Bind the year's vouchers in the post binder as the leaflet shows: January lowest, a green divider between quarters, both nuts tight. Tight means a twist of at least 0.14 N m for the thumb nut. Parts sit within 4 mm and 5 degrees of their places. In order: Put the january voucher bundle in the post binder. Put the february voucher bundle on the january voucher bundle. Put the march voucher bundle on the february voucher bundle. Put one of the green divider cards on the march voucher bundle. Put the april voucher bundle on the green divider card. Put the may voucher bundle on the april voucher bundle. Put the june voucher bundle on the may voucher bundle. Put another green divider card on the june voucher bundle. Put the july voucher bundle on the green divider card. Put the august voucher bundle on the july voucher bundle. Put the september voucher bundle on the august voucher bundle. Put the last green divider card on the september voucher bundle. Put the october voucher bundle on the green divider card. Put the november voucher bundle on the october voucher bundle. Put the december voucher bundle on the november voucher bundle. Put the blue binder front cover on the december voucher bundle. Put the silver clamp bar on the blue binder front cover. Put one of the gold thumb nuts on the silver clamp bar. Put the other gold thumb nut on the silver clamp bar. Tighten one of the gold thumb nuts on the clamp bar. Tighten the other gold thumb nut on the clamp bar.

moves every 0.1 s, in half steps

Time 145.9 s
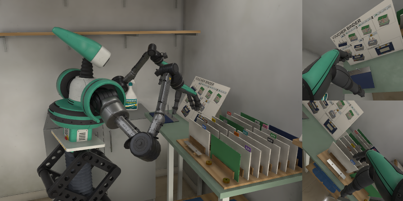C515 R534585525500600500583500556096t515488623i521606624m504606625r487607622l472604602e490601463 L521573629500600500417500444096t515512623i521394624m504394625r487393622l472396602e445581645

hold
R499492498 L499492498
R497476499e502486505 L497474499e499482492
R497460499e501470508 L497458499e496468482
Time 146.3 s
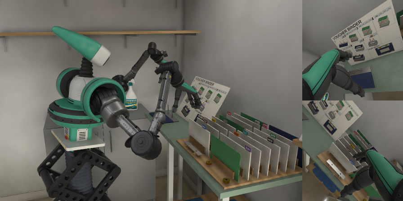C515 R534582525500600500583500556096t515488623i521606624m504606625r487607622l472604602e491600463 L521569629500600500417500444096t515512623i521394624m504394625r487393622l472396602e445580645

R497452499e496458506 L497450499e497464475
R497460499e495462502 L497460499e498472472
R501470502e493470503 L500472500e498480477
Re495486504 L505492502e500492485
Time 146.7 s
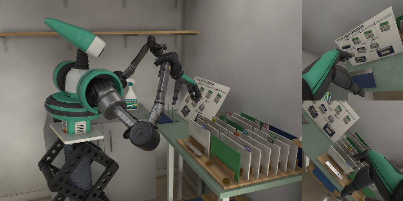C515 R533574525500600500583500556096t515488623i521606624m504606625r487607622l472604602e490591464 L521561628500600500417500444096t515512623i521394624m504394625r487393622l472396602e445572639

Le499502494
hold
hold
L497496499
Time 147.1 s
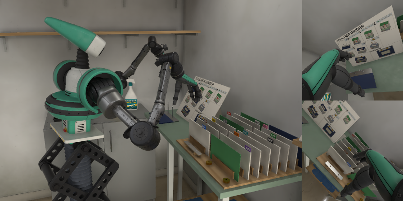C515 R534574526500600500583500556096t515488623i521606624m504606625r487607622l472604602e490591465 L522562629500600500417500444096t515512623i521394624m504394625r487393622l472396602e445573638

hold
R500498500 B503501500
B509502501
B516503501
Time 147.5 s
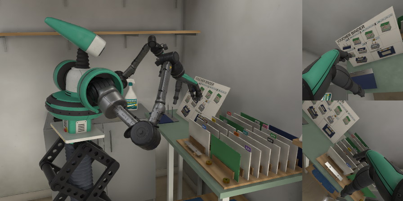C515 R535574527500600500583500556096t515488623i521606624m504606625r487607622l472604602e491591466 L522561630500600500417500444096t515512623i521394624m504394625r487393622l472396602e446573640

B523505502
B529506502
B533507502
B536508503
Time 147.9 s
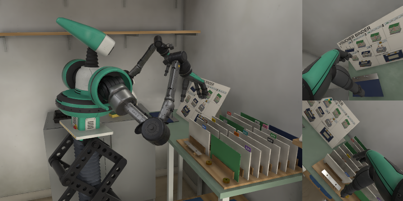C515 R545574538500600500582500557096t515488623i521606624m504606625r487607622l472604602e500591475 L532562641500600500418500443096t515512623i521394624m504394625r487393622l472396602e454573648

B538509503
B538508503
B536508503
B533507503
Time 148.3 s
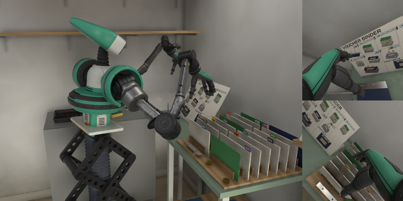C515 R555574550500600500582500558096t515488623i521606624m504606625r487607622l472604602e512591488 L541562653500600500418500442096t515512623i521394624m504394625r487393622l472396602e464573661

B529506502
B524505502
B517504501
B510502500
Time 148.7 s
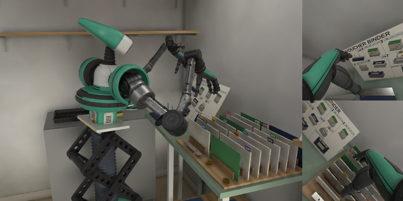C515 R563574559500600500582501558096t515488623i521606624m504606625r487607622l472604602e520591496 L548562662500600500418500442096t515512623i521394624m504394625r487393622l472396602e471573669

hold
hold
hold
hold
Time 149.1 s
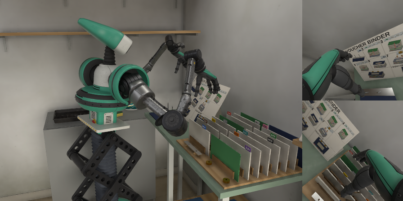C515 R563574558500600500582500558096t515488623i521606624m504606625r487607622l472604602e520591497 L548562661500600500418500442096t515512623i521394624m504394625r487393622l472396602e472573670

hold
R517500512t500502501i500498501m500498500r500498500l500499501e500478487 L501506513498504496500t500498501i500502501m500502500r500502500l500501501
R536502521498502501500t500507501i500493501m500492500r500492500l500495503e504450474 L501512522499510492500t500493501i500507501m500508500r500508500l500505503e479516527
R562506535496504502500t500511501i500489501m500488500r500488500l500492504e515422476 L501520537498518486500t500489501i500511501m500512500r500512500l500508504e459524549
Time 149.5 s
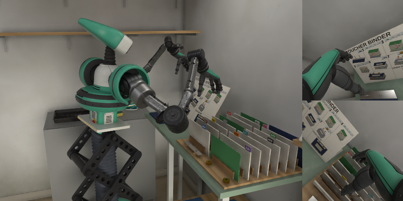C515 R568574562499600499582501557092t515493624i521600626m504601625r488601622l472601604e521586494 L549564664504600499416503447092t515507624i521400626m504399625r488399622l472399604e470574672

R585510547499508503500t500513500i500487500m500488500r500488500l501492504e523406483 L502528552497524479500t500487500i500513500m500512500r500512500l501508504e441530564
R598520541503512501500t500512500i500489500m500488500r500488500l501492504e525426502 L495534566496528477500t500488500i500511500m500512500r500512500l501508504e427534571
R601530529505516502500t500512500i500489500m500488500r500488500l500492503e530480528 L487536572495530478500t500488500i500511500m500512500r500512500l500508503e421540562
R600542512513518500500t500514500i500488500m500488500r500488500l500491502e521520528 L471534577495530485500t500486500i500512500m500512500r500512500l500509502e421542549
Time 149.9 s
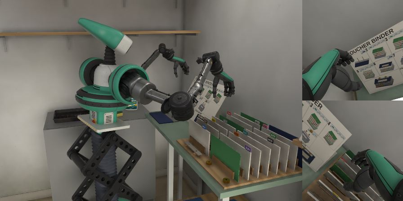C515 R589580569496600501587503550061t515509624i521584626m504585625r488585622l472590609e527572495 L548571678519598494408515465061t515491624i521416626m504415625r488415622l472410609e455581686

R599556495523520498500t500513500i500489500m500488500r500488500l500488501 L454534582498528490500t500488500i500511500m500512500r500512500l500512501
R588566471531520497500t500511500i500488500m500488500r500488500l500488500e479558498 L434530578499522498500t500495500i500502500m500501500r500505500l500508500
R572566456536520492500t500509500i500488500m500488500r500488500l500489500e466580498 L420526571501518506500t500502500i500501500m500501500r500501500l500501500
R554564454533518491500t500509500i500488500m500488500r500489500l500489500 L413526566505514511500t500498500i500503500m500503500r500502500l500502500
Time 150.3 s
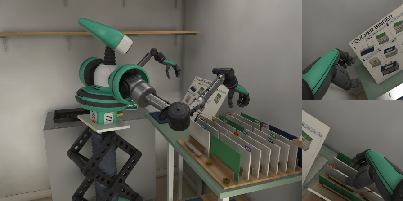C515 R606593563500597524593491536031t515523624i521569626m504569625r488569622l472575609e524583496 L533577695517598492403515480048t515485624i521422626m504421625r488422622l472418609e439588694

R535556460525514493500t500509500i500494500m500495500r500495500l500490500 L411530565507514510500t500491499i500507499m500504499l500504500
R518542476515508495500t500503500i500496500m500496500r500496500l500496500 L410534563507514510500t499500500i500501500m500501500r500501500l500500499
R507528492508504499500t500503500l500497500 L409534561508514512500t500498500i500502500m500501500r500501500l500502500
R502514499t500503499i500496499m500497499 L412532558508512514500t500502500i500499500
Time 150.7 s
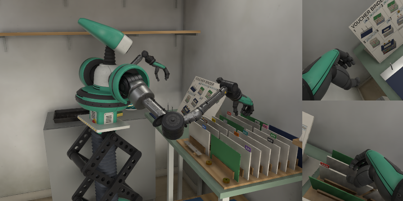C515 R610601560504594534594485530020t515529624i521563626m504564625r488564622l472567609e518594496 L514584708509600496401509491041t515481624i521426625m504424625r488424622l472422609e423591698

R500504500t500501500i500500499m500499500 L417528553508510514500m500502500
Rt500501500i500501500 L435520541506508513500m500501500
L457512526503506512500
L479506512
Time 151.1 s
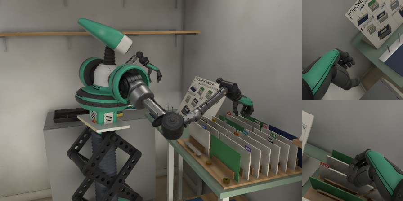C515 R610601560504594534594485530018t515530624i521564625m504563625r488564622l472566609e518594496 L501588716501600500400501496040t515481624i521426625m504426625r488425622l472423609e412590700

L493502503
R500500500 L498500501501500502500
L500498500
R498500501
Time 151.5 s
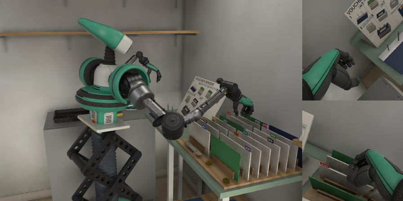C515 R610601560504594534594485530018t515531624i521564625m504563626r488564622l472566609e518594496 L501588717500600500400500497040t515481624i521426625m504426625r488425622l472423609e412590700

R497512503
R495526504
R495538504
R497544503499502498500
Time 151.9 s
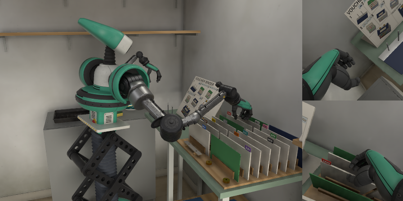C515 R609607560505594534594485530018t515531624i521564625m504563626r488564622l472566609e516596497 L501588717500600500400500497040t515481624i521426625m504426625r488425622l472423609e412590700

R496544502
R496536502
R498522501
hold
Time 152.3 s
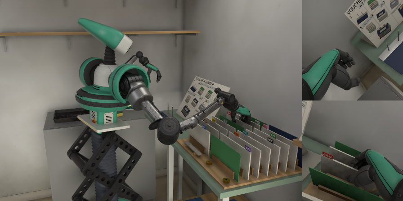C515 R609614561505594534594484529018t515531624i521564625m504563626r488564622l472566609e514600497 L501588717500600500400500497040t515481624i521426625m504426625r488425622l472423609e412590700

R500500500
Rt500501500i500498500m500498500r500498500l500498500
Rt500504500i500495500m500495500r500495500l500494500
Rt500504500i500495500m500494500r500494500
Rt500504500i500495500m500494500r500494500l500494500
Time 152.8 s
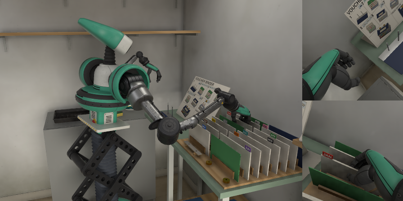C515 R609614561505594533594484529009t515534624i521559626m504558626r488558622l472561610e514600497 L501588717500600500400500497040t515481624i521426625m504426625r488425622l472423609e412590700

Rt500504500i500495500m500494500r500494500l500494500
Rt500504500i500494500m500494500r500494500l500494500
Rt500504500i500494500r500495500l501495500
Rt500502499i500498499m500498499r500499499l501495500
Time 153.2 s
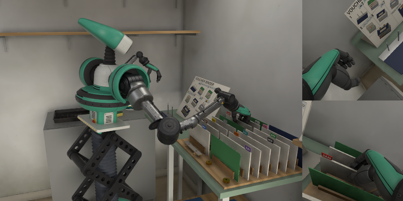C515 R609614561505594534594484529002t515536625i521554626m504553626r487553623l472554610e514600497 L501588717500600500400500497040t515481624i521426625m504426625r488425622l472423609e412590700

Rt501510496i499496497m500497497r500497499
Rt502518493i499493496m500495497r501497498l500498499
Rt502520492i499491496l501497499
R500492500r501497499
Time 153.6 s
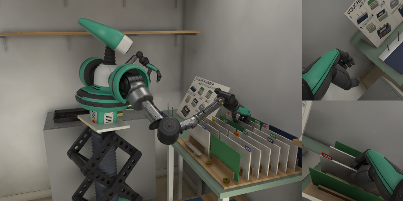C515 R609614561505594533594485530000t515538624i520553625m503553625r488553622l472553610e514600497 L501588717500600500400500497040t515481624i521426625m504426625r488425622l472423609e412590700

R500482500m501494497
R500462500
R498446501
R499422503
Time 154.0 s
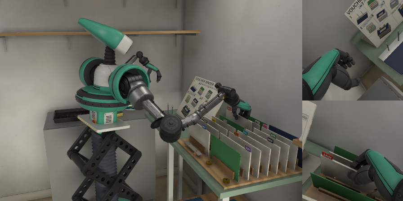C515 R609606561505594534594485530000t515538624i520553625m504553625r488552622l472552610e516597497 L501588716500600500400500497040t515481624i521426625m504426625r488425622l472423609e412590700

R500400504
R497392503
R496394502
R497412497
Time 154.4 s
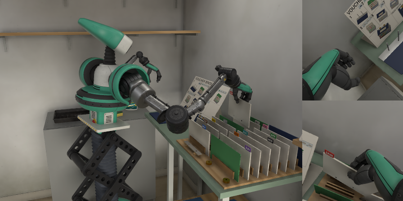C515 R609583562505594533594484529000t516539624i520554625m504552625r488551621l473550609e523587496 L501588717500600500400500497040t515481624i521426625m504426625r488425622l472423609e412590700

R500436496
R500464496
hold
R500498500t500517493i500490496m500495498
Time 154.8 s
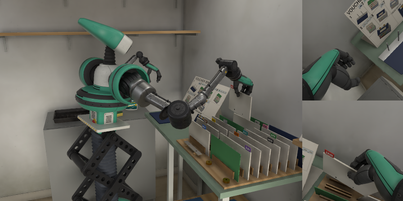C515 R609577561505594533594485529000t516539624i520554625m504552625r488551621l473550609e525582496 L501588717500600500400500497040t515481624i521426625m504426625r488425622l472423609e412590700

hold
hold
R502494504500502496500
R505486511502506490500
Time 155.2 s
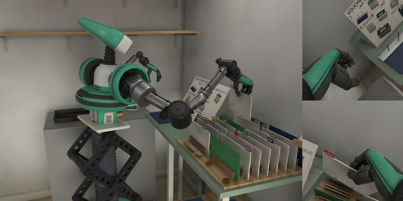C515 R609576562508594534594482528000t516539624i521554625m504552625r488551621l473550609e525582496 L501588716500600500400500497040t515481624i521426625m504426625r488425622l472423609e412590700

R511474524502512481500
R516462535503520472500
R512454541504524465500
R505454544505524463500
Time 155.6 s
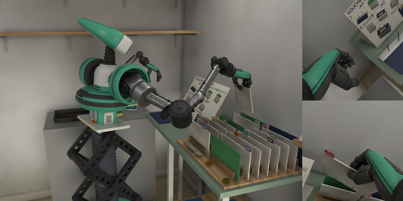C515 R613568569532589533592462514000t516539624i521554625m504552625r488551621l473550609e526581497 L501588717500600500400500497040t515481624i521426625m504426625r488425622l472423609e412590700

R496452548506522460500
R486452552506520460500
R471454557506520460500
R456456564505518458500
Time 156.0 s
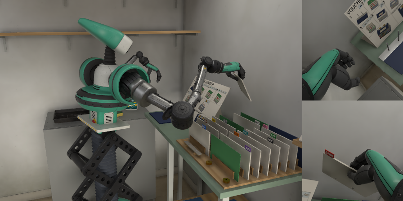C515 R611559579558576529580440500000t516539624i521554625m504552625r488551621l473550609e528584502 L501588716500600500400500497040t515481624i521426625m504426625r488425622l472423609e412590700

R438462572503514459500
R424470579504508461500e516532550
R415484583505504463500e511536552
R411500584505500467500e506540557
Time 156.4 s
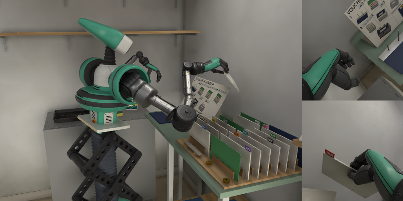C515 R594552598581553527556418492000t516539623i521554625m504552625r488551621l473550609e532591512 L501588717500600500400500497040t515481624i521426625m504426625r488425622l472423609e412590700

R407514582502496471500e500542557
R405526581501494473500e494546553
R405534576500494476500e489544549
R405538572498492477500e485540544
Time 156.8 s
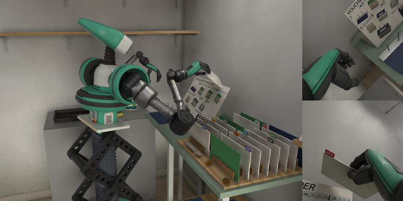C515 R574557615588536531539408493000t516539623i521555625m504552625r488551621l473550609e531601524 L501588717500600500400500497040t515481624i521426625m504426625r488425622l472423609e412590700

R406548569496490477500e481540540
R408556568495490478500e476540539
R409562566493490479500t499517494l500499500e475538536
R409564561494490481500e473534532
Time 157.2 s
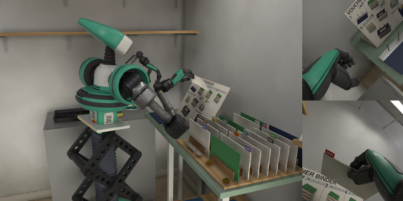C515 R553567630591522536524403499000t516539624i521555625m504552625r488551621l473550609e526609533 L501588717500600500400500497040t515481624i521426625m504426625r488425622l472423609e412590700

R411568560494488481500e472532530
R414570561492486482500e472530530
R415572559491486484500e474528529
R416574556491486484500e472524530
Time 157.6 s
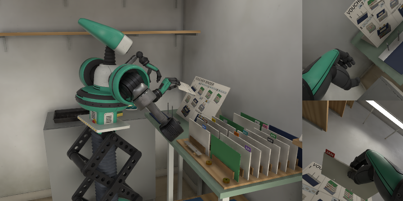C515 R534581643589512544512401505000t516539624i521555625m504552625r488551621l473550609e520616541 L501588717500600500400500497040t515481624i521426625m504426625r488425622l472423609e412590700

R418578551492486486500e473522528
R420580547494486487500e473520528
R423580548494484487500
R425578552495484489500
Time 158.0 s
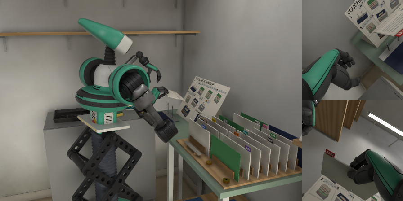C515 R519595653585506552502400509000t516539624i521555625m504552625r488551621l473550609e514620547 L501588717500600500400500497040t515481624i521426625m504426625r488425622l472423609e412590700

R432572544496486491500
R443562535495488494500
R463546521497492497500t498516493m501495497r499499500l501500499
R483528510499496498500
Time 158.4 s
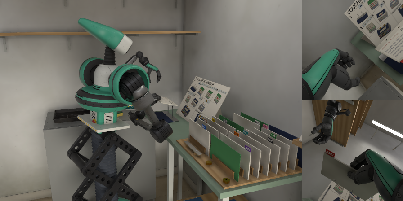C515 R506609661581503559496401511000t516539624i521555625m504552625r487550622l473550609e508623554 L501588717500600500400500497040t515481624i521426625m504426625r488425622l472423609e412590700

R495512502
hold
R500500500498498501500
hold
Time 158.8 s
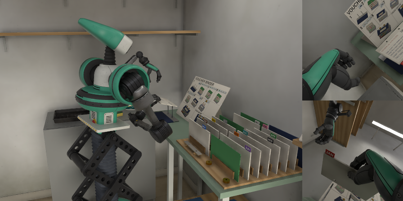C515 R505610661580503560496401512000t516539623i521555625m504552625r487550622l474550609e508623554 L501588717500600500400500497040t515481624i521426625m504426625r488425622l472423609e412590700

R500498500500500500500
hold
R504504498
R507512497502498499500
R505516498
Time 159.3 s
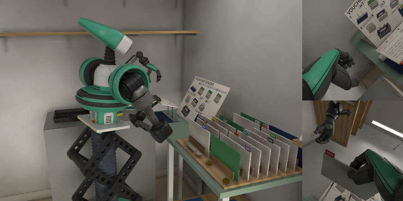C515 R506612661580503560495401511000t516539623i521555625m504552625r487550622l474550609e508623553 L501588717500600500400500497040t515481624i521426625m504426625r488425622l472423609e412590700

R502516499
R497514499
R496514500t497516494i499489496m500496498r501498499l499500500
hold
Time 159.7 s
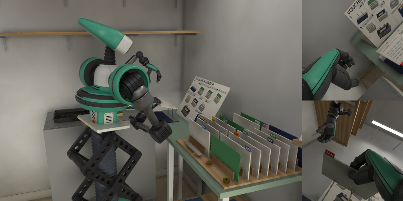C515 R506615661580503560495401511000t515539624i521555625m504552625r487550622l473550609e507624553 L501588717500600500400500497040t515481624i521426625m504426625r488425622l472423609e412590700

hold
hold
R499504498494500507500t499510497i500493498m500497499r500499500
R497510499489500514500t500502500i500499500m500499500r500499500
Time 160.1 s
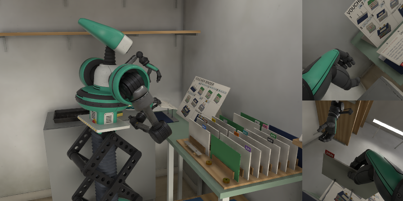C515 R506616661579507560499401513000t515538624i521555626m504553626r487550622l472550609e507624553 L501588717500600500400500497040t515481624i521426625m504426625r488425622l472423609e412590700

R497522499485500520500t500499500i500501500m500501500r500501500l500501500e495504489
R497534499482500524500t500499499i500502499m500502499r500502500l500502500
R496544500478500525500t500499499i500502499m500503499r500503500l500503500
R496546500479500527500t500498499i500503500m500503500r500503500l500503500
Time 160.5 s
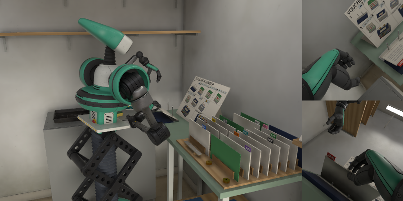C515 R505625661576529558516405527005t516536624i521557625m504555625r487553622l473552609e505625551 L501588717500600500400500497040t515481624i521426625m504426625r488425622l472423609e412590700

R497544499480500524500t500495500i500505500m500507500r500507500l501506500
R495540498483500521500t499494500r500507500l499507500
R484530494488500517500t499495500m500505500r500507500l500507500
R472516491493500510500t499497501l499507501
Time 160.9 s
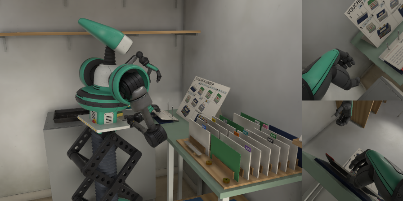C515 R503633660571546554529412537018t515528624i521561625m504562625r488561622l473561609e501627549 L501588717500600500400500497040t515481624i521426625m504426625r488425622l472423609e412590700

R461502487
R460488485t500499500i500502500m500502500r500503500l500504500e487504500
R473470484499500503500t501502500e498500496
R498456481499498503500
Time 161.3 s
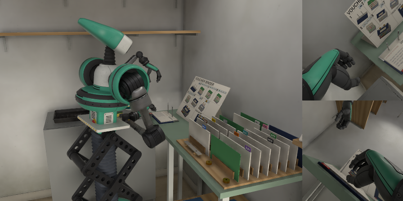C515 R496629657570548554531413537020t515528624i521563625m504564625r487564622l473565609e498628548 L501588717500600500400500497040t515481624i521426625m504426625r488425622l472423609e412590700

R544460467502496504500t500502500
R587468450503494507500
R609472440502492510500t500501500
R614472437503490512500e579436403
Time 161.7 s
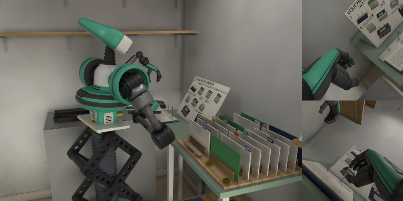C515 R514623646564551558534414538019t515530624i521563625m504564625r487564622l473566609e510622533 L501588717500600500400500497040t515481624i521426625m504426625r488425622l472423609e412590700

R616474436503492512500e572424403
R614472437501494513500e558416405
R610472437500496513500e545408409
R604470435498496514500e534400414
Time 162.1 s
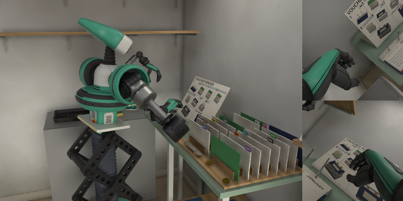C515 R538617632555556561541418539018t515530625i521563625m504564625r487564622l473566609e523604513 L501588717500600500400500497040t515481624i521426625m504426625r488425622l472423609e412590700

R602468429498498514500e522394418
R602466425497500517500e511388423
R599462418497502517500
R592460412495504518500
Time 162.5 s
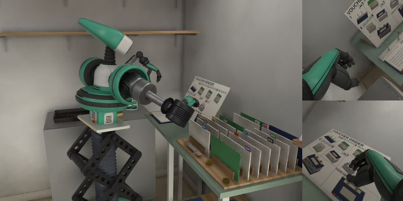C515 R559610615548564560551424541018t515530625i521563625m504564625r487564622l473566609e525580495 L501588717500600500400500497040t515481624i521426625m504426625r488425622l472423609e412590700

R584460409495506518500
R574460407495506518500
R565460400494508520500
R558460390494508520500
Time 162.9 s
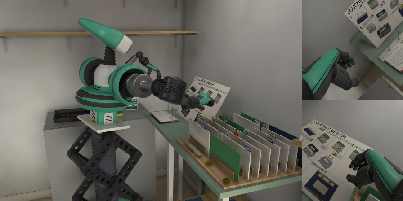C515 R572603597541572556561433541018t515530625i521563625m504564625r487564622l473566609e516553484 L501588716500600500400500497040t515481624i521426625m504426625r488425622l472423609e412590700

R550462383495508518500e420404468
R542468380495510518500e417432472
R534474381493510519500
R528480382493510519500
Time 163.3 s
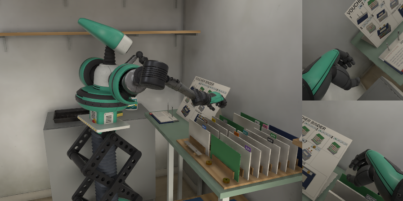C515 R582596568533580550574445539018t515530625i521563625m504564625r487564622l473566609e499537478 L501588717500600500400500497040t515481624i521426625m504426625r488425622l472423609e412590700

R527488380495510518500
R527492380495508518500
R528496378493508519500
R526500374492508521500
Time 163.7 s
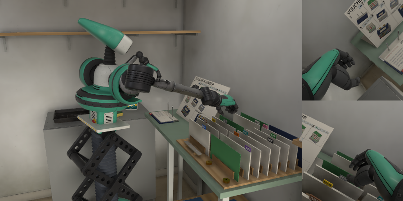C515 R587594542525586545583458536018t515530625i521563625m504564625r487564622l473566609e485539474 L501588716500600500400500497040t515481624i521426625m504426625r488425622l472423609e412590700

R524506373492508521500
R520510375491508519500
R520516375489508520500
R521520376490508522500
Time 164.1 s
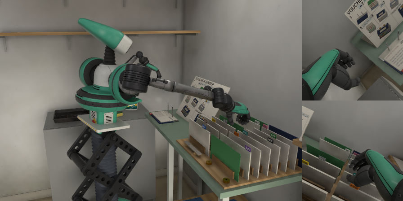C515 R591597514513591538591473533018t515530625i521563625m504564625r487564622l473566609e483539473 L501588716500600500400500497040t515481624i521426625m504426625r488425622l472423609e412590700

R520526390491508519500
R517532407492506517500
R509530443493504510500
R502526475
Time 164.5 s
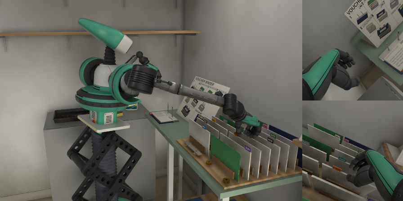C515 R593604497505594534594484530018t515530625i521563625m504564625r487564622l473566609e488540474 L501588716500600500400500497040t515481624i521426625m504426625r488425622l472423609e412590700

R499514494
R500504500500500500500
hold
hold
R501508502
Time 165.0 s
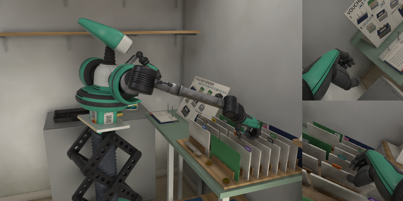C515 R593605497505594534594484530018t515530625i521563625m504564625r487564622l473566609e489541474 L501588717500600500400500497040t515481624i521426625m504426625r488425622l472423609e412590700

R501518502e504512498
R501528502e505518498
R503532501e505518498
R504528498
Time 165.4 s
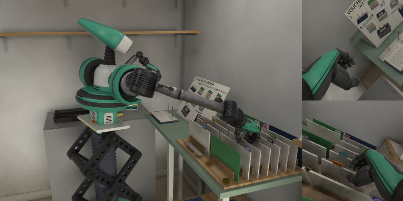C515 R593611497505594534594484530018t515530625i521563625m504564625r487564622l473566609e490544473 L501588717500600500400500497040t515481624i521426625m504426625r488425622l472423609e412590700

R501520497
R499510498
hold
hold
Rt500503500i500498500m500498500r500497500l500498500
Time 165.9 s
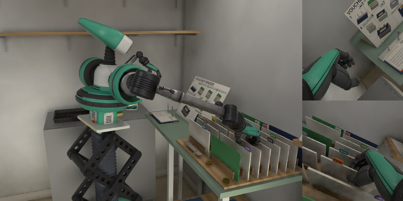C515 R594613497505594534594484530018t515530625i521563625m504564625r487564622l473566609e490545473 L501588717500600500400500497040t515481624i521426625m504426625r488425622l472423609e412590700

Rt500505500i500496500m500496500r500495500l500496500
Rt500505500m500496500r500495500l500496500
Rt500505500i500496500m500496500r500495500l500496500
Rt500505500i500496500m500496500r500495500l500496500
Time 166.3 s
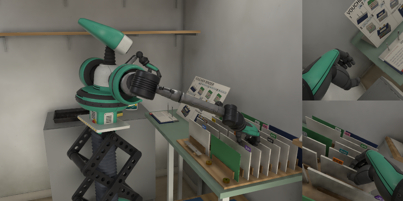C515 R594613497505594534594484530009t515536625i521559625m504559625r487558622l472561609e490545473 L501588716500600500400500497040t515481624i521426625m504426625r488425622l472423609e412590700

Rt500505500i500496500m500496500r500495500l500496500
Rt500505500i500496500m500496500r500494500l500496500
Rt500500499i500499500m500495500r500499500l500496500
Rt500500499i500501500m500495500l500496500
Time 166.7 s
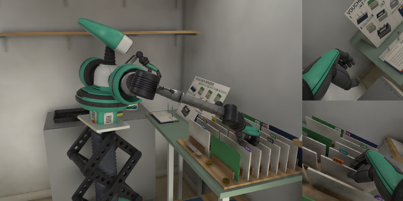C515 R594613497505594534594484530003t515538625i521556626m504555625r487554622l472556609e490545473 L501588717500600500400500497040t515481624i521426625m504426625r488425622l472423609e412590700

R500494500t500509497i500497499m500500499r500498499l500496500
R500482500t501518495i500493498m500499499
R500462500t502524491i500490496m501497497r501497499l501499500
R497442499i499490496m501495497r501496498l501498499
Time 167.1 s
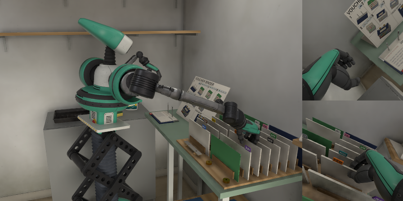C515 R594610497505594534594484530000t515540625i521555625m504555625r487554622l472554610e490543473 L501588716500600500400500497040t515481624i521426625m504426625r488425622l472423609e412590700

R498418501500502500500
R499402503
R498394501i500488495m500496498r500499499e485470507
R499396498
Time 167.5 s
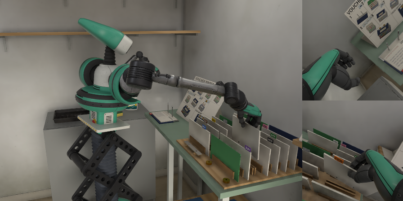C515 R593590497505594533594484530000t516541624i520556625m504554625r488552621l473552609e486536475 L501588717500600500400500497040t515481624i521426625m504426625r488425622l472423609e412590700

R499416498
R500442500
R501470502
hold
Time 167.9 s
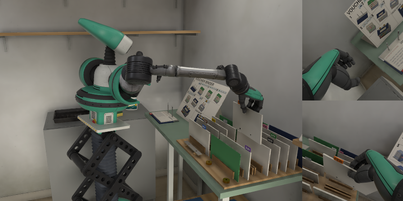C515 R593577497505594534594484530000t516540624i521556625m504554625r487553621l473552609e485532476 L501588717500600500400500497040t515481624i521426625m504426625r488425622l472423609e412590700

hold
hold
R503492516502498495500
R509484535503498488500
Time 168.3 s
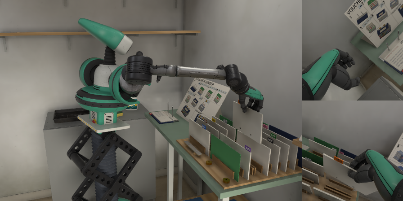C515 R594576498506594534594483530000t516540624i521556625m504554625r487553621l473552609e485532476 L501588716500600500400500497040t515481624i521426625m504426625r488425622l472423609e412590700

R516474565506498480500
R523466589508498470500
R524462601510496465500e499520492
R523460604511496462500
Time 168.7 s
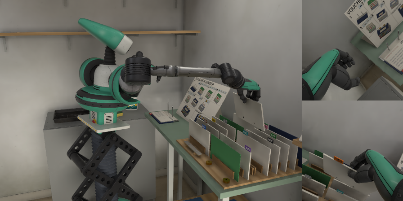C515 R599570515524589539588463531000t516541624i521556625m504554625r487553621l473552609e484534475 L501588717500600500400500497040t515481624i521426625m504426625r488425622l472423609e412590700

R520456607513496461500
R514454608513496461500
R507454611513496461500
R500460610513496461500
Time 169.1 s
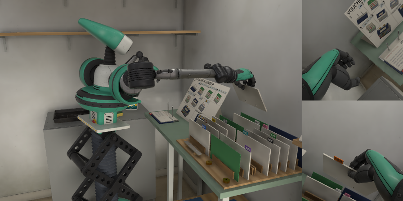C515 R604560539546575547572437529000t516541624i521556625m504554625r487553621l473552609e488537475 L501588716500600500400500497040t515481624i521426625m504426625r488425622l472423609e412590700

R492466613513496461500
R486470614511496462500
R475480615512496464500
R465488617513498466500
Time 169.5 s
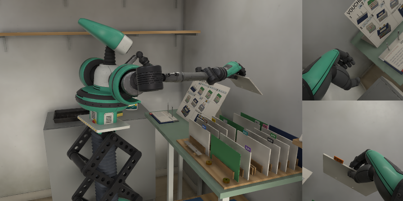C515 R601553564563556554551418525000t516541624i521556625m504554625r487553621l473552609e496541476 L501588716500600500400500497040t515481624i521426625m504426625r488425622l472423609e412590700

R456498617512498468500t501520492i499487495r500499500
R448510614509498472500
R440514609507498473500
R433520605508498474500
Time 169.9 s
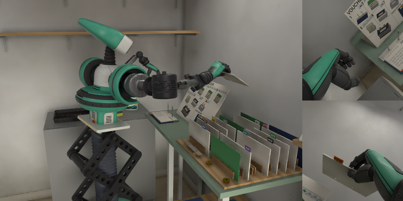C515 R591554589573537558532407519000t516540624i522556625m504554625r487553621l473552609e510549481 L501588717500600500400500497040t515481624i521426625m504426625r488425622l472423609e412590700

R426528597508498479500
R421536593507498481500
R420542589505498482500
R420546585504498485500
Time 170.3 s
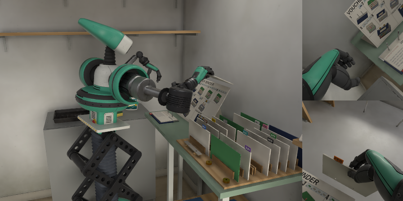C515 R575561609576523560517403515000t516541624i522556625m504554625r487553621l473552609e525567492 L501588717500600500400500497040t515481624i521426625m504426625r488425622l472423609e412590700

R416550580505498487500
R412554577503498488500
R411556571504500489500
R412558567504500489500
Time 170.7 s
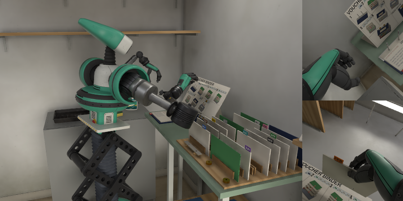C515 R557572626578514561508401512000t516541624i522556626m504554625r487553621l473552609e531588509 L501588717500600500400500497040t515481624i521426625m504426625r488425622l472423609e412590700

R413558564503498492500i498486494l501500500
R413556564501498493500e484574580
R412558562501500493500e476566581
R410562563501500493500e468562580
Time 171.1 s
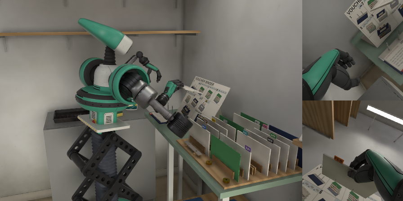C515 R540583638579509561503401511000t516541624i521556625m504554625r487553621l473553609e528606527 L501588717500600500400500497040t515481624i521426625m504426625r488425622l472423609e412590700

R411562560502498495500l499501500e460558577
R412562558502498495500e456552573
R411562551e453544570
R413562546500500496500
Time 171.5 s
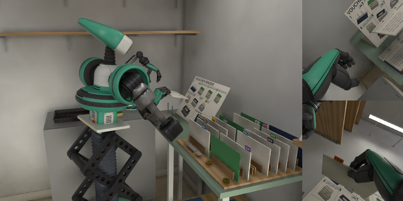C515 R518598653579505561499400509000t516541624i521556625m504554625r487553621l473553609e518617543 L501588717500600500400500497040t515481624i521426625m504426625r488425622l472423609e412590700

R426558540
R443550535501498497500
R466536522
R486520508
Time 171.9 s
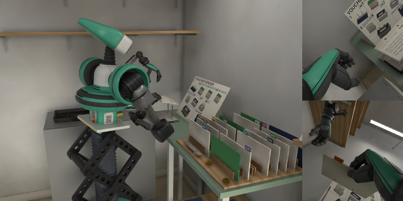C515 R506608660579502561496400508000t516541624i521556625m504554625r487553621l472554609e509622553 L501588717500600500400500497040t515481624i521426625m504426625r488425622l472423609e412590700

R496508502
hold
Rt500519493
hold
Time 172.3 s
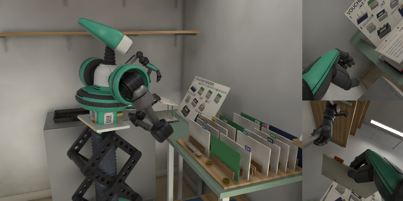C515 R505610660579503562497400509000t516541624i521556625m504554625r487553621l472554609e509623553 L501588717500600500400500497040t515481624i521426625m504426625r488425622l472423609e412590700

hold
R500504500500502500500
R500512500500504500500
R499514498
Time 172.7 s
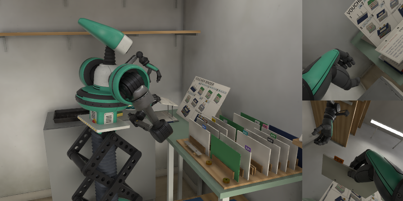C515 R505611660580503561497400509000t516541625i521556625m504555625r487553621l472554609e508623554 L501588717500600500400500497040t515481624i521426625m504426625r488425622l472423609e412590700

R499514498
R499514498
R497514499
R497514499
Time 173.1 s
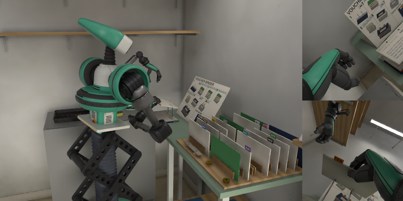C515 R505614660580503560497400509000t516541625i521556625m504555625r487553621l472554609e507624554 L501588717500600500400500497040t515481624i521426625m504426625r488425622l472423609e412590700

R497514499
R497508499
hold
hold
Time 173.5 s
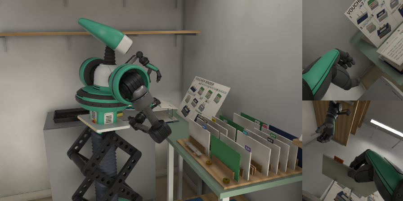C515 R505616660580503560497400509000t516541625i521556625m504555625r487553621l472554609e506624554 L501588717500600500400500497040t515481624i521426625m504426625r488425622l472423609e412590700

R500504500496500506500t500510496i500492497m500498499r500499500
R500510500491500513500t500499500i500499500m500499500r500499500
R500522500483500521500i500501500m500501500r500501500l500501500
R500534500479500527500t500499500i500502500m500502500r500502500l500502500
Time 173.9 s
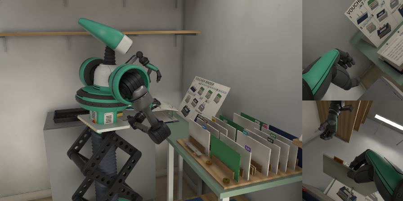C515 R505619660579514560506401516003t516538625i521557626m504555625r487553622l472554609e505625552 L501588717500600500400500497040t515481624i521426625m504426625r488425622l472423609e412590700

R499544503477500528500t500499500i500503500m500503500r500504500l500503500e489508490
R499546503477500528500t500498500i500503500m500503500r500504500l500503500
R494544501479500527500t500493499i500505500m500506500r500507500l500507500
R487536495484500523500t500493499i500503500m500504501l500507500
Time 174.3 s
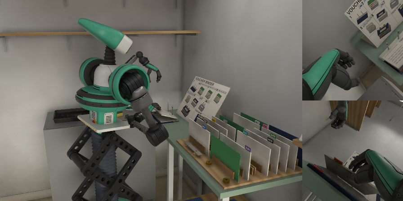C515 R505630661573540555526409531011t515534625i521561626m504559625r487558621l473558609e502627550 L501588717500600500400500497040t515481624i521426625m504426625r488425622l472423609e412590700

R472520491489500514500i500501500l500506500
R460504490t499498499
R457488489
R466474487500500500500i500501500m500502500r500502500l500502501
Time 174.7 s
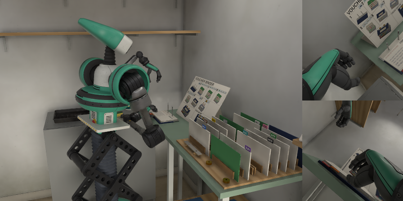C515 R497632659571547553532412535018t515529624i521562626m504562626r487562622l473564609e498628549 L501588717500600500400500497040t515481624i521426625m504426625r488425622l472423609e412590700

R491460484498500505500t500501501
R527448481497502512500l500501500e521494484
R571448477495504522500e540486471
R601454472494504529500e547480459
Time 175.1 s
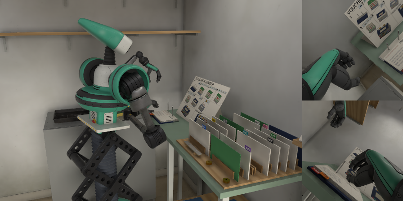C515 R502623654566555551540416537018t515530625i521563626m504564626r487564622l473566609e501627545 L501588717500600500400500497040t515481624i521426625m504426625r488425622l472423609e412590700

R619458466493504532500e551476453
R622460460493504532500e553470452
R620460454491506533500e551466453
R616460450491506533500e550460455
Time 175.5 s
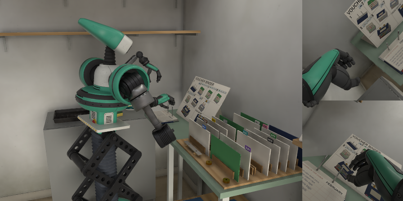C515 R527615646552572545561431540018t515530625i521563626m504564626r487564622l473566609e512621535 L501588717500600500400500497040t515481624i521426625m504426625r488425622l472423609e412590700

R611458445493506532500e549456453
R606456439493506532500e547452452
R598454431492506530500e540448449
R591456424494506529500e533444443
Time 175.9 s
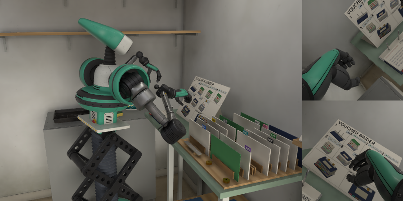C515 R550606632535585539576450540018t515530625i521563626m504564626r487564622l473566609e522611524 L501588717500600500400500497040t515481624i521426625m504426625r488425622l472423609e412590700

R582460414495508527500e524440432
R573466405496508524500
R563470397497506521500
R554474392496506520500
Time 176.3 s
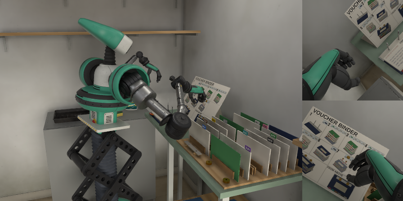C515 R565599612521591535586466538018t515530625i521563626m504564626r487564622l473566609e524597506 L501588717500600500400500497040t515481624i521426625m504426625r488425622l472423609e412590700

R542478393499506516500
R531484400500506513500e452470429
R524492397499504512500e433530460
R521502383499504512500
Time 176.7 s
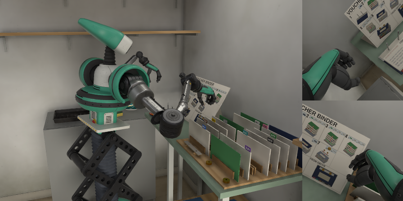C515 R572595589512593534590475535018t515530625i521563626m504564626r487564622l473566609e514591491 L501588716500600500400500497040t515481624i521426625m504426625r488425622l472423609e412590700

R519510368498506510500
R515516364500506509500
R513520373500506509500
R514528390497506508500
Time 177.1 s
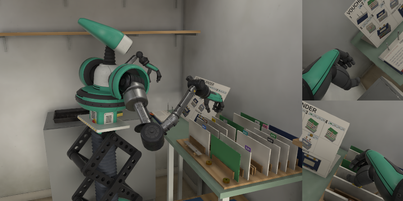C515 R575598562507594535593481531018t515530625i521563626m504564626r487564622l473566609e496603489 L501588716500600500400500497040t515481624i521426625m504426625r488425622l472423609e412590700

R511530423498504505500
R506530460500502504500
R502522486
hold
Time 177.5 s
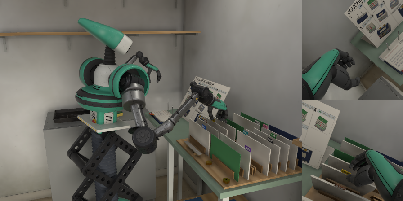C515 R576604551505594534594484530018t515530625i521563626m504564626r487564622l473566609e489607489 L501588716500600500400500497040t515481624i521426625m504426625r488425622l472423609e412590700

hold
hold
R500510500
R498522501
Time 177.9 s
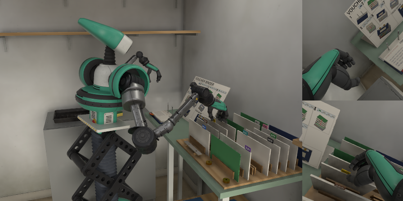C515 R576605551505594534594484530018t515530625i521563626m504564626r487564622l473566609e489607490 L501588717500600500400500497040t515481624i521426625m504426625r488425622l472423609e412590700

R498532501
R500536500
R501532497
R499524498
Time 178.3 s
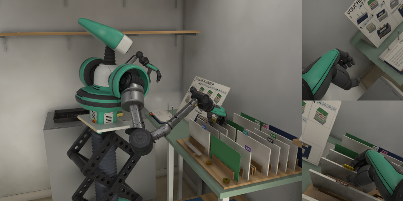C515 R576612551505594534594484530018t515530625i521563626m504564626r487564622l473566609e485609491 L501588717500600500400500497040t515481624i521426625m504426625r488425622l472423609e412590700

R499512498498500501500
hold
hold
Rt500505500i500496500m500496500r500497500l500498500
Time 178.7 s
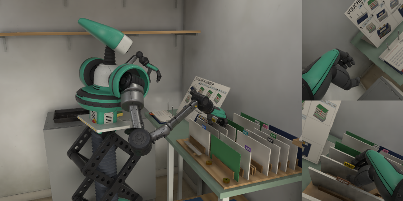C515 R576614550504594533594485530018t515530625i521563626m504564626r487564622l473566609e484609491 L501588717500600500400500497040t515481624i521426625m504426625r488425622l472423609e412590700

Rt500507500i500494500m500494500r500495500l500495500
Ri500494500m500494500r500495500
Rt500506499i500494499m500494499r500495500l500495500
Rt500506499i500494499m500494499r500495500l500495500
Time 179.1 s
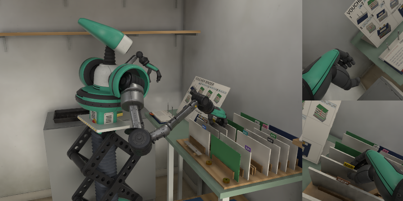C515 R576613550504594533594485530003t515538625i521556625m504556625r487557622l472560609e484609491 L501588717500600500400500497040t515481624i521426625m504426625r488425622l472423609e412590700

Rt500504500i500496500m500494500r500495500l500495500
R500498500t500503499i500498500m500499500r500493500l500494500
R500494500t501511495i499495497m500499498l500495500
R499484498t502519492i499492496m500497497r501497499
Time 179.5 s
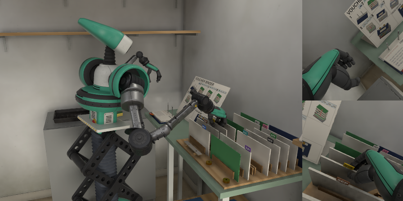C515 R576613550504594533594485530001t515538624i521554625m504554625r487553623l472553609e485609491 L501588717500600500400500497040t515481624i521426625m504426625r488425622l472423609e412590700

R501462497t503522491i499491496m500496497r501496498l501499500
R502442499r501495498l501498499
R500420500t502520492r501496498
R500404500r501495498e552462485
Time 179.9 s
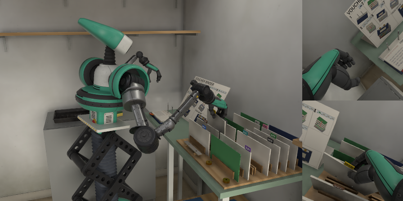C515 R576599550504594533594485530000t515540624i520555625m504554624r488551622l473552609e491606489 L501588716500600500400500497040t515481624i521426625m504426625r488425622l472423609e412590700

R500394500i500489496m501497499r500498499
R501396497
R499416498
R498442501
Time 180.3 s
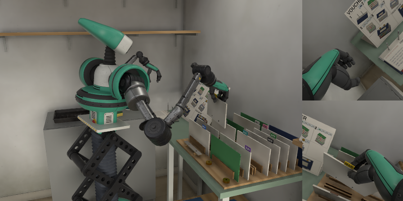C515 R576579550504594533594485530000t516540624i521555626m504554625r487551622l473552609e502596487 L501588717500600500400500497040t515481624i521426625m504426625r488425622l472423609e412590700

R500470500
hold
R500498500
hold
R499498503502500499500
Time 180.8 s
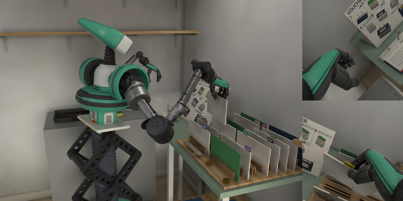C515 R576577550504594533594485530000t516540624i521555626m504554625r487551622l473552609e505594487 L501588716500600500400500497040t515481624i521426625m504426625r488425622l472423609e412590700

R500496513502498495500
R502492528506496489500t500518493
R504484553511492480500
R505476574514490472500
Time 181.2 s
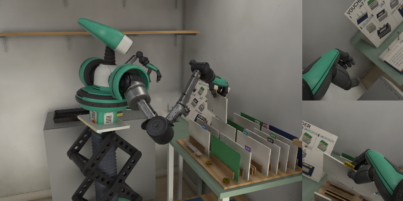C515 R577575556511592537592476532000t516540624i521555626m504554625r487551622l473552609e505595487 L501588716500600500400500497040t515481624i521426625m504426625r488425622l472423609e412590700

R503472589516488467500
R502470596518488463500e509498505
R499466604517490464500e521484503
R492466609516492467500
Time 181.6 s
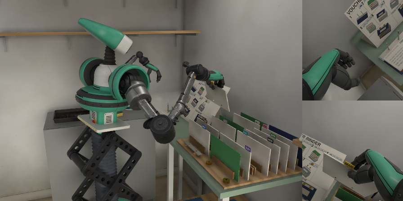C515 R579569577529582548579451535000t516540624i521555626m504554625r487551622l473552609e508593488 L501588716500600500400500497040t515481624i521426625m504426625r488425622l472423609e412590700

R483470613513496470500
R478478611510498474500
R481486588506498480500
R485492559503500488500e536422501
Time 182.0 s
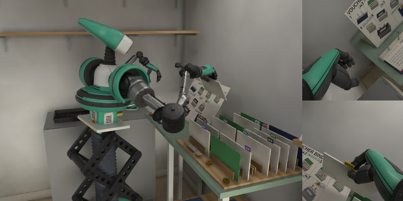C515 R576564600543573554568435534000t516540624i521555626m504554625r487551622l473552609e519581490 L501588717500600500400500496040t515481624i521426625m504426625r488425622l472423609e412590700

R488494545503502492500e530428504
R491496539503502492500e530476522
R492496541501502493500i499488495r501497499e533532544
R483504560500504491500e542576578
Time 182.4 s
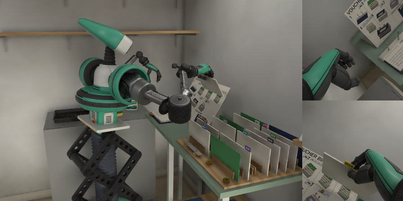C515 R574563609547570554565431532000t516540624i521555626m504554625r487551622l473552609e526576495 L501588716500600501400500497040t515481624i521426625m504426625r488425622l472423609e412590700

R466510586500506485500
R444520600499506478500e530606634
R427532595500506476500
R418540581504506476500
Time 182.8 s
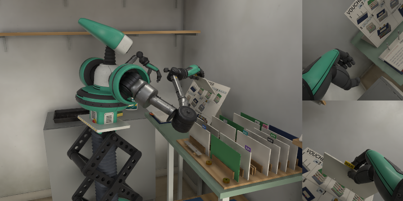C515 R564567628559563551556423530000t516540624i520555626m504554625r487551622l473552609e532596520 L501589717500600500400500497040t515481624i521426625m504426625r488425622l472423609e412590700

R416546571505506473500
R414552563507506473500e469560567
R411560556507504473500e464552551
R408566548508502470500e458550539
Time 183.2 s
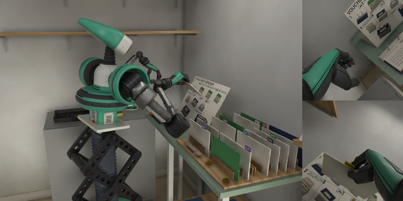C515 R548576641570550551543413525000t516540624i520555626m504554625r487551622l473552609e526610536 L501588717500600500400500497040t515481624i521426625m504426625r488425622l472423609e412590700

R404570544509500467500t499517493i500487495m500498500e455546531
R404570539510498469500e458538528
R405570537510496469500e461530531
R406572536510494469500e463526534
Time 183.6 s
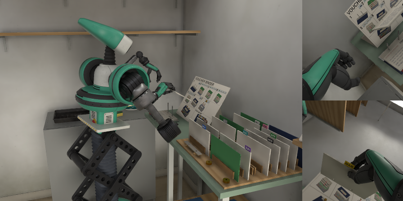C515 R525593652580526554519404518000t516540624i522555626m504554625r487551622l473552609e517619543 L501588717500600500400500497040t515481624i521426625m504426625r488425622l472423609e412590700

R409574537510494469500e463524539
R418566533507494473500e465520540
R435554525505496478500e472514535
R457538517505498487500e481508526
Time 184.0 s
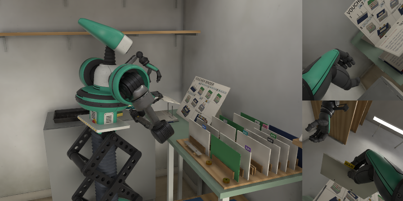C515 R508606659581507558499401513000t516540624i522555626m504554625r487551622l473552609e509623552 L501589717500600500400500497040t515481624i521426625m504426625r488425622l472423609e412590700

R482524508504498494500
R497512503
hold
R500500500497500499500
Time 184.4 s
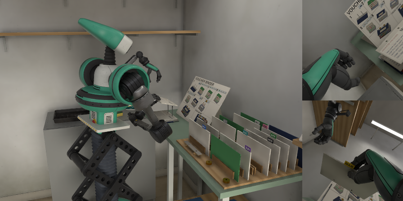C515 R505610660581503559496401511000t516540624i522555626m504554625r487551622l473552609e508623554 L501588717500600500400500497040t515481624i521426625m504426625r488425622l472423609e412590700

hold
R500500500500500500500
R500502500
R501508502503504501500
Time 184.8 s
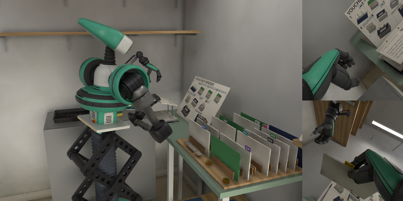C515 R505610660581503559496401512000t516540624i522555626m504554625r487551622l473552609e508624554 L501588717500600500400500497040t515481624i521426625m504426625r488425622l472423609e412590700

R501514502
R501514502
R500516500
R498514496
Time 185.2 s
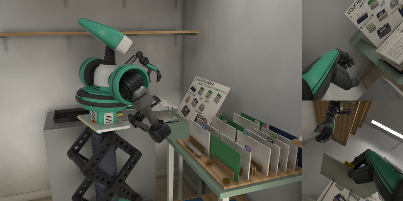C515 R505613661582503557496401511000t516540624i522555626m504554625r487551622l473552609e506624555 L501588717500600500400500497040t515481624i521426625m504426625r488425622l472423609e412590700

R498512496
R499512498
R498510501
hold
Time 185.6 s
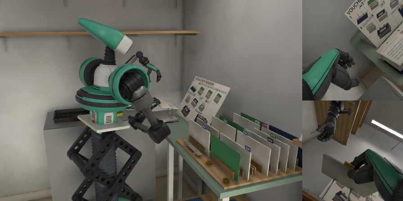C515 R505616660582503557496401511000t516539624i522555626m504554625r487551622l473552609e505625555 L501588717500600500400500497040t515481624i521426625m504426625r488425622l472423609e412590700

Rt498517493m500497498r501496498
R499498498
hold
R499500498499500503500t499509497i499494497m500499499r500498499
R500504500495500509500t500501500i500501500m500500501r499500500
R502512499488500517500t500499500m500501500r500501500l500501500
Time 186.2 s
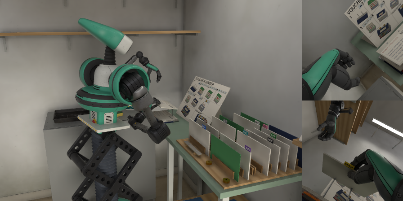C515 R505617661582507557499401512001t516538624i522556625m504554625r487551622l473552609e505625554 L501588717500600500400500497040t515481624i521426625m504426625r488425622l472423609e412590700

R502524499481500526500t500499500i500501500m500502500r500502500l500502500
R500536500478500530500t500499500i500502500m500503500r500503500l500503500
R500542500478500530500t500498499i500503500m500503500r500504500l500504500
R497542497480500529500t500495499i500505500m500506500r501508500l500508500
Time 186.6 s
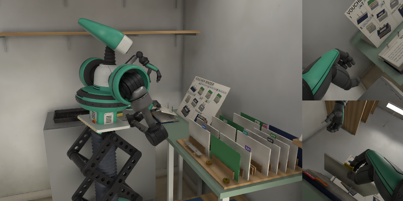C515 R505625661578531554519406527007t515535625i522558626m504557625r487554622l473555608e502627551 L501588717500600500400500497040t515481624i521426625m504426625r488425622l472423609e412590700

R492538497483500525500t500494499r500508500l500507500
R480528494486500517500i499502500r500506500l500507501
R466514489
R461498487497500503500t499499500e486504502
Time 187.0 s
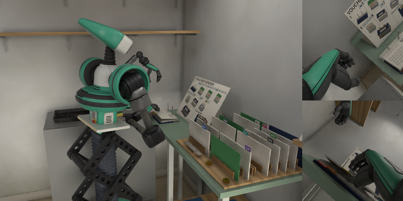C515 R502631660573546551532412535017t515529624i521562626m504562625r487562622l473563609e497629549 L501588717500600500400500497040t515481624i521426625m504426625r488425622l472423609e412590700

R458484486t499500501
R477466484499502503500t500499501i500502500m500502500r500502500l500502500
R509450481497502508500t500501500
R548448474494504516500i500501500
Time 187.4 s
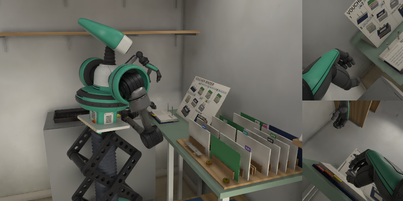C515 R496627656572549550534413536019t515528625i521563626m504563625r487563622l473565609e496629548 L501588717500600500400500497040t515481624i521426625m504426625r488425622l472423609e412590700

R585458464491506524500t500502500e537488461
R606468458491506528500e547482452
R614470457492506530500e548476452
R619470452492508530500e547472454
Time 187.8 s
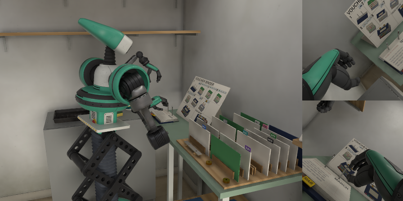C515 R518618647561566543553425540018t515530625i521563626m504564625r487564622l473566609e505625538 L501588717500600500400500497040t515481624i521426625m504426625r488425622l472423609e412590700

R622470449491508528500e548466452
R618472446492508526500e549462449
R613474440492508526500e546456446
R609472435495506527500e542452443
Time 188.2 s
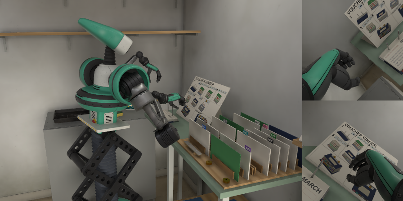C515 R540613637550579536567438541018t515530625i521563626m504564625r487564622l473566609e516617527 L501588717500600500400500497040t515481624i521426625m504426625r488425622l472423609e412590700

R605466430496506526500e539446441
R599462424496506524500e533442437
R591456415497506521500e524434428
R580456406500506520500e514426419
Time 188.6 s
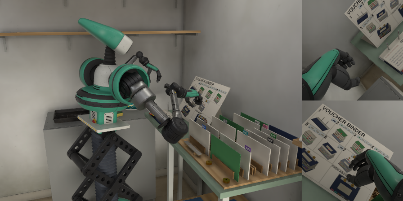C515 R564605618534588532580455539018t515530625i521563626m504564625r487564622l473566609e522604512 L501588717500600500400500497040t515481624i521426625m504426625r488425622l472423609e412590700

R573458401500506520500
R569464396500506520500
R565470396502506519500
R561478393503504516500e458460438
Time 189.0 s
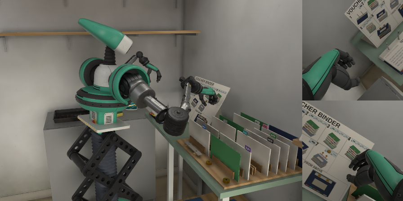C515 R578598596522592531587467535018t515530625i521563626m504564625r487564622l473566609e520586493 L501588716500600500400500497040t515481624i521426625m504426625r488425622l472423609e412590700

R561486389503504516500e450510463
R564498385501506517500
R563508388501506517500
R557520397501504517500
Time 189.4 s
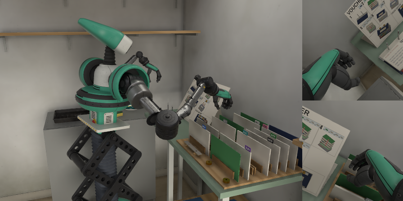C515 R591597572512594533592477532018t515530625i521563626m504564625r487564622l473566609e511590488 L501588717500600500400500496040t515481624i521426625m504426625r488425622l472423609e412590700

R547528410502504514500
R534530434500504509500
R517528464500502504500
R507520486
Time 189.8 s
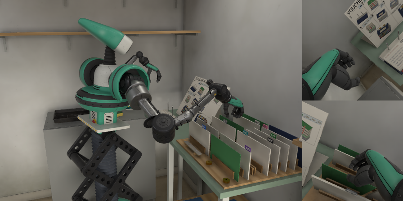C515 R598603557505594534594484530018t515530625i521563626m504564625r487564622l473566609e508594488 L501588716500600500400500497040t515481624i521426625m504426625r488425622l472423609e412590700

hold
R500502500
hold
hold
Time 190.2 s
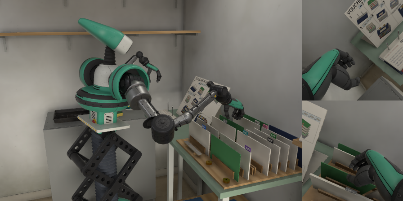C515 R598604557505594534594484530018t515530625i521563626m504564625r487564622l473566609e507594488 L501588717500600500400500497040t515481624i521426625m504426625r488425622l472423609e412590700

R498508501
R499520503
R499530503
R501534502498500501500
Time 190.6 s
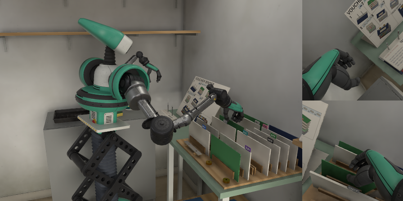C515 R598609557505594534594484530018t515530625i521563626m504564625r487564622l473566609e506596489 L501588717500600500400500497040t515481624i521426625m504426625r488425622l472423609e412590700

R500530500
R499522498
R499512498
R500504500
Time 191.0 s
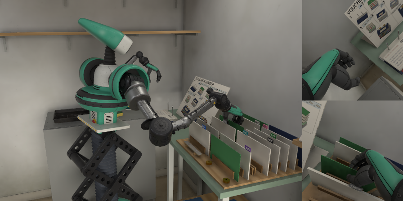C515 R598613557505594533594485530018t515530625i521563626m504564625r487564622l473566609e505597489 L501588716500600500400500497040t515481624i521426625m504426625r488425622l472423609e412590700

hold
Rt500503500i500496500m500497500r500497500l500497500
Rt500505500i500494500m500495500r500495500l500495500
Rt500505500i500494500m500495500r500495500l500494500
Rt500505500i500494500m500495500r500495500l500494500
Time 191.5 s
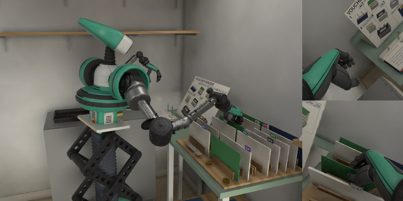C515 R598613557505594533594485530009t515535625i521558626m504559625r487560622l472561609e505597489 L501588717500600500400500497040t515481624i521426625m504426625r488425622l472423609e412590700

Rt500505500i500494500m500495500r500495500l500494500
Rt500505500i500494500m500495500r500494500l500494500
Rt500505500m500495500r500494500
R500492500t500505498i500495498m500499499r500493500l500495500
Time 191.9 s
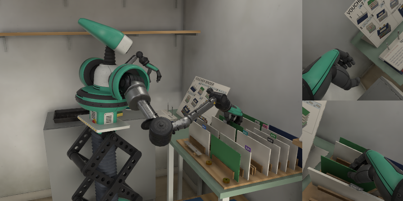C515 R598613557505594533594485530000t515539625i521553626m504553626r487553622l472554610e505597489 L501588717500600500400500497040t515481624i521426625m504426625r488425622l472423609e412590700

R500482500t502516494i499490496m500498498e505490496
R500462500t503526487i498486493m500495496r501495498e511482495
R500442500t504528486i498485493r501494497l501497499e515476495
R499418498t504528487i499484493m500494498l502497499e523470496
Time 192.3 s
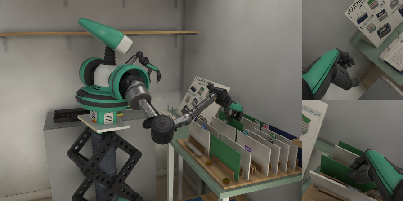C515 R598606557505594533594485530000t515540624i518552625m504552624r487551623l471552610e507594488 L501588716500600500400500497040t515481624i521426625m504426625r488425622l472423609e412590700

R497400497e529462496
R498396501t503526488i501481492r501497499e531454495
R500402504t500526488e532448499
R501422502e525452497
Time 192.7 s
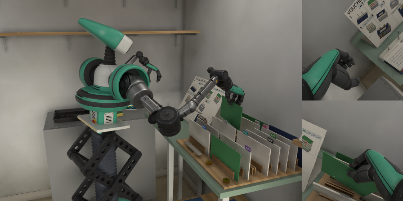C515 R598585557505594533594484530000t518541624i523553626m504551624r487549622l473549609e514584487 L501588717500600500400500497040t515481624i521426625m504426625r488425622l472423609e412590700

R500444500
R500470500
hold
hold
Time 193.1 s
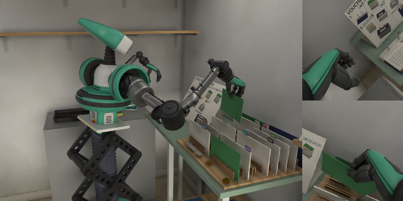C515 R598577558505594533594485530000t518541624i523552626m504551624r488549622l473549609e516579487 L501588717500600500400500497040t515481624i521426625m504426625r488425622l472423609e412590700

hold
R493494510504498494500t498526487m501496497
R484486523506494489500
R471476542511490480500
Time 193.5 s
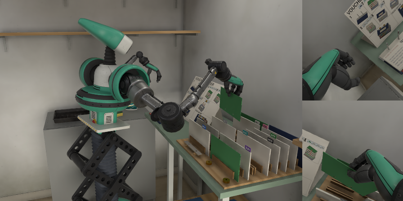C515 R596575561509593536592478532000t517541624i523552626m504551624r488549622l473549609e516581487 L501588716500600500400500497040t515481624i521426625m504426625r488425622l472423609e412590700

R458468558513488470500
R451460571515486465500
R448456579516486462500
R448454588515486460500
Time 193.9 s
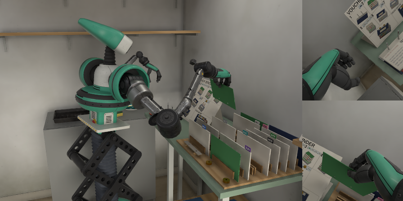C515 R586566577529583547579451537000t517541624i523553626m504551624r488549622l473549609e513589489 L501588716500600500400500497040t515481624i521426625m504426625r488425622l472423609e412590700

R448456594512488459500
R453460600510492460500e521472503
R459466604508496464500e537440503
R468476585505498472500t497526488i496481491m500496498r501496498e537424499
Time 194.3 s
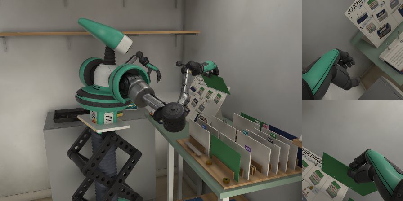C515 R578558599548570553560430538000t517541624i523553626m504551624r488549622l473549609e518582490 L501588717500600501400500496040t515481624i521426625m504426625r488425622l472423609e412590700

R479488560502500481500e529428502
R485496544502500486500e525458511
R486492542502500486500e529508535
R485496544501502488500
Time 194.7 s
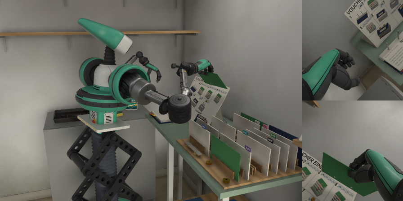C515 R575556609556563554552423537000t516541624i522552626m504551624r488548622l473549609e525574493 L501588716500600501400500497040t515481624i521426625m504426625r488425622l472423609e412590700

R475502566501504484500
R461518593501504478500
R444528604502506475500
R431538599504508476500
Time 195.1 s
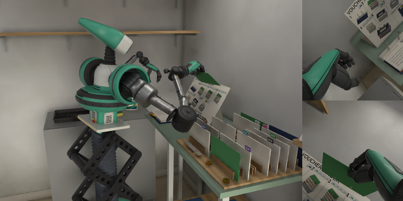C515 R566560628567553552541415534000t516541624i522552626m504551624r488549622l473549609e532593516 L501589717500600500400500497040t515481624i521426625m504426625r488425622l472423609e412590700

R422546584505508478500
R417556569507506481500
R414564557510506482500
R411572547510504482500
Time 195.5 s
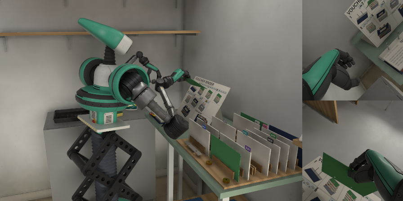C515 R548572643576541551530409527000t516541624i522552626m504551624r488549622l473549609e525610535 L501588717500600500400500497040t515481624i521426625m504426625r488425622l472423609e412590700

R411574541510502484500e451550531
R412574538510502484500e455540527
R410576534510500482500e454536525
R406580530510500482500e453532523
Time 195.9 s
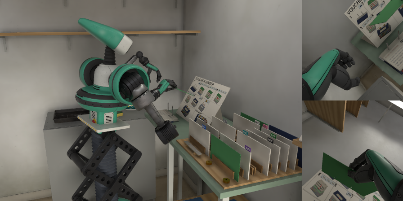C515 R529589651581527552519404520000t516541624i522552626m504551624r488549622l473549609e515620542 L501588717500600500400500497040t515481624i521426625m504426625r488425622l472423609e412590700

R405580528510498482500e458528528
R407574531509498481500e460522533
R419566530507498481500
R435558527507496486500
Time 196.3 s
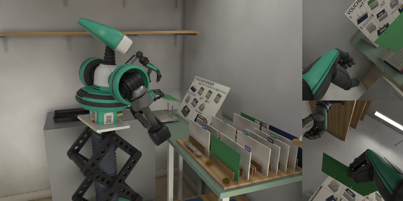C515 R510603658583513555506401514000t516541624i522552626m504551624r488549622l473549609e506625549 L501588717500600500400500497040t515481624i521426625m504426625r488425622l472423609e412590700

R460546518503498492500
R482530508500500496500
R493514503t497526487
hold
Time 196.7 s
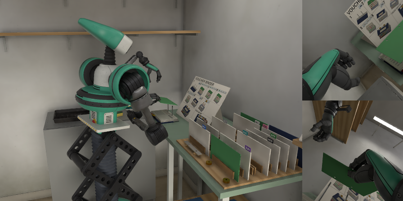C515 R505609660583509555502401513000t515541624i522552626m504551624r488549622l473549609e502626552 L501588717500600500400500497040t515481624i521426625m504426625r488425622l472423609e412590700

R502500499
hold
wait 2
R501506502503498501500
R499514503
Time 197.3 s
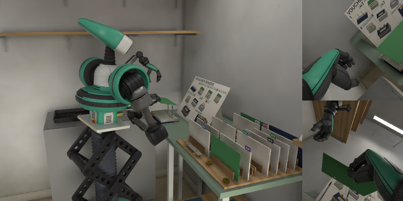C515 R506610660582509556503401513000t515541624i522552626m504551624r488549622l473549609e502626552 L501588717500600500400500497040t515481624i521426625m504426625r488425622l472423609e412590700

R499516503503500501500
R501516502
R501516502
R500514500t498526488i497480490l500499500
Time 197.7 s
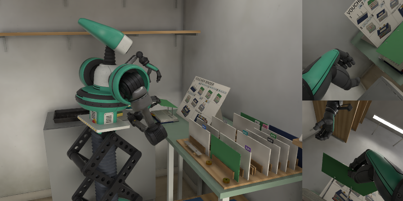C515 R506614661582509556503401512000t515541624i522552626m504551624r488549622l473549609e501627553 L501588717500600500400500497040t515481624i521426625m504426625r488425622l472423609e412590700

R500514500
R500514500
R498510501
Ri499481491
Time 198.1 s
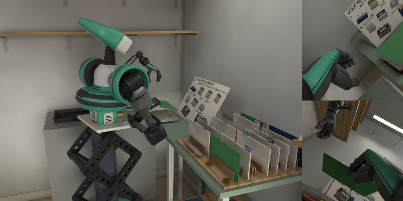C515 R506616661582509556503401512000t515540624i520552626m504551624r488549622l473548609e501627553 L501588717500600500400500497040t515481624i521426625m504426625r488425622l472423609e412590700

hold
hold
R502504499496500506500t499513495i500490496m500498499r500498499
R502512499491500513500t501500500i501500500m500499500r500500501
R499522498485500520500t500499500i500501500m500501500r500501500l500501500
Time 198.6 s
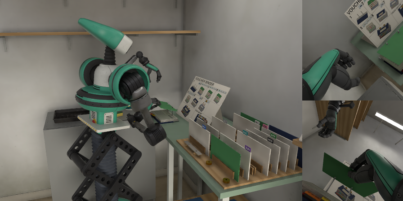C515 R506618661582515555508401515000t515540624i520553626m504551624r488549622l473548609e500627552 L501588717500600500400500497040t515481624i521426625m504426625r488425622l472423609e412590700

R499532498481500526500t500499500i500501500m500502500r500502500l500502500
R500540500480500529500t499499500i499502500m500503500r500503499l500503500
R496540502480500529500t499498500i500502500m500503500r500503500l500504500
R488532497484500523500t500493499i500508499m500507500r501507500l499510501
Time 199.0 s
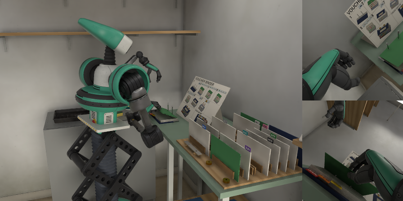C515 R505627661576539551528408528003t514537625i520556626m504554624r488552622l473551609e496629549 L501588717500600500400500497040t515481624i521426625m504426625r488425622l472423609e412590700

R476522491490500516500t500494500m500507501r500507499l499513501
R466508487i501505500r500507500l500509500e488504497
R460494485r499506500l500505499
R466476489498500501500t501500500
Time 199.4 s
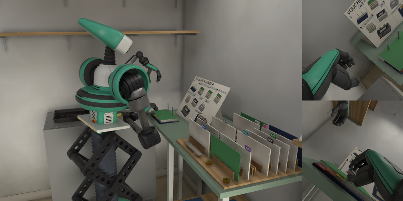C515 R500630659573547550534412533016t514531625i521562626m504561625r488559621l472563610e492630548 L501588717500600500400500497040t515481624i521426625m504426625r488425622l472423609e412590700

R480464489497500503500t501499500i500501500m500502501r500504500l500503500
R519462483497502508500
R561466475494506511500t500499500m500502500
R594472466492506517500
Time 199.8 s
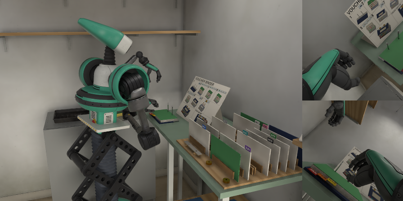C515 R502622654571552547539415535018t515530624i521563626m504563626r488564622l472566609e493630545 L501588717500600500400500497040t515481624i521426625m504426625r488425622l472423609e412590700

R613474458491508519500e547484454
R618476451489508520500e551480453
R615474448489508520500e549476453
R609474444490508522500e545474453
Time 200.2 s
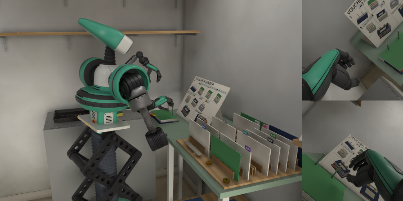C515 R526618644564566539554425538018t515530624i521563626m504564625r488564622l472566609e503626535 L501589717500600500400500497040t515481624i521426625m504426625r488425622l472423609e412590700

R605474441490508522500e543470454
R603474436490508522500e543466454
R601470432490508522500e542460452
R598470425490508522500e540452447
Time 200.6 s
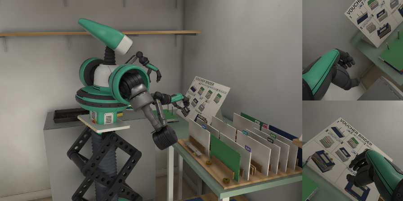C515 R548612630554578530568438540018t515530624i521563626m504564625r488564622l472566609e513618524 L501588717500600500400500497040t515481624i521426625m504426625r488425622l472423609e412590700

R593470418489508520500e536446440
R586470415491506519500e532442435
R584468414492506521500e526436431
R580468411494506520500
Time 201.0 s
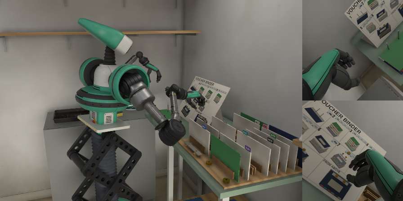C515 R567606611542588523578452540018t515530624i521563626m504564625r488564622l472566609e519606510 L501589717500600500400500497040t515481624i521426625m504426625r488425622l472423609e412590700

R577468408493506519500
R572472403495506518500
R572470402497504517500
R569472401496504515500
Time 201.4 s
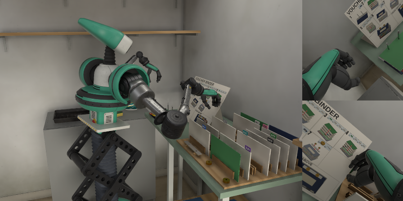C515 R581601593532593519584463539018t515530624i521563626m504564625r488564622l472566609e519591495 L501588717500600500400500497040t515481624i521426625m504426625r488425622l472423609e412590700

R566478400498504514500e476482467
R566484398500504513500
R568488392499504512500
R568488388499504512500
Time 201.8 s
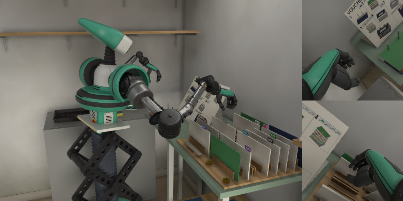C515 R597596568522596517589474537018t515530624i521563626m504564625r488564622l472566609e514589490 L501588717500600500400500496040t515481624i521426625m504426625r488425622l472423609e412590700

R565490387500504511500
R563496388501504508500
R561502389501504506500
R558504390502504505500
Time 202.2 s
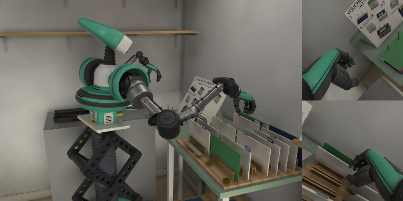C515 R610596543515597518592479534018t515530624i521563626m504564625r488564622l472566609e513589489 L501588716500600500400500497040t515481624i521426625m504426625r488425622l472423609e412590700

R557504393502504505500
R555510389502504505500
R551518389502504505500e516470497
R544528399502504505500
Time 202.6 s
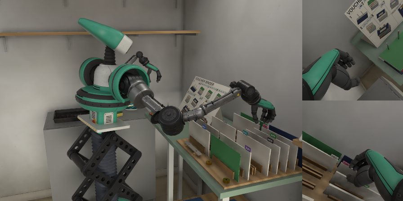C515 R621598520511597521593483532018t515530624i521563626m504564625r488564622l472566609e516585489 L501588717500600500400500497040t515481624i521426625m504426625r488425622l472423609e412590700

R536534415
R523530448500502500500
R510524478
R502512495498502501500
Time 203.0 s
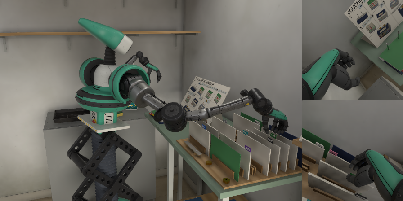C515 R627605507509597522594484530018t515530624i521563626m504564625r488564622l472566609e519582490 L501588716500600500400500497040t515481624i521426625m504426625r488425622l472423609e412590700

R500504500
hold
R500500500
hold
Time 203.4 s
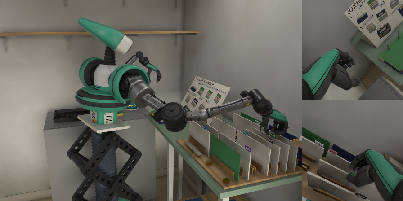C515 R627605507509597521594485530018t515530624i521563626m504564625r488564622l472566609e519582490 L501588717500600500400500497040t515481624i521426625m504426625r488425622l472423609e412590700

R498508501
R498516501
R498526501
R498532501
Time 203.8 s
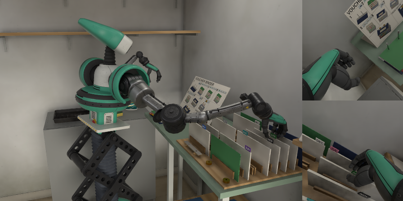C515 R626609507509597521594485530018t515530624i521563626m504564625r488564622l472566609e518584490 L501588717500600500400500497040t515481624i521426625m504426625r488425622l472423609e412590700

R498528501
R500518500
R500510500
hold
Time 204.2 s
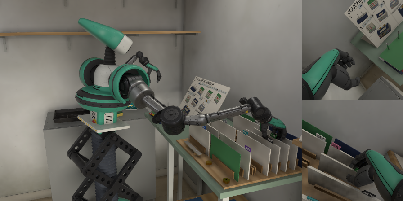C515 R626613507509597521594485530018t515530624i521563626m504564625r488564622l472566609e518586491 L501588716500600500400500497040t515481624i521426625m504426625r488425622l472423609e412590700

hold
Rt500503500i500496500m500497500r500497500l500497500
Rt500506500i500493500m500495500r500495500l500495500
Rm500495500r500495500l500495500
Rt500505500i500493499m500495500r500495500l500494500
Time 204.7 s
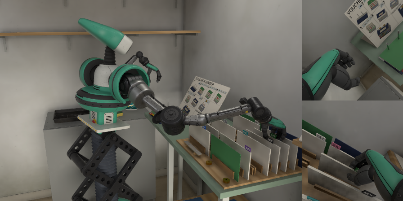C515 R626613507509597521594485530010t515534625i521559626m504560625r488560622l472562609e518586491 L501588716500600500400500497040t515481624i521426625m504426625r488425622l472423609e412590700

Rt500505500i500493500m500495500r500495500l500494500
Rt500505500m500495500r500495500l500494500
R500498500t500500499i500499499m500494500r500495500l500495500
R501492502t500506498i499494498m500499499r500492500l501494500
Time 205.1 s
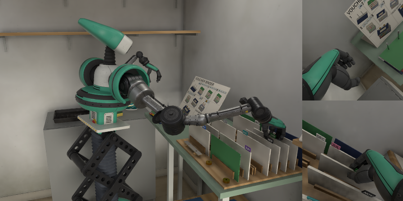C515 R626613507509597521594485530002t515536625i521553626m504554626r488554622l472554610e518586491 L501588717500600500400500497040t515481624i521426625m504426625r488425622l472423609e412590700

R501482502t501515495i499492497m501499499
R502462499t502523491i499491496m501499498r500497499l501498499
R500438500t503525490m500497498r501496498l500498499
R497416499m500497498
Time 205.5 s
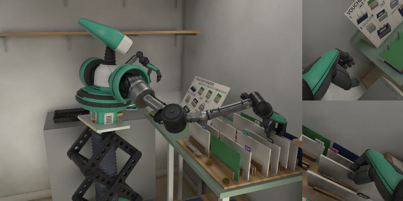C515 R627606507509597521594485530000t515536625i520551626m504552624r487551622l472552609e519583491 L501588716500600500400500497040t515481624i521426625m504426625r488425622l472423609e412590700

R498402501t503523491m500498499l500499500
R500394500i500491496l501499500e511436491
R502396499i500491496e512426492
R501414497e506434495
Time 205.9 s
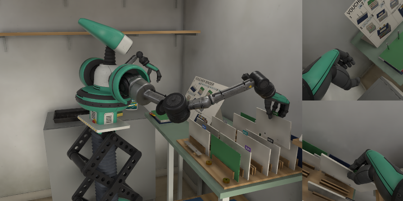C515 R627584508509597521594485530000t515536625i521551626m504552624r488550622l472550609e521570489 L501588716500600500400500497040t515481624i521426625m504426625r488425622l472423609e412590700

R497440497e499450494
R497470499
R499490498
hold
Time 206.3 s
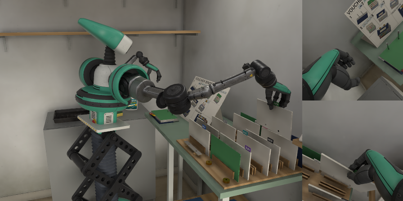C515 R626576507509597521594485530000t515536625i521551626m504552624r488550622l473550609e521563488 L501588717500600500400500497040t515481624i521426625m504426625r488425622l472423609e412590700

hold
R504490518503500492500
R507480539505500487500t502523491i499492496
R509468568507498477500
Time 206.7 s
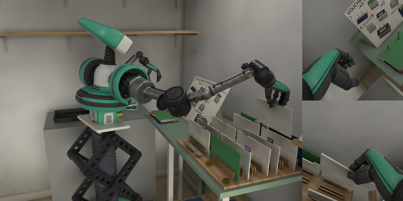C515 R627574511514596523593480530000t515536625i521551626m504552624r488550622l473550609e522565488 L501588716500600500400500497040t515481624i521426625m504426625r488425622l472423609e412590700

R511458596509498467500
R510450614511498462500
R506446620511498462500
R497448618513498461500
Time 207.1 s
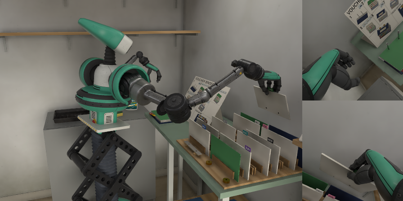C515 R630566531534590528586458529000t515536625i521551626m504552624r488550622l473550609e522573490 L501588716500600500400500497040t515481624i521426625m504426625r488425622l472423609e412590700

R488452613514498458500e499528507
R480456610514498458500
R473456609513498461500
R462460610511498462500
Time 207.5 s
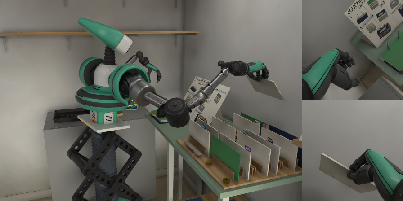C515 R628554558561570537567430524000t515536625i521551626m504552624r488550622l473550609e522578492 L501588716500600501400500497040t515481624i521426625m504426625r488425622l472423609e412590700

R453466609511496462500
R443476612512496464500
R436486610511498466500
R427498606510498469500
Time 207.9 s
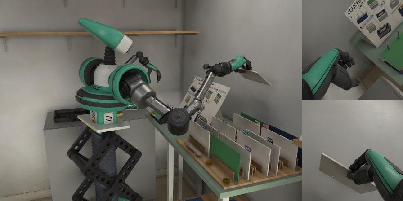C515 R617548583576549543546413519000t515536625i521551626m504551624r488550622l473550609e524594504 L501588716500600501400500497040t515481624i521426625m504426625r488425622l472423609e412590700

R420506600508498470500
R411512593507500473500
R405516585509500476500
R402524575508498479500
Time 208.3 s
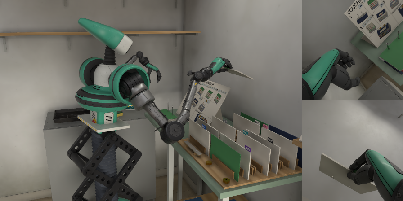C515 R598549603584531546527405514000t515536625i521551626m504551624r488549622l473550609e518614523 L501588717500600500400500497040t515481624i521426625m504426625r488425622l472423609e412590700

R404532568505498482500t501523491i500493497m500499500r500497498l500499500
R401542567504500485500e407566566
R397550569504500485500e390558563
R399556568503500488500e393542544
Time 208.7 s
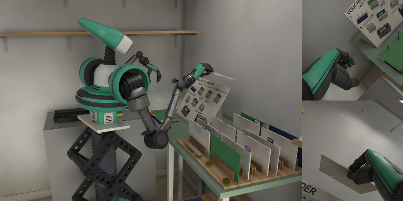C515 R577557618586518547515402510000t515536625i522551626m504551624r487549622l472549609e498628539 L501588716500600500400500497040t515481624i521426625m504426625r488425622l472423609e412590700

R401558567501498488500e409526522
R403560566502498490500e437514498
R404564565502498490500e482502475
R405566563500498491500e516494468
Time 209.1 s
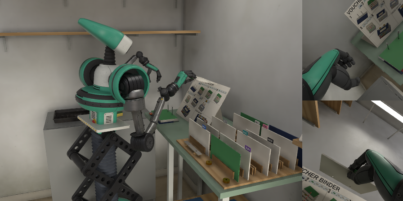C515 R556568633587510547508401508000t515536625i522551626m504551624r487549621l472549609e485632540 L501588717500600500400500497040t515481624i521426625m504426625r488425622l472423609e412590700

R406570558501500493500e512496483
R404576555502500495500
R403582553499498494500
R403584548499498494500e507500510
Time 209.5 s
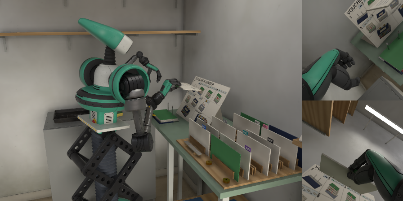C515 R535583645588505548503400506000t515536625i522551626m504551624r487549621l472549609e484632539 L501588717500600500400500497040t515481624i521426625m504426625r488425622l472423609e412590700

R405584548500500496500e505500522
R407580547500500496500
R408576548500500496500
R421568545498500496500
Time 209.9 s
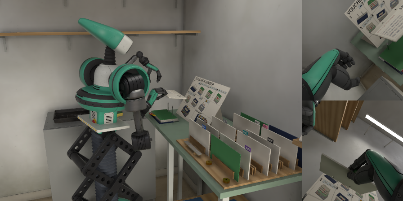C515 R514599655588501548499400504000t515536625i522551626m504552624r487549621l472549609e482632546 L501588717500600500400500497040t515481624i521426625m504426625r488425622l472423609e412590700

R440558536498500496500
R464542523
R484526509
R496512502
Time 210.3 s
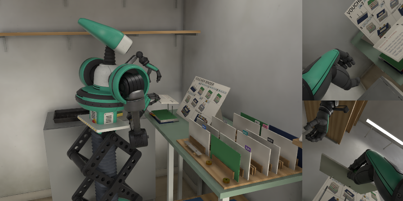C515 R505608661588500548497400505000t515536625i522551626m504552624r487549621l472549609e478632552 L501588717500600500400500497040t515481624i521426625m504426625r488425622l472423609e412590700

hold
hold
R497494499494498511500
R497490499489498520500
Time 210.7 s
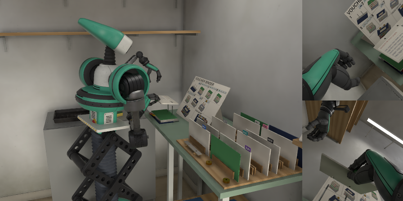C515 R505608661588504548501400507000t515536625i522551626m504552624r487549621l472549609e477632551 L501588717500600500400500497040t515481624i521426625m504426625r488425622l472423609e412590700

R497498499t500523491l501500499
R499508498497500503500
R500514500
R500514500
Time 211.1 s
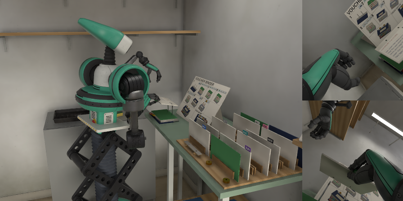C515 R505610661587511548507401510000t515536625i522551626m504552624r487549621l473549609e475632550 L501588717500600500400500497040t515481624i521426625m504426625r488425622l472423609e412590700

R498514501
R498516501
R500516500
R500514500
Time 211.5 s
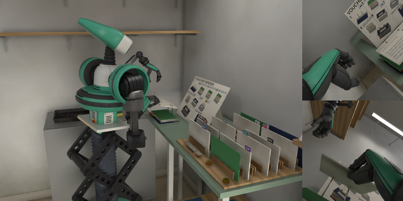C515 R505613661587511548507401510000t515536625i522551626m504552624r487549621l473550609e475632550 L501588717500600500400500497040t515481624i521426625m504426625r488425622l472423609e412590700

R499512498i499493497l499500500
R499512498
hold
hold
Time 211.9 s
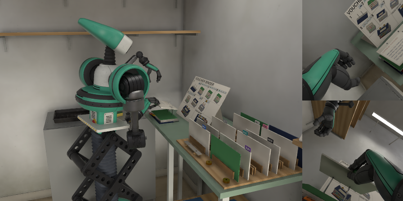C515 R504616661587511548507401510000t515536625i522551626m504552624r487549621l472550609e476632550 L501588717500600500400500497040t515481624i521426625m504426625r488425622l472423609e412590700

hold
Re507500501
Re535498508
Re559494515
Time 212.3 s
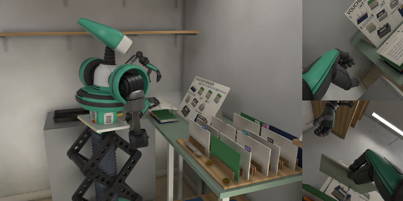C515 R504616661587511548507401510000t515536625i522551626m504552624r487549621l472550609e479632551 L501588717500600500400500497040t515481624i521426625m504426625r488425622l472423609e412590700

Re568488520
Re567484522
Re564480526
R498500501499500503500t500518494i499497499r501498499e556480527
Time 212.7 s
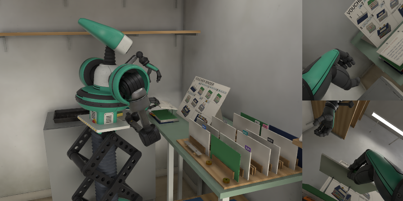C515 R504616661587511548507401510000t515536625i522551626m504552624r487549621l472550609e493629555 L501588717500600500400500497040t515481624i521426625m504426625r488425622l472423609e412590700

R498504501496500506500t500506499i500498500m500499500r500499500e531488515
R497508499492500512500t500499500i500501500m500501500r500501500l500501500e504498500
R497518499488500521500t500498500m500501500r500501500l500502500
R497530499484500527500t500498499i500501500m500502499r500502500l500503500
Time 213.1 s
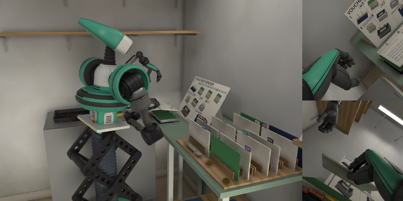C515 R504620661585525547519403517004t515534625i522553626m504553624r487551622l472551609e496628556 L501588717500600500400500497040t515481624i521426625m504426625r488425622l472423609e412590700

R497540499483500530500t500498500i500502501m500503500r500503500l500503500
R497544499485500529500t500496499i500506500m500506500r500507500l500506500
R489536496488500523500t500495499i500510500m500507501r500510500l500510500
R480524494491500515500t500496499i500510500l499509500
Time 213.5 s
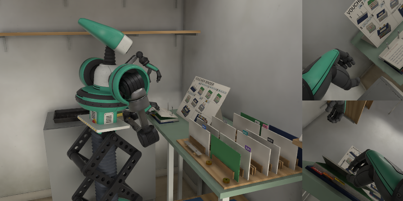C515 R502629660578545544536411526017t515528624i522561626m504559625r487559622l472560609e491630554 L501588717500600500400500497040t515481624i521426625m504426625r488425622l472423609e412590700

R469510490495500509500i500504499m500503501r500505500l500507501
R463500486
R465482485t500501500
R477466484500498500500i500501500m500502500r500502500l500501500
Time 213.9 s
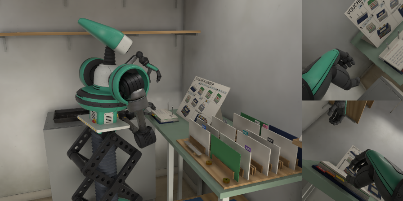C515 R495627657577547543539412528019t515527624i521562625m504561625r487562622l472565610e487631553 L501588717500600500400500497040t515481624i521426625m504426625r488425622l472423609e412590700

R511462475502492504500t500502500
R550468466503486507500t500503500e557490448
R587474458502482510500m500501500
R608480453503478512500
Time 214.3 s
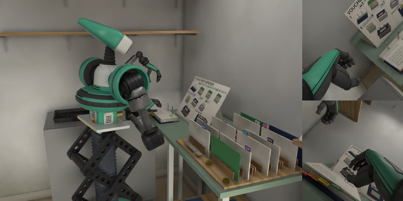C515 R507621650568551552541414531018t515530624i522563626m504563625r487564622l472565609e497629542 L501588717500600500400500497040t515481624i521426625m504426625r488425622l472423609e412590700

R617484453502478514500
R618484455503478516500e588432403
R618480455501482517500e579420409
R616478452498486519500e567412415
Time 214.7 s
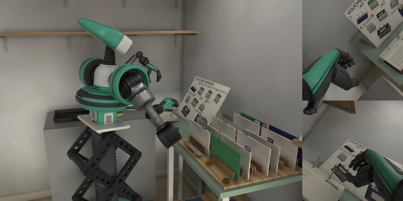C515 R532618640553558562546419537018t515531624i522563626m504563625r487564622l472565609e516615520 L501588717500600500400500497040t515481624i521426625m504426625r488425622l472423609e412590700

R613474449493492523500e554408425
R607468445490500526500e545406434
R598462436490506531500e534400439
R591462426487510534500e524390436
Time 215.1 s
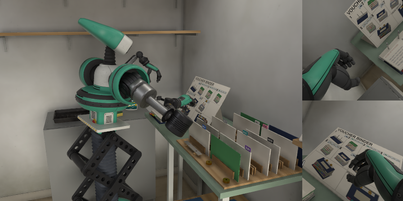C515 R552612629541570559559431541018t515531624i522563626m504563625r487564622l472565609e525594505 L501588717500600500400500497040t515481624i521426625m504426625r488425622l472423609e412590700

R581460413488510536500
R569460401491508537500
R555460394493504534500
R545460392498500529500
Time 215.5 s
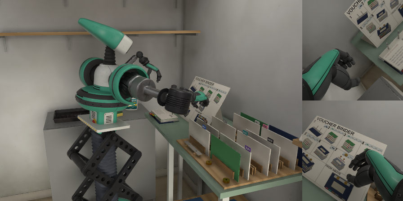C515 R567603605521583552578454542018t515531624i522563626m504563625r487564622l472565609e523565489 L501588716500600500400500497040t515481624i521426625m504426625r488425622l472423609e412590700

R537462389501496526500
R531464385502494523500
R522468378500494520500
R511476374500496515500
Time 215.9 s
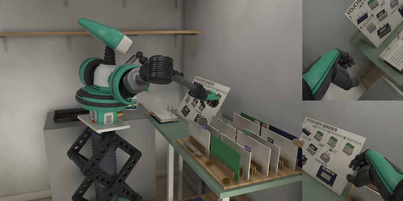C515 R572596580506584554583466544018t515531624i522563626m504563625r487564622l472565609e505533482 L501588717500600500400500497040t515481624i521426625m504426625r488425622l472423609e412590700

R488488378499500512500
R469498382496506511500
R450512389494512507500
R438522398491518504500
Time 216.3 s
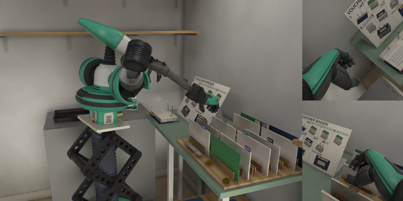C515 R564596556505585552588471539018t515531624i522563626m504563625r487564622l472565609e484520482 L501588717500600500400500497040t515481624i521426625m504426625r488425622l472423609e412590700

R438532416491520504500
R444536435492520501500
R465536461494512501500
R484530483
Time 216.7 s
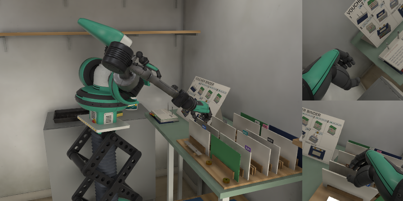C515 R555602544511587548592473529018t515531624i522563626m504563625r487564622l472565609e466521481 L501588716500600500400500497040t515481624i521426625m504426625r488425622l472423609e412590700

R496520495497500503500
hold
hold
hold
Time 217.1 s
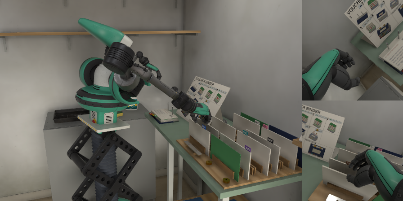C515 R555604544509588547592474529018t515531624i522563626m504563625r487564622l472565609e467522480 L501588717500600500400500497040t515481624i521426625m504426625r488425622l472423609e412590700

R497510499
R499520498
R501530497
R499536498
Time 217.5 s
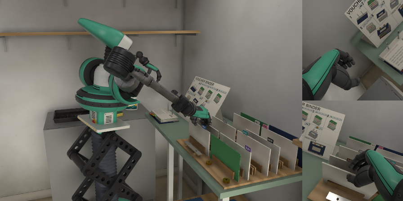C515 R554608544509588547592474529018t515531624i522563626m504563625r487564622l472565609e468526478 L501588717500600500400500497040t515481624i521426625m504426625r488425622l472423609e412590700

R499532498
R501524497499500498500
R499514498
hold
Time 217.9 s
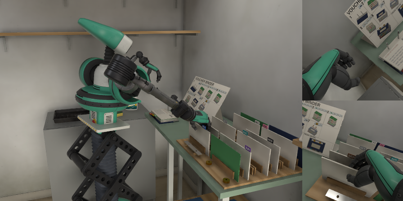C515 R554613543510588547592474529018t515531624i522563626m504563625r487564622l472565609e469532475 L501588716500600500400500497040t515481624i521426625m504426625r488425622l472423609e412590700

hold
R500498500t500502500i499497500m500497500r500497500l500496500
Rt500504500i499494500m500495500r500495500l500494500
Ri500494500r500495500l500494500
Rt500504500i500494500m500495500r500495500l500494500
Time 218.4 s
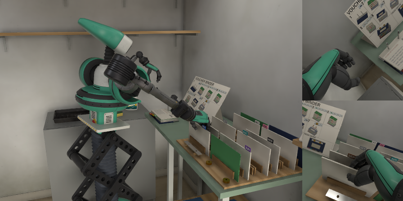C515 R554613543510588547592474529010t515534624i521558626m504559625r487560622l472560610e469532475 L501588717500600500400500497040t515481624i521426625m504426625r488425622l472423609e412590700

Rt500503500i500494500m500495500r500495500l500494500
Rt500503500i500494499m500495500r500494500l500495500
Rt500504500i500495499m500495500r500494500
Rt500503499m500500499r501493500l500496500
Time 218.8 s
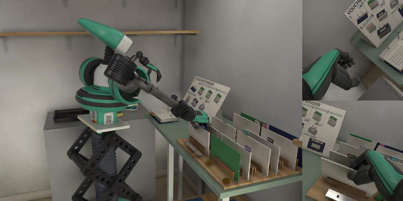C515 R554613543510588547592474529003t515536625i521554626m504553625r487553622l472554610e469532475 L501588717500600500400500497040t515481624i521426625m504426625r488425622l472423609e412590700

Rt501510496i499493497m500499498
Rt502517493i499489496m500497498r501497499
R500498500t502520492i499489495r500496498l501498499
R500492500m500497499
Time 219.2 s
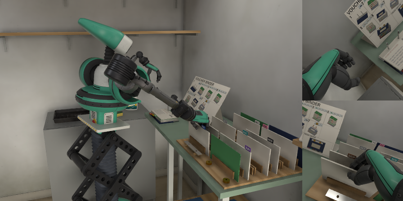C515 R554613543510588547592474530000t516537624i521553625m504552624r487550622l472551610e469532475 L501588716500600500400500497040t515481624i521426625m504426625r488425622l472423609e412590700

R500482500l501498499
R500462500r501496498
R499446498
R499450498e476468520
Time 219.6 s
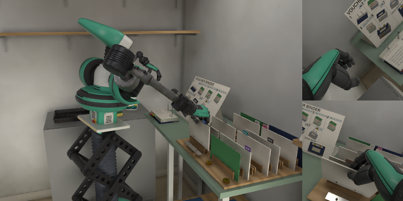C515 R554605543510588547592474530000t516538624i521553625m504552624r487550622l472550609e467524479 L501588716500600500400500497040t515481624i521426625m504426625r488425622l472423609e412590700

R499466498e473502503
R501482497e480516494
Re491512495
hold
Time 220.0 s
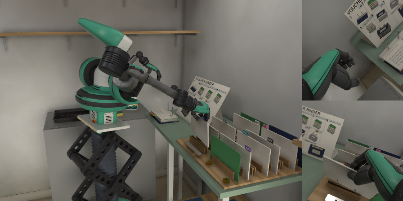C515 R554602542510588547592474530000t516538624i521553625m504552624r487549622l473549609e463525479 L501588716500600500400500497040t515481624i521426625m504426625r488425622l472423609e412590700

hold
hold
Rt501518494i499488496m501497499
hold
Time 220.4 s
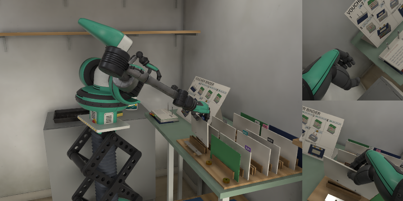C515 R554602543510588547592474529000t516538624i520554626m504552624r487549622l473549609e463525479 L501588717500600500400500497040t515481624i521426625m504426625r488425622l472423609e412590700

hold
hold
R502482510503496501500
R505462520505490502500e504490505
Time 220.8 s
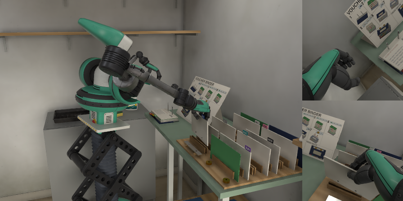C515 R555599544508587549591474531000t516538624i520554626m505552624r487549621l473549609e463524479 L501588716500600500400500497040t515481624i521426625m504426625r488425622l472423609e412590700

R507436530508480503500e510488507
R509414540512472503500
R511402552515468504500
R511398559517466503500
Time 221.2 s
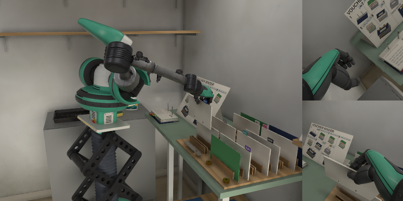C515 R556580554495583556584473547000t516538624i520554626m505552624r487549621l473549609e467521481 L501588716500600500400500497040t515481624i521426625m504426625r488425622l472423609e412590700

R512396560521468502500
R511398563522470499500t500518492r501499499
R509408573523470496500e562528487
R508420584524472489500
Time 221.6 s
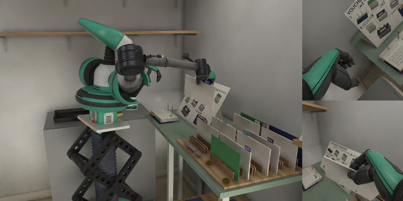C515 R558559569482574565571463561000t516538624i520554626m505552624r488549621l473549609e478523479 L501588716500600500400500497040t515481624i521426625m504426625r488425622l472423609e412590700

R506438596523478483500
R504460606523486478500t500517493i500487494m500497498r500499500
R499492615523492472500
R494518617521498469500
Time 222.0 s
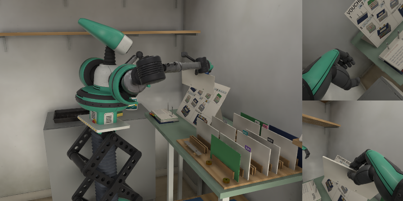C515 R559553593487566574555443560000t516538624i521553626m505552624r488550622l473549609e496533479 L501588717500600500400500496040t515481624i521426625m504426625r488425622l472423609e412590700

R488540613517504466500
R483550607517508466500
R477556600516510467500
R472558598514512467500
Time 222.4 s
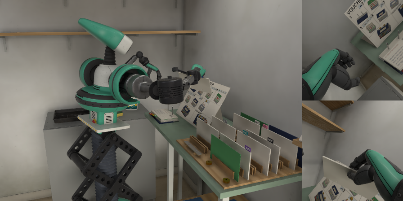C515 R557562612504559581544427552000t516538624i521553626m505552624r488550622l473549609e514553483 L501588717500600500400500497040t515481624i521426625m504426625r488425622l472423609e412590700

R458560600513514466500
R444560600516514467500
R435566593516516468500
R429568585517520470500
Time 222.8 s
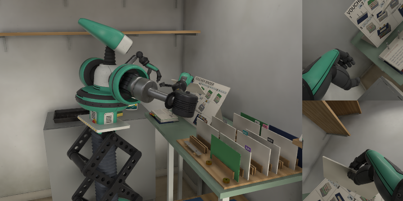C515 R546577636528545585527412538000t516538624i521554626m505552624r488550622l473549609e530571499 L501588717500600500400500496040t515481624i521426625m504426625r488425622l472423609e412590700

R422568575518522472500
R415568569517522475500
R408570564517524475500e482622616
R403572557517526475500e461614617
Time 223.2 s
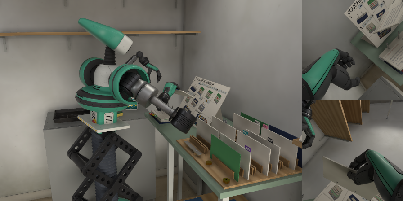C515 R531589649547529583517404524000t516538624i521554626m505552624r488550622l473549609e532598522 L501588716500600501400500497040t515481624i521426625m504426625r488425622l472423609e412590700

R401572552516528473500e446602613
R403570548514528474500
R415562541512524477500
R430554530509518481500
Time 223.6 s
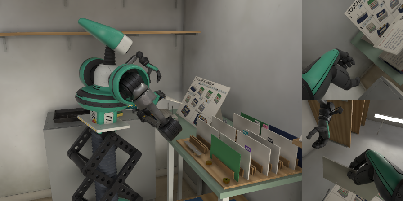C515 R510605660569508572500401511000t516538624i521554626m505552624r488550622l473549609e519617545 L501588717500600500400500497040t515481624i521426625m504426625r488425622l472423609e412590700

R455540518505510487500
R477524508502504495500
R495510502
R498504501
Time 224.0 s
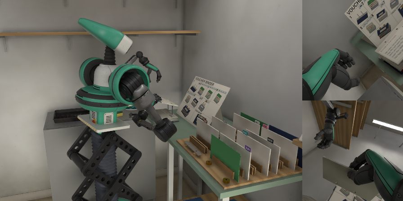C515 R506610662571504570497401509000t516538624i521554626m505552624r488550622l473549609e513621551 L501588717500600500400500497040t515481624i521426625m504426625r488425622l472423609e412590700

hold
Ri499488496m500496498r500498499
hold
R500504496502502499500
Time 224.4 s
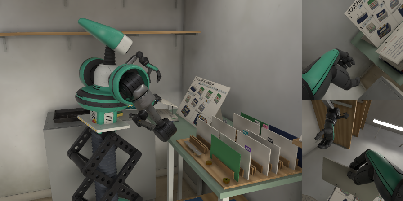C515 R506610662571504570497401510000t516538624i521554626m505552624r487549622l473549609e513621551 L501588717500600500400500497040t515481624i521426625m504426625r488425622l472423609e412590700

R499510492504504500500
R497514493504502500500
R497514497
R499512498
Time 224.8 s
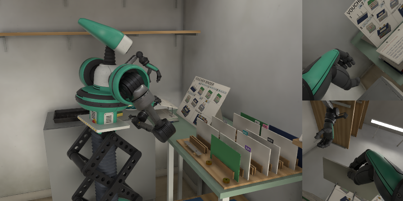C515 R505613661572503569497400507000t516538624i521554626m505552624r487549622l473549609e512621551 L501588717500600500400500497040t515481624i521426625m504426625r488425622l472423609e412590700

R499512498500502500500
R499510498
hold
Rt499516494i499488495
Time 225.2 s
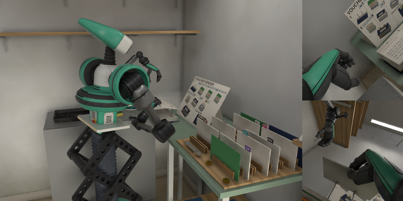C515 R505615660573503569497400507000t516538624i521554626m505552624r487549622l473549609e511622551 L501588717500600500400500497040t515481624i521426625m504426625r488425622l472423609e412590700

hold
hold
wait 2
R497496499
hold
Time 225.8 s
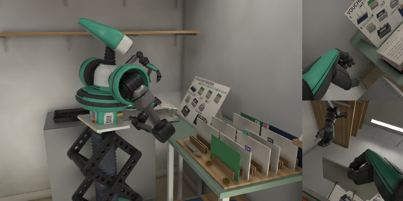C515 R505614660573503569497400507000t516538624i522553626m505552624r487549622l473550609e511622551 L501588717500600500400500497040t515481624i521426625m504426625r488425622l472423609e412590700

hold
R498502501495500504500t499515494i499490496m500497498l501500500
R498508501488500512500t500506498i499496498m500499499r500499500
R500522500479500523500t500499500i500501500m500501500r500501500l500501500
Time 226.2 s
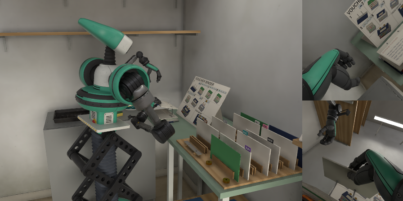C515 R505616661572512568503401513001t516537624i522554626m504552624r487550622l473550609e511622550 L501588717500600500400500497040t515481624i521426625m504426625r488425622l472423609e412590700

R499536498472500530500t500499500m500501500e494506481
R499542498470500531500t500499500i500502500m500502500r500502500l499502500
R496542500471500528500t500499500i500502500m500503500r500503500l499503500
R485532496478500523500t500497500i500505500m500505501r500506500l499505500
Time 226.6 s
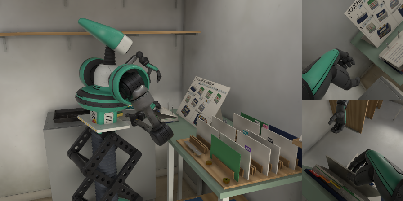C515 R504626660566541563525409533007t516534624i522556626m504555624r487552622l472552609e508624547 L501588717500600500400500497040t515481624i521426625m504426625r488425622l472423609e412590700

R474520492485500516500t500495500i500507500m500506501r501507499l501507500
R464506488493500508500t499495500m500505501r500508500l500510500
R459494483i499503500m500504501r500507500
R469474481t499500500l500505500
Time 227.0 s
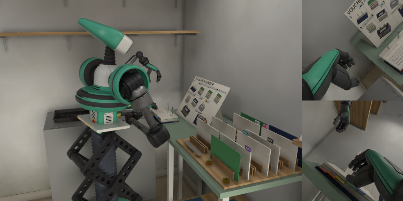C515 R497627657564547561529412538018t515529624i521562626m504561625r488562621l472563609e504626545 L501588717500600500400500497040t515481624i521426625m504426625r488425622l472423609e412590700

R491462480501498502500i500501499m500503500r500503500l500504500e510494489
R533462472501494506500e541480464
R574470460499488512500t500501500i500501500e563462432
R603476447499486516500e575442404
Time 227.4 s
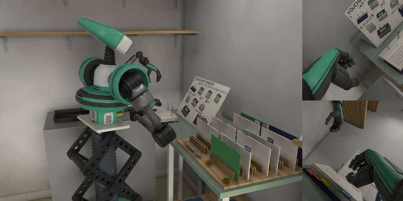C515 R506620650557552564533414540019t515530624i521563625m504564625r488564621l472566609e511622537 L501589717500600500400500497040t515481624i521426625m504426625r488425622l472423609e412590700

R615476439501486517500e575422394
R614478437499488518500e563408392
R610480437498490519500e548400397
R609482435498492519500e533392404
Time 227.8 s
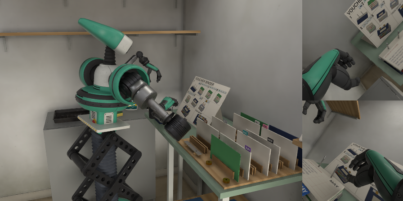C515 R530616637543559568540420544018t515530624i521563626m504564625r488564621l472566609e525603514 L501588717500600500400500497040t515481624i521426625m504426625r488425622l472423609e412590700

R609484431496494520500
R606476423493496519500
R601470419493500519500
R594462416493504519500
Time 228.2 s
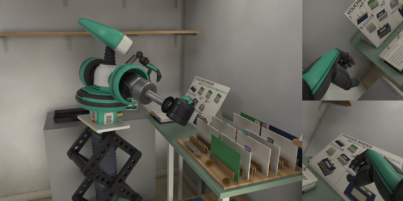C515 R552611620533568566550428548018t515530624i521563626m504564625r488564621l472566609e526578495 L501588716500600500400500497040t515481624i521426625m504426625r488425622l472423609e412590700

R586458413493506519500
R576456406493508519500
R566458398492510517500
R553460390491512515500e426402457
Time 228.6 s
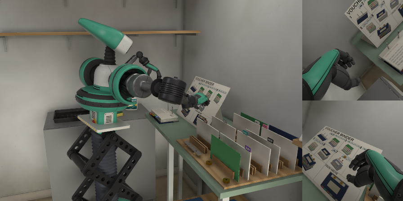C515 R567602599527575561562439548018t515530624i521563626m504564625r488564621l472566609e516553484 L501588717500600500400500497040t515481624i521426625m504426625r488425622l472423609e412590700

R545464385493512514500e416422461
R538470381496512515500
R533476380493510514500
R526482378493510514500
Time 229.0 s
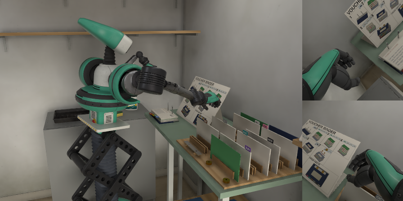C515 R574596573523580555572448545018t515530624i521563626m504564625r488564621l472566609e497542476 L501588717500600500400500497040t515481624i521426625m504426625r488425622l472423609e412590700

R522484378495510513500
R518488375495510513500
R516492372492510512500
R511496370491510513500e442508493
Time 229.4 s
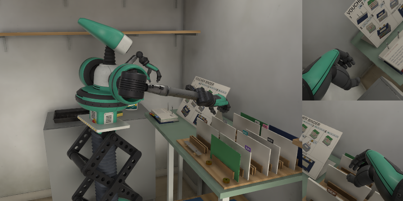C515 R577594545520584550580457541018t515530624i521563626m504564625r488564621l472566609e479545471 L501588716500600500400500497040t515481624i521426625m504426625r488425622l472423609e412590700

R509500371491510515500
R513506373490510518500
R516512376489512518500
R516514376486512517500e499488503
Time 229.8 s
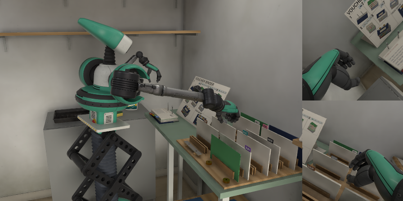C515 R580596517512590543588470537018t515530624i521563626m504564625r488564621l472566609e473544471 L501588716500600500400500497040t515481624i521426625m504426625r488425622l472423609e412590700

R516516376486514517500
R513522389488512517500
R510526410489510514500
R508528446493508508500
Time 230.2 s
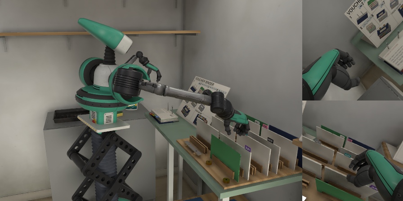C515 R582601495505594535594483531018t515530624i521563626m504564625r488564621l472566609e475542472 L501588716500600500400500497040t515481624i521426625m504426625r488425622l472423609e412590700

R506526475495504504500
R504516494
hold
hold
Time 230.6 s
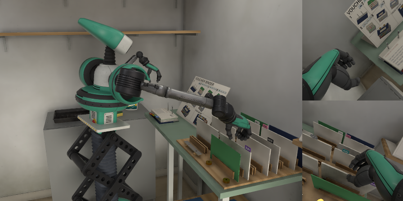C515 R582604493504594534594485530018t515530624i521563626m504564625r488564621l472566609e477543472 L501588717500600500400500497040t515481624i521426625m504426625r488425622l472423609e412590700

hold
R500508500
R500520500
R503530501e503520497
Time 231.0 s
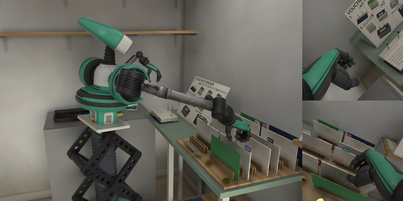C515 R582606493505594533594485530018t515530624i521563626m504564625r488564621l472566609e477543472 L501588717500600500400500497040t515481624i521426625m504426625r488425622l472423609e412590700

R503534501e507522497
R503530501
R502522499
hold
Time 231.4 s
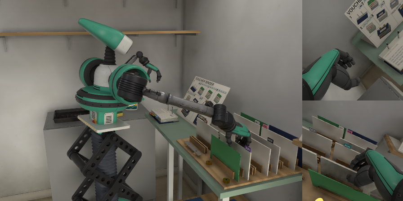C515 R583612493505594534594485530018t515530624i521563626m504564625r488564621l472566609e479547471 L501588716500600500400500497040t515481624i521426625m504426625r488425622l472423609e412590700

R500504500
hold
Rt500505500i500494500m500495500r500495500l500496500
hold
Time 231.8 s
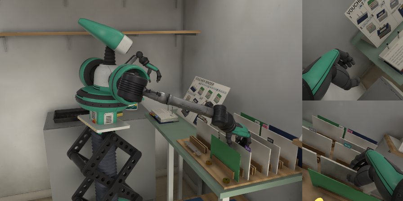C515 R583613493505594534594485530013t515533624i521560626m504561625r488561622l472564609e479547471 L501588716500600500400500497040t515481624i521426625m504426625r488425622l472423609e412590700

Rt500505500i500494500m500495500r500495500l500496500
Rt500505500i500494500m500495500r500495500l500496500
Rt500505500i500494500m500495500r500495500l500496500
Rt500505500i500494499m500495500r500495500l500496500
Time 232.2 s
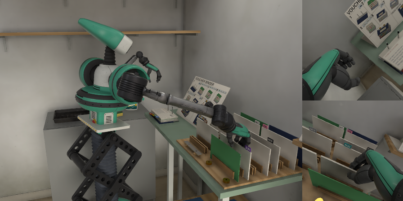C515 R583613493505594534594485530003t515537625i521555626m504555625r487555622l472559609e479547471 L501588716500600500400500497040t515481624i521426625m504426625r488425622l472423609e412590700

Rt500500499i500498499m500495500r500495500l500496500
Rt501506498i500495498m500500499r500494500l500492500
Rt501515494i499492497m500499498
Rt502523492i499489496m500498498r501497499
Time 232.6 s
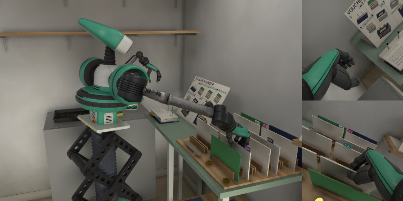C515 R583613493505594533594485530001t515537624i521553626m504553624r487551623l471552609e479547471 L501588717500600500400500497040t515481624i521426625m504426625r488425622l472423609e412590700

R498496501t502523491m500496498r501496498l501499500
R497490499l502498500
R497472499t502521492
R499450498l501497499
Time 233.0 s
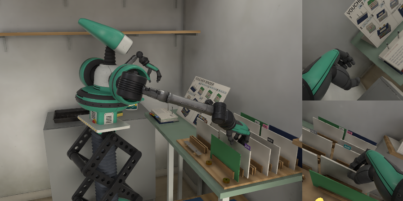C515 R582609493504594534594485531000t515538624i522553626m504553624r487552623l472552610e478546471 L501588716500600500400500497040t515481624i521426625m504426625r488425622l472423609e412590700

R499426498
R498408501e483470506
R499396503e485470507
R501392502i498487495
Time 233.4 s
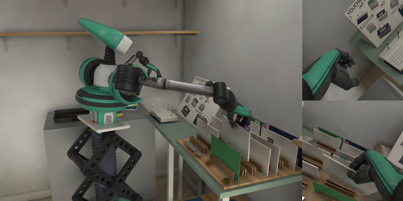C515 R582589494505594533594485530000t516538624i522554626m504553624r487550622l473550609e475539473 L501588716500600500400500497040t515481624i521426625m504426625r488425622l472423609e412590700

R503406501
R503430501
R500460500
R499482498
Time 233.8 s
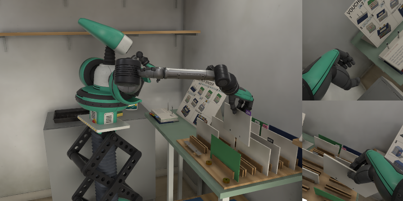C515 R583576494505594533594485530000t516539624i520554626m504553624r488550622l473550609e475534474 L501588717500600500400500497040t515481624i521426625m504426625r488425622l472423609e412590700

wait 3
R500500500
hold
R502500499t500520492
hold
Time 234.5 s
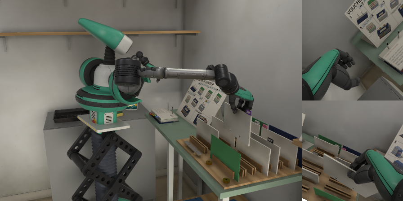C515 R583576493505594534594485530000t515539624i520554626m504553624r488550622l473550609e475534474 L501588716500600500400500497040t515481624i521426625m504426625r488425622l472423609e412590700

R500500500
hold
hold
R503492516502500495500
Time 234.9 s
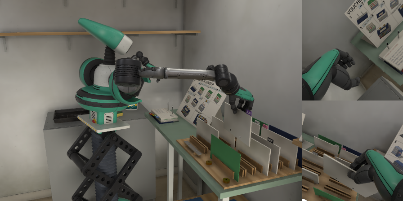C515 R583576494505594534594484530000t515539624i520554626m504553624r487550622l473550609e475534474 L501588716500600500400500497040t515481624i521426625m504426625r488425622l472423609e412590700

R508484538505498487500
R512474569508494479500e490518493
R514466595511492471500
R518464608513492466500
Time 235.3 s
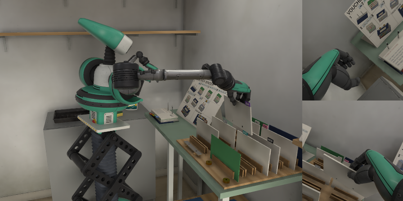C515 R587571510520590540588466533000t515539624i520554626m504553624r487550622l473550609e474537473 L501588716500600500400500497040t515481624i521426625m504426625r488425622l472423609e412590700

R518464613514492463500
R513464615514492463500
R507462618513492461500
R503464622513492461500
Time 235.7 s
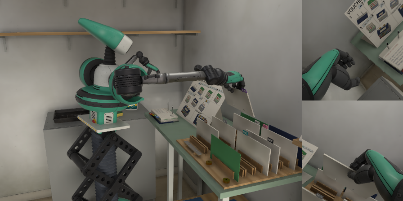C515 R590563532538579548575443533000t515539624i520554626m504553624r488550622l473550609e476541472 L501588716500600500400500497040t515481624i521426625m504426625r488425622l472423609e412590700

R501466627513492461500
R496472627513494461500
R493478624511494462500
R485484621511494462500t499519492m500498499e566514510
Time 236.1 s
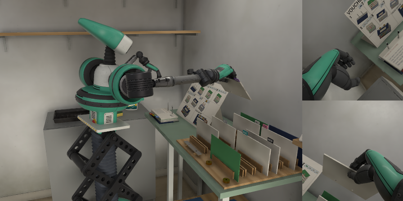C515 R590556563557559557552420531000t515539624i520554626m504553624r488550622l473550609e486545472 L501588717500600500400500497040t515481624i521426625m504426625r488425622l472423609e412590700

R478488620511496462500e574512517
R467498620512496464500e583522524
R462508619511496466500e590536529
R454516616511496466500
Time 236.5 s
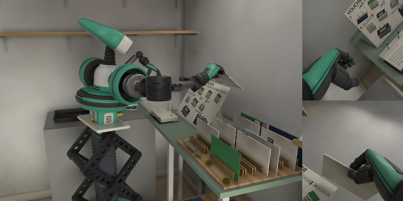C515 R584556589568538563528407526000t515539624i520554626m504553624r488550622l473550609e503549477 L501588717500600500400500496040t515481624i521426625m504426625r488425622l472423609e412590700

R445528611511496471500
R435534604508498474500
R429536596507498477500
R425542591506498480500
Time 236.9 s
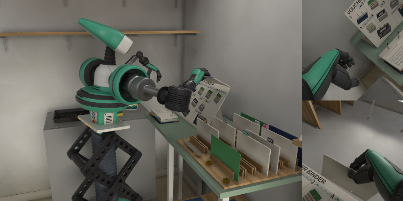C515 R570563611573521566509403520000t515539624i520555626m504553624r488550622l473550609e522562489 L501588717500600500400500497040t515481624i521426625m504426625r488425622l472423609e412590700

R422546590508498483500
R418550586507498486500e551582589
R413552579506500489500e538580593
R409556574505500491500e522584597
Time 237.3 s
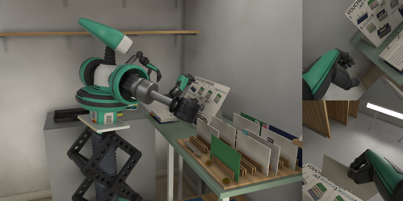C515 R552574629574511566500401516000t515539624i520555626m504553624r488550622l473550609e534580508 L501588717500600501400500497040t515481624i521426625m504426625r488425622l472423609e412590700

R405560572504500494500e508588600
R405564567504502494500e495584599
R405566563503502497500e482580596
R404564559503502497500e470576593
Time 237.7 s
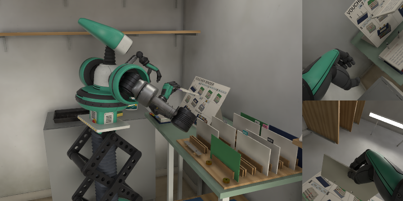C515 R532588644576506565497401513000t515539624i520555627m504553624r488550622l473550609e533599529 L501588717500600500400500497040t515481624i521426625m504426625r488425622l472423609e412590700

R403564557501504497500t498518493i500485494e460572591
R405562556502504499500e450564589
R410562554502502499500e443554583
R421558545502502499500e445544567
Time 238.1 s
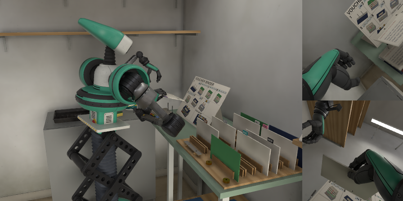C515 R512601656578504563496401512000t515539624i522554626m504553624r488550622l473550609e523613548 L501588717500600500400500497040t515481624i521426625m504426625r488425622l472423609e412590700

R438554533500502500500i498487495e451534551
R463540519500502500500e468520530
R485524511
R495512504
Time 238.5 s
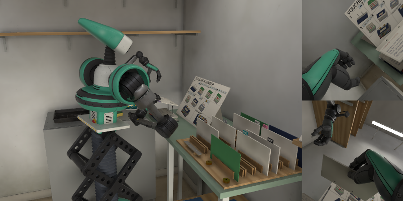C515 R505609660579503562496401511000t515539624i522554627m504553624r488550622l473550609e515618556 L501588717500600500400500497040t515481624i521426625m504426625r488425622l472423609e412590700

hold
hold
hold
R501506502502500499500
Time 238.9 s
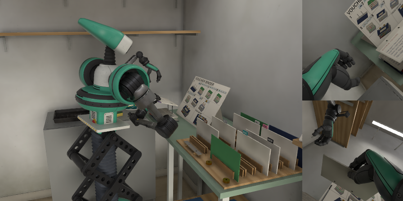C515 R505609660579504562496401511000t515539624i522554627m504553624r488550622l473550609e515618556 L501588717500600500400500497040t515481624i521426625m504426625r488425622l472423609e412590700

R502514504
R499516503503500501500
R498512501
R498512501
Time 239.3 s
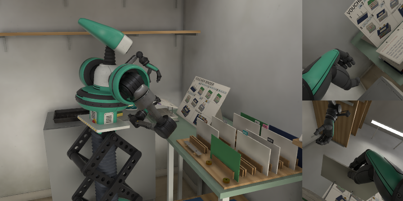C515 R505612661579503562496401510000t515539624i522554627m504553624r488550622l473550609e514619557 L501588717500600500400500497040t515481624i521426625m504426625r488425622l472423609e412590700

R500514500
R500514500
R497512499
hold
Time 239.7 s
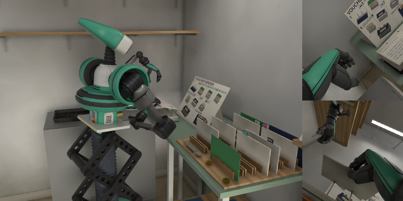C515 R505615661579503562496401510000t515539624i522554627m504553624r488550622l473550609e513620557 L501588717500600500400500497040t515481624i521426625m504426625r488425622l472423609e412590700

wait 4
Rt498518493i498486494r500497498
R497498499
hold
hold
R499502498496500506500t499509497i500493498m500499500r501499499
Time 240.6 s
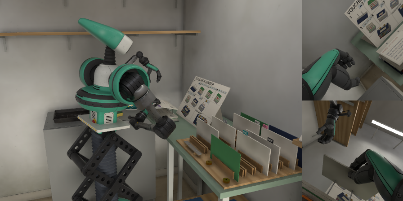C515 R505615661579503562496401510000t514539624i520554626m504553624r487550621l473550609e513620557 L501588717500600500400500497040t515481624i521426625m504426625r488425622l472423609e412590700

R499508498489500514500t501500500i501500500m500499500r501500500
R499520498480502524500t500499500i500501500m500501500r500501500l500501500
R500532500475500531500t500499500i500501500m500502500r499502500l500502500
R502536499473500532500t500499500i499502500m500503500r499503500l500503500e495506485
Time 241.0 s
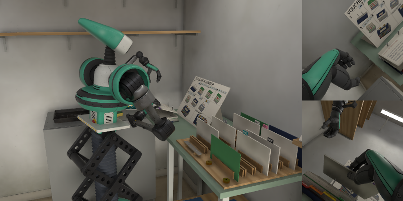C515 R505620661577524560513403523004t515536625i520556627m504554624r487551621l473551609e511621554 L501588717500600500400500497040t515481624i521426625m504426625r488425622l472423609e412590700

R500534500475500531500t500498500i500503500m500503500r500503500l500504500
R488526497480500524500t500494499i500507499m500506500r500510500l500509500
R473514493488500517500i501505499r501508500
R462500489t500496499r501507500l500507500
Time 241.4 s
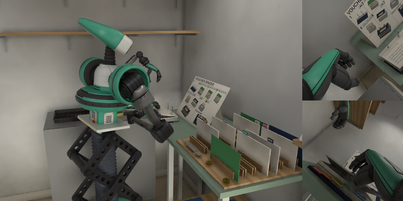C515 R502627660570546555530412536015t515531624i520561626m504560625r487560621l473559609e509623553 L501588717500600500400500497040t515481624i521426625m504426625r488425622l472423609e412590700

R458490486m500502501l500505500
R467470486498500501500t500501500i501500500l500504500
R488450488499502503500t500501501i501501500m500502501r500502500l500504500e502498505
R529438487500504504500m500502500e524488496
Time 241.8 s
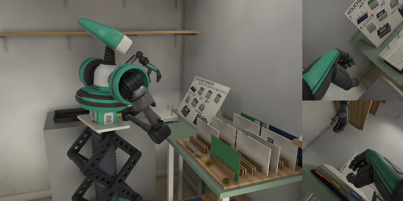C515 R496621657569548554532413537017t515530624i521562625m504562625r488563621l473565609e506624553 L501588717500600500400500497040t515481624i521426625m504426625r488425622l472423609e412590700

R569436482499504507500i500501500e540480477
R594436479498506510500e549474467
R605434479499506512500e549470469
R606434478499506512500e549468467
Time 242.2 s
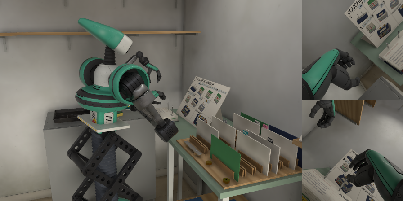C515 R514607653568553551539416537018t515530625i521563625m504563625r488564621l473566609e516619547 L501588717500600500400500497040t515481624i521426625m504426625r488425622l472423609e412590700

R607436474499506512500e548464465
R610434476500508511500e546460466
R612434480500508509500e542458472
R614434479500506509500e540454473
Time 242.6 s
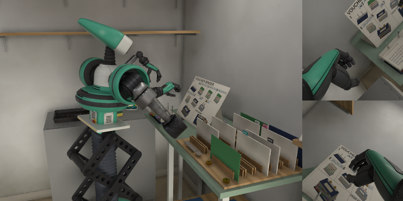C515 R534595648566559547547419535018t515530625i521563625m504563625r488564621l473566609e526610540 L501588717500600500400500497040t515481624i521426625m504426625r488425622l472423609e412590700

R617436477500506509500e539452469
R616434474500506511500e535452471
R614434470500506511500e531452473
R610440467500506511500e528454474
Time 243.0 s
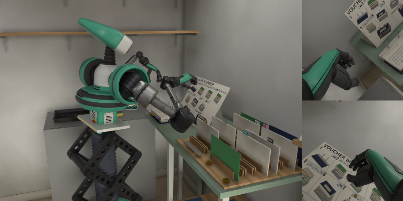C515 R562580642562565544555424533018t515530625i521563625m504564625r488564621l473566609e534600534 L501589717500600500400500497040t515481624i521426625m504426625r488425622l472423609e412590700

R610444467500506511500e522456477
R611454465500506511500e518458476
R614462461500506511500
R618474455500504513500
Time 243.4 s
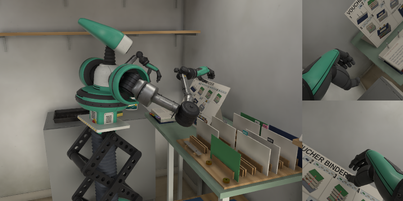C515 R586570634558570542563429531018t515530625i521563625m504564625r488564621l473566609e538591528 L501588717500600500400500497040t515481624i521426625m504426625r488425622l472423609e412590700

R620484450500504515500
R619496444501506517500
R614508437499506518500
R602526429498504521500e503474472
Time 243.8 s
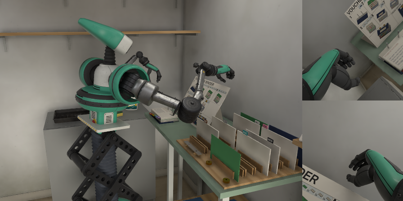C515 R611569622550577540573438528018t515530625i521563625m504564625r488564621l473566609e539585524 L501588717500600500400500497040t515481624i521426625m504426625r488425622l472423609e412590700

R588542423497502523500
R575552413496502526500
R564556405497502528500
R549562401497502528500
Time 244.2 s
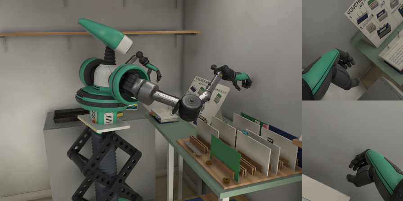C515 R627579603535586538584453528018t515530625i521563625m504564625r488564621l473566609e538581517 L501588717500600500400500497040t515481624i521426625m504426625r488425622l472423609e412590700

R536564396495502528500
R520562390496500530500
R509560388496500530500
R502562398495500527500
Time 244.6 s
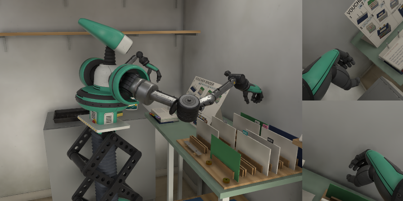C515 R632593580515592536592473529018t515530625i521563625m504564625r488564621l473566609e535578508 L501588717500600500400500497040t515481624i521426625m504426625r488425622l472423609e412590700

R500562417495498522500
R501548449498500514500
R502532479499500507500
R500516496
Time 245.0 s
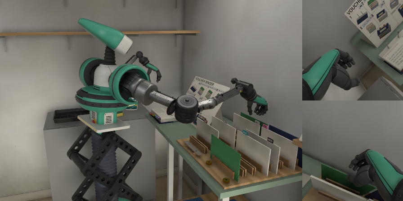C515 R631603568505594535594484530018t515530625i521563625m504564625r488564621l473566609e533578504 L501588716500600500400500497040t515481624i521426625m504426625r488425622l472423609e412590700

hold
hold
hold
R500508500
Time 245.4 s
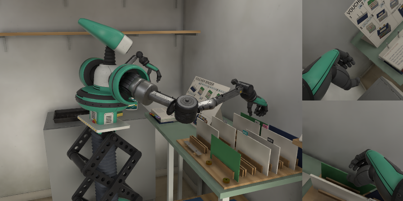C515 R631604568505594534594484530018t515530625i521563625m504564625r488564621l473566609e533578504 L501588716500600500400500497040t515481624i521426625m504426625r488425622l472423609e412590700

R500518500
R500528500
R500534500
R500532500e497502497
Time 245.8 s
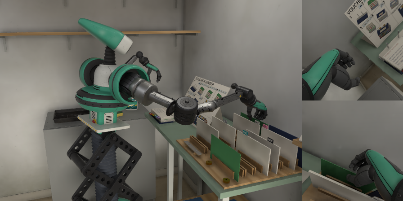C515 R631611568504594534594485530018t515530625i521563625m504564625r488564621l473566609e532580504 L501588717500600500400500497040t515481624i521426625m504426625r488425622l472423609e412590700

R500524500
R499512498
hold
R500500500
Rt500504500i500497500m500497500r500498500l500498500
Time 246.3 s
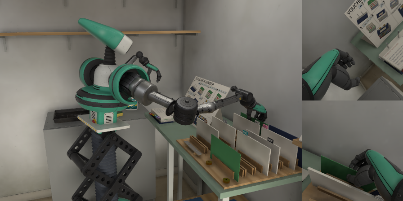C515 R631613568505594534594484530018t515530625i521563625m504564625r488564621l473566609e532580504 L501588717500600500400500497040t515481624i521426625m504426625r488425622l472423609e412590700

Rt500507500i500495500m500495500r500496500l500496500
Ri500495500m500495500r500496500l500496500
Rt500506500i500494500m500495500r500496500l500496500
Rt500506500i500494500m500495500r500496500l500496500
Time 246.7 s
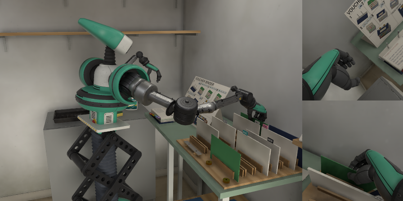C515 R631613568505594534594484530005t515537625i521557626m504558625r488559621l473562609e532580504 L501588717500600500400500497040t515481624i521426625m504426625r488425622l472423609e412590700

Rt500506500i500494500m500495500r500496500l500496500
Ri500495500m500495500r500496500l500496500
R500492500t501508497i499496498m500499499r500492500l500492500
R500484500t502519492i499490495m500497497
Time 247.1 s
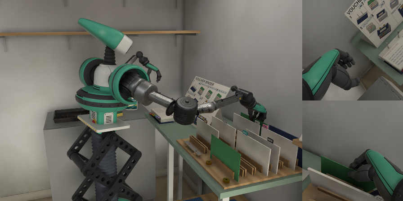C515 R631613568504594534594485530000t515540625i521554626m504554626r488554622l472555609e532580504 L501588716500600500400500497040t515481624i521426625m504426625r488425622l472423609e412590700

R500462500t503528486i499486493m501495496
R501440497t504529486i499485493m501494497r501495498
R502416495r501494497
R502402495
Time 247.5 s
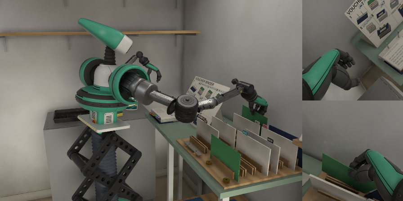C515 R632601567505594534594484530000t516542624i522554626m505553624r488551622l472552609e533577505 L501588716500600500400500497040t515481624i521426625m504426625r488425622l472423609e412590700

R502394499i498484493r501496498
R500398504t502527487l500499500
R498418505
R499442503
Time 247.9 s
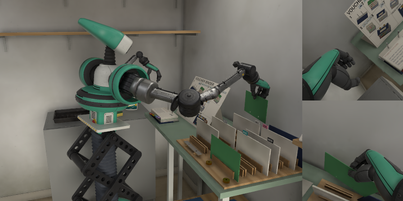C515 R632580568505594534594484530000t515542624i520555626m505553624r488550621l473550609e537572509 L501588717500600500400500497040t515481624i521426625m504426625r488425622l472423609e412590700

R498470501i500483492m500496498r500498499
hold
R500500500
hold
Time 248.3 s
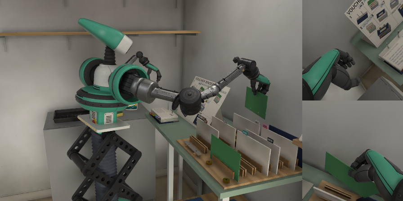C515 R632577568505594534594485530000t515543624i518555625m504553624r488549621l473550609e538571510 L501588716500600500400500497040t515481624i521426625m504426625r488425622l472423609e412590700

hold
hold
R492494512501500493500
R484486527502500486500
R470476549504500476500
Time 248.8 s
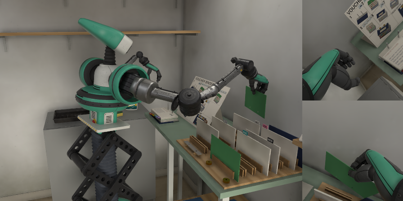C515 R630575571509593535593480530000t515543624i518555625m504553624r488549621l473550609e537572508 L501588716500600500400500497040t515481624i521426625m504426625r488425622l472423609e412590700

R458464567507502466500t502526487i502482492
R444458580506500460500e481496467
R436456586507498457500
R431456586509498456500
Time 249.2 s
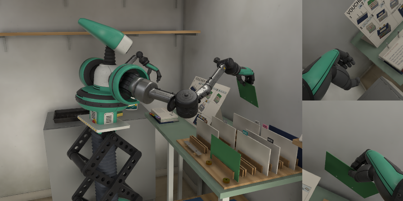C515 R620567587535585538584453528000t515543624i518555625m504553624r488549621l473550609e533572502 L501588717500600500400500497040t515481624i521426625m504426625r488425622l472423609e412590700

R430458587510498458500
R424460585508498459500
R418464581508498459500
R412472577508498459500i502481491
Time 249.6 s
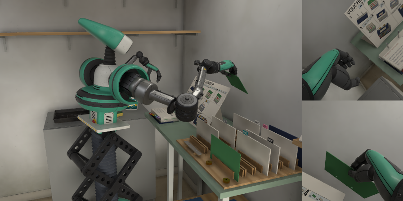C515 R605558606559568543564428526000t515543624i518555625m504553624r488549621l473550609e533577505 L501588717500600500400500497040t515481624i521426625m504426625r488425622l472423609e412590700

R405482576507498462500
R401494572506498464500e505552546
R398504571507498466500t500525487i499483492m500496498e501554550
R398516571506496469500e495560557
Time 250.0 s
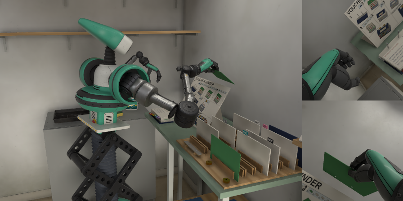C515 R584555622574548547542412523000t516543624i519555625m504553624r488550621l473550609e534589515 L501588717500600500400500497040t515481624i521426625m504426625r488425622l472423609e412590700

R399524568505496472500t500525488i501481492e490560560
R400538561502498475500i503479490e483560554
R401546554503498477500e478558548
R404556550502496481500e472556544
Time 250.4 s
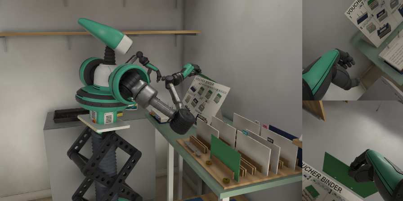C515 R563562635581532549524405521000t516543624i521554625m504553624r488551621l473550609e531602527 L501588717500600500400500497040t515481624i521426625m504426625r488425622l472423609e412590700

R406562549501494484500i498484494e468552541
R409566546500494487500e465548538
R410570543501496488500e463544534
R410570539501496488500i500480491
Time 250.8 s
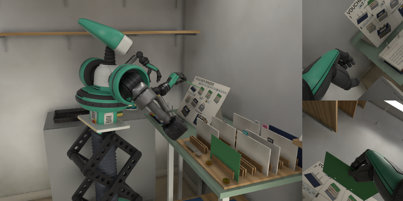C515 R543576646582523552514403521000t516544624i518556626m504553624r488550621l473550609e523612536 L501588717500600500400500497040t515481624i521426625m504426625r488425622l472423609e412590700

R409570537500494489500t499524489i501479490
R409574537500494491500i499481491
R412574538501494493500t497525488i496486494m500497499e463530534
R413576535499494494500
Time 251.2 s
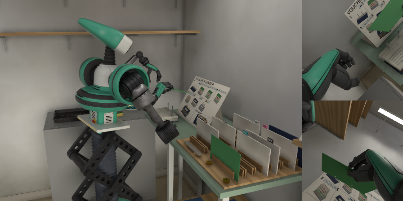C515 R523591654581517556506402521000t517542624i525554626m504553624r487551622l473551609e514620543 L501588717500600500400500497040t515481624i521426625m504426625r488425622l472423609e412590700

R414574533499494494500
R425568528500494496500r501496498l501499499
R443560519500496496500i497485493l502499499
R467542510
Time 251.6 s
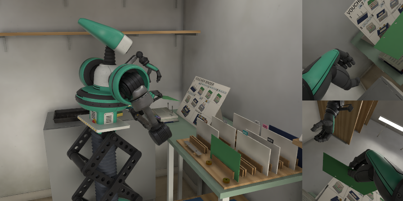C515 R507606660580513559501402521000t517543624i523555626m504553625r488551621l473550609e506625549 L501588717500600500400500497040t515481624i521426625m504426625r488425622l472423609e412590700

R488524503500498500500
R497512499t497525488i497484493l500501500
hold
hold
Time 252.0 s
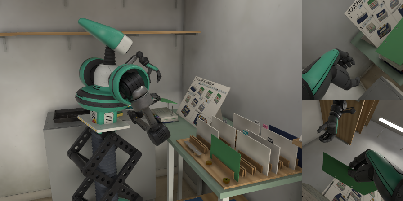C515 R505610661579513559501402521000t516543624i523555626m504553625r488551621l474551609e505625550 L501588717500600500400500497040t515481624i521426625m504426625r488425622l472423609e412590700

R500498500
R500500500
R499506498508504503500
R500514496516510506500
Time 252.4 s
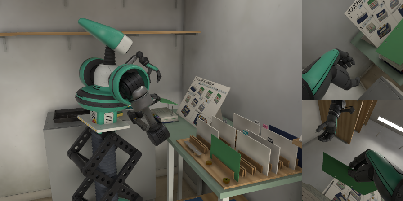C515 R505611660580512558503401517000t516543624i523555626m504553625r488551621l474551609e504626550 L501588717500600500400500497040t515481624i521426625m504426625r488425622l472423609e412590700

R498516496512508503500
R498516501
R498516501
R500516500
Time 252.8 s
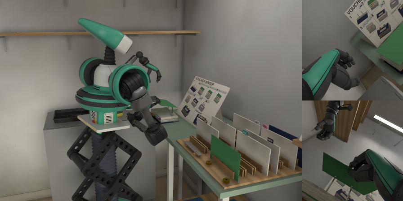C515 R505614660582511556504401513000t516543624i523555626m504553625r488551621l474551609e502627552 L501588717500600500400500497040t515481624i521426625m504426625r488425622l472423609e412590700

R498516501
R498516501t496524488i497483493l499501500
R498510501
hold
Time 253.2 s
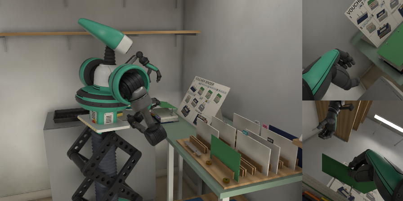C515 R505617660582510556504401513000t516542624i525554626m504553625r488551622l473552609e501627552 L501588717500600500400500497040t515481624i521426625m504426625r488425622l472423609e412590700

Rt496525488i495485493r501495497
hold
R500500500499500503500t497519491i497489495m500498499r500496498
R500502500494500507500t500506498i501495499m500499500r500499500
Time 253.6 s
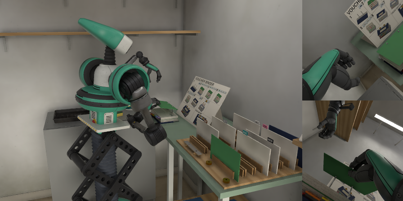C515 R505617661582512556505401514000t515542624i522555626m504554625r488551621l473552609e501627552 L501588717500600500400500497040t515481624i521426625m504426625r488425622l472423609e412590700

R501508497491500513500t502499500i503500500m500501500r500501501l500501500
R501518497485500524500t501498500i502501500m500501500r500502500l500502500e494504487
R502526499477500532500t500498500m500502500r500502500l500503500
R495528498477500532500i501502500m500503500r500503500l500503500
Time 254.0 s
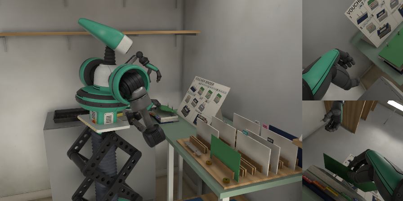C515 R505623660577535553524407527002t516539625i524556626m504555625r488553622l473555609e499628550 L501588717500600500400500497040t515481624i521426625m504426625r488425622l472423609e412590700

R487526495479500527500t500495500i501505500m500506500r500507500l500507500
R473516493488500517500t499492499i499506499m500506500r500508500l500507500
R459502488494500507500t499494499i498504499l500507501
R457486487499500503500t499497500i497502500r500503500
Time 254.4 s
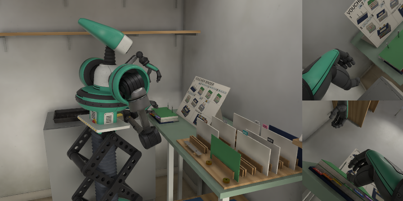C515 R498625658573547550533412534015t515532624i523562625m504561625r488561622l473563609e494630548 L501588717500600500400500497040t515481624i521426625m504426625r488425622l472423609e412590700

R463474486t500498500i498502500m500502500r500503500l500504500
R494464481497502503500
R529460476495502509500t500499500i499501500
R574466469493504514500e536490468
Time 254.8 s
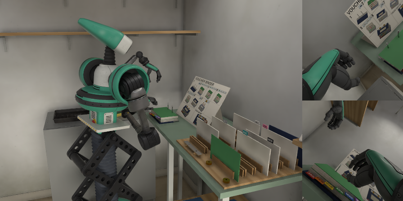C515 R500618654571552548538415535018t515530624i521563625m504563625r488564622l473566609e492630546 L501588717500600500400500497040t515481624i521426625m504426625r488425622l472423609e412590700

R605474461493506519500e549484458
R619476452492508521500e551480448
R619478448489508520500e548476447
R617476447489508520500e549472449
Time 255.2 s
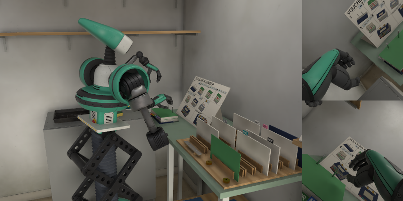C515 R525614643564565541552424539018t515530624i521563625m504563625r488564622l473566609e503626536 L501588717500600500400500497040t515481624i521426625m504426625r488425622l472423609e412590700

R616476445491508519500e548468452
R613474440489508520500e548464450
R611472434489508520500e545458449
R605470426489508520500e542450443
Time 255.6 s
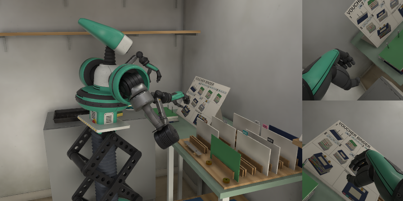C515 R549609629555577532565436541018t515530624i521563625m504563625r488564622l473566609e513618524 L501588717500600500400500497040t515481624i521426625m504426625r488425622l472423609e412590700

R601472419489508520500e539444436
R598472416489510520500e534438434
R597474414491510519500
R596472410491508519500
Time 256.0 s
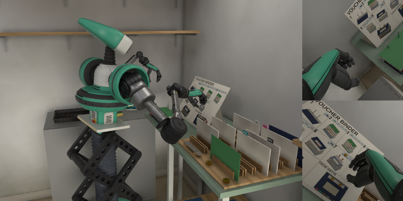C515 R570604610545586523577450540018t515530624i521563625m504563625r488564622l473566609e520605510 L501588717500600500400500497040t515481624i521426625m504426625r488425622l472423609e412590700

R591474406491508519500
R583474403490508518500
R578474401492508517500
R577474399494508516500
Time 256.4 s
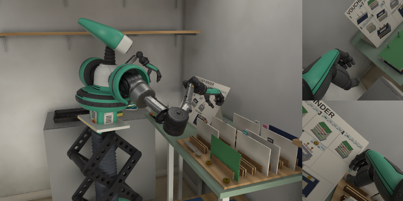C515 R587598589534593516585463538018t515530624i521563625m504563625r488564622l473566609e521589496 L501588717500600500400500497040t515481624i521426625m504426625r488425622l472423609e412590700

R579474398494508516500
R582478399493506514500
R582486399495506513500
R578490396496506511500
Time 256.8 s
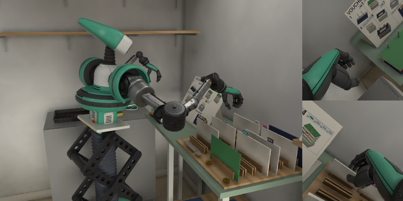C515 R604595566524596511590474536018t515530624i521563625m504563625r488564622l473566609e519581490 L501588717500600500400500497040t515481624i521426625m504426625r488425622l472423609e412590700

R576492393496506511500
R573498394498504510500
R571502395499504507500
R569508396498504505500
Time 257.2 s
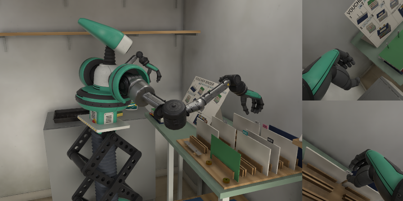C515 R620594543517598510592480533018t515530624i521563625m504563625r488564622l473566609e519579490 L501588716500600500400500497040t515481624i521426625m504426625r488425622l472423609e412590700

R567512395498504505500
R563514392500504504500e514468502
R560518391502504504500
R553526399501504502500
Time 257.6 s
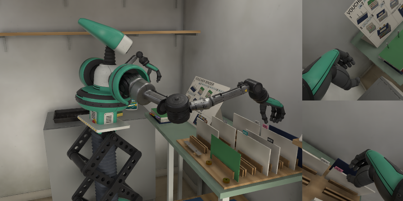C515 R633598520514599510594484531018t515530624i521563625m504563625r488564622l473566609e522573491 L501588717500600500400500496040t515481624i521426625m504426625r488425622l472423609e412590700

R545532416498504501500
R529534452498502501500
R514526483
R505516496
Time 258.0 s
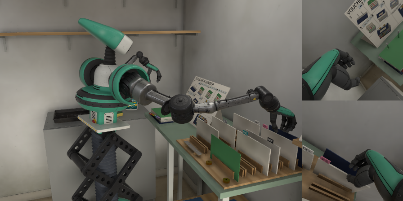C515 R638604511513599510594484530018t515530624i521563625m504563625r488564622l473566609e527575495 L501588716500600500400500497040t515481624i521426625m504426625r488425622l472423609e412590700

hold
hold
hold
R501506502
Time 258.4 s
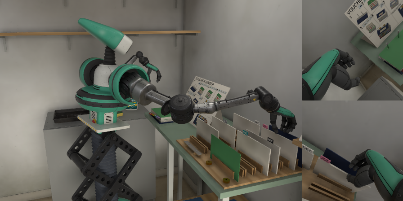C515 R638605511513599510594484530018t515530624i521563625m504563625r488564622l473566609e527575496 L501588717500600500400500497040t515481624i521426625m504426625r488425622l472423609e412590700

R499516503
R498528501
R497534499
R497530499
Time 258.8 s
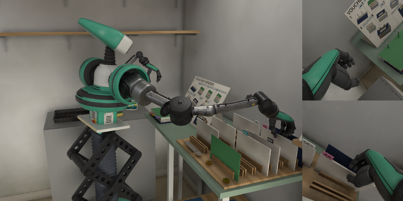C515 R637611511513599510594484530018t515530624i521563625m504563625r488564622l473566609e526577495 L501588717500600500400500497040t515481624i521426625m504426625r488425622l472423609e412590700

R497520499
R497510499
hold
hold
Rt500502500i500497500m500498500r500497500l500498500
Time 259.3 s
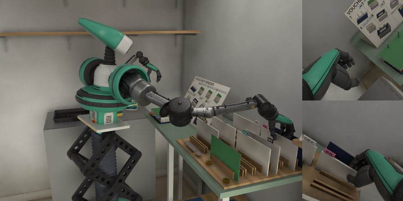C515 R637613511513599510594484530018t515530624i521563625m504563625r488564622l473566609e525578495 L501588717500600500400500497040t515481624i521426625m504426625r488425622l472423609e412590700

Rt500504500i500495500m500495500r500495500l500496500
Rt500504500i500495500r500495500
Rt500504500i500494500m500495500r500495500l500496500
Rt500504500i500494500m500495500r500495500l500496500
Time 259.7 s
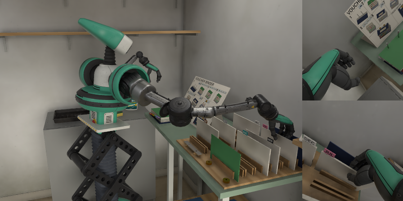C515 R637613511513599510594484530008t515534624i521558626m504558625r488558622l473562609e525578495 L501588717500600500400500497040t515481624i521426625m504426625r488425622l472423609e412590700

Rt500504500i500494500m500495500r500495500l500496500
Rt500504500i500495499m500495500r500495500l500496500
Rt500502499i500497499m500499500r500494500l500494500
Rt501510496i499494497m500499498r500496499l500493500
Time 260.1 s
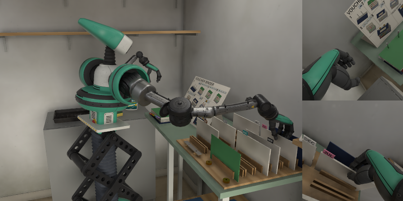C515 R637613511513599510594484530002t515536625i521553626m504553626r487553622l472556609e525578495 L501588717500600500400500497040t515481624i521426625m504426625r488425622l472423609e412590700

Rt502518493i499491496m500497497
Rt502520492i499491496r501496498l500499500
R498492501l501499500
R499482503m501497499l501498499
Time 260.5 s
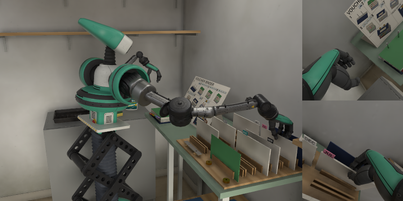C515 R637613511513599509594485531000t515537624i521552625m504553624r488553622l472554610e525578495 L501588716500600500400500497040t515481624i521426625m504426625r488425622l472423609e412590700

R501460502i499491496
R500438500
R502412499
R504394498500502500500
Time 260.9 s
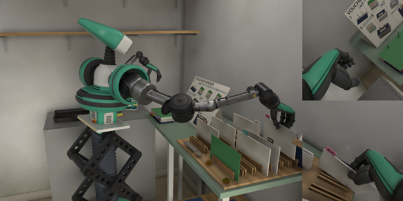C515 R637601511513599510594484530000t515538623i520554625m504553624r488551622l473552609e527574495 L501588716500600500400500497040t515481624i521426625m504426625r488425622l472423609e412590700

R502390499i500489496r500498499
R501396502
R499416503
R497440503
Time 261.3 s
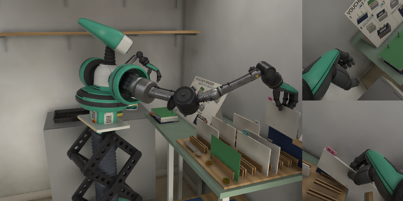C515 R638578511513599510594484530000t516538623i521554626m504553624r488551622l473551609e532568500 L501588717500600500400500497040t515481624i521426625m504426625r488425622l472423609e412590700

R497470503
hold
hold
hold
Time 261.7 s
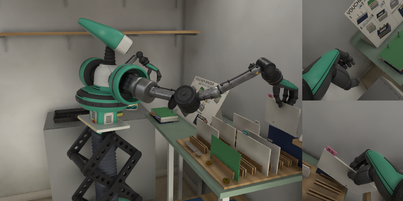C515 R637576511513599510594485530000t516538623i521554626m504553624r488551622l473551609e533567501 L501588716500600500400500497040t515481624i521426625m504426625r488425622l472423609e412590700

R493492514500500496500
R484486533501500493500
R473476561502502486500
R463466583504502480500t500517493i499488495m500498499
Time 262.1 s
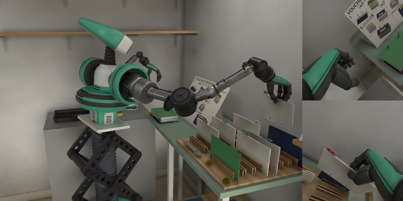C515 R635573518519598510593479529000t516538623i521554626m504553624r488551622l473551609e529568496 L501588716500600500400500497040t515481624i521426625m504426625r488425622l472423609e412590700

R459466589504500480500e464494459
R465472582503500483500e482514484
R467474577505500482500
R460468586506500480500
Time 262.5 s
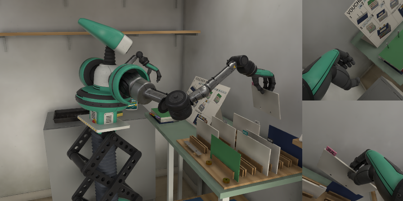C515 R627566539535593512589463527000t516538623i521554626m504553624r487551622l473551609e523570491 L501588717500600500400500496040t515481624i521426625m504426625r488425622l472423609e412590700

R452464598506502475500
R449460605506502471500
R444462604506502471500
R441466602506502471500
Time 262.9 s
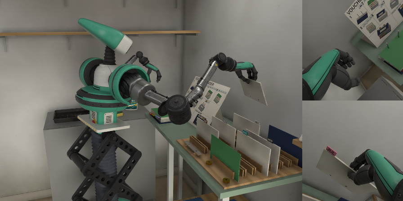C515 R616557561554583515579444524000t516538623i521554626m504553624r487551622l473551609e523575492 L501588717500600500400500497040t515481624i521426625m504426625r488425622l472423609e412590700

R436468601508500470500
R433474603509500467500
R427480601509502467500
R425488596508502470500
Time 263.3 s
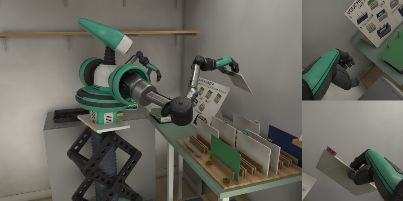C515 R602552583572567518564426519000t516538623i521554626m504553624r487551622l473551609e527578497 L501588716500600501400500497040t515481624i521426625m504426625r488425622l472423609e412590700

R425494591508500470500
R423504592506500471500
R419512592506500471500
R416518591507498473500e509558577
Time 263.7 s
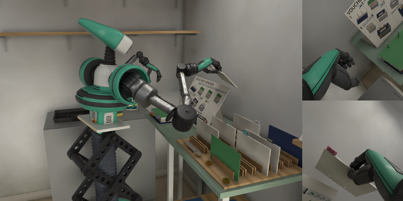C515 R586553604585549521547413515000t516539623i521554626m504553624r487551622l473551609e532591512 L501588717500600500400500497040t515481624i521426625m504426625r488425622l472423609e412590700

R415526589505498473500e502554576
R415534583504498476500t499517494m500499500r501497498e494554573
R414540576503498479500e485552568
R411546569504498480500e479548560
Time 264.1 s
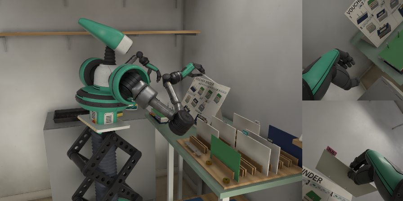C515 R570559620591535524533406513000t516538624i521554626m504553625r488551621l473552609e531602528 L501588717500600500400500497040t515481624i521426625m504426625r488425622l472423609e412590700

R408552564502496481500r500498499e475544555
R409558561501496484500e470542549
R413562559501496484500e467540548
R414568557501496484500e466536542
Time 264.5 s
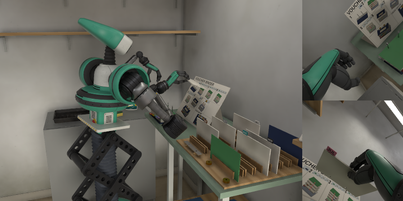C515 R547572635594521527518402511000t515539624i521554626m504553625r488551621l473552609e525612540 L501588717500600500400500497040t515481624i521426625m504426625r488425622l472423609e412590700

R414574552500494487500e465534538
R417572549499494487500e464530536
R419576548499494487500e462526537
R418578552499494487500e460524542
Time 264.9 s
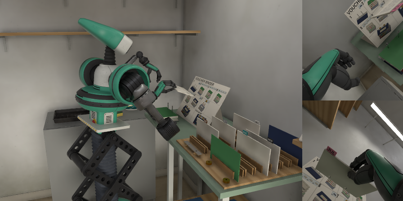C515 R529587646594511531508401511000t515539624i521554626m504553625r488551621l473552609e517618549 L501588717500600500400500497040t515481624i521426625m504426625r488425622l472423609e412590700

R417578553499494487500
R416576551499492487500
R422572546500492489500
R435562536500494491500
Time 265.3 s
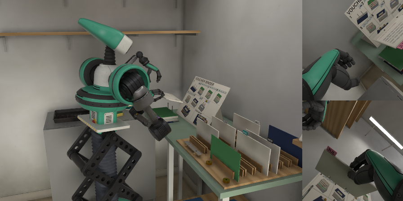C515 R511603657593503536498401512000t515539624i521554626m504553625r488551621l473552609e507623559 L501588717500600500400500497040t515481624i521426625m504426625r488425622l472423609e412590700

R451552527499496494500
R470536516500496496500
R487520506
R496508502
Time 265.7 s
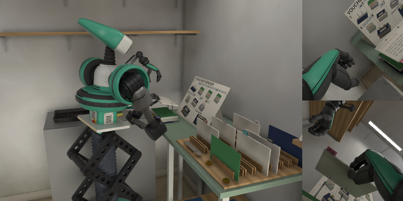C515 R506609660593500538495401511000t515539624i521554626m504553625r488551621l473552609e501624563 L501588717500600500400500497040t515481624i521426625m504426625r488425622l472423609e412590700

hold
hold
R500500500
R499506498497500499500
R497512497
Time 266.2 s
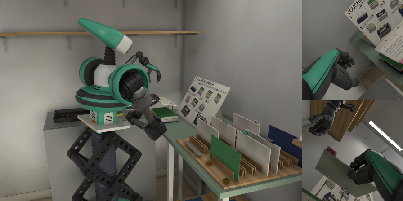C515 R506610660593500538495401512000t515539624i521554626m504553625r488551621l473552609e501624563 L501588717500600500400500497040t515481624i521426625m504426625r488425622l472423609e412590700

R497514497
R497514499
R500514500
R500512500
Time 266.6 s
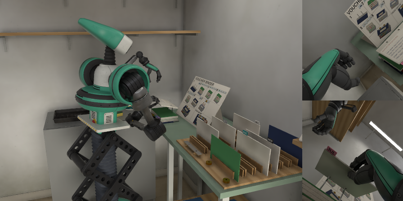C515 R505614660593500538495401513000t515539624i521554626m504553625r488551621l473552609e500625563 L501588717500600500400500497040t515481624i521426625m504426625r488425622l472423609e412590700

R497512499
R497512499
R499506498t498516493r500499499l501499500
Rl500501500
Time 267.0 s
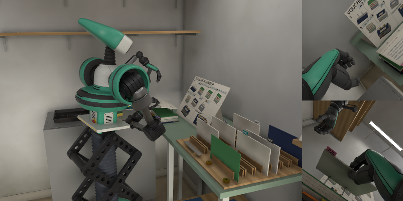C515 R505616660593500538495401513000t515539624i521554626m504553625r487551621l473552609e499625563 L501588717500600500400500497040t515481624i521426625m504426625r488425622l472423609e412590700

hold
hold
R497502499497500508500t499508498i500494498m500499500r500499500l500499500
R497504499492500517500t500500501i500500501m500499500r500499500e499502494
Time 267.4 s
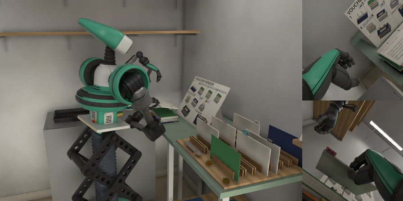C515 R505616660593503538497401513000t515538624i521554626m504553625r487552621l473552609e499625563 L501588717500600500400500497040t515481624i521426625m504426625r488425622l472423609e412590700

R500510500488500527500t500499500i500501500m500501500r500501500l500501500
R500518500485498535500t500499499i500502499m500502499r500502500l500502500
R501524502482498539500t500499499i500505500m500503500r500503500l500503500
R501524502482500539500t500498499i500503500m500504500r500503500l500503500
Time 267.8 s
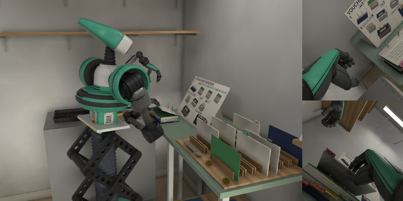C515 R505621660588529537521405524006t515535624i521557626m504555625r487554621l473554609e496627560 L501588717500600500400500497040t515481624i521426625m504426625r488425622l472423609e412590700

R493520499486500533500t500495500i500505500m500506500r500508500l500507500
R480514494491500524500t500495500m500505500r500508500l500509500
R466506489494500511500t500495501
R459498488
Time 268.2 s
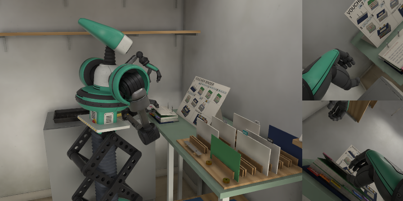C515 R501625659582547534537413531017t515529624i521562626m504561625r487562621l473563609e491629559 L501588717500600500400500497040t515481624i521426625m504426625r488425622l472423609e412590700

R463482486500500500500t500500501
R476468485t500502500i500502500m500502500r500502500l500502501
R509460476501498502500e520498486
R548462465502498504500e545494464
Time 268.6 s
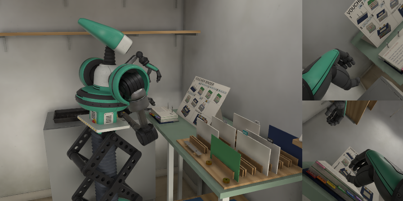C515 R496619656581547534538413531018t515530625i521563626m504563625r487564621l473565610e491629557 L501588717500600500400500497040t515481624i521426625m504426625r488425622l472423609e412590700

R584470453504496505500e562490439
R602480445505494506500e571482419
R610484441503494507500e573472410
R611482441502494505500e570460407
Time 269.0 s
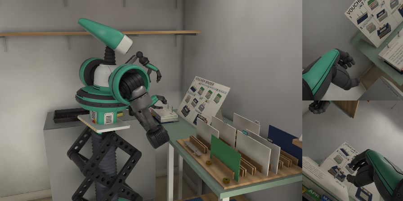C515 R517614644577550539541414530019t515530624i521564626m504563625r487564621l473565610e505625541 L501588716500600500400500497040t515481624i521426625m504426625r488425622l472423609e412590700

R612480438502496505500e564450405
R612478436501496508500e558440405
R610478437501496508500e552432406
R607478436501496508500e544422408
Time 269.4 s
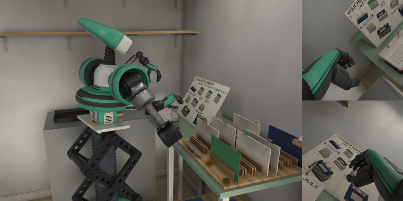C515 R541610631573554543544416531019t515530624i521564626m504563625r487564621l473565610e518613520 L501588717500600500400500497040t515481624i521426625m504426625r488425622l472423609e412590700

R605478430500498511500e535410407
R603478427501498513500e527396409
R600476426500498513500
R598474425500500513500
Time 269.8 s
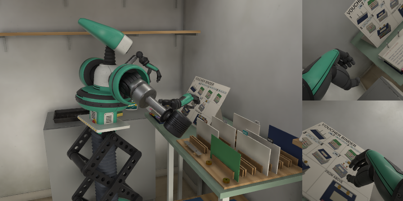C515 R560607618567559545550419532019t515530624i521564626m504563625r487564621l473565610e524591500 L501588717500600500400500497040t515481624i521426625m504426625r488425622l472423609e412590700

R592470421500500513500
R587468416498500514500
R579470407497500517500
R570470398498500519500
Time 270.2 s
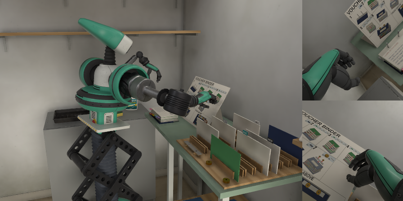C515 R581600597558568544560427533019t515530624i521564626m504563625r487564621l473565610e521562487 L501588717500600500400500497040t515481624i521426625m504426625r488425622l472423609e412590700

R559472394498500519500e445362470
R550474392498502521500
R544478388498502521500
R538484386497502521500
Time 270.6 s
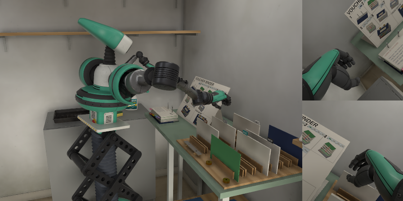C515 R592595574548576543570437533019t515530624i521564626m504563625r487564621l473565610e508537482 L501588717500600500400500497040t515481624i521426625m504426625r488425622l472423609e412590700

R537488382497502523500
R532492378497502523500
R527496376496504524500
R522502374494504525500
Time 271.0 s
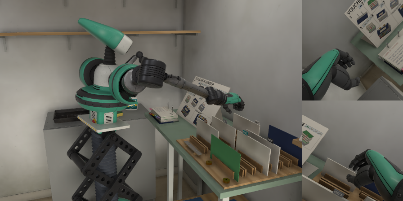C515 R598593548535584541580451533018t515530624i521564626m504563625r487564621l473565610e496536477 L501588716500600500400500497040t515481624i521426625m504426625r488425622l472423609e412590700

R523508376495504527500
R525512377495504527500e495516494
R526516374495504527500
R522520374493504527500
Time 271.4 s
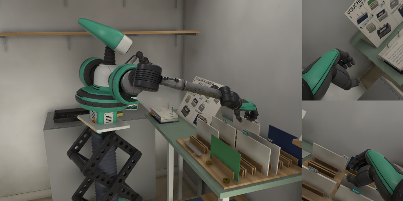C515 R602596520519591537589469532018t515530624i521564626m504563625r487564621l473565610e493539476 L501588717500600500400500497040t515481624i521426625m504426625r488425622l472423609e412590700

R518528389494504525500
R514534410494504520500
R508532446497504512500
R503524479498502505500
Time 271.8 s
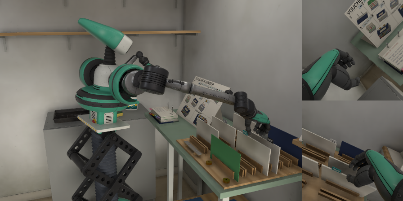C515 R605603501506594535594483530018t515530624i521564626m504563625r487564621l473565610e499542477 L501588716500600500400500497040t515481624i521426625m504426625r488425622l472423609e412590700

R500514496
hold
hold
hold
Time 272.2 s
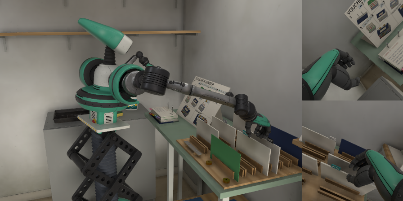C515 R605605500505594534594484530018t515530624i521564626m504563625r487564621l473565610e500542477 L501588717500600500400500497040t515481624i521426625m504426625r488425622l472423609e412590700

R500508500
R498518501
R497526499
R497532497
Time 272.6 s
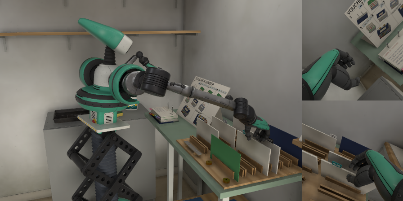C515 R604609500505594534594484530018t515530624i521564626m504563625r487564621l473565610e500543477 L501588717500600500400500497040t515481624i521426625m504426625r488425622l472423609e412590700

R499530498
R500524500
hold
R499502498
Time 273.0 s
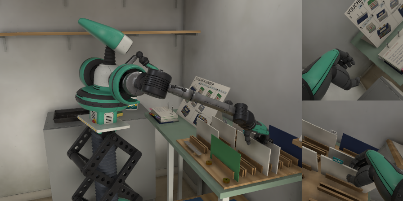C515 R604613500505594534594484530018t515530624i521564626m504563625r487564621l473565610e501545477 L501588716500600500400500497040t515481624i521426625m504426625r488425622l472423609e412590700

hold
Rt500506500i500494500m500496500r500496500l500494500
hold
Rt500505500i500493499m500496500r500496500l500494499
Rt500505500i500493499m500495500r500496500l500494499
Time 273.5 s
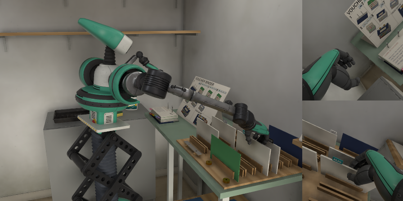C515 R604613500505594534594484530008t515535624i521558626m504559625r487560621l473559609e501545477 L501588716500600500400500497040t515481624i521426625m504426625r488425622l472423609e412590700

Rt500505500i500494500r500496500l500495500
Rt500505500i500497500m500495500r500496500l500496500
Rt500500499i500501499m500495500r500495500l500497500
Rm500495500r500495500l500499500
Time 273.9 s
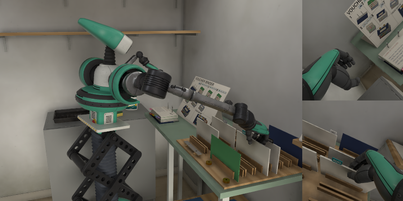C515 R604613500505594534594484530003t515537625i521555626m504554626r487555621l472554609e501545477 L501588717500600500400500497040t515481624i521426625m504426625r488425622l472423609e412590700

R499496503t501511497i499493498m500500499r500493500
R499488503t502519494i499489497m500499498r501498500
R499472503t503525491i499487496m500497497r501497499l500499500
R499450503m500496498r501495498e488486499
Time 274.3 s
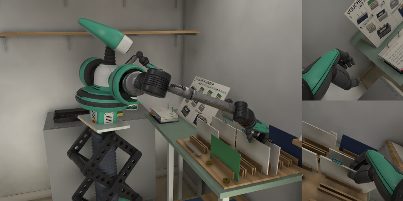C515 R604611500505594534594484530000t515539625i521554626m504554625r487553622l472554609e500544477 L501588716500600500400500497040t515481624i521426625m504426625r488425622l472423609e412590700

R499426503t502522491r501495498e487480500
R502406499l501498499e486472502
R501396497e486468504
R497392499e487468506
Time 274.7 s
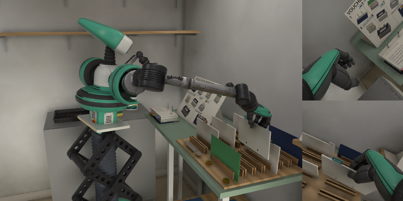C515 R604592500505594534594484530000t515539625i522554626m504553625r488552622l473552609e497538477 L501588716500600500400500497040t515481624i521426625m504426625r488425622l472423609e412590700

R496406502
R501430502
R503458501i498486494l499501500
R503482501
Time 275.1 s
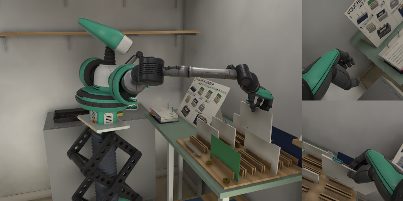C515 R604577500505594534594484530000t515539625i521554626m504553625r488552622l473552609e496534479 L501588717500600500400500497040t515481624i521426625m504426625r488425622l472423609e412590700

hold
hold
hold
R504494514502500495500
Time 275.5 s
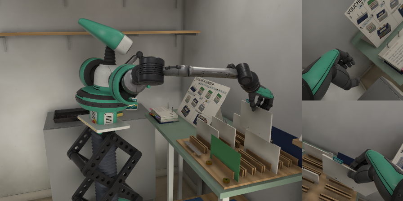C515 R604576500505594534594484530000t515539625i520554626m504553625r488551622l472553609e496534479 L501588716500600500400500497040t515481624i521426625m504426625r488425622l472423609e412590700

R510486533503498488500
R517474562507498477500
R522464587510496469500
R519458604512496464500
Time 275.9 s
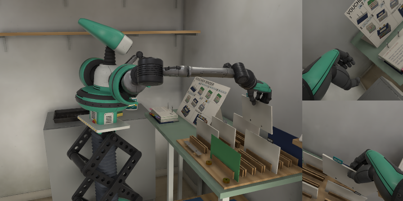C515 R609571513519591538590469531000t515539625i520554626m504553625r488551622l472553609e495534478 L501588716500600500400500497040t515481624i521426625m504426625r488425622l472423609e412590700

R511456611513496461500
R507456613513496461500
R507456613513496461500
R499458613514496458500
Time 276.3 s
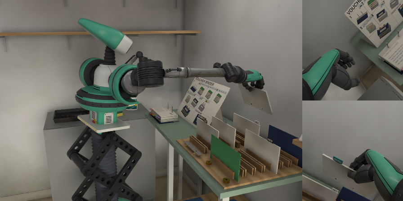C515 R612561537542578546576442529000t515539625i520554626m504553625r488551622l472553609e496537477 L501588716500600500400500497040t515481624i521426625m504426625r488425622l472423609e412590700

R487462616514496458500t501521492i500485494m501498499r500498499
R475468615513496461500
R466474614512496464500
R459482613512496464500
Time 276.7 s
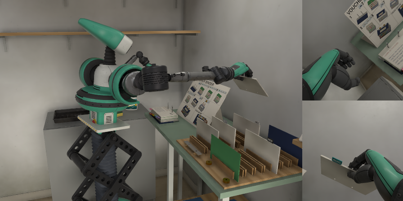C515 R608554562560559554555420525000t516539625i523553626m505554625r487552622l472553609e501541478 L501588716500600500400500497040t515481624i521426625m504426625r488425622l472423609e412590700

R451490610511496466500
R441498606512498468500e544528515
R433506605511498471500
R427514601508498474500
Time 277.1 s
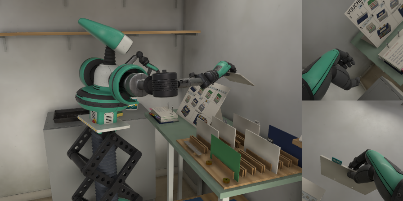C515 R597553586571539559534408520000t516539625i523553626m505554625r487552622l472553609e510548481 L501588716500600500400500497041t515481624i521426625m504426625r488425622l472423609e412590700

R425522596507498477500
R422530588508498479500
R419538583507498481500
R414540576506498484500
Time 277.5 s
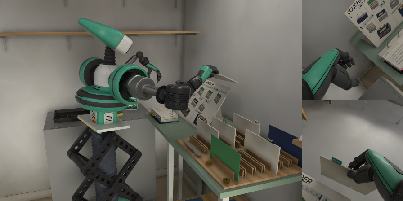C515 R580558606575524561519403515000t516539625i523553626m505554625r487552622l472553609e523563489 L501588717500600500400500497040t515481624i521426625m504426625r488425622l472423609e412590700

R412542573505500487500m500499500r501496498
R416546571503500488500
R418550570504498489500
R416550567502498490500
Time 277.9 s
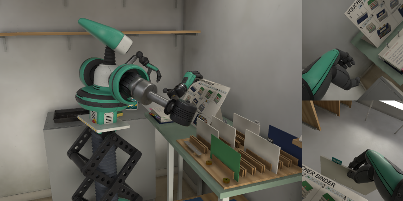C515 R562568621577516562510401512000t516539625i524554626m505554625r488552622l472553609e530583503 L501588717500600500400500497040t515481624i521426625m504426625r488425622l472423609e412590700

R413550566502500490500
R412554562503500492500i496485493
R408560559503498492500e482576576
R408564559501498493500e476568577
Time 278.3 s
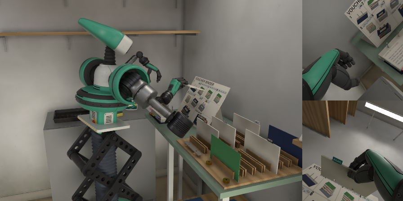C515 R543580635578509562504401510000t515539625i520554626m505554625r488551622l472553609e528603520 L501588717500600500400500497040t515481624i521426625m504426625r488425622l472423609e412590700

R409566561502498495500e468566578
R408566559502498495500e460562577
R407564557500500496500e455554575
R410562558500500496500
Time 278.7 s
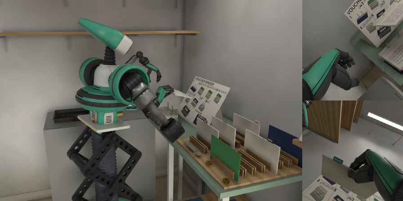C515 R526592646578506562500400509000t515539625i519555626m505554625r488551621l472553609e520616537 L501589717500600500400500497040t515481624i521426625m504426625r488425622l472423609e412590700

R415558559500500496500
R425554547500498496500
R441548534
R464536518
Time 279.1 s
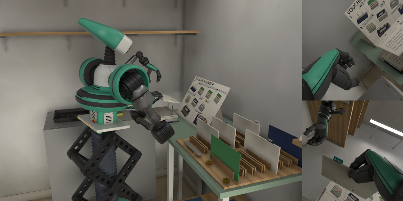C515 R507606658579503562497400508000t515539625i519555626m505554625r488551621l472553609e509623550 L501588717500600500400500497040t515481624i521426625m504426625r488425622l472423609e412590700

R486524508500500500500t502520492i500483493r500498499
R497512503
hold
hold
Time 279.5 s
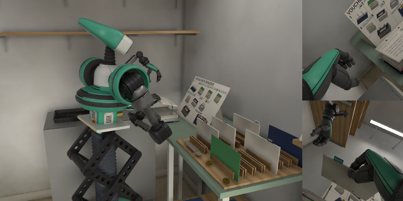C515 R505609660579503562497400508000t515539625i518555626m505554625r488551621l472553609e507624552 L501588717500600500400500497040t515481624i521426625m504426625r488425622l472423609e412590700

hold
R500506500497498499500
R498514501t502519493i501482492
R498514501497498499500
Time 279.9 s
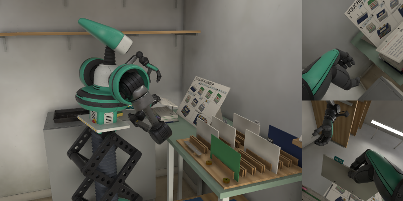C515 R505611660578503562496401510000t514539625i516555626m505554625r488551621l472553609e507624551 L501588717500600500400500497040t515481624i521426625m504426625r488425622l472423609e412590700

R500512500i503481492m500496497
R500514500
R499514498
R499512498t500520492i499484493m500497499
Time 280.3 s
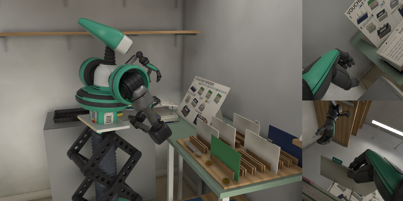C515 R505614660578503563496401510000t516538625i522553626m505553624r488551622l472553609e507624551 L501588717500600500400500497040t515481624i521426625m504426625r488425622l472423609e412590700

R500512500i498486494m500498499r500498499
R500508500
hold
hold
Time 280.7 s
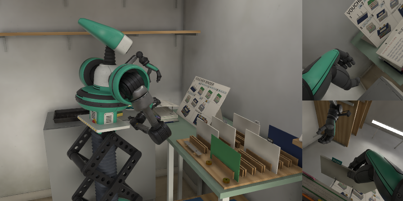C515 R505616660578503563496401510000t516538625i522553626m504553624r487552622l472553609e506624551 L501588717500600500400500497040t515481624i521426625m504426625r488425622l472423609e412590700

hold
R498492501
R498486501
R500482500
R500482500
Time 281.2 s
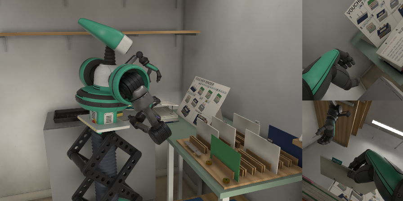C515 R505613660578504563496401511000t516538625i522553626m504553624r487552622l472553609e507624551 L501588717500600500400500497040t515481624i521426625m504426625r488425622l472423609e412590700

hold
R499496498
hold
hold
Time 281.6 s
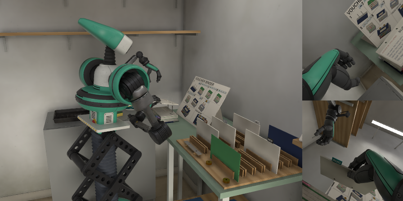C515 R505612660578504563496401510000t516538625i522553626m504553624r487552622l472553609e507624551 L501588717500600500400500497040t515481624i521426625m504426625r488425622l472423609e412590700

R500496500503504507500t499520492i497485493m500499500r501497499
R502494499504508514500
R502492499506508517500
R502494499505508515500e486504513
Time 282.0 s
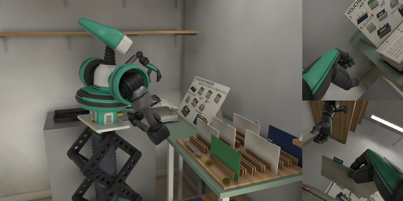C515 R505611660580509560505400508000t514539625i517554626m504554625r488551622l472553609e504626552 L501588717500600500400500497040t515481624i521426625m504426625r488425622l472423609e412590700

R502500499502506510500i502483493m500498499
R500508500
R500512500
R500512500
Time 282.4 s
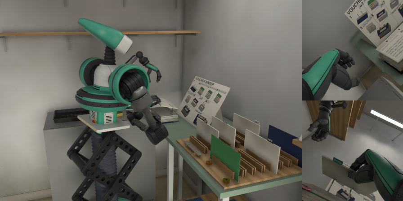C515 R506613660581511558510401506000t514538625i518553626m504554625r488551622l472553609e503626554 L501588717500600500400500497040t515481624i521426625m504426625r488425622l472423609e412590700

R500510500
R499508498
R499506498
hold
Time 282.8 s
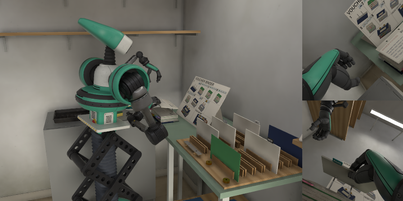C515 R505615660581511558509401506000t513538625i518553625m504554625r488552622l472553609e502626553 L501588717500600500400500497040t515481624i521426625m504426625r488425622l472423609e412590700

hold
hold
R497490499
R497484499
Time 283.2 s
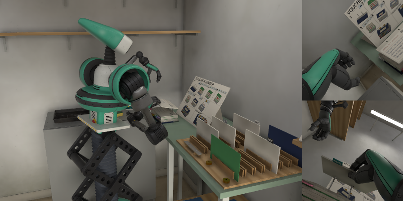C515 R505614660581511558509401507000t513538625i518553625m504553625r488552622l472553609e502626553 L501588717500600500400500497040t515481624i521426625m504426625r488425622l472423609e412590700

R497482499
R500482500
R500488500
Rt502520493i502485494m500499500
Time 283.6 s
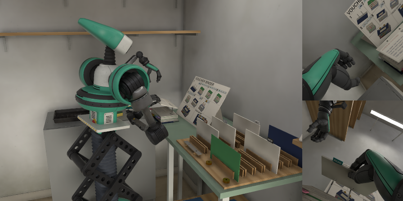C515 R505611660581512558510401507000t513538625i518553625m504554625r488551622l472553609e503626553 L501588717500600500400500497040t515481624i521426625m504426625r488425622l472423609e412590700

hold
hold
R500502500501496497500
R501504502500494496500
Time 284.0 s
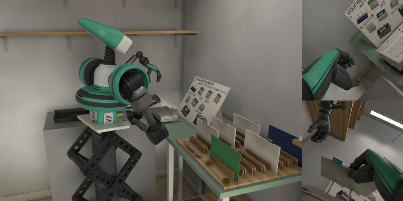C515 R505611660580511559508401506000t515538625i520554626m504554625r488552622l472553609e503626553 L501588717500600500400500497040t515481624i521426625m504426625r488425622l472423609e412590700

R501508502
R500512500
R500514500
R498512501
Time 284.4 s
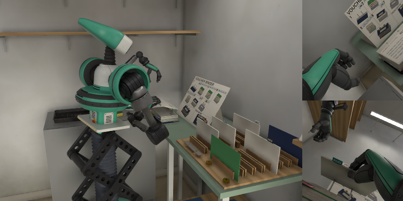C515 R505614660580510560507401507000t515538625i520553626m504554625r488552622l472553609e503626553 L501588717500600500400500497040t515481624i521426625m504426625r488425622l472423609e412590700

R497506499
hold
hold
R500504500494500507500t501510497i500493497m500499500r500499499
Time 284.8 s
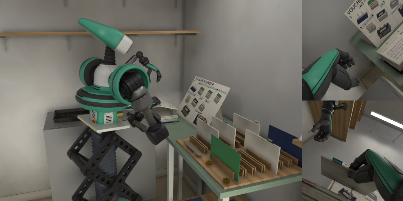C515 R505615660580510560507401507000t514538625i520553626m504554625r488552622l472553609e503626553 L501588717500600500400500497040t515481624i521426625m504426625r488425622l472423609e412590700

R498510501489500514500t499500500i500499500m500500501r500500501
R498518501482498524500t500499500i500501500m500501500r500501500l500501500
R497526499476500530500t500499500i500502500m500502500r500502500l500502500
R495530498475500531500t500499499m500503499r500503499l500503500
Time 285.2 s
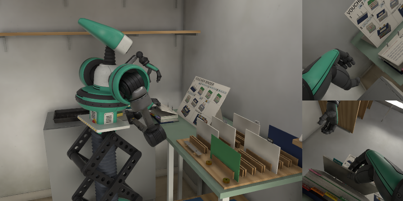C515 R505620660575534557527406521005t514535626i520555626m504555625r488553622l472555609e500627550 L501588717500600500400500497040t515481624i521426625m504426625r488425622l472423609e412590700

R489526496479500527500t500498500i500503500m500504500r500503500l500504500e485508491
R477516493486500517500t500494499i500507500m500507500r500508500l500507500
R464506488493500510500t501495499m500505500l500508500
R457490487
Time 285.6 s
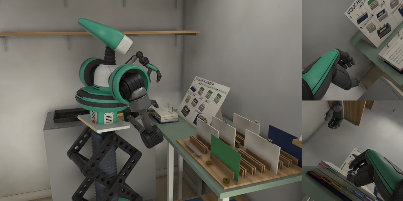C515 R499624658570547553537412529017t515530624i520562626m504562625r488561622l473563609e496629549 L501588717500600500400500497040t515481624i521426625m504426625r488425622l472423609e412590700

R461476487t501500499r500502500
R489464485497500503500i501501499m500502500r500502500l500502501
R523456483496500511500
R567460474493498519500t500500501l500501500e536490468
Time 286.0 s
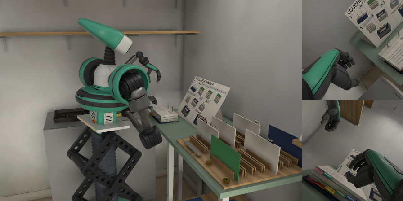C515 R499616655567552552542415531017t515531624i521563625m504563625r488563622l473566610e495630548 L501588717500600500400500497040t515481624i521426625m504426625r488425622l472423609e412590700

R602468464490498526500e553482452
R622472460489500529500e558474445
R626472458489500529500e557468448
R625476456489500529500e557464448
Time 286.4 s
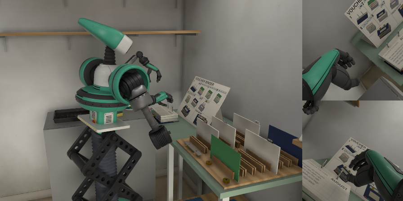C515 R525611646553570548559429538018t515530625i521563625m504564625r488563622l473566609e507624537 L501588716500600500400500497040t515481624i521426625m504426625r488425622l472423609e412590700

R620478454489500529500e556460450
R617478447490502531500e553456447
R612478436492502530500e548448441
R601476423494502529500e539440427
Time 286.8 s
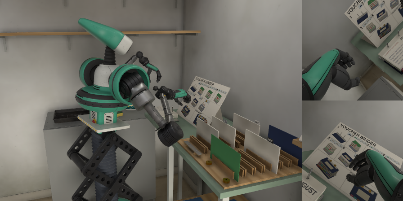C515 R549607633537583543573446542018t515530625i521563625m504564625r488564622l473566609e518614524 L501589717500600500400500497040t515481624i521426625m504426625r488425622l472423609e412590700

R589476411493502527500e530432416
R577472399495504527500e518422404
R568468392496504526500
R549470396497502523500
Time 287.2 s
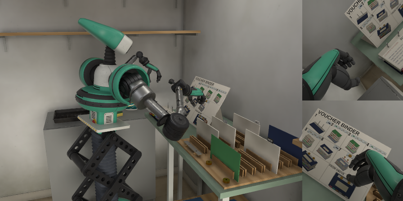C515 R564601611521590539583463542018t515530625i521563625m504564625r488564622l473566609e522598504 L501588717500600500400500497040t515481624i521426625m504426625r488425622l472423609e412590700

R536476405498502519500e475414410
R527478409499504516500e457468438
R523482402498504514500e437524463
R518488391497506517500e430550477
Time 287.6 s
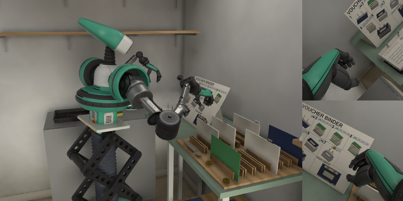C515 R569598593511592538587472541018t515530625i521563625m504564625r488564622l473566609e512590489 L501589717500600500400500497040t515481624i521426625m504426625r488425622l472423609e412590700

R510494381495508518500
R499502377494510516500
R491508374492510517500
R485516375492510517500
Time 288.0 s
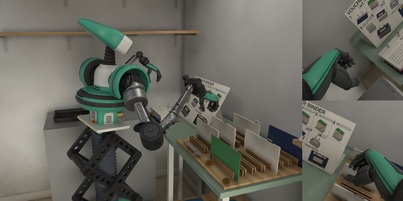C515 R568598564502594535592485535018t515530625i521563625m504564625r488564622l473566609e496601487 L501588716500600500400500497040t515481624i521426625m504426625r488425622l472423609e412590700

R484526387493510514500
R484532406494510511500
R490532443494506507500
R497528475
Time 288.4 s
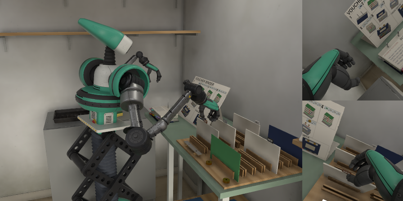C515 R565604547498595532595492531018t515530625i521563625m504564625r488564622l473566609e483607488 L501588716500600500400500497040t515481624i521426625m504426625r488425622l472423609e412590700

R501518493
hold
hold
hold
R500508500
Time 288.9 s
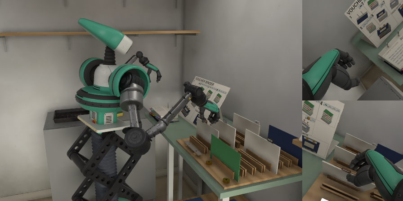C515 R565605547497595531595493531018t515530625i521563625m504564625r488564622l473566609e482607488 L501588716500600500400500497040t515481624i521426625m504426625r488425622l472423609e412590700

R501516502
R503526501
R505532498
R505528496
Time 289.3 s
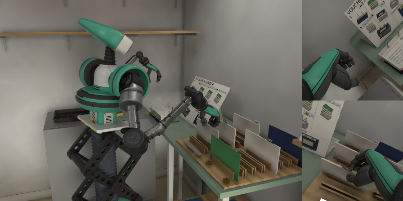C515 R566611547497595531595493531018t515530625i521563625m504564625r488564622l473566609e479609489 L501588717500600500400500497040t515481624i521426625m504426625r488425622l472423609e412590700

R503520497
R502510499
hold
hold
Rt500504499i500498500m500498500r500496500l500498500
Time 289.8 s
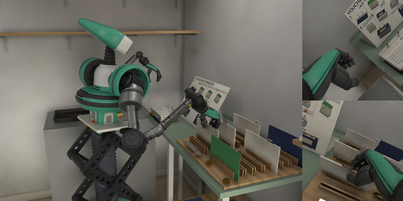C515 R566613547497595531595493531018t515531625i521563625m504564625r488563622l473566609e478609489 L501588717500600500400500497040t515481624i521426625m504426625r488425622l472423609e412590700

Rt500506499i500496500m500495500r500494500l500495500
Rt500506500r500494500
Ri500496500m500495500r500494500l500495500
Rt500503500i500496500m500495500r500494500l500495500
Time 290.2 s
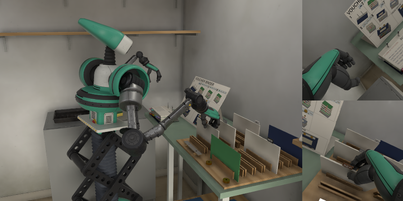C515 R566613547497595531595493531006t516537625i521558625m504558625r487556622l473560609e478609489 L501588717500600500400500497040t515481624i521426625m504426625r488425622l472423609e412590700

Rt500504500i500496500m500495500r500494500l500495500
Ri500496500m500495500r500499499l500495500
Rt499500500i500496500m500495500l500496500
Ri500495500m500500499
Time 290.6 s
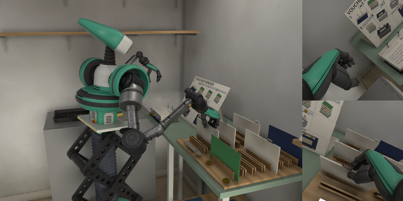C515 R566613547497595531595493531003t515536625i521554626m504553626r487554621l472554609e478609489 L501588717500600500400500497040t515481624i521426625m504426625r488425622l472423609e412590700

R500494500t500508498i499499499m500499499r500499500l500497500
R500484500t501517495i499496498m500498499r500499500
R499460503t502523491i499493496m500495498r500498499e520486491
R499438503t503522491i499490496m500494497r501497499l501498499
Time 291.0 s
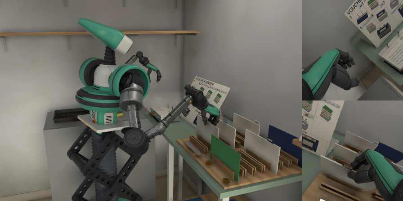C515 R566607547497595531595493531000t515539625i521554625m504554626r487554622l472553610e480608488 L501588716500600500400500497040t515481624i521426625m504426625r488425622l472423609e412590700

R500416500m500493497
R501402497501502502500
R501394497i500489495
R498396496t502520492i500488495m501494497
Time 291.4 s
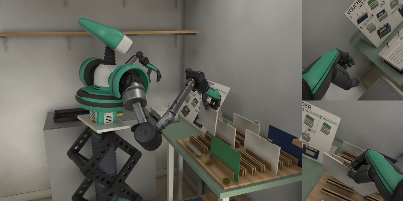C515 R566586547497595531595493530000t516540624i521555625m503553625r488552621l473551609e493601486 L501588717500600500400500497040t515481624i521426625m504426625r488425622l472423609e412590700

R498416496
R499444498
R498472501
R500490500
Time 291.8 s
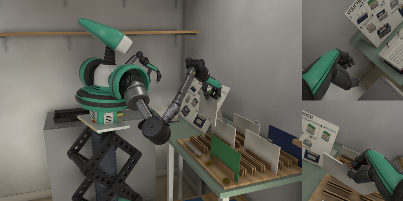C515 R566576546497595531595493530000t516540624i521555625m504553625r488552621l473551609e501594485 L501588717500600500400500497040t515481624i521426625m504426625r488425622l472423609e412590700

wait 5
R500500500
Rt500520492
hold
hold
hold
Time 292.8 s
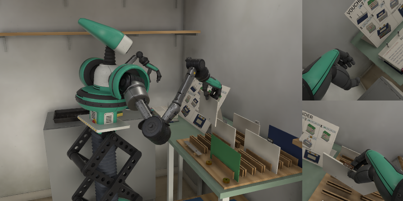C515 R566576546497595531595493530000t516540624i521555625m504553625r488552621l473551609e501594485 L501588717500600500400500497040t515481624i521426625m504426625r488425622l472423609e412590700

Re505508506
Re511516515
R501498502e516518521
R505498511500498496500
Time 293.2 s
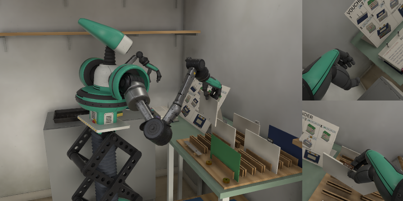C515 R566576546497595531595493530000t516540624i521555625m504553625r488552621l473551609e503597488 L501588716500600500400500497040t515481624i521426625m504426625r488425622l472423609e412590700

R513496523503496488500
R523490540504494476500
R530484557507492466500m501493496r499500500e508512514
R532478571509490461500e512514517
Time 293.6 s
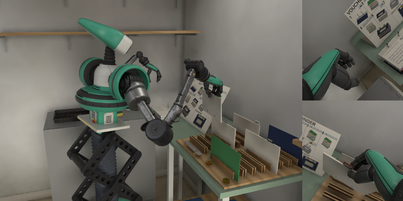C515 R570575553508594533592481533000t516540624i521555625m504553625r488552621l473551609e504598489 L501588716500600500400500497040t515481624i521426625m504426625r488425622l472423609e412590700

R531474583510488458500
R525468590511488456500
R520464592512490455500
R515460601513490457500
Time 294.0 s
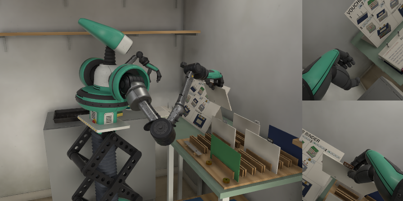C515 R578568573535584542577449538000t516540624i521555625m504553625r487552621l473551609e508598492 L501588717500600500400500497040t515481624i521426625m504426625r488425622l472423609e412590700

R510456610513490457500
R502454616511490457500
R492456618512492459500r501498499e557464529
R481464618514496463500e560490554
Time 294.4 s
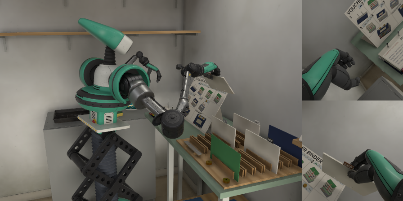C515 R580558598555567550555426539000t516540624i521555625m504553625r487552621l473551609e519590495 L501588716500600501400500496040t515481624i521426625m504426625r488425622l472423609e412590700

R470474617514498463500e551534589
R455494613512500464500
R442514605510502465500
R428536592511504466500
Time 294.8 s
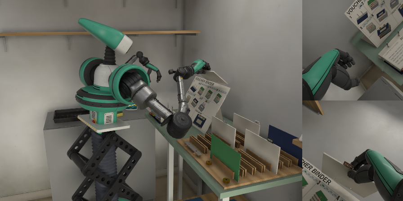C515 R573557622570547554534412532000t516540624i521555625m504553625r488552621l473551609e526602516 L501588717500600500400500497040t515481624i521426625m504426625r488425622l472423609e412590700

R417550577510504469500
R409566561509504472500e425584552
R409576550508506474500e416572532
R408582544507506477500e412558520
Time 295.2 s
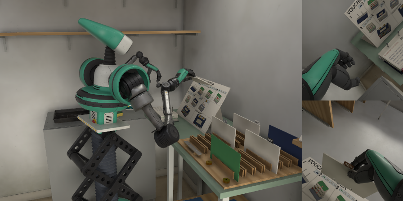C515 R554569636580528553516405526000t516540624i521555625m504553625r488551621l473551609e511621529 L501588717500600500400500497040t515481624i521426625m504426625r488425622l472423609e412590700

R406582540506504480500e422544511
R406580536507500481500e437530507
R407578533506500484500e456520509
R409576537507500486500
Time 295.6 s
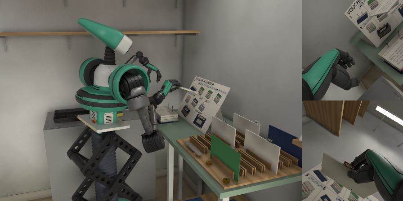C515 R534586645584514553504402521000t516540624i521555625m504553625r488551621l473551609e497628531 L501588717500600500400500497040t515481624i521426625m504426625r488425622l472423609e412590700

R407576542507498490500t500519493r500499500
R407572547507496492500
R412568549508496494500
R425560543507494497500
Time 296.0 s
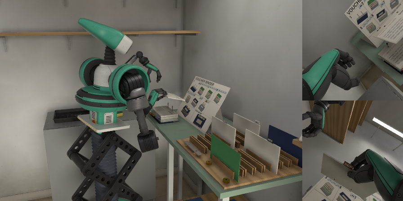C515 R514601655583506555497401515000t516540625i521555625m504553625r488551621l473551609e490631540 L501588717500600500400500497040t515481624i521426625m504426625r488425622l472423609e412590700

R441552534505496498500e492502541
R463536519504498498500
R484520509
R496510502
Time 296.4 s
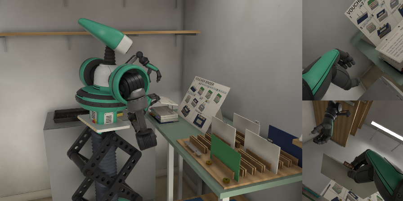C515 R505609660582503557495401512000t516540625i521555625m504553625r488551621l473551609e489631546 L501588717500600500400500497040t515481624i521426625m504426625r488425622l472423609e412590700

hold
hold
hold
R503506501500498500500
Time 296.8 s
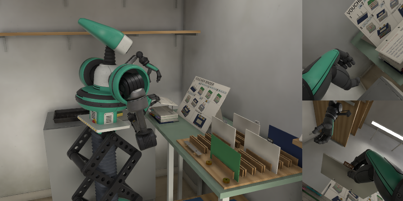C515 R505610660582503557495401512000t516540625i521555625m504553625r488551621l473551609e489631546 L501588717500600500400500497040t515481624i521426625m504426625r488425622l472423609e412590700

R503514501
R503516501
R500514500
R500512500
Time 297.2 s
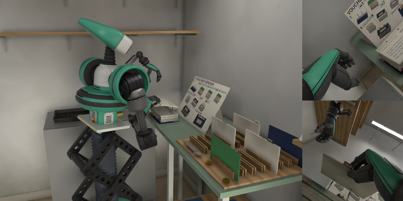C515 R505613660582503558495401512000t516540625i521555625m504553625r488551621l473551609e489631546 L501588717500600500400500497040t515481624i521426625m504426625r488425622l472423609e412590700

R498512501
R500514500
R500514500
hold
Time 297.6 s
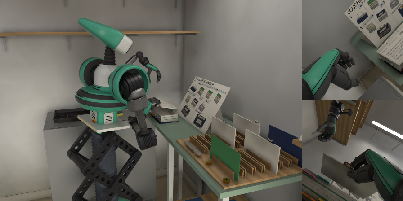C515 R505616660582503558495401512000t516540625i521555625m504553625r488551621l473551609e489631547 L501588717500600500400500497040t515481624i521426625m504426625r488425622l472423609e412590700

hold
hold
R500502500496500506500t499510497i500494498m500496498
R500504500491500515500t500501500i500499500m500499500r500499500
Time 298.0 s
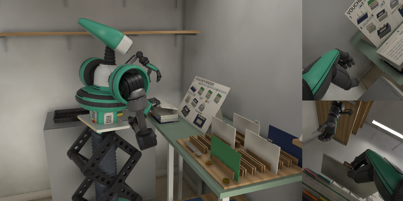C515 R505617660582505558497401513000t516539625i521555625m504553625r488551621l473551609e489631546 L501588717500600500400500497040t515481624i521426625m504426625r488425622l472423609e412590700

R500508500483500525500t500499500i500501500m500501500r500501500l500501500
R502514499476500530500t500499500i500502500m500502500r500502500l500502500
R499516498474500534500t500499499i500502499m500503499r500503500l500503500
R497516497476500533500t500498500i500503500m500503500r500504500l500504500
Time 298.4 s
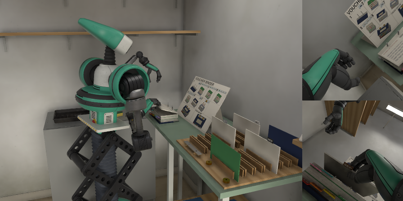C515 R505620660578531555518406528005t516536625i521557625m504555625r488553621l473553609e482632543 L501588717500600500400500497040t515481624i521426625m504426625r488425622l472423609e412590700

R485512496481500526500t500494499i500505500m500506500r500508500l500508500
R472506491488500517500t499494499i500503500m500506500r500508500
R461502487495500509500i500502500m500504500l499508501
R458494486t499498499
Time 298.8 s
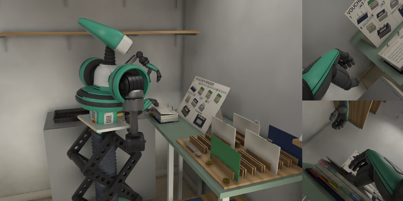C515 R500623658572547551531412537017t515530624i521561625m504561625r488562621l473561609e474633541 L501588717500600500400500497040t515481624i521426625m504426625r488425622l472423609e412590700

R467476486
R486462484499500503500i500502500m500502500r500502500l500502500
R528462480497498508500t500501501
R573470473497498512500i500501500
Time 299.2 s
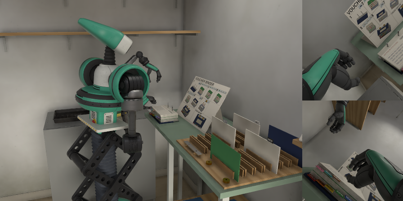C515 R498617655570550551534414538019t515529624i521563625m504563625r488564621l472565609e472633538 L501588717500600500400500497040t515481624i521426625m504426625r488425622l472423609e412590700

R605482465497498517500
R619488461496496520500
R619488457496496520500e560490462
R615484454496498520500e569484462
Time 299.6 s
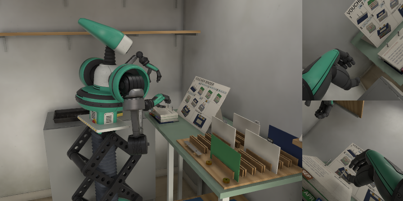C515 R521614647561560551544420541018t515530625i521563625m504563625r488564621l472566609e481631530 L501588717500600500400500497041t515481624i521426625m504426625r488425622l472423609e412590700

R617484447496498520500e572476456
R615484439495498522500e577468447
R611484434495498522500e577458443
R604484433497498521500e573448438
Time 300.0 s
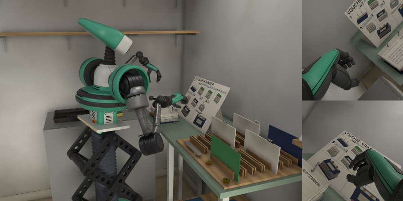C515 R546611634550571550555430545018t515530625i521563625m504563625r488564621l472566609e498624519 L501588717500600500400500497040t515481624i521426625m504426625r488425622l472423609e412590700

R596480426497500521500e564436429
R586478415497502521500e554426421
R576472406497502521500
R564470399496502520500
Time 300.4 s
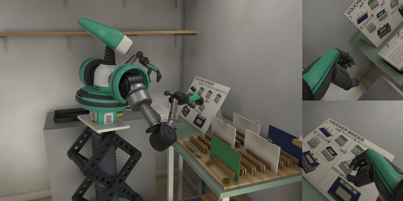C515 R564607616538579548565440546018t515530625i521563625m504563625r488564621l472566609e509608502 L501589717500600500400500497040t515481624i521426625m504426625r488425622l472423609e412590700

R551468391497504517500
R539470388497506517500e461440428
R528472382497506517500e435478448
R523472376496506515500e424494458
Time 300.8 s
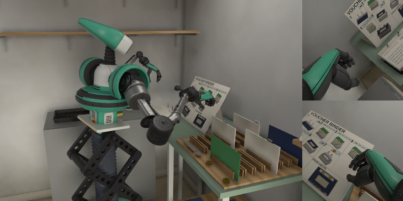C515 R572601595530584546573449546018t515530625i521563625m504563625r488564621l472566609e502594486 L501588716500600500400500497041t515481624i521426625m504426625r488425622l472423609e412590700

R517478374495508513500e422502468
R511482374495510513500e424508477
R506486372495510513500
R504490373497508512500
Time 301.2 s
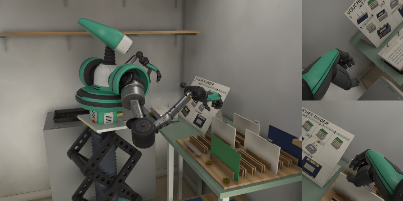C515 R575596568524587543580457542018t515530625i521563625m504563625r488564621l472566609e486595481 L501588717500600500400500497040t515481624i521426625m504426625r488425622l472423609e412590700

R501492372497508512500
R498492369495510513500
R496500370495510513500
R497508372496508515500
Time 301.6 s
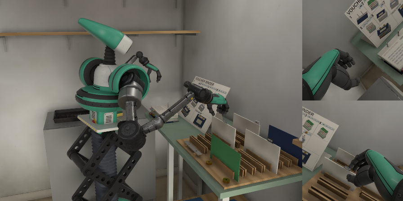C515 R574593538519590539586466538018t515530625i521563625m504563625r488564621l472566609e476598481 L501588717500600500400500497040t515481624i521426625m504426625r488425622l472423609e412590700

R499516373496508515500e476496496
R499520371496508515500
R500522368496508515500
R499522371496508515500
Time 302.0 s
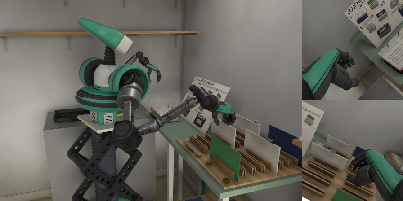C515 R573596510512592536591475533018t515530625i521563625m504563625r488564621l472566609e472597480 L501588717500600500400500497040t515481624i521426625m504426625r488425622l472423609e412590700

R495528383496506515500
R494532404497506512500
R495532441497504508500
R497526475498502505500
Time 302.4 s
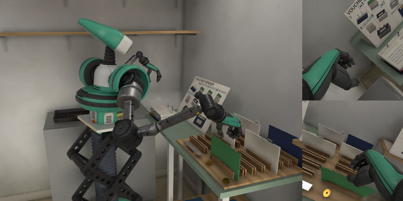C515 R572602490506594535594483530018t515530625i521563625m504563625r488564621l472566609e473595479 L501588716500600500400500497040t515481624i521426625m504426625r488425622l472423609e412590700

R499516494
Re497494497
R500502500
hold
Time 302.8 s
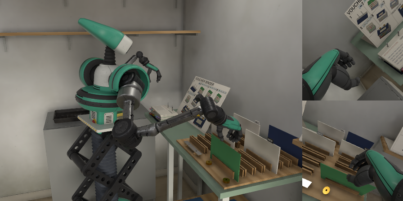C515 R572604490505594534594484530018t515530625i521563625m504563625r488564621l472566609e472595479 L501588717500600500400500497040t515481624i521426625m504426625r488425622l472423609e412590700

R500502500
R500508500
R499516498
R498528496
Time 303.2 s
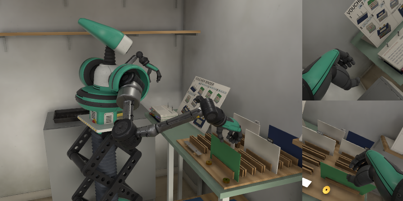C515 R572606490504594534594485530018t515530625i521563625m504563625r488564621l472566609e472595479 L501588717500600500400500497040t515481624i521426625m504426625r488425622l472423609e412590700

R499536498
R497532499
R496524500
R496514502
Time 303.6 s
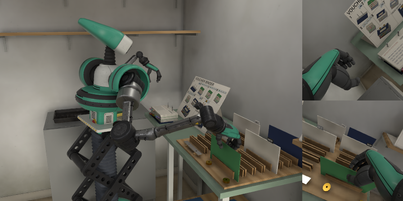C515 R572613489505594534594484530018t515530625i521563625m504563625r488564621l472566609e470598481 L501588716500600500400500497040t515481624i521426625m504426625r488425622l472423609e412590700

hold
R500500500
Rt500503500i500498500m500499500r500498500l500497500
Rt500506500i500495500m500496500r500496500l500494500
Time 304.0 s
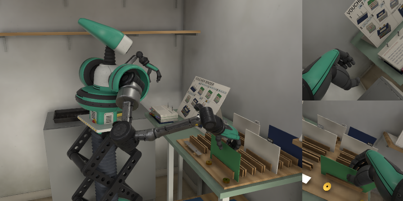C515 R572613489505594534594484530016t515532625i521562625m504563625r488563621l472564609e470598481 L501588716500600500400500497040t515481624i521426625m504426625r488425622l472423609e412590700

Rt500506500i500495500r500496500
Rt500506500i500495500m500496500r500496500l500494500
Rt500505500i500495500m500496500r500496500l500494500
Rt500505500i500495500m500496501r500496500l500494500
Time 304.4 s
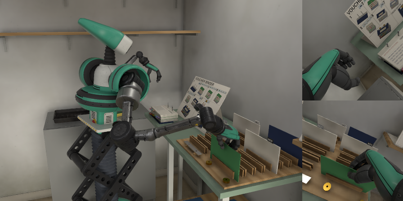C515 R572613489505594534594485530003t515539625i521556626m504557625r488558621l472556610e470598481 L501588717500600500400500497040t515481624i521426625m504426625r488425622l472423609e412590700

Rt500505500i500494500m500496501r500496500
Rt500502500i500499500m500495500r500495500
Rt500505498i500496498m500499499r500494500
R500494500t502516493i499491496m500497497r500494500l501498499
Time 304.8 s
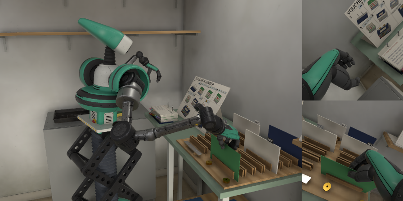C515 R571613489505594534594484530000t515540625i521554626m504554626r488553622l472554610e470598481 L501588717500600500400500497040t515481624i521426625m504426625r488425622l472423609e412590700

R498484501t503526488i499486494m500495497r500497499
R498464501t504530486i498485493m500494497r501495498
R498444501t503528486i498485493r501494497
R499420498
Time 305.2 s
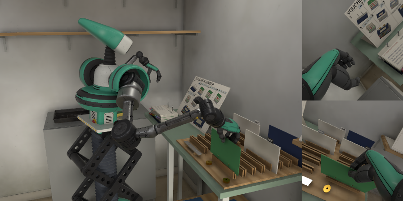C515 R571604489505594534594485530000t515542624i520554625m504553624r487552622l472553609e471596480 L501588716500600500400500497040t515481624i521426625m504426625r488425622l472423609e412590700

R498402496e522464481
R499392498t503527487i500482492r501497499
R502392499
R502412499
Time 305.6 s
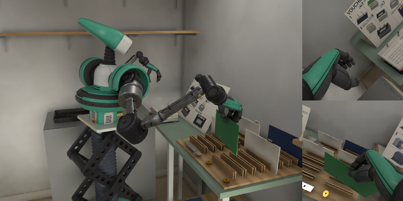C515 R571582489505594534594484530000t515543624i518555626m504553624r488550621l473552609e478588476 L501588716500600500400500497040t515481624i521426625m504426625r488425622l472423609e412590700

R499440498
R497470499500500500500
hold
R500498500
hold
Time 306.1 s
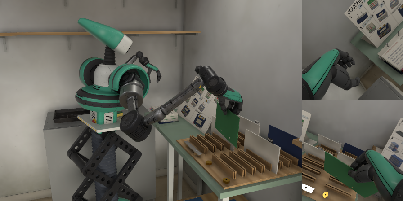C515 R571576489505594534594484530000t515543624i518555626m504553624r488550621l473552609e481585475 L501588716500600500400500497040t515481624i521426625m504426625r488425622l472423609e412590700

R501498502
R503498516500500496500
R505494535502498490500
R507488563504496485500t502526488i501481492e491514504
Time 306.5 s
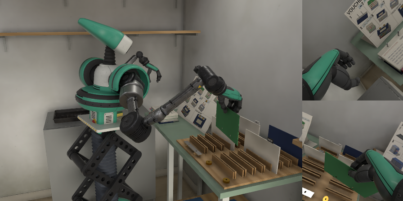C515 R572575494509593535593480531000t515543624i519555626m504553624r488550621l473552609e481587475 L501588716500600500400500497040t515481624i521426625m504426625r488425622l472423609e412590700

R508480586504496480500
R509476608506496475500
R511472620507494473500t501527487i496485493r500496498
R509472621507494473500
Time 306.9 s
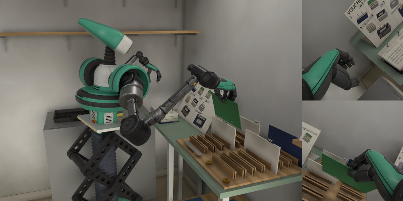C515 R575570518524589539586462533000t516542624i521554626m504553624r487551622l473552609e480591477 L501588717500600500400500496040t515481624i521426625m504426625r488425622l472423609e412590700

R508474619507492473500e509508505
R510476619507490473500i500482492m501496498e514500502
R513476620507490473500e522496501
R515474620506490471500
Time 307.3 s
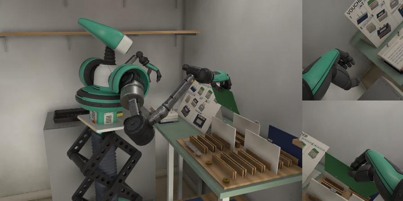C515 R578564544538581544575444537000t515543624i519555626m505553624r487549621l473552609e484591478 L501588716500600501400500497040t515481624i521426625m504426625r488425622l472423609e412590700

R516474622506490471500
R510474623506490471500
R503476624506488471500
R499478623508488470500
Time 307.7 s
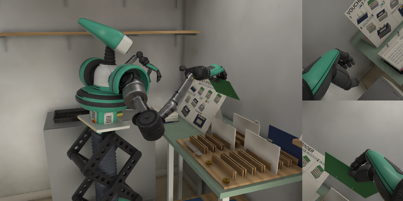C515 R581559570550570551558429540000t515543624i519555626m505553624r487549621l473552609e495586478 L501588717500600500400500497040t515481624i521426625m504426625r488425622l472423609e412590700

R499480623508488470500
R493486624507488468500t501525487i501481491
R488492620507490468500e572462527
R485500597508492474500e558468526
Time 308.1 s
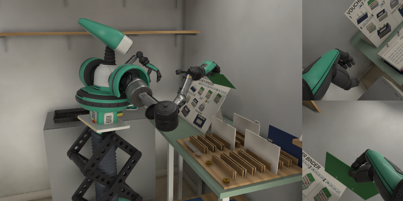C515 R579556597559555559537416540000t514543624i516555625m505553624r487549621l473552609e510578483 L501588717500600501400500496041t515481624i521426625m504426625r488425622l472423609e412590700

R482506572506496480500t501525488i503479491
R483508558506496484500
R483508554506496484500e537448518
R482508543505498487500i500481491e531448515
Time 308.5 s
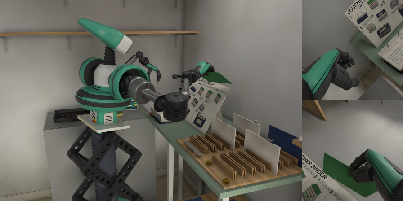C515 R576557610564545562526411538000t515542624i520554626m505553624r487550621l473552609e520570487 L501588716500600501400500496041t515481624i521426625m504426625r488425622l472423609e412590700

R483508530505500491500e521494517
R484512527504498494500i499483492r501496498
R480510529501498493500t499526488i497486494
R480510529501498493500
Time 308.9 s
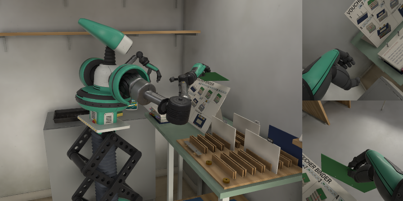C515 R572559616566540564521409536000t516542624i524554626m505553624r487551622l473552609e523575492 L501588716500600500400500497040t515481624i521426625m504426625r488425622l472423609e412590700

R479508527503498492500i494488495
R478512530503498492500i497484493
R458528548506500489500i498481491
R436546567509500485500
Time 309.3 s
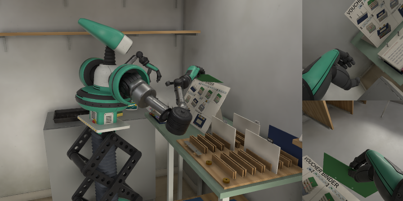C515 R565564625568533565514407533000t516542624i524554626m505553624r487551622l473552609e525590500 L501588716500600501400500496041t515481624i521426625m504426625r488425622l472423609e412590700

R420556576509500485500i497482492
R415560574507502486500i495487494r501494497
R412562567508502488500i497484493e442594575
R410566558508502490500t502525488i501480491r501496498e434576563
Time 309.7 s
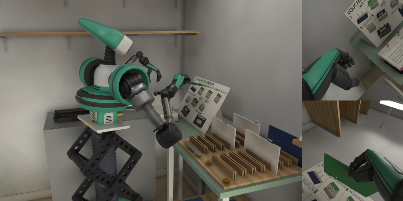C515 R547576640572523565505404528000t514542624i521555626m505553624r487550621l473552609e516614519 L501588717500600500400500497040t515481624i521426625m504426625r488425622l472423609e412590700

R407566551507504492500i498482492m500496499e433562555
R407566547506504495500e436550549
R406568545506504495500i500481491e441540544
R405572543506506495500i503479490m500496498r501497499e446532545
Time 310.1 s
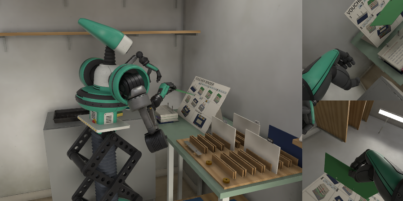C515 R527591650575516564502403523000t515542624i522554626m504553625r488550621l473552609e502626530 L501588717500600500400500497040t515481624i521426625m504426625r488425622l472423609e412590700

R403572542506506495500i501480491e449526547
R405570543505506498500i496485494r501495497e452522553
R423562537504504498500i498483493e458516548
R441552529504504498500i500480491r500497498e479506540
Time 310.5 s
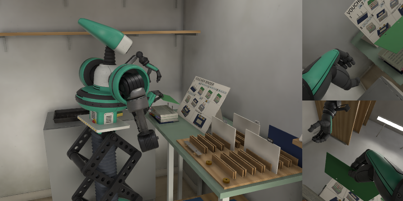C515 R508605659578512561501402518000t514543624i517555626m504553625r488548620l473552609e491631540 L501588717500600500400500497040t515481624i521426625m504426625r488425622l472423609e412590700

R466538518i502478490r500499499e495500527
R486522508
R496512502i498483492
Ri499481492
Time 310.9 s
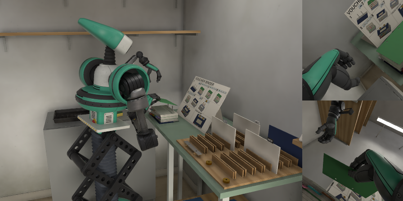C515 R505610661579511560500402518000t515543624i522554626m504553625r488551621l473552609e490631544 L501588717500600500400500497040t515481624i521426625m504426625r488425622l472423609e412590700

hold
Ri497484493
Rt498526488i494488494
hold
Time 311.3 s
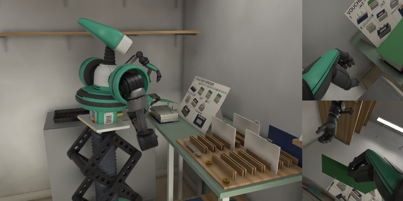C515 R505610661579512560501402518000t516543624i523555626m504553625r487551621l473552609e490631544 L501588717500600500400500497040t515481624i521426625m504426625r488425622l472423609e412590700

R502502499503502501500i496485493
R501506497511504504500t499523489i498481492
R501510497516504506500
R503514497517506508500t498524489i495483493
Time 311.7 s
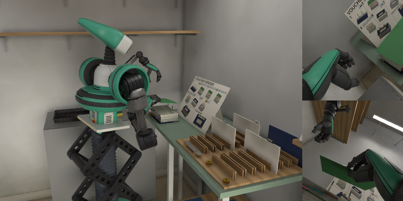C515 R506612660580509559504401510000t516541625i528551625m504553625r487552621l473553609e489631546 L501588717500600500400500497040t515481624i521426625m504426625r488425622l472423609e412590700

R503512497514506507500t499526488i492489495
hold
Rt500526488i495485493
Ri498482492
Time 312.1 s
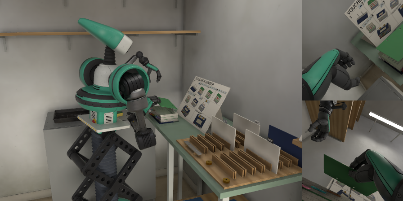C515 R506613660581508558507400505000t513542624i520555626m504553625r487551621l473552609e488631548 L501588717500600500400500497040t515481624i521426625m504426625r488425622l472423609e412590700

hold
R498502501497498499500
R496508502492492493500
R496512502491490491500t503525489
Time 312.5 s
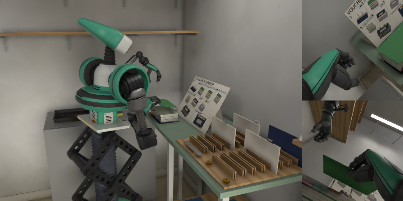C515 R505614660579508560503400509000t513542624i522554626m504553625r487551621l473552609e489631546 L501588717500600500400500497040t515481624i521426625m504426625r488425622l472423609e412590700

R499512503495494494500
R499512503
R499514503
R500510500
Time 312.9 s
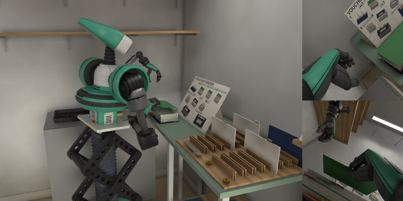C515 R505617661578507562501401510000t514542624i522554626m504553625r487551621l473552609e490631546 L501588717500600500400500497040t515481624i521426625m504426625r488425622l472423609e412590700

hold
hold
hold
R500504500494500507500t502514495i498490496m500497499r500498499
R500506500489500514500t500501500i500499500m500499500r500499500
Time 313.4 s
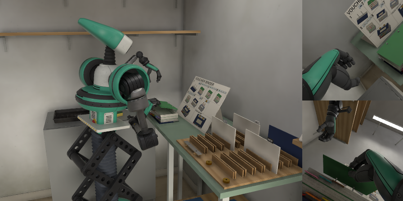C515 R505618661578510562503401512000t514542624i522554626m504553625r487551621l473552609e490631546 L501588717500600500400500497040t515481624i521426625m504426625r488425622l472423609e412590700

R500506500482500524500t500499500i500501500m500501500r500501500l500501500
R497510499475500531500t500499500i501501500m500502500r500502500l500502500
R495510498473500532500t500499499i500502499m500503499r500503500l500503500
R490508498476500529500t500498500i500503500m500503500r500503500l500503500
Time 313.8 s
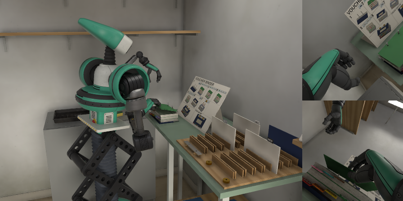C515 R505621660574536558523407528002t514539625i522556626m504555625r487553621l473554609e483632542 L501588717500600500400500497040t515481624i521426625m504426625r488425622l472423609e412590700

R480504494485500520500t500492499i500507499m500507500r500508500l499509500
R468500488492500510500t501492500i499505500r500508500l500507500
R460492485t501495500l500507500
R463482486t501498500i499501500
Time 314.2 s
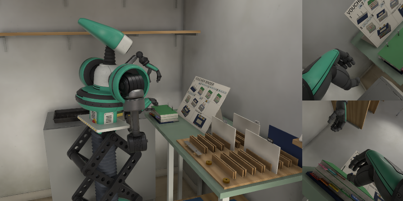C515 R498621658569547554533412535015t514532624i522562626m504562625r487562621l473562609e477633540 L501588717500600500400500497040t515481624i521426625m504426625r488425622l472423609e412590700

R483468486501500502500t501499500m500501500r500502501l499503501
R511458482501498506500i500501500m500501500
R557464470498496514500t500499500i500501500
R596476459496496520500
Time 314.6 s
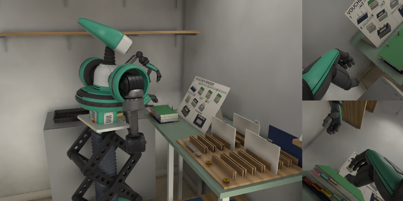C515 R501614654566551555537414536017t515531624i521563626m504563625r487563622l472565610e476632537 L501588717500600500400500497040t515481624i521426625m504426625r488425622l472423609e412590700

R617486453497496521500e552490450
R623490453497496521500e564484451
R623490451497498521500e570478451
R620488450497498523500e574468451
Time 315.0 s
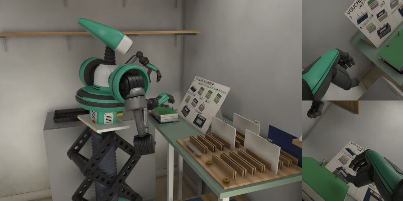C515 R523612645556561555547421539018t515530624i521563626m504563625r487563622l472565610e489629526 L501588716500600500400500497040t515481624i521426625m504426625r488425622l472423609e412590700

R617488447497498523500e574462451
R611486445497500523500e572454450
R607482436496502524500e569444444
R604474424496504524500e565430435
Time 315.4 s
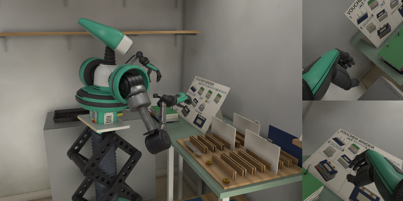C515 R551610631543572554561433541018t515530624i521563626m504563625r487563622l472565610e505619514 L501588717500600500400500497041t515481624i521426625m504426625r488425622l472423609e412590700

R592468412494506525500
R581464404494506525500
R571464400493508523500
R564468399493510523500
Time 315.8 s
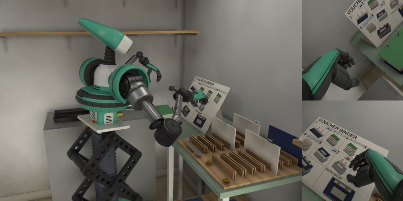C515 R568603610531581549574447541018t515530624i521563626m504563625r487563622l472565610e514599496 L501588716500600500400500497040t515481624i521426625m504426625r488425622l472423609e412590700

R554470396493510523500
R546474393493510523500
R541480387490512522500
R541488378490512522500
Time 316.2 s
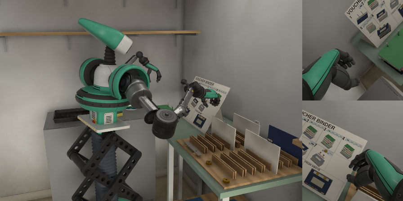C515 R578597587521588543585462537018t515530624i521563626m504563625r487563622l472565610e508588485 L501588717500600500400500497040t515481624i521426625m504426625r488425622l472423609e412590700

R540498376489512525500
R538510381489512525500
R533522395489510520500
R530532412492508517500
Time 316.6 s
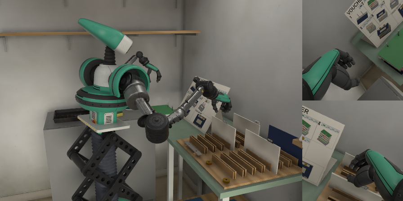C515 R585598562509593536592479532018t515530624i521563626m504563625r487563622l472565610e501591483 L501588716500600500400500497040t515481624i521426625m504426625r488425622l472423609e412590700

R518534443494506511500
R508528474
R502516490498502501500
R499506498
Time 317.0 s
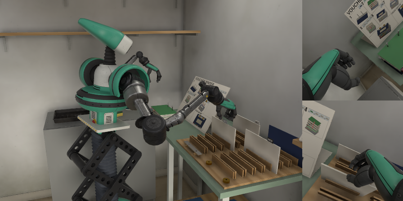C515 R588604554505594534594484530018t515530624i521563626m504563625r487563622l472565610e499593483 L501588716500600500400500497040t515481624i521426625m504426625r488425622l472423609e412590700

hold
hold
R499508498
R499518498
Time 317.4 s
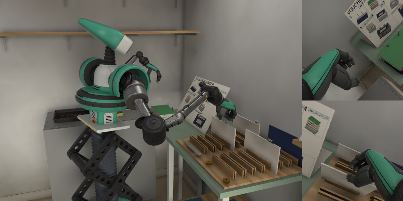C515 R588605554505594534594484530018t515530624i521563626m504563625r487563622l472565610e498593483 L501588717500600500400500497040t515481624i521426625m504426625r488425622l472423609e412590700

R499530498
R498538496
R498534496
R497524499
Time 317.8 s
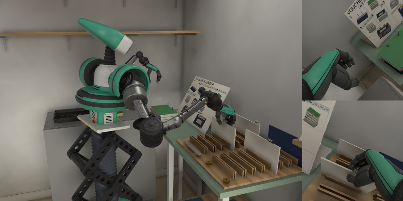C515 R587612554505594534594484530018t515530624i521563626m504563625r487563622l472565610e496596483 L501588717500600500400500497040t515481624i521426625m504426625r488425622l472423609e412590700

R497512499
hold
hold
Rt500503500i500497500m500498500r500496500l500496500
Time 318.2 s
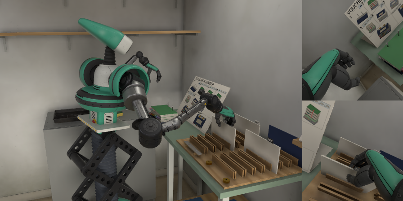C515 R587613554505594534594484530018t515530624i521563626m504563625r487563622l472565610e495596483 L501588717500600500400500497040t515481624i521426625m504426625r488425622l472423609e412590700

Rt500505500i500494500m500496500r500494500l500494500
Rm500496500r500494500l500493500
Rt500504500i500494500m500496500r500494499l500493499
Rt500504500i500494500m500496500r500494499l500493499
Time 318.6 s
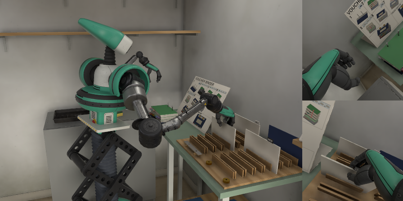C515 R587613554505594534594484530006t515536624i521556626m504558625r487555622l472556609e495596483 L501588717500600500400500497040t515481624i521426625m504426625r488425622l472423609e412590700

Rt500504500i500494500m500496500r500494500
Ri500495499m500495500
Rt500499500i500499499m500495500r501500500l501500500
Rt500503499i500497499m500501500r501498499
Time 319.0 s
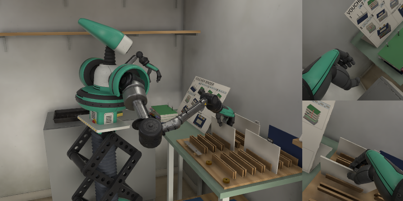C515 R587613554505594534594484530003t515535625i521554626m504553626r488553622l472554609e495596483 L501588717500600500400500497040t515481624i521426625m504426625r488425622l472423609e412590700

R500492500t501511497i499493498m500500499
R500480500t502519493i499489496m500498498
R504460498t502522492i498487495m500496498r500497498e514482496
R503440497r500496498
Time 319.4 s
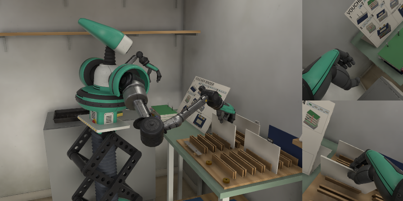C515 R588608554505594534594484530000t515538624i520553626m504553624r487552622l473554609e496595483 L501588716500600500400500497040t515481624i521426625m504426625r488425622l472423609e412590700

R503418497i499487495
R501402497
R502394495i500485494r501498499
R501396493
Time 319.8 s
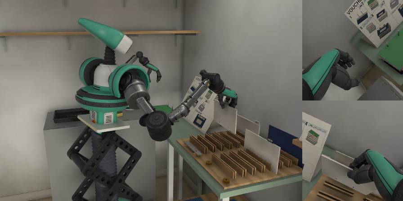C515 R588587553505594534594484530000t516538624i523553626m504553624r487552621l473554609e503589483 L501588717500600500400500497040t515481624i521426625m504426625r488425622l472423609e412590700

R500416496
R498442501
R499470503
hold
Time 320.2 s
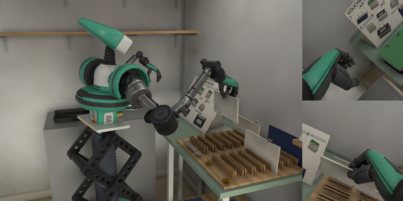C515 R588576553505594534594484530000t516538625i524553626m504553624r488552622l473554609e508583483 L501588717500600500400500497040t515481624i521426625m504426625r488425622l472423609e412590700

hold
hold
R503500503503504497500
R507500510504508489500
R512500517505514482500e489506496
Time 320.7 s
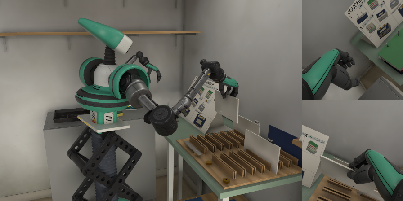C515 R589576554509593535594480527000t516538625i524553626m504553624r488552622l473554609e508584483 L501588716500600500400500497040t515481624i521426625m504426625r488425622l472423609e412590700

R517498523508520474500
R521494526509524467500
R521492526510526465500
R516490526510526465500
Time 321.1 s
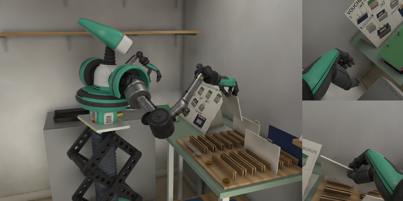C515 R594575559535586537591459509000t516538625i524553626m504553624r488552622l473554609e505586483 L501588717500600500400500497040t515481624i521426625m504426625r488425622l472423609e412590700

R513486523508526465500
R510484522508526464500
R506482524508524464500
R503482525509524463500
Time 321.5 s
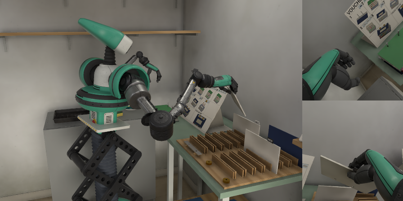C515 R598572564563571532577437490000t516538625i524553626m504553624r488552622l473554609e506589484 L501588716500600500400500497040t515481624i521426625m504426625r488425622l472423609e412590700

R497482528509524463500
R487480534507522462500e534482513
R477480541507522462500
R467484544505518463500i496485494r500498499e551470525
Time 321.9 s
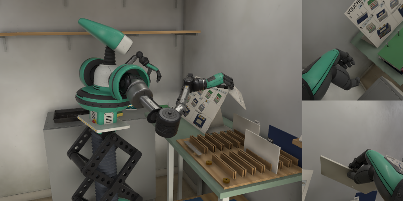C515 R596567571584549523554419475000t516538625i524553626m504553624r488552622l473554609e514585488 L501588716500600501400500496040t515481624i521426625m504426625r488425622l472423609e412590700

R461488544506516464500e540520544
R447498557504512465500e524574566
R432508573502508466500e512596580
R416516582499502470500e501590581
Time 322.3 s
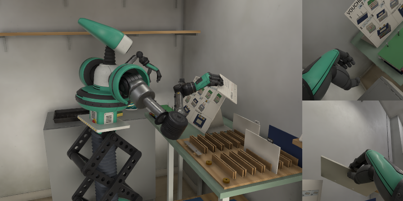C515 R585565582596525515528409468000t516538625i522553626m504553624r487552621l473554609e520596500 L501588716500600501400500497041t515481624i521426625m504426625r488425622l472423609e412590700

R409520585497498473500e495576575
R408522583495492478500e490560566
R411524580493488484500e486548557
R414528576492486486500e483540549
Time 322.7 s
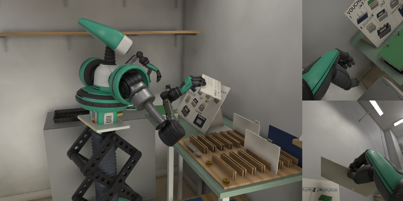C515 R568569598598510518515405471000t516538625i522553626m504553624r487552621l473554609e518610515 L501589717500600500400500497040t515481624i521426625m504426625r488425622l472423609e412590700

R418534575491484489500e480536544
R418540575490484492500e480534542
R416542576490482492500
R417542577488482492500
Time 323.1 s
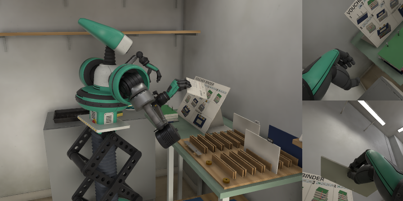C515 R547576617596503529509403479000t516538625i522553626m504553624r487552621l473554609e514618525 L501588717500600500400500497040t515481624i521426625m504426625r488425622l472423609e412590700

R421546578487482495500
R424550579487480495500
R426556580488480492500e480518544
R426560580488480492500e481516546
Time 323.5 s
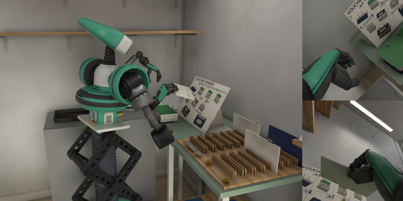C515 R530586634591500542506401488000t516538625i522553626m504553624r487552621l473554609e509623535 L501588717500600500400500497040t515481624i521426625m504426625r488425622l472423609e412590700

R426560578487482495500e478516548
R425562576487482495500
R426562573488482492500
R435562565490482493500
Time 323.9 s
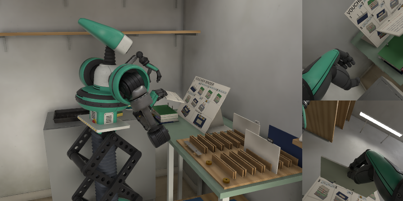C515 R514599651585499553501400497000t516538624i522553626m504553624r487552621l473554609e504626546 L501588717500600500400500497040t515481624i521426625m504426625r488425622l472423609e412590700

R448556554491486495500t500520492i498484493m501496498r500499500
R466544537493490499500
R484528518496494500500
R494514507
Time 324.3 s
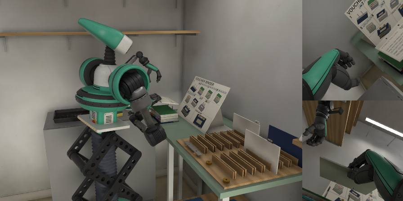C515 R506609659580500559499400501000t516538625i524552626m505553624r487553622l473554609e500627551 L501588717500600500400500497040t515481624i521426625m504426625r488425622l472423609e412590700

R499506503
hold
Ri495484493m500497499r501497499l501499500
hold
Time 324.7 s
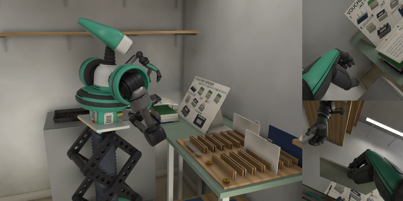C515 R506610660580500560499400502000t515538625i521553626m505553624r487552622l473554609e500627551 L501588717500600500400500497040t515481624i521426625m504426625r488425622l472423609e412590700

R498502501503500501500
R496506502506502504500t504520492i504486494r500499500l499500500
R496510502505502506500
R499512503
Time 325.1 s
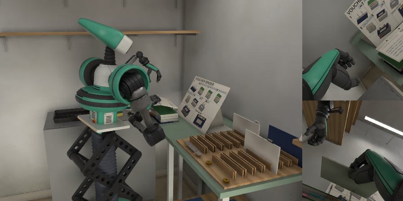C515 R506611660581501559502400499000t515539624i521554626m504553625r488552622l473554609e498628553 L501588717500600500400500497040t515481624i521426625m504426625r488425622l472423609e412590700

R501512502i498483493m500496498r500498499l500499500
R500510500
R499510498
R499512498t502519493i502484494
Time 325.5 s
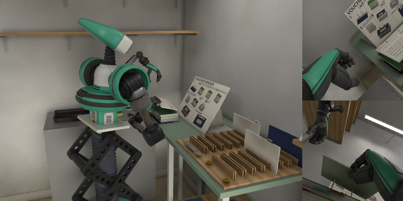C515 R506614660581501559502400499000t514539624i517554626m504553625r487551622l473553609e498628553 L501588717500600500400500497040t515481624i521426625m504426625r488425622l472423609e412590700

R500514500
R498512501
R497508499
hold
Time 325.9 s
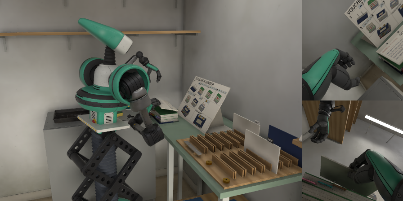C515 R505616660581501559502400499000t516538625i522553626m504553625r487552622l473553609e497628553 L501588717500600500400500497040t515481624i521426625m504426625r488425622l472423609e412590700

hold
Rt501519492m500497498l500499500
R500502500495500504500t500509497i499493497m500499499r500499500
R500504500491500513500t500499500i500501500m500501500r500501500l500501500
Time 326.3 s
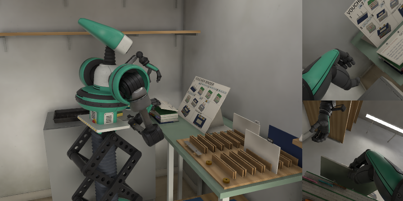C515 R505617660581505559505400501001t516537625i522553626m504553624r487552622l473553609e497628553 L501588717500600500400500497040t515481624i521426625m504426625r488425622l472423609e412590700

R499506498484500523500
R499506498476500530500t500499500i500502500m500502500r500502500l500503500
R500508500474500534500t500499500i500502500m500503500r500503500l500503500
R498508501476500533500t500497500i500503500m500504500r500504500l500504500
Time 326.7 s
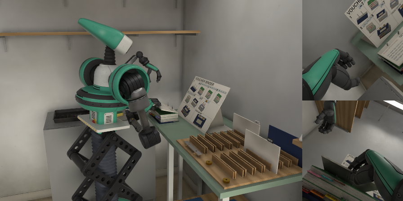C515 R505620660577532556527405517006t516535625i522556626m504556625r487554622l473556609e493630549 L501588717500600500400500497040t515481624i521426625m504426625r488425622l472423609e412590700

R490508498480500529500t500494500i500509500m500506501r500507499l500506500
R481506493485500520500t500495499i499506499r500507500l500506500
R469502490492500510500t500496499l499506500e484504499
R461496487
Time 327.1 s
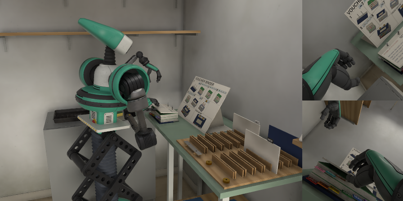C515 R500621659571547552539412526019t515528624i521562625m504561625r487562622l473563609e488631548 L501588717500600500400500497040t515481624i521426625m504426625r488425622l472423609e412590700

R461482487t499500499m500501500r500501500
R469468485t499500499i500501500m500502500r500502500l500502500
R499466474501498502500t500501500m500502500
R537474461500494504500t500502501
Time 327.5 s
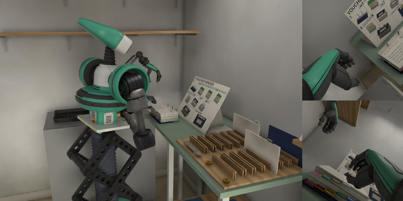C515 R497615654570547553540412526020t515528624i521563625m504563625r487564622l473566609e486632546 L501588717500600500400500497040t515481624i521426625m504426625r488425622l472423609e412590700

R575492448501492506500
R602508438501490506500e575470409
R612512436501490506500e582456401
R612508436500492509500e575444404
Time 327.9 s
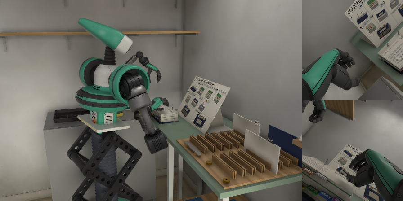C515 R515617643564550557542414529018t515530625i521563625m504563625r487564622l473566609e501626527 L501588716500600500400500497040t515481624i521426625m504426625r488425622l472423609e412590700

R605506437498492510500e565434407
R601504437496494511500e556424411
R601498437495494513500e552414417
R604490433493496514500e548402423
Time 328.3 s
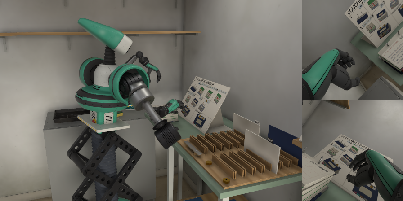C515 R540617628555558560548419534018t515530625i521563625m504563626r487564622l473566609e514609508 L501588717500600500400500497040t515481624i521426625m504426625r488425622l472423609e412590700

R601488428491498515500e542388424
R598488420490498516500e531372429
R596484417488500517500e521358435
R594478416488502517500
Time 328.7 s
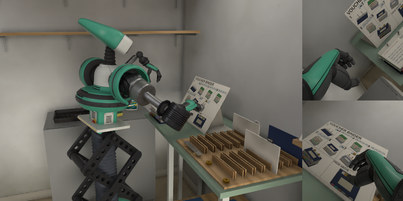C515 R561615610546569556557429541018t515530625i521563625m504563626r487564622l473566609e521582492 L501588716500600500400500497040t515481624i521426625m504426625r488425622l472423609e412590700

R586472415488502517500
R579472413489502518500
R576466411489504518500
R572460406488506517500
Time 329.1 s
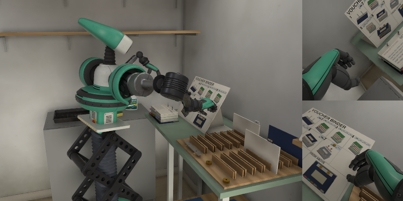C515 R577609591537579549567441545018t515530625i521563625m504563626r487564622l473566609e518550486 L501588717500600500400500497040t515481624i521426625m504426625r488425622l472423609e412590700

R565460400490506516500
R560462396491506515500
R560464391492506517500
R560466389492506517500
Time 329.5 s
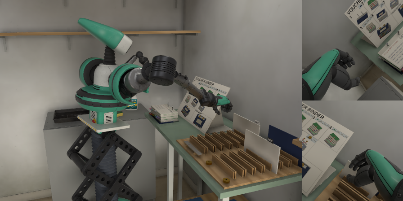C515 R589602571530585543574451545018t515530625i521563625m504563626r487564622l473566609e507534483 L501588717500600500400500497040t515481624i521426625m504426625r488425622l472423609e412590700

R555470389494508516500
R551472391494508516500
R548478393494508516500
R548486393497510517500
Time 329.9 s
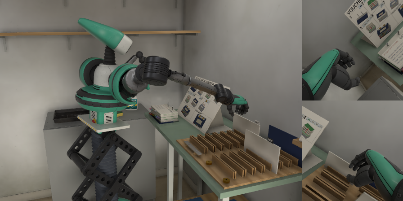C515 R601596544521590538583463542018t515530625i521563625m504563626r487564622l473566609e501534480 L501588717500600500400500497040t515481624i521426625m504426625r488425622l472423609e412590700

R545498387497512517500e500514496
R544506383497510517500
R544512383498510519500
R546516389498512519500
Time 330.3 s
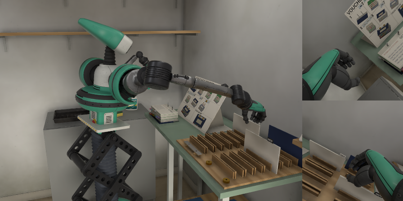C515 R610597519511593536590476535018t515530625i521563625m504563626r487564622l473566609e502538479 L501588716500600500400500497040t515481624i521426625m504426625r488425622l472423609e412590700

R541524402497512517500
R533532419498510514500
R521530449
R510522478499502503500
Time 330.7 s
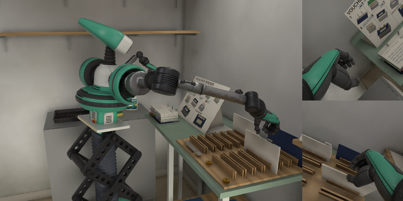C515 R616604504505594535594484530018t515530625i521563625m504563626r487564622l473566609e510544481 L501588716500600500400500497040t515481624i521426625m504426625r488425622l472423609e412590700

R502510495
hold
hold
hold
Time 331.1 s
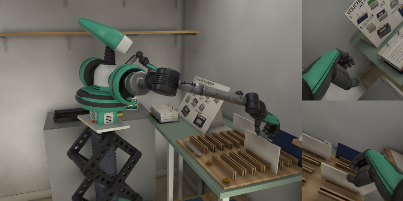C515 R616604504505594534594484530018t515530625i521563625m504563626r487564622l473566609e510545482 L501588717500600500400500497040t515481624i521426625m504426625r488425622l472423609e412590700

R502508499
R501518497
R500530496
R501538497
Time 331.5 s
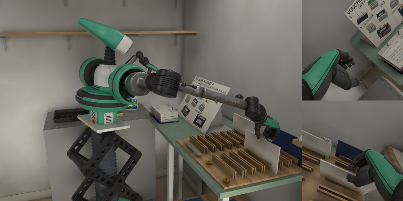C515 R616609503505594534594484530018t515530625i521563625m504563626r487564622l473566609e511546482 L501588717500600500400500497040t515481624i521426625m504426625r488425622l472423609e412590700

R500534500
R499522498
R499510498
hold
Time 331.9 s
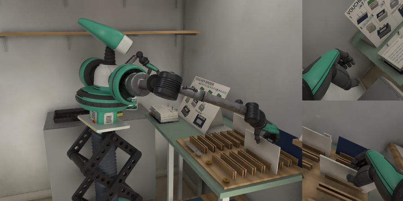C515 R616614503505594534594484530018t515530625i521563625m504563626r487564622l473566609e512548482 L501588716500600500400500497040t515481624i521426625m504426625r488425622l472423609e412590700

hold
Rt500504500i500497500m500497500r500496500l500497500
Rt500506500i500495500m500495500r500494500l500495500
Ri500495500m500495500r500494500l500495500
Rt500505500i500495500m500494500r500494500l500495500
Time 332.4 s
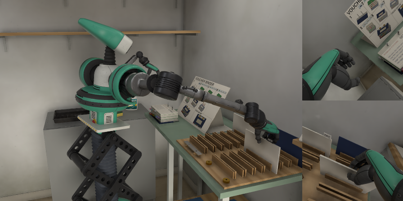C515 R616613503505594534594484530008t515536625i521558626m504558626r487558622l473561609e512548482 L501588716500600500400500497040t515481624i521426625m504426625r488425622l472423609e412590700

Rt500505500i500495500m500494500r500494500l500495500
Rt500505500i500494500m500494500r500494499l500495500
Rt500501500m500497500l500494500
R501494502t501509496i500496498m500498498r500498499l500495500
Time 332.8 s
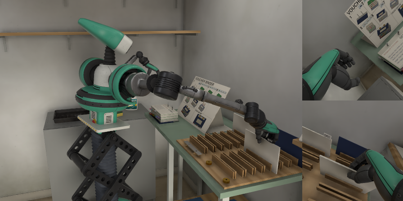C515 R616613503505594534594484530002t515536625i521554626m504553626r487553622l472554609e512548482 L501588717500600500400500497040t515481624i521426625m504426625r488425622l472423609e412590700

R501484502t502518493i499494496m500497497r501498499
R501462502t503523490i499492495m500496497
R499442503t502521492l501498499
R497420503l501497499e485476496
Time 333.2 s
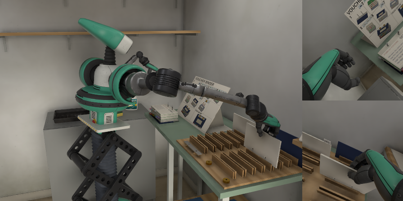C515 R616606503505594534594484531000t515539624i521554625m504554625r488553622l472553610e511545482 L501588716500600500400500497040t515481624i521426625m504426625r488425622l472423609e412590700

R495406504500502500500i499491497
R496396502i499489496m501495498l500499500
R496400500t501518493i500488496
R498418501
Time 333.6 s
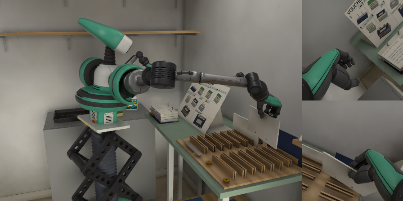C515 R615583504505594534594484530000t516540624i521555625m504554625r488552621l473551609e507538482 L501588717500600500400500497040t515481624i521426625m504426625r488425622l472423609e412590700

R500440500
R500468500
hold
hold
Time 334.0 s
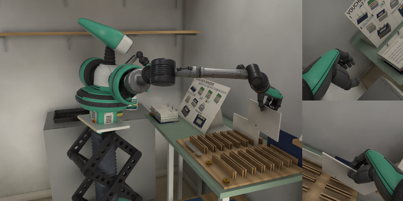C515 R615578504505594534594484530000t516539624i522555625m504553625r488552621l473551609e507536483 L501588716500600500400500497040t515481624i521426625m504426625r488425622l472423609e412590700

R499492516502498495500
R497482537505498487500
R493472562508496474500
R487466583510494465500
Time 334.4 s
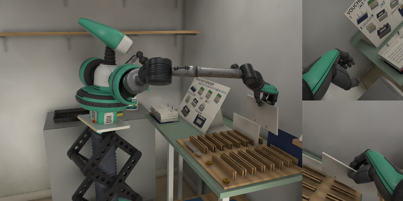C515 R615573514517591538590471531000t516539624i522555625m504553625r488552621l473551609e503535481 L501588716500600500400500497040t515481624i521426625m504426625r488425622l472423609e412590700

R482458600512494459500t500519492l501499500
R477452609514494458500
R472452612516494458500
R467458612515494456500
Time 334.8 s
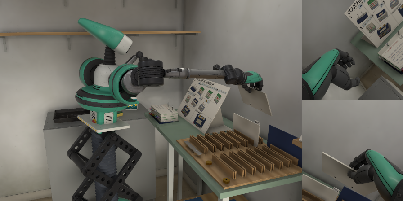C515 R611563538542578547575441530000t516540624i522555626m504553625r488552621l473550609e496536477 L501588717500600500400500497040t515481624i521426625m504426625r488425622l472423609e412590700

R466462614513494457500
R465464617512496459500
R462470620513496461500e526536499
R459478622513496461500
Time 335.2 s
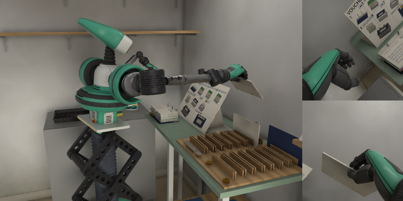C515 R604556564561557555553419526000t516540624i522555626m504553625r488552621l473550609e497543476 L501588716500600500400500497040t515481624i521426625m504426625r488425622l472423609e412590700

R450484622511496462500
R442492619510498465500
R435502613510500469500
R430510607509500472500
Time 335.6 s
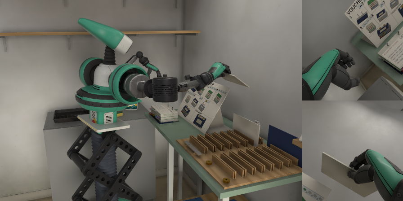C515 R591554589572537558531407521000t516540624i522555626m504553625r488552621l473550609e509551480 L501588717500600500400500497040t515481624i521426625m504426625r488425622l472423609e412590700

R427516601508498474500
R428524597507498477500
R424534594506500480500
R420542589505500482500
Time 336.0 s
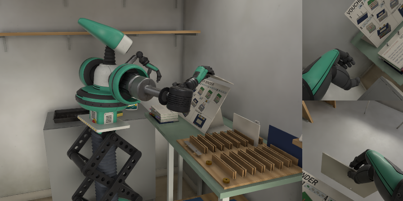C515 R576560610577522560515402516000t516540624i522555626m504553625r488552621l473551609e524563491 L501588716500600500400500497040t515481624i521426625m504426625r488425622l472423609e412590700

R415546585504500485500
R415550578503500488500
R415552574503500488500i498487495m500496498r499500500l501499499
R415556569502500490500
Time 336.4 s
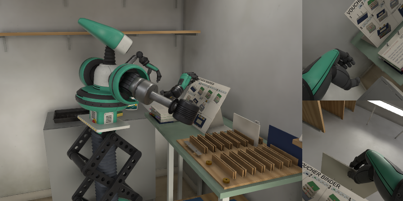C515 R557571627579513560505401514000t516540624i521556626m504553625r487552621l473550609e533582508 L501588717500600500400500497041t515481624i521426625m504426625r488425622l472423609e412590700

R413562566503500492500e507580587
R410564563503500492500t499518493r501498499e496576588
R405564563501500493500e483576589
R400564561502500495500e472572588
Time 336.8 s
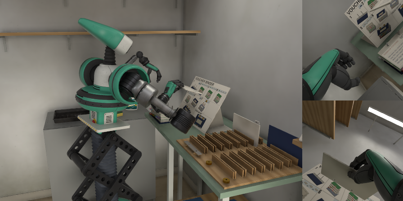C515 R538584641580508559500401512000t516540624i521556626m504553625r488551621l474550609e532600527 L501588717500600500400500496040t515481624i521426625m504426625r488425622l472423609e412590700

R400566561503500497500e463568587
R404566559503500497500e456562586
R407568556500500496500e451554580
R409566550501500497500
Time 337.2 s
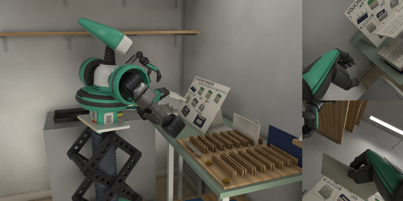C515 R517599653581504559497401511000t516540624i521556626m504553625r488551621l474550609e523613546 L501588717500600500400500497040t515481624i521426625m504426625r488425622l472423609e412590700

R422560542501500497500
R442552531
R466536518
R485522507500498500500
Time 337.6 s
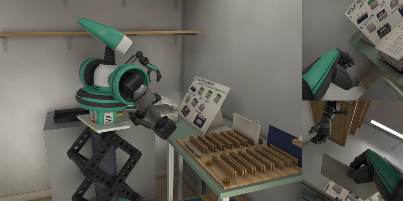C515 R506609659581503559496401510000t516540624i521556626m504553625r488551621l474550609e513620555 L501588717500600500400500497040t515481624i521426625m504426625r488425622l472423609e412590700

R496510502
hold
Ri499486494r500499500l499500500
hold
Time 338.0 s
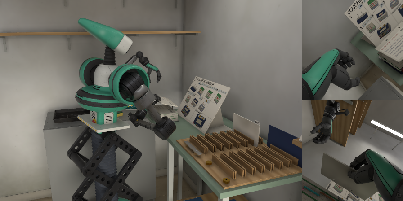C515 R506610659581503559496401510000t516540624i521556626m504553625r488551621l473550609e513620556 L501588717500600500400500497040t515481624i521426625m504426625r488425622l472423609e412590700

R500500500
R501506502497498499500
R501512502497496497500
R501514502
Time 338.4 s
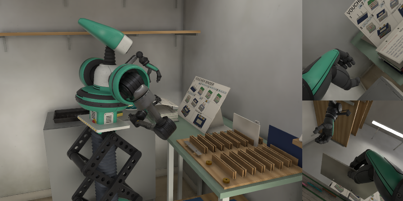C515 R506612660580503560495401512000t516540624i521555626m504553625r488551621l472551609e513620555 L501588717500600500400500497040t515481624i521426625m504426625r488425622l472423609e412590700

R498514501
R498514501
R498512501t499518493m500497499r500498499l501499500
R498512501
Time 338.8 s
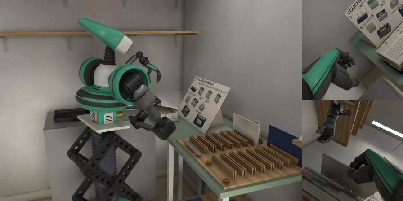C515 R506614660580503561495401512000t516540624i521555626m504553625r488551621l473550609e512620556 L501588717500600500400500497040t515481624i521426625m504426625r488425622l472423609e412590700

R499512498
R499508498
R500502500498500501500
hold
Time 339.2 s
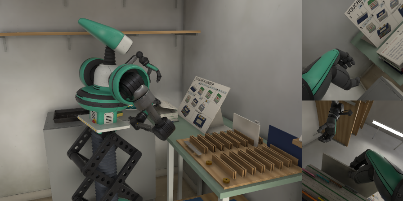C515 R506616660580504561495401512000t515540624i521555626m504553625r487551621l473550609e512621556 L501588717500600500400500497040t515481624i521426625m504426625r488425622l472423609e412590700

hold
R499502498496500506500t499513495i499490496m500498499
R499504498491500513500t500505499i500497499m500499500r500499500
R500504500482500524500t500499500i500501500m500501500r500501500l500501500e503500488
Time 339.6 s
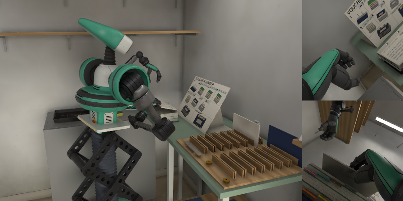C515 R506617660579512560502402517001t516538625i521556626m504553626r487551621l473550609e511621554 L501588717500600500400500497040t515481624i521426625m504426625r488425622l472423609e412590700

R500504500476500530500t500499500i500501500r500502500l500502500
R497506499474498534500t500499500i500502500m500502500r500503500l500503500
R495508498473498532500t500499500i500502500m500503500r500503500l500503500
R487504495480500524500t500495499i500505500m500507500r500507500l500506500
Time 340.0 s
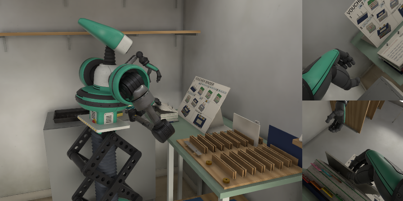C515 R505620660572542555525410535007t516536625i521558626m504556625r487554621l473553609e511622551 L501588717500600500400500497040t515481624i521426625m504426625r488425622l472423609e412590700

R475502489489500514500t500494499r500508500l498510500
R465496485494500507500t499495499l499509500
R460490485t499497500l500506500e485508507
R467474486501502502500t499500500m500501500e489504509
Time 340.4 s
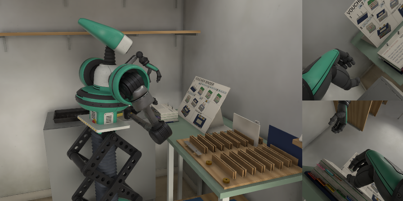C515 R498619657570547554530413539017t515530624i521562626m504561626r487562621l473563609e507624551 L501588717500600500400500497040t515481624i521426625m504426625r488425622l472423609e412590700

R485462487499502503500i500501500m500502500r500502500l500503500e496502506
R528460480494504511500e512494488
R573468473491508519500e528488470
R603474466489512525500e538480458
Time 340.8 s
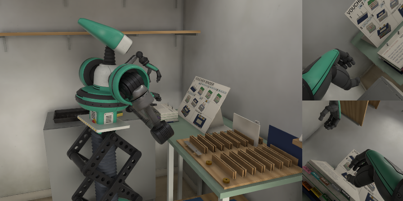C515 R506611652567557548540418541018t514531624i521563626m504563626r487563621l472566609e509623549 L501588717500600500400500497040t515481624i521426625m504426625r488425622l472423609e412590700

R616480460487512525500e540478453
R618480455488512527500e540474449
R615480448488512527500e540470447
R611478441490512526500e538464443
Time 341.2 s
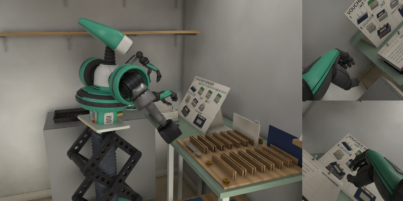C515 R528608643558572538557430543018t514531624i521563626m504563626r487563621l472566609e518617538 L501588717500600500400500497041t515481624i521426625m504426625r488425622l472423609e412590700

R609478435490512526500e535458442
R609476435490512526500e533454441
R610474432491512524500e530450440
R606474428493510523500e525446434
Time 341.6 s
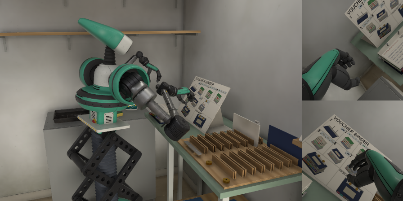C515 R555603626544585528575448542018t514531624i521563626m504563626r487563621l472566609e525607524 L501588717500600500400500497040t515481624i521426625m504426625r488425622l472423609e412590700

R600474421493508523500e519442430
R594472416495508522500e511438427
R589472411497508521500e503434424
R586476408498508521500
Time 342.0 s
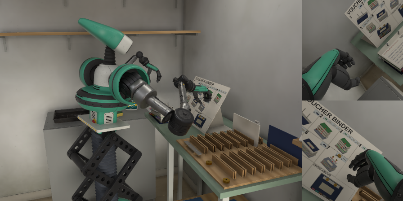C515 R574598607531592523584462539018t514531624i521563626m504563626r487563621l472566609e528594508 L501588717500600500400500497040t515481624i521426625m504426625r488425622l472423609e412590700

R583480407500506520500
R583484407502504519500
R586486408505504515500
R590494408507506515500
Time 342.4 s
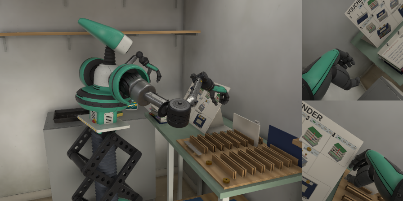C515 R592595587519595524590473535018t514531624i521563626m504563626r487563621l472566609e524579494 L501588716500600500400500497040t515481624i521426625m504426625r488425622l472423609e412590700

R593504409507504516500
R599510418509504516500
R602514425509504516500
R592524436510502513500
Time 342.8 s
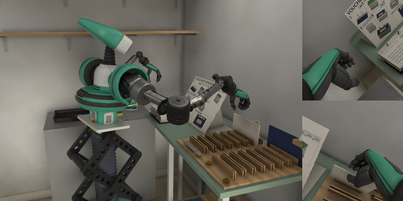C515 R613597570508595531593482531018t514531624i521563626m504563626r487563621l472566609e523575492 L501588716500600500400500496041t515481624i521426625m504426625r488425622l472423609e412590700

R575532448509502509500
R544536471504502505500
R515528489501500502500
R501516497
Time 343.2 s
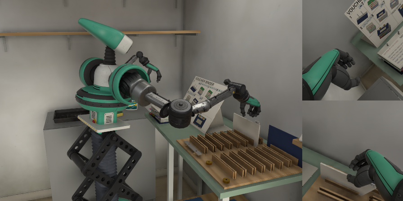C515 R621604564504594534594484530018t514531624i521563626m504563626r487563621l472566609e525580496 L501588716500600500400500497040t515481624i521426625m504426625r488425622l472423609e412590700

hold
hold
hold
R498510501
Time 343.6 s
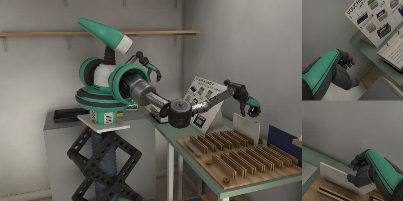C515 R621604564505594534594484530018t514531624i521563626m504563626r487563621l472566609e525580496 L501588717500600500400500497040t515481624i521426625m504426625r488425622l472423609e412590700

R498518501
R496530502
R496536500
R496534502
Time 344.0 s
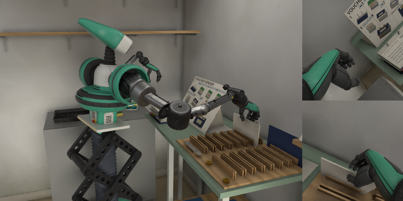C515 R620611564505594534594484530018t514531624i521563626m504563626r487563621l472566609e524582495 L501588717500600500400500497040t515481624i521426625m504426625r488425622l472423609e412590700

R498524501
R498512501
hold
hold
Rt501502501i500495500m500497500r500498500l500498500
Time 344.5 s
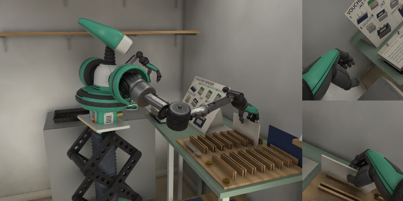C515 R620613564505594534594484530018t514531624i521563626m504563626r487563621l472566609e523583495 L501588717500600500400500497040t515481624i521426625m504426625r488425622l472423609e412590700

R500500500t501504501i500493500m500494500r500496500l500495500
Rt501505500i500493499r500496500
Rt500506500i500493500m500494500r500496500l500495500
Rt500506500i500494500m500494500r500496500l500495500
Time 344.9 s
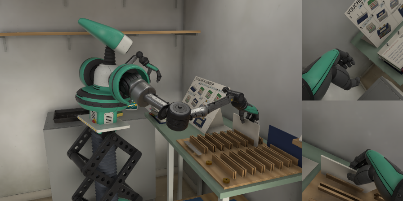C515 R620614564505594534594484530007t515535625i521556626m504558626r487560621l472561609e524583495 L501588717500600500400500497040t515481624i521426625m504426625r488425622l472423609e412590700

Rt500505500m500494500r500496500l500495500
R500498500t500504498i500495498m500499499r500493500l500493500
R500492500t501512495i499491496m500498498r500491500l500492500
R503484501t502519492i499488495m500496497
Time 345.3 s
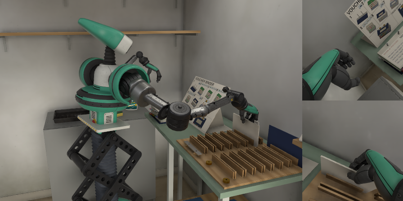C515 R620613564505594534594484530001t515537625i521553626m504554625r487552622l472553609e524583495 L501588717500600500400500497040t515481624i521426625m504426625r488425622l472423609e412590700

R502460499t502521491i499488495r501497499l501499500
R499440498r501495498l502498499
R498416501500502500500t502521492
R497402503t502520492r501496498
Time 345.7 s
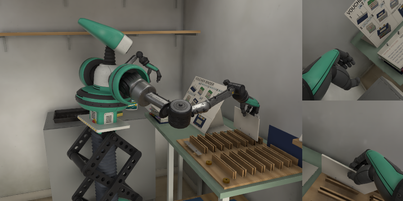C515 R620601564505594534594484530000t516538624i522553626m504552624r487550622l473551609e525580496 L501588716500600500400500497040t515481624i521426625m504426625r488425622l472423609e412590700

R498394501i498488495m501498499r501497498
R499398498
R499416498
R498442501
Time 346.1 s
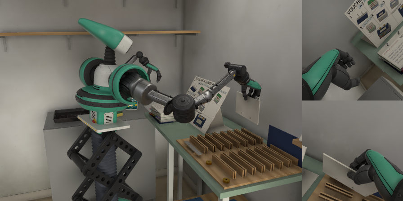C515 R620581564505594534594484530000t516538624i521553626m504552624r488550621l473550609e530575499 L501588717500600500400500497040t515481624i521426625m504426625r488425622l472423609e412590700

R498470501
R500490500
hold
hold
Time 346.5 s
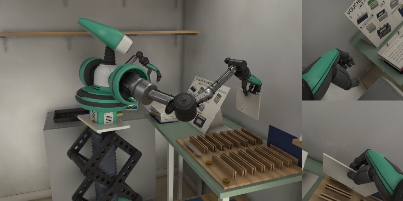C515 R620577564505594534594484530000t516538624i521553626m504552624r488550621l473550609e531575501 L501588717500600500400500497040t515481624i521426625m504426625r488425622l472423609e412590700

R500486509501502493500
R500472520502506486500
R500454535503512477500
R500440548503516468500
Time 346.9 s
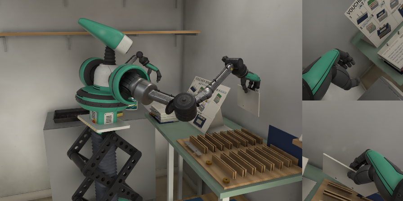C515 R621572569516593534594475525000t516538624i521553626m504552624r488550621l473550609e531575501 L501588716500600500400500497040t515481624i521426625m504426625r488425622l472423609e412590700

R488430560502516462500
R473430572503516459500
R453434581506514455500
R439446587507510457500
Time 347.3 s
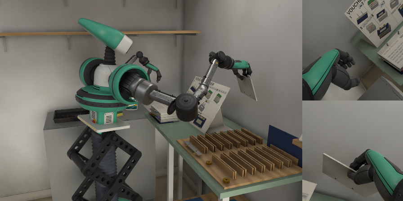C515 R618558581542585533586451515000t516538624i521553626m504552624r488550621l473550609e533577505 L501588717500600500400500497041t515481624i521426625m504426625r488425622l472423609e412590700

R428460592508506459500t500520493i499487495m500499500
R420472596509504461500
R415486594509502463500
R411496589508498465500t500519492i499485494m500498499e505540550
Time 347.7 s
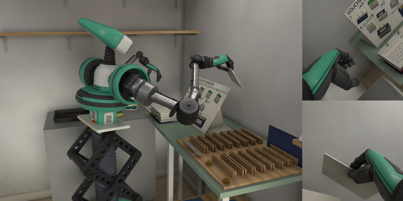C515 R601550604569563535565425507000t516539624i521555626m504553625r488550621l473550609e536585515 L501588717500600500400500497040t515481624i521426625m504426625r488425622l472423609e412590700

R404508583507496466500e501540546
R399516577507496466500e495544546
R397530573506494469500e488550547
R401540572504494470500e483550545
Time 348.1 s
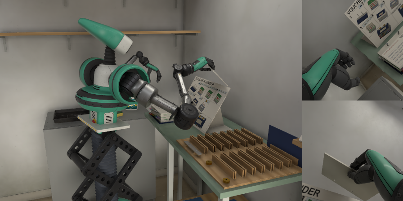C515 R580552621581543540545411505000t516539624i520555626m504553625r488550621l473550609e535594525 L501588717500600500400500497041t515481624i521426625m504426625r488425622l472423609e412590700

R405550567503492472500e480550542
R405552563501492473500e477546537
R405558561499492474500e474544538
R406560560498492477500e472542539
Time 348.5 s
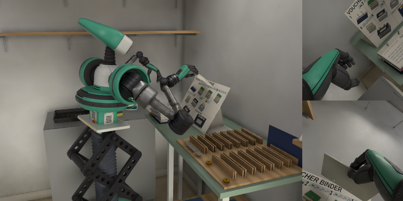C515 R559562636586526545526404505000t516539624i520555626m504553625r488550621l473550609e530605534 L501588717500600500400500497041t515481624i521426625m504426625r488425622l472423609e412590700

R407568551497492479500e470540531
R405572543498492481500e470536525
R405576539497490484500t499518493i500484494e467534524
R405580539497490484500e466532526
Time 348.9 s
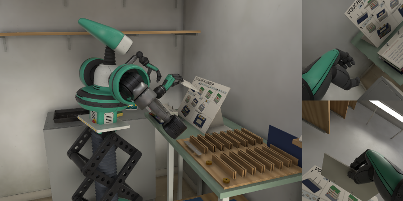C515 R538577646585514550512401508000t516539624i520555627m504553625r488550621l473550609e523613541 L501588717500600500400500497041t515481624i521426625m504426625r488425622l472423609e412590700

R407584538496492486500e464530527
R411584536497492488500e462528528
R412586538497490488500e462528533
R414586539498490490500e460526538
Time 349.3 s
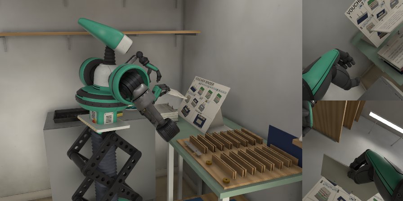C515 R518594654583507556502400509000t516539624i521554627m504553625r488550621l473550609e515619547 L501588717500600500400500497040t515481624i521426625m504426625r488425622l472423609e412590700

R428578535499492492500
R444566527499494494500
R465546516498496496500
R485526507
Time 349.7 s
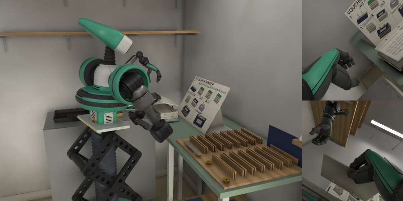C515 R506608661580503559496401510000t516539624i521554627m504553625r488550621l473550609e508623554 L501588717500600500400500497040t515481624i521426625m504426625r488425622l472423609e412590700

R496510502m500499500
R500504500
hold
hold
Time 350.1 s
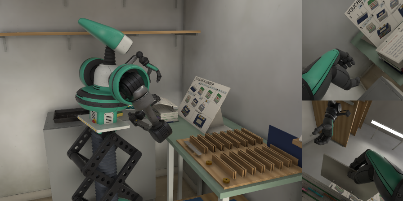C515 R505610661580503559496401510000t516539624i521554627m504553625r488550621l473550609e507623554 L501588717500600500400500497040t515481624i521426625m504426625r488425622l472423609e412590700

R502508499499498498500
R503518497498496496500
R503520497
R501516497501500497500
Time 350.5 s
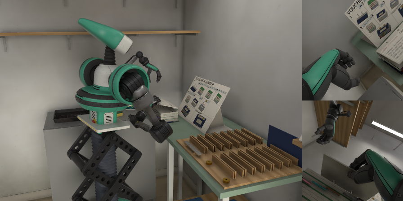C515 R506613661579502561495401511000t516539624i521554627m504553625r488550621l473550609e508623553 L501588717500600500400500497040t515481624i521426625m504426625r488425622l472423609e412590700

R499514498
R498510501
R500506500
hold
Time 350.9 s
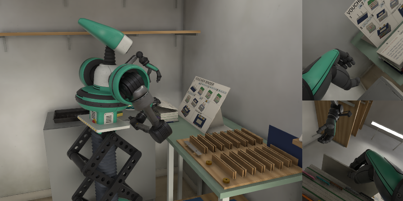C515 R505615661579501561494401510000t516539624i521554627m504553625r488550621l473550609e507624553 L501588717500600500400500497040t515481624i521426625m504426625r488425622l472423609e412590700

hold
Rt498518492l501500500
R500500500498500501500t498513495i499488495
R500502500494500507500t499505499i500496499m500499500r500499500l500499500
R500502500491500513500t500499500i500501500m500501500r500501500l499500500
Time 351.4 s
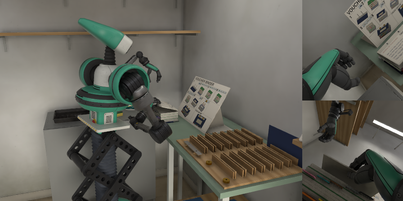C515 R506616661579506561498401513001t516538625i521555627m504553626r487550622l473550609e507624553 L501588717500600500400500497040t515481624i521426625m504426625r488425622l472423609e412590700

R498504501483500521500i500502500m500502500r500502500l499502500
R500504500476500530500t500499500i500502500m500503500r500502500l500503500
R500504500474500534500t500499500i500502500m500503500r500503500l500503500e493506484
R497504499474500534500t500495500i500506500m500506500r500507500l499507500
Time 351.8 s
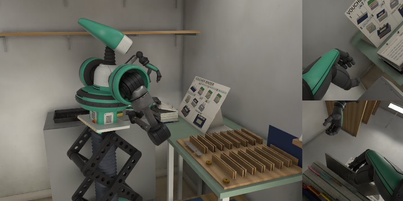C515 R506618661575533557519406530007t516535625i521557627m504556625r487553621l473553609e505625550 L501588717500600500400500497040t515481624i521426625m504426625r488425622l472423609e412590700

R489504494479500527500t499493500i500507500m500506500r500507499l500507500
R478502490486498517500t499494499i500504499r500508500l499509500
R468500488493500508500t499496499l500507500
R459494488
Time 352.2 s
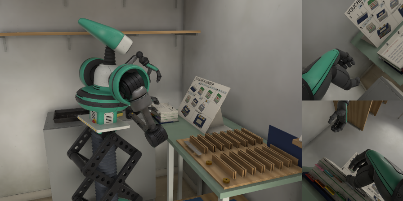C515 R500619659570547554530412538019t515528624i521562626m504562626r487562621l472563609e502627548 L501588717500600500400500497040t515481624i521426625m504426625r488425622l472423609e412590700

R461476487t500501500
R476460487i500501500m500502500r500502500l500502500e496502506
R513458481501502502500t500502501e516494493
R556462473499504503500m500501500
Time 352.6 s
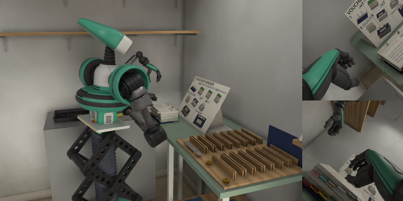C515 R499611655570548553531413538019t515529625i521563626m504563626r487564621l472566609e501627548 L501588717500600500400500497040t515481624i521426625m504426625r488425622l472423609e412590700

R588464467500504504500t500501500
R608466462500506504500
R615466463499508503500e557466448
R615466463497508503500e556460450
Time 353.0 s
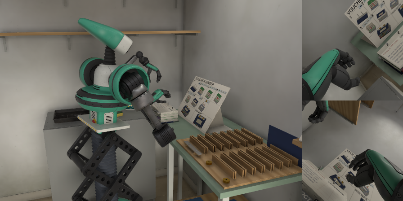C515 R522604647571550549535414537018t515530624i521563626m504563626r487564621l472566609e511622538 L501588716500600500400500497041t515481624i521426625m504426625r488425622l472423609e412590700

R613468458498508505500e549458445
R609468450498508505500e545456440
R605464446496508506500e541452440
R600460446497508508500e537446441
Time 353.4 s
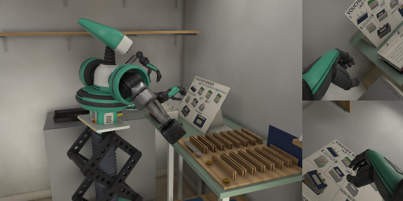C515 R545597636571555544541417537018t515530624i521563626m504563626r487564621l472566609e521612525 L501588717500600500400500497040t515481624i521426625m504426625r488425622l472423609e412590700

R598460445495508509500
R598460440495508509500
R599462433493510510500
R600462426492510510500e518418433
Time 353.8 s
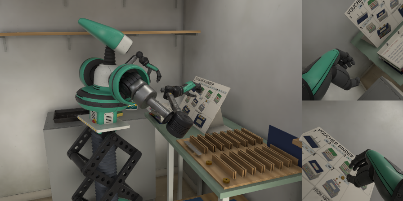C515 R567590622569562537549422538018t515530624i521563626m504563626r487564621l472566609e527598512 L501588717500600500400500497040t515481624i521426625m504426625r488425622l472423609e412590700

R597466423492510512500e511410431
R592470421492510512500e500410436
R588472418491510513500e491412441
R586476415490510516500e485408443
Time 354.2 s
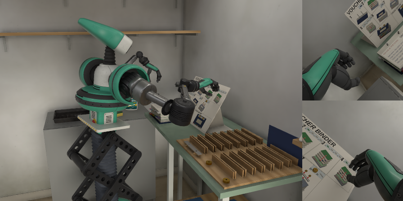C515 R584584606566569530558428539018t515530624i521563626m504563626r487564621l472566609e527579497 L501588717500600500400500497040t515481624i521426625m504426625r488425622l472423609e412590700

R587480410490510516500
R586486408491510515500
R580494406491510515500
R578500405490510518500
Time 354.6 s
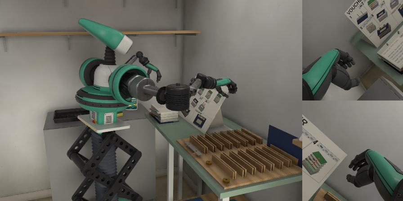C515 R602582586559578520569439539018t515530624i521563626m504563626r487564621l472566609e522561488 L501588717500600500400500497040t515481624i521426625m504426625r488425622l472423609e412590700

R575506404490510518500
R574510403491510515500
R572514403491510515500
R573516405491510515500
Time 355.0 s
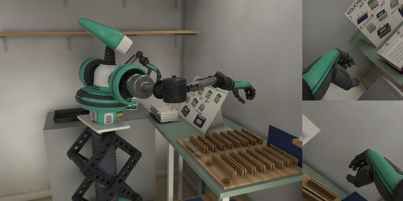C515 R620585562548587510579452537018t515530624i521563626m504563626r487564621l472566609e518553486 L501588717500600500400500497040t515481624i521426625m504426625r488425622l472423609e412590700

R570522402491510515500
R566528400491510515500
R565528400492508512500
R562530399492508512500
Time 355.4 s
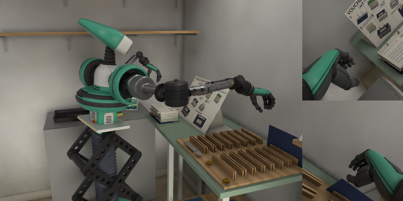C515 R634591540539592502586463534018t515530624i521563626m504563626r487564621l472566609e520557487 L501588717500600500400500497040t515481624i521426625m504426625r488425622l472423609e412590700

R561528398492510512500
R562532399492510512500
R553538410493508510500
R541542426493506510500
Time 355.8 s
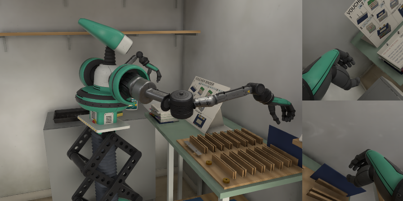C515 R644597521531595497591471530018t515530624i521563626m504563626r487564621l472566609e526570494 L501588716500600500400500497040t515481624i521426625m504426625r488425622l472423609e412590700

R524534452
R511526480
R503512492
hold
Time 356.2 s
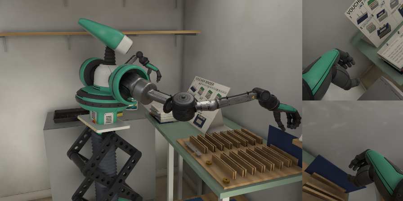C515 R647603515529596495592474529018t515530624i521563626m504563626r487564621l472566609e529573497 L501588717500600500400500497040t515481624i521426625m504426625r488425622l472423609e412590700

hold
hold
R502508499
R502518499
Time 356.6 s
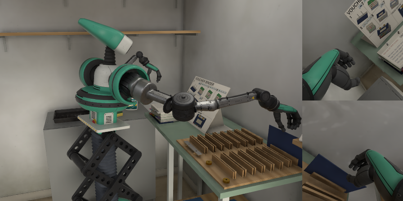C515 R648605515529596495592474529018t515530624i521563626m504563626r487564621l472566609e529573497 L501588717500600500400500497040t515481624i521426625m504426625r488425622l472423609e412590700

R503530501
R503536501
R503534501
R502524499
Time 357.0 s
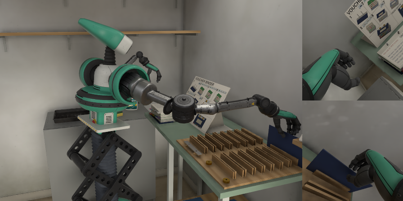C515 R648611515529596495592474529018t515530624i521563626m504563626r487564621l472566609e529576498 L501588716500600500400500497040t515481624i521426625m504426625r488425622l472423609e412590700

R499512498
hold
hold
R500500500t500503500i500496500m500497500r500498500l500497500
Rt500505500i500494500m500495500r500495500l500495500
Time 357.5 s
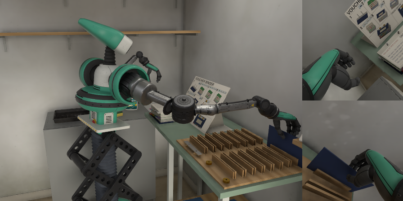C515 R648613514529596495592474529017t515530624i521562626m504563626r487563621l472565609e529576498 L501588717500600500400500497040t515481624i521426625m504426625r488425622l472423609e412590700

Rt500505500i500494500m500494500
Rt500505500i500493500m500494500r500495500l500495500
Rt500504500i500493500m500494500r500495500l500495500
Rt500504500i500494499m500494499r500495500l500495500
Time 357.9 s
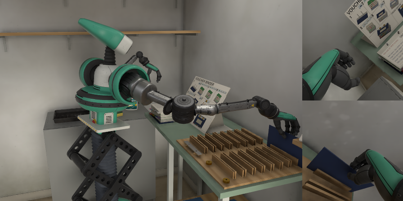C515 R648613514529596495592474529003t515537624i521554626m504555626r487557622l472558609e529576498 L501588717500600500400500497040t515481624i521426625m504426625r488425622l472423609e412590700

R500498500t500505500r500495500l500495500
R500492500t500506498i499495498m500499499r500492500l500492500
R500484500t502517493i499491496m500497498r500493499
R500464500t503527487i499486494m500494497r501495498l501496500
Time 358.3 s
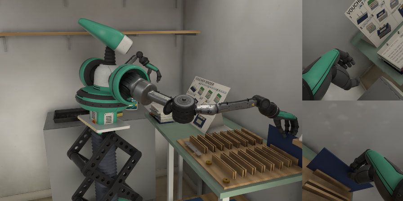C515 R648611515529596495592474529000t515537625i521551625m504552625r487552623l472550609e529576498 L501588716500600500400500497040t515481624i521426625m504426625r488425622l472423609e412590700

R499442498t504529486i499486494r502494497e503476497
R500418500i498486494m501494497
R500402500i496485494
R500394500t502527488i495484493r500496498
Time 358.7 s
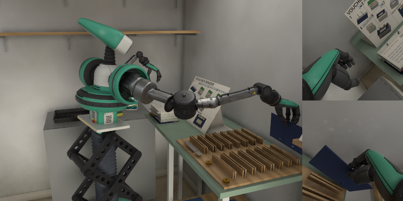C515 R648598514529596495592474529000t517539624i525551626m504551625r488551622l473549609e531571499 L501588716500600500400500497040t515481624i521426625m504426625r488425622l472423609e412590700

R501394497
R499412498
R498438501i502481492
R497468499t502525488m500496498r501498499
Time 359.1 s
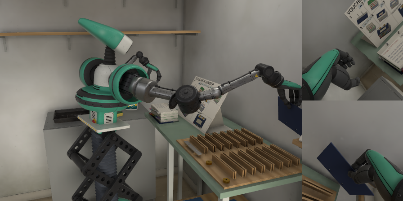C515 R648577514529596495592474529000t516540624i518553626m505551624r488548621l473549609e534567503 L501588717500600500400500497040t515481624i521426625m504426625r488425622l472423609e412590700

hold
R500498500
hold
Rt499525488i498482492r500498499
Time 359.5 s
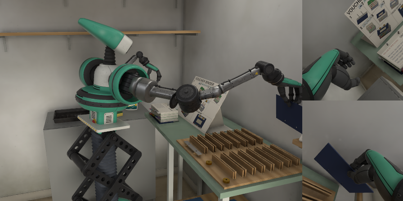C515 R648576514529596495592474529000t517540624i522552626m504551624r488548621l473549609e535566504 L501588716500600500400500497040t515481624i521426625m504426625r488425622l472423609e412590700

R499498503
R492496517500500496500
R483490536500500491500
R473478561500500485500i501481491m500497499
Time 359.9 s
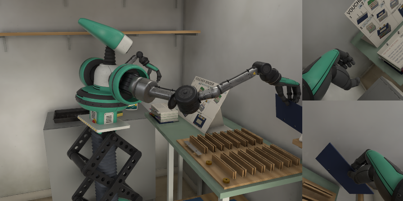C515 R647575517531595495591472529000t516540624i518553626m504551624r488548621l473549609e533567501 L501588717500600500400500497040t515481624i521426625m504426625r488425622l472423609e412590700

R458470583500500480500
R446466599503498477500
R438466605504498474500
R435466604503498472500t499524489r501497499
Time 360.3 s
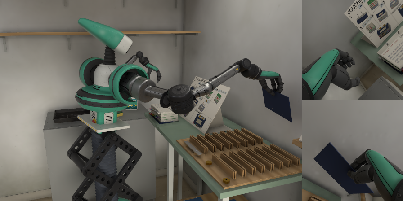C515 R637568538548588495585456529000t516540624i520553626m504551625r488549621l473549609e525563491 L501588716500600500400500497040t515481624i521426625m504426625r488425622l472423609e412590700

R434466600503496472500
R434468600505496472500
R434474600505496472500
R431474599506496469500
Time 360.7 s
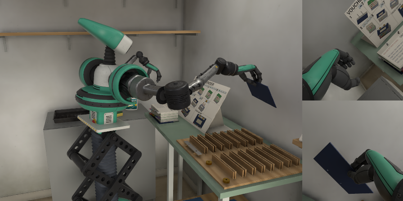C515 R625561557564577497574440530000t516540624i520553626m504551625r488549621l473549609e522559488 L501588717500600500400500497040t515481624i521426625m504426625r488425622l472423609e412590700

R428474594505496467500t498524489r500496498
R425478596505494467500e522542525
R423484596507494468500e529558540
R420484594507496468500e533570553
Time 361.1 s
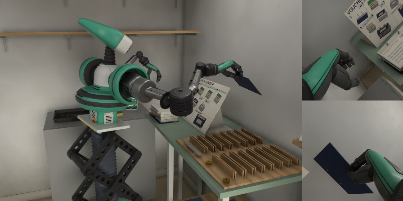C515 R610556579580559502556423530000t516540624i520553626m504551625r487549621l473549609e527568494 L501588716500600500400500497040t515481624i521426625m504426625r488425622l472423609e412590700

R417488588506496469500e530570557
R414496585506496469500
R411506584506496469500
R406518584506494471500t497524489i499481492m500497499r501495498
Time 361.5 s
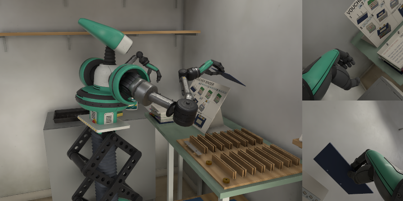C515 R590554600593537508533410527000t516540624i520553626m504551625r487548621l473549609e532584508 L501588717500600500400500497041t515481624i521426625m504426625r488425622l472423609e412590700

R406528584505494473500e504570577
R407532582504496476500e499564580
R408534577505496478500t497525488i496485493r502493497e492558578
R410540572504496480500e486554575
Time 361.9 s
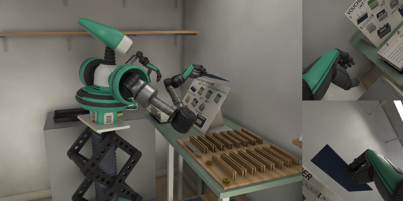C515 R570559618597519513515404523000t516539624i522552626m504551625r487549622l473549609e532599524 L501588717500600500400500497041t515481624i521426625m504426625r488425622l472423609e412590700

R411548569502498481500e480552573
R411556569501498484500t499524489i500480491e473550572
R412564567500496487500t499523489i501478490r500496497e467546568
R411568560501496488500i500479491e463542563
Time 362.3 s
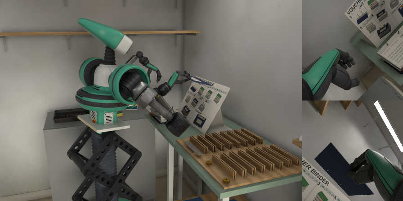C515 R550570633599506515503402521000t515540624i522553626m504551625r488548622l473549609e527609540 L501588717500600500400500497041t515481624i521426625m504426625r488425622l472423609e412590700

R409570557502498490500i497483493e459538560
R409572557501498493500e454536563
R410576558501498493500e449534563
R417576553501498493500e450528558
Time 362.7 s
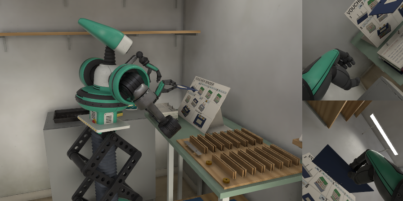C515 R531585645599500517496402519000t515539624i524552626m504551625r487549621l473549609e517617553 L501588716500600500400500497040t515481624i521426625m504426625r488425622l472423609e412590700

R421572549500498496500
R421572545501498497500
R419570544501498497500
R429564537500498496500i496485493m500498499r502493496
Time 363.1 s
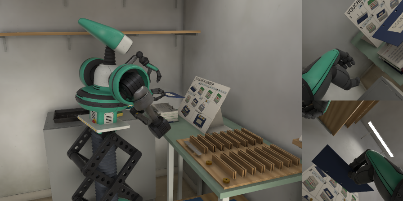C515 R513600656598496518493402517000t515539624i524552626m504551625r487549621l473549609e505622565 L501588717500600500400500497040t515481624i521426625m504426625r488425622l472423609e412590700

R445554529
R468540517500498500500
R485524507t499525489i497483493
R494510501
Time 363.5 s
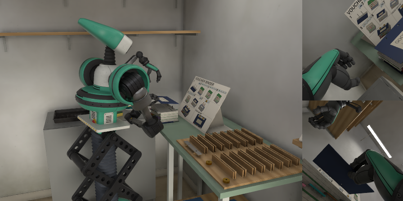C515 R505609660598494518491402517000t514540624i520553626m504551625r487548621l473549609e497623570 L501588717500600500400500497040t515481624i521426625m504426625r488425622l472423609e412590700

Rt500524489i499481492
Ri502479490r501496498
hold
R502500499498500501500t501524489i499481492
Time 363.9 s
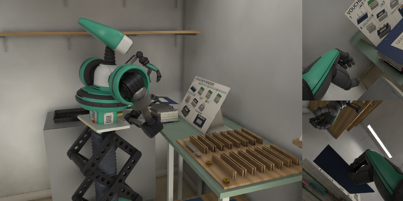C515 R505610660598495519491402517000t514539624i522551626m504551625r487549621l473549609e497624570 L501588717500600500400500497040t515481624i521426625m504426625r488425622l472423609e412590700

R501504502494498505500i497484493r501493496
R499508503487494510500
R497508503484492514500i495486494
R497508503484494514500t501526488i493489495m500499499
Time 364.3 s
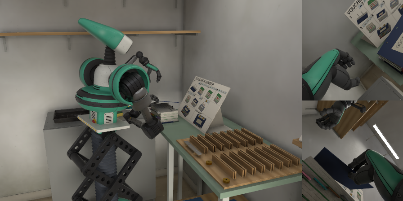C515 R505611661597503522497403525000t514538624i527549625m504551625r487550621l473549609e497624568 L501588717500600500400500497040t515481624i521426625m504426625r488425622l472423609e412590700

R496506502491496509500
R498502501i495486493
Rt502525489i496482492
hold
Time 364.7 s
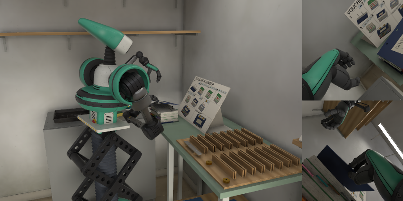C515 R504613661597508524501404529000t514539624i526551626m504552625r487549621l473549609e497625566 L501588717500600500400500497040t515481624i521426625m504426625r488425622l472423609e412590700

hold
hold
R500490500502502499500
R500482500505504502500
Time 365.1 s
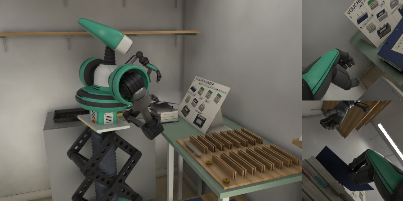C515 R504611661597507523501404528000t514538624i526551626m504551625r487549621l473549609e497625567 L501588717500600500400500497040t515481624i521426625m504426625r488425622l472423609e412590700

R500488500517510508500t503526489r503492496e487496524
R502500499525514511500
R501508502521512508500i494483492
R500512500511506504500i493482491r501493496
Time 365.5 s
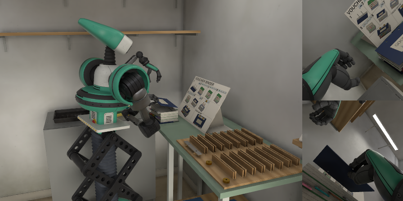C515 R505612661598510516508401514000t514539624i521552626m504551625r489548620l473549609e493624572 L501588717500600500400500497040t515481624i521426625m504426625r488425622l472423609e412590700

R500514500
R500514500
R500514500
R499514498
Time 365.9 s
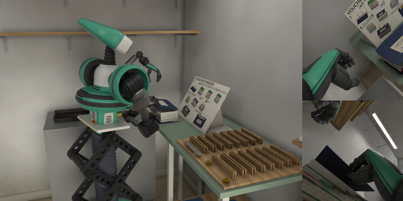C515 R505615661598510516508401513000t515539624i523552626m504551625r489549620l473549609e491624573 L501588717500600500400500497040t515481624i521426625m504426625r488425622l472423609e412590700

hold
hold
hold
R499500498499500507500t502513495i498491496m500499500r500497498
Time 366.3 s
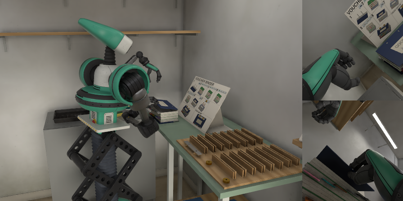C515 R505616661598511516508401513000t515539624i523552626m504551625r489549620l473549609e491624572 L501588717500600500400500497040t515481624i521426625m504426625r488425622l472423609e412590700

R499502498498500514500t499500500i500499500m500499500r500499500
R499502498496500524500t500499500i500501500m500501500r500501500l500501500
R500500500495500533500t500499500i500501500m500502500r500502500l500502500e494500501
R500500500494500536500t500499500i500503500m500503500r500502500l500503500e502496505
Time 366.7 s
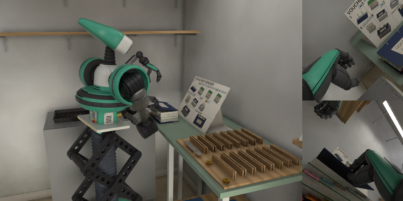C515 R505617661594531516528405516002t514535625i523551626m504553625r489550620l473550609e490625572 L501588717500600500400500497041t515481624i521426625m504426625r488425622l472423609e412590700

R497498497493500534500t500499499i501506501m500504500r500503500l500504500
R484498494495500527500t500495499i500513499m500508500r500508500l499511500
R472498491497500517500t501495499i500514498r500508500l500510500
R465496490t501495500i499508499r499508501l500506500
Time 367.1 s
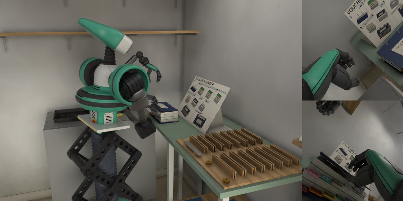C515 R500617659587547515544412519017t515530624i522563625m504561625r489558621l472561609e487626572 L501588717500600500400500497040t515481624i521426625m504426625r488425622l472423609e412590700

R462492489t501498500i499502500r499505501l500505500
R466478487500502500500t500502500l500503500
R471466489i499498500e494496511
R480468494500500500500
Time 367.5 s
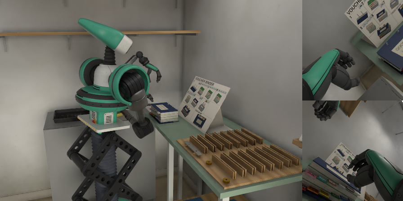C515 R493612657587547514544412519016t515531624i521562626m504561625r488562621l472564609e484626573 L501588717500600500400500497040t515481624i521426625m504426625r488425622l472423609e412590700

R488476497t500501501
R495488498
hold
R500498500
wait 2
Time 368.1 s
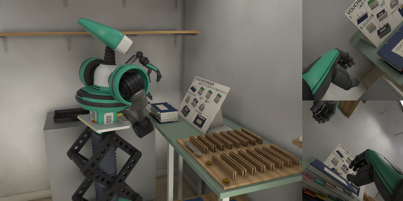C515 R492610657587547514544412519015t515531625i521562626m504561625r488562621l473564609e484625574 L501588717500600500400500497040t515481624i521426625m504426625r488425622l472423609e412590700

hold
Rt500499500i500502500m500501500
Rt500490502i501513503m500508502r500496497l500499500
Rt500475502i502528502m501522503r501482484l504488494
Rt500466499i502533499m502530502r502477465l507475477
Rt500467496i502529496m502530499r503483457l506477462
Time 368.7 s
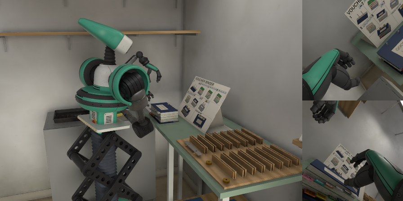C515 R492610657587547514544412519062t515508627i523589628m504582628r489543602l477549600e484625574 L501588717500600500400500497040t515481624i521426625m504426625r488425622l472423609e412590700

Rm502524497r501498466l502490460
Rr500503482
hold
Rr500500498
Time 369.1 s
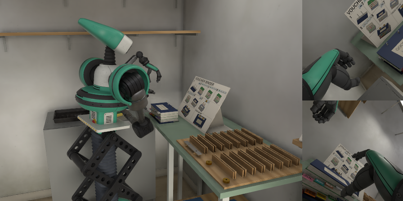C515 R492610657587547514544412519096t515488623i524605624m506606625r490541568l479539561e484625574 L501588717500600500400500497040t515481624i521426625m504426625r488425622l472423609e412590700

Rr500499498l500500499
hold
Rr500500499
R500498500 L500500500
R500494500e489498494 L500502500
R500486500e480494489 Le494492496
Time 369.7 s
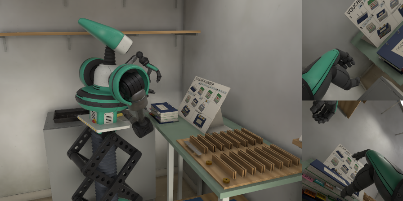C515 R492610657587547514544412519096t515488623i524605624m506606625r490540566l479539560e483625574 L501589717500600500400500497041t515481624i521426625m504426625r488425622l472423609e412590700

R497480499e479486488 Le492488493
R497476499e479480488 Le490484492
R499472498e482474489 Le489480490
R500468500e482470489 L500502500e486478489
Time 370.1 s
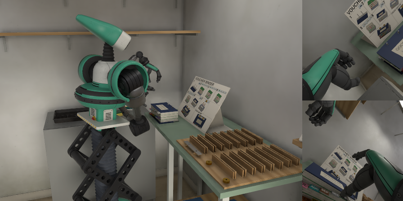C515 R492604657587547514544412519096t515488623i524605624m506606625r490540566l479539560e479621571 L501588717500600500400500496041t515481624i521426625m504426625r488425622l472423609e410586698

R500466500e482464489 Le486476489
R500462500e484462490 Le485472487
R499460498e484460490 Le485472487
R502458499e485460491 Le485472487
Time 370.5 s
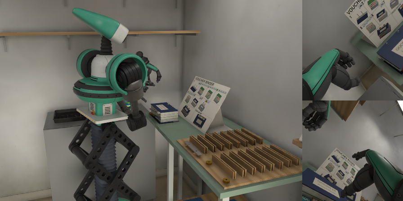C515 R492596657587547514544412519096t515488623i524605624m506606625r490540566l479539560e475613569 L501589717500600500400500497041t515481624i521426625m504426625r488425622l472423609e407581696

R500458500e485460491 Le488472488
R500460500e486460493 Le488472488
R500460500e486460493 Le488472488
R500460500e488460492 Le490470487
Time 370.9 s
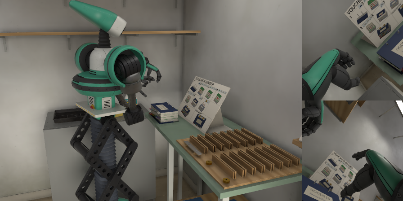C515 R492587657587547514544412519096t515488623i524605624m506606625r490540566l479539560e472604568 L501589717500600500400500497041t515481624i521426625m504426625r488425622l472423609e404574693

R500464500e488458492 L500500500e491470489
R500470500e488464492 Le491474491
R500474500e490470493 L500498500e494478492
R500480500e491478495 Le495484494
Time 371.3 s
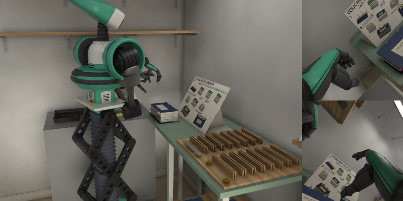C515 R492580657587547514544412519096t515488623i524605624m506606625r490540566l479539560e469597567 L501589717500600500400500497041t515481624i521426625m504426625r488425622l472423609e403569691

R500484500e491484495 L500498500
R500490500e491492495
Re492498497
hold
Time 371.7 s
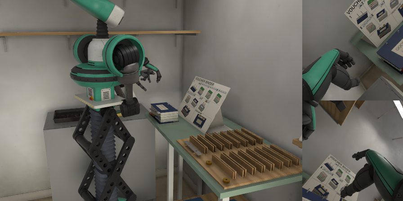C515 R492578657587547514544412519096t515488623i524605624m506606625r490540566l479539560e467594566 L501589717500600500400500497041t515481624i521426625m504426625r488425622l472423609e402567690

hold
hold
L500496500
hold
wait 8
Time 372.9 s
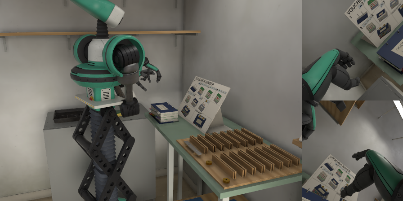C515 R492578657587547514544412519096t515488623i524605624m506606625r490540566l479539560e467594566 L501589717500600500400500497041t515481624i521426625m504426625r488425622l472423609e402567691

R503500497t500503501i500499500m500499500
R512504488501496497500t500511502i500494501m500493500e528504485
R527512477504490494500t500516501i500489501m500488500e563508469
R552524459504482489500t500513500i500487500m500488500e596510435
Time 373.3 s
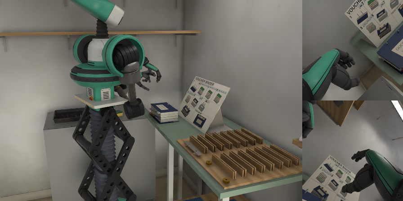C515 R496580654588544520540411520080t515501625i524596626m506597625r490540566l479539560e473595562 L501588717500600500400500497041t515481624i521426625m504426625r488425622l472423609e402567691

R571534439505474487500t500510500i500489500m500488500e606508399
R575540420507470486500t500511500i500489500m500488500e603494370
R571544409507470486500t500514500i500488500m500488500e594476358
R569548405504474489500t500512500i500489500m500488500e583458363
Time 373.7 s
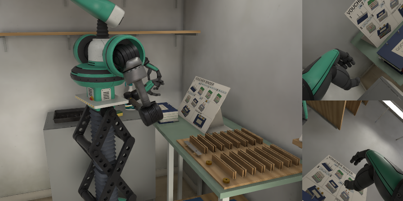C515 R511588637585534540526406523051t515515624i524580625m506582625r490540566l479539560e495594536 L501588716500600500400500497041t515481624i521426625m504426625r488425622l472423609e402567691

R566550404502476495500t500510500i500488500m500488500e571444371
R562550399498480501500t500501500i500496500m500495500e556434378
R555548394495484509500t501506499i500496499m500497499r500500499l500500499e541424387
R546544389492490517500t500500499i500497500m500498500r499500500l501500500e530418396
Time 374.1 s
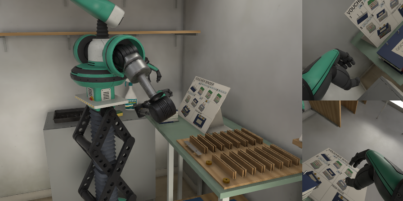C515 R524599615577537552526408529036t515522624i524572625m506573625r490540566l478539559e508580509 L501588717500600500400500497041t515481624i521426625m504426625r488425622l472423609e402567691

R541540387490494522500t500503500i500496500m500496500r499500500e521412407
R540540390486498526500t499502500r500500501e518408419
R542536395484504532500t500510499i499496499m500496499r500500499l500500499
R541534398483508534500t500500501i500499500m500499500r501500500l500499500
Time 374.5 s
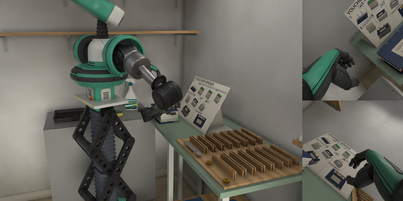C515 R532608591566558547545419537025t515528624i523568625m506569624r490540566l479539559e512560491 L501588716500600500400500497041t515481624i521426625m504426625r488425622l472423609e402567691

R540532399482510537500t501504500i500497500m500497500r500500499l500500499
R541532396480512538500t500497501i501501501m500500501r500500501l500500501
R539530392479516536500i500501500
R534526392481518535500
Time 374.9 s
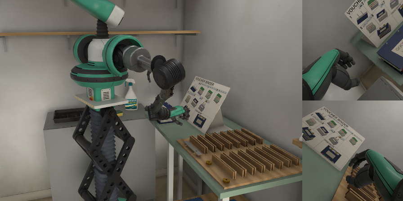C515 R539616568551580532568440542028t515526625i524568625m506568625r490540566l478539560e513537482 L501588717500600500400500497041t515481624i521426625m504426625r488425622l472423609e402567691

R530524392481520535500
R530522392482522532500
R531522394482524532500l500500499
R522524402485522529500
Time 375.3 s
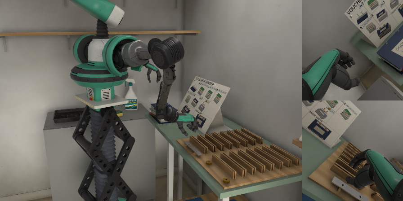C515 R545622544533593514587464535028t515525625i524569625m506568625r490540567l478539560e511518481 L501588717500600500400500497041t515481624i521426625m504426625r488425622l472423609e402567691

R514524419487520525500
R508528446492514517500
R506528471495506509500
R502524490497502503500
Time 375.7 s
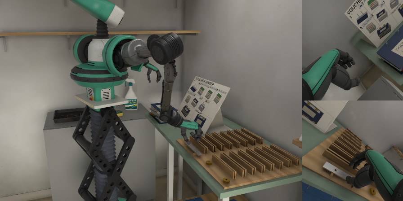C515 R546627534523597508592475529028t515525625i524569625m506568625r490540567l478539559e510513481 L501588717500600500400500497041t515481624i521426625m504426625r488425622l472423609e402567691

R502516499
hold
hold
hold
hold
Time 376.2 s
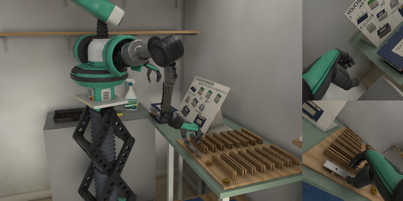C515 R546629534523597507593476529028t515525625i524569625m506568625r490540567l478539559e511516481 L501588717500600500400500497041t515481624i521426625m504426625r488425622l472423609e402567691

R498508501
R498518501
R500526500
R502528499499500503500
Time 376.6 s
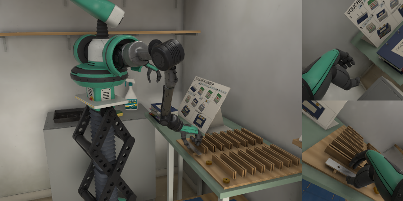C515 R546634534523597507593476529028t515525625i524569625m506568625r490540567l478539559e511519481 L501588717500600500400500497041t515481624i521426625m504426625r488425622l472423609e402567691

R500522500497500508500
R500516500494500516500
R501514497493500527500m500501501
R499514498491500533500t500504500i500498500m500499501
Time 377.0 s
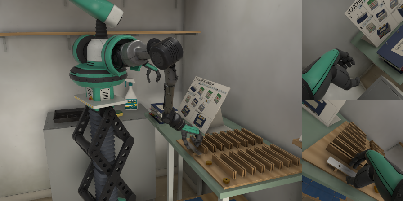C515 R546633534513599503594487530029t515525625i524568625m506569624r490540567l478539559e511518481 L500588717501600500400501497041t515481624i521426625m504426625r488425622l472423609e402567691

R499516498494500525500t500506500i500496500m500497501
Rt500506500i500496500
Rt500506500i500496500
Rt500505499i500496500m500498501
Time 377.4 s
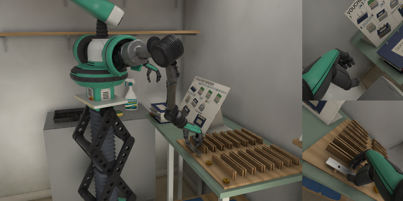C515 R546633534509600502595491530017t515533625i524564625m506566624r490540567l478539559e511516481 L500588717500600500400500497041t515481624i521426625m504426625r488425622l472423609e402567691

Rt500505499i500496500
Rt500505500i500496500
Rt500503500i500496500m500497501
Rt500498500i500495500
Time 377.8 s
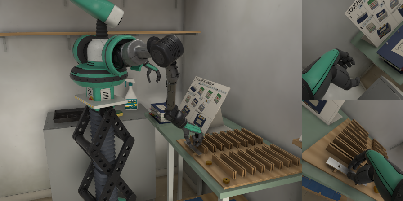C515 R546633534509600502595491530010t515537624i524558625m506566624r490540567l478539559e511516481 L500588717500600500400500497041t515481624i521426625m504426625r488425622l472423609e402567691

Ri500495500
Ri500495500
R493524494499500512500i500495500m501497501
Ri500496500
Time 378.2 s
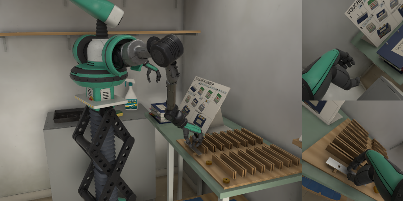C515 R546633534509600501595491530010t515534624i524553626m506566625r490540567l478539559e511516481 L500588717500600500400500497041t515481624i521426625m504426625r488425622l472423609e402567691

Rt500499500
R492524497m500496500
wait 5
Rt500502499i500498499m500500501r500500499
Rt501507498i499496498m500498499r500500498l501500499
Rt501512497i498494498m500495499r500500497l501501497
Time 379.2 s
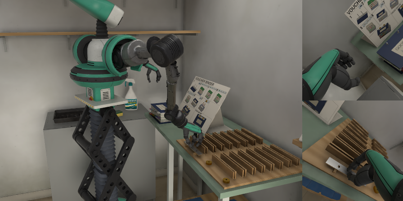C515 R546633534508600501595492530006t515536623i523548624m506566624r490540566l478539559e511516481 L500588717500600500400500497041t515481624i521426625m504426625r488425622l472423609e402567691

Rt501512496m500494498r500500497
Rt501509497r500500497l501500497
Ri499495498r500500497l500500498
Rm500495500r500500497l500500498
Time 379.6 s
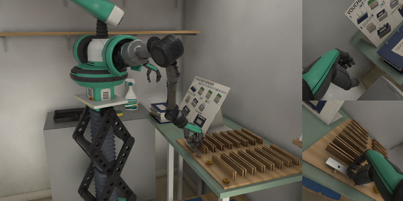C515 R547633534508600501595492530000t515541622i523549625m506564623r490540562l479540555e511516481 L500588717500600500400500497041t515481624i521426625m504426625r488425622l472423609e402567691

Rr500500497l500500498
Rr500501497l500501498
Rr500501497l500501498
Rl500501498
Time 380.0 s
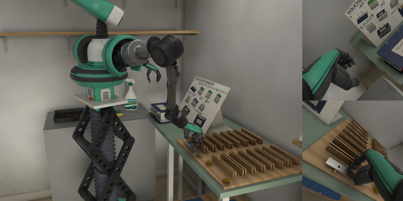C515 R547633534508600501595492530000t515541622i523548625m506564623r490541558l478541552e511516481 L500588717500600500400500497041t515481624i521426625m504426625r488425622l472423609e402567691

Rr500501498
Rl500501499
Rr499501499
Rr499502499
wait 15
R489522496
R490510493
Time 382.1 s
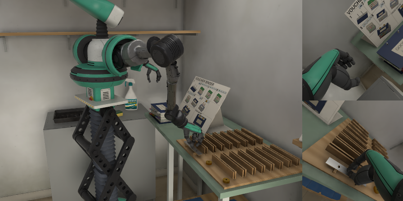C515 R546633534508600501595492530000t515541622i523548625m506565623r490543556l478542551e511516481 L500588717500600500400500497041t515481624i521426625m504426625r488425622l472423609e402567691

R490496493
R499472498t502507498
R499452503t502508498m500498500
R497452503
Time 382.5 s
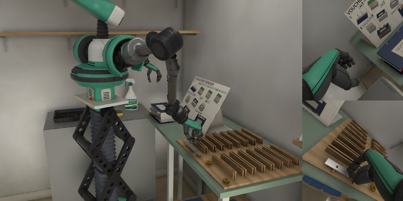C515 R545627534504600501595496530000t515542622i524549625m506559623r490543556l478542551e510509481 L501588716500600500400500497041t515481624i521426625m504426625r488425622l472423609e402567691

R499464503t500498502i500502500m500500502r501497510l501497509
R501482502t500499502m500499502
R500494500t500501501i500501500
Rt501503500m500496500
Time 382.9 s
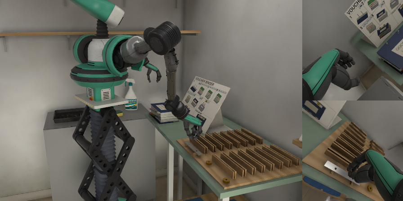C515 R545623534504600501595496530000t514541624i524551625m506558625r491540566l479539560e508504482 L501588717500600500400500497041t515481624i521426625m504426625r488425622l472423609e402567691

Rm500496500
R500502500t501495500i501507500m500499500
R499506498502500495500t500489500i500510500m500507500
R499512498504500489500t500484500i500515500m500513500
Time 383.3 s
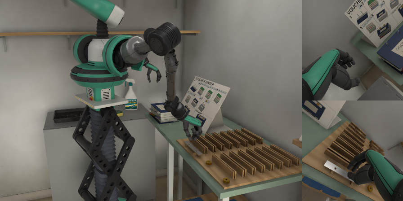C515 R545624534506600502595493530009t515535624i524559625m506559625r491540566l479539560e508505482 L501588717500600500400500497041t515481624i521426625m504426625r488425622l472423609e402567691

R499520498506500484500t500487500i499512500m500512500
R498524496506500480500
R497526497507498477500i500503500
R496526500507498477500
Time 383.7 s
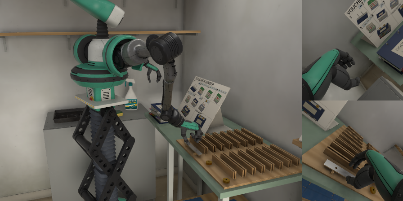C515 R545628533519598506593480530029t515525624i523569625m506569625r491540566l479539560e509513480 L501588716500600500400500497041t515481624i521426625m504426625r488425622l472423609e402567691

R496520502507500481500
R498514501505500487500
hold
R500504500501500497500
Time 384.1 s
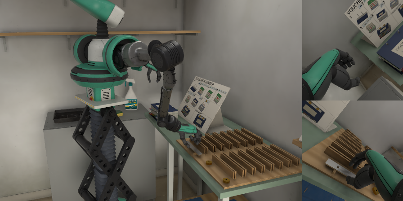C515 R545631534529595509590469530029t515525624i524569625m506569625r491540566l479539560e511520480 L501588717500600500400500497041t515481624i521426625m504426625r488425622l472423609e402567691

hold
hold
R497504499499500503500
R496512500498500505500
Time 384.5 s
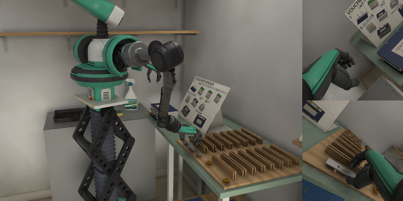C515 R545632534528595509591470530029t515525624i524569625m506569625r491540566l479539560e511520480 L501588717500600500400500497041t515481624i521426625m504426625r488425622l472423609e402567691

R496516500499500507500
R496514500497500508500
R497510499493500514500
R499506498492500521500
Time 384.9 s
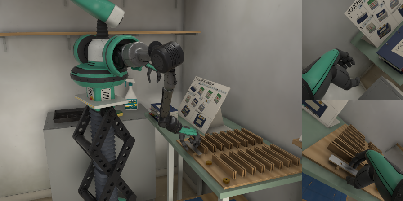C515 R544635534520598506593479530029t515525624i524569625m506569625r491540566l479539560e511521480 L501588717500600500400500497041t515481624i521426625m504426625r488425622l472423609e402567691

R501504497491500528500
R499504498491500528500m500499501
R500504500494500520500
hold
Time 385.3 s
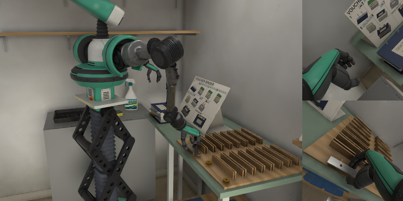C515 R544636533504600501595496531029t515525624i524569625m506568625r491540566l479539560e511517480 L501588717500600500400500497041t515481624i521426625m504426625r488425622l472423609e402567691

Rm500501500
hold
Rt500502500i500497500m500497500
Rt500504500i500495500m500495500
Rt500504500i500495500
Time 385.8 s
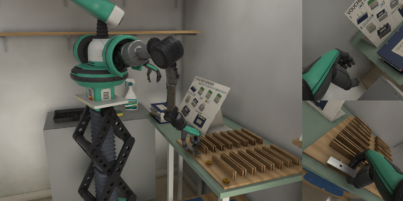C515 R544636533504600501595496531023t515527624i524565625m506564625r491540566l479539560e511517480 L501588717500600500400500497041t515481624i521426625m504426625r488425622l472423609e402567691

Rt500504500i500495500m500495500
Rt500501500i500495500m500495500
Rt500499500i500495500m500500499
R498498501t500503499i500499499m500498499
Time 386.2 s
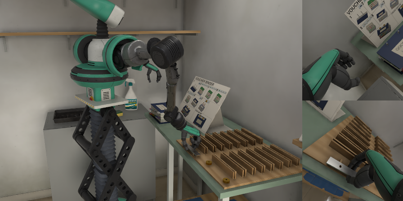C515 R544636533504600501595496531020t515526625i524561626m506562625r491540566l479539560e511517480 L501588717500600500400500497041t515481624i521426625m504426625r488425622l472423609e402567691

R498488501t501510498i499498499m500497499r499500499l500500498
R500474500t501515496i499496498m500494498r500500497l501500497
R500460500t501515496i499494498m500493497r500500497
R501452502i499493498m500492497r500500497l501501497
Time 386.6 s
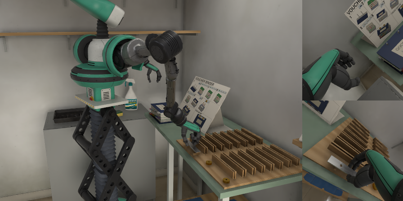C515 R544629533504600501595496531017t515529624i524562625m507562625r490540563l479539557e509512480 L501588716500600500400500497041t515481624i521426625m504426625r488425622l472423609e402567691

R503456501r500500497
R502466499m499492497r500500497l500500498
R502482499r500500497l500500498
R502494499
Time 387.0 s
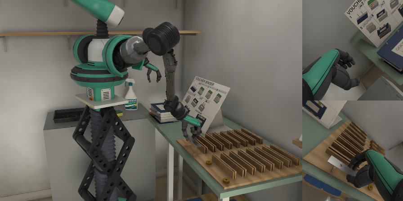C515 R544623533504600501595496531017t515529624i524561625m506561625r490540559l479540554e507505481 L501588717500600500400500497041t515481624i521426625m504426625r488425622l472423609e402567691

Rr500501497l500501498
hold
R499500503
R499500518r499501499l500501499
R500500539503500501500
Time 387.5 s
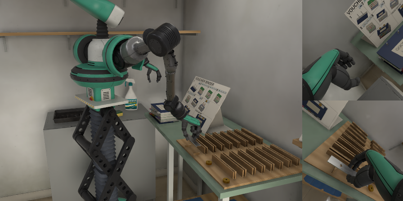C515 R544624536504600501595496531017t515529624i524561625m506561625r490541557l478541552e508506481 L501588717500600500400500497041t515481624i521426625m504426625r488425622l472423609e402567691

R501496574504502500500
R502492602504502500500r500501499l500501499
R499490619505502502500
R498490626503502503500
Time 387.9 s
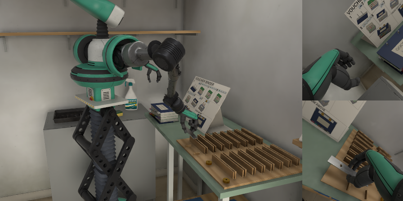C515 R544622558503600505596496529017t515529624i524561625m506561625r490542556l478542551e512519481 L501588717500600500400500497041t515481624i521426625m504426625r488425622l472423609e402567691

R495490630503502503500
R493490630
R491484629501502502500e525634565
R487478627
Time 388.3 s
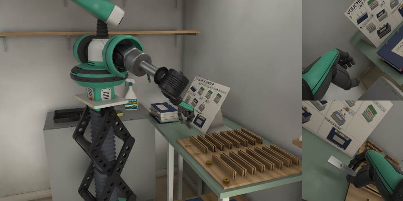C515 R543620583501600506596498528017t515529624i524561625m506561625r490542556l478542551e518548490 L501588716500600501400500497041t515481624i521426625m504426625r488425622l472423609e402567691

R487474627498500501500
R487474627
R483472626498500501500
R477474624497500499500e515556634
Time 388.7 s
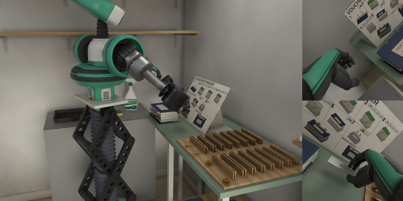C515 R541615610500600504596499528017t515529624i524561625m506561625r490542556l478542551e522569515 L501588717500600500400500497041t515481624i521426625m504426625r488425622l472423609e402567691

R477478624497500497500e510538638
R478480626497500497500e500524641
R476486627497498497500e490512637
R473494624496498495500e482502634
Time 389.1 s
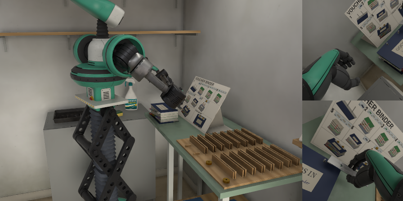C515 R536611640501600500596499528017t515529624i524561625m506561625r490542556l478542551e523574545 L501588717500600501400500496041t515481624i521426625m504426625r488425622l472423609e402567691

R469502624496498495500e471496630
R468510622498498495500e462488625
R471514605498500495500e459484604
R476516579498500496500e463484578
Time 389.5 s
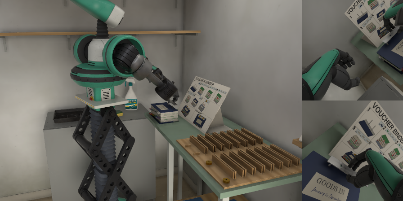C515 R529613664504600496596497529017t515529624i524561625m506561625r490542556l478542551e516572571 L501589717500600500400500497041t515481624i521426625m504426625r488425622l472423609e402567691

R486516546
R495514518
R501510502
hold
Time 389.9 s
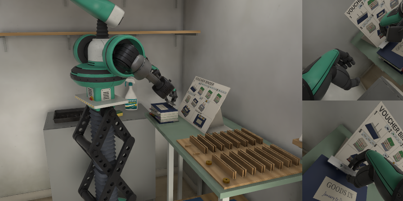C515 R528615669505600496596496529017t515529624i524561625m506561625r490542556l478542551e512571578 L501588717500600500400500497041t515481624i521426625m504426625r488425622l472423609e402567691

hold
hold
R499508498499498498500
R499514498
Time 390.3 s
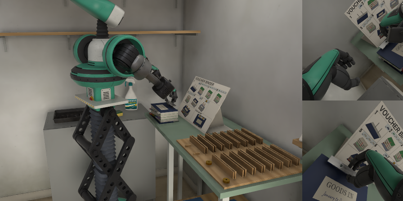C515 R528617668506600496595496530017t515529624i524561625m506561625r490542556l478542551e512571577 L501588717500600500400500497041t515481624i521426625m504426625r488425622l472423609e402567691

R501514497
R499508498502500499500
R499508498t500514496m500492496r500501500
R499508498
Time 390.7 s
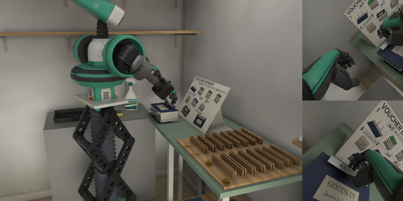C515 R528619668506600497595495530017t515529624i524561625m506561625r490543556l478542551e512572577 L501588717500600500400500497041t515481624i521426625m504426625r488425622l472423609e402567691

R499506498
R500502500
hold
hold
R500502500
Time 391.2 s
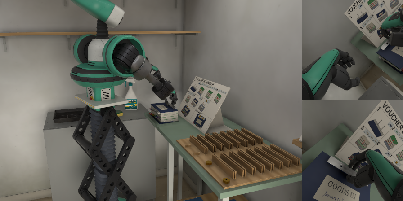C515 R529619668506600497595495530017t515529624i524561625m507561625r490543556l478542551e511572576 L501588717500600500400500497041t515481624i521426625m504426625r488425622l472423609e402567691

R498504501t500510498i499496499m499494498
R497504499t500504499i500499499m500498499
Rt500499500i500501500m500501500
Rt500499500i500501500m500501500
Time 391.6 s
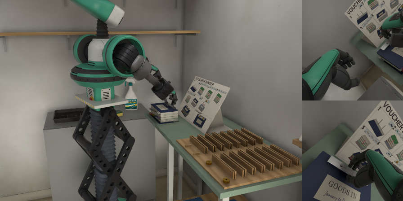C515 R528620668506600497595495530020t515528624i524563625m507563625r490543556l478542551e511573576 L501588717500600500400500497041t515481624i521426625m504426625r488425622l472423609e402567691

Rt500498500i500502500m500501500
Rt500497500i500502500m500502500
Rt500493500i500507500m500507500r500499501l500499501
Rt500490500i500508500m500509500r500499502l500500503
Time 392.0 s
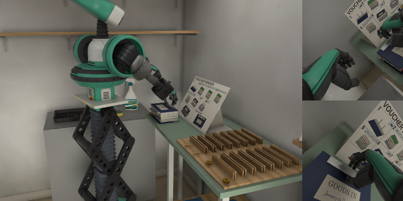C515 R528620668506600497595495530028t515525624i524568625m506568625r490542557l478542552e511573576 L501588717500600500400500497041t515481624i521426625m504426625r488425622l472423609e402567691

R500500500t500490500m500506500r500498506l500499504
Rt500492500r500499504l501498506
R500498500r500497504
R500488500r500498503l500500502
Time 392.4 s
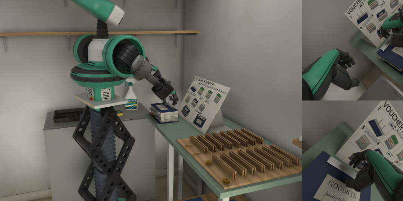C515 R528620668506600497595495530040t515517624i524572625m506572625r490540562l478540557e511573576 L501588717500600500400500497041t515481624i521426625m504426625r488425622l472423609e402567691

R500474500t500501501r500499503l500500502
R501456493499498498500t500505501
R504446480501494497500t500503500i500502500m500503500
R509454448503486497500t500502500r500501501l501499501
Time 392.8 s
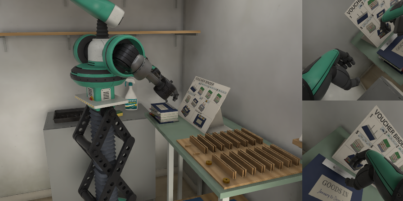C515 R529610665507600498594494533039t515519625i524573625m506573625r490539565l478540559e514571574 L501589717500600500400500497041t515481624i521426625m504426625r488425622l472423609e402567691

R513468413504476494500m500502500r500501501e555506398
R515478388504470494500r500501501e559502368
R516482376502466495500e549492352
R522484374499466498500e539478344
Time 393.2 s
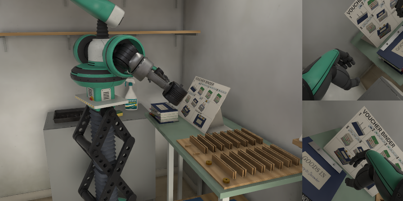C515 R532605641512599503584488553040t515519625i524574625m507575625r490540566l479539560e525572548 L501588716500600500400500497041t515481624i521426625m504426625r488425622l472423609e402567691

R525484377496466502500e529458342
R526482378496466506500
R526478378493466510500
R526476378491470513500
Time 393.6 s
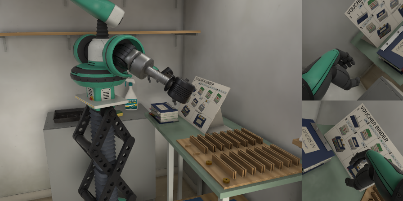C515 R537601615508600502569494573040t515519625i524574625m507575625r490540566l479539560e528560515 L501588717500600500400500497041t515481624i521426625m504426625r488425622l472423609e402567691

R524472379489472514500
R522472380490474516500
R522472380491476515500
R521474381493480514500
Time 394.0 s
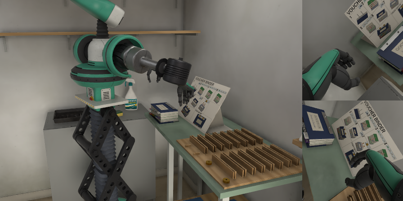C515 R541596589498600495554505584040t515519625i524574625m506575625r490540566l479539560e521536490 L501588717500600500400500497041t515481624i521426625m504426625r488425622l472423609e402567691

R516476381495484513500
R513480378497486508500e414380442
R511486374500488504500e405392455
R510496372503488501500e402410468
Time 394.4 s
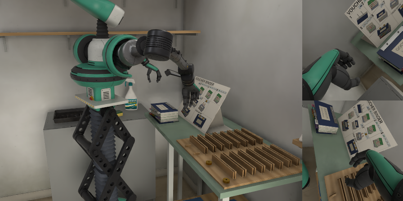C515 R543592563494600493544509589040t515519625i524574625m506575625r490540566l479539560e503511477 L501588717500600500400500497041t515481624i521426625m504426625r488425622l472423609e402567691

R511510370505488496500e405438475
R516524372507488490500e413478474
R519534377508488490500e428518473
R521546381507482490500e444546473
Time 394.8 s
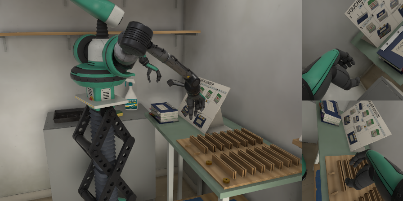C515 R546598537501600499536501593040t515519625i524574625m506575625r490540566l479539560e484505471 L501588717500600500400500497041t515481624i521426625m504426625r488425622l472423609e402567691

R522554384505478491500
R528562393502472495500
R536568400499468498500
R541570407499464503500
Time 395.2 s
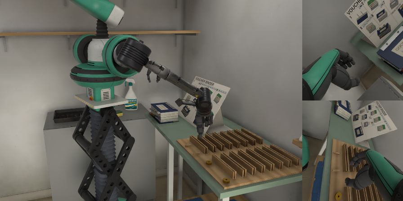C515 R552612514504600502516498599040t515519625i524574625m506575625r490540566l479539560e482518468 L501588716500600500400500497041t515481624i521426625m504426625r488425622l472423609e402567691

R541570411498464505500
R535568427495470504500
R527560448495478502500
R514544474496488502500
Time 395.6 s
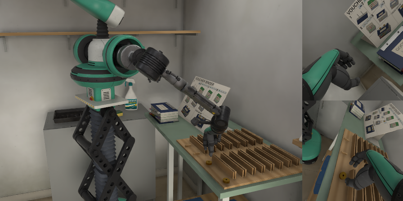C515 R559625500500600501496499600040t515519625i524574625m506575625r490540566l479539560e497526472 L501588716500600500400500497041t515481624i521426625m504426625r488425622l472423609e402567691

R505530491
R500514500497500499500
R500504500
hold
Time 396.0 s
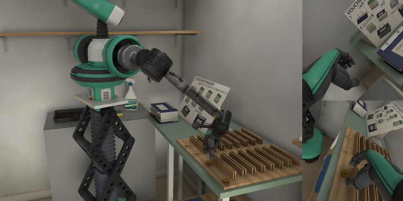C515 R559628500500600500495500600040t515519625i524574625m506575625r490540566l479539560e500527474 L501588717500600500400500497041t515481624i521426625m504426625r488425622l472423609e402567691

hold
R498510501
R497520499
R497526499
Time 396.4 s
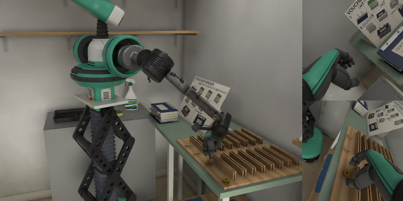C515 R559631499500600500495500600040t515519625i524574625m506575625r490540566l479539560e502528474 L501588717500600500400500497041t515481624i521426625m504426625r488425622l472423609e402567691

R500528500
R500526500
R498520501
R499512498
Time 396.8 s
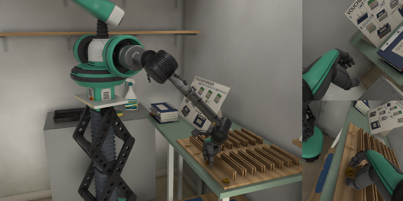C515 R559636499500600500495500600040t515519625i524574625m506575625r490540566l479539560e505529476 L501588717500600500400500497041t515481624i521426625m504426625r488425622l472423609e402567691

hold
hold
Rt500504500i500497500m500497500
Rt500506500i500495500m500495500
Ri500495500m500495500
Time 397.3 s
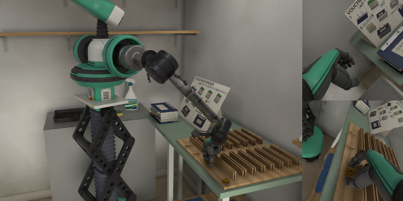C515 R559637499500600500495500600034t515523625i524571625m506572625r490540566l479539560e506529477 L501588717500600500400500497041t515481624i521426625m504426625r488425622l472423609e402567691

Rt500505500i500495500m500495500
Rt500505500i500495500m500495500
Rt500505500i500495500m500495500
Rt500505500i500495500m500495500
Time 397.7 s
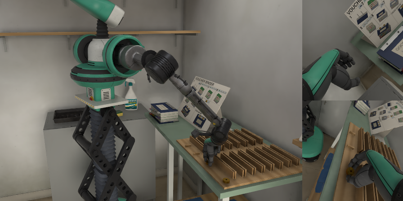C515 R559637499500600500495500600022t515528625i524565625m506566626r490540566l479539560e506529477 L501588717500600500400500497041t515481624i521426625m504426625r488425622l472423609e402567691

Rt500500499i499500500m500494500
Rt500504499i499498499m500498499
Rt501511497i499495499m500496498r500500498l500500498
Rt501515496i499494498m500496497r500500497
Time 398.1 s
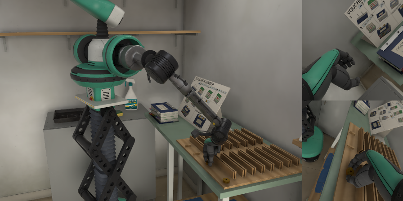C515 R559637499500600500495500600020t515529625i524564625m507563626r490540565l479539560e506529477 L501588717500600500400500497041t515481624i521426625m504426625r488425622l472423609e402567691

Rr500500497l501500497
R498496501i499493498m499495498r500500497
R500486500t501512497m499494498r500500497l501500497
R500472500r500500497
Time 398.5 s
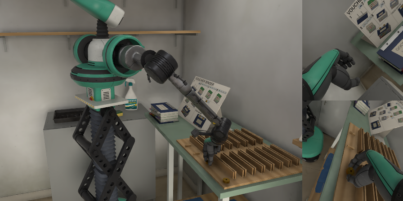C515 R559635499500600500495500600019t515530624i524565625m506563625r490540561l480539556e505529476 L501588717500600500400500497041t515481624i521426625m504426625r488425622l472423609e402567691

R500456500
R498446501m500495498r500500497l500500498
R498450501
R498464501
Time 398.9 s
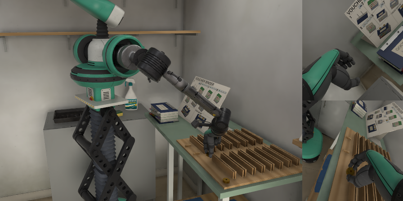C515 R558625499501600500495500600019t515530624i524564625m506563625r491540558l479539553e498526473 L501588717500600500400500497041t515481624i521426625m504426625r488425622l472423609e402567691

R500482500r499501499l500501498
hold
hold
Rr500501499l500501499
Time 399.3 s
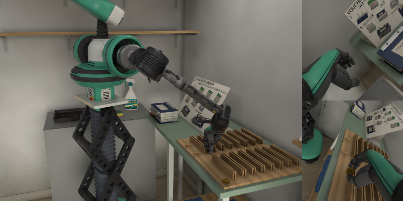C515 R558623499500600500495500600019t515530624i524564625m506563625r490540557l479540552e497526472 L501588717500600500400500497041t515481624i521426625m504426625r488425622l472423609e402567691

R499496503
R492490517502502499500
R485484535501506497500r500502499l500501500
R481474564499508494500
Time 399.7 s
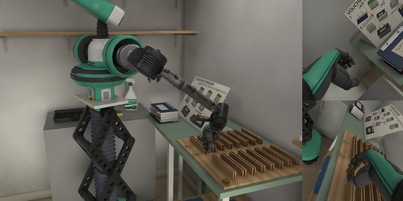C515 R557622503501600500497500600019t515530624i524564625m506563625r490542556l478541551e494525471 L501588716500600500400500497041t515481624i521426625m504426625r488425622l472423609e402567691

R474462587500510491500
R468454603501512493500
R464452609499512494500
R463452611498510495500
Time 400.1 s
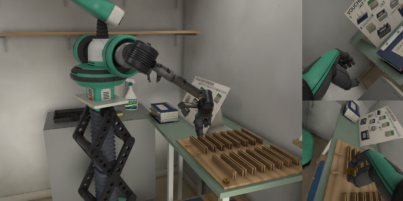C515 R551613524507600499506501600019t515530624i524564625m506563625r490543556l478542551e488519469 L501588717500600500400500497041t515481624i521426625m504426625r488425622l472423609e402567691

R464454613498508496500
R467464616497506499500
R468472618496504502500e548496518
R471476621495502504500e564516524
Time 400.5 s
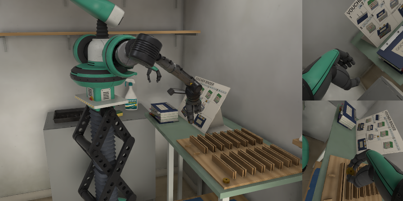C515 R544605549508600495510504599019t515530624i524564625m506563625r490543556l478542551e493515472 L501588717500600500400500497041t515481624i521426625m504426625r488425622l472423609e402567691

R477476623495502504500e572532527
R481476623495500504500
R485478621495500504500t502514496i499492498
R485482621497498503500t501512497
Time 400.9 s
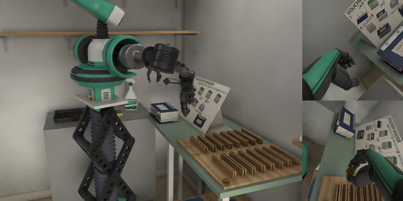C515 R540600575505600491509508599019t515530624i524564625m506563625r490543556l478542551e511524480 L501588716500600500400500497041t515481624i521426625m504426625r488425622l472423609e402567691

R484490619500498504500t502514496
R484498619502498504500t502516496i499491498m500494498
R483506622502498504500t502517495i498490497m500493498e571552597
R483510622503498503500e560550607
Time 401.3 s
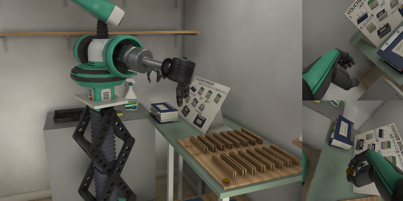C515 R536599601501600491507509599018t515531624i524564626m506563625r490543556l478542551e528537498 L501588717500600501400500497041t515481624i521426625m504426625r488425622l472423609e402567691

R480514621m500493497e547548608
R478518622504498500500e535546611
R482516625506498499500e525540614
R484520624506498499500e515536614
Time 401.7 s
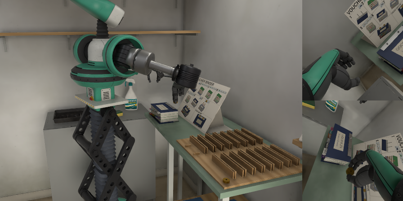C515 R533603628500600494506506600018t515530624i523564626m506563625r490543556l478542551e536547523 L501588717500600501400500497041t515481624i521426625m504426625r488425622l472423609e402567691

R483522622506498499500e504532615
R480520621506500499500e494526613
R478516622506500499500e486520614
R482516620506500499500
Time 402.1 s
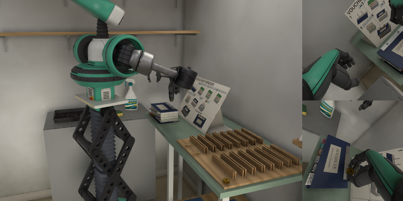C515 R529607655500600497505503600018t515530624i523564626m506563625r490543556l478542551e536552548 L501588717500600501400500497041t515481624i521426625m504426625r488425622l472423609e402567691

R486520614
R488522594504500498500
R489524567505498498500
R493522534
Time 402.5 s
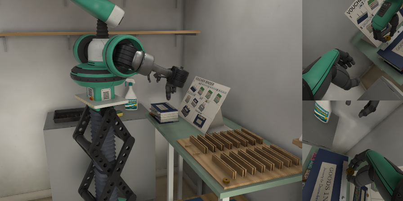C515 R525611676500600499505501600018t515530624i523564626m506563625r490543556l478542551e529555568 L501589717500600500400500497041t515481624i521426625m504426625r488425622l472423609e402567691

R498516510502500499500
R502508499t501514496i499491497m500495498
Rt501511497i499492498m500496499
hold
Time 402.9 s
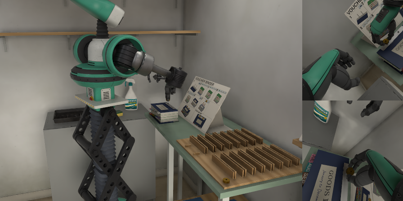C515 R525613678500600500505500600019t515530624i524564626m506563625r490543556l478542551e528556570 L501588716500600500400500497041t515481624i521426625m504426625r488425622l472423609e402567691

hold
R501504497m500495498
R500510496
R500514496
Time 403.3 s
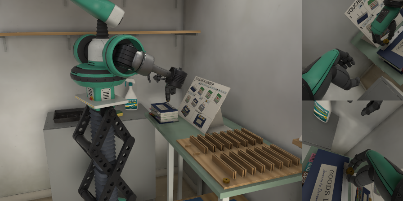C515 R525614677500600500505500600019t515530624i524564626m506563625r490543556l478542551e528556569 L501588717500600500400500497041t515481624i521426625m504426625r488425622l472423609e402567691

R501512497
R500510500
R498506501
R500504500
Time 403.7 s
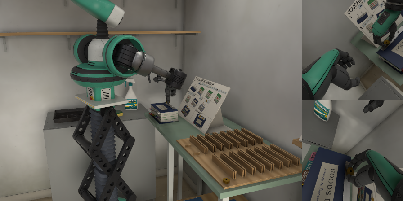C515 R525617677500600500505500600019t515530624i524564626m506563625r490543556l478542551e527557569 L501588717500600500400500497041t515481624i521426625m504426625r488425622l472423609e402567691

hold
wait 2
R500500500
R497502499
hold
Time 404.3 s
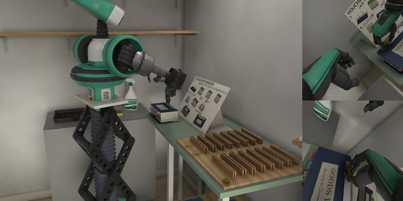C515 R525617677500600500505500600019t515530624i524564626m506563625r490543556l478542551e527558569 L501588717500600500400500497041t515481624i521426625m504426625r488425622l472423609e402567691

R498500501500506500500
R498500501500538500500t503514496i499491497m500495498
R498500501500574500500t503513496i499492497
R498500501500596500500t504515496
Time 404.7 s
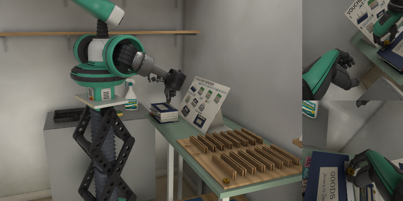C515 R525617677500600500531500595019t514530624i524563625m507563625r490543556l478542551e526559569 L501588717500600500400500497041t515481624i521426625m504426625r488425622l472423609e402567691

R500498500500604500500t504517495i498491497m500494498
R500498500500576500500t504518495i498490497m499493498
R498498501499534498500
Rt504517495
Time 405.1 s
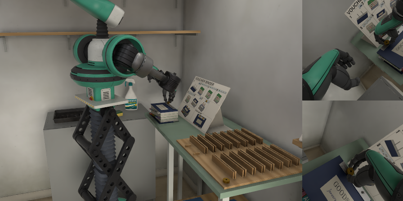C515 R525617677500600500575500566018t514530624i524564625m506563625r490543556l478542551e520563575 L501588717500600500400500497041t515481624i521426625m504426625r488425622l472423609e402567691

Rm500493497
Rt504515495i499491497m500494497
Rt502507498i499496499m500497499
Rt499500500i500501500m500501500
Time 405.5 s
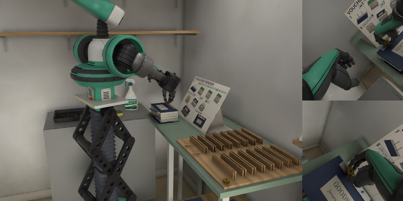C515 R525617677500600500575500566019t514529624i524564625m506563625r490543556l478542551e520563576 L501588717500600500400500497041t515481624i521426625m504426625r488425622l472423609e402567691

Rt500499500m500501500
Rt500499500i500502500m500502500
Rt500498500i500502500m500502500
Rt500497500i500504500m500504500
Rt501491500i500509500m500509500r500498504l501498502
Ri500507500r500499504l501497503
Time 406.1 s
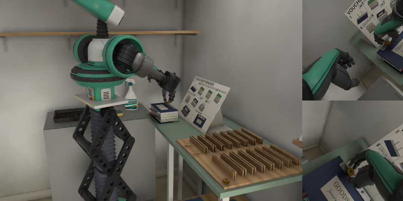C515 R525617677500600500575500566031t514524625i524570625m506569625r490542557l478541552e520563576 L501588717500600500400500497041t515481624i521426625m504426625r488425622l472423609e402567691

Rt501495500r500498507l500498505
hold
Rr500500504l500500503
Rr500500502
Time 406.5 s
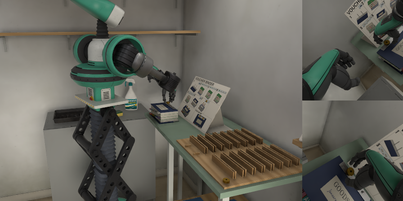C515 R525617677500600500575500566040t515519625i524574625m506574626r490540564l478539557e520563576 L501588717500600500400500497041t515481624i521426625m504426625r488425622l472423609e402567691

R499490498r500500502l501500502
R501478497
R505464491500502500500l500500502
R506456480
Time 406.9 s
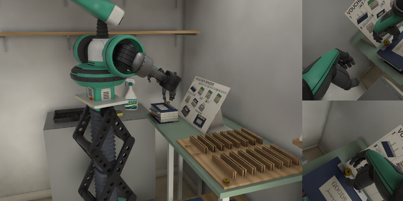C515 R525613676500600500575500566040t515519625i524574625m506574626r490540566l479539559e521562575 L501588717500600500400500497041t515481624i521426625m504426625r488425622l472423609e402567691

R515466447501506502500l500500501
R527484411502510504500e541504420
R531498385500512504500e541506396
R528502373498512505500e534504386
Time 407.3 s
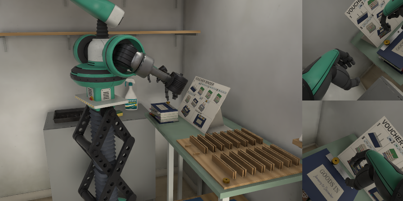C515 R530608660498600501579501561040t515519625i524574625m506574626r490540566l479539560e529562559 L501589717500600500400500497041t515481624i521426625m504426625r488425622l472423609e402567691

R527504371498512505500e525500381
R528508373499512503500e515494379
R529512375499512503500e507488380
R528514378498514505500e499480382
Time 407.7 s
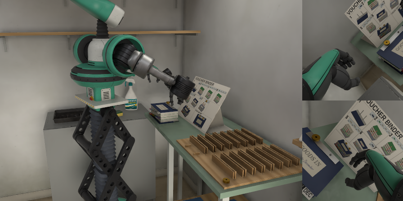C515 R536609632497600502584502554040t515519625i524574625m506574626r490540566l479539560e532561533 L501588717500600500400500497041t515481624i521426625m504426625r488425622l472423609e402567691

R527514376498514505500e492470385
R527508376499514503500e485458384
R528506373498512501500e477446383
R531504370498512501500
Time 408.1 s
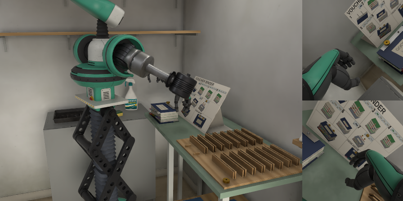C515 R541611606495600502589504545040t515519625i524574625m506574626r490540566l479539560e529552508 L501588717500600500400500497041t515481624i521426625m504426625r488425622l472423609e402567691

R532506371499514503500
R531510376499514503500
R530510379498514501500
R530510379498512501500
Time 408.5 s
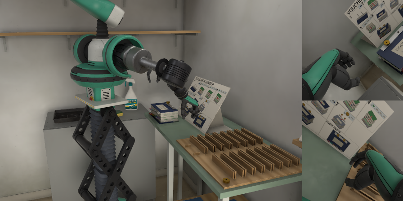C515 R548613578494600502593505536040t515519625i524574625m506574626r490540566l479539560e519535488 L501588716500600500400500497041t515481624i521426625m504426625r488425622l472423609e402567691

R528510378498512501500
R525508377497514499500
R522508378499514498500
R521510381499512498500e450434477
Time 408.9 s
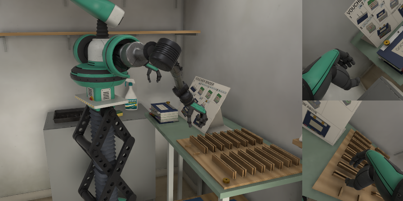C515 R553615552495600502596504526040t515519625i524574625m506574626r490540566l479539560e508517478 L501588717500600500400500497041t515481624i521426625m504426625r488425622l472423609e402567691

R523512376497512499500e452448482
R525514372497514499500
R524514370499514498500
R524514373499512498500
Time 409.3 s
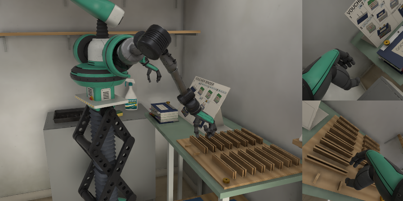C515 R558618524496600501598504517040t515519625i524574625m506574626r490540566l479539560e498507475 L501588717500600500400500497041t515481624i521426625m504426625r488425622l472423609e402567691

R524514375499512498500
R525514377499514498500
R524512375498514496500
R525510372497514497500
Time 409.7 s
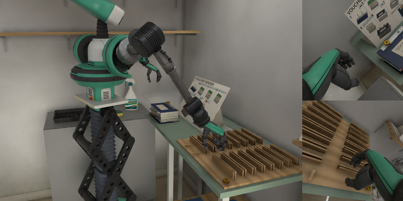C515 R563621497498600501600502507040t515519625i524574625m506574626r490540566l479539560e493506473 L501588717500600500400500497041t515481624i521426625m504426625r488425622l472423609e402567691

R524508373497514497500
R520508375499514498500
R516516394499510498500
R513526417499508498500
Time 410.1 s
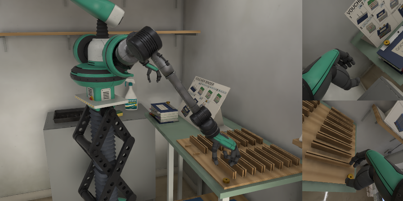C515 R567624471499600501600501498040t515519625i524574625m506574626r490540566l479539560e491510472 L501588717500600500400500497041t515481624i521426625m504426625r488425622l472423609e402567691

R509530452
R504526480
R501516497497502499500
hold
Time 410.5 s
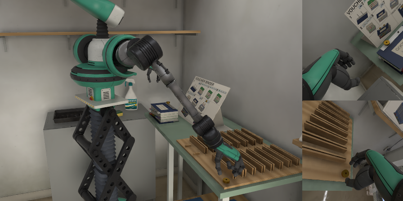C515 R568629464499600501600501496040t515519625i524574625m506574626r490540566l479539560e491516471 L501588716500600500400500497041t515481624i521426625m504426625r488425622l472423609e402567691

hold
hold
R500510500
R499520498
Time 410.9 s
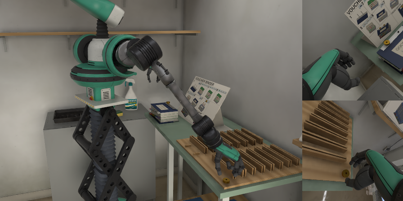C515 R568630464500600500600500495040t515519625i524574625m506574626r490540566l479539560e491517470 L501588717500600500400500497041t515481624i521426625m504426625r488425622l472423609e402567691

R502526499
R501526502
R501524502
R501518502
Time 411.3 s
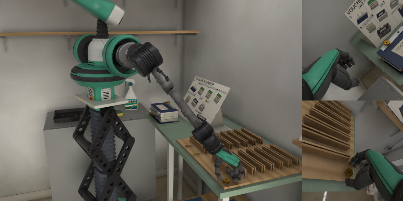C515 R568636465500600500600500495040t515519625i524574625m506574626r490540566l479539560e492523470 L501588717500600500400500497041t515481624i521426625m504426625r488425622l472423609e402567691

R501508502
hold
hold
R500500500t500503500i500497500m500497500
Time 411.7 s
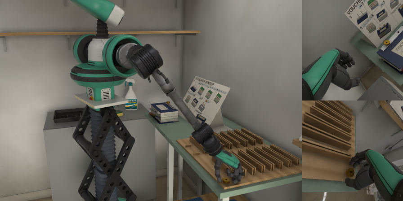C515 R569637465500600500600500496040t515519625i524574625m506574626r490540566l479539560e492524470 L501588717500600500400500497041t515481624i521426625m504426625r488425622l472423609e402567691

Rt500506500i500495500m500495500
Ri500495500m500495500
Rt500505500i500495500m500495500
Rt500505500i500495500m500495500
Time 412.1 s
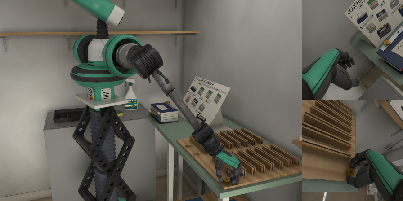C515 R569637465500600500600500495027t515526625i524568625m506568626r490540566l479539560e492524470 L501588717500600500400500497041t515481624i521426625m504426625r488425622l472423609e402567691

Rt500505500i500495500m500495500
Rt500505500i500495500m500494500
Rt500500499i500495500m500497500
R500498500t500501499i500499499
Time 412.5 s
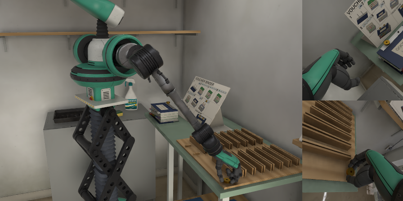C515 R569637465500600500600500495021t515527625i524563626m506564626r490540566l479539560e492524470 L501588717500600500400500497041t515481624i521426625m504426625r488425622l472423609e402567691

R497486499t501509498i499497499m500496498l500500499
R497472499t501516496i499496498m500494497r500500497l501500497
R499456498i499495499
R500446500t501512497r500500497l501501497
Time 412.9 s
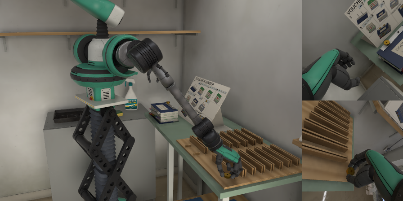C515 R568630464500600500600500495019t515530624i524563625m506564626r490540563l479539557e491518470 L501588716500600500400500497041t515481624i521426625m504426625r488425622l472423609e402567691

R497450499m500493497r500500497l501500497
R498462501t501512497i499494498l500500498
R500478500r500500497l500500498
Rr500500497l500500498
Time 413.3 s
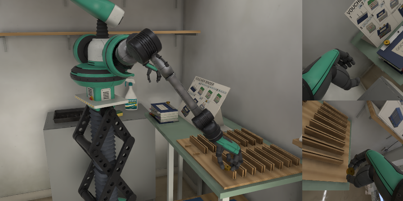C515 R568623465500600500600500495019t515529624i524563625m506564625r491540560l479539554e491511471 L501588717500600500400500497041t515481624i521426625m504426625r488425622l472423609e402567691

R499500498l500501498
hold
R499500503500498500500t500512497m500494498r499501498l500501499
R495500518500496500500
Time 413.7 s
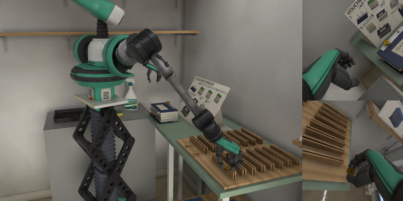C515 R568623465500600500600500496019t515529624i524563625m506564625r490541557l479540552e490511471 L501588716500600500400500497041t515481624i521426625m504426625r488425622l472423609e402567691

R491498537500492500500
R487496572499486498500r500502499l500501499
R485492601499480498500
R484490619500474500500
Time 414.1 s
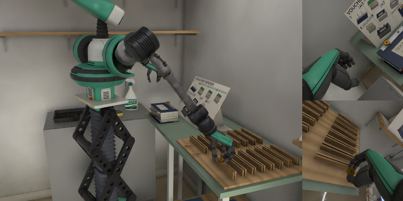C515 R566622479501600499600499506019t515529624i524563625m506564626r490542556l478541551e489509471 L501588716500600500400500497041t515481624i521426625m504426625r488425622l472423609e402567691

R481490623498474501500t501514496m500493497
R479492624498474501500t501516495i499493498m500492496
R478492620500474500500e522492510
R476492616500472500500t502517495m500491497e525496511
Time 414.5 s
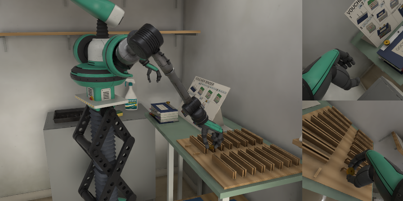C515 R561620508501600498596500528018t515530624i524563625m506564625r490543556l478542551e492507473 L501588717500600500400500497041t515481624i521426625m504426625r488425622l472423609e402567691

R473492615500472500500e526502510
R471494621500474500500e534510513
R473494624501474497500
R472496627502472499500
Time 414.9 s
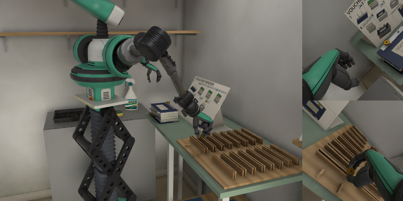C515 R555619535502600498589499546018t515530624i524563625m506564626r490543556l478542551e499509475 L501589717500600500400500497041t515481624i521426625m504426625r488425622l472423609e402567691

R473494624502472499500
R476492621500472500500
R480488621502472499500
R479488619502470499500
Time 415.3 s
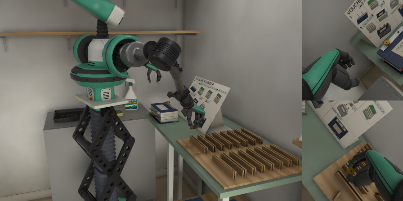C515 R551617561503600499577498564018t515530624i524563625m506564626r490543556l478542551e509519479 L501588717500600500400500497041t515481624i521426625m504426625r488425622l472423609e402567691

R479490619502470499500
R478490620503470501500
R478488620503470501500
R479488619502470499500
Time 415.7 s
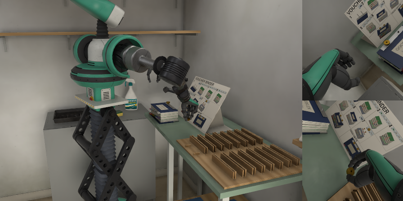C515 R546615587502600501560498580018t515530624i524563625m506564626r490543556l478542551e518535487 L501588717500600501400500497041t515481624i521426625m504426625r488425622l472423609e402567691

R479488617500470500500
R474488617500472500500e541568580
R472488618502470499500e540554587
R473486620502470499500e535550596
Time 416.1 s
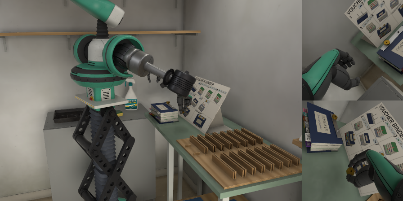C515 R541613613502600501541498591018t515530624i524563625m506564626r490543556l478542551e527550503 L501588717500600501400500497041t515481624i521426625m504426625r488425622l472423609e402567691

R471486621501470502500
R469490620501472502500
R470492617500472500500
R472492616500472500500
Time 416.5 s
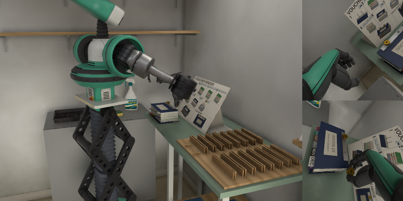C515 R535611639501600500520500598018t515530624i524563625m506564626r490543556l478542551e532559527 L501588717500600501400500497041t515481624i521426625m504426625r488425622l472423609e402567691

R473494614500472500500
R479500593500478500500
R487508568500484500500
R494512536503492501500
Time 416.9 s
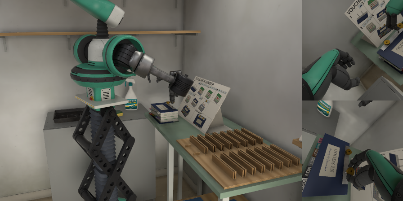C515 R531612657500600499505501600018t516530624i524563625m506564626r490543556l478542551e532561548 L501589717500600500400500497041t515481624i521426625m504426625r488425622l472423609e402567691

R497512512
R500508500502500499500
hold
hold
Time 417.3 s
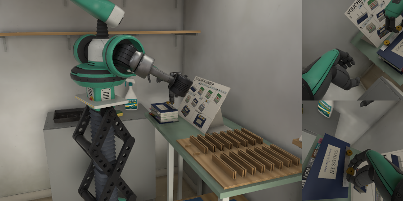C515 R531613658500600500504500600018t516530624i524563625m506564626r490543556l478542551e532562549 L501588716500600500400500497041t515481624i521426625m504426625r488425622l472423609e402567691

hold
R500504500
R500510500
R500512500
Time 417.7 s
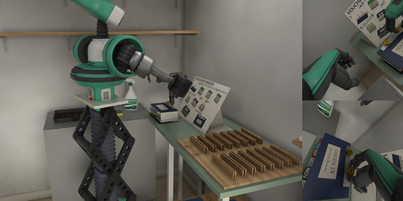C515 R531615658500600500505500600018t516530624i524563625m506564626r490543556l478542551e531562549 L501588717500600500400500497041t515481624i521426625m504426625r488425622l472423609e402567691

R500512500e501496502
R500510500e503496501
R502506499
R501506497
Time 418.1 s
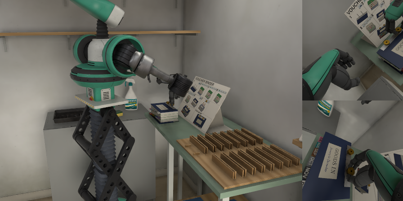C515 R531616658500600501505499600018t516530624i524563625m506564626r490543556l478542551e531562549 L501589716500600500400500497041t515481624i521426625m504426625r488425622l472423609e402567691

hold
hold
R503506497
hold
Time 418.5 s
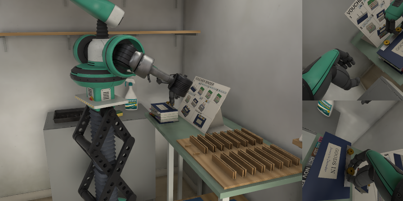C515 R531616658500600501505499600018t516530624i524563625m506564626r490543556l478542551e531562549 L501588717500600500400500497041t515481624i521426625m504426625r488425622l472423609e402567691

R504508498
Rm499490496
hold
hold
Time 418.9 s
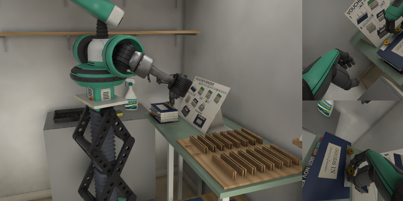C515 R531616658500600501504499600018t516530624i524563625m505563625r490543556l478542551e531562549 L501588716500600500400500497041t515481624i521426625m504426625r488425622l472423609e402567691

R505506496
hold
R505506496t500516495
R503500497
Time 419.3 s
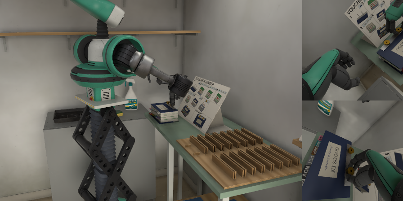C515 R531617658500600500504500600018t516531624i524563625m505563625r490543556l478542551e531562549 L501589717500600500400500497041t515481624i521426625m504426625r488425622l472423609e402567691

hold
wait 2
R501500497
R501502497
R502504499t499515495i498491497
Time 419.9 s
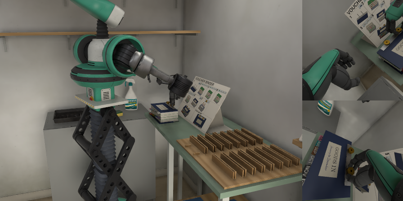C515 R531617658500600500505499600017t516531624i524564625m505563625r490543556l478542551e531562549 L501588717500600500400500497041t515481624i521426625m504426625r488425622l472423609e402567691

hold
hold
R502500499498508501500
R501500497498542501500e479532498
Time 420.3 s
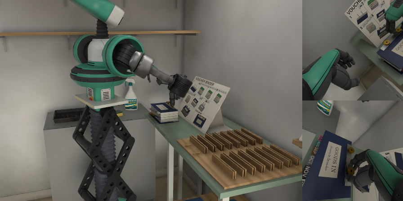C515 R531618658500600500507500600017t515531624i524563625m505563625r490543556l478542551e531562549 L501588717500600500400500497041t515481624i521426625m504426625r488425622l472423609e402567691

R501500497500580500500
R503502497499602498500
R504500498499604498500
R504500498499570498500
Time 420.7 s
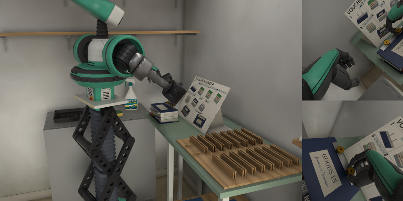C515 R531618658499600500567500575017t515531624i524563625m505563625r490543556l478542551e524572553 L501588717500600500400500496041t515481624i521426625m504426625r488425622l472423609e402567691

R504500498499528498500
hold
hold
hold
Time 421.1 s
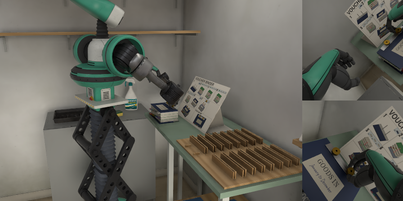C515 R531618658500600500575500566017t515530624i524563625m505562625r490543556l478542551e522573556 L501588717500600500400500497041t515481624i521426625m504426625r488425622l472423609e402567691

Lt500502501i500496501m500499500r500501500
Lt500511502i501489502m500491502r500511496l501505499
Lt500522501i502478501m501480502r501527480l504524491
Lt500525498i502478499m502473500r502531460l506536473
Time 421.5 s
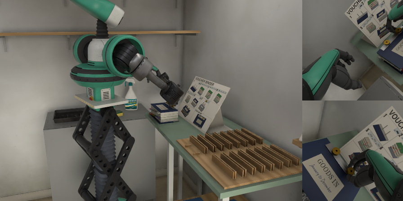C515 R531618658500600500575500566017t515530624i524563625m505562625r490543556l478542551e522573556 L501588717500600500400500497073t515497626i522408627m505411627r488447608l475441604e402567691

Lt500520497i502482497m502478498r502519456l505528459
Li501490498r501508471l502513463
Lr501502489l500502482
Lr500500497l501500495
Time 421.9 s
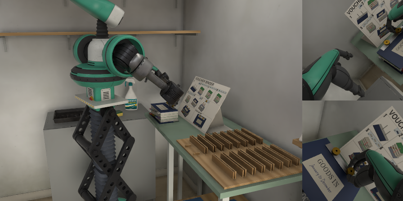C515 R531618658500600500575500566017t515530624i524563625m505562625r490543556l478542551e522573556 L501588717500600500400500497096t515513623i524395625m506394625r490461571l479462563e402567691

Rt500513496i498493498m501494497 Lt500498501i500502501m500503500r500499495l500499496
Rt500505499i499497499m500498499 Lt500492502i500507501m500508500
Rt500499500i500501500m499500500 Lt500488501i500512500m500512500
Rt500499500i500501500m499501500 Lt500487501i500511500m500512500
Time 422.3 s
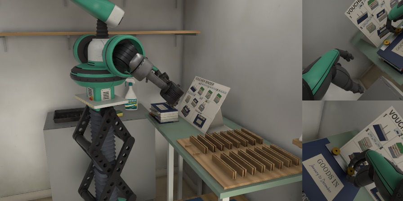C515 R531618658500600500576500566020t515528624i524564625m505563625r490543556l478542551e522573556 L501588717500600500400500497082t515502625i524406626m506404625r490460566l478461559e402567691

Rt500499500i500502500m500502500 Lt500489500i500510500m500512500
Rt500498500i500502500m500503500 Lt500489500i500512500m500512500
Rt499495500i500504500m500506500r500500501l500500501 Lt500489500i500511500m500512500
Rt500490500i499509500m501509500r500500503l500500503 Lt500490500i500511500m500511500
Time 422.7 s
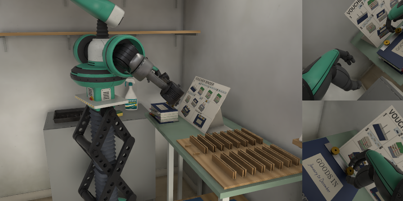C515 R532618657500600500575500566029t515525624i525568625m505568625r490543557l478542552e522573555 L501588717500600500400500497054t515489625i524420626m506419625r490460566l478461559e402567691

Rt500493500i499507500r500499503l500499503 Lt500491500i500505500m500505500
Rr500498506l501498505 Lt500498500i500504500m500503500
Rr500498505 Lt500497500i500501500
Rr500500504l500500503 Lt500497499i500503499m500503499
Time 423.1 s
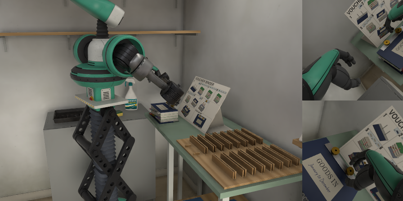C515 R532618657500600500575500566040t515519624i524574625m506574625r490540563l479540557e522573555 L501588717500600500400500497044t515483625i524425626m506424625r490460566l478461559e402567691

Rr500500502l500500502 Lt500499500i500500499m500501500
R500488500r500500502l500500502 L504502494500494500500t500499500i500499500
R502476499 L509504485500486500500
R509460491r500500501 L515508471500474500500
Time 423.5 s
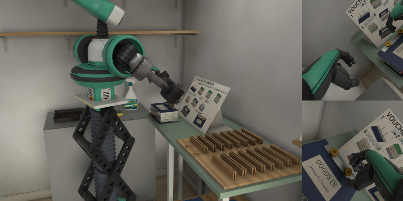C515 R532614657500600500575500566040t515519624i524574625m506574625r490541565l478540559e523572556 L502589715500600500401500489042t515482625i524424625m506425625r490460566l478461559e402567690

R518450481499498503500l501499501 L522512457500464500500
R545454460499496503500 L528518450500458500500i500501500
R570464437499494503500e533472437 L532520450500456500500
R587472421497494503500 L532518450500454500500
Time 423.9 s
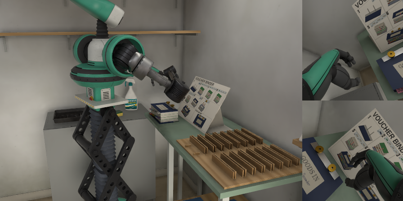C515 R541606649499600499574501568040t515519624i524574625m506574625r490541566l479539560e528568547 L507593706500600500407500463042t515481625i524425625m506425625r490460566l478461559e405572687

R594474416497492503500 L532516450500454500500
R593476414499492503500 L532516450500454500500
R593476414501492502500 L535518451500454500500
R593478418500494500500 L534518449500454500500
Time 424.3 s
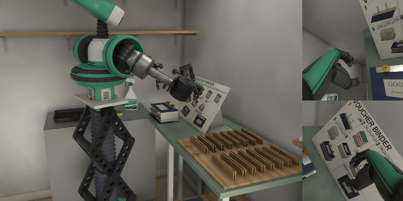C515 R563600628497600498569503572040t515519624i524574625m506574625r490541566l479539560e531562530 L515597694500600500428500430042t515481625i524425625m506425625r490460566l478461559e415578680

R592478421501494497500e506462436 L533518448501454502500
R589478420501492497500 L531518448501454502500
R586478419501492497500 L530516449500454500500
R568484436502494499500 L527522453500458500500
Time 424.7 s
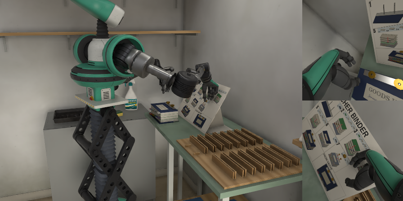C515 R581596611499600499565501576040t515519624i524574625m506574625r490541566l479539560e532554517 L521601683500600499456500410042t515481625i524425625m506425625r490460566l478461559e428581671

R546492457502496499500 L527524459502462499500
R523498478m500501500 L518532472500474500500
R508500494 L508540483500486500500
L502536495501494502500
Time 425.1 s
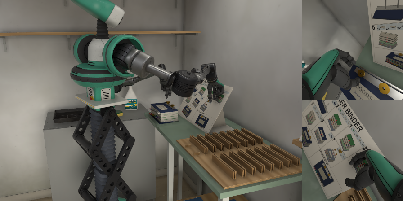C515 R586595607499600500564500577040t515519624i524574625m506574625r490541566l479539560e531552514 L525608677500600500472500404042t515481625i524425625m506425625r490460566l478461559e435583663

L501524497
L502510499
Rm501501501 L500504500
hold
hold
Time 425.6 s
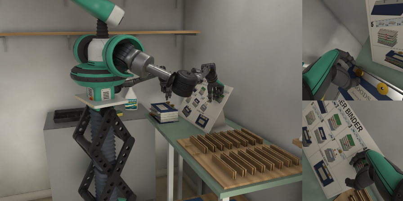C515 R586595607500600500564500577041t515519624i524574625m507575626r490541566l479539560e531552514 L525611677500600500472500404042t515481625i524425625m506425625r490460566l478461559e435583662

Rm500501500 L501508502
Rm499500499 L501518502
L500524500
L498524501499500498500
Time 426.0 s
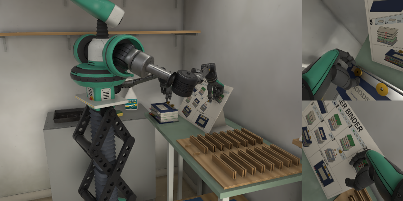C515 R586595607500600500564501577040t515519624i524574625m506574625r490541566l479539560e531552514 L525614677500600500472500404042t515481625i524425625m506425625r490460566l478461559e435584662

L498524501
L501520502
Rm500500501 L502510499
hold
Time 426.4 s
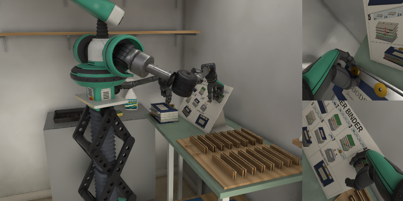C515 R586595607500600500564501577040t515519624i524574625m506574625r490541566l479539560e531552514 L525618678500600500472500404042t515481625i524425625m506425625r490460566l478461559e434585661

L500500500
Lt500497500i500503500m500503500
Lt500495500i500505500m500505500
Lt500495500i500505500m500505500
Lt500495500i500505500m500505500
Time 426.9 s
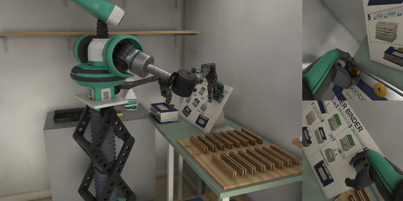C515 R586595607500600500564501577040t515519624i524574625m506574626r490541566l479539560e531552514 L525618678500600500472500404035t515478625i524429625m506428625r490460566l478461559e434585661

Rm500501499 Lt500495500i500505500m500505500
Lt500495500i500505500m500505500
Lt500500499i500505500m500505500
Lt500501500i500505500m500505500
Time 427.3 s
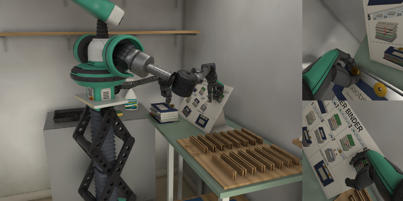C515 R586595607500600500564501577040t515519624i524574625m506574625r490541566l479539560e531552514 L525618677500600500472500404024t515474625i524436625m506435625r490460566l478461559e434585661

Li500505500m500505500
Rm501501501 Li500501500m500505500
L500500500500506500500m500505500
L500500500500542500500t501492499i499504499m500502499r500500499e468498532
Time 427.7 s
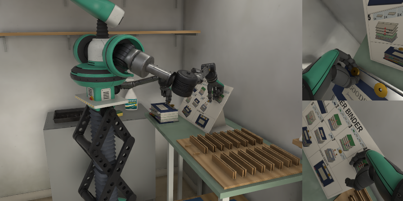C515 R586595607500600500564501577041t515519624i524574625m507575625r490541566l479539560e531552514 L525618678500600500471500404022t515476625i524438626m506440626r490460566l478461559e433585662

L502502499500582500500t501485496i499507498m500504497r500500497l501500497
L500502500498602501500i499507498m500504497
Rm499500500 L500500500498606501500t501486496i499508497m500505497r500500497
L501500497499606498500t501485496i499509497r500500497l501500498
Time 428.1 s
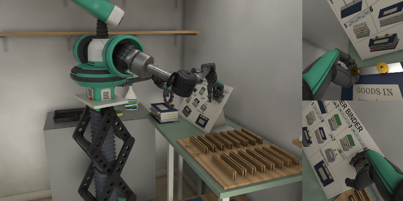C515 R586595607500600500564500577041t515519624i524574625m507575626r490541566l479539560e531552514 L525618678499600500417499444018t516472624i524438626m506441625r490460563l479461557e421582673

L501498497499604498500t500484496i499510497m500507498l501499498
L499498498497604499500r500500497l500500498
L498498501497606499500i498510497m500507497l500500498
L498500501497604499500r500499497l500500498
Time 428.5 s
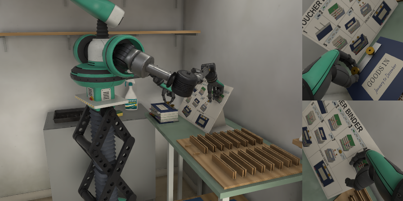C515 R586595607500600500564500577041t515519624i524574625m506575625r490541566l479539560e531552514 L526618677499600500402499518018t515471624i524438626m507440625r490460560l479460554e419574683

Rm500499500 L498500501498604501500
L496500502498606501500r500499498l500499498
L497500503498606501500
Rm500501500 L497500503500606500500t501486496i498512496r500499498l500499499
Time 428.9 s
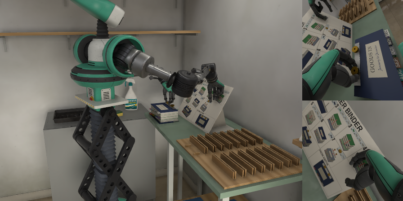C515 R586595607500600500564501577040t515519624i524574625m506574625r490541566l479539560e531552514 L526618677500600500442500582018t515471624i524437626m507440625r490459557l478459552e434567683

Rm500501500 L497498503500598500500t501490497i498509497m499506497r500499499
L497498503498558501500t500497499i499503499m500502499r500500501
L497498503499510503500t500501500i500499500m500499500l500501501
L496500506501454502500t499501500
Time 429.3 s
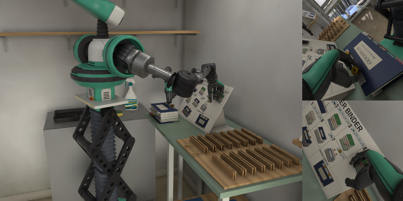C515 R586595607500600500564500577040t515519624i524574625m506574625r490541566l479539560e531552514 L526618677500600499483501599019t516472624i524436626m507439625r490459557l478459551e447561678

L496500506503412501500t500502500i500499500m500499500
L495500502500394500500t500503500i500499500m500498500
L496500502500390500500t500506500i499494499m500494499r500501501l501500501
L498500501500392500500t500506500i499492499m500491499r500500503l501501502
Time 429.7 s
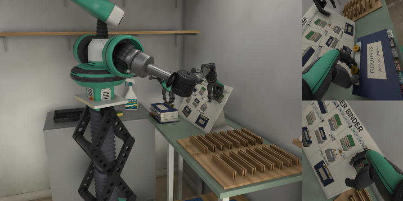C515 R586595607500600500564500577040t515519624i524574625m506574625r490541566l479539560e531552514 L525618678499600500422499562028t515475624i524432626m507433626r490459558l478460553e426570684

L502500499499394498500t500504500i499493499m500492499r500500504l501501505
L503500497499394498500t500501500i500498500m500497500r500500503
L501498497501396497500l500500503
L501498497502394499500i500502500r499500502l500500502
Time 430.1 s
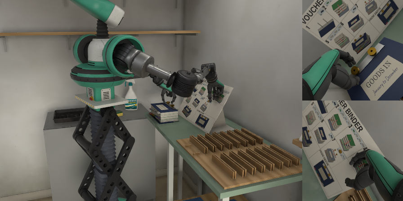C515 R586595607499600500564501577040t515519624i524574625m506574625r490541566l479539560e531552514 L525618678499600499400499499038t515479624i524426625m507426625r491459562l479461557e417576682

L502498499502390499500l500500502
L502498499502388499500r500500502e549532445
L502498499502390499500r500500502l500500501
L503498501503390501500
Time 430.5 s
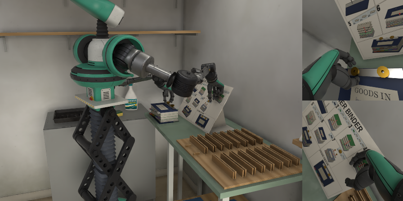C515 R586595607500600500564501577040t515519624i524574625m506574625r490541566l479539560e531552514 L525618678501600499438500422036t515479624i524428625m507427625r490459565l479461559e425583671

L500500500501392502500t500499500i500501500m500501500
L500498496501422502500t500496500i500505500m500504500
L500498496503460501500m500504500
L500498500503486501500t500496500i500505500m500504500
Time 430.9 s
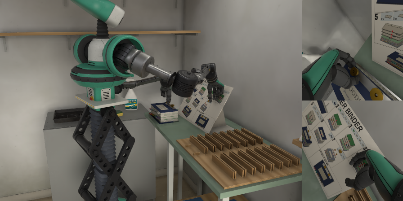C515 R586595607499600500564501577040t515519624i524574625m506574625r490541566l479539560e531552514 L526618677501600500489500401030t515476624i524432625m507430625r490459565l478461560e438584660

Lt500497500i500505500m500504500
Lt500497500i500505500m500504500
Lt500502500i500505500m500504500
Lt500502500i500505500m500504500
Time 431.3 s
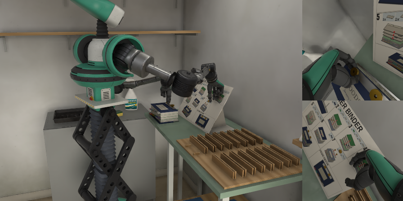C515 R586595607500600500564501577040t515519624i524574625m506574625r490541566l479539560e531552514 L526618678500600500491500400023t515475624i524437625m507435625r490459565l478461560e438583660

Li500505500m500504500
Li500505500m500505500
Li500500499m500502500
Lt500494499i499503499m499501499
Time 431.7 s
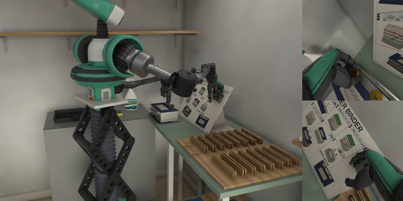C515 R586595607500600500564501577040t515519624i524574625m506574625r490541566l479539560e531552514 L526618678500600500491500400022t515476624i524441626m507439626r490459565l478461560e438583660

Lt500495499i499501499m499499499
Lt500499500i500495500m500495500
Lt500505500i500489500m500490500
Lt500506500i500488500m500489500
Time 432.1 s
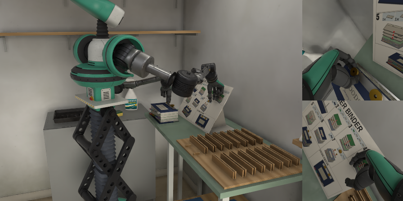C515 R586595607500600500564501577040t515519624i524574625m506574625r490541566l479539560e531552514 L526618677500600500491500400026t515476624i524435625m506433625r490459565l478461560e438583660

Li500490500
Li500495500
hold
hold
L497500499t500501500i500499500m500499500
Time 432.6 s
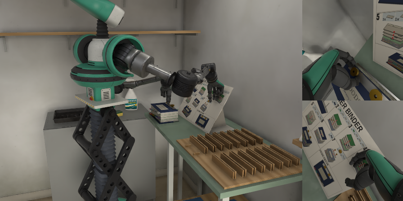C515 R586595607500600500564501577040t515519624i524574625m506574625r490541566l479539560e531552514 L526618678500600500491500400040t515480624i524426625m506426625r490459565l478461560e438583660

L497500497
L497502497t500495500i500505500m500504500
Lt500495500i500505500
Li500505500m500504500
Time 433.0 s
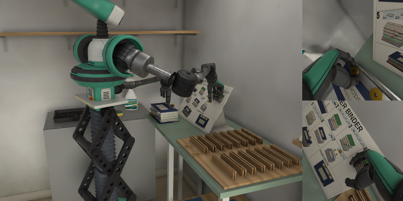C515 R586595607500600500564501577040t515519624i524574625m506574625r490541566l479539560e531552514 L525619677500600500491500400032t515477624i524430625m506429625r490459565l478461560e438584659

L500498500t500497500i500505500m500504500
Lt500497500i500505500m500504500
Lt500497500i500505500m500504500
Lt500497500i500505500m500504500
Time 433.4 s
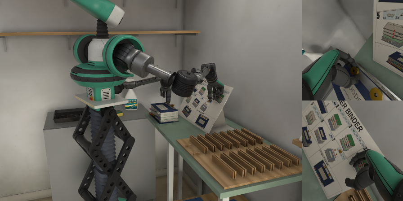C515 R586595607500600500564501577040t515519624i524574625m506574625r490541566l479539560e531552514 L525618677500600500491500400024t515474624i524436626m506434625r490459565l478461560e438584659

Lt500497500i500505500m500504500
Lt500501500i500501500m500504500
Lm500504500
Lt500497500i500503499m500501500
Lt501491498i499507498m500503498r500500499l500500499
Lt501490498r500500497l501500497
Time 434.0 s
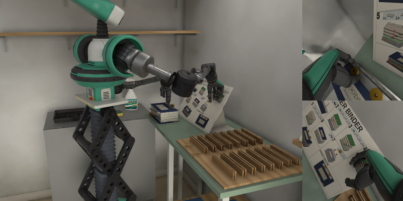C515 R586595607500600500564501577040t515519624i524574625m506574625r490541566l479539560e531552514 L525618677500600500491500400020t515473624i524438626m506437625r490459565l478461559e438584660

Lt500490497i499507498m500504498
Lt500490497r500500497l501499497
L500498500500524500500t500489497i499508498m500505498r500500497l501499497e481500522
L500498500498568501500t501488497
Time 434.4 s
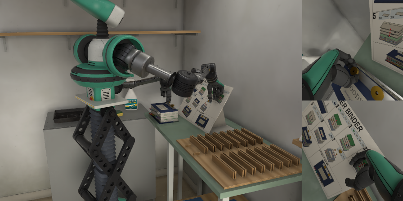C515 R586595607499600500564501577040t515519624i524574625m506574625r490541566l479539560e531552514 L525618677500600500477500403019t515472624i524438626m506437625r490459561l479460555e436584661

L498500501498600501500m500506498r500499497l500500498
L498500501500612500500t501487497l500500498
L497500499500614500500t501485496i498509497m500506498r500499497l500500498e428472568
L497500499499612498500t501484496m500507498l500499498
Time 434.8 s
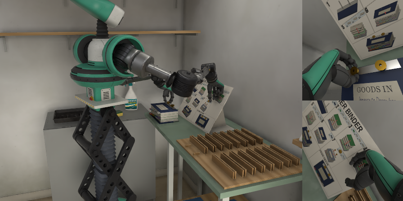C515 R586595607500600500564501577040t515519624i524574625m506574625r490541566l479539560e531552514 L525618677499600501413499450019t516471624i524438626m506437625r490458557l479460552e422581675

L497500499497610499500i498510497m499507497r500499498
L497500499497608499500l500499499
L498500501497606499500
L498500501497604499500
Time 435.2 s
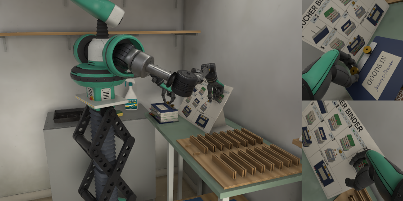C515 R586595607500600500564501577040t515519624i524574625m506574625r490541566l479539560e531552514 L525618677499600501404499527018t516471624i524438626m505437625r490458556l478459551e418572685

L499500503498604501500
L499500503498608501500
L499500503497610499500
L498500501497612499500
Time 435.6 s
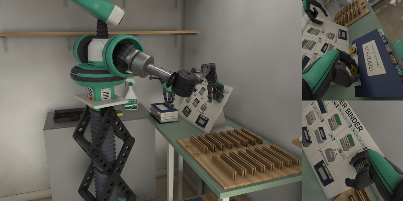C515 R586595607500600500564501577040t515519624i524574625m506574625r490541566l479539560e531552514 L525618677500600500443500582018t516471624i524438626m505437625r490458556l478459551e433566684

L498498501500598500500t500491498i499507498m500505499
L498498501500554500500t500498500i500502500m500501500
L498498501501500502500t500501500i500499500m500499500
L498500501501444502500t500501500i500498500m500498500e440524527
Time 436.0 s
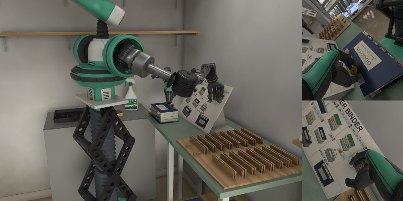C515 R586595607500600500564500577040t515519624i524574625m506574625r490541566l479539560e531552514 L525618677500600501474499597021t516473625i525437626m505436625r490458556l478459551e445561680

L498502501500408500500t500501499m500498499
L496500502500394500500t500502500i500498500m500498500
L498498501499392498500t500507500i500491499m500493500r500501502l500501502
L499498498499394498500t499505500i499491499m500492500r500503503l501503503
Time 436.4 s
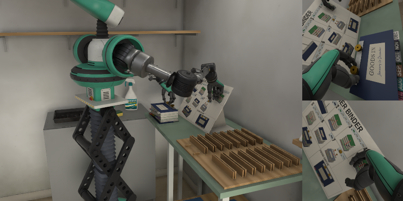C515 R586595607500600500564501577040t515519624i524574625m506574625r490541566l479539560e531552514 L525619677499600501414499552031t516477624i525430626m505430625r490458557l478460552e425568686

L501498497499396498500t499504500m501495500r500501506l500501505e444536488
L501498497499396498500i499499500m501499500r500501504l500500503
L501500497499396498500r500500503l501501503
L502500499502394499500i500502500r500500502l501500502
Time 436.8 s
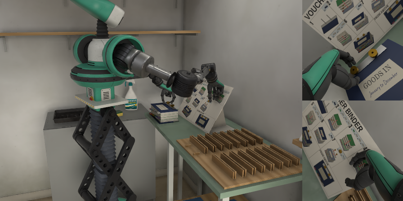C515 R586595607499600500564501577040t515519624i524574625m506574625r490541566l479539560e531552514 L525618677500600499402499478037t515479624i524427625m506427625r490460562l479461557e417575683

L501500502502392499500r500500502
L500498500502390499500r500500502l500500502
L500500500501390502500r500500502
L502500499501390502500
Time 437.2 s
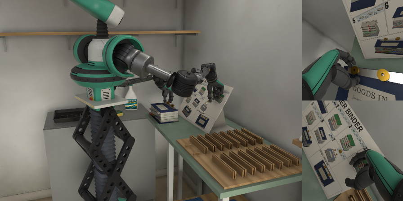C515 R586595607500600500564501577040t515519624i524574625m506574625r490541566l479539560e531552514 L525619677501600499448499414036t515479624i524428625m506428625r490460565l479461559e425583671

L501500497503398501500t500498500i500503500m500502500r500500501e583498445
L501498497503432503500t500495500i500505500m500504500
L500498500502468504500i500505500m500505500
Lt500496500i500505500m500504500
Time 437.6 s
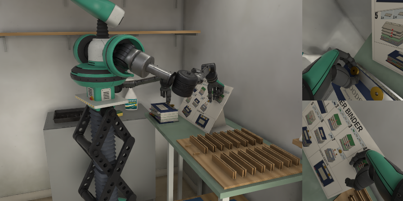C515 R586595607500600500564501577040t515519624i524574625m506574625r490541566l479539560e531552514 L525618677500600500488500401027t515475624i524433625m506432625r490460566l479461559e437583662

Lt500496500i500505500m500504500
Lt500496500i500505500m500504500
Lt500496500i500505500m500505500
L499500498500508500500t500501500i500501500m500505500
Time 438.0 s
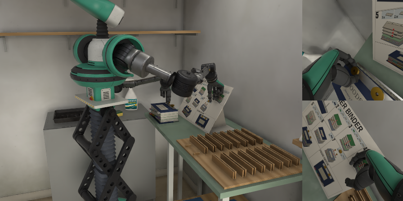C515 R586595607500600500564501577040t515519624i524574625m506574625r490541566l479539560e531552514 L525618677500600500487500401021t515472625i524436626m506437625r490460566l479461559e437582662

L500500500500546500500m500505500
L500502500500588500500t500496499i499504499m500501500
L499500498500608500500t500489497i499508498m500502498r500500499l500499499e421488567
L498500496499612498500t501485496i498509497m500504497r500500497l501500497
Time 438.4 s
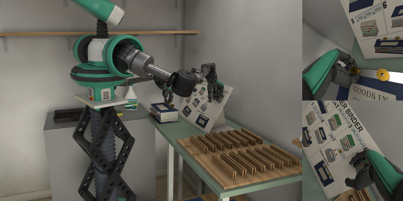C515 R586595607500600500564501577040t515519624i524574625m506574625r490541566l479539560e531552514 L525619677499600501431500428019t515471624i525436626m506438625r490460565l479461558e426582672

L498498496497612499500t501485496i498511497m500506497l501500497
L499498498497610499500t501485496i498512496m500507497r500500497l501499497
L499498498497606499500t501485496i498513496m499508497r500500497l501500497
L498498496497604499500l500500498
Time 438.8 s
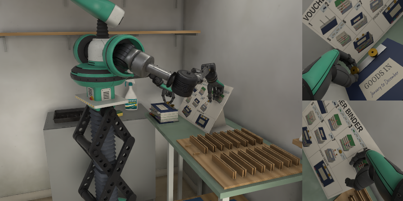C515 R586595608500600500564501577040t515519624i524574625m506574625r490541566l479539560e531552514 L525619677499600501400499500018t514470624i525436626m506438625r491460561l480461555e417574683

L497498497498602501500t502485496r500500497l500500498e519456533
L497498499498602501500
L498498501498604501500
L497498499497608499500r499499498l500499498
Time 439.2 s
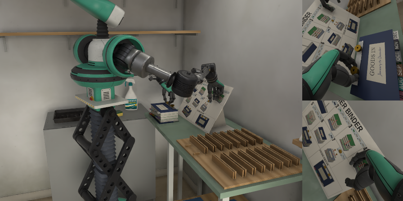C515 R586595607500600500564501577040t515519624i524574625m506574625r490541566l479539560e531553514 L525619677500600501428499569017t515469624i525436626m505438625r491460559l479460553e425567687

L497498499498612501500
L497498497498612501500
L497498497498582501500t501493499i499505499m500504499l500500501
L496498500500532500500t501500500i500499500m500499500r501501501
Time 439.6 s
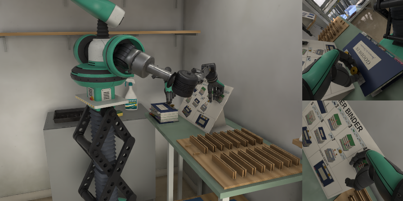C515 R586595607500600500564501577040t515519624i524574625m506574625r490541566l479539560e531552514 L525618677500600500486500599018t514471625i524437626m505439625r490459557l478460552e446560680

L496498500501476502500t501500500i500498500
L496498500501426502500t501501500i500498500m500498500
L496498502500398500500i500497500m500498500e392538538
L498500501501390497500t501502500i500496500m500497500
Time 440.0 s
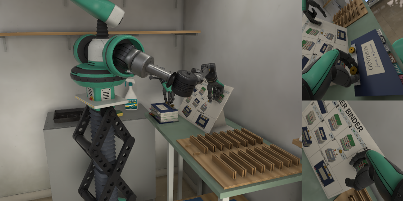C515 R586595607500600500564501577040t515519624i524574625m506574625r490541566l479539560e531552514 L525618677499600501437499577024t515472625i525434626m505433626r491460558l479460553e433565685

L499498498499392498500t500507500i500492500m501493500r500500502l501501502
L501498497499396498500t500506499i499494499m501493499r499499505l501502503
L501498497499400498500t500504500r499500505l500501505e450526496
L501498497501402497500i499500500m501499500r499500502
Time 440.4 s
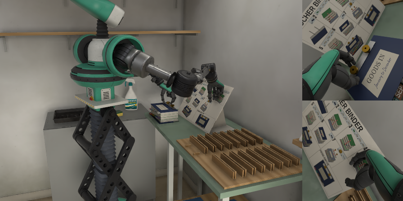C515 R586595607499600500564501577040t515519624i524574625m506574625r490541566l479539560e531552514 L524619677498600500402498522036t515478624i524427625m506427625r490460562l479461556e418569687

L501496497501400497500r500500502l500500503
L504496498501396497500r500500502
L504496498501392497500
L504496498504390498500r500500502l500500501
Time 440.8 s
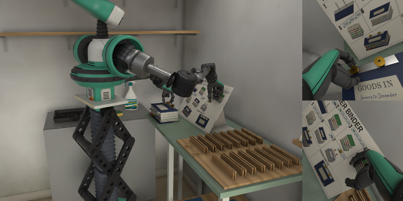C515 R586595607500600500564501577040t515519624i524574625m506574625r490541566l479539560e531553514 L525619677499600499414499449036t515479625i523428626m507427625r490460565l479461559e420577680

L502496499502390499500
L502496499502390499500
L502496499503402501500t500495500i500505500m500504500
L501496497503440501500t500494500i500506500m500505500
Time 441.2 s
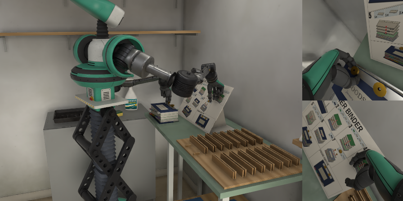C515 R586595607500600500564501577040t515519624i524574625m506574625r490541566l479539560e531553514 L525619677500600499480499402031t515476625i523430626m507429625r490460566l479461560e434582666

L499498498502474499500t500494500i500506500m500505500
L500498500t500495500i500506500m500505500
Lt500495500i500506500m500505500
L500498500t500500499i500501500m500505500
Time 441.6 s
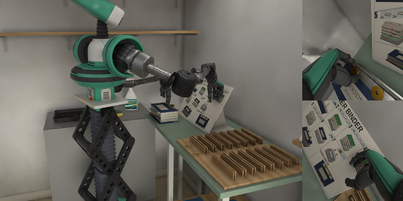C515 R586595607500600500564501577040t515519624i524574625m506574625r490541566l479539560e531553514 L525618677500600500486500401022t515472625i524435626m507436625r490460566l479461560e437582664

Lt500500499i500500499m500505500
L500500500500514500500t501495499i500505499m500501500
L500500500500554500500t501488498i499508498m499503498r500499498l500499499e458496539
L500500500500592500500t501484496i499509498m499505497r500500497l501500497
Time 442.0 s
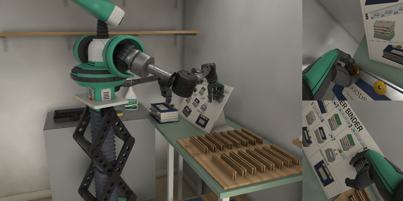C515 R586595607499600500564501577040t515519624i524574625m506574625r490541566l479539560e531553514 L525618677499600500461500408020t515471625i524437626m506437625r490460565l478461559e433582667

L498500501500608500500t501484496i499509498m500506497r500500497l501499497
L500500500499610498500t501483495i499510497m500506497r500500497
L500500500497610499500t501482494i498511496m500507497r500500497l501500497e442462561
L499498498497610499500i498512496r500500497l500500498
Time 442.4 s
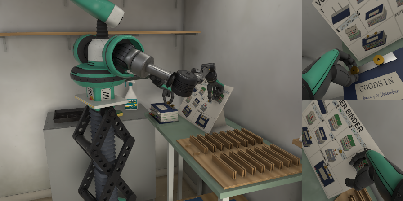C515 R586595607500600500564501577040t515519624i524574625m506574625r490541566l479539560e531553514 L525619677499600500410499456018t515470624i524436626m506437625r490460562l479460556e419577680

L499498498499606498500t502483495r500500497l500500498
L499498498499602498500r500499497l500500498
L497498499497600499500e522460525
L497498499497600499500r500499498l500499498
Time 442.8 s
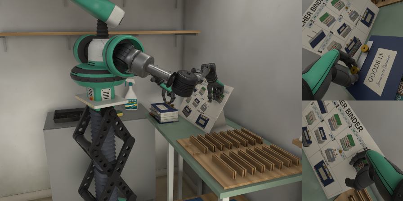C515 R586595607500600500564501577040t515519624i524574625m506574625r490541566l479539560e531552514 L525618677499600501408499539018t514469624i525436626m506437625r490459558l479460553e419568688

L497498499498604501500
L497500497498608501500
L497500497498610501500r499499499l500499499
L497498497498608501500t503486496i498510497m500507497
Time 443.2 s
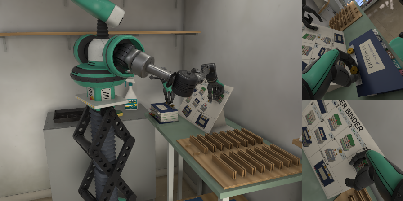C515 R586595607500600500564501577040t515519624i524574625m506574625r490541566l479539560e531552514 L525619677500600501464500593018t513470624i524437626m506437625r490458557l478459551e436563685

L495498498498572501500t502494499i499504499m500503499r500499500
L495498498500522500500t501500500i500499500m500499500r501501501l500501501
L496500500501464502500t501500500i500498500m500498500
L496500500501418502500t500500499i500497500m500498500
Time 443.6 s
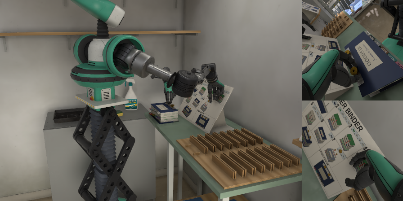C515 R586595607499600500564501577040t515519624i524574625m506574625r490541566l479539560e531552514 L525619677500600500466500594022t514472625i524435626m506435625r491459557l478460552e442560682

L496500502500394500500t501501499i500497500m500498500e392534538
L499498503500390500500t500504500i500495500m500496500
L500498500499392498500t501507501i500493500m500493500r499500503l501501502
L501498497501396497500m500493500r499501504l501501505e434522504
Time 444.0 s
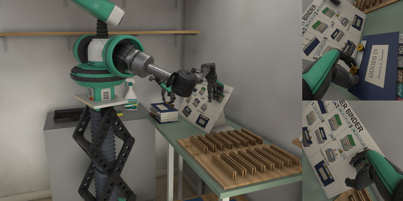C515 R586595607499600500564501577040t515519624i524574625m506574625r490541566l479539560e531552514 L524619677499600500409499542034t514477625i524429626m506428625r490460559l479460553e423566688

L501498497501398497500t501503500m500497500r500502504
L501498497501400497500m500501500r500500505l500501503
L502498499501398497500i500501500l500500502
L504498498501394497500r500499503l500500502
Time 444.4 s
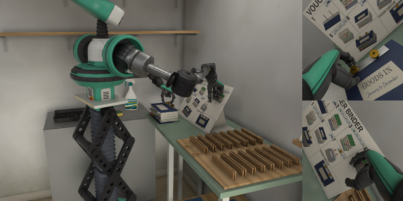C515 R586595607500600500564501577040t515519624i524574625m506574625r490541566l479539560e531552514 L524619677499600500405499469036t515478624i524427626m506427625r490460565l479461558e417572685

L504496498501390497500
L502496499502388499500
L503496501502388499500l500500501
L502496499502390499500e583514436
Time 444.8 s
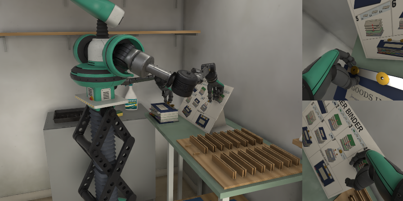C515 R586595607500600500564501577040t515519624i524574625m506574625r490541566l479539560e531552514 L525619677500600498457498410036t515478624i524428626m506428625r490460566l478461559e428580673

L502496499504408500500t500495500i499507500m500505500
L502496499504446500500
L500496500502478499500t500495500i500507500m500505500
Lt500496500i500507500m500505500
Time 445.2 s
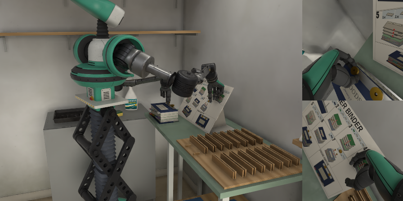C515 R586595607499600500564501577040t515519624i524574625m506574625r490541566l479539560e531552514 L525618677500600500490500400024t515473624i524435626m506433625r490460566l478461560e438580665

Lt500496500i500502499m500505500
Lt500496500m500505500
Lt500501500m500505500
L500498500500520500500m500506500
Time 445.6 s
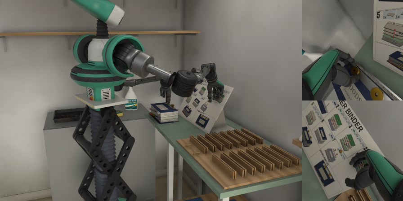C515 R586595607500600500564501577040t515519624i524574625m506574625r490541566l479539560e531552514 L525618677500600500489500401021t515473625i524435625m506438626r490460566l478461560e438580665

L501500502500564500500t500493498i499504499m500503498l501500499
L502500499500598500500t501487497i499506499m500504497r500500497l501500497
L499500498500610500500t501490498i500504499m500502498e421480569
L499500498497612499500t501490498i500505499m500504499r500500497l501500497
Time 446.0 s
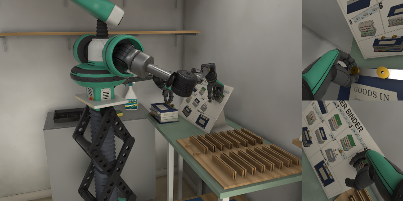C515 R586595607500600500564501577040t515519624i524574625m506574625r490541566l479539560e531552514 L525618677499600501434500425019t515471624i524435625m506439625r490460563l479461557e425579676

L499500498497612499500t500489497i499507498m500505498r500500497l501500497
L499500498497610499500t500488497i498508498m500506498
L499500498497606499500t501487496i498509497m499508496r500500497l500500498
L498498496497602499500t502484495i498510497m499509496r500500497l500500498e503454536
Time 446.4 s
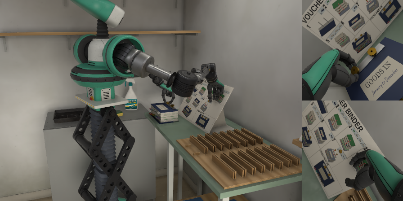C515 R586595607499600500564501577040t515519624i524574625m506574625r490541566l479539560e531552514 L525618677499600501400499496018t515470624i524435625m506438625r491460560l479461554e417570686

L497498497497600499500
L497498499497598499500r499499498l500499498
L499500498498602501500i499511497
L497500499498608501500
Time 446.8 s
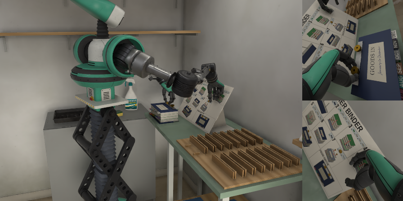C515 R586595607500600500564501577040t515519624i524574625m506574625r490541566l479539560e531553514 L525618677500600501430499572018t515469624i524435625m505439625r490459557l479460552e426565688

L497500499498612501500r500499499l500499499
L497500497498608501500t501488497i499509498m500507498
L497498497500568500500t500495499i499503499m500502499
L497498497500516500500t501500500i500499500m500499500r500501501l500501501
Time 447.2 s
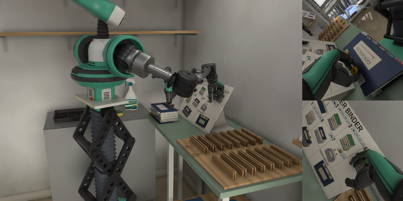C515 R586595607499600500564501577040t515519624i524574625m506574625r490541566l479539560e531553514 L525618677501600500484500599019t514471624i524436625m505439625r490459557l478459551e446559681

L496500500501460502500t501500500i500498500m500498500
L496502502501416502500t501501500i500497500m500498500e409530537
L496500502500394500500t501501500i500497500m500498500
L498498501499390498500t501504499i500495500m500495499r500500501
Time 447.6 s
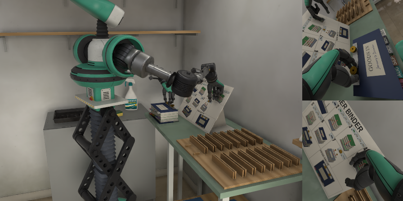C515 R586595607500600500564501577040t515519624i524574625m506574625r490541566l479539560e531552514 L525619677499600500431499572025t515473624i524432625m505433626r490460558l478460552e431563687

L499498498499394498500t500506500i500495500m501492499r500500502l501501503e415526512
L499498498501398497500m501493499r500499505e436536494
L501496497501400497500m501496500r500500504
L502496499501400497500m500500501r500501503l500499504
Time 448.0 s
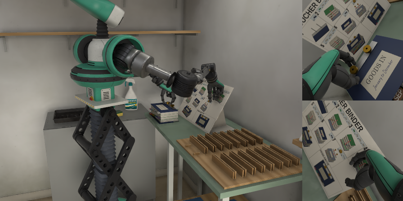C515 R586595607499600500564501577040t515519624i524574625m506574625r490541566l479539560e531553514 L524619677498600500400498506036t515478624i524428625m506426625r490460562l479461555e418570687

L502494499501398497500r500501503
L501496497501394497500m500501500
L504496498501390497500l500500502
L504494500504390498500r500499501
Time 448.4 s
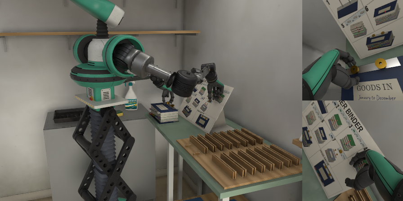C515 R586595607500600500564501577040t515519624i524574625m506574625r490541566l479539560e531552514 L524619677499600499425499434036t515478624i524428625m506428625r490460565l479460559e421578679

L504496498504390498500r500499501
L504496498502390499500
L504496498502412499500t500495500i500505500m500505500
L504496498504452498500
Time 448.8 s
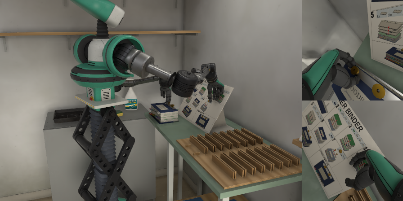C515 R586595607500600500564501577040t515519624i524574625m506574625r490541566l479539560e531552514 L525619677500600499483499401031t515476625i524430625m506430625r490460566l478460560e435582665

L500496500502482499500t500495500i500505500m500505500
L498498501500494500500t500495500i500505500m500505500
Lt500496500i500505500m500505500
Lt500501500i500505500m500505500
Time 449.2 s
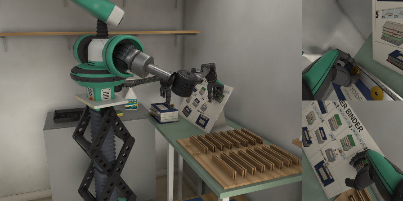C515 R586595607500600500564501577040t515519624i524574625m506574625r490541566l479539560e531552514 L525618677500600499488499401022t515472625i524435626m506436625r490460566l478460560e437582664

Lt500501500i499500500m500505500
L502500499500524500500t500494499i499503499m500501499
L502498499500568500500t501486497i499505498m500503498r500500498l501500498e446496546
L499498498500600500500t502482495i499508498m500506497r500500497
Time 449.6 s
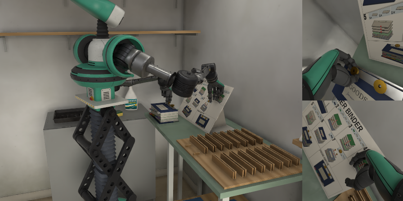C515 R586595607499600500564501577040t515519624i524574625m506574625r490541566l479539560e531552514 L525619677499600500457499410020t515471625i524436625m506437625r490460565l479460559e433581668

L497498499499610498500i499508498m500507497l501500497
L498500501499610498500t501483495i499509498m500508497r500500497e430470565
L500500500499610498500i499510497r500500497l500500498
L499498498499608498500l500500498
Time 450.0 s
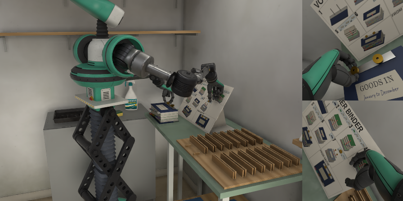C515 R586595607500600500564501577040t515519624i524574625m506574625r490541566l479539560e531552514 L525619677499600501405499469018t516470624i524436626m506437625r491460561l479460556e419576682

L499498498497604499500r500500497l500500498
L497498499497602499500
L497498499497600499500r500499497l500499498e525464522
L497498499498600501500
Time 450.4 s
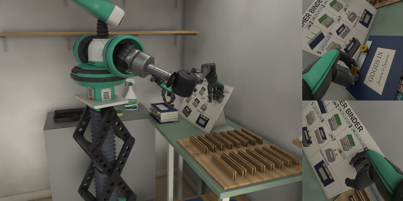C515 R586595607500600500564501577040t515519624i524574625m506574625r490541566l479539560e531552514 L525619677499600501409499542018t515469624i524436626m506437625r491459558l479460553e419567688

L497498499498606501500
L497498499498610501500r499499499l500499498
L497500497498610501500
L497498497498600501500t501489497i499507498m500506498l500500499
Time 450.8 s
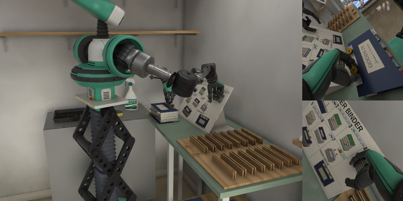C515 R586595607500600500564501577040t515519624i524574625m506574625r490541566l479539560e531552514 L525619677500600500467500594018t514470624i524436625m506437625r490458557l478459551e437562684

L497498497498558501500t501497499i500502499m500502499r501500500l500501501
L497498499500504500500t501500500i500499500m500499500r501501501
L498500501502448499500t501500500i500498500m500498500
L496500502500408500500t501500500i500497500m500497500e403532538
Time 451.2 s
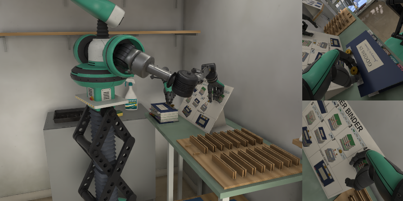C515 R586595607499600500564501577040t515519624i524574625m506574625r490541566l479539560e531552514 L525619677500600501458499591023t514472625i524435625m506435625r491459558l478460552e440561683

L496500502500392500500t501501500i500497500m500497500
L499498503500390500500t500505500i500494500m500495500r500500501l501500502
L500498500499394498500t500507500i500493500m500494499r499501502l500500502e423522513
L501496497501398497500t500505500i499495500r499499505l501501505
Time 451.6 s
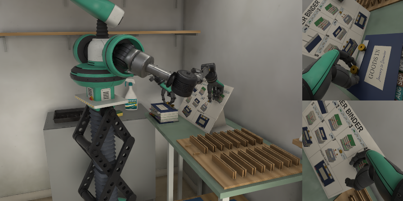C515 R586595607499600500564501577040t515519624i524574625m506574625r490541566l479539560e531552514 L524619678498600500406498535035t515477625i524428625m507428625r490460559l478460554e421566688

L501496497501398497500i499498500m500498500r499500504l500501504
L503496497501398497500i500501500m500501500r500501503l500501504
L503498497501396497500r500501503
L504496498501392497500
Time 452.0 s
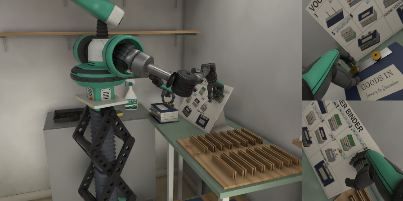C515 R586595607500600500564501577040t515519624i524574625m506574625r490541566l479539560e531552514 L524619677498600499408498461036t515479625i524428625m507428625r490460564l478461559e418572685

L502496499501390497500l501500501
R500500500 L502496499504390498500r500499501
L502496499504390498500
L502496499502390499500t500498500i500501500r500500501
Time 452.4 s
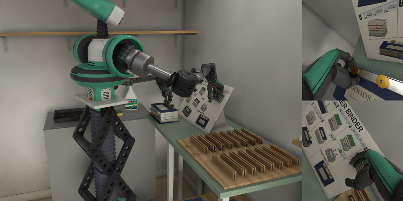C515 R586595607500600500564501577040t515519624i524574625m506574625r490541566l479539560e531552514 L525619677500600499464499407036t515478625i524428625m507428625r490460565l479461560e430580672

L501496497502418499500t500494500i500505500m500504500
L501496497504458500500
Lt500495500i500505500m500504500
L499498503500496500500t500495500i500505500m500504500
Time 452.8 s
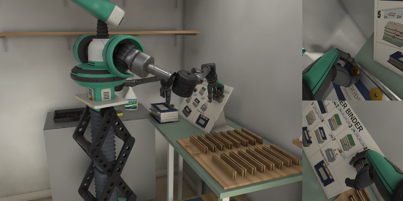C515 R586595607500600500564501577040t515519624i524574625m506574625r490541566l479539560e531552514 L525618677499600500492500400025t515472625i524434625m507432625r490460566l479461560e438580665

Lt500495500i500505500m500504500
Lt500500499i500506500m500504501
L502500499502502499500i499500499m500504500
L500500500500534500500t500500499i499500499m500505500
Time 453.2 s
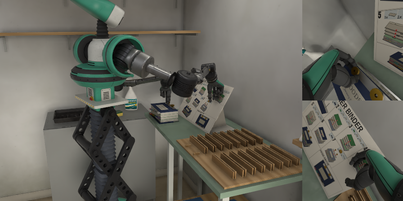C515 R586595607499600500564501577040t515519624i524574625m506574625r490541566l479539560e531553514 L525618677500600500489500401022t515473624i524435626m506437625r490460566l479461560e438580665

L500500500500578500500m500506500e439496554
L500498500499604498500t500496499i500504499m500501499
L499498498499610498500t501489498i499507499m500503498r500499498l500500498
L498500496497612499500t501483495i499509498m499506496r500500497
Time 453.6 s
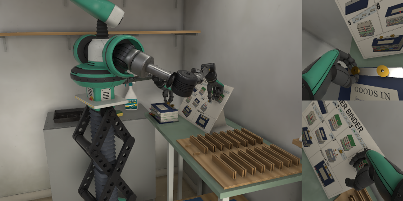C515 R586595608500600500564501577040t515519624i524574625m506574625r490541566l479539560e531553514 L525619677499600501424500435019t516471624i524435626m506438625r490460565l479461559e424578677

L500500496498612501500t501484495i498510497r500500497l501500497e447458557
L501500497497610499500m500508497r500500497
L501498497497606499500t501487496r500500497l501499497
L499498498497600499500t501486496r500500497e507458530
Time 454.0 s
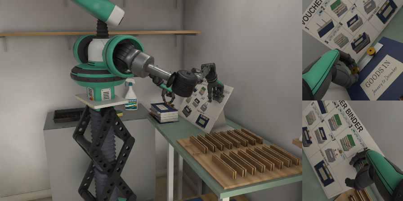C515 R586595608500600500564501577040t515519624i524574625m506574625r490541566l479539560e531552514 L525619677499600501400499509018t515470623i524436625m506438625r490460561l479460555e417569687

L499498498497598499500r500500497l500500498
L497498499497598499500r500499497l500500498
L497498497498604501500
L497498497498610501500
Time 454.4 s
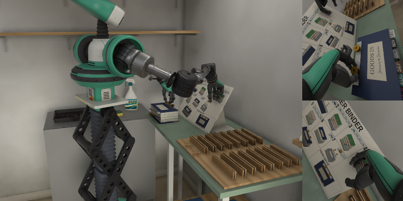C515 R586595607500600500564501577040t515519624i524574625m506574625r490541566l479539560e531553514 L525619677500600501433499575018t515470624i524436625m506438625r490459558l479460553e427564688

L497498497498614501500r499499498l500499498
L497498497498598501500t501491498i499507499m500505498r500499499l500499499
L495498498498552501500t500498500i500501500m500501500r500500501l500500501
L496498500501500502500t501500500i500499500m500499500l500501501
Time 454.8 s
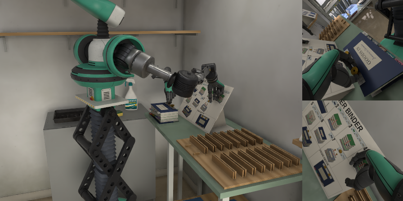C515 R586595607499600500564501577040t515519624i524574625m506574625r490541566l479539560e531552514 L525618677501600500482501598019t514471624i524436626m506438626r490459557l479459552e445559681

L496500500501446502500t501501500i500498500m500498500
L496500502500408500500i500497500m500498500e402530540
L496498502500392500500t501502500i500497500m500498500
L497498499500390500500t500506500i500494500m500492500r500501502l501500502
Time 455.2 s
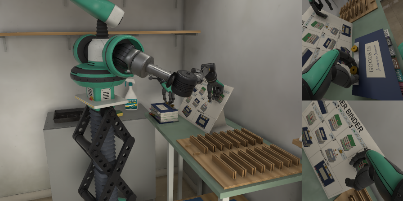C515 R586595608500600500564501577040t515519624i524574625m506574625r490541566l479539560e531552514 L525619677498600500425499567026t515473624i524432626m506432626r490459558l478460553e429563688

L499498498501394497500m500493499r500500502e423530504
L499498498501398497500t500504500m500494498r500500502l500499504e442540489
L502496499500400496500m500499499r500500502l500500503
L504496498501400497500m500501500r500500502l500500503
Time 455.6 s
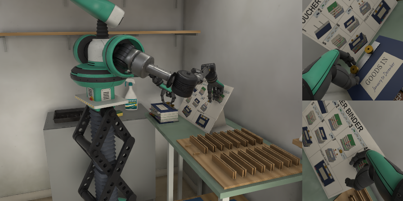C515 R586595607499600500564501577040t515519624i524574625m506574625r490541566l479539560e531553514 L524619677498600500400498498036t515478624i524428626m506426625r490460562l479460557e417570687

L504494498501396497500r500500502
L504496498501392497500r500500502l500500502
L504496498501390497500r500500502
L504496498502390499500r500500502
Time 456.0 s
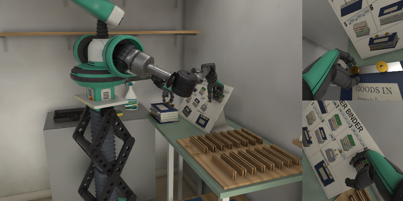C515 R586595607500600500564501577040t515519624i524574625m506574625r490541566l479539560e531553514 L525619677499600499431498428036t515478624i524428626m506427625r490460564l478460559e422578678

L502496499504390498500r500500502l500501501
L502496499504392498500t500499500i500503499m500501500
L502496499502424499500t500496500i500506499m500504500
L502496499502462499500i500505500m500504500
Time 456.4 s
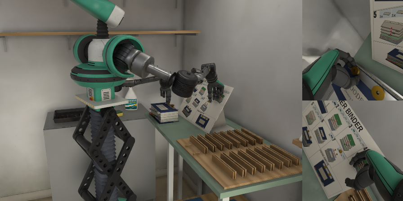C515 R586595607499600500564501577040t515519624i524574625m506574625r490541566l479539560e531553514 L525619677500600499487499401030t515476624i524432625m506430625r490460566l478461560e436582665

Lt500496500i500504500m500504500
Lt500497500i500504500m500504500
Lt500497500i500504500m500504500
Lt500501500i500504500m500504500
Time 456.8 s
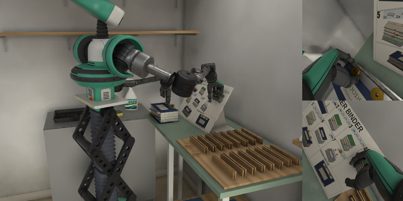C515 R586595607500600500564501577040t515519624i524574625m506574625r490541566l479539560e531553514 L525618677500600500490500401023t515474624i524436625m506435625r490460566l478461560e438581664

Li500502500m500504500
Li500499500m500504500
L500498500500516500500m500504500e488496517
L500500500500558500500m500505500
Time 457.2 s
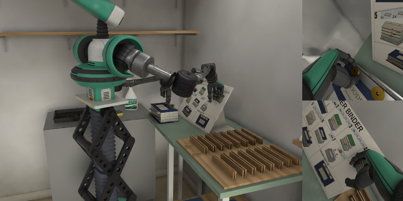C515 R586595607499600500564501577040t515519624i524574625m506574625r490541566l479539560e531553514 L525618677500600500480500402023t515475624i524436625m506439626r490460566l478461560e437581665

L500500500500596500500t501495499i499503499m500501499l501500499
L499500498500610500500t501490498i499506499m500503498r500500498l501500498
L499500498499612498500t501486497i499508498m500504497r500500497l501500497e427470566
L498500496497612499500t501485496i499510497m500507497
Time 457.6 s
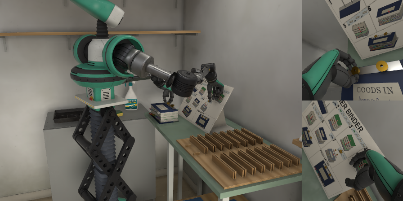C515 R586595608500600500564501577040t515519624i524574625m506574625r490541566l479539560e531553514 L525619678499600501415500447018t515471624i524436626m506440625r491460563l479461557e422578678

L498498496497612499500r500500497l501500497
L499500498497608499500i498511497r499500497
L497500497497602499500l500500498e502456534
L497500497497600499500t502488497r500500497l500500498
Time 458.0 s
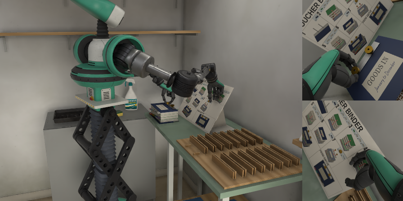C515 R586595607499600500564501577040t515519624i524574625m506574625r490541566l479539560e531552514 L525619678499600501402499522018t515470623i524436626m506439625r490460560l479461555e418569688

L497500497498598501500
L497500497498602501500r500499497l500499498
L497500497498608501500
L495500498498612501500
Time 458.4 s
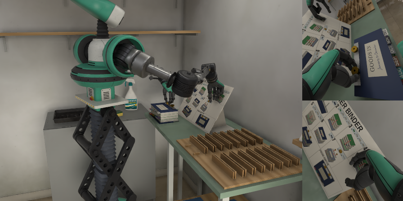C515 R586595607499600500564501577040t515519624i524574625m506574625r490541566l479539560e531552514 L526618677500600501445499584018t514470624i524436626m506440625r490459557l479460552e431564687

L495500498498610501500t502489497i499509497m500506497r500499499l500499499
L495500498498574501500t501496499i500504499m500503499
L494500501499526503500t501500500i500499500m500499500r500500501l500500501
L494500501501498502500t500501500i500498500r500501501l500501501
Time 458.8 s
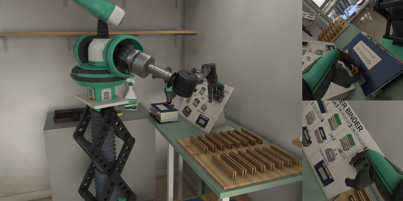C515 R586595607499600500564501577040t515519624i524574625m506574625r490541566l479539560e531552514 L526618677500600500484500599020t514472624i524435626m506438625r490459558l478460552e446558680

L496500500501488502500t500501500i500498500m500498500
L497500499501460502500t500502500i500498500m500498500
L500500500501424502500t501504500i500495500m500495500e417528535
L498500501500400500500t501507500i500494500m500490500r500500502l500500503
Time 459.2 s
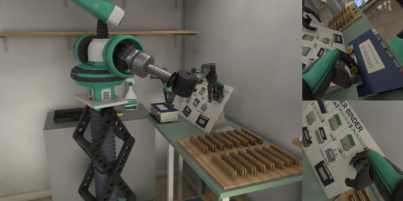C515 R586595607499600500564501577040t515519624i524574625m506574625r490541566l479539560e531553514 L525619677499600501448499585028t514475624i524431626m506434625r490460558l478460553e437562684

L497498499499392498500t501505500r500499504
L498496496499394498500t500502500m500496500r500499504
L500496496499398498500r500500504l501500502e437518507
L501498497499400498500
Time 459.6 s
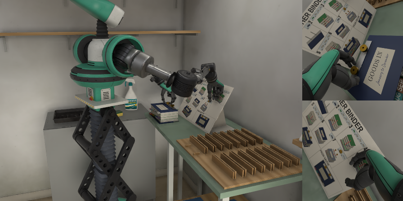C515 R586595607500600500564501577040t515519624i524574625m506574625r490541566l479539560e531553514 L525619677498600500403498526036t515479624i524428626m506428625r490459563l478460556e420566689

L502496499501400497500l500500502
L502496499501398497500r500500502l500500502
L501498497501394497500
L501498497501392497500
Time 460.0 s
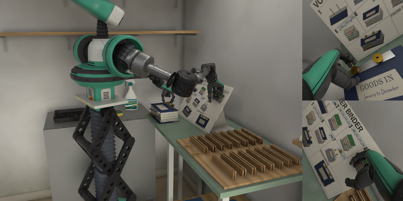C515 R586595607500600500564501577040t515519624i524574625m506574625r490541566l479539560e531552514 L525619677499600500412499452036t515479624i524428626m506428625r490459565l478460559e419573684

L502496499501390497500l500500501
L502498499502390499500
L504496498503390501500
L503496497503408501500t500496500i500506499m500505500l501501500
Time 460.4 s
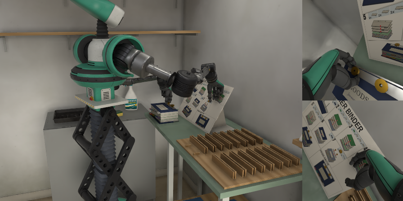C515 R586595607500600500564501577040t515519624i524574625m506574625r490541566l479539560e531553514 L525618677500600499472499404036t515478624i524428626m506428625r490459565l478460559e432580671

L501498497502446499500
L500500500502478499500i500505500m500505500
Lt500497500i500504500m500505500
Lt500497500i500504500m500505500
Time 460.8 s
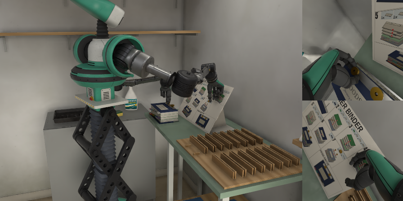C515 R586595607500600500564501577040t515519624i524574625m506574625r490541566l479539560e531552514 L525618677500600500488500401024t515474624i524435625m506435625r490459566l479461559e438580666

Li500505500m500505500
Lt500499500m500505500
L500500500500520500500t500497499i499501499m500501499e484496518
L500500500498564501500t501490498i499503499m500504498r500500498l500499498
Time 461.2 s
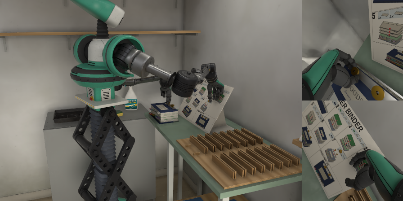C515 R586595607499600500564501577040t515519624i524574625m506574625r490541566l479539560e531552514 L525618677500600500476500403021t515473624i524437625m506437625r491459565l479461559e436580667

L500500500498596501500t501484496i499506498m500506497r499500497l500500497
L497500499500608500500t501484496m500507497e422480566
L498498501499612498500t500484496i499508498m500509497r500500497l501500498
L498498501497612499500r500500497l501499498
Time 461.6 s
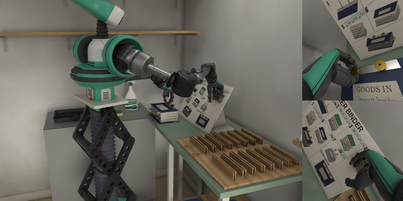C515 R586595607500600500564501577040t515519624i524574625m506574625r490541566l479539560e531553514 L525618677499600500414499450019t516471624i524437625m506437625r490459562l479461556e422576680

L498498501499608498500l501499498
L498500501499604498500r500500497l500500498
L498500501497602499500e504454533
L498500501497598499500r500499497l500500498
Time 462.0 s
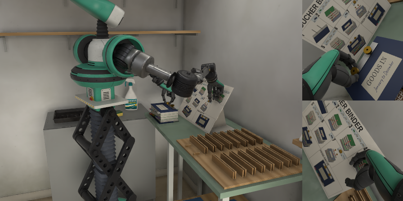C515 R586595607500600500564501577040t515519624i524574625m506574625r490541566l479539560e531553514 L525618677499600501403499524018t516471624i524438625m506437626r490460559l479461553e418567689

L499500503499596498500
L499500503500602500500
L499498503498608501500m500510496r500499499l500499499
L499500503498610501500
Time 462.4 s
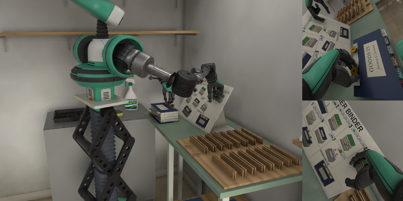C515 R586595607500600500564501577040t515519624i524574625m506574625r490541566l479539560e531553514 L525618677500600501446499584018t516471624i524438625m506437626r490458557l478460552e431563687

L501500502498604501500t500488497i499506498m500508497
L500498500498566501500t500495499i499502499m500503499
L498498501500518500500t499500500i500499500m499500500r500501500l500501501
L498498501500462500500t499501500i500499500m500498500
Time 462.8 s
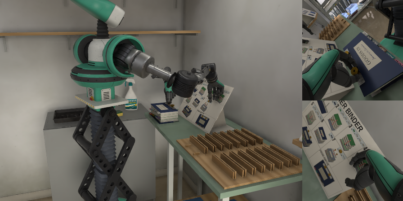C515 R586595607499600500564501577040t515519624i524574625m506574625r490541566l479539560e531553514 L525618677500600500477500597021t516472624i524436625m506436626r490459557l478460552e445559682

L496500502501420502500t499501500i500498500m500498500e414526537
L496500502500400500500t500502500i500498500m500498500
L498500501499396498500t500505500i500494500m500495500r500500501
L500500500499396498500t500506500i499492500m500492499r500502503l501501504
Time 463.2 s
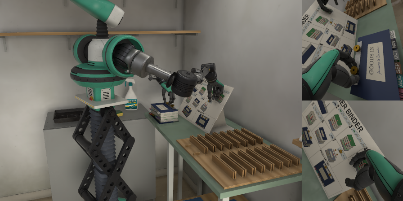C515 R586595607500600500564501577040t515519624i524574625m506574625r490541566l479539560e531552514 L525619677499600501418499558029t516476624i524432625m506431626r490459558l478460553e426564689

L503500497499400498500i499493500m500494499r500501506l501500503e441538492
L503498497499400498500t499502500i500497500m500498500r500500504l500500502e460550474
L502498499500400500500r500500502l500500502
L500496500502398499500i500501500m500501500r500500502
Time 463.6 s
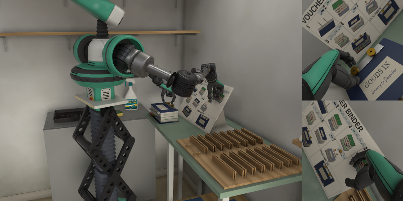C515 R586595607499600500564501577040t515519624i524574625m506574625r490541566l479539560e531552514 L525618677499600499401499488037t515479624i524427625m506427626r491460562l478461556e417571686

L502500499502396499500
L503500501503394501500r500500502l500500502
L502498499503396501500t500499500i500501500m500501500r500500503l500500503
L500498500503422501500t500495500i500505500m500505500
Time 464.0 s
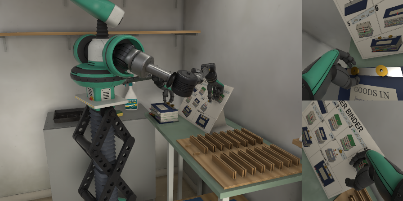C515 R586595607500600500564501577040t515519624i524574625m506574625r490541566l479539560e531552514 L525618677501600499435500424035t515478624i524428625m506428625r491460566l478461559e424579676

L500498500503460501500t500495500i500505500m500505500
L498500501503486501500t500495500i500505500m500505500
L498500501t500495500i500505500m500505500
Lt500496500i500505500m500505500
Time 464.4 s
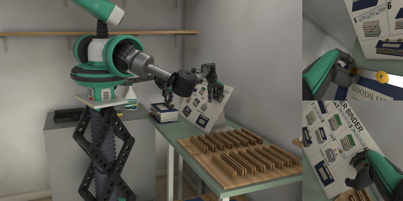C515 R586595607500600500564501577040t515519624i524574625m506574625r490541566l479539560e531552514 L525618677500600500444500417022t515472625i524435626m506435626r490460566l478461560e427581672

Lt500498500i500506500m500505500
Lt500498499i500502499m500501499
L500500500498532501500t501490497i499505498m500504498r500499498l501500498
L499500498498576501500t502482494i498508497m500507496r500500497
L499500498500602500500t502478493i498510497m499510496l501500497e447466557
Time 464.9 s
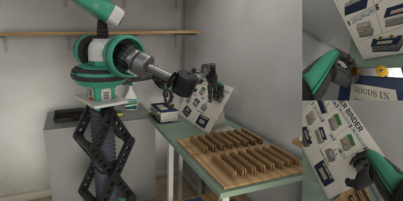C515 R586595607499600500564501577040t515519624i524574625m506574625r490541566l479539560e531552514 L525618677499600500424499434019t516471624i524436625m506437625r491460565l479461558e422579677

L499500498499610498500i499511497r500500497
L499500498497608499500t499480494m500508497r500500497l501500497
L501500497497604499500t496482494i498513496r500500497
L500500496499602498500t494483494r499500497l500500498e517460527
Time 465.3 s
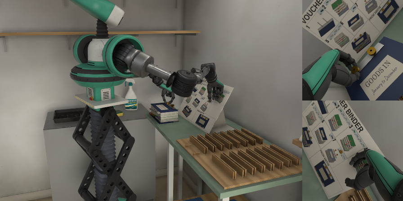C515 R586595608500600500564501577040t515519624i524574625m506574625r490541566l479539560e531552514 L525619678499600500400499507016t521468624i524435626m505439624r491460561l480461555e417570687

L500500496499602498500t492483494r499500497l500500498
L499500494498602501500
L499500492498608501500t488482493m501503498r500499498l500499498
L494498487498594501500t498490497i499510498m500501500l500500499
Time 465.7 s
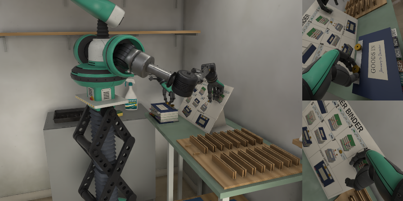C515 R586595608499600499564501577040t515519624i524574625m506574625r490541566l479539560e531552514 L526619678500600501432500573016t516468624i523433626m505442623r490460558l479460553e429564687

L492496488498550501500t505498500i500502500m500499501r500500501l500500501
L491498491499496503500t508502501i501500500m499497501
L490500493499442503500t508501500i500498499m500496500
L491500495501406502500t508501499i500497499m500496500
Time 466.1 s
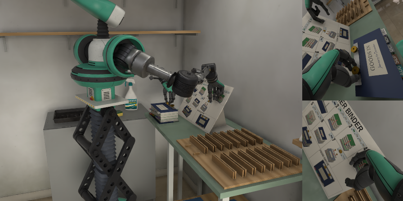C515 R586595607499600500564501577040t515519624i524574625m506574625r490541566l479539560e531552514 L526619677500600500434500575021t517472625i524433626m505440624r490460559l478461554e430565687

L493498494500394500500t506501499i500497500m500497500e424530506
L498500495500394500500t501507500i500494500m500491500r500500502l500500502e444556473
L499500498500392500500t496506501i500496500m501490501r500499503l501501504e464570450
L501498502500402500500t494505501r500500504
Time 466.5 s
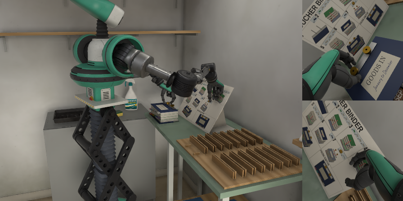C515 R586595607500600500564501577040t515519624i524574625m506574625r490541566l479539560e531552514 L525619676499600500400499507033t521477624i523428625m505430624r490460561l479461556e417575683

L502498504501440497500t495502500m501497501r500499503l500500503
L500498504t497501500m501500500r500500502
Lr500500502
L498500501501498502500t499500500i500501500m500501500r500500502l500500501
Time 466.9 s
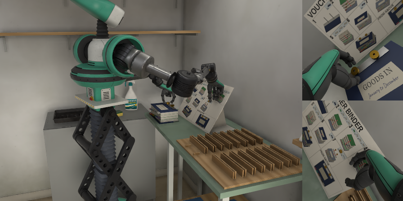C515 R586595607499600500564501577040t515519624i524574625m506574625r490541566l479539560e531552514 L525618677501600500402501481037t516479624i523427625m506427625r490460565l478461559e417578680

hold
hold
L500498500t499496500i500504500m500503500
Lt500495500i500505500m500505500
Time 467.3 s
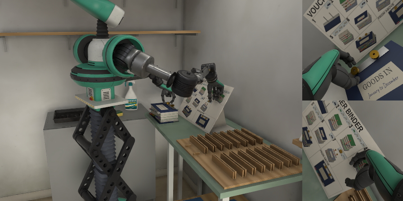C515 R586595607500600500564501577040t515519624i524574625m506574625r490541566l479539560e531552514 L525618677500600500402500481034t515478624i523429625m506428625r490460566l478461559e417578680

Lt500495500i500505500m500505500
Lt500496500i500505500m500505500
Lt500496500i500505500m500505500
Lt500496500i500501500m500505500
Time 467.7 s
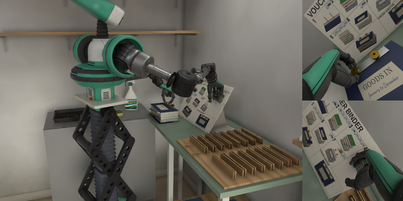C515 R586595607500600500564501577040t515519624i524574625m506574625r490541566l479539560e531552514 L525618677500600500402500481023t515473624i524434626m506434625r490460566l478461559e417578680

Lt500496500m500505500
Lt500495499i500505499m500502499
Lt501487496i499510498m500505497r500500497l501499498
Lt501483494i499511497m500507496
L500500500500510500500r500500497l501499497
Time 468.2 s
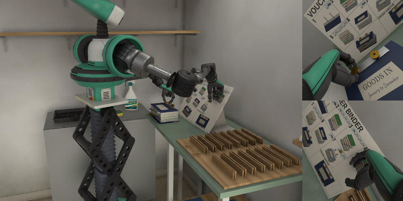C515 R586595607500600500564501577040t515519624i524574625m506574625r490541566l479539560e531552514 L525618677500600500402500481018t515470624i524436626m506437625r490460564l479460558e417578680

L499500498500540500500t502483495i498511497m500509497r500500497
L499500498500566500500i498511497r500500497l500500498
L499500498500576500500t500481494i498512496m500509497r500500497l500500498
L498500496500578500500t497479492i498514495m500509496r500500497l500500498
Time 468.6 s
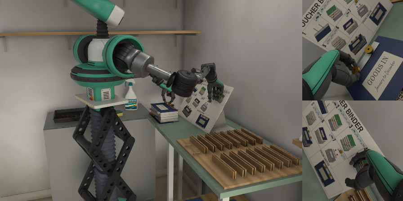C515 R586595608500600500564501577040t515519624i524574625m506574625r490541566l479539560e531552514 L525618678500600501402500520017t521469624i524436626m505439625r490460560l479460555e418573684

L498500495498580501500t494477492i497516495m500509496l500499498
L499500492498572501500t491478492r500499497l500499498
L498500490498544501500t487479492i497518494m501506497l500499498
Lt484480492l500499498
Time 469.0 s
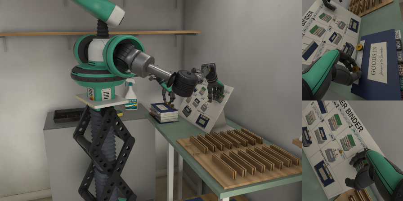C515 R586595608499600500564501577040t515519624i524574625m506574625r490541566l479539560e531552514 L526619678500600500421500561014t528467623i523434626m504443624r490459557l478459552e425570684

Lt482480492m502504498r499499499
Lt481479492
L494500487500502500500t495486496i499512497m501503499r500499500
L492500488500498500500t509497500i500503500m499500500r501500500
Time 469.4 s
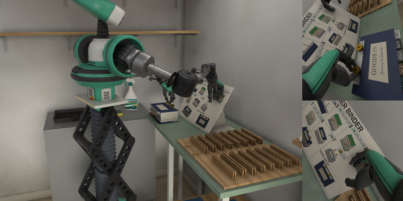C515 R586595608499600499564501577040t515519624i524574625m506574625r490541566l479539560e531552514 L526619678500600500422500562009t507463622i523436626m506443623r490458556l478458551e426570684

L491498491498486501500t518504501i500497500m499498500r501501500
L491500491499460503500t517504501i500497500m499498500
L493500490499436503500t514502500i500497500m499498500
L497500493500426500500t507500499i500497500m499498500
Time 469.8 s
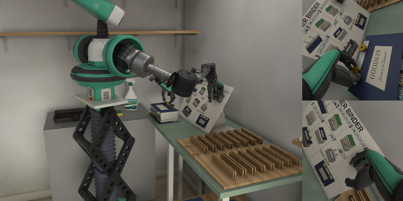C515 R586595608499600500564501577040t515519624i524574625m506574625r490541566l479539560e531552514 L525618677500600500408500539021t524471624i523432626m504439624r491459556l478458551e420572685

L498500495500424500500t501505500i500494500m500492500r500501502l500501502
L499500498500424500500t495508500i500495499m501489500r499501503l501502503
L500500500502434499500t492506500i500497499m501489500r499500507l500502505
L500500500502460499500t492504501i500500499m502495501r499500506l500501503
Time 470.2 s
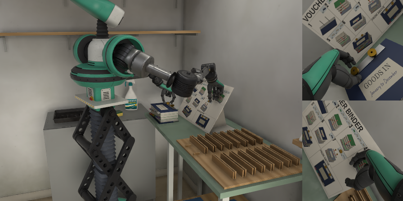C515 R586595607499600500564501577040t515519624i524574625m506574625r490541566l479539560e531552514 L525618677500600500401500487035t521477624i523427625m504428624r490460560l479460554e417576682

Li500501500m502500501r500500504
Lt497501500r500500502l500500502
Lr500500502
R497498499 L500496500500498500500t499503500i500497500m500498500r500500502
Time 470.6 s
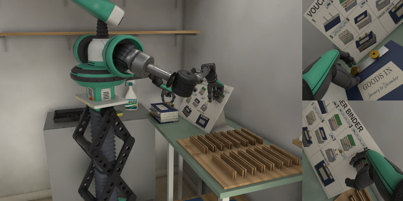C515 R586595607500600500564501577040t515519624i524574625m506574625r490541566l479539560e531552514 L525619677500600500402500481036t516479624i523428625m506427625r490460565l478460557e417577681

R488498497 L500486500500492500500l501500502
R476496491 L499478498500482500500
R463494486 L501470493500470500500m500499500
R452494482 L502470486500460500500
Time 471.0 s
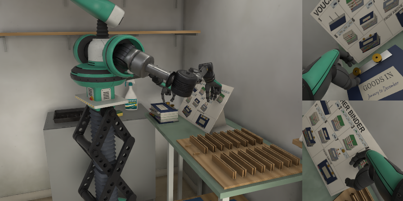C515 R581594606500600500564500577040t515519624i524574625m506574625r490541566l479539560e530552510 L525614677500600500405500468042t515482625i523425625m506425625r490460566l479461559e418577680

R446494478500500500500 L505476473500456500500
R441492476 L508488465500456500500
R439490477 L511496462501456502500
R440488479 L511500462501454502500
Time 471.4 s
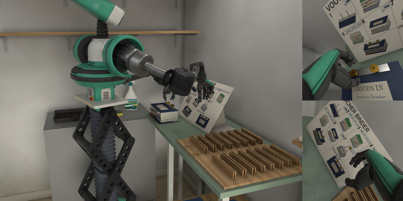C515 R570593602500600500564500577040t515519624i524574625m506574625r490541566l479539560e527548501 L526611671500600500418500443042t515482625i523425625m506425625r490460566l479461559e425581673

R443490482 L513502461501454502500
R452492487 L513504461500456500500
R467496491 L514502463502458499500
R480498494 L513502466503460501500
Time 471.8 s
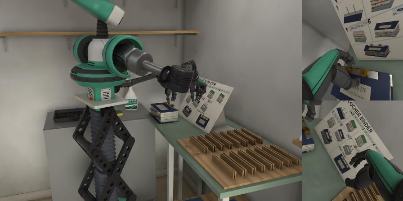C515 R559591598500600500564500577040t515519624i524574625m506574625r490541566l479539560e524544496 L529612662500600500445500416042t515482625i523425625m506425625r490460566l479461559e434584663

L510500474501470502500
L506498484500480500500
L501498493
hold
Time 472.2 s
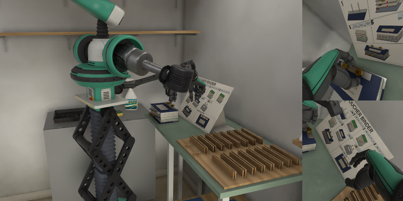C515 R558591598500600500564500577040t515519624i524574625m506574625r490541566l479539560e524543495 L531612658500600500460500409042t515482625i523425625m506425625r490460566l479461559e440584658

hold
hold
L502514499
L504526498
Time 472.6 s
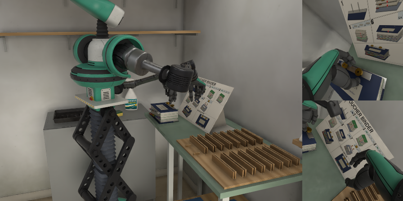C515 R557591598500600500564500577040t515519624i524574625m506574625r490541566l479539560e524543495 L531613658500600500459500409042t515482625i523425625m506425625r490460566l479461559e440584657

L502530499
L499526498
L499516498500500500500
L500506500
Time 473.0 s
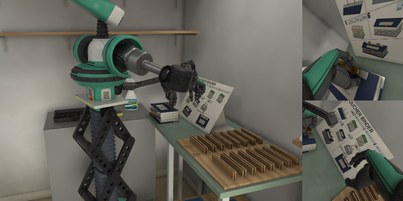C515 R557591598500600500564500577040t515519624i524574625m506574625r490541566l479539560e524543495 L531618658500600500459500409042t515482625i523425625m506425625r490460566l479461559e439585656

hold
Lt500496500i500503500m500503500
Lt500494500i500505500m500505500
Lt500494500m500505500
Lt500495500i500505500m500505500
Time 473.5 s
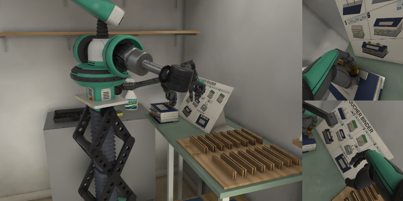C515 R557591598500600500564500577040t515519624i524574625m506574625r490541566l479539560e524543495 L531618658500600500459500409032t515477625i523429625m506429625r490460566l479461559e439585656

Lt500495500i500505500m500505500
Lt500495500i500505500m500505500
Lt500495500i500505500m500505500
Lt500498500i500505500m500505500
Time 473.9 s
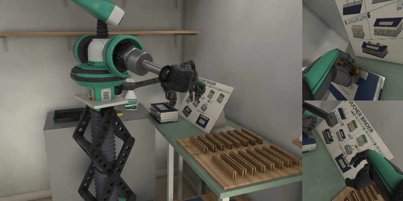C515 R557591598500600500564500577040t515519624i524574625m506574625r490541566l479539560e524543495 L531618658500600500459500409022t515472625i523435625m506435626r490460566l479461559e439585656

L500500500500506500500i500501500m500501500
L500500500500544500500t500492498i500503499m500503498r500500499
L500500500498584501500t501485496i499505498m500506497r500500497l500500498e448494563
L498500501500604500500t501481494i499508497m500508496
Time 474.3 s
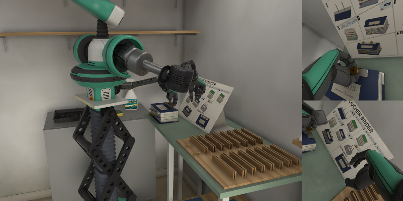C515 R558591598500600500564500577040t515519624i524574625m506574625r490541566l479539560e524543495 L531618658499600500433500426020t516471625i524436625m506436625r490460565l479460559e433584663

R498498501 L498500501500608500500r500500497l501500497
L500500500500608500500i499508498m499509497r500500497
L500500500497608499500r500500497l501499498
L500500500497608499500r500500497l500500498
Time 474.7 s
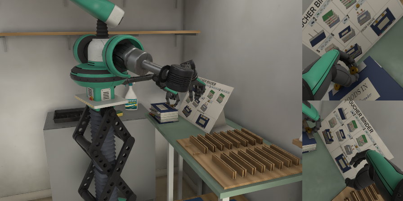C515 R557591598500600500564500577040t515519624i524574625m506574625r490541566l479539560e524543495 L531618658499600501400499496018t516470624i524437625m506436625r490460561l479460555e425578677

L498500501497608499500
L499500503497608499500r500499497l500500498
L499500503497608499500
L501498502498608501500
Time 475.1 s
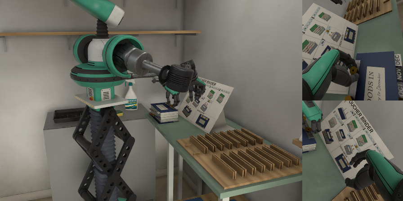C515 R557591598500600500564500577040t515519624i524574625m506574625r490541566l479539560e524543495 L531618658500600501427499569018t516469624i524437625m506436625r490459558l479460553e432570681

L500498500498608501500t500483495r500499498l500499498
L500500500498608501500
L502500499498600501500t500487496i499506498m500507497r500499499
L501498497498560501500t500496499i500502499m500502499r500500501l500501501
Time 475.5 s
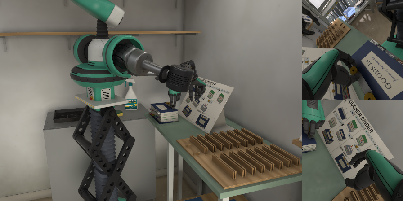C515 R557591598500600500564500577040t515519624i524574625m506574625r490541566l479539560e524543495 L531618658500600500496500600018t516470624i524437625m506436625r490459556l478459551e452561673

L499498498500510500500t500501500i500499500m500499500r500501501
L499498498500456500500i500498500m500498500
L498500501500414500500t500501499i500497500m500498500
L498500501500394500500t500501499i500497500m500497500
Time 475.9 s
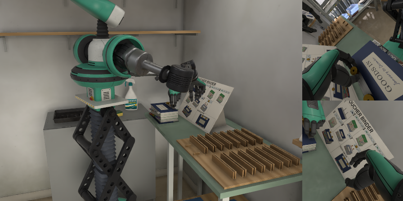C515 R558591598500600500564500577040t515519624i524574625m506574625r490541566l479539560e524543495 L531618658500600500472500596023t516472624i524435625m506434625r491459557l478460552e445565677

L498500501500390500500t500505500i500495500m500494500r500500502l501500501e403534538
L499498498500392500500t499506500i500494500m500493500l501501502
L501500497499394498500m500496500r499499504l501501505
L503500497499396498500t499503500m501499500r500500504
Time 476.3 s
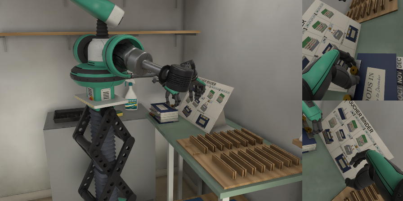C515 R557591598500600500564500577040t515519624i524574625m506574625r490541566l479539560e524543495 L531618658499600501417499555034t516477624i524429625m506428625r491460559l479461554e428571682

L502498499499396498500
L502498499502394499500r500500502l500500502
L502500499502392499500r500500502
L503500501502390499500l500500502
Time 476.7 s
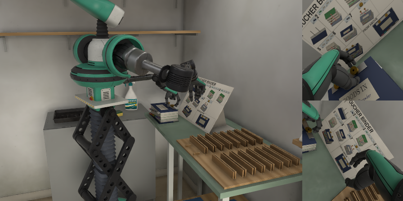C515 R557591598500600500564500577040t515519624i524574625m506574625r490541566l479539560e524543495 L531619658499600499404499472036t515479624i524427625m507428625r490459564l479461558e426578676

L503498501503388501500r500500502
L502498499503388501500
L499500498503392501500t500499500i500501500m500502500
L499500498503424501500t500496500i500504500m500505500
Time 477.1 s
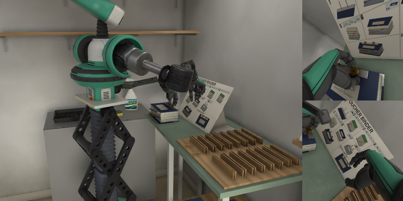C515 R557591598500600500564500577040t515519624i524574625m506574625r490541566l479539560e524543495 L531618658500600499454499411036t515479624i524428625m507428625r490459566l479461560e438584660

L499498498503462501500
Lt500496500i500504500m500505500
Lt500496500i500504500m500505500
Li500504500m500505500
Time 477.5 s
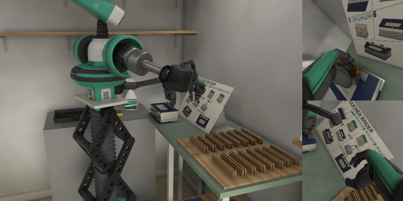C515 R557591598500600500564500577040t515519624i524574625m506574625r490541566l479539560e524543495 L531618658500600500470500405025t515474624i524433625m507435625r490459566l479461560e441583656

L500500500t500496500i500504500m500505500
L502500499501502502500t500496500i500504500m500501500
L500502500500536500500t499500500i500499500m500501499e476500530
L499502498500580500500t500494498i499502499m500504498l500500499
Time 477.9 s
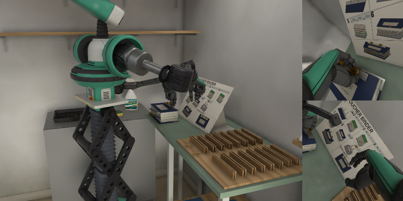C515 R557591598500600500564500577040t515519624i524574625m506574625r490541566l479539560e524543495 L531618658500600500460500408021t515472625i524436625m506436626r490459566l479461560e439583658

L497500499500604500500t501488496i499505498m499507497r500500497l500500498
L498500501498610501500t502483495i499508498m499509497l501500497
L500498500497610499500t501485496r500500497e448468574
L499498498497610499500r500500497l501499497
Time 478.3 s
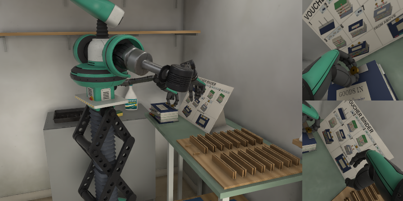C515 R557591598500600500564500577040t515519624i524574625m506574625r490541566l479539560e524543495 L531619658499600501407499464018t516470624i524436625m505438625r491459563l479461557e427580674

L499498498497608499500
L499498498497606499500r499500497l500500498
L499498498497604499500t500486496m501509497r499500497l500500498
L499498498497604499500
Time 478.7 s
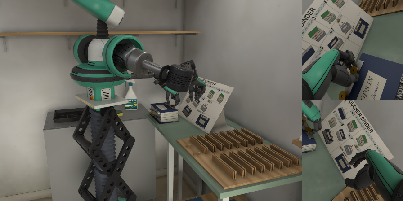C515 R557591598500600500564500577040t515519624i524574625m506574625r490541566l479539560e524543495 L531619658500600501409499541018t516470624i524436625m506438625r490460559l479461554e427571683

L499498498498606501500i498508498r500499498l500499498
L499500498498608501500
L497500499498610501500
L497500499500610500500t500486496i499507498r500499499l500499499
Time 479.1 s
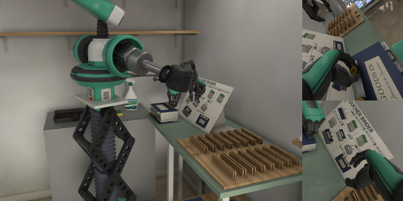C515 R557591598500600500564500577040t515519624i524574625m506574625r490541566l479539560e524543495 L531619658500600500466500594018t515470624i524437625m506438626r490459557l479460552e443564678

L497498499500580500500t500493498i500503499m500504498
L497500499500532500500t501500500i500499500m500499500r500501500l500500501
L496500502500476500500t501500500i500498500r500501501l500501501
L497500503501426502500t500501500i500498500m500498500
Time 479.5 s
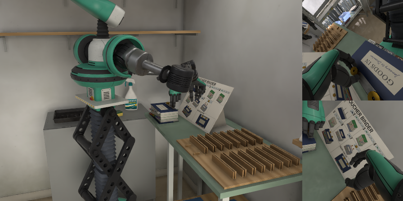C515 R558591598500600500564500577040t515519624i524574625m506574625r490541566l479539560e524543495 L531619658500600500492500600022t515472624i524435625m506437626r490459557l478459552e451561674

L497500503501398502500t500501500i500498500m500498500
L498500501502390499500t500503500i500497500m500497500
L500498500501390497500t500506500i500494500m500492499r500500502l501501502
L501498497498392496500m500492499l501502503e428532511
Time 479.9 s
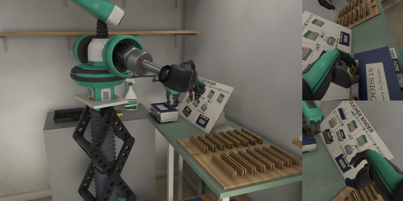C515 R557591598500600500564500577040t515519624i524574625m506574625r490541566l479539560e524543495 L531619658499600501425498566029t515475624i524432625m506431626r490459558l478460553e432569682

L501496497498394496500i500496500m500495499r500499504l501501505e448540491
L502496499501394497500m500499500r500500504
L502496499501394497500m500501500r500500504
L502494499501392497500l500500502
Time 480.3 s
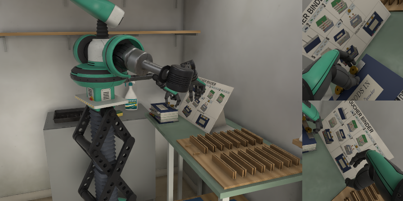C515 R557591598500600500564500577040t515519624i524574625m506574625r490541566l479539560e524543495 L530619658499600500400499495037t515479624i524428625m506426625r490459563l479461558e425577678

L504494498502390499500m500501500r500500502
L504494500504388498500
L503496501504388498500r500501501e562514432
L502496499504390498500r500501501
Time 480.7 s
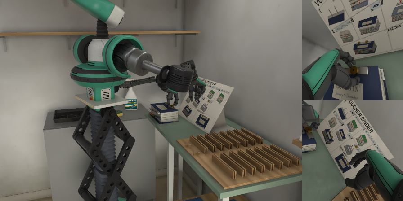C515 R557591598500600500564500577040t515519624i524574625m506574625r490541566l479539560e524543495 L531619658499600499428498431036t515479624i524428625m506427625r490459565l479461559e434583664

L503494501504408498500t500495500i500504500m500504500
L502496499502446499500
L500496500502478499500i500504500m500504500
Lt500496500i500504500m500504500
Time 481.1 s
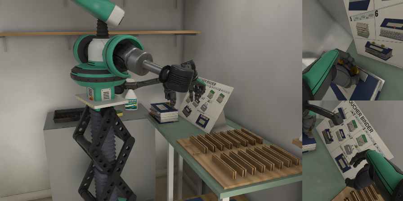C515 R558591598500600500564500577040t515519624i524574625m506574625r490541566l479539560e524543495 L531618658500600499474499404029t515475624i524431625m506431625r490460566l479461559e442583655

Lt500496500i500504500m500504500
Lt500496500i500504500m500504500
Lt500501500i500505500m500504500
Li500502500m500504500
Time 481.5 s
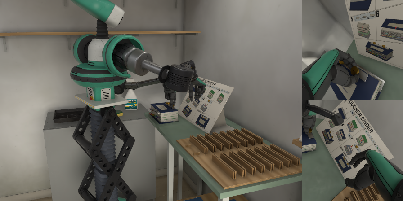C515 R557591598500600500564500577040t515519624i524574625m506574625r490541566l479539560e524543495 L531618658500600500475500403022t515472625i524436626m506435625r490460566l479461559e442583655

L501500502500506500500t500494498i499502499m500501499
L500500500500542500500t501487497i499504498m500504498r500500498l500499498e473500537
L500500500500584500500t501481495i499507498m500506497r500500497l501500497
L499500503500606500500m500507497r500500497l501499497
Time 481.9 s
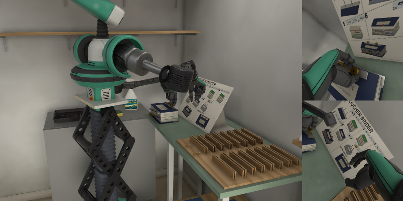C515 R557591598500600500564500577040t515519624i524574625m506574625r490541566l479539560e524543495 L531618658499600500447500415019t516471624i524437625m506436625r490460564l479461557e437583662

L499502503500612500500i499507498r500500497l501499497
L499502503500614500500m499507497r500500497e444470576
L498500501497612499500r500500497l500500498
L498500501497610499500r500500497l500500498
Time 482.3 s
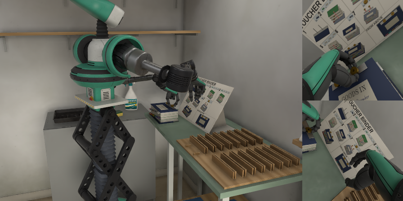C515 R557591598500600500564500577040t515519624i524574625m506574625r490541566l479539560e524543495 L531618658499600501402499482018t516470624i524437625m506436624r490460560l479460554e426578677

L499500503497608499500
L499500503497606499500r500499498l500499498
L499500503497604499500e540460515
L501500502498604501500
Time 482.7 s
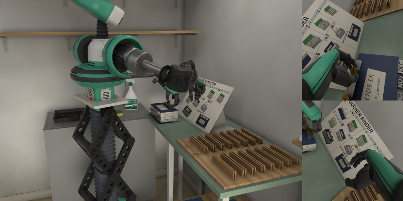C515 R557591598500600500564500577040t515519624i524574625m506574625r490541566l479539560e524543495 L531618658500600501413499549018t516470624i524437625m506436624r491460558l479459552e430569684

L501500502498608501500r499499499l500499499
L500500500497612499500
L500500500497614499500t499486496
L499500498498582501500t500493498i499503499m500503499e583456456
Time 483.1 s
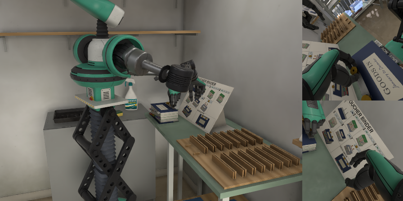C515 R557591598500600500564500577040t515519624i524574625m506574625r490541566l479539560e524543495 L531618658501600500485500599018t516470624i524437625m506436624r490459557l478458551e449561676

L499498498t500501500i500499500m500499500r501500500l500501500
L497498499500502500500
L497500499500492500500t500501500i500498500m500498500
L500500500500468500500t500501500i500498500m500498500
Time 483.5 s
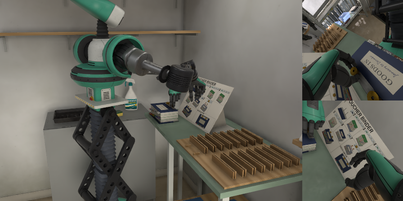C515 R557591598500600500564500577040t515519624i524574625m506574625r490541566l479539560e524543495 L531618658500600500497500600022t516472624i524436625m506435625r491459557l478459551e452559674

L501500502500432500500t500502500i500496500m500496500
L498500501500406500500t500506500i500494500m500495500r499501502l501501503
L498500501500394500500t499506500m500495500r499501506e406526545
L499500498500394500500l501501506
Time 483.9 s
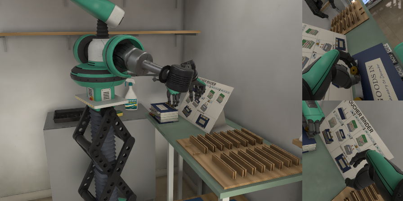C515 R557591598500600500564500577040t515519624i524574625m506574625r490541566l479539560e524543495 L531618658499600501439499579033t516477624i524430625m506429625r490460560l479460553e436565683

L499500498499398498500i500498501m501498501r500500503e437522516
L501500497499402498500r500500502l500501504
L501500497501402497500r500500502l500500502
L501500497502400499500r500500502l500500502
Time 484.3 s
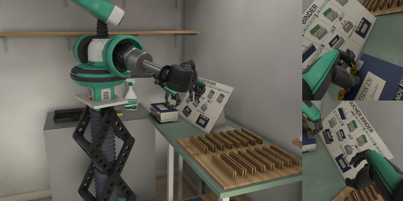C515 R557591598500600500564500577040t515519624i524574625m506574625r490541566l479539560e524543495 L531619658499600500402499518037t515479624i524427626m507427626r490460564l479461559e426570684

L500500500502396499500r500500502
L503498501502392499500
L503498501502390499500
L500498500503390501500
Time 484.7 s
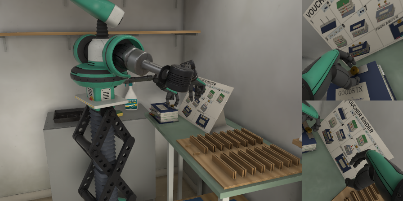C515 R557591598500600500564500577040t515519624i524574625m506574625r490541566l479539560e524543495 L531619658500600499412499452037t515479624i524428626m507427626r490460566l479461560e430578674

L500498500503390501500
L500498500503404501500t500496500i500506500m500504500
L499500498503440501500t500495500i500507500m500506500
L500500500503474501500t500495500i500507500m500506500
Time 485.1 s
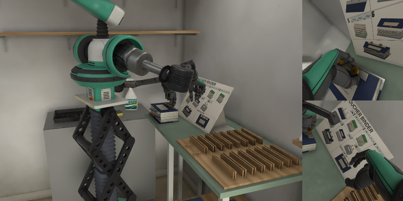C515 R558591598500600500564500577040t515519624i524574625m506574625r490541566l479539560e524543495 L531618658501600499469500405030t515476624i524432626m507431626r490460566l479461560e441581660

Lt500496500i500507499m500506500
L498500501501498502500t500496500i500507500m500506500
Lt500496500i500502500m500506500
Lt500501500m500506500
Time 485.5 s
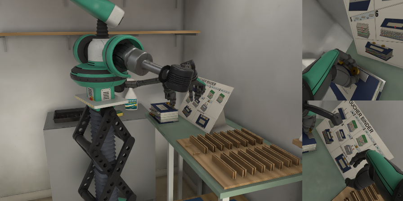C515 R557591598500600500564500577040t515519624i524574625m506574625r490541566l479539560e524543495 L531618658500600500472500404021t515473625i524437626m507437626r490460566l479461560e442581659

L499500498500514500500t500497499i499505498m500502499
L499500498500554500500t500490498i499509498m499504498r500500499l500500498e463496545
L499500498500592500500t501483495i498511497m499506496r500500497
L499500498498608501500t501482495i498512496m499508496l501500497
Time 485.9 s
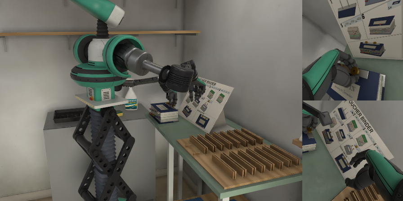C515 R558591598500600500564500577040t515519624i524574625m506574625r490541566l479539560e524543495 L531618658500600501440500420018t515472624i525438626m506439625r490460565l479461558e436580668

L499500498498612501500r500500497
L499500498500612500500r500500497l501499497e452464568
L497500499499610498500i497512496r500500497
L498498501497604499500r500500497l500500498
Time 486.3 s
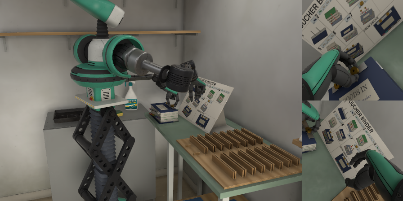C515 R557591598500600500564500577040t515519624i524574625m506574625r490541566l479539560e524543495 L531619658499600501401499490017t515471624i525438626m505439625r490460561l479460555e426573681

L498498501497600499500r500499497l500500498
L496498502497600499500
L497498503498600501500m501508497r500499498l500499498e542466505
L499500503498604501500
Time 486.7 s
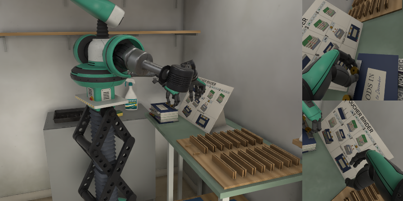C515 R558591598500600500564500577040t515519624i524574625m506574625r490541566l479539560e524543495 L531619658500600501420499560017t515470624i524437626m505438625r490459558l479460553e431566685

L498500501498608501500
L498500501498610501500t501485495i498513496r499499499l500499499
L498500501500608500500t501487496i498511497m500507497
L498498501500572500500t500494499i499504499m500503499r500499500e570464461
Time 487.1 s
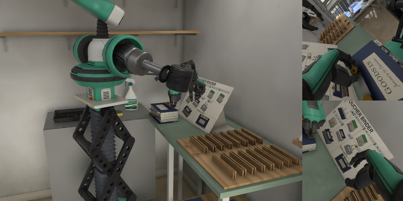C515 R557591598500600500564500577040t515519624i524574625m506574625r490541566l479539560e524543495 L531619658500600500487500599018t515471624i525438626m506438625r490458557l478458551e450559676

L496498502500522500500t501500500i500499500m500499500r501501501l500501501
L497500503500464500500t500501500i500498500
L499500503500418500500t500501500i500498500m500498500
L498500501500394500500t500502500i499498500m500498500
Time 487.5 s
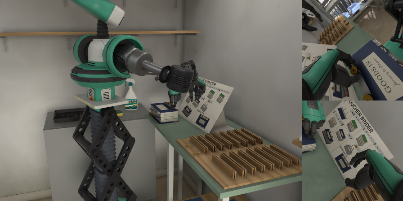C515 R557591598500600500564500577040t515519624i524574625m506574625r490541566l479539560e524543495 L531619658500600501470499595022t515472624i525435626m506436626r491459558l478459552e445561680

L498498501499390498500t500504500i499495500m500496500e405516548
L499498498499394498500t500507500i500491499m500492499r499500503l501501503e423512533
L501498497499400498500t500505500i499493499m500493499r499501504l501501504
L502498495499402498500m500496499l500501502
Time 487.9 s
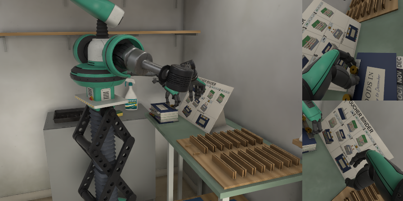C515 R557591598500600500564500577040t515519624i524574625m506574625r490541566l479539560e524543495 L530619658498600501412498547036t515478624i524427625m506427625r490460560l479460555e429564687

L501496497501404497500i499500500r500500505l500500502
L501496497501404497500i500501500m500501500
L503498497501398497500
L504498498501392497500r500500502l500500502
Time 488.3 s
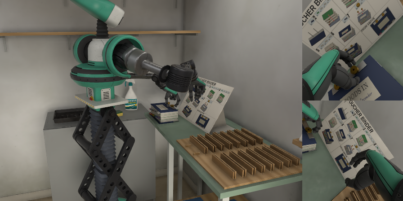C515 R557591598500600500564500577040t515519624i524574625m506574625r490541566l479539560e524543495 L530619658498600500403498477037t515479624i523427625m506427625r490460565l478460557e427570683

L504496498501390497500
L502496499502390499500
L503496497503390501500l501500501
L503498497503402501500t500496500i500504500m500503500
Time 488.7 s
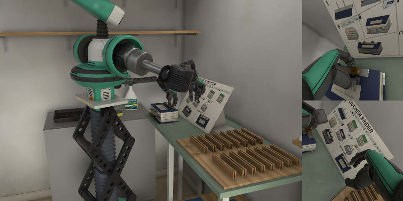C515 R557591598500600500564500577040t515519624i524574625m506574625r490541566l479539560e524543495 L531619658499600499450499413037t515479624i523427625m506427625r490460566l478461559e439578668

L500498496502438499500t500495500i500505500m500504500
L498498496502474499500i500505500m500504500
Lt500496500i500505500m500504500
L500500500t500496500i500505500m500504500
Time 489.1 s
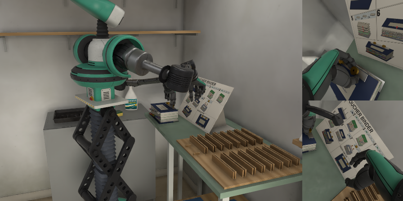C515 R557591598500600500564500577040t515519624i524574625m506574625r490541566l479539560e524543495 L531619658500600500476500403026t515474624i523433625m506432625r490460566l479461559e444578662

Lt500496500i500505500m500504500
Lt500501500i500505500m500504500
L500500500500514500500i500500499m500504500
L500500500500554500500t500498500i500502500m501500500e464494547
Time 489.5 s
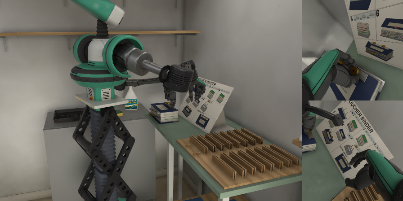C515 R557591598500600500564500577040t515519624i524574625m506574625r490541566l479539560e524543495 L531619658500600500473500404022t515474625i524437626m506436625r490460566l479461559e443578662

L500498500500592500500t501490498i499505499m500502499r500500498
L498498501498610501500t501484496i499508498m500505497r500500497l500500497
L496498502498612501500t501482495i499510497m499508497r500500497
L498496501499612498500r500500497e445462567
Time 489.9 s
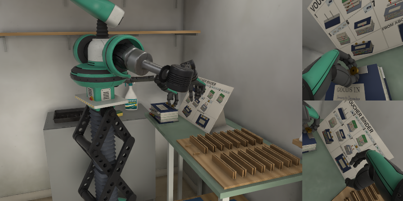C515 R557591598500600500564500577040t515519624i524574625m506574625r490541566l479539560e524543495 L531619658499600500415499448019t516471624i524437626m506437625r490460564l479460557e431575677

L498496501499612498500i498511496r500500497l501499498
L498496501497608499500r500500497l501499498
L498496501497604499500t500484495r500500497l500499498e502452534
L499496503497598499500
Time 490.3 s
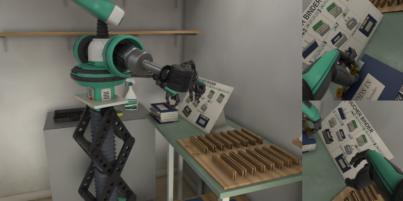C515 R558591598500600500564500577040t515519624i524574625m506574625r490541566l479539560e524543495 L531619658499600501403499525018t516470624i524437625m505437625r490460560l479459554e427565687

L501496502497594499500r500499497l500500498
L501496502497596499500
L501496502497602499500l500499498
L500496500500608500500
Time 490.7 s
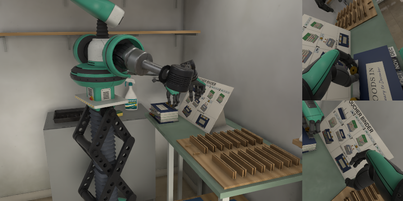C515 R557591598500600500564500577040t515519624i524574625m506574625r490541566l479539560e524543495 L531619658500600501436499577018t516470624i524436625m505437625r490459557l479459552e437561685

L499496498500612500500t500484495i498512496r499499499l500499499
L499496498498586501500t500492498i499506499m500504499r500499500e585462450
Lt501500500i500499500m500501500r500500501l500501501
L500496500500502500500t500501500m500499500r500501501
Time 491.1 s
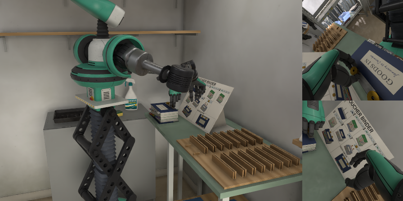C515 R558591598500600500564501577040t515519624i524574625m506574625r490541566l479539560e524543495 L531619658500600500498500600020t516471625i524436626m505437625r490459557l478458552e453556676

L498496501500492500500i500498500m500498500
L498498501500470500500t500501500i500498500m500497500
L500500500500434500500t500502500i500497500m500497500
L500500500500410500500t500506500i500493500m500493500r500500502l501500502
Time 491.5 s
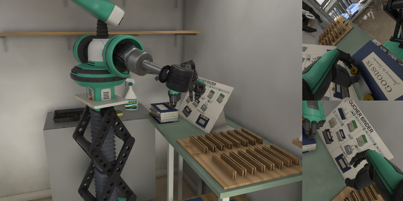C515 R557591598500600500564500577040t515519624i524574625m506574625r490541566l479539560e524543495 L531619658500600501473499596025t516474625i524433626m505434625r490460558l478459552e446558681

L498498501500400500500r500500504l500500503e415512550
L499498498499398498500m501496500r500501504l500501503
L499500498499404498500r500502503l500500503e440510523
L499500498499408498500r500500502
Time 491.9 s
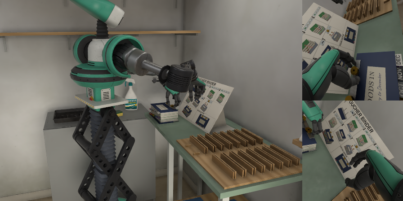C515 R557591598500600500564500577040t515519624i524574625m506574625r490541566l479539560e524543495 L531619658499600501416499554036t515479625i524427626m506428625r490461562l478460556e431561689

L499500498499410498500r500500502l500500502
L501500497500410500500
L500498500502404499500r500500502
L500498500502398499500l501500501
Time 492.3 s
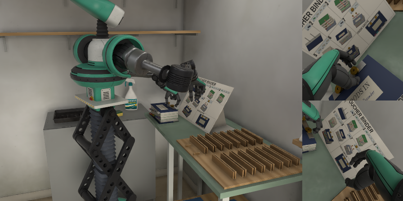C515 R557591598500600500564500577040t515519624i524574625m506574625r490541566l479539560e524543495 L531619658499600500401499489036t515479625i524427626m506428625r490461564l478460558e427566687

L502498499502392499500r500499502l501501502
L502498499502390499500l501501501
L501498502503390501500e564526433
L501500502503392501500t500499500i500502500
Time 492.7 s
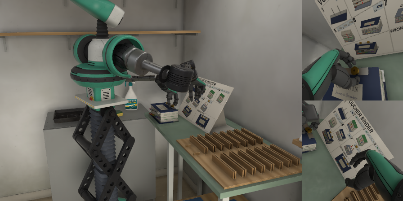C515 R557591598500600500564500577040t515519624i524574625m506574625r490541566l479539560e524543495 L531618658500600499438499421036t515479625i524427626m506428625r490460566l479461559e437574675

L500500500503416501500t500494500i500506500m500505500
L498500496502456504500i500506500
L499500498501484502500t499495500i500506500m500505500
Lt499495500i500506500m500505500
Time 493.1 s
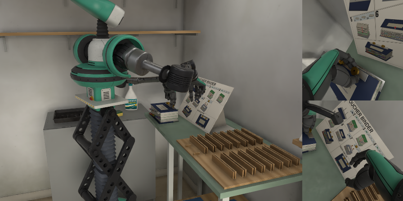C515 R557591598500600500564500577040t515519624i524574625m506574625r490541566l479539560e524543495 L531618658500600499474499403025t515473625i524434626m506433625r490460566l479461559e445575666

Lt500495500i500506500m500505500
Lt500500499i500507500m500505500
Lt500496499i499503499m500501499
L500500500501530502500t501488497i498505498m500504498r500500498l500500499
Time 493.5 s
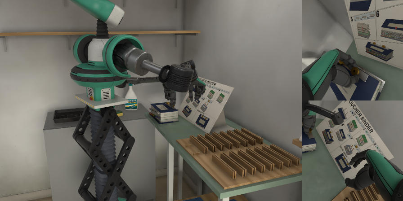C515 R557591598500600500564500577040t515519624i524574625m506574625r490541566l479539560e524543495 L531618658500600500474500403021t515473625i525438626m506437626r490460566l479461559e445575666

L500500500500574500500t501482495i498507497m500506497r500500497l500500497e454490558
L498500501500602500500t501481494i499509497m499507497r500500497l501500497
L496500502500610500500i499509497m499508497r500500497
L499498503500612500500r500500497l501499498e438464568
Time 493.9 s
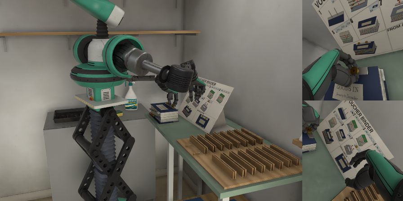C515 R557591598500600500564500577040t515519624i524574625m506574625r490541566l479539560e524543495 L531618658499600501421499439018t516470624i524438626m506437625r490460563l479461556e434572679

L499498503497614499500t500483495m500508497r500500497l500500498
L498498501497608499500r500500497l500500498
L498500501497598499500r500500497l500500498e490450535
L499500503497590499500
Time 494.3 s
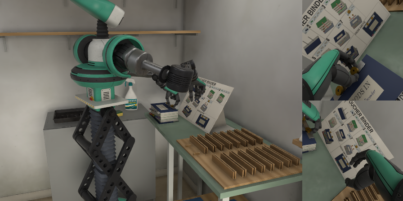C515 R557591598500600500564500577040t515519624i524574625m506574625r490541566l479539560e524543495 L531619658499600501401499514018t516470624i524438626m506437625r490460559l479460554e428562689

L499500503499588498500r500499498l500499498
L499500503499590498500
L499500503498594501500
L501500502498602501500t499484495i498510497r499499499l500499499
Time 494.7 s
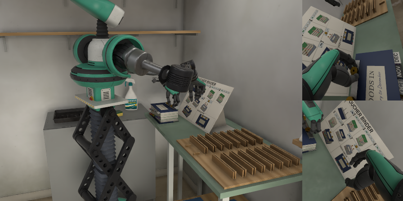C515 R557591598500600500564500577040t515519624i524574625m506574625r490541566l479539560e524543495 L531618658500600501431499572018t516470624i524438626m506436625r491459557l479459552e434559688

L501500502498608501500
L501500502498610501500
L500498500498586501500t500492498i499505499m500504499e584468442
L500498500500538500500t501500500i501500500m500501500r501500500
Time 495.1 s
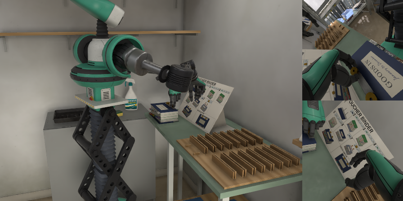C515 R557591598500600500564500577040t515519624i524574625m506574625r490541566l479539560e524543495 L531618658500600500497500600018t516470624i524438626m506436625r490459557l478459551e453555676

L501498502500482500500t500501500i500499500m500499500
L499500503500432500500t500501500i500498500m500498500
L497500503500404500500t499501500i499498500m500498500e408516564
L498498501500396500500t500502500i500498500m500497500
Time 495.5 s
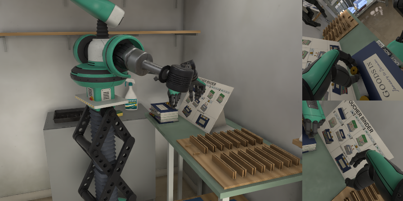C515 R557591598500600500564500577040t515519624i524574625m506574625r490541566l479539560e524543495 L531619658500600501459499591023t516472624i525435626m506434625r491459557l478459551e442557684

L502498499499398498500t500507500i499492499m500492500r499501504l500500502
L501500497499408498500t499506500i499491499l500501504
L500500496499414498500i499495500m500497500l501503504
L499500498500416500500r500500505l501502505e473512503
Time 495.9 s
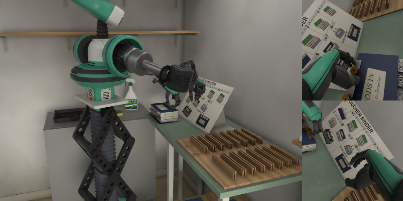C515 R557591598500600500564500577040t515519624i524574625m506574625r490541566l479539560e524543495 L531619658499600500414499551036t515478624i524427625m506427625r490460560l478459554e430556691

L500500500500414500500l500500503
L502498499502410499500l500500503
L502498499502402499500r500500502
L502498499502394499500
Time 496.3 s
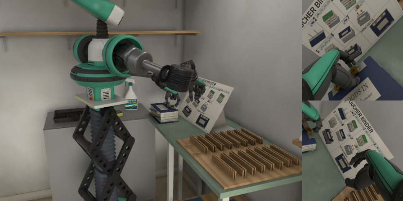C515 R557591598500600500564500577040t515519624i524574625m506574625r490541566l479539560e524543495 L531618658499600499402499478036t515479624i523427626m506428625r490460565l479461559e429563688

L500498500502392499500l500500501e550536451
L501498502503390501500
L501500502503390501500
L499500498503406503500t500495500i500506500m500505500
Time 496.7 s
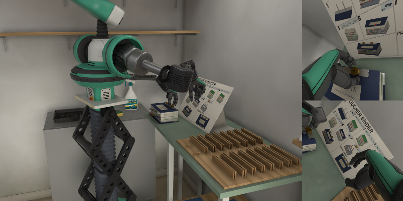C515 R557591598500600500564500577040t515519624i524574625m506574625r490541566l479539560e524543495 L531618658501600499448500415036t515479624i523427626m506428625r490460566l478461559e440570676

L499500498502444504500
L500498500501478502500t500495500i500507500m500505500
L498500501501494502500t500496500i500507500m500505500
Lt500496500i500507500m500505500
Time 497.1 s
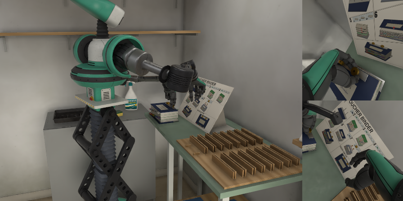C515 R557591598500600500564500577040t515519624i524574625m506574625r490541566l479539560e524543495 L531618658500600500472500404024t515473625i523436626m506434625r490460566l478461559e445572669

Lt500501500i500507500m500505500
Lt500501500i500502499m500505500
L500500500500516500500m500506500e492492517
L499500498500558500500t500493499i499507498m500502499
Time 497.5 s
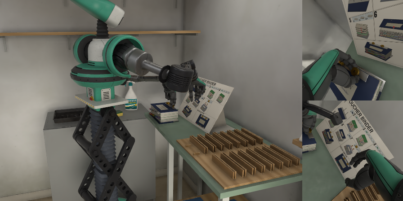C515 R557591598500600500564500577040t515519624i524574625m506574625r490541566l479539560e524543495 L531618658500600500468500405021t515475625i524438626m506439626r490460566l478461559e445571671

L499500498500596500500t501486497i499510498m500504498r500500498l501500498
L497500499500608500500t501485496i499510497m500504497r500500497e433474570
L497500499500610500500t501485496i498511497m500506497r500500497l501499497
L499500498498610501500t501484496i497512496r500500497
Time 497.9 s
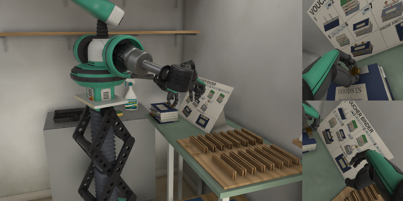C515 R557591598500600500564500577040t515519624i524574625m506574625r490541566l479539560e524543495 L531618658499600501412500453018t515472624i525438626m506439625r490460563l479461557e433566684

L497500499498608501500t501483495i497514496m500507497r500500497l501500498
L497500499497598499500r500500497l500500498e485450535
L497502499497588499500r500500497l500500498
L497502499498584501500l500500498
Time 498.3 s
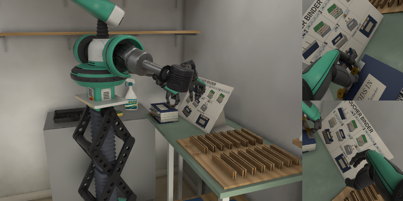C515 R558591598500600500564500577040t515519624i524574625m506574625r490541566l479539560e524543495 L531618658500600501403499524018t514472624i525439627m506439625r490460560l479460554e429557691

L496502502498584501500t503483495r500499497l500499498
L496502502498586501500
L496502502500592500500
L496502502500598500500i497514495r499499499l500499499
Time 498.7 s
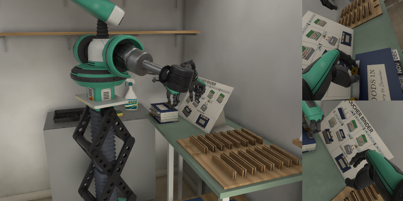C515 R557591598500600500564500577040t515519624i524574625m506574625r490541566l479539560e524543495 L531618658501600501437499577018t515471624i525438627m506439625r490459557l479459552e437556688

L497502503499604503500
L497502503499604503500t502487496i498512496m500506497r500499499
L497500503498566501500t501495499i499505499m500502499r501500500
L497500503501520502500t500501500i500499500m500499500l500501501
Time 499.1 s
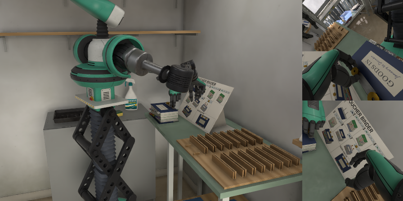C515 R558591598500600500564500577040t515519624i524574625m506574625r490541566l479539560e524543495 L531618658501600499497501600018t515472624i525438627m506439625r490458556l478458552e453554677

L497500503501496502500t500501500
L496502502501486502500t500502500i500498500m500498500
L498502501501456502500t500502500i499498500m500498500e457504535
L498500501502422499500t500505500i499495499m500495500r500501501
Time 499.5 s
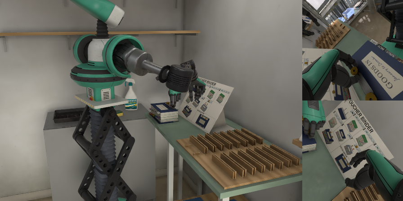C515 R557591598500600500564500577040t515519624i524574625m506574625r490541566l479539560e524543495 L531619658500600500483500598024t515474624i525435627m506436625r491459557l478459552e449555680

L498500501500404500500t500507500i499490499m500490500r499500503l500500502
L498498501497400499500t500505500i500493499m500491499r499501503l501502503
L499498498499404498500t500501500i500496499m500496500r500501507l501501505
L498498496499412498500i500500499
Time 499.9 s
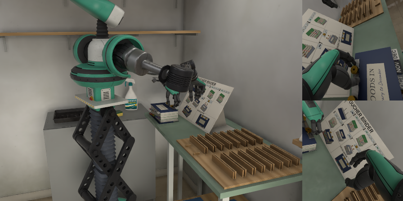C515 R557591598500600500564500577040t515519624i524574625m506574625r490541566l479539560e524543495 L531619659499600501423499564038t515480624i524427626m506426625r490460561l479461556e433555690

L500498496499416498500r500500504l500500503
L501500497500416500500m500501500
L501500497500416500500r500500501l500500501
L502500499499410498500r500500501
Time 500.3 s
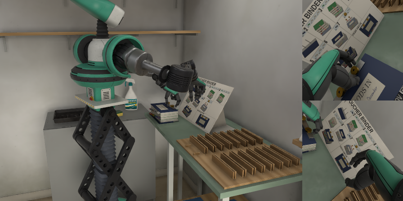C515 R557591598500600500564500577040t515519624i524574625m506574625r490541566l479539560e524543495 L531619658499600500401499514037t515479624i524427625m506427625r490460565l478461559e429557691

L502498499501400497500
L500498500502392499500
L500498500503390501500l500500501
L502500499501390502500e568530436
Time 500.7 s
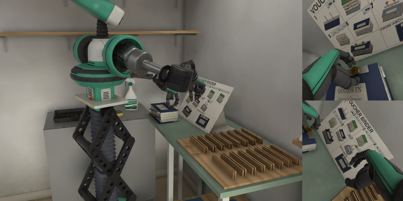C515 R557591598500600500564500577040t515519624i524574625m506574625r490541566l479539560e524543495 L531619658500600499424500435036t515479624i524427625m506427625r490460566l478461559e435566683

L501500497501390502500
L499500498503412503500t500495500i500504500m500505500
L497502497502452504500
L497500499501482502500t500495500i500504500m500505500
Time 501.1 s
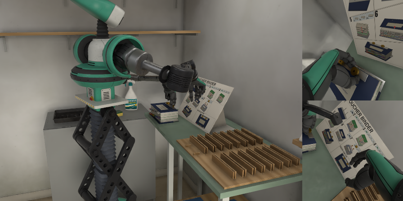C515 R558591598500600500564500577040t515519624i524574625m506574625r490541566l479539560e524543495 L531619658500600500474500403030t515475624i524430625m506431625r490460566l478461560e446570671

Lt500496500i500504500m500505500
Lt500496500m500505500
Lt500501500i500504500m500505500
Lt500501500i500504501m500505500
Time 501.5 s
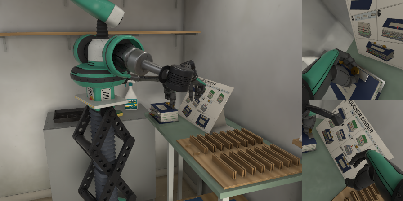C515 R557591598500600500564500577040t515519624i524574625m506574625r490541566l479539560e524543495 L531619658500600500476500403023t515473625i524434625m506436626r490460566l478461560e447570670

L500500500500524500500m500501500
L500500500500568500500i500505500m500500499e458486552
L500500500500600500500i499507499
L497500499498612501500t500492498i499504498m500505498l501500499
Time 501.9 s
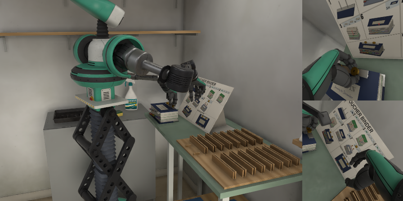C515 R557591598500600500564500577040t515519624i524574625m506574625r490541566l479539560e524543495 L531619658500600501438500421022t515475625i524438626m506437625r490460566l478461560e440567679

L497500497498614501500t501485497i499506498m500508498r500500497l501500497e437464564
L498498496498612501500t501481495i498510497m500509497
L498498496497606499500t501484495i498511496r500500497l501500497
L498498496497594499500i498512496r500500497l500500498e485452531
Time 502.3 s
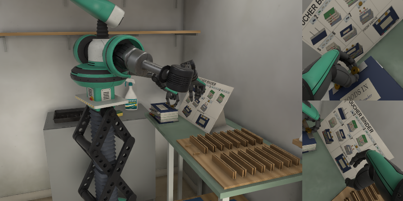C515 R557591598500600500564500577040t515519624i524574625m506574625r490541566l479539560e524543495 L531619658499600501400499492018t515471624i524437626m507439625r490460563l479461557e430559690

L497498497497586499500m499509496r500500497l500500498
L497498497497582499500r500500497l500500498
L497498497497580499500
L497498499498582501500t502485496r500499497l500499498
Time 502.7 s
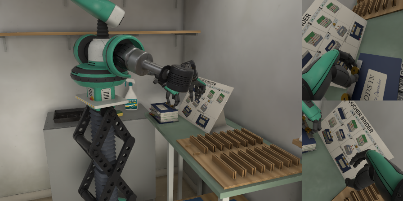C515 R558591598500600500564500577040t515519624i524574625m506574625r490541566l479539560e524543495 L531619658500600501410499544018t515471624i524437626m506439625r491460560l479461554e432553692

L497498499498588501500
L497498499498594501500
L497498499498602501500r499499499l500499498
L496498500498608501500t502487496i498510497m500508497
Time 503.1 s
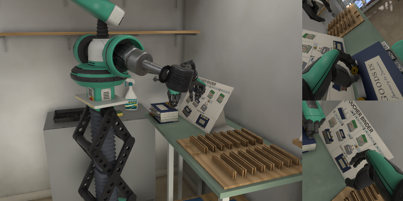C515 R558591598500600500564500577040t515519624i524574625m506574625r490541566l479539560e524543495 L531619658501600501466500594018t515471624i524437626m506439625r490459557l479459552e445555684

L496498500498576501500t501494499i499505499m500504499l500500499
L496498500501528502500t500501500i500499500m500499500r501501501l500501501
L496498500503498501500
L496498502500490500500t500501500i500498500m500498500
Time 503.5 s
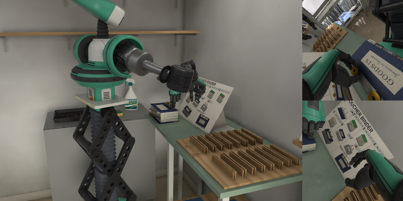C515 R558591598500600500564500577040t515519624i524574625m506574625r490541566l479539560e524543495 L531619658500600500497500600021t515473624i524436626m506438625r491460558l478460552e453553677

L496498502500464500500t500501500i500498500m500498500e462502533
L498500501500428500500t500503500i500496500m500497500
L499500498500406500500t500507500i500492499m500491499r500500502l500500503
L499498498499400498500t501505500i500494500m500491499r499499505e421496553
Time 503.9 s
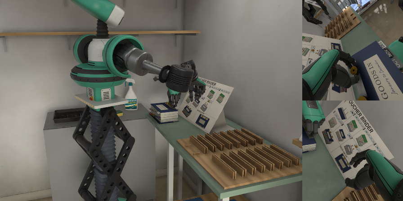C515 R557591598500600500564500577040t515519624i524574625m506574625r490541566l479539560e524543495 L531619658499600501454499589029t514476624i524431626m506432625r491460558l478460553e442555686

L499498498499402498500
L500498496499408498500m500499500r500501503l500500502
L499498494499414498500r500501503e460516509
L500496496499416498500r500500502l500500502
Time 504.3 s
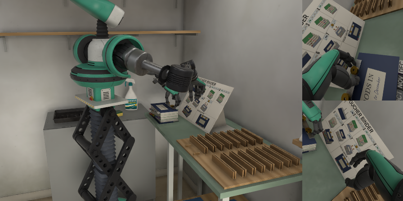C515 R557591598500600500564500577040t515519624i524574625m506574625r490541566l479539560e524543495 L531619658498600501409498540037t515479624i524427626m506427625r490460564l478460556e431554692

L501498497499414498500r500500502
L503498497501410497500l501500502
L503498497501402497500r500500501l501501502
L503498497501394497500
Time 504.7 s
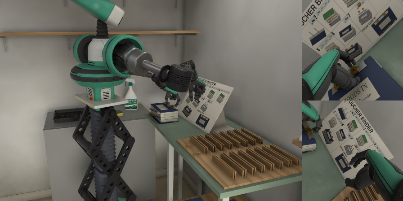C515 R557591598500600500564500577040t515519624i524574625m506574625r490541566l479539560e524543495 L531619658499600500403499475037t515479624i524427626m506427625r490460566l479460559e431561689

L501498497501390497500
L502498499502390499500
L501498497503392501500e572526430
L498500496501410502500t500495500i500507499m500504500
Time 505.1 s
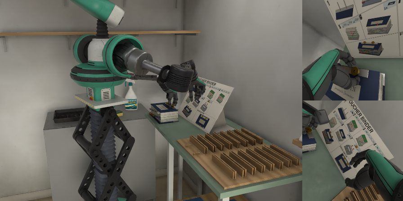C515 R557591598500600500564500577040t515519624i524574625m506574625r490541566l479539560e524543495 L531619658500600499452499413037t515479624i524427626m506427625r490460566l479461559e442569676

L499498498502448499500
L497498499500480500500i500507499m500504500
Lt500496500i500505500m500504500
Lm500504500
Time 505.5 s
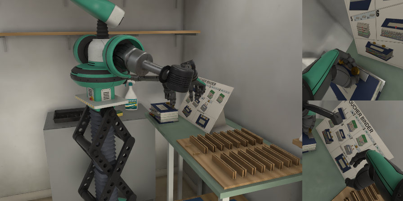C515 R557591598500600500564500577040t515519624i524574625m506574625r490541566l479539560e524543495 L531618658500600499474499403025t516474624i524435625m506432625r490460566l479461559e446570671

Lt499496500i499499500m500504500
Lt499501500m500504500
L502500499501520502500m500504500
L500500500500564500500t500498500m500499500
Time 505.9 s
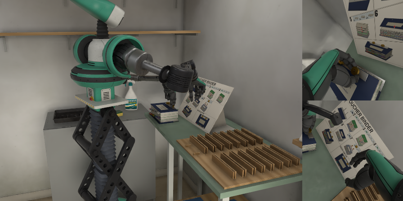C515 R558591598500600500564500577040t515519624i524574625m506574625r490541566l479539560e524543495 L531618658499600500468500405023t515473625i523434625m506436625r490460566l479461559e446570672

L500500500499598498500t501492498i500503499m500502499r500500499e437476568
L498500501500610500500t501487497i500505499m500504498r500500497l500500497
L498498501500612500500t501484495i499507498m500507497l501500497
L500498500497614499500t500484495i499508498m500507497r500500497e448460554
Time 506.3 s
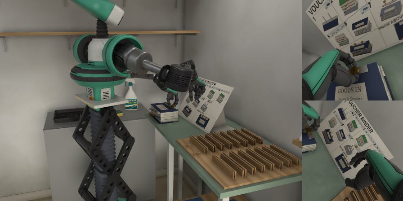C515 R557591598500600500564500577040t515519624i524574625m506574625r490541566l479539560e524543495 L531619658499600501411499454019t516470624i524435625m506437625r490460563l479461557e433564685

L499498498497608499500t500483495i499510497m500508497r500500497l501499498
L499498498497596499500t501482494i499511497m500509497l500500498e487450534
L500498500497586499500r500500497l500500498
L500498500497582499500t502482494r500500497l500500498
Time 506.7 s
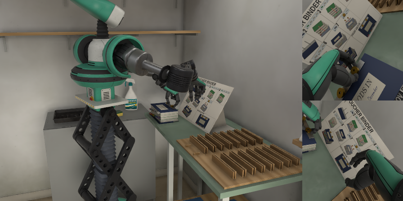C515 R557591598500600500564500577040t515519624i524574625m506574625r490541566l479539560e524544495 L531619658499600501403499525018t515469624i524436625m506437625r491460560l479461555e430554692

L500498500497580499500l500499498
L500498500500580500500
L499498498500588500500r499499498l500499498
L499498498497598499500
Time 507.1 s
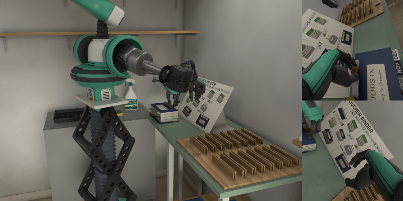C515 R557591598500600500564500577040t515519624i524574625m506574625r490541566l479539560e524543495 L531619658500600501435499576018t515469624i524436625m506437625r490460558l479459552e437554689

L499498498497604499500
L500496496500608500500t502483495i498509497m500508497r500499499l500499499
L498496496500576500500t501492498i499504499m500503499r500499500
L498496496500528500500t500499500i500499500m500499500r500500501l500500501
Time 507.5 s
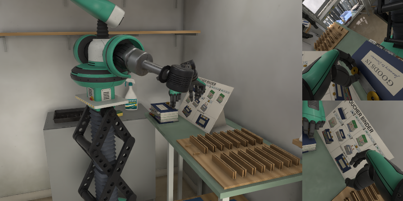C515 R558591598500600500564501577040t515519624i524574625m506574625r490541566l479539560e524543495 L531619658500600499499501600019t515470624i524436625m506438625r490459556l478458551e454553677

L497498499503470501500t500500499m500498500r500501501l500501501e472500526
L498500501503424501500t500500499i500498500m500497500
L496500502502400499500t500500499i500497500m500497500
L496500502501394497500t501502500i500495500m500496500e411500560
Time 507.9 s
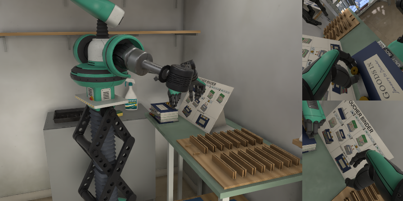C515 R557591598500600500564500577040t515519624i524574625m506574625r490541566l479539560e524543495 L531619658499600501457499590024t515473624i524434625m506434625r490460557l478459552e443555685

L497498499499398498500t500506500i500494500m500493500r500500502l501500502
L499498498499406498500m500493500r500499505l501503503e440514523
L500500496499408498500m500496500r500500505l501501505e448550497
L501500497501406497500e458576475
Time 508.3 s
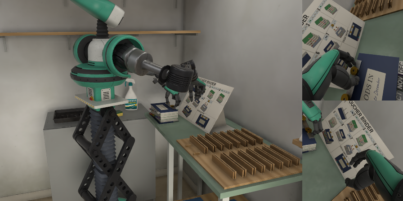C515 R557591598500600500564500577040t515519624i524574625m506574625r490541566l479539560e524543495 L531619658498600500408498540036t515478624i524428625m506427625r490459562l479461555e430558690

L501496502501410497500m500501500r500500502l500500502e472578462
L502494504501440497500r500500502l500500502
L502496504503476497500r500500502
L501498502r500500502l500500502
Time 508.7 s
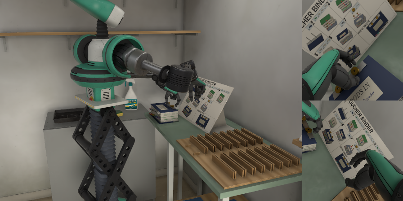C515 R557591598500600500564500577040t515519624i524574625m506574625r490541566l479539560e524543495 L531618658500600500400500496036t514478624i524428625m506428625r490460564l478461558e426569685

hold
Lt501499500i500501500m500502500r500500501
Lt501497500i500504500m500504500
Lm500504500
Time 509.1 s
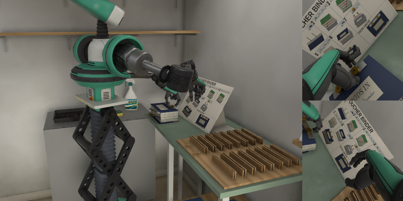C515 R557591598500600500564500577040t515519624i524574625m506574625r490541566l479539560e524543495 L531618658500600501400500496033t515477624i524429625m506430625r490460566l478461559e426569685

Lt500497500i500504500m500504500
Lt500497500i500504500m500504500
Lm500504500
Lt500497500i500504500m500504500
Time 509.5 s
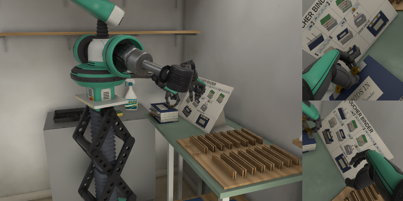C515 R557591598500600500564500577040t515519624i524574625m506574625r490541566l479539560e524543495 L531618658500600501400500497024t515474624i524434625m506435625r490460566l478461559e426569685

Li500504500m500504500
Lt500497500i500499500m500505500
Lm500499500
Lt500497500i499503500m500502499
Lt501489497i499508498m500506497r500500498l501500498
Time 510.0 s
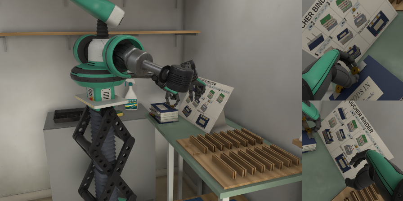C515 R557591598500600500564500577040t515519624i524574625m506574625r490541566l479539560e524543495 L531618658500600501400500497021t515472624i524435625m506437625r490460566l478461559e426569685

L500500500500506500500t501489497m500508497r500500497
L500500500498532501500t501487497i499508498m499508497r500500497l501499497
L499500498498562501500t501486496i499508498m499508497r500500497
L499500498500576500500t501485495i499509497r500500497l501500498
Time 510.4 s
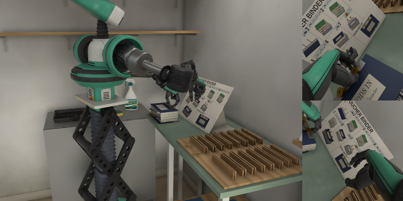C515 R557591598500600500564500577040t515519624i524574625m506574625r490541566l479539560e524543495 L531618658500600500402500520018t515470624i524436625m506438625r490460562l479460556e426566687

L499500498500578500500t501482494i498510497m500509496r500500497l500500498
L497500499500578500500t501481493i498512496m500510495r500500497l500500498
L497500499500574500500t500480493i498513496m500510496l500500498
L497498497497548499500r500499497l500499498
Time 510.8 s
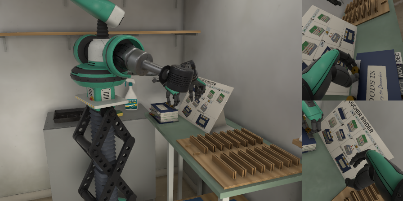C515 R558591598500600500564500577040t515519624i524574625m506574625r490541566l479539560e524543495 L531618658500600501428499569017t519469623i524435625m506439625r490460559l479460554e433563687

L497498497t497481493m500509496l500499498
L497498497500504500500
hold
Lt496486496i499510497m500506497r500499499l500499499
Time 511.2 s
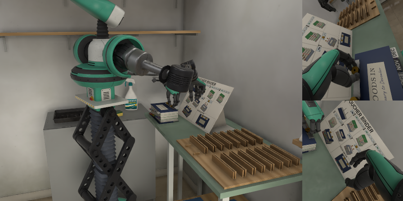C515 R557591598500600500564500577040t515519624i524574625m506574625r490541566l479539560e524543495 L531618658501600500433500575016t519469623i524435625m505440625r490459557l479459552e434563686

L497498497501496502500t499495499i500504499m500502499r500499500l500499500
L497498497501488502500t500501500i500499500m500499500r500500501l500500501
L497500497500464500500t500501500i499498500r500501501l500501501
L497500497500440500500t500502500i499498500m500498500
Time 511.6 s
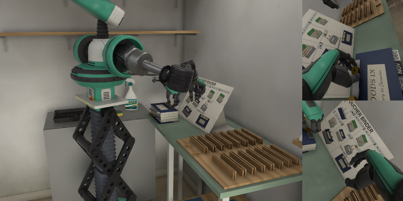C515 R558591598500600500564500577040t515519624i524574625m506574625r490541566l479539560e524543495 L531618658500600500425500566020t519471624i524434626m505438625r491459558l478459552e432563687

L497500497500426500500t500502500i500498500m500498500
L499502498500424500500t500505500i500495500m500493500r500500501l501500501
L500500500500424500500t498507500i500495500m501490500r500501503l500500502
L500498500500428500500t497505501r500501506l501502503
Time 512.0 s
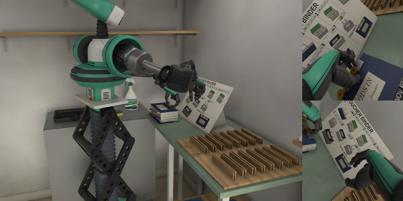C515 R557591598500600500564500577040t515519624i524574625m506574625r490541566l479539560e524543495 L531619658499600500402499517031t519476624i524429626m505431625r491460559l478459553e427565688

L502496499501454497500m501497500l501502503
L502498499501482497500t498501500r499499503l501502503
Lr499500502l500500502
Lt499500500r500500502l500500502
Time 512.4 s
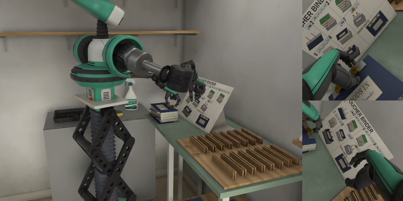C515 R557591598500600500564500577040t515519624i524574625m506574625r490541566l479539560e524543495 L531619658500600500400500497036t516479624i524428626m506427625r490460564l479461557e426567686

Lt499497500i500503500m500503500r500500502l500499502
Lt499496500i500505500m500505500
Lt500495500i500505500
Lt500496500i500506500m500505500
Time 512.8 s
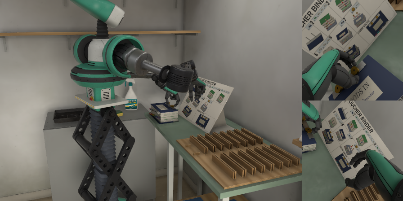C515 R557591598500600500564500577040t515519624i524574625m506574625r490541566l479539560e524543495 L531619658500600500400500497027t515474624i524433626m506432625r490460566l479461559e426567686

Lt500496500i500506500m500505500
Lt500496500i500506500m500505500
Lt500496500i500500499m501500500
Lt500499500i500503499m500501500
Lt501491497i499507498m500505498r500500499l500500499
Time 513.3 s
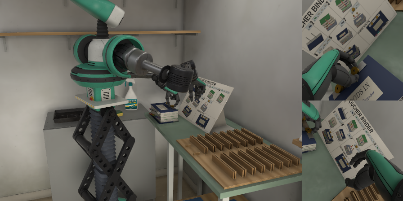C515 R557591598500600500564500577040t515519624i524574625m506574625r490541566l479539560e524543495 L531619658500600500400500497021t515471625i524436626m506435626r490460566l479461559e426567686

Lt501482494i498512497m499510496r500500497l500500497
L500500500500504500500t502477492i497514496m499513495
L500498500500532500500r500500497l501499497
L498498501500562500500r500500497
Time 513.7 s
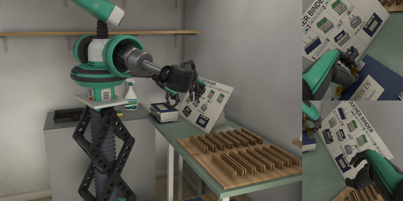C515 R557591598500600500564500577040t515519624i524574625m506574625r490541566l479539560e524543495 L531619658500600500401500513017t517470624i523437626m505437625r490460562l479460556e426566687

L498500501500576500500i498514495l501499498
L498500501500578500500t498478492r500500497l500500498
L497500499500580500500
L497498499500574500500t492479492m501508496r500499497l500500498
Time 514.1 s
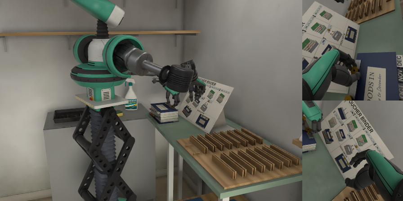C515 R558591598500600500564500577040t515519624i524574625m506574625r490541566l479539560e524543495 L531619658500600501423499564016t523468624i523436626m505439625r490460559l479460553e431562688

L497498499497548499500
Lt490480493i499516495r500499498l500499498
L497498499t489479492r500499498
hold
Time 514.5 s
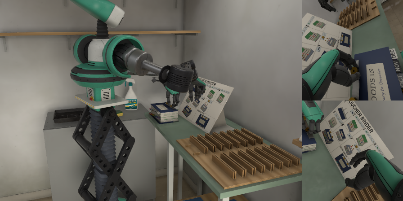C515 R557591598500600500564500577040t515519624i524574625m506574625r490541566l479539560e524543495 L531619658500600500433501574015t521468624i525439625m505438625r490459557l478459551e434562686

Lt493485495i498509497m500507497
L501498502500498500500t497495499i499502499m500503499r500500501
L501500502500490500500t501501500i500498500m500501500
L501500502500466500500t501501500i500498500m500499500
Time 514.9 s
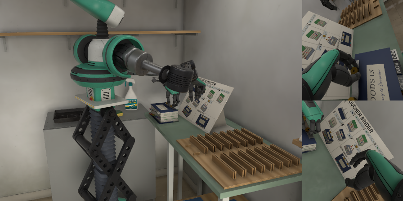C515 R557591598500600500564500577040t515519624i524574625m506574625r490541566l479539560e524543495 L531619658500600500428500569018t523470624i526437626m505437625r490459557l478459551e433562687

L501500502501440502500t500502500i499498500m500498500
L498500501501428502500t500502500i499498500m500498500
L500500500500426500500t498505500i499494500m500495500r500501501l500501501
L499500498500426500500t496507500i499491499m501492500r500501502l500501503
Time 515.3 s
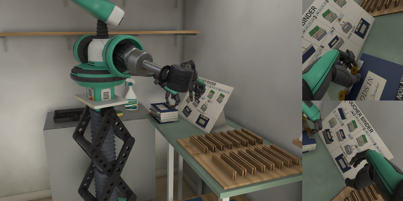C515 R557591598500600500564500577040t515519624i524574625m506574625r490541566l479539560e524543495 L531619658499600500405499530024t522473624i525433626m505434625r490459557l478459551e428563689

L501498497502430499500t495506500i499494500m501494500r500501506l500501503
L501498497501454497500t495503500l501501506
hold
L500500500t498501500i500501500r500500502l500501504
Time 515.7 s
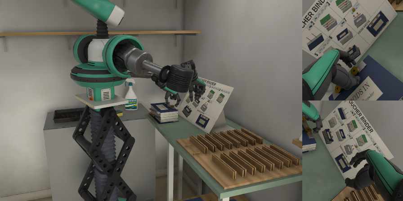C515 R557591598500600500564500577040t515519624i524574625m506574625r490541566l479539560e524543495 L531618658501600500400501497036t516478624i524427626m506428625r490460563l479461558e426566687

Lr500500502l500500502
Lt499498500i500504500m500502500r500500502
Lt499496500i500506500m500505500
Li500506500
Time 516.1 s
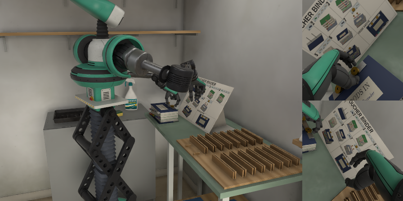C515 R557591598500600500564500577040t515519624i524574625m506574625r490541566l479539560e524543495 L531619658500600500400500497029t515476624i524432626m506431625r490460565l479461559e427566687

Lt500496500i500506500m500505500
Lt500497500i500506500m500505500
Lt500497500i500506500m500505500
Lt500496500i500501499m501505500
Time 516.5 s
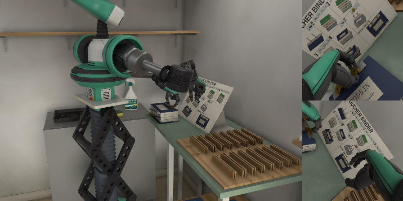C515 R557591598500600500564500577040t515519624i524574625m506574625r490541566l479539560e524543495 L531618658500600500400501497021t515473624i524437626m506437625r490460566l479461559e427566687

Lt500501500m501505500
Lt500496499i499506499m500502499
Lt501487497i498511498m499505497r500499498l500500498
Lt502479493i498514496m499509495r500500497
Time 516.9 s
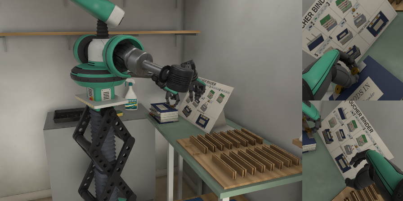C515 R557591598500600500564500577040t515519624i524574625m506574625r490541566l479539560e524543495 L531618658500600500400500497019t515472624i524438626m506438625r490459564l479461558e427566687

Lt503476492i498515495m499510495l501500497
L498500501500504500500i498515495m500511496r500500497
L500498500500532500500r500500497l501499498
L500498500501562502500l500500498
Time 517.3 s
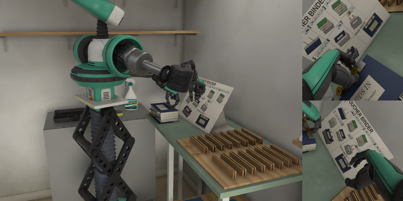C515 R557591598500600500564500577040t515519624i524574625m506574625r490541566l479539560e524543495 L531618658500600501401500513017t517471624i525439626m506439625r491460561l479460555e427565688

L497500499500576500500r499500497l500500498
L497500499498578501500
L497500497498578501500t495478492i496516494m500508496r500499497l500499498
L498500495500574500500
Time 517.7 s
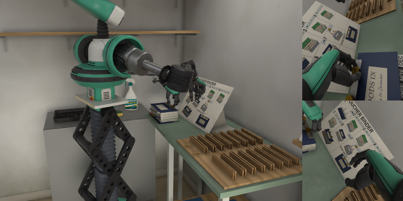C515 R558591598500600500564501577040t515519624i524574625m506574625r490541566l479539560e524543495 L532619659500600500423500564015t526469623i524437626m505442624r490459558l479460553e431561688

L495498494500548500500t488480493i496518494l500499498
L495498498500520500500
Lt486480492i498516494r499499499l500499499
hold
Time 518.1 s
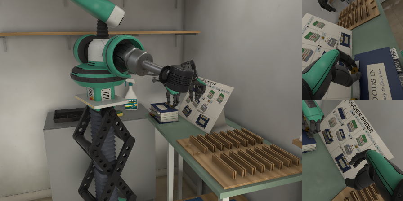C515 R558591598500600500564500577040t515519624i524574625m506574625r490541566l479539560e524543495 L531619658501600500433500574015t525469624i523438626m505441624r490459557l478459551e435561687

L498500501500500500500t494485495i499512496m500506497
L499500503500496500500t497495499i499503500m500503499r501500500
L502498504500488500500t502501500i499498501m500501500l500501500
L502500504501464502500t501502500i499498500m500500499
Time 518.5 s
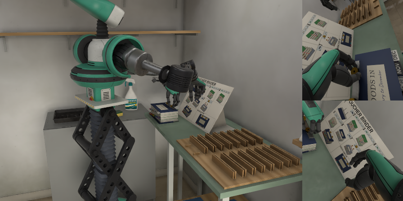C515 R557591598500600500564500577040t515519624i524574625m506574625r490541566l479539560e524543495 L531618658500600500428500569018t525470624i523437627m505439625r491458556l478459551e434561687

L499500503501440502500t501502500i499498500m500499500r500501500
L496500502500428500500t500502500i499497500m500498500
L496500502500426500500t498505500i499493499m500494500r500501502l501500501
L497500499500426500500t495508501i500490499m501490500r500501504l501501503
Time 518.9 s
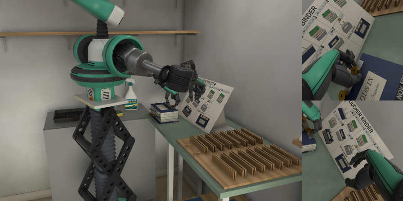C515 R557591598500600500564500577040t515519624i524574625m506574625r490541566l479539560e524543495 L531619658499600500403499523027t524474624i522431626m505433625r491460558l478459552e428562689

L499498498500430500500t493505501i501491499m501490500r499500507
L501498497502456499500t494503500i501497499m501495500l500501506
L502500499502484499500t495501500i501501500m501500500
Li501502500m500502500r500500502
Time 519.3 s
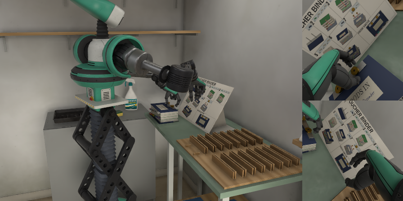C515 R557591598500600500564500577040t515519624i524574625m506574625r490541566l479539560e524543495 L531619658500600501400500497037t516479624i523426625m507427625r490460564l478461558e427565688

Li500502500r500500502l500500502
L500498500500500500500t499503500i500498500m500497500
L500490500t500507500i500494500m500493500r500500501
L498480501i500494500
L495466502t500504500
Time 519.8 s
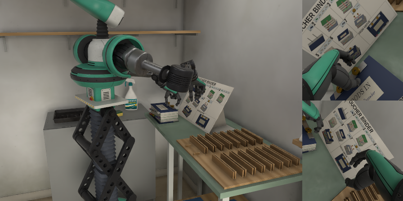C515 R557591598500600500564500577040t515519624i524574625m506574625r490541566l479539560e524543495 L531617658500600501400500497048t515484624i524422625m506422625r490460566l478461559e427564688

L487452506
L472446515e476472524
L457442522
L444440527
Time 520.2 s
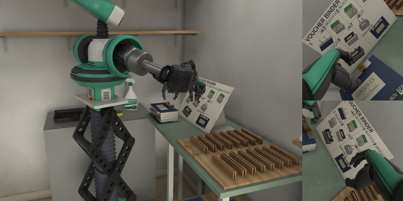C515 R558591598500600500564500577040t515519624i524574625m506574625r490541566l479539560e524543495 L525605661500600501400500497050t515486624i524421625m506421625r490460566l478461559e422559693

L437440531
L436444529
L441448525
L456462520
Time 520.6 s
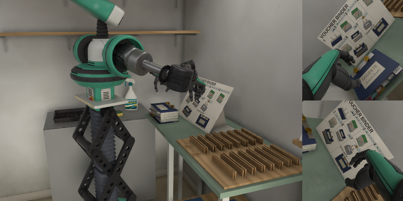C515 R557591598500600500564500577040t515519624i524574625m506574625r490541566l479539560e524543495 L512593667501600501400501497050t515486624i524421625m506421625r490460566l478461559e409552698

L475478513
L489490505
hold
hold
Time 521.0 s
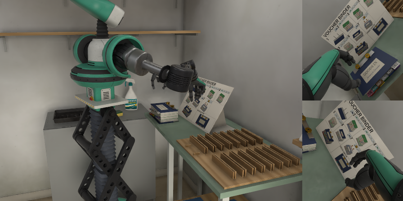C515 R557591598500600500564500577040t515519624i524574625m506574625r490541566l479539560e524543495 L509590669500600501400500497050t515486624i524421625m506421625r490460566l478461559e405550699

hold
hold
hold
hold
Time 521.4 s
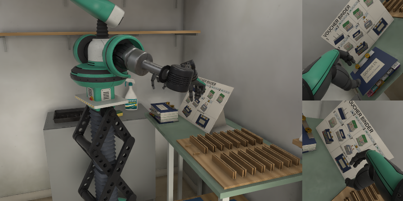C515 R557591598500600500564500577040t515519624i524574625m506574625r490541566l479539560e524543495 L509590669500600501400500497050t515486624i524421625m506421625r490460566l478461559e405550699

hold
hold
hold
hold
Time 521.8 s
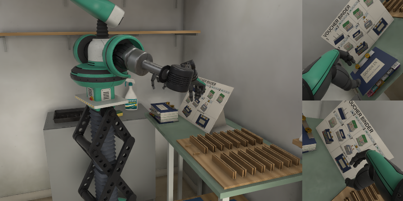C515 R557591598500600500564500577040t515519624i524574625m506574625r490541566l479539560e524543495 L509590669500600501400500497050t515486624i524421625m506421625r490460566l478461559e405550699

done
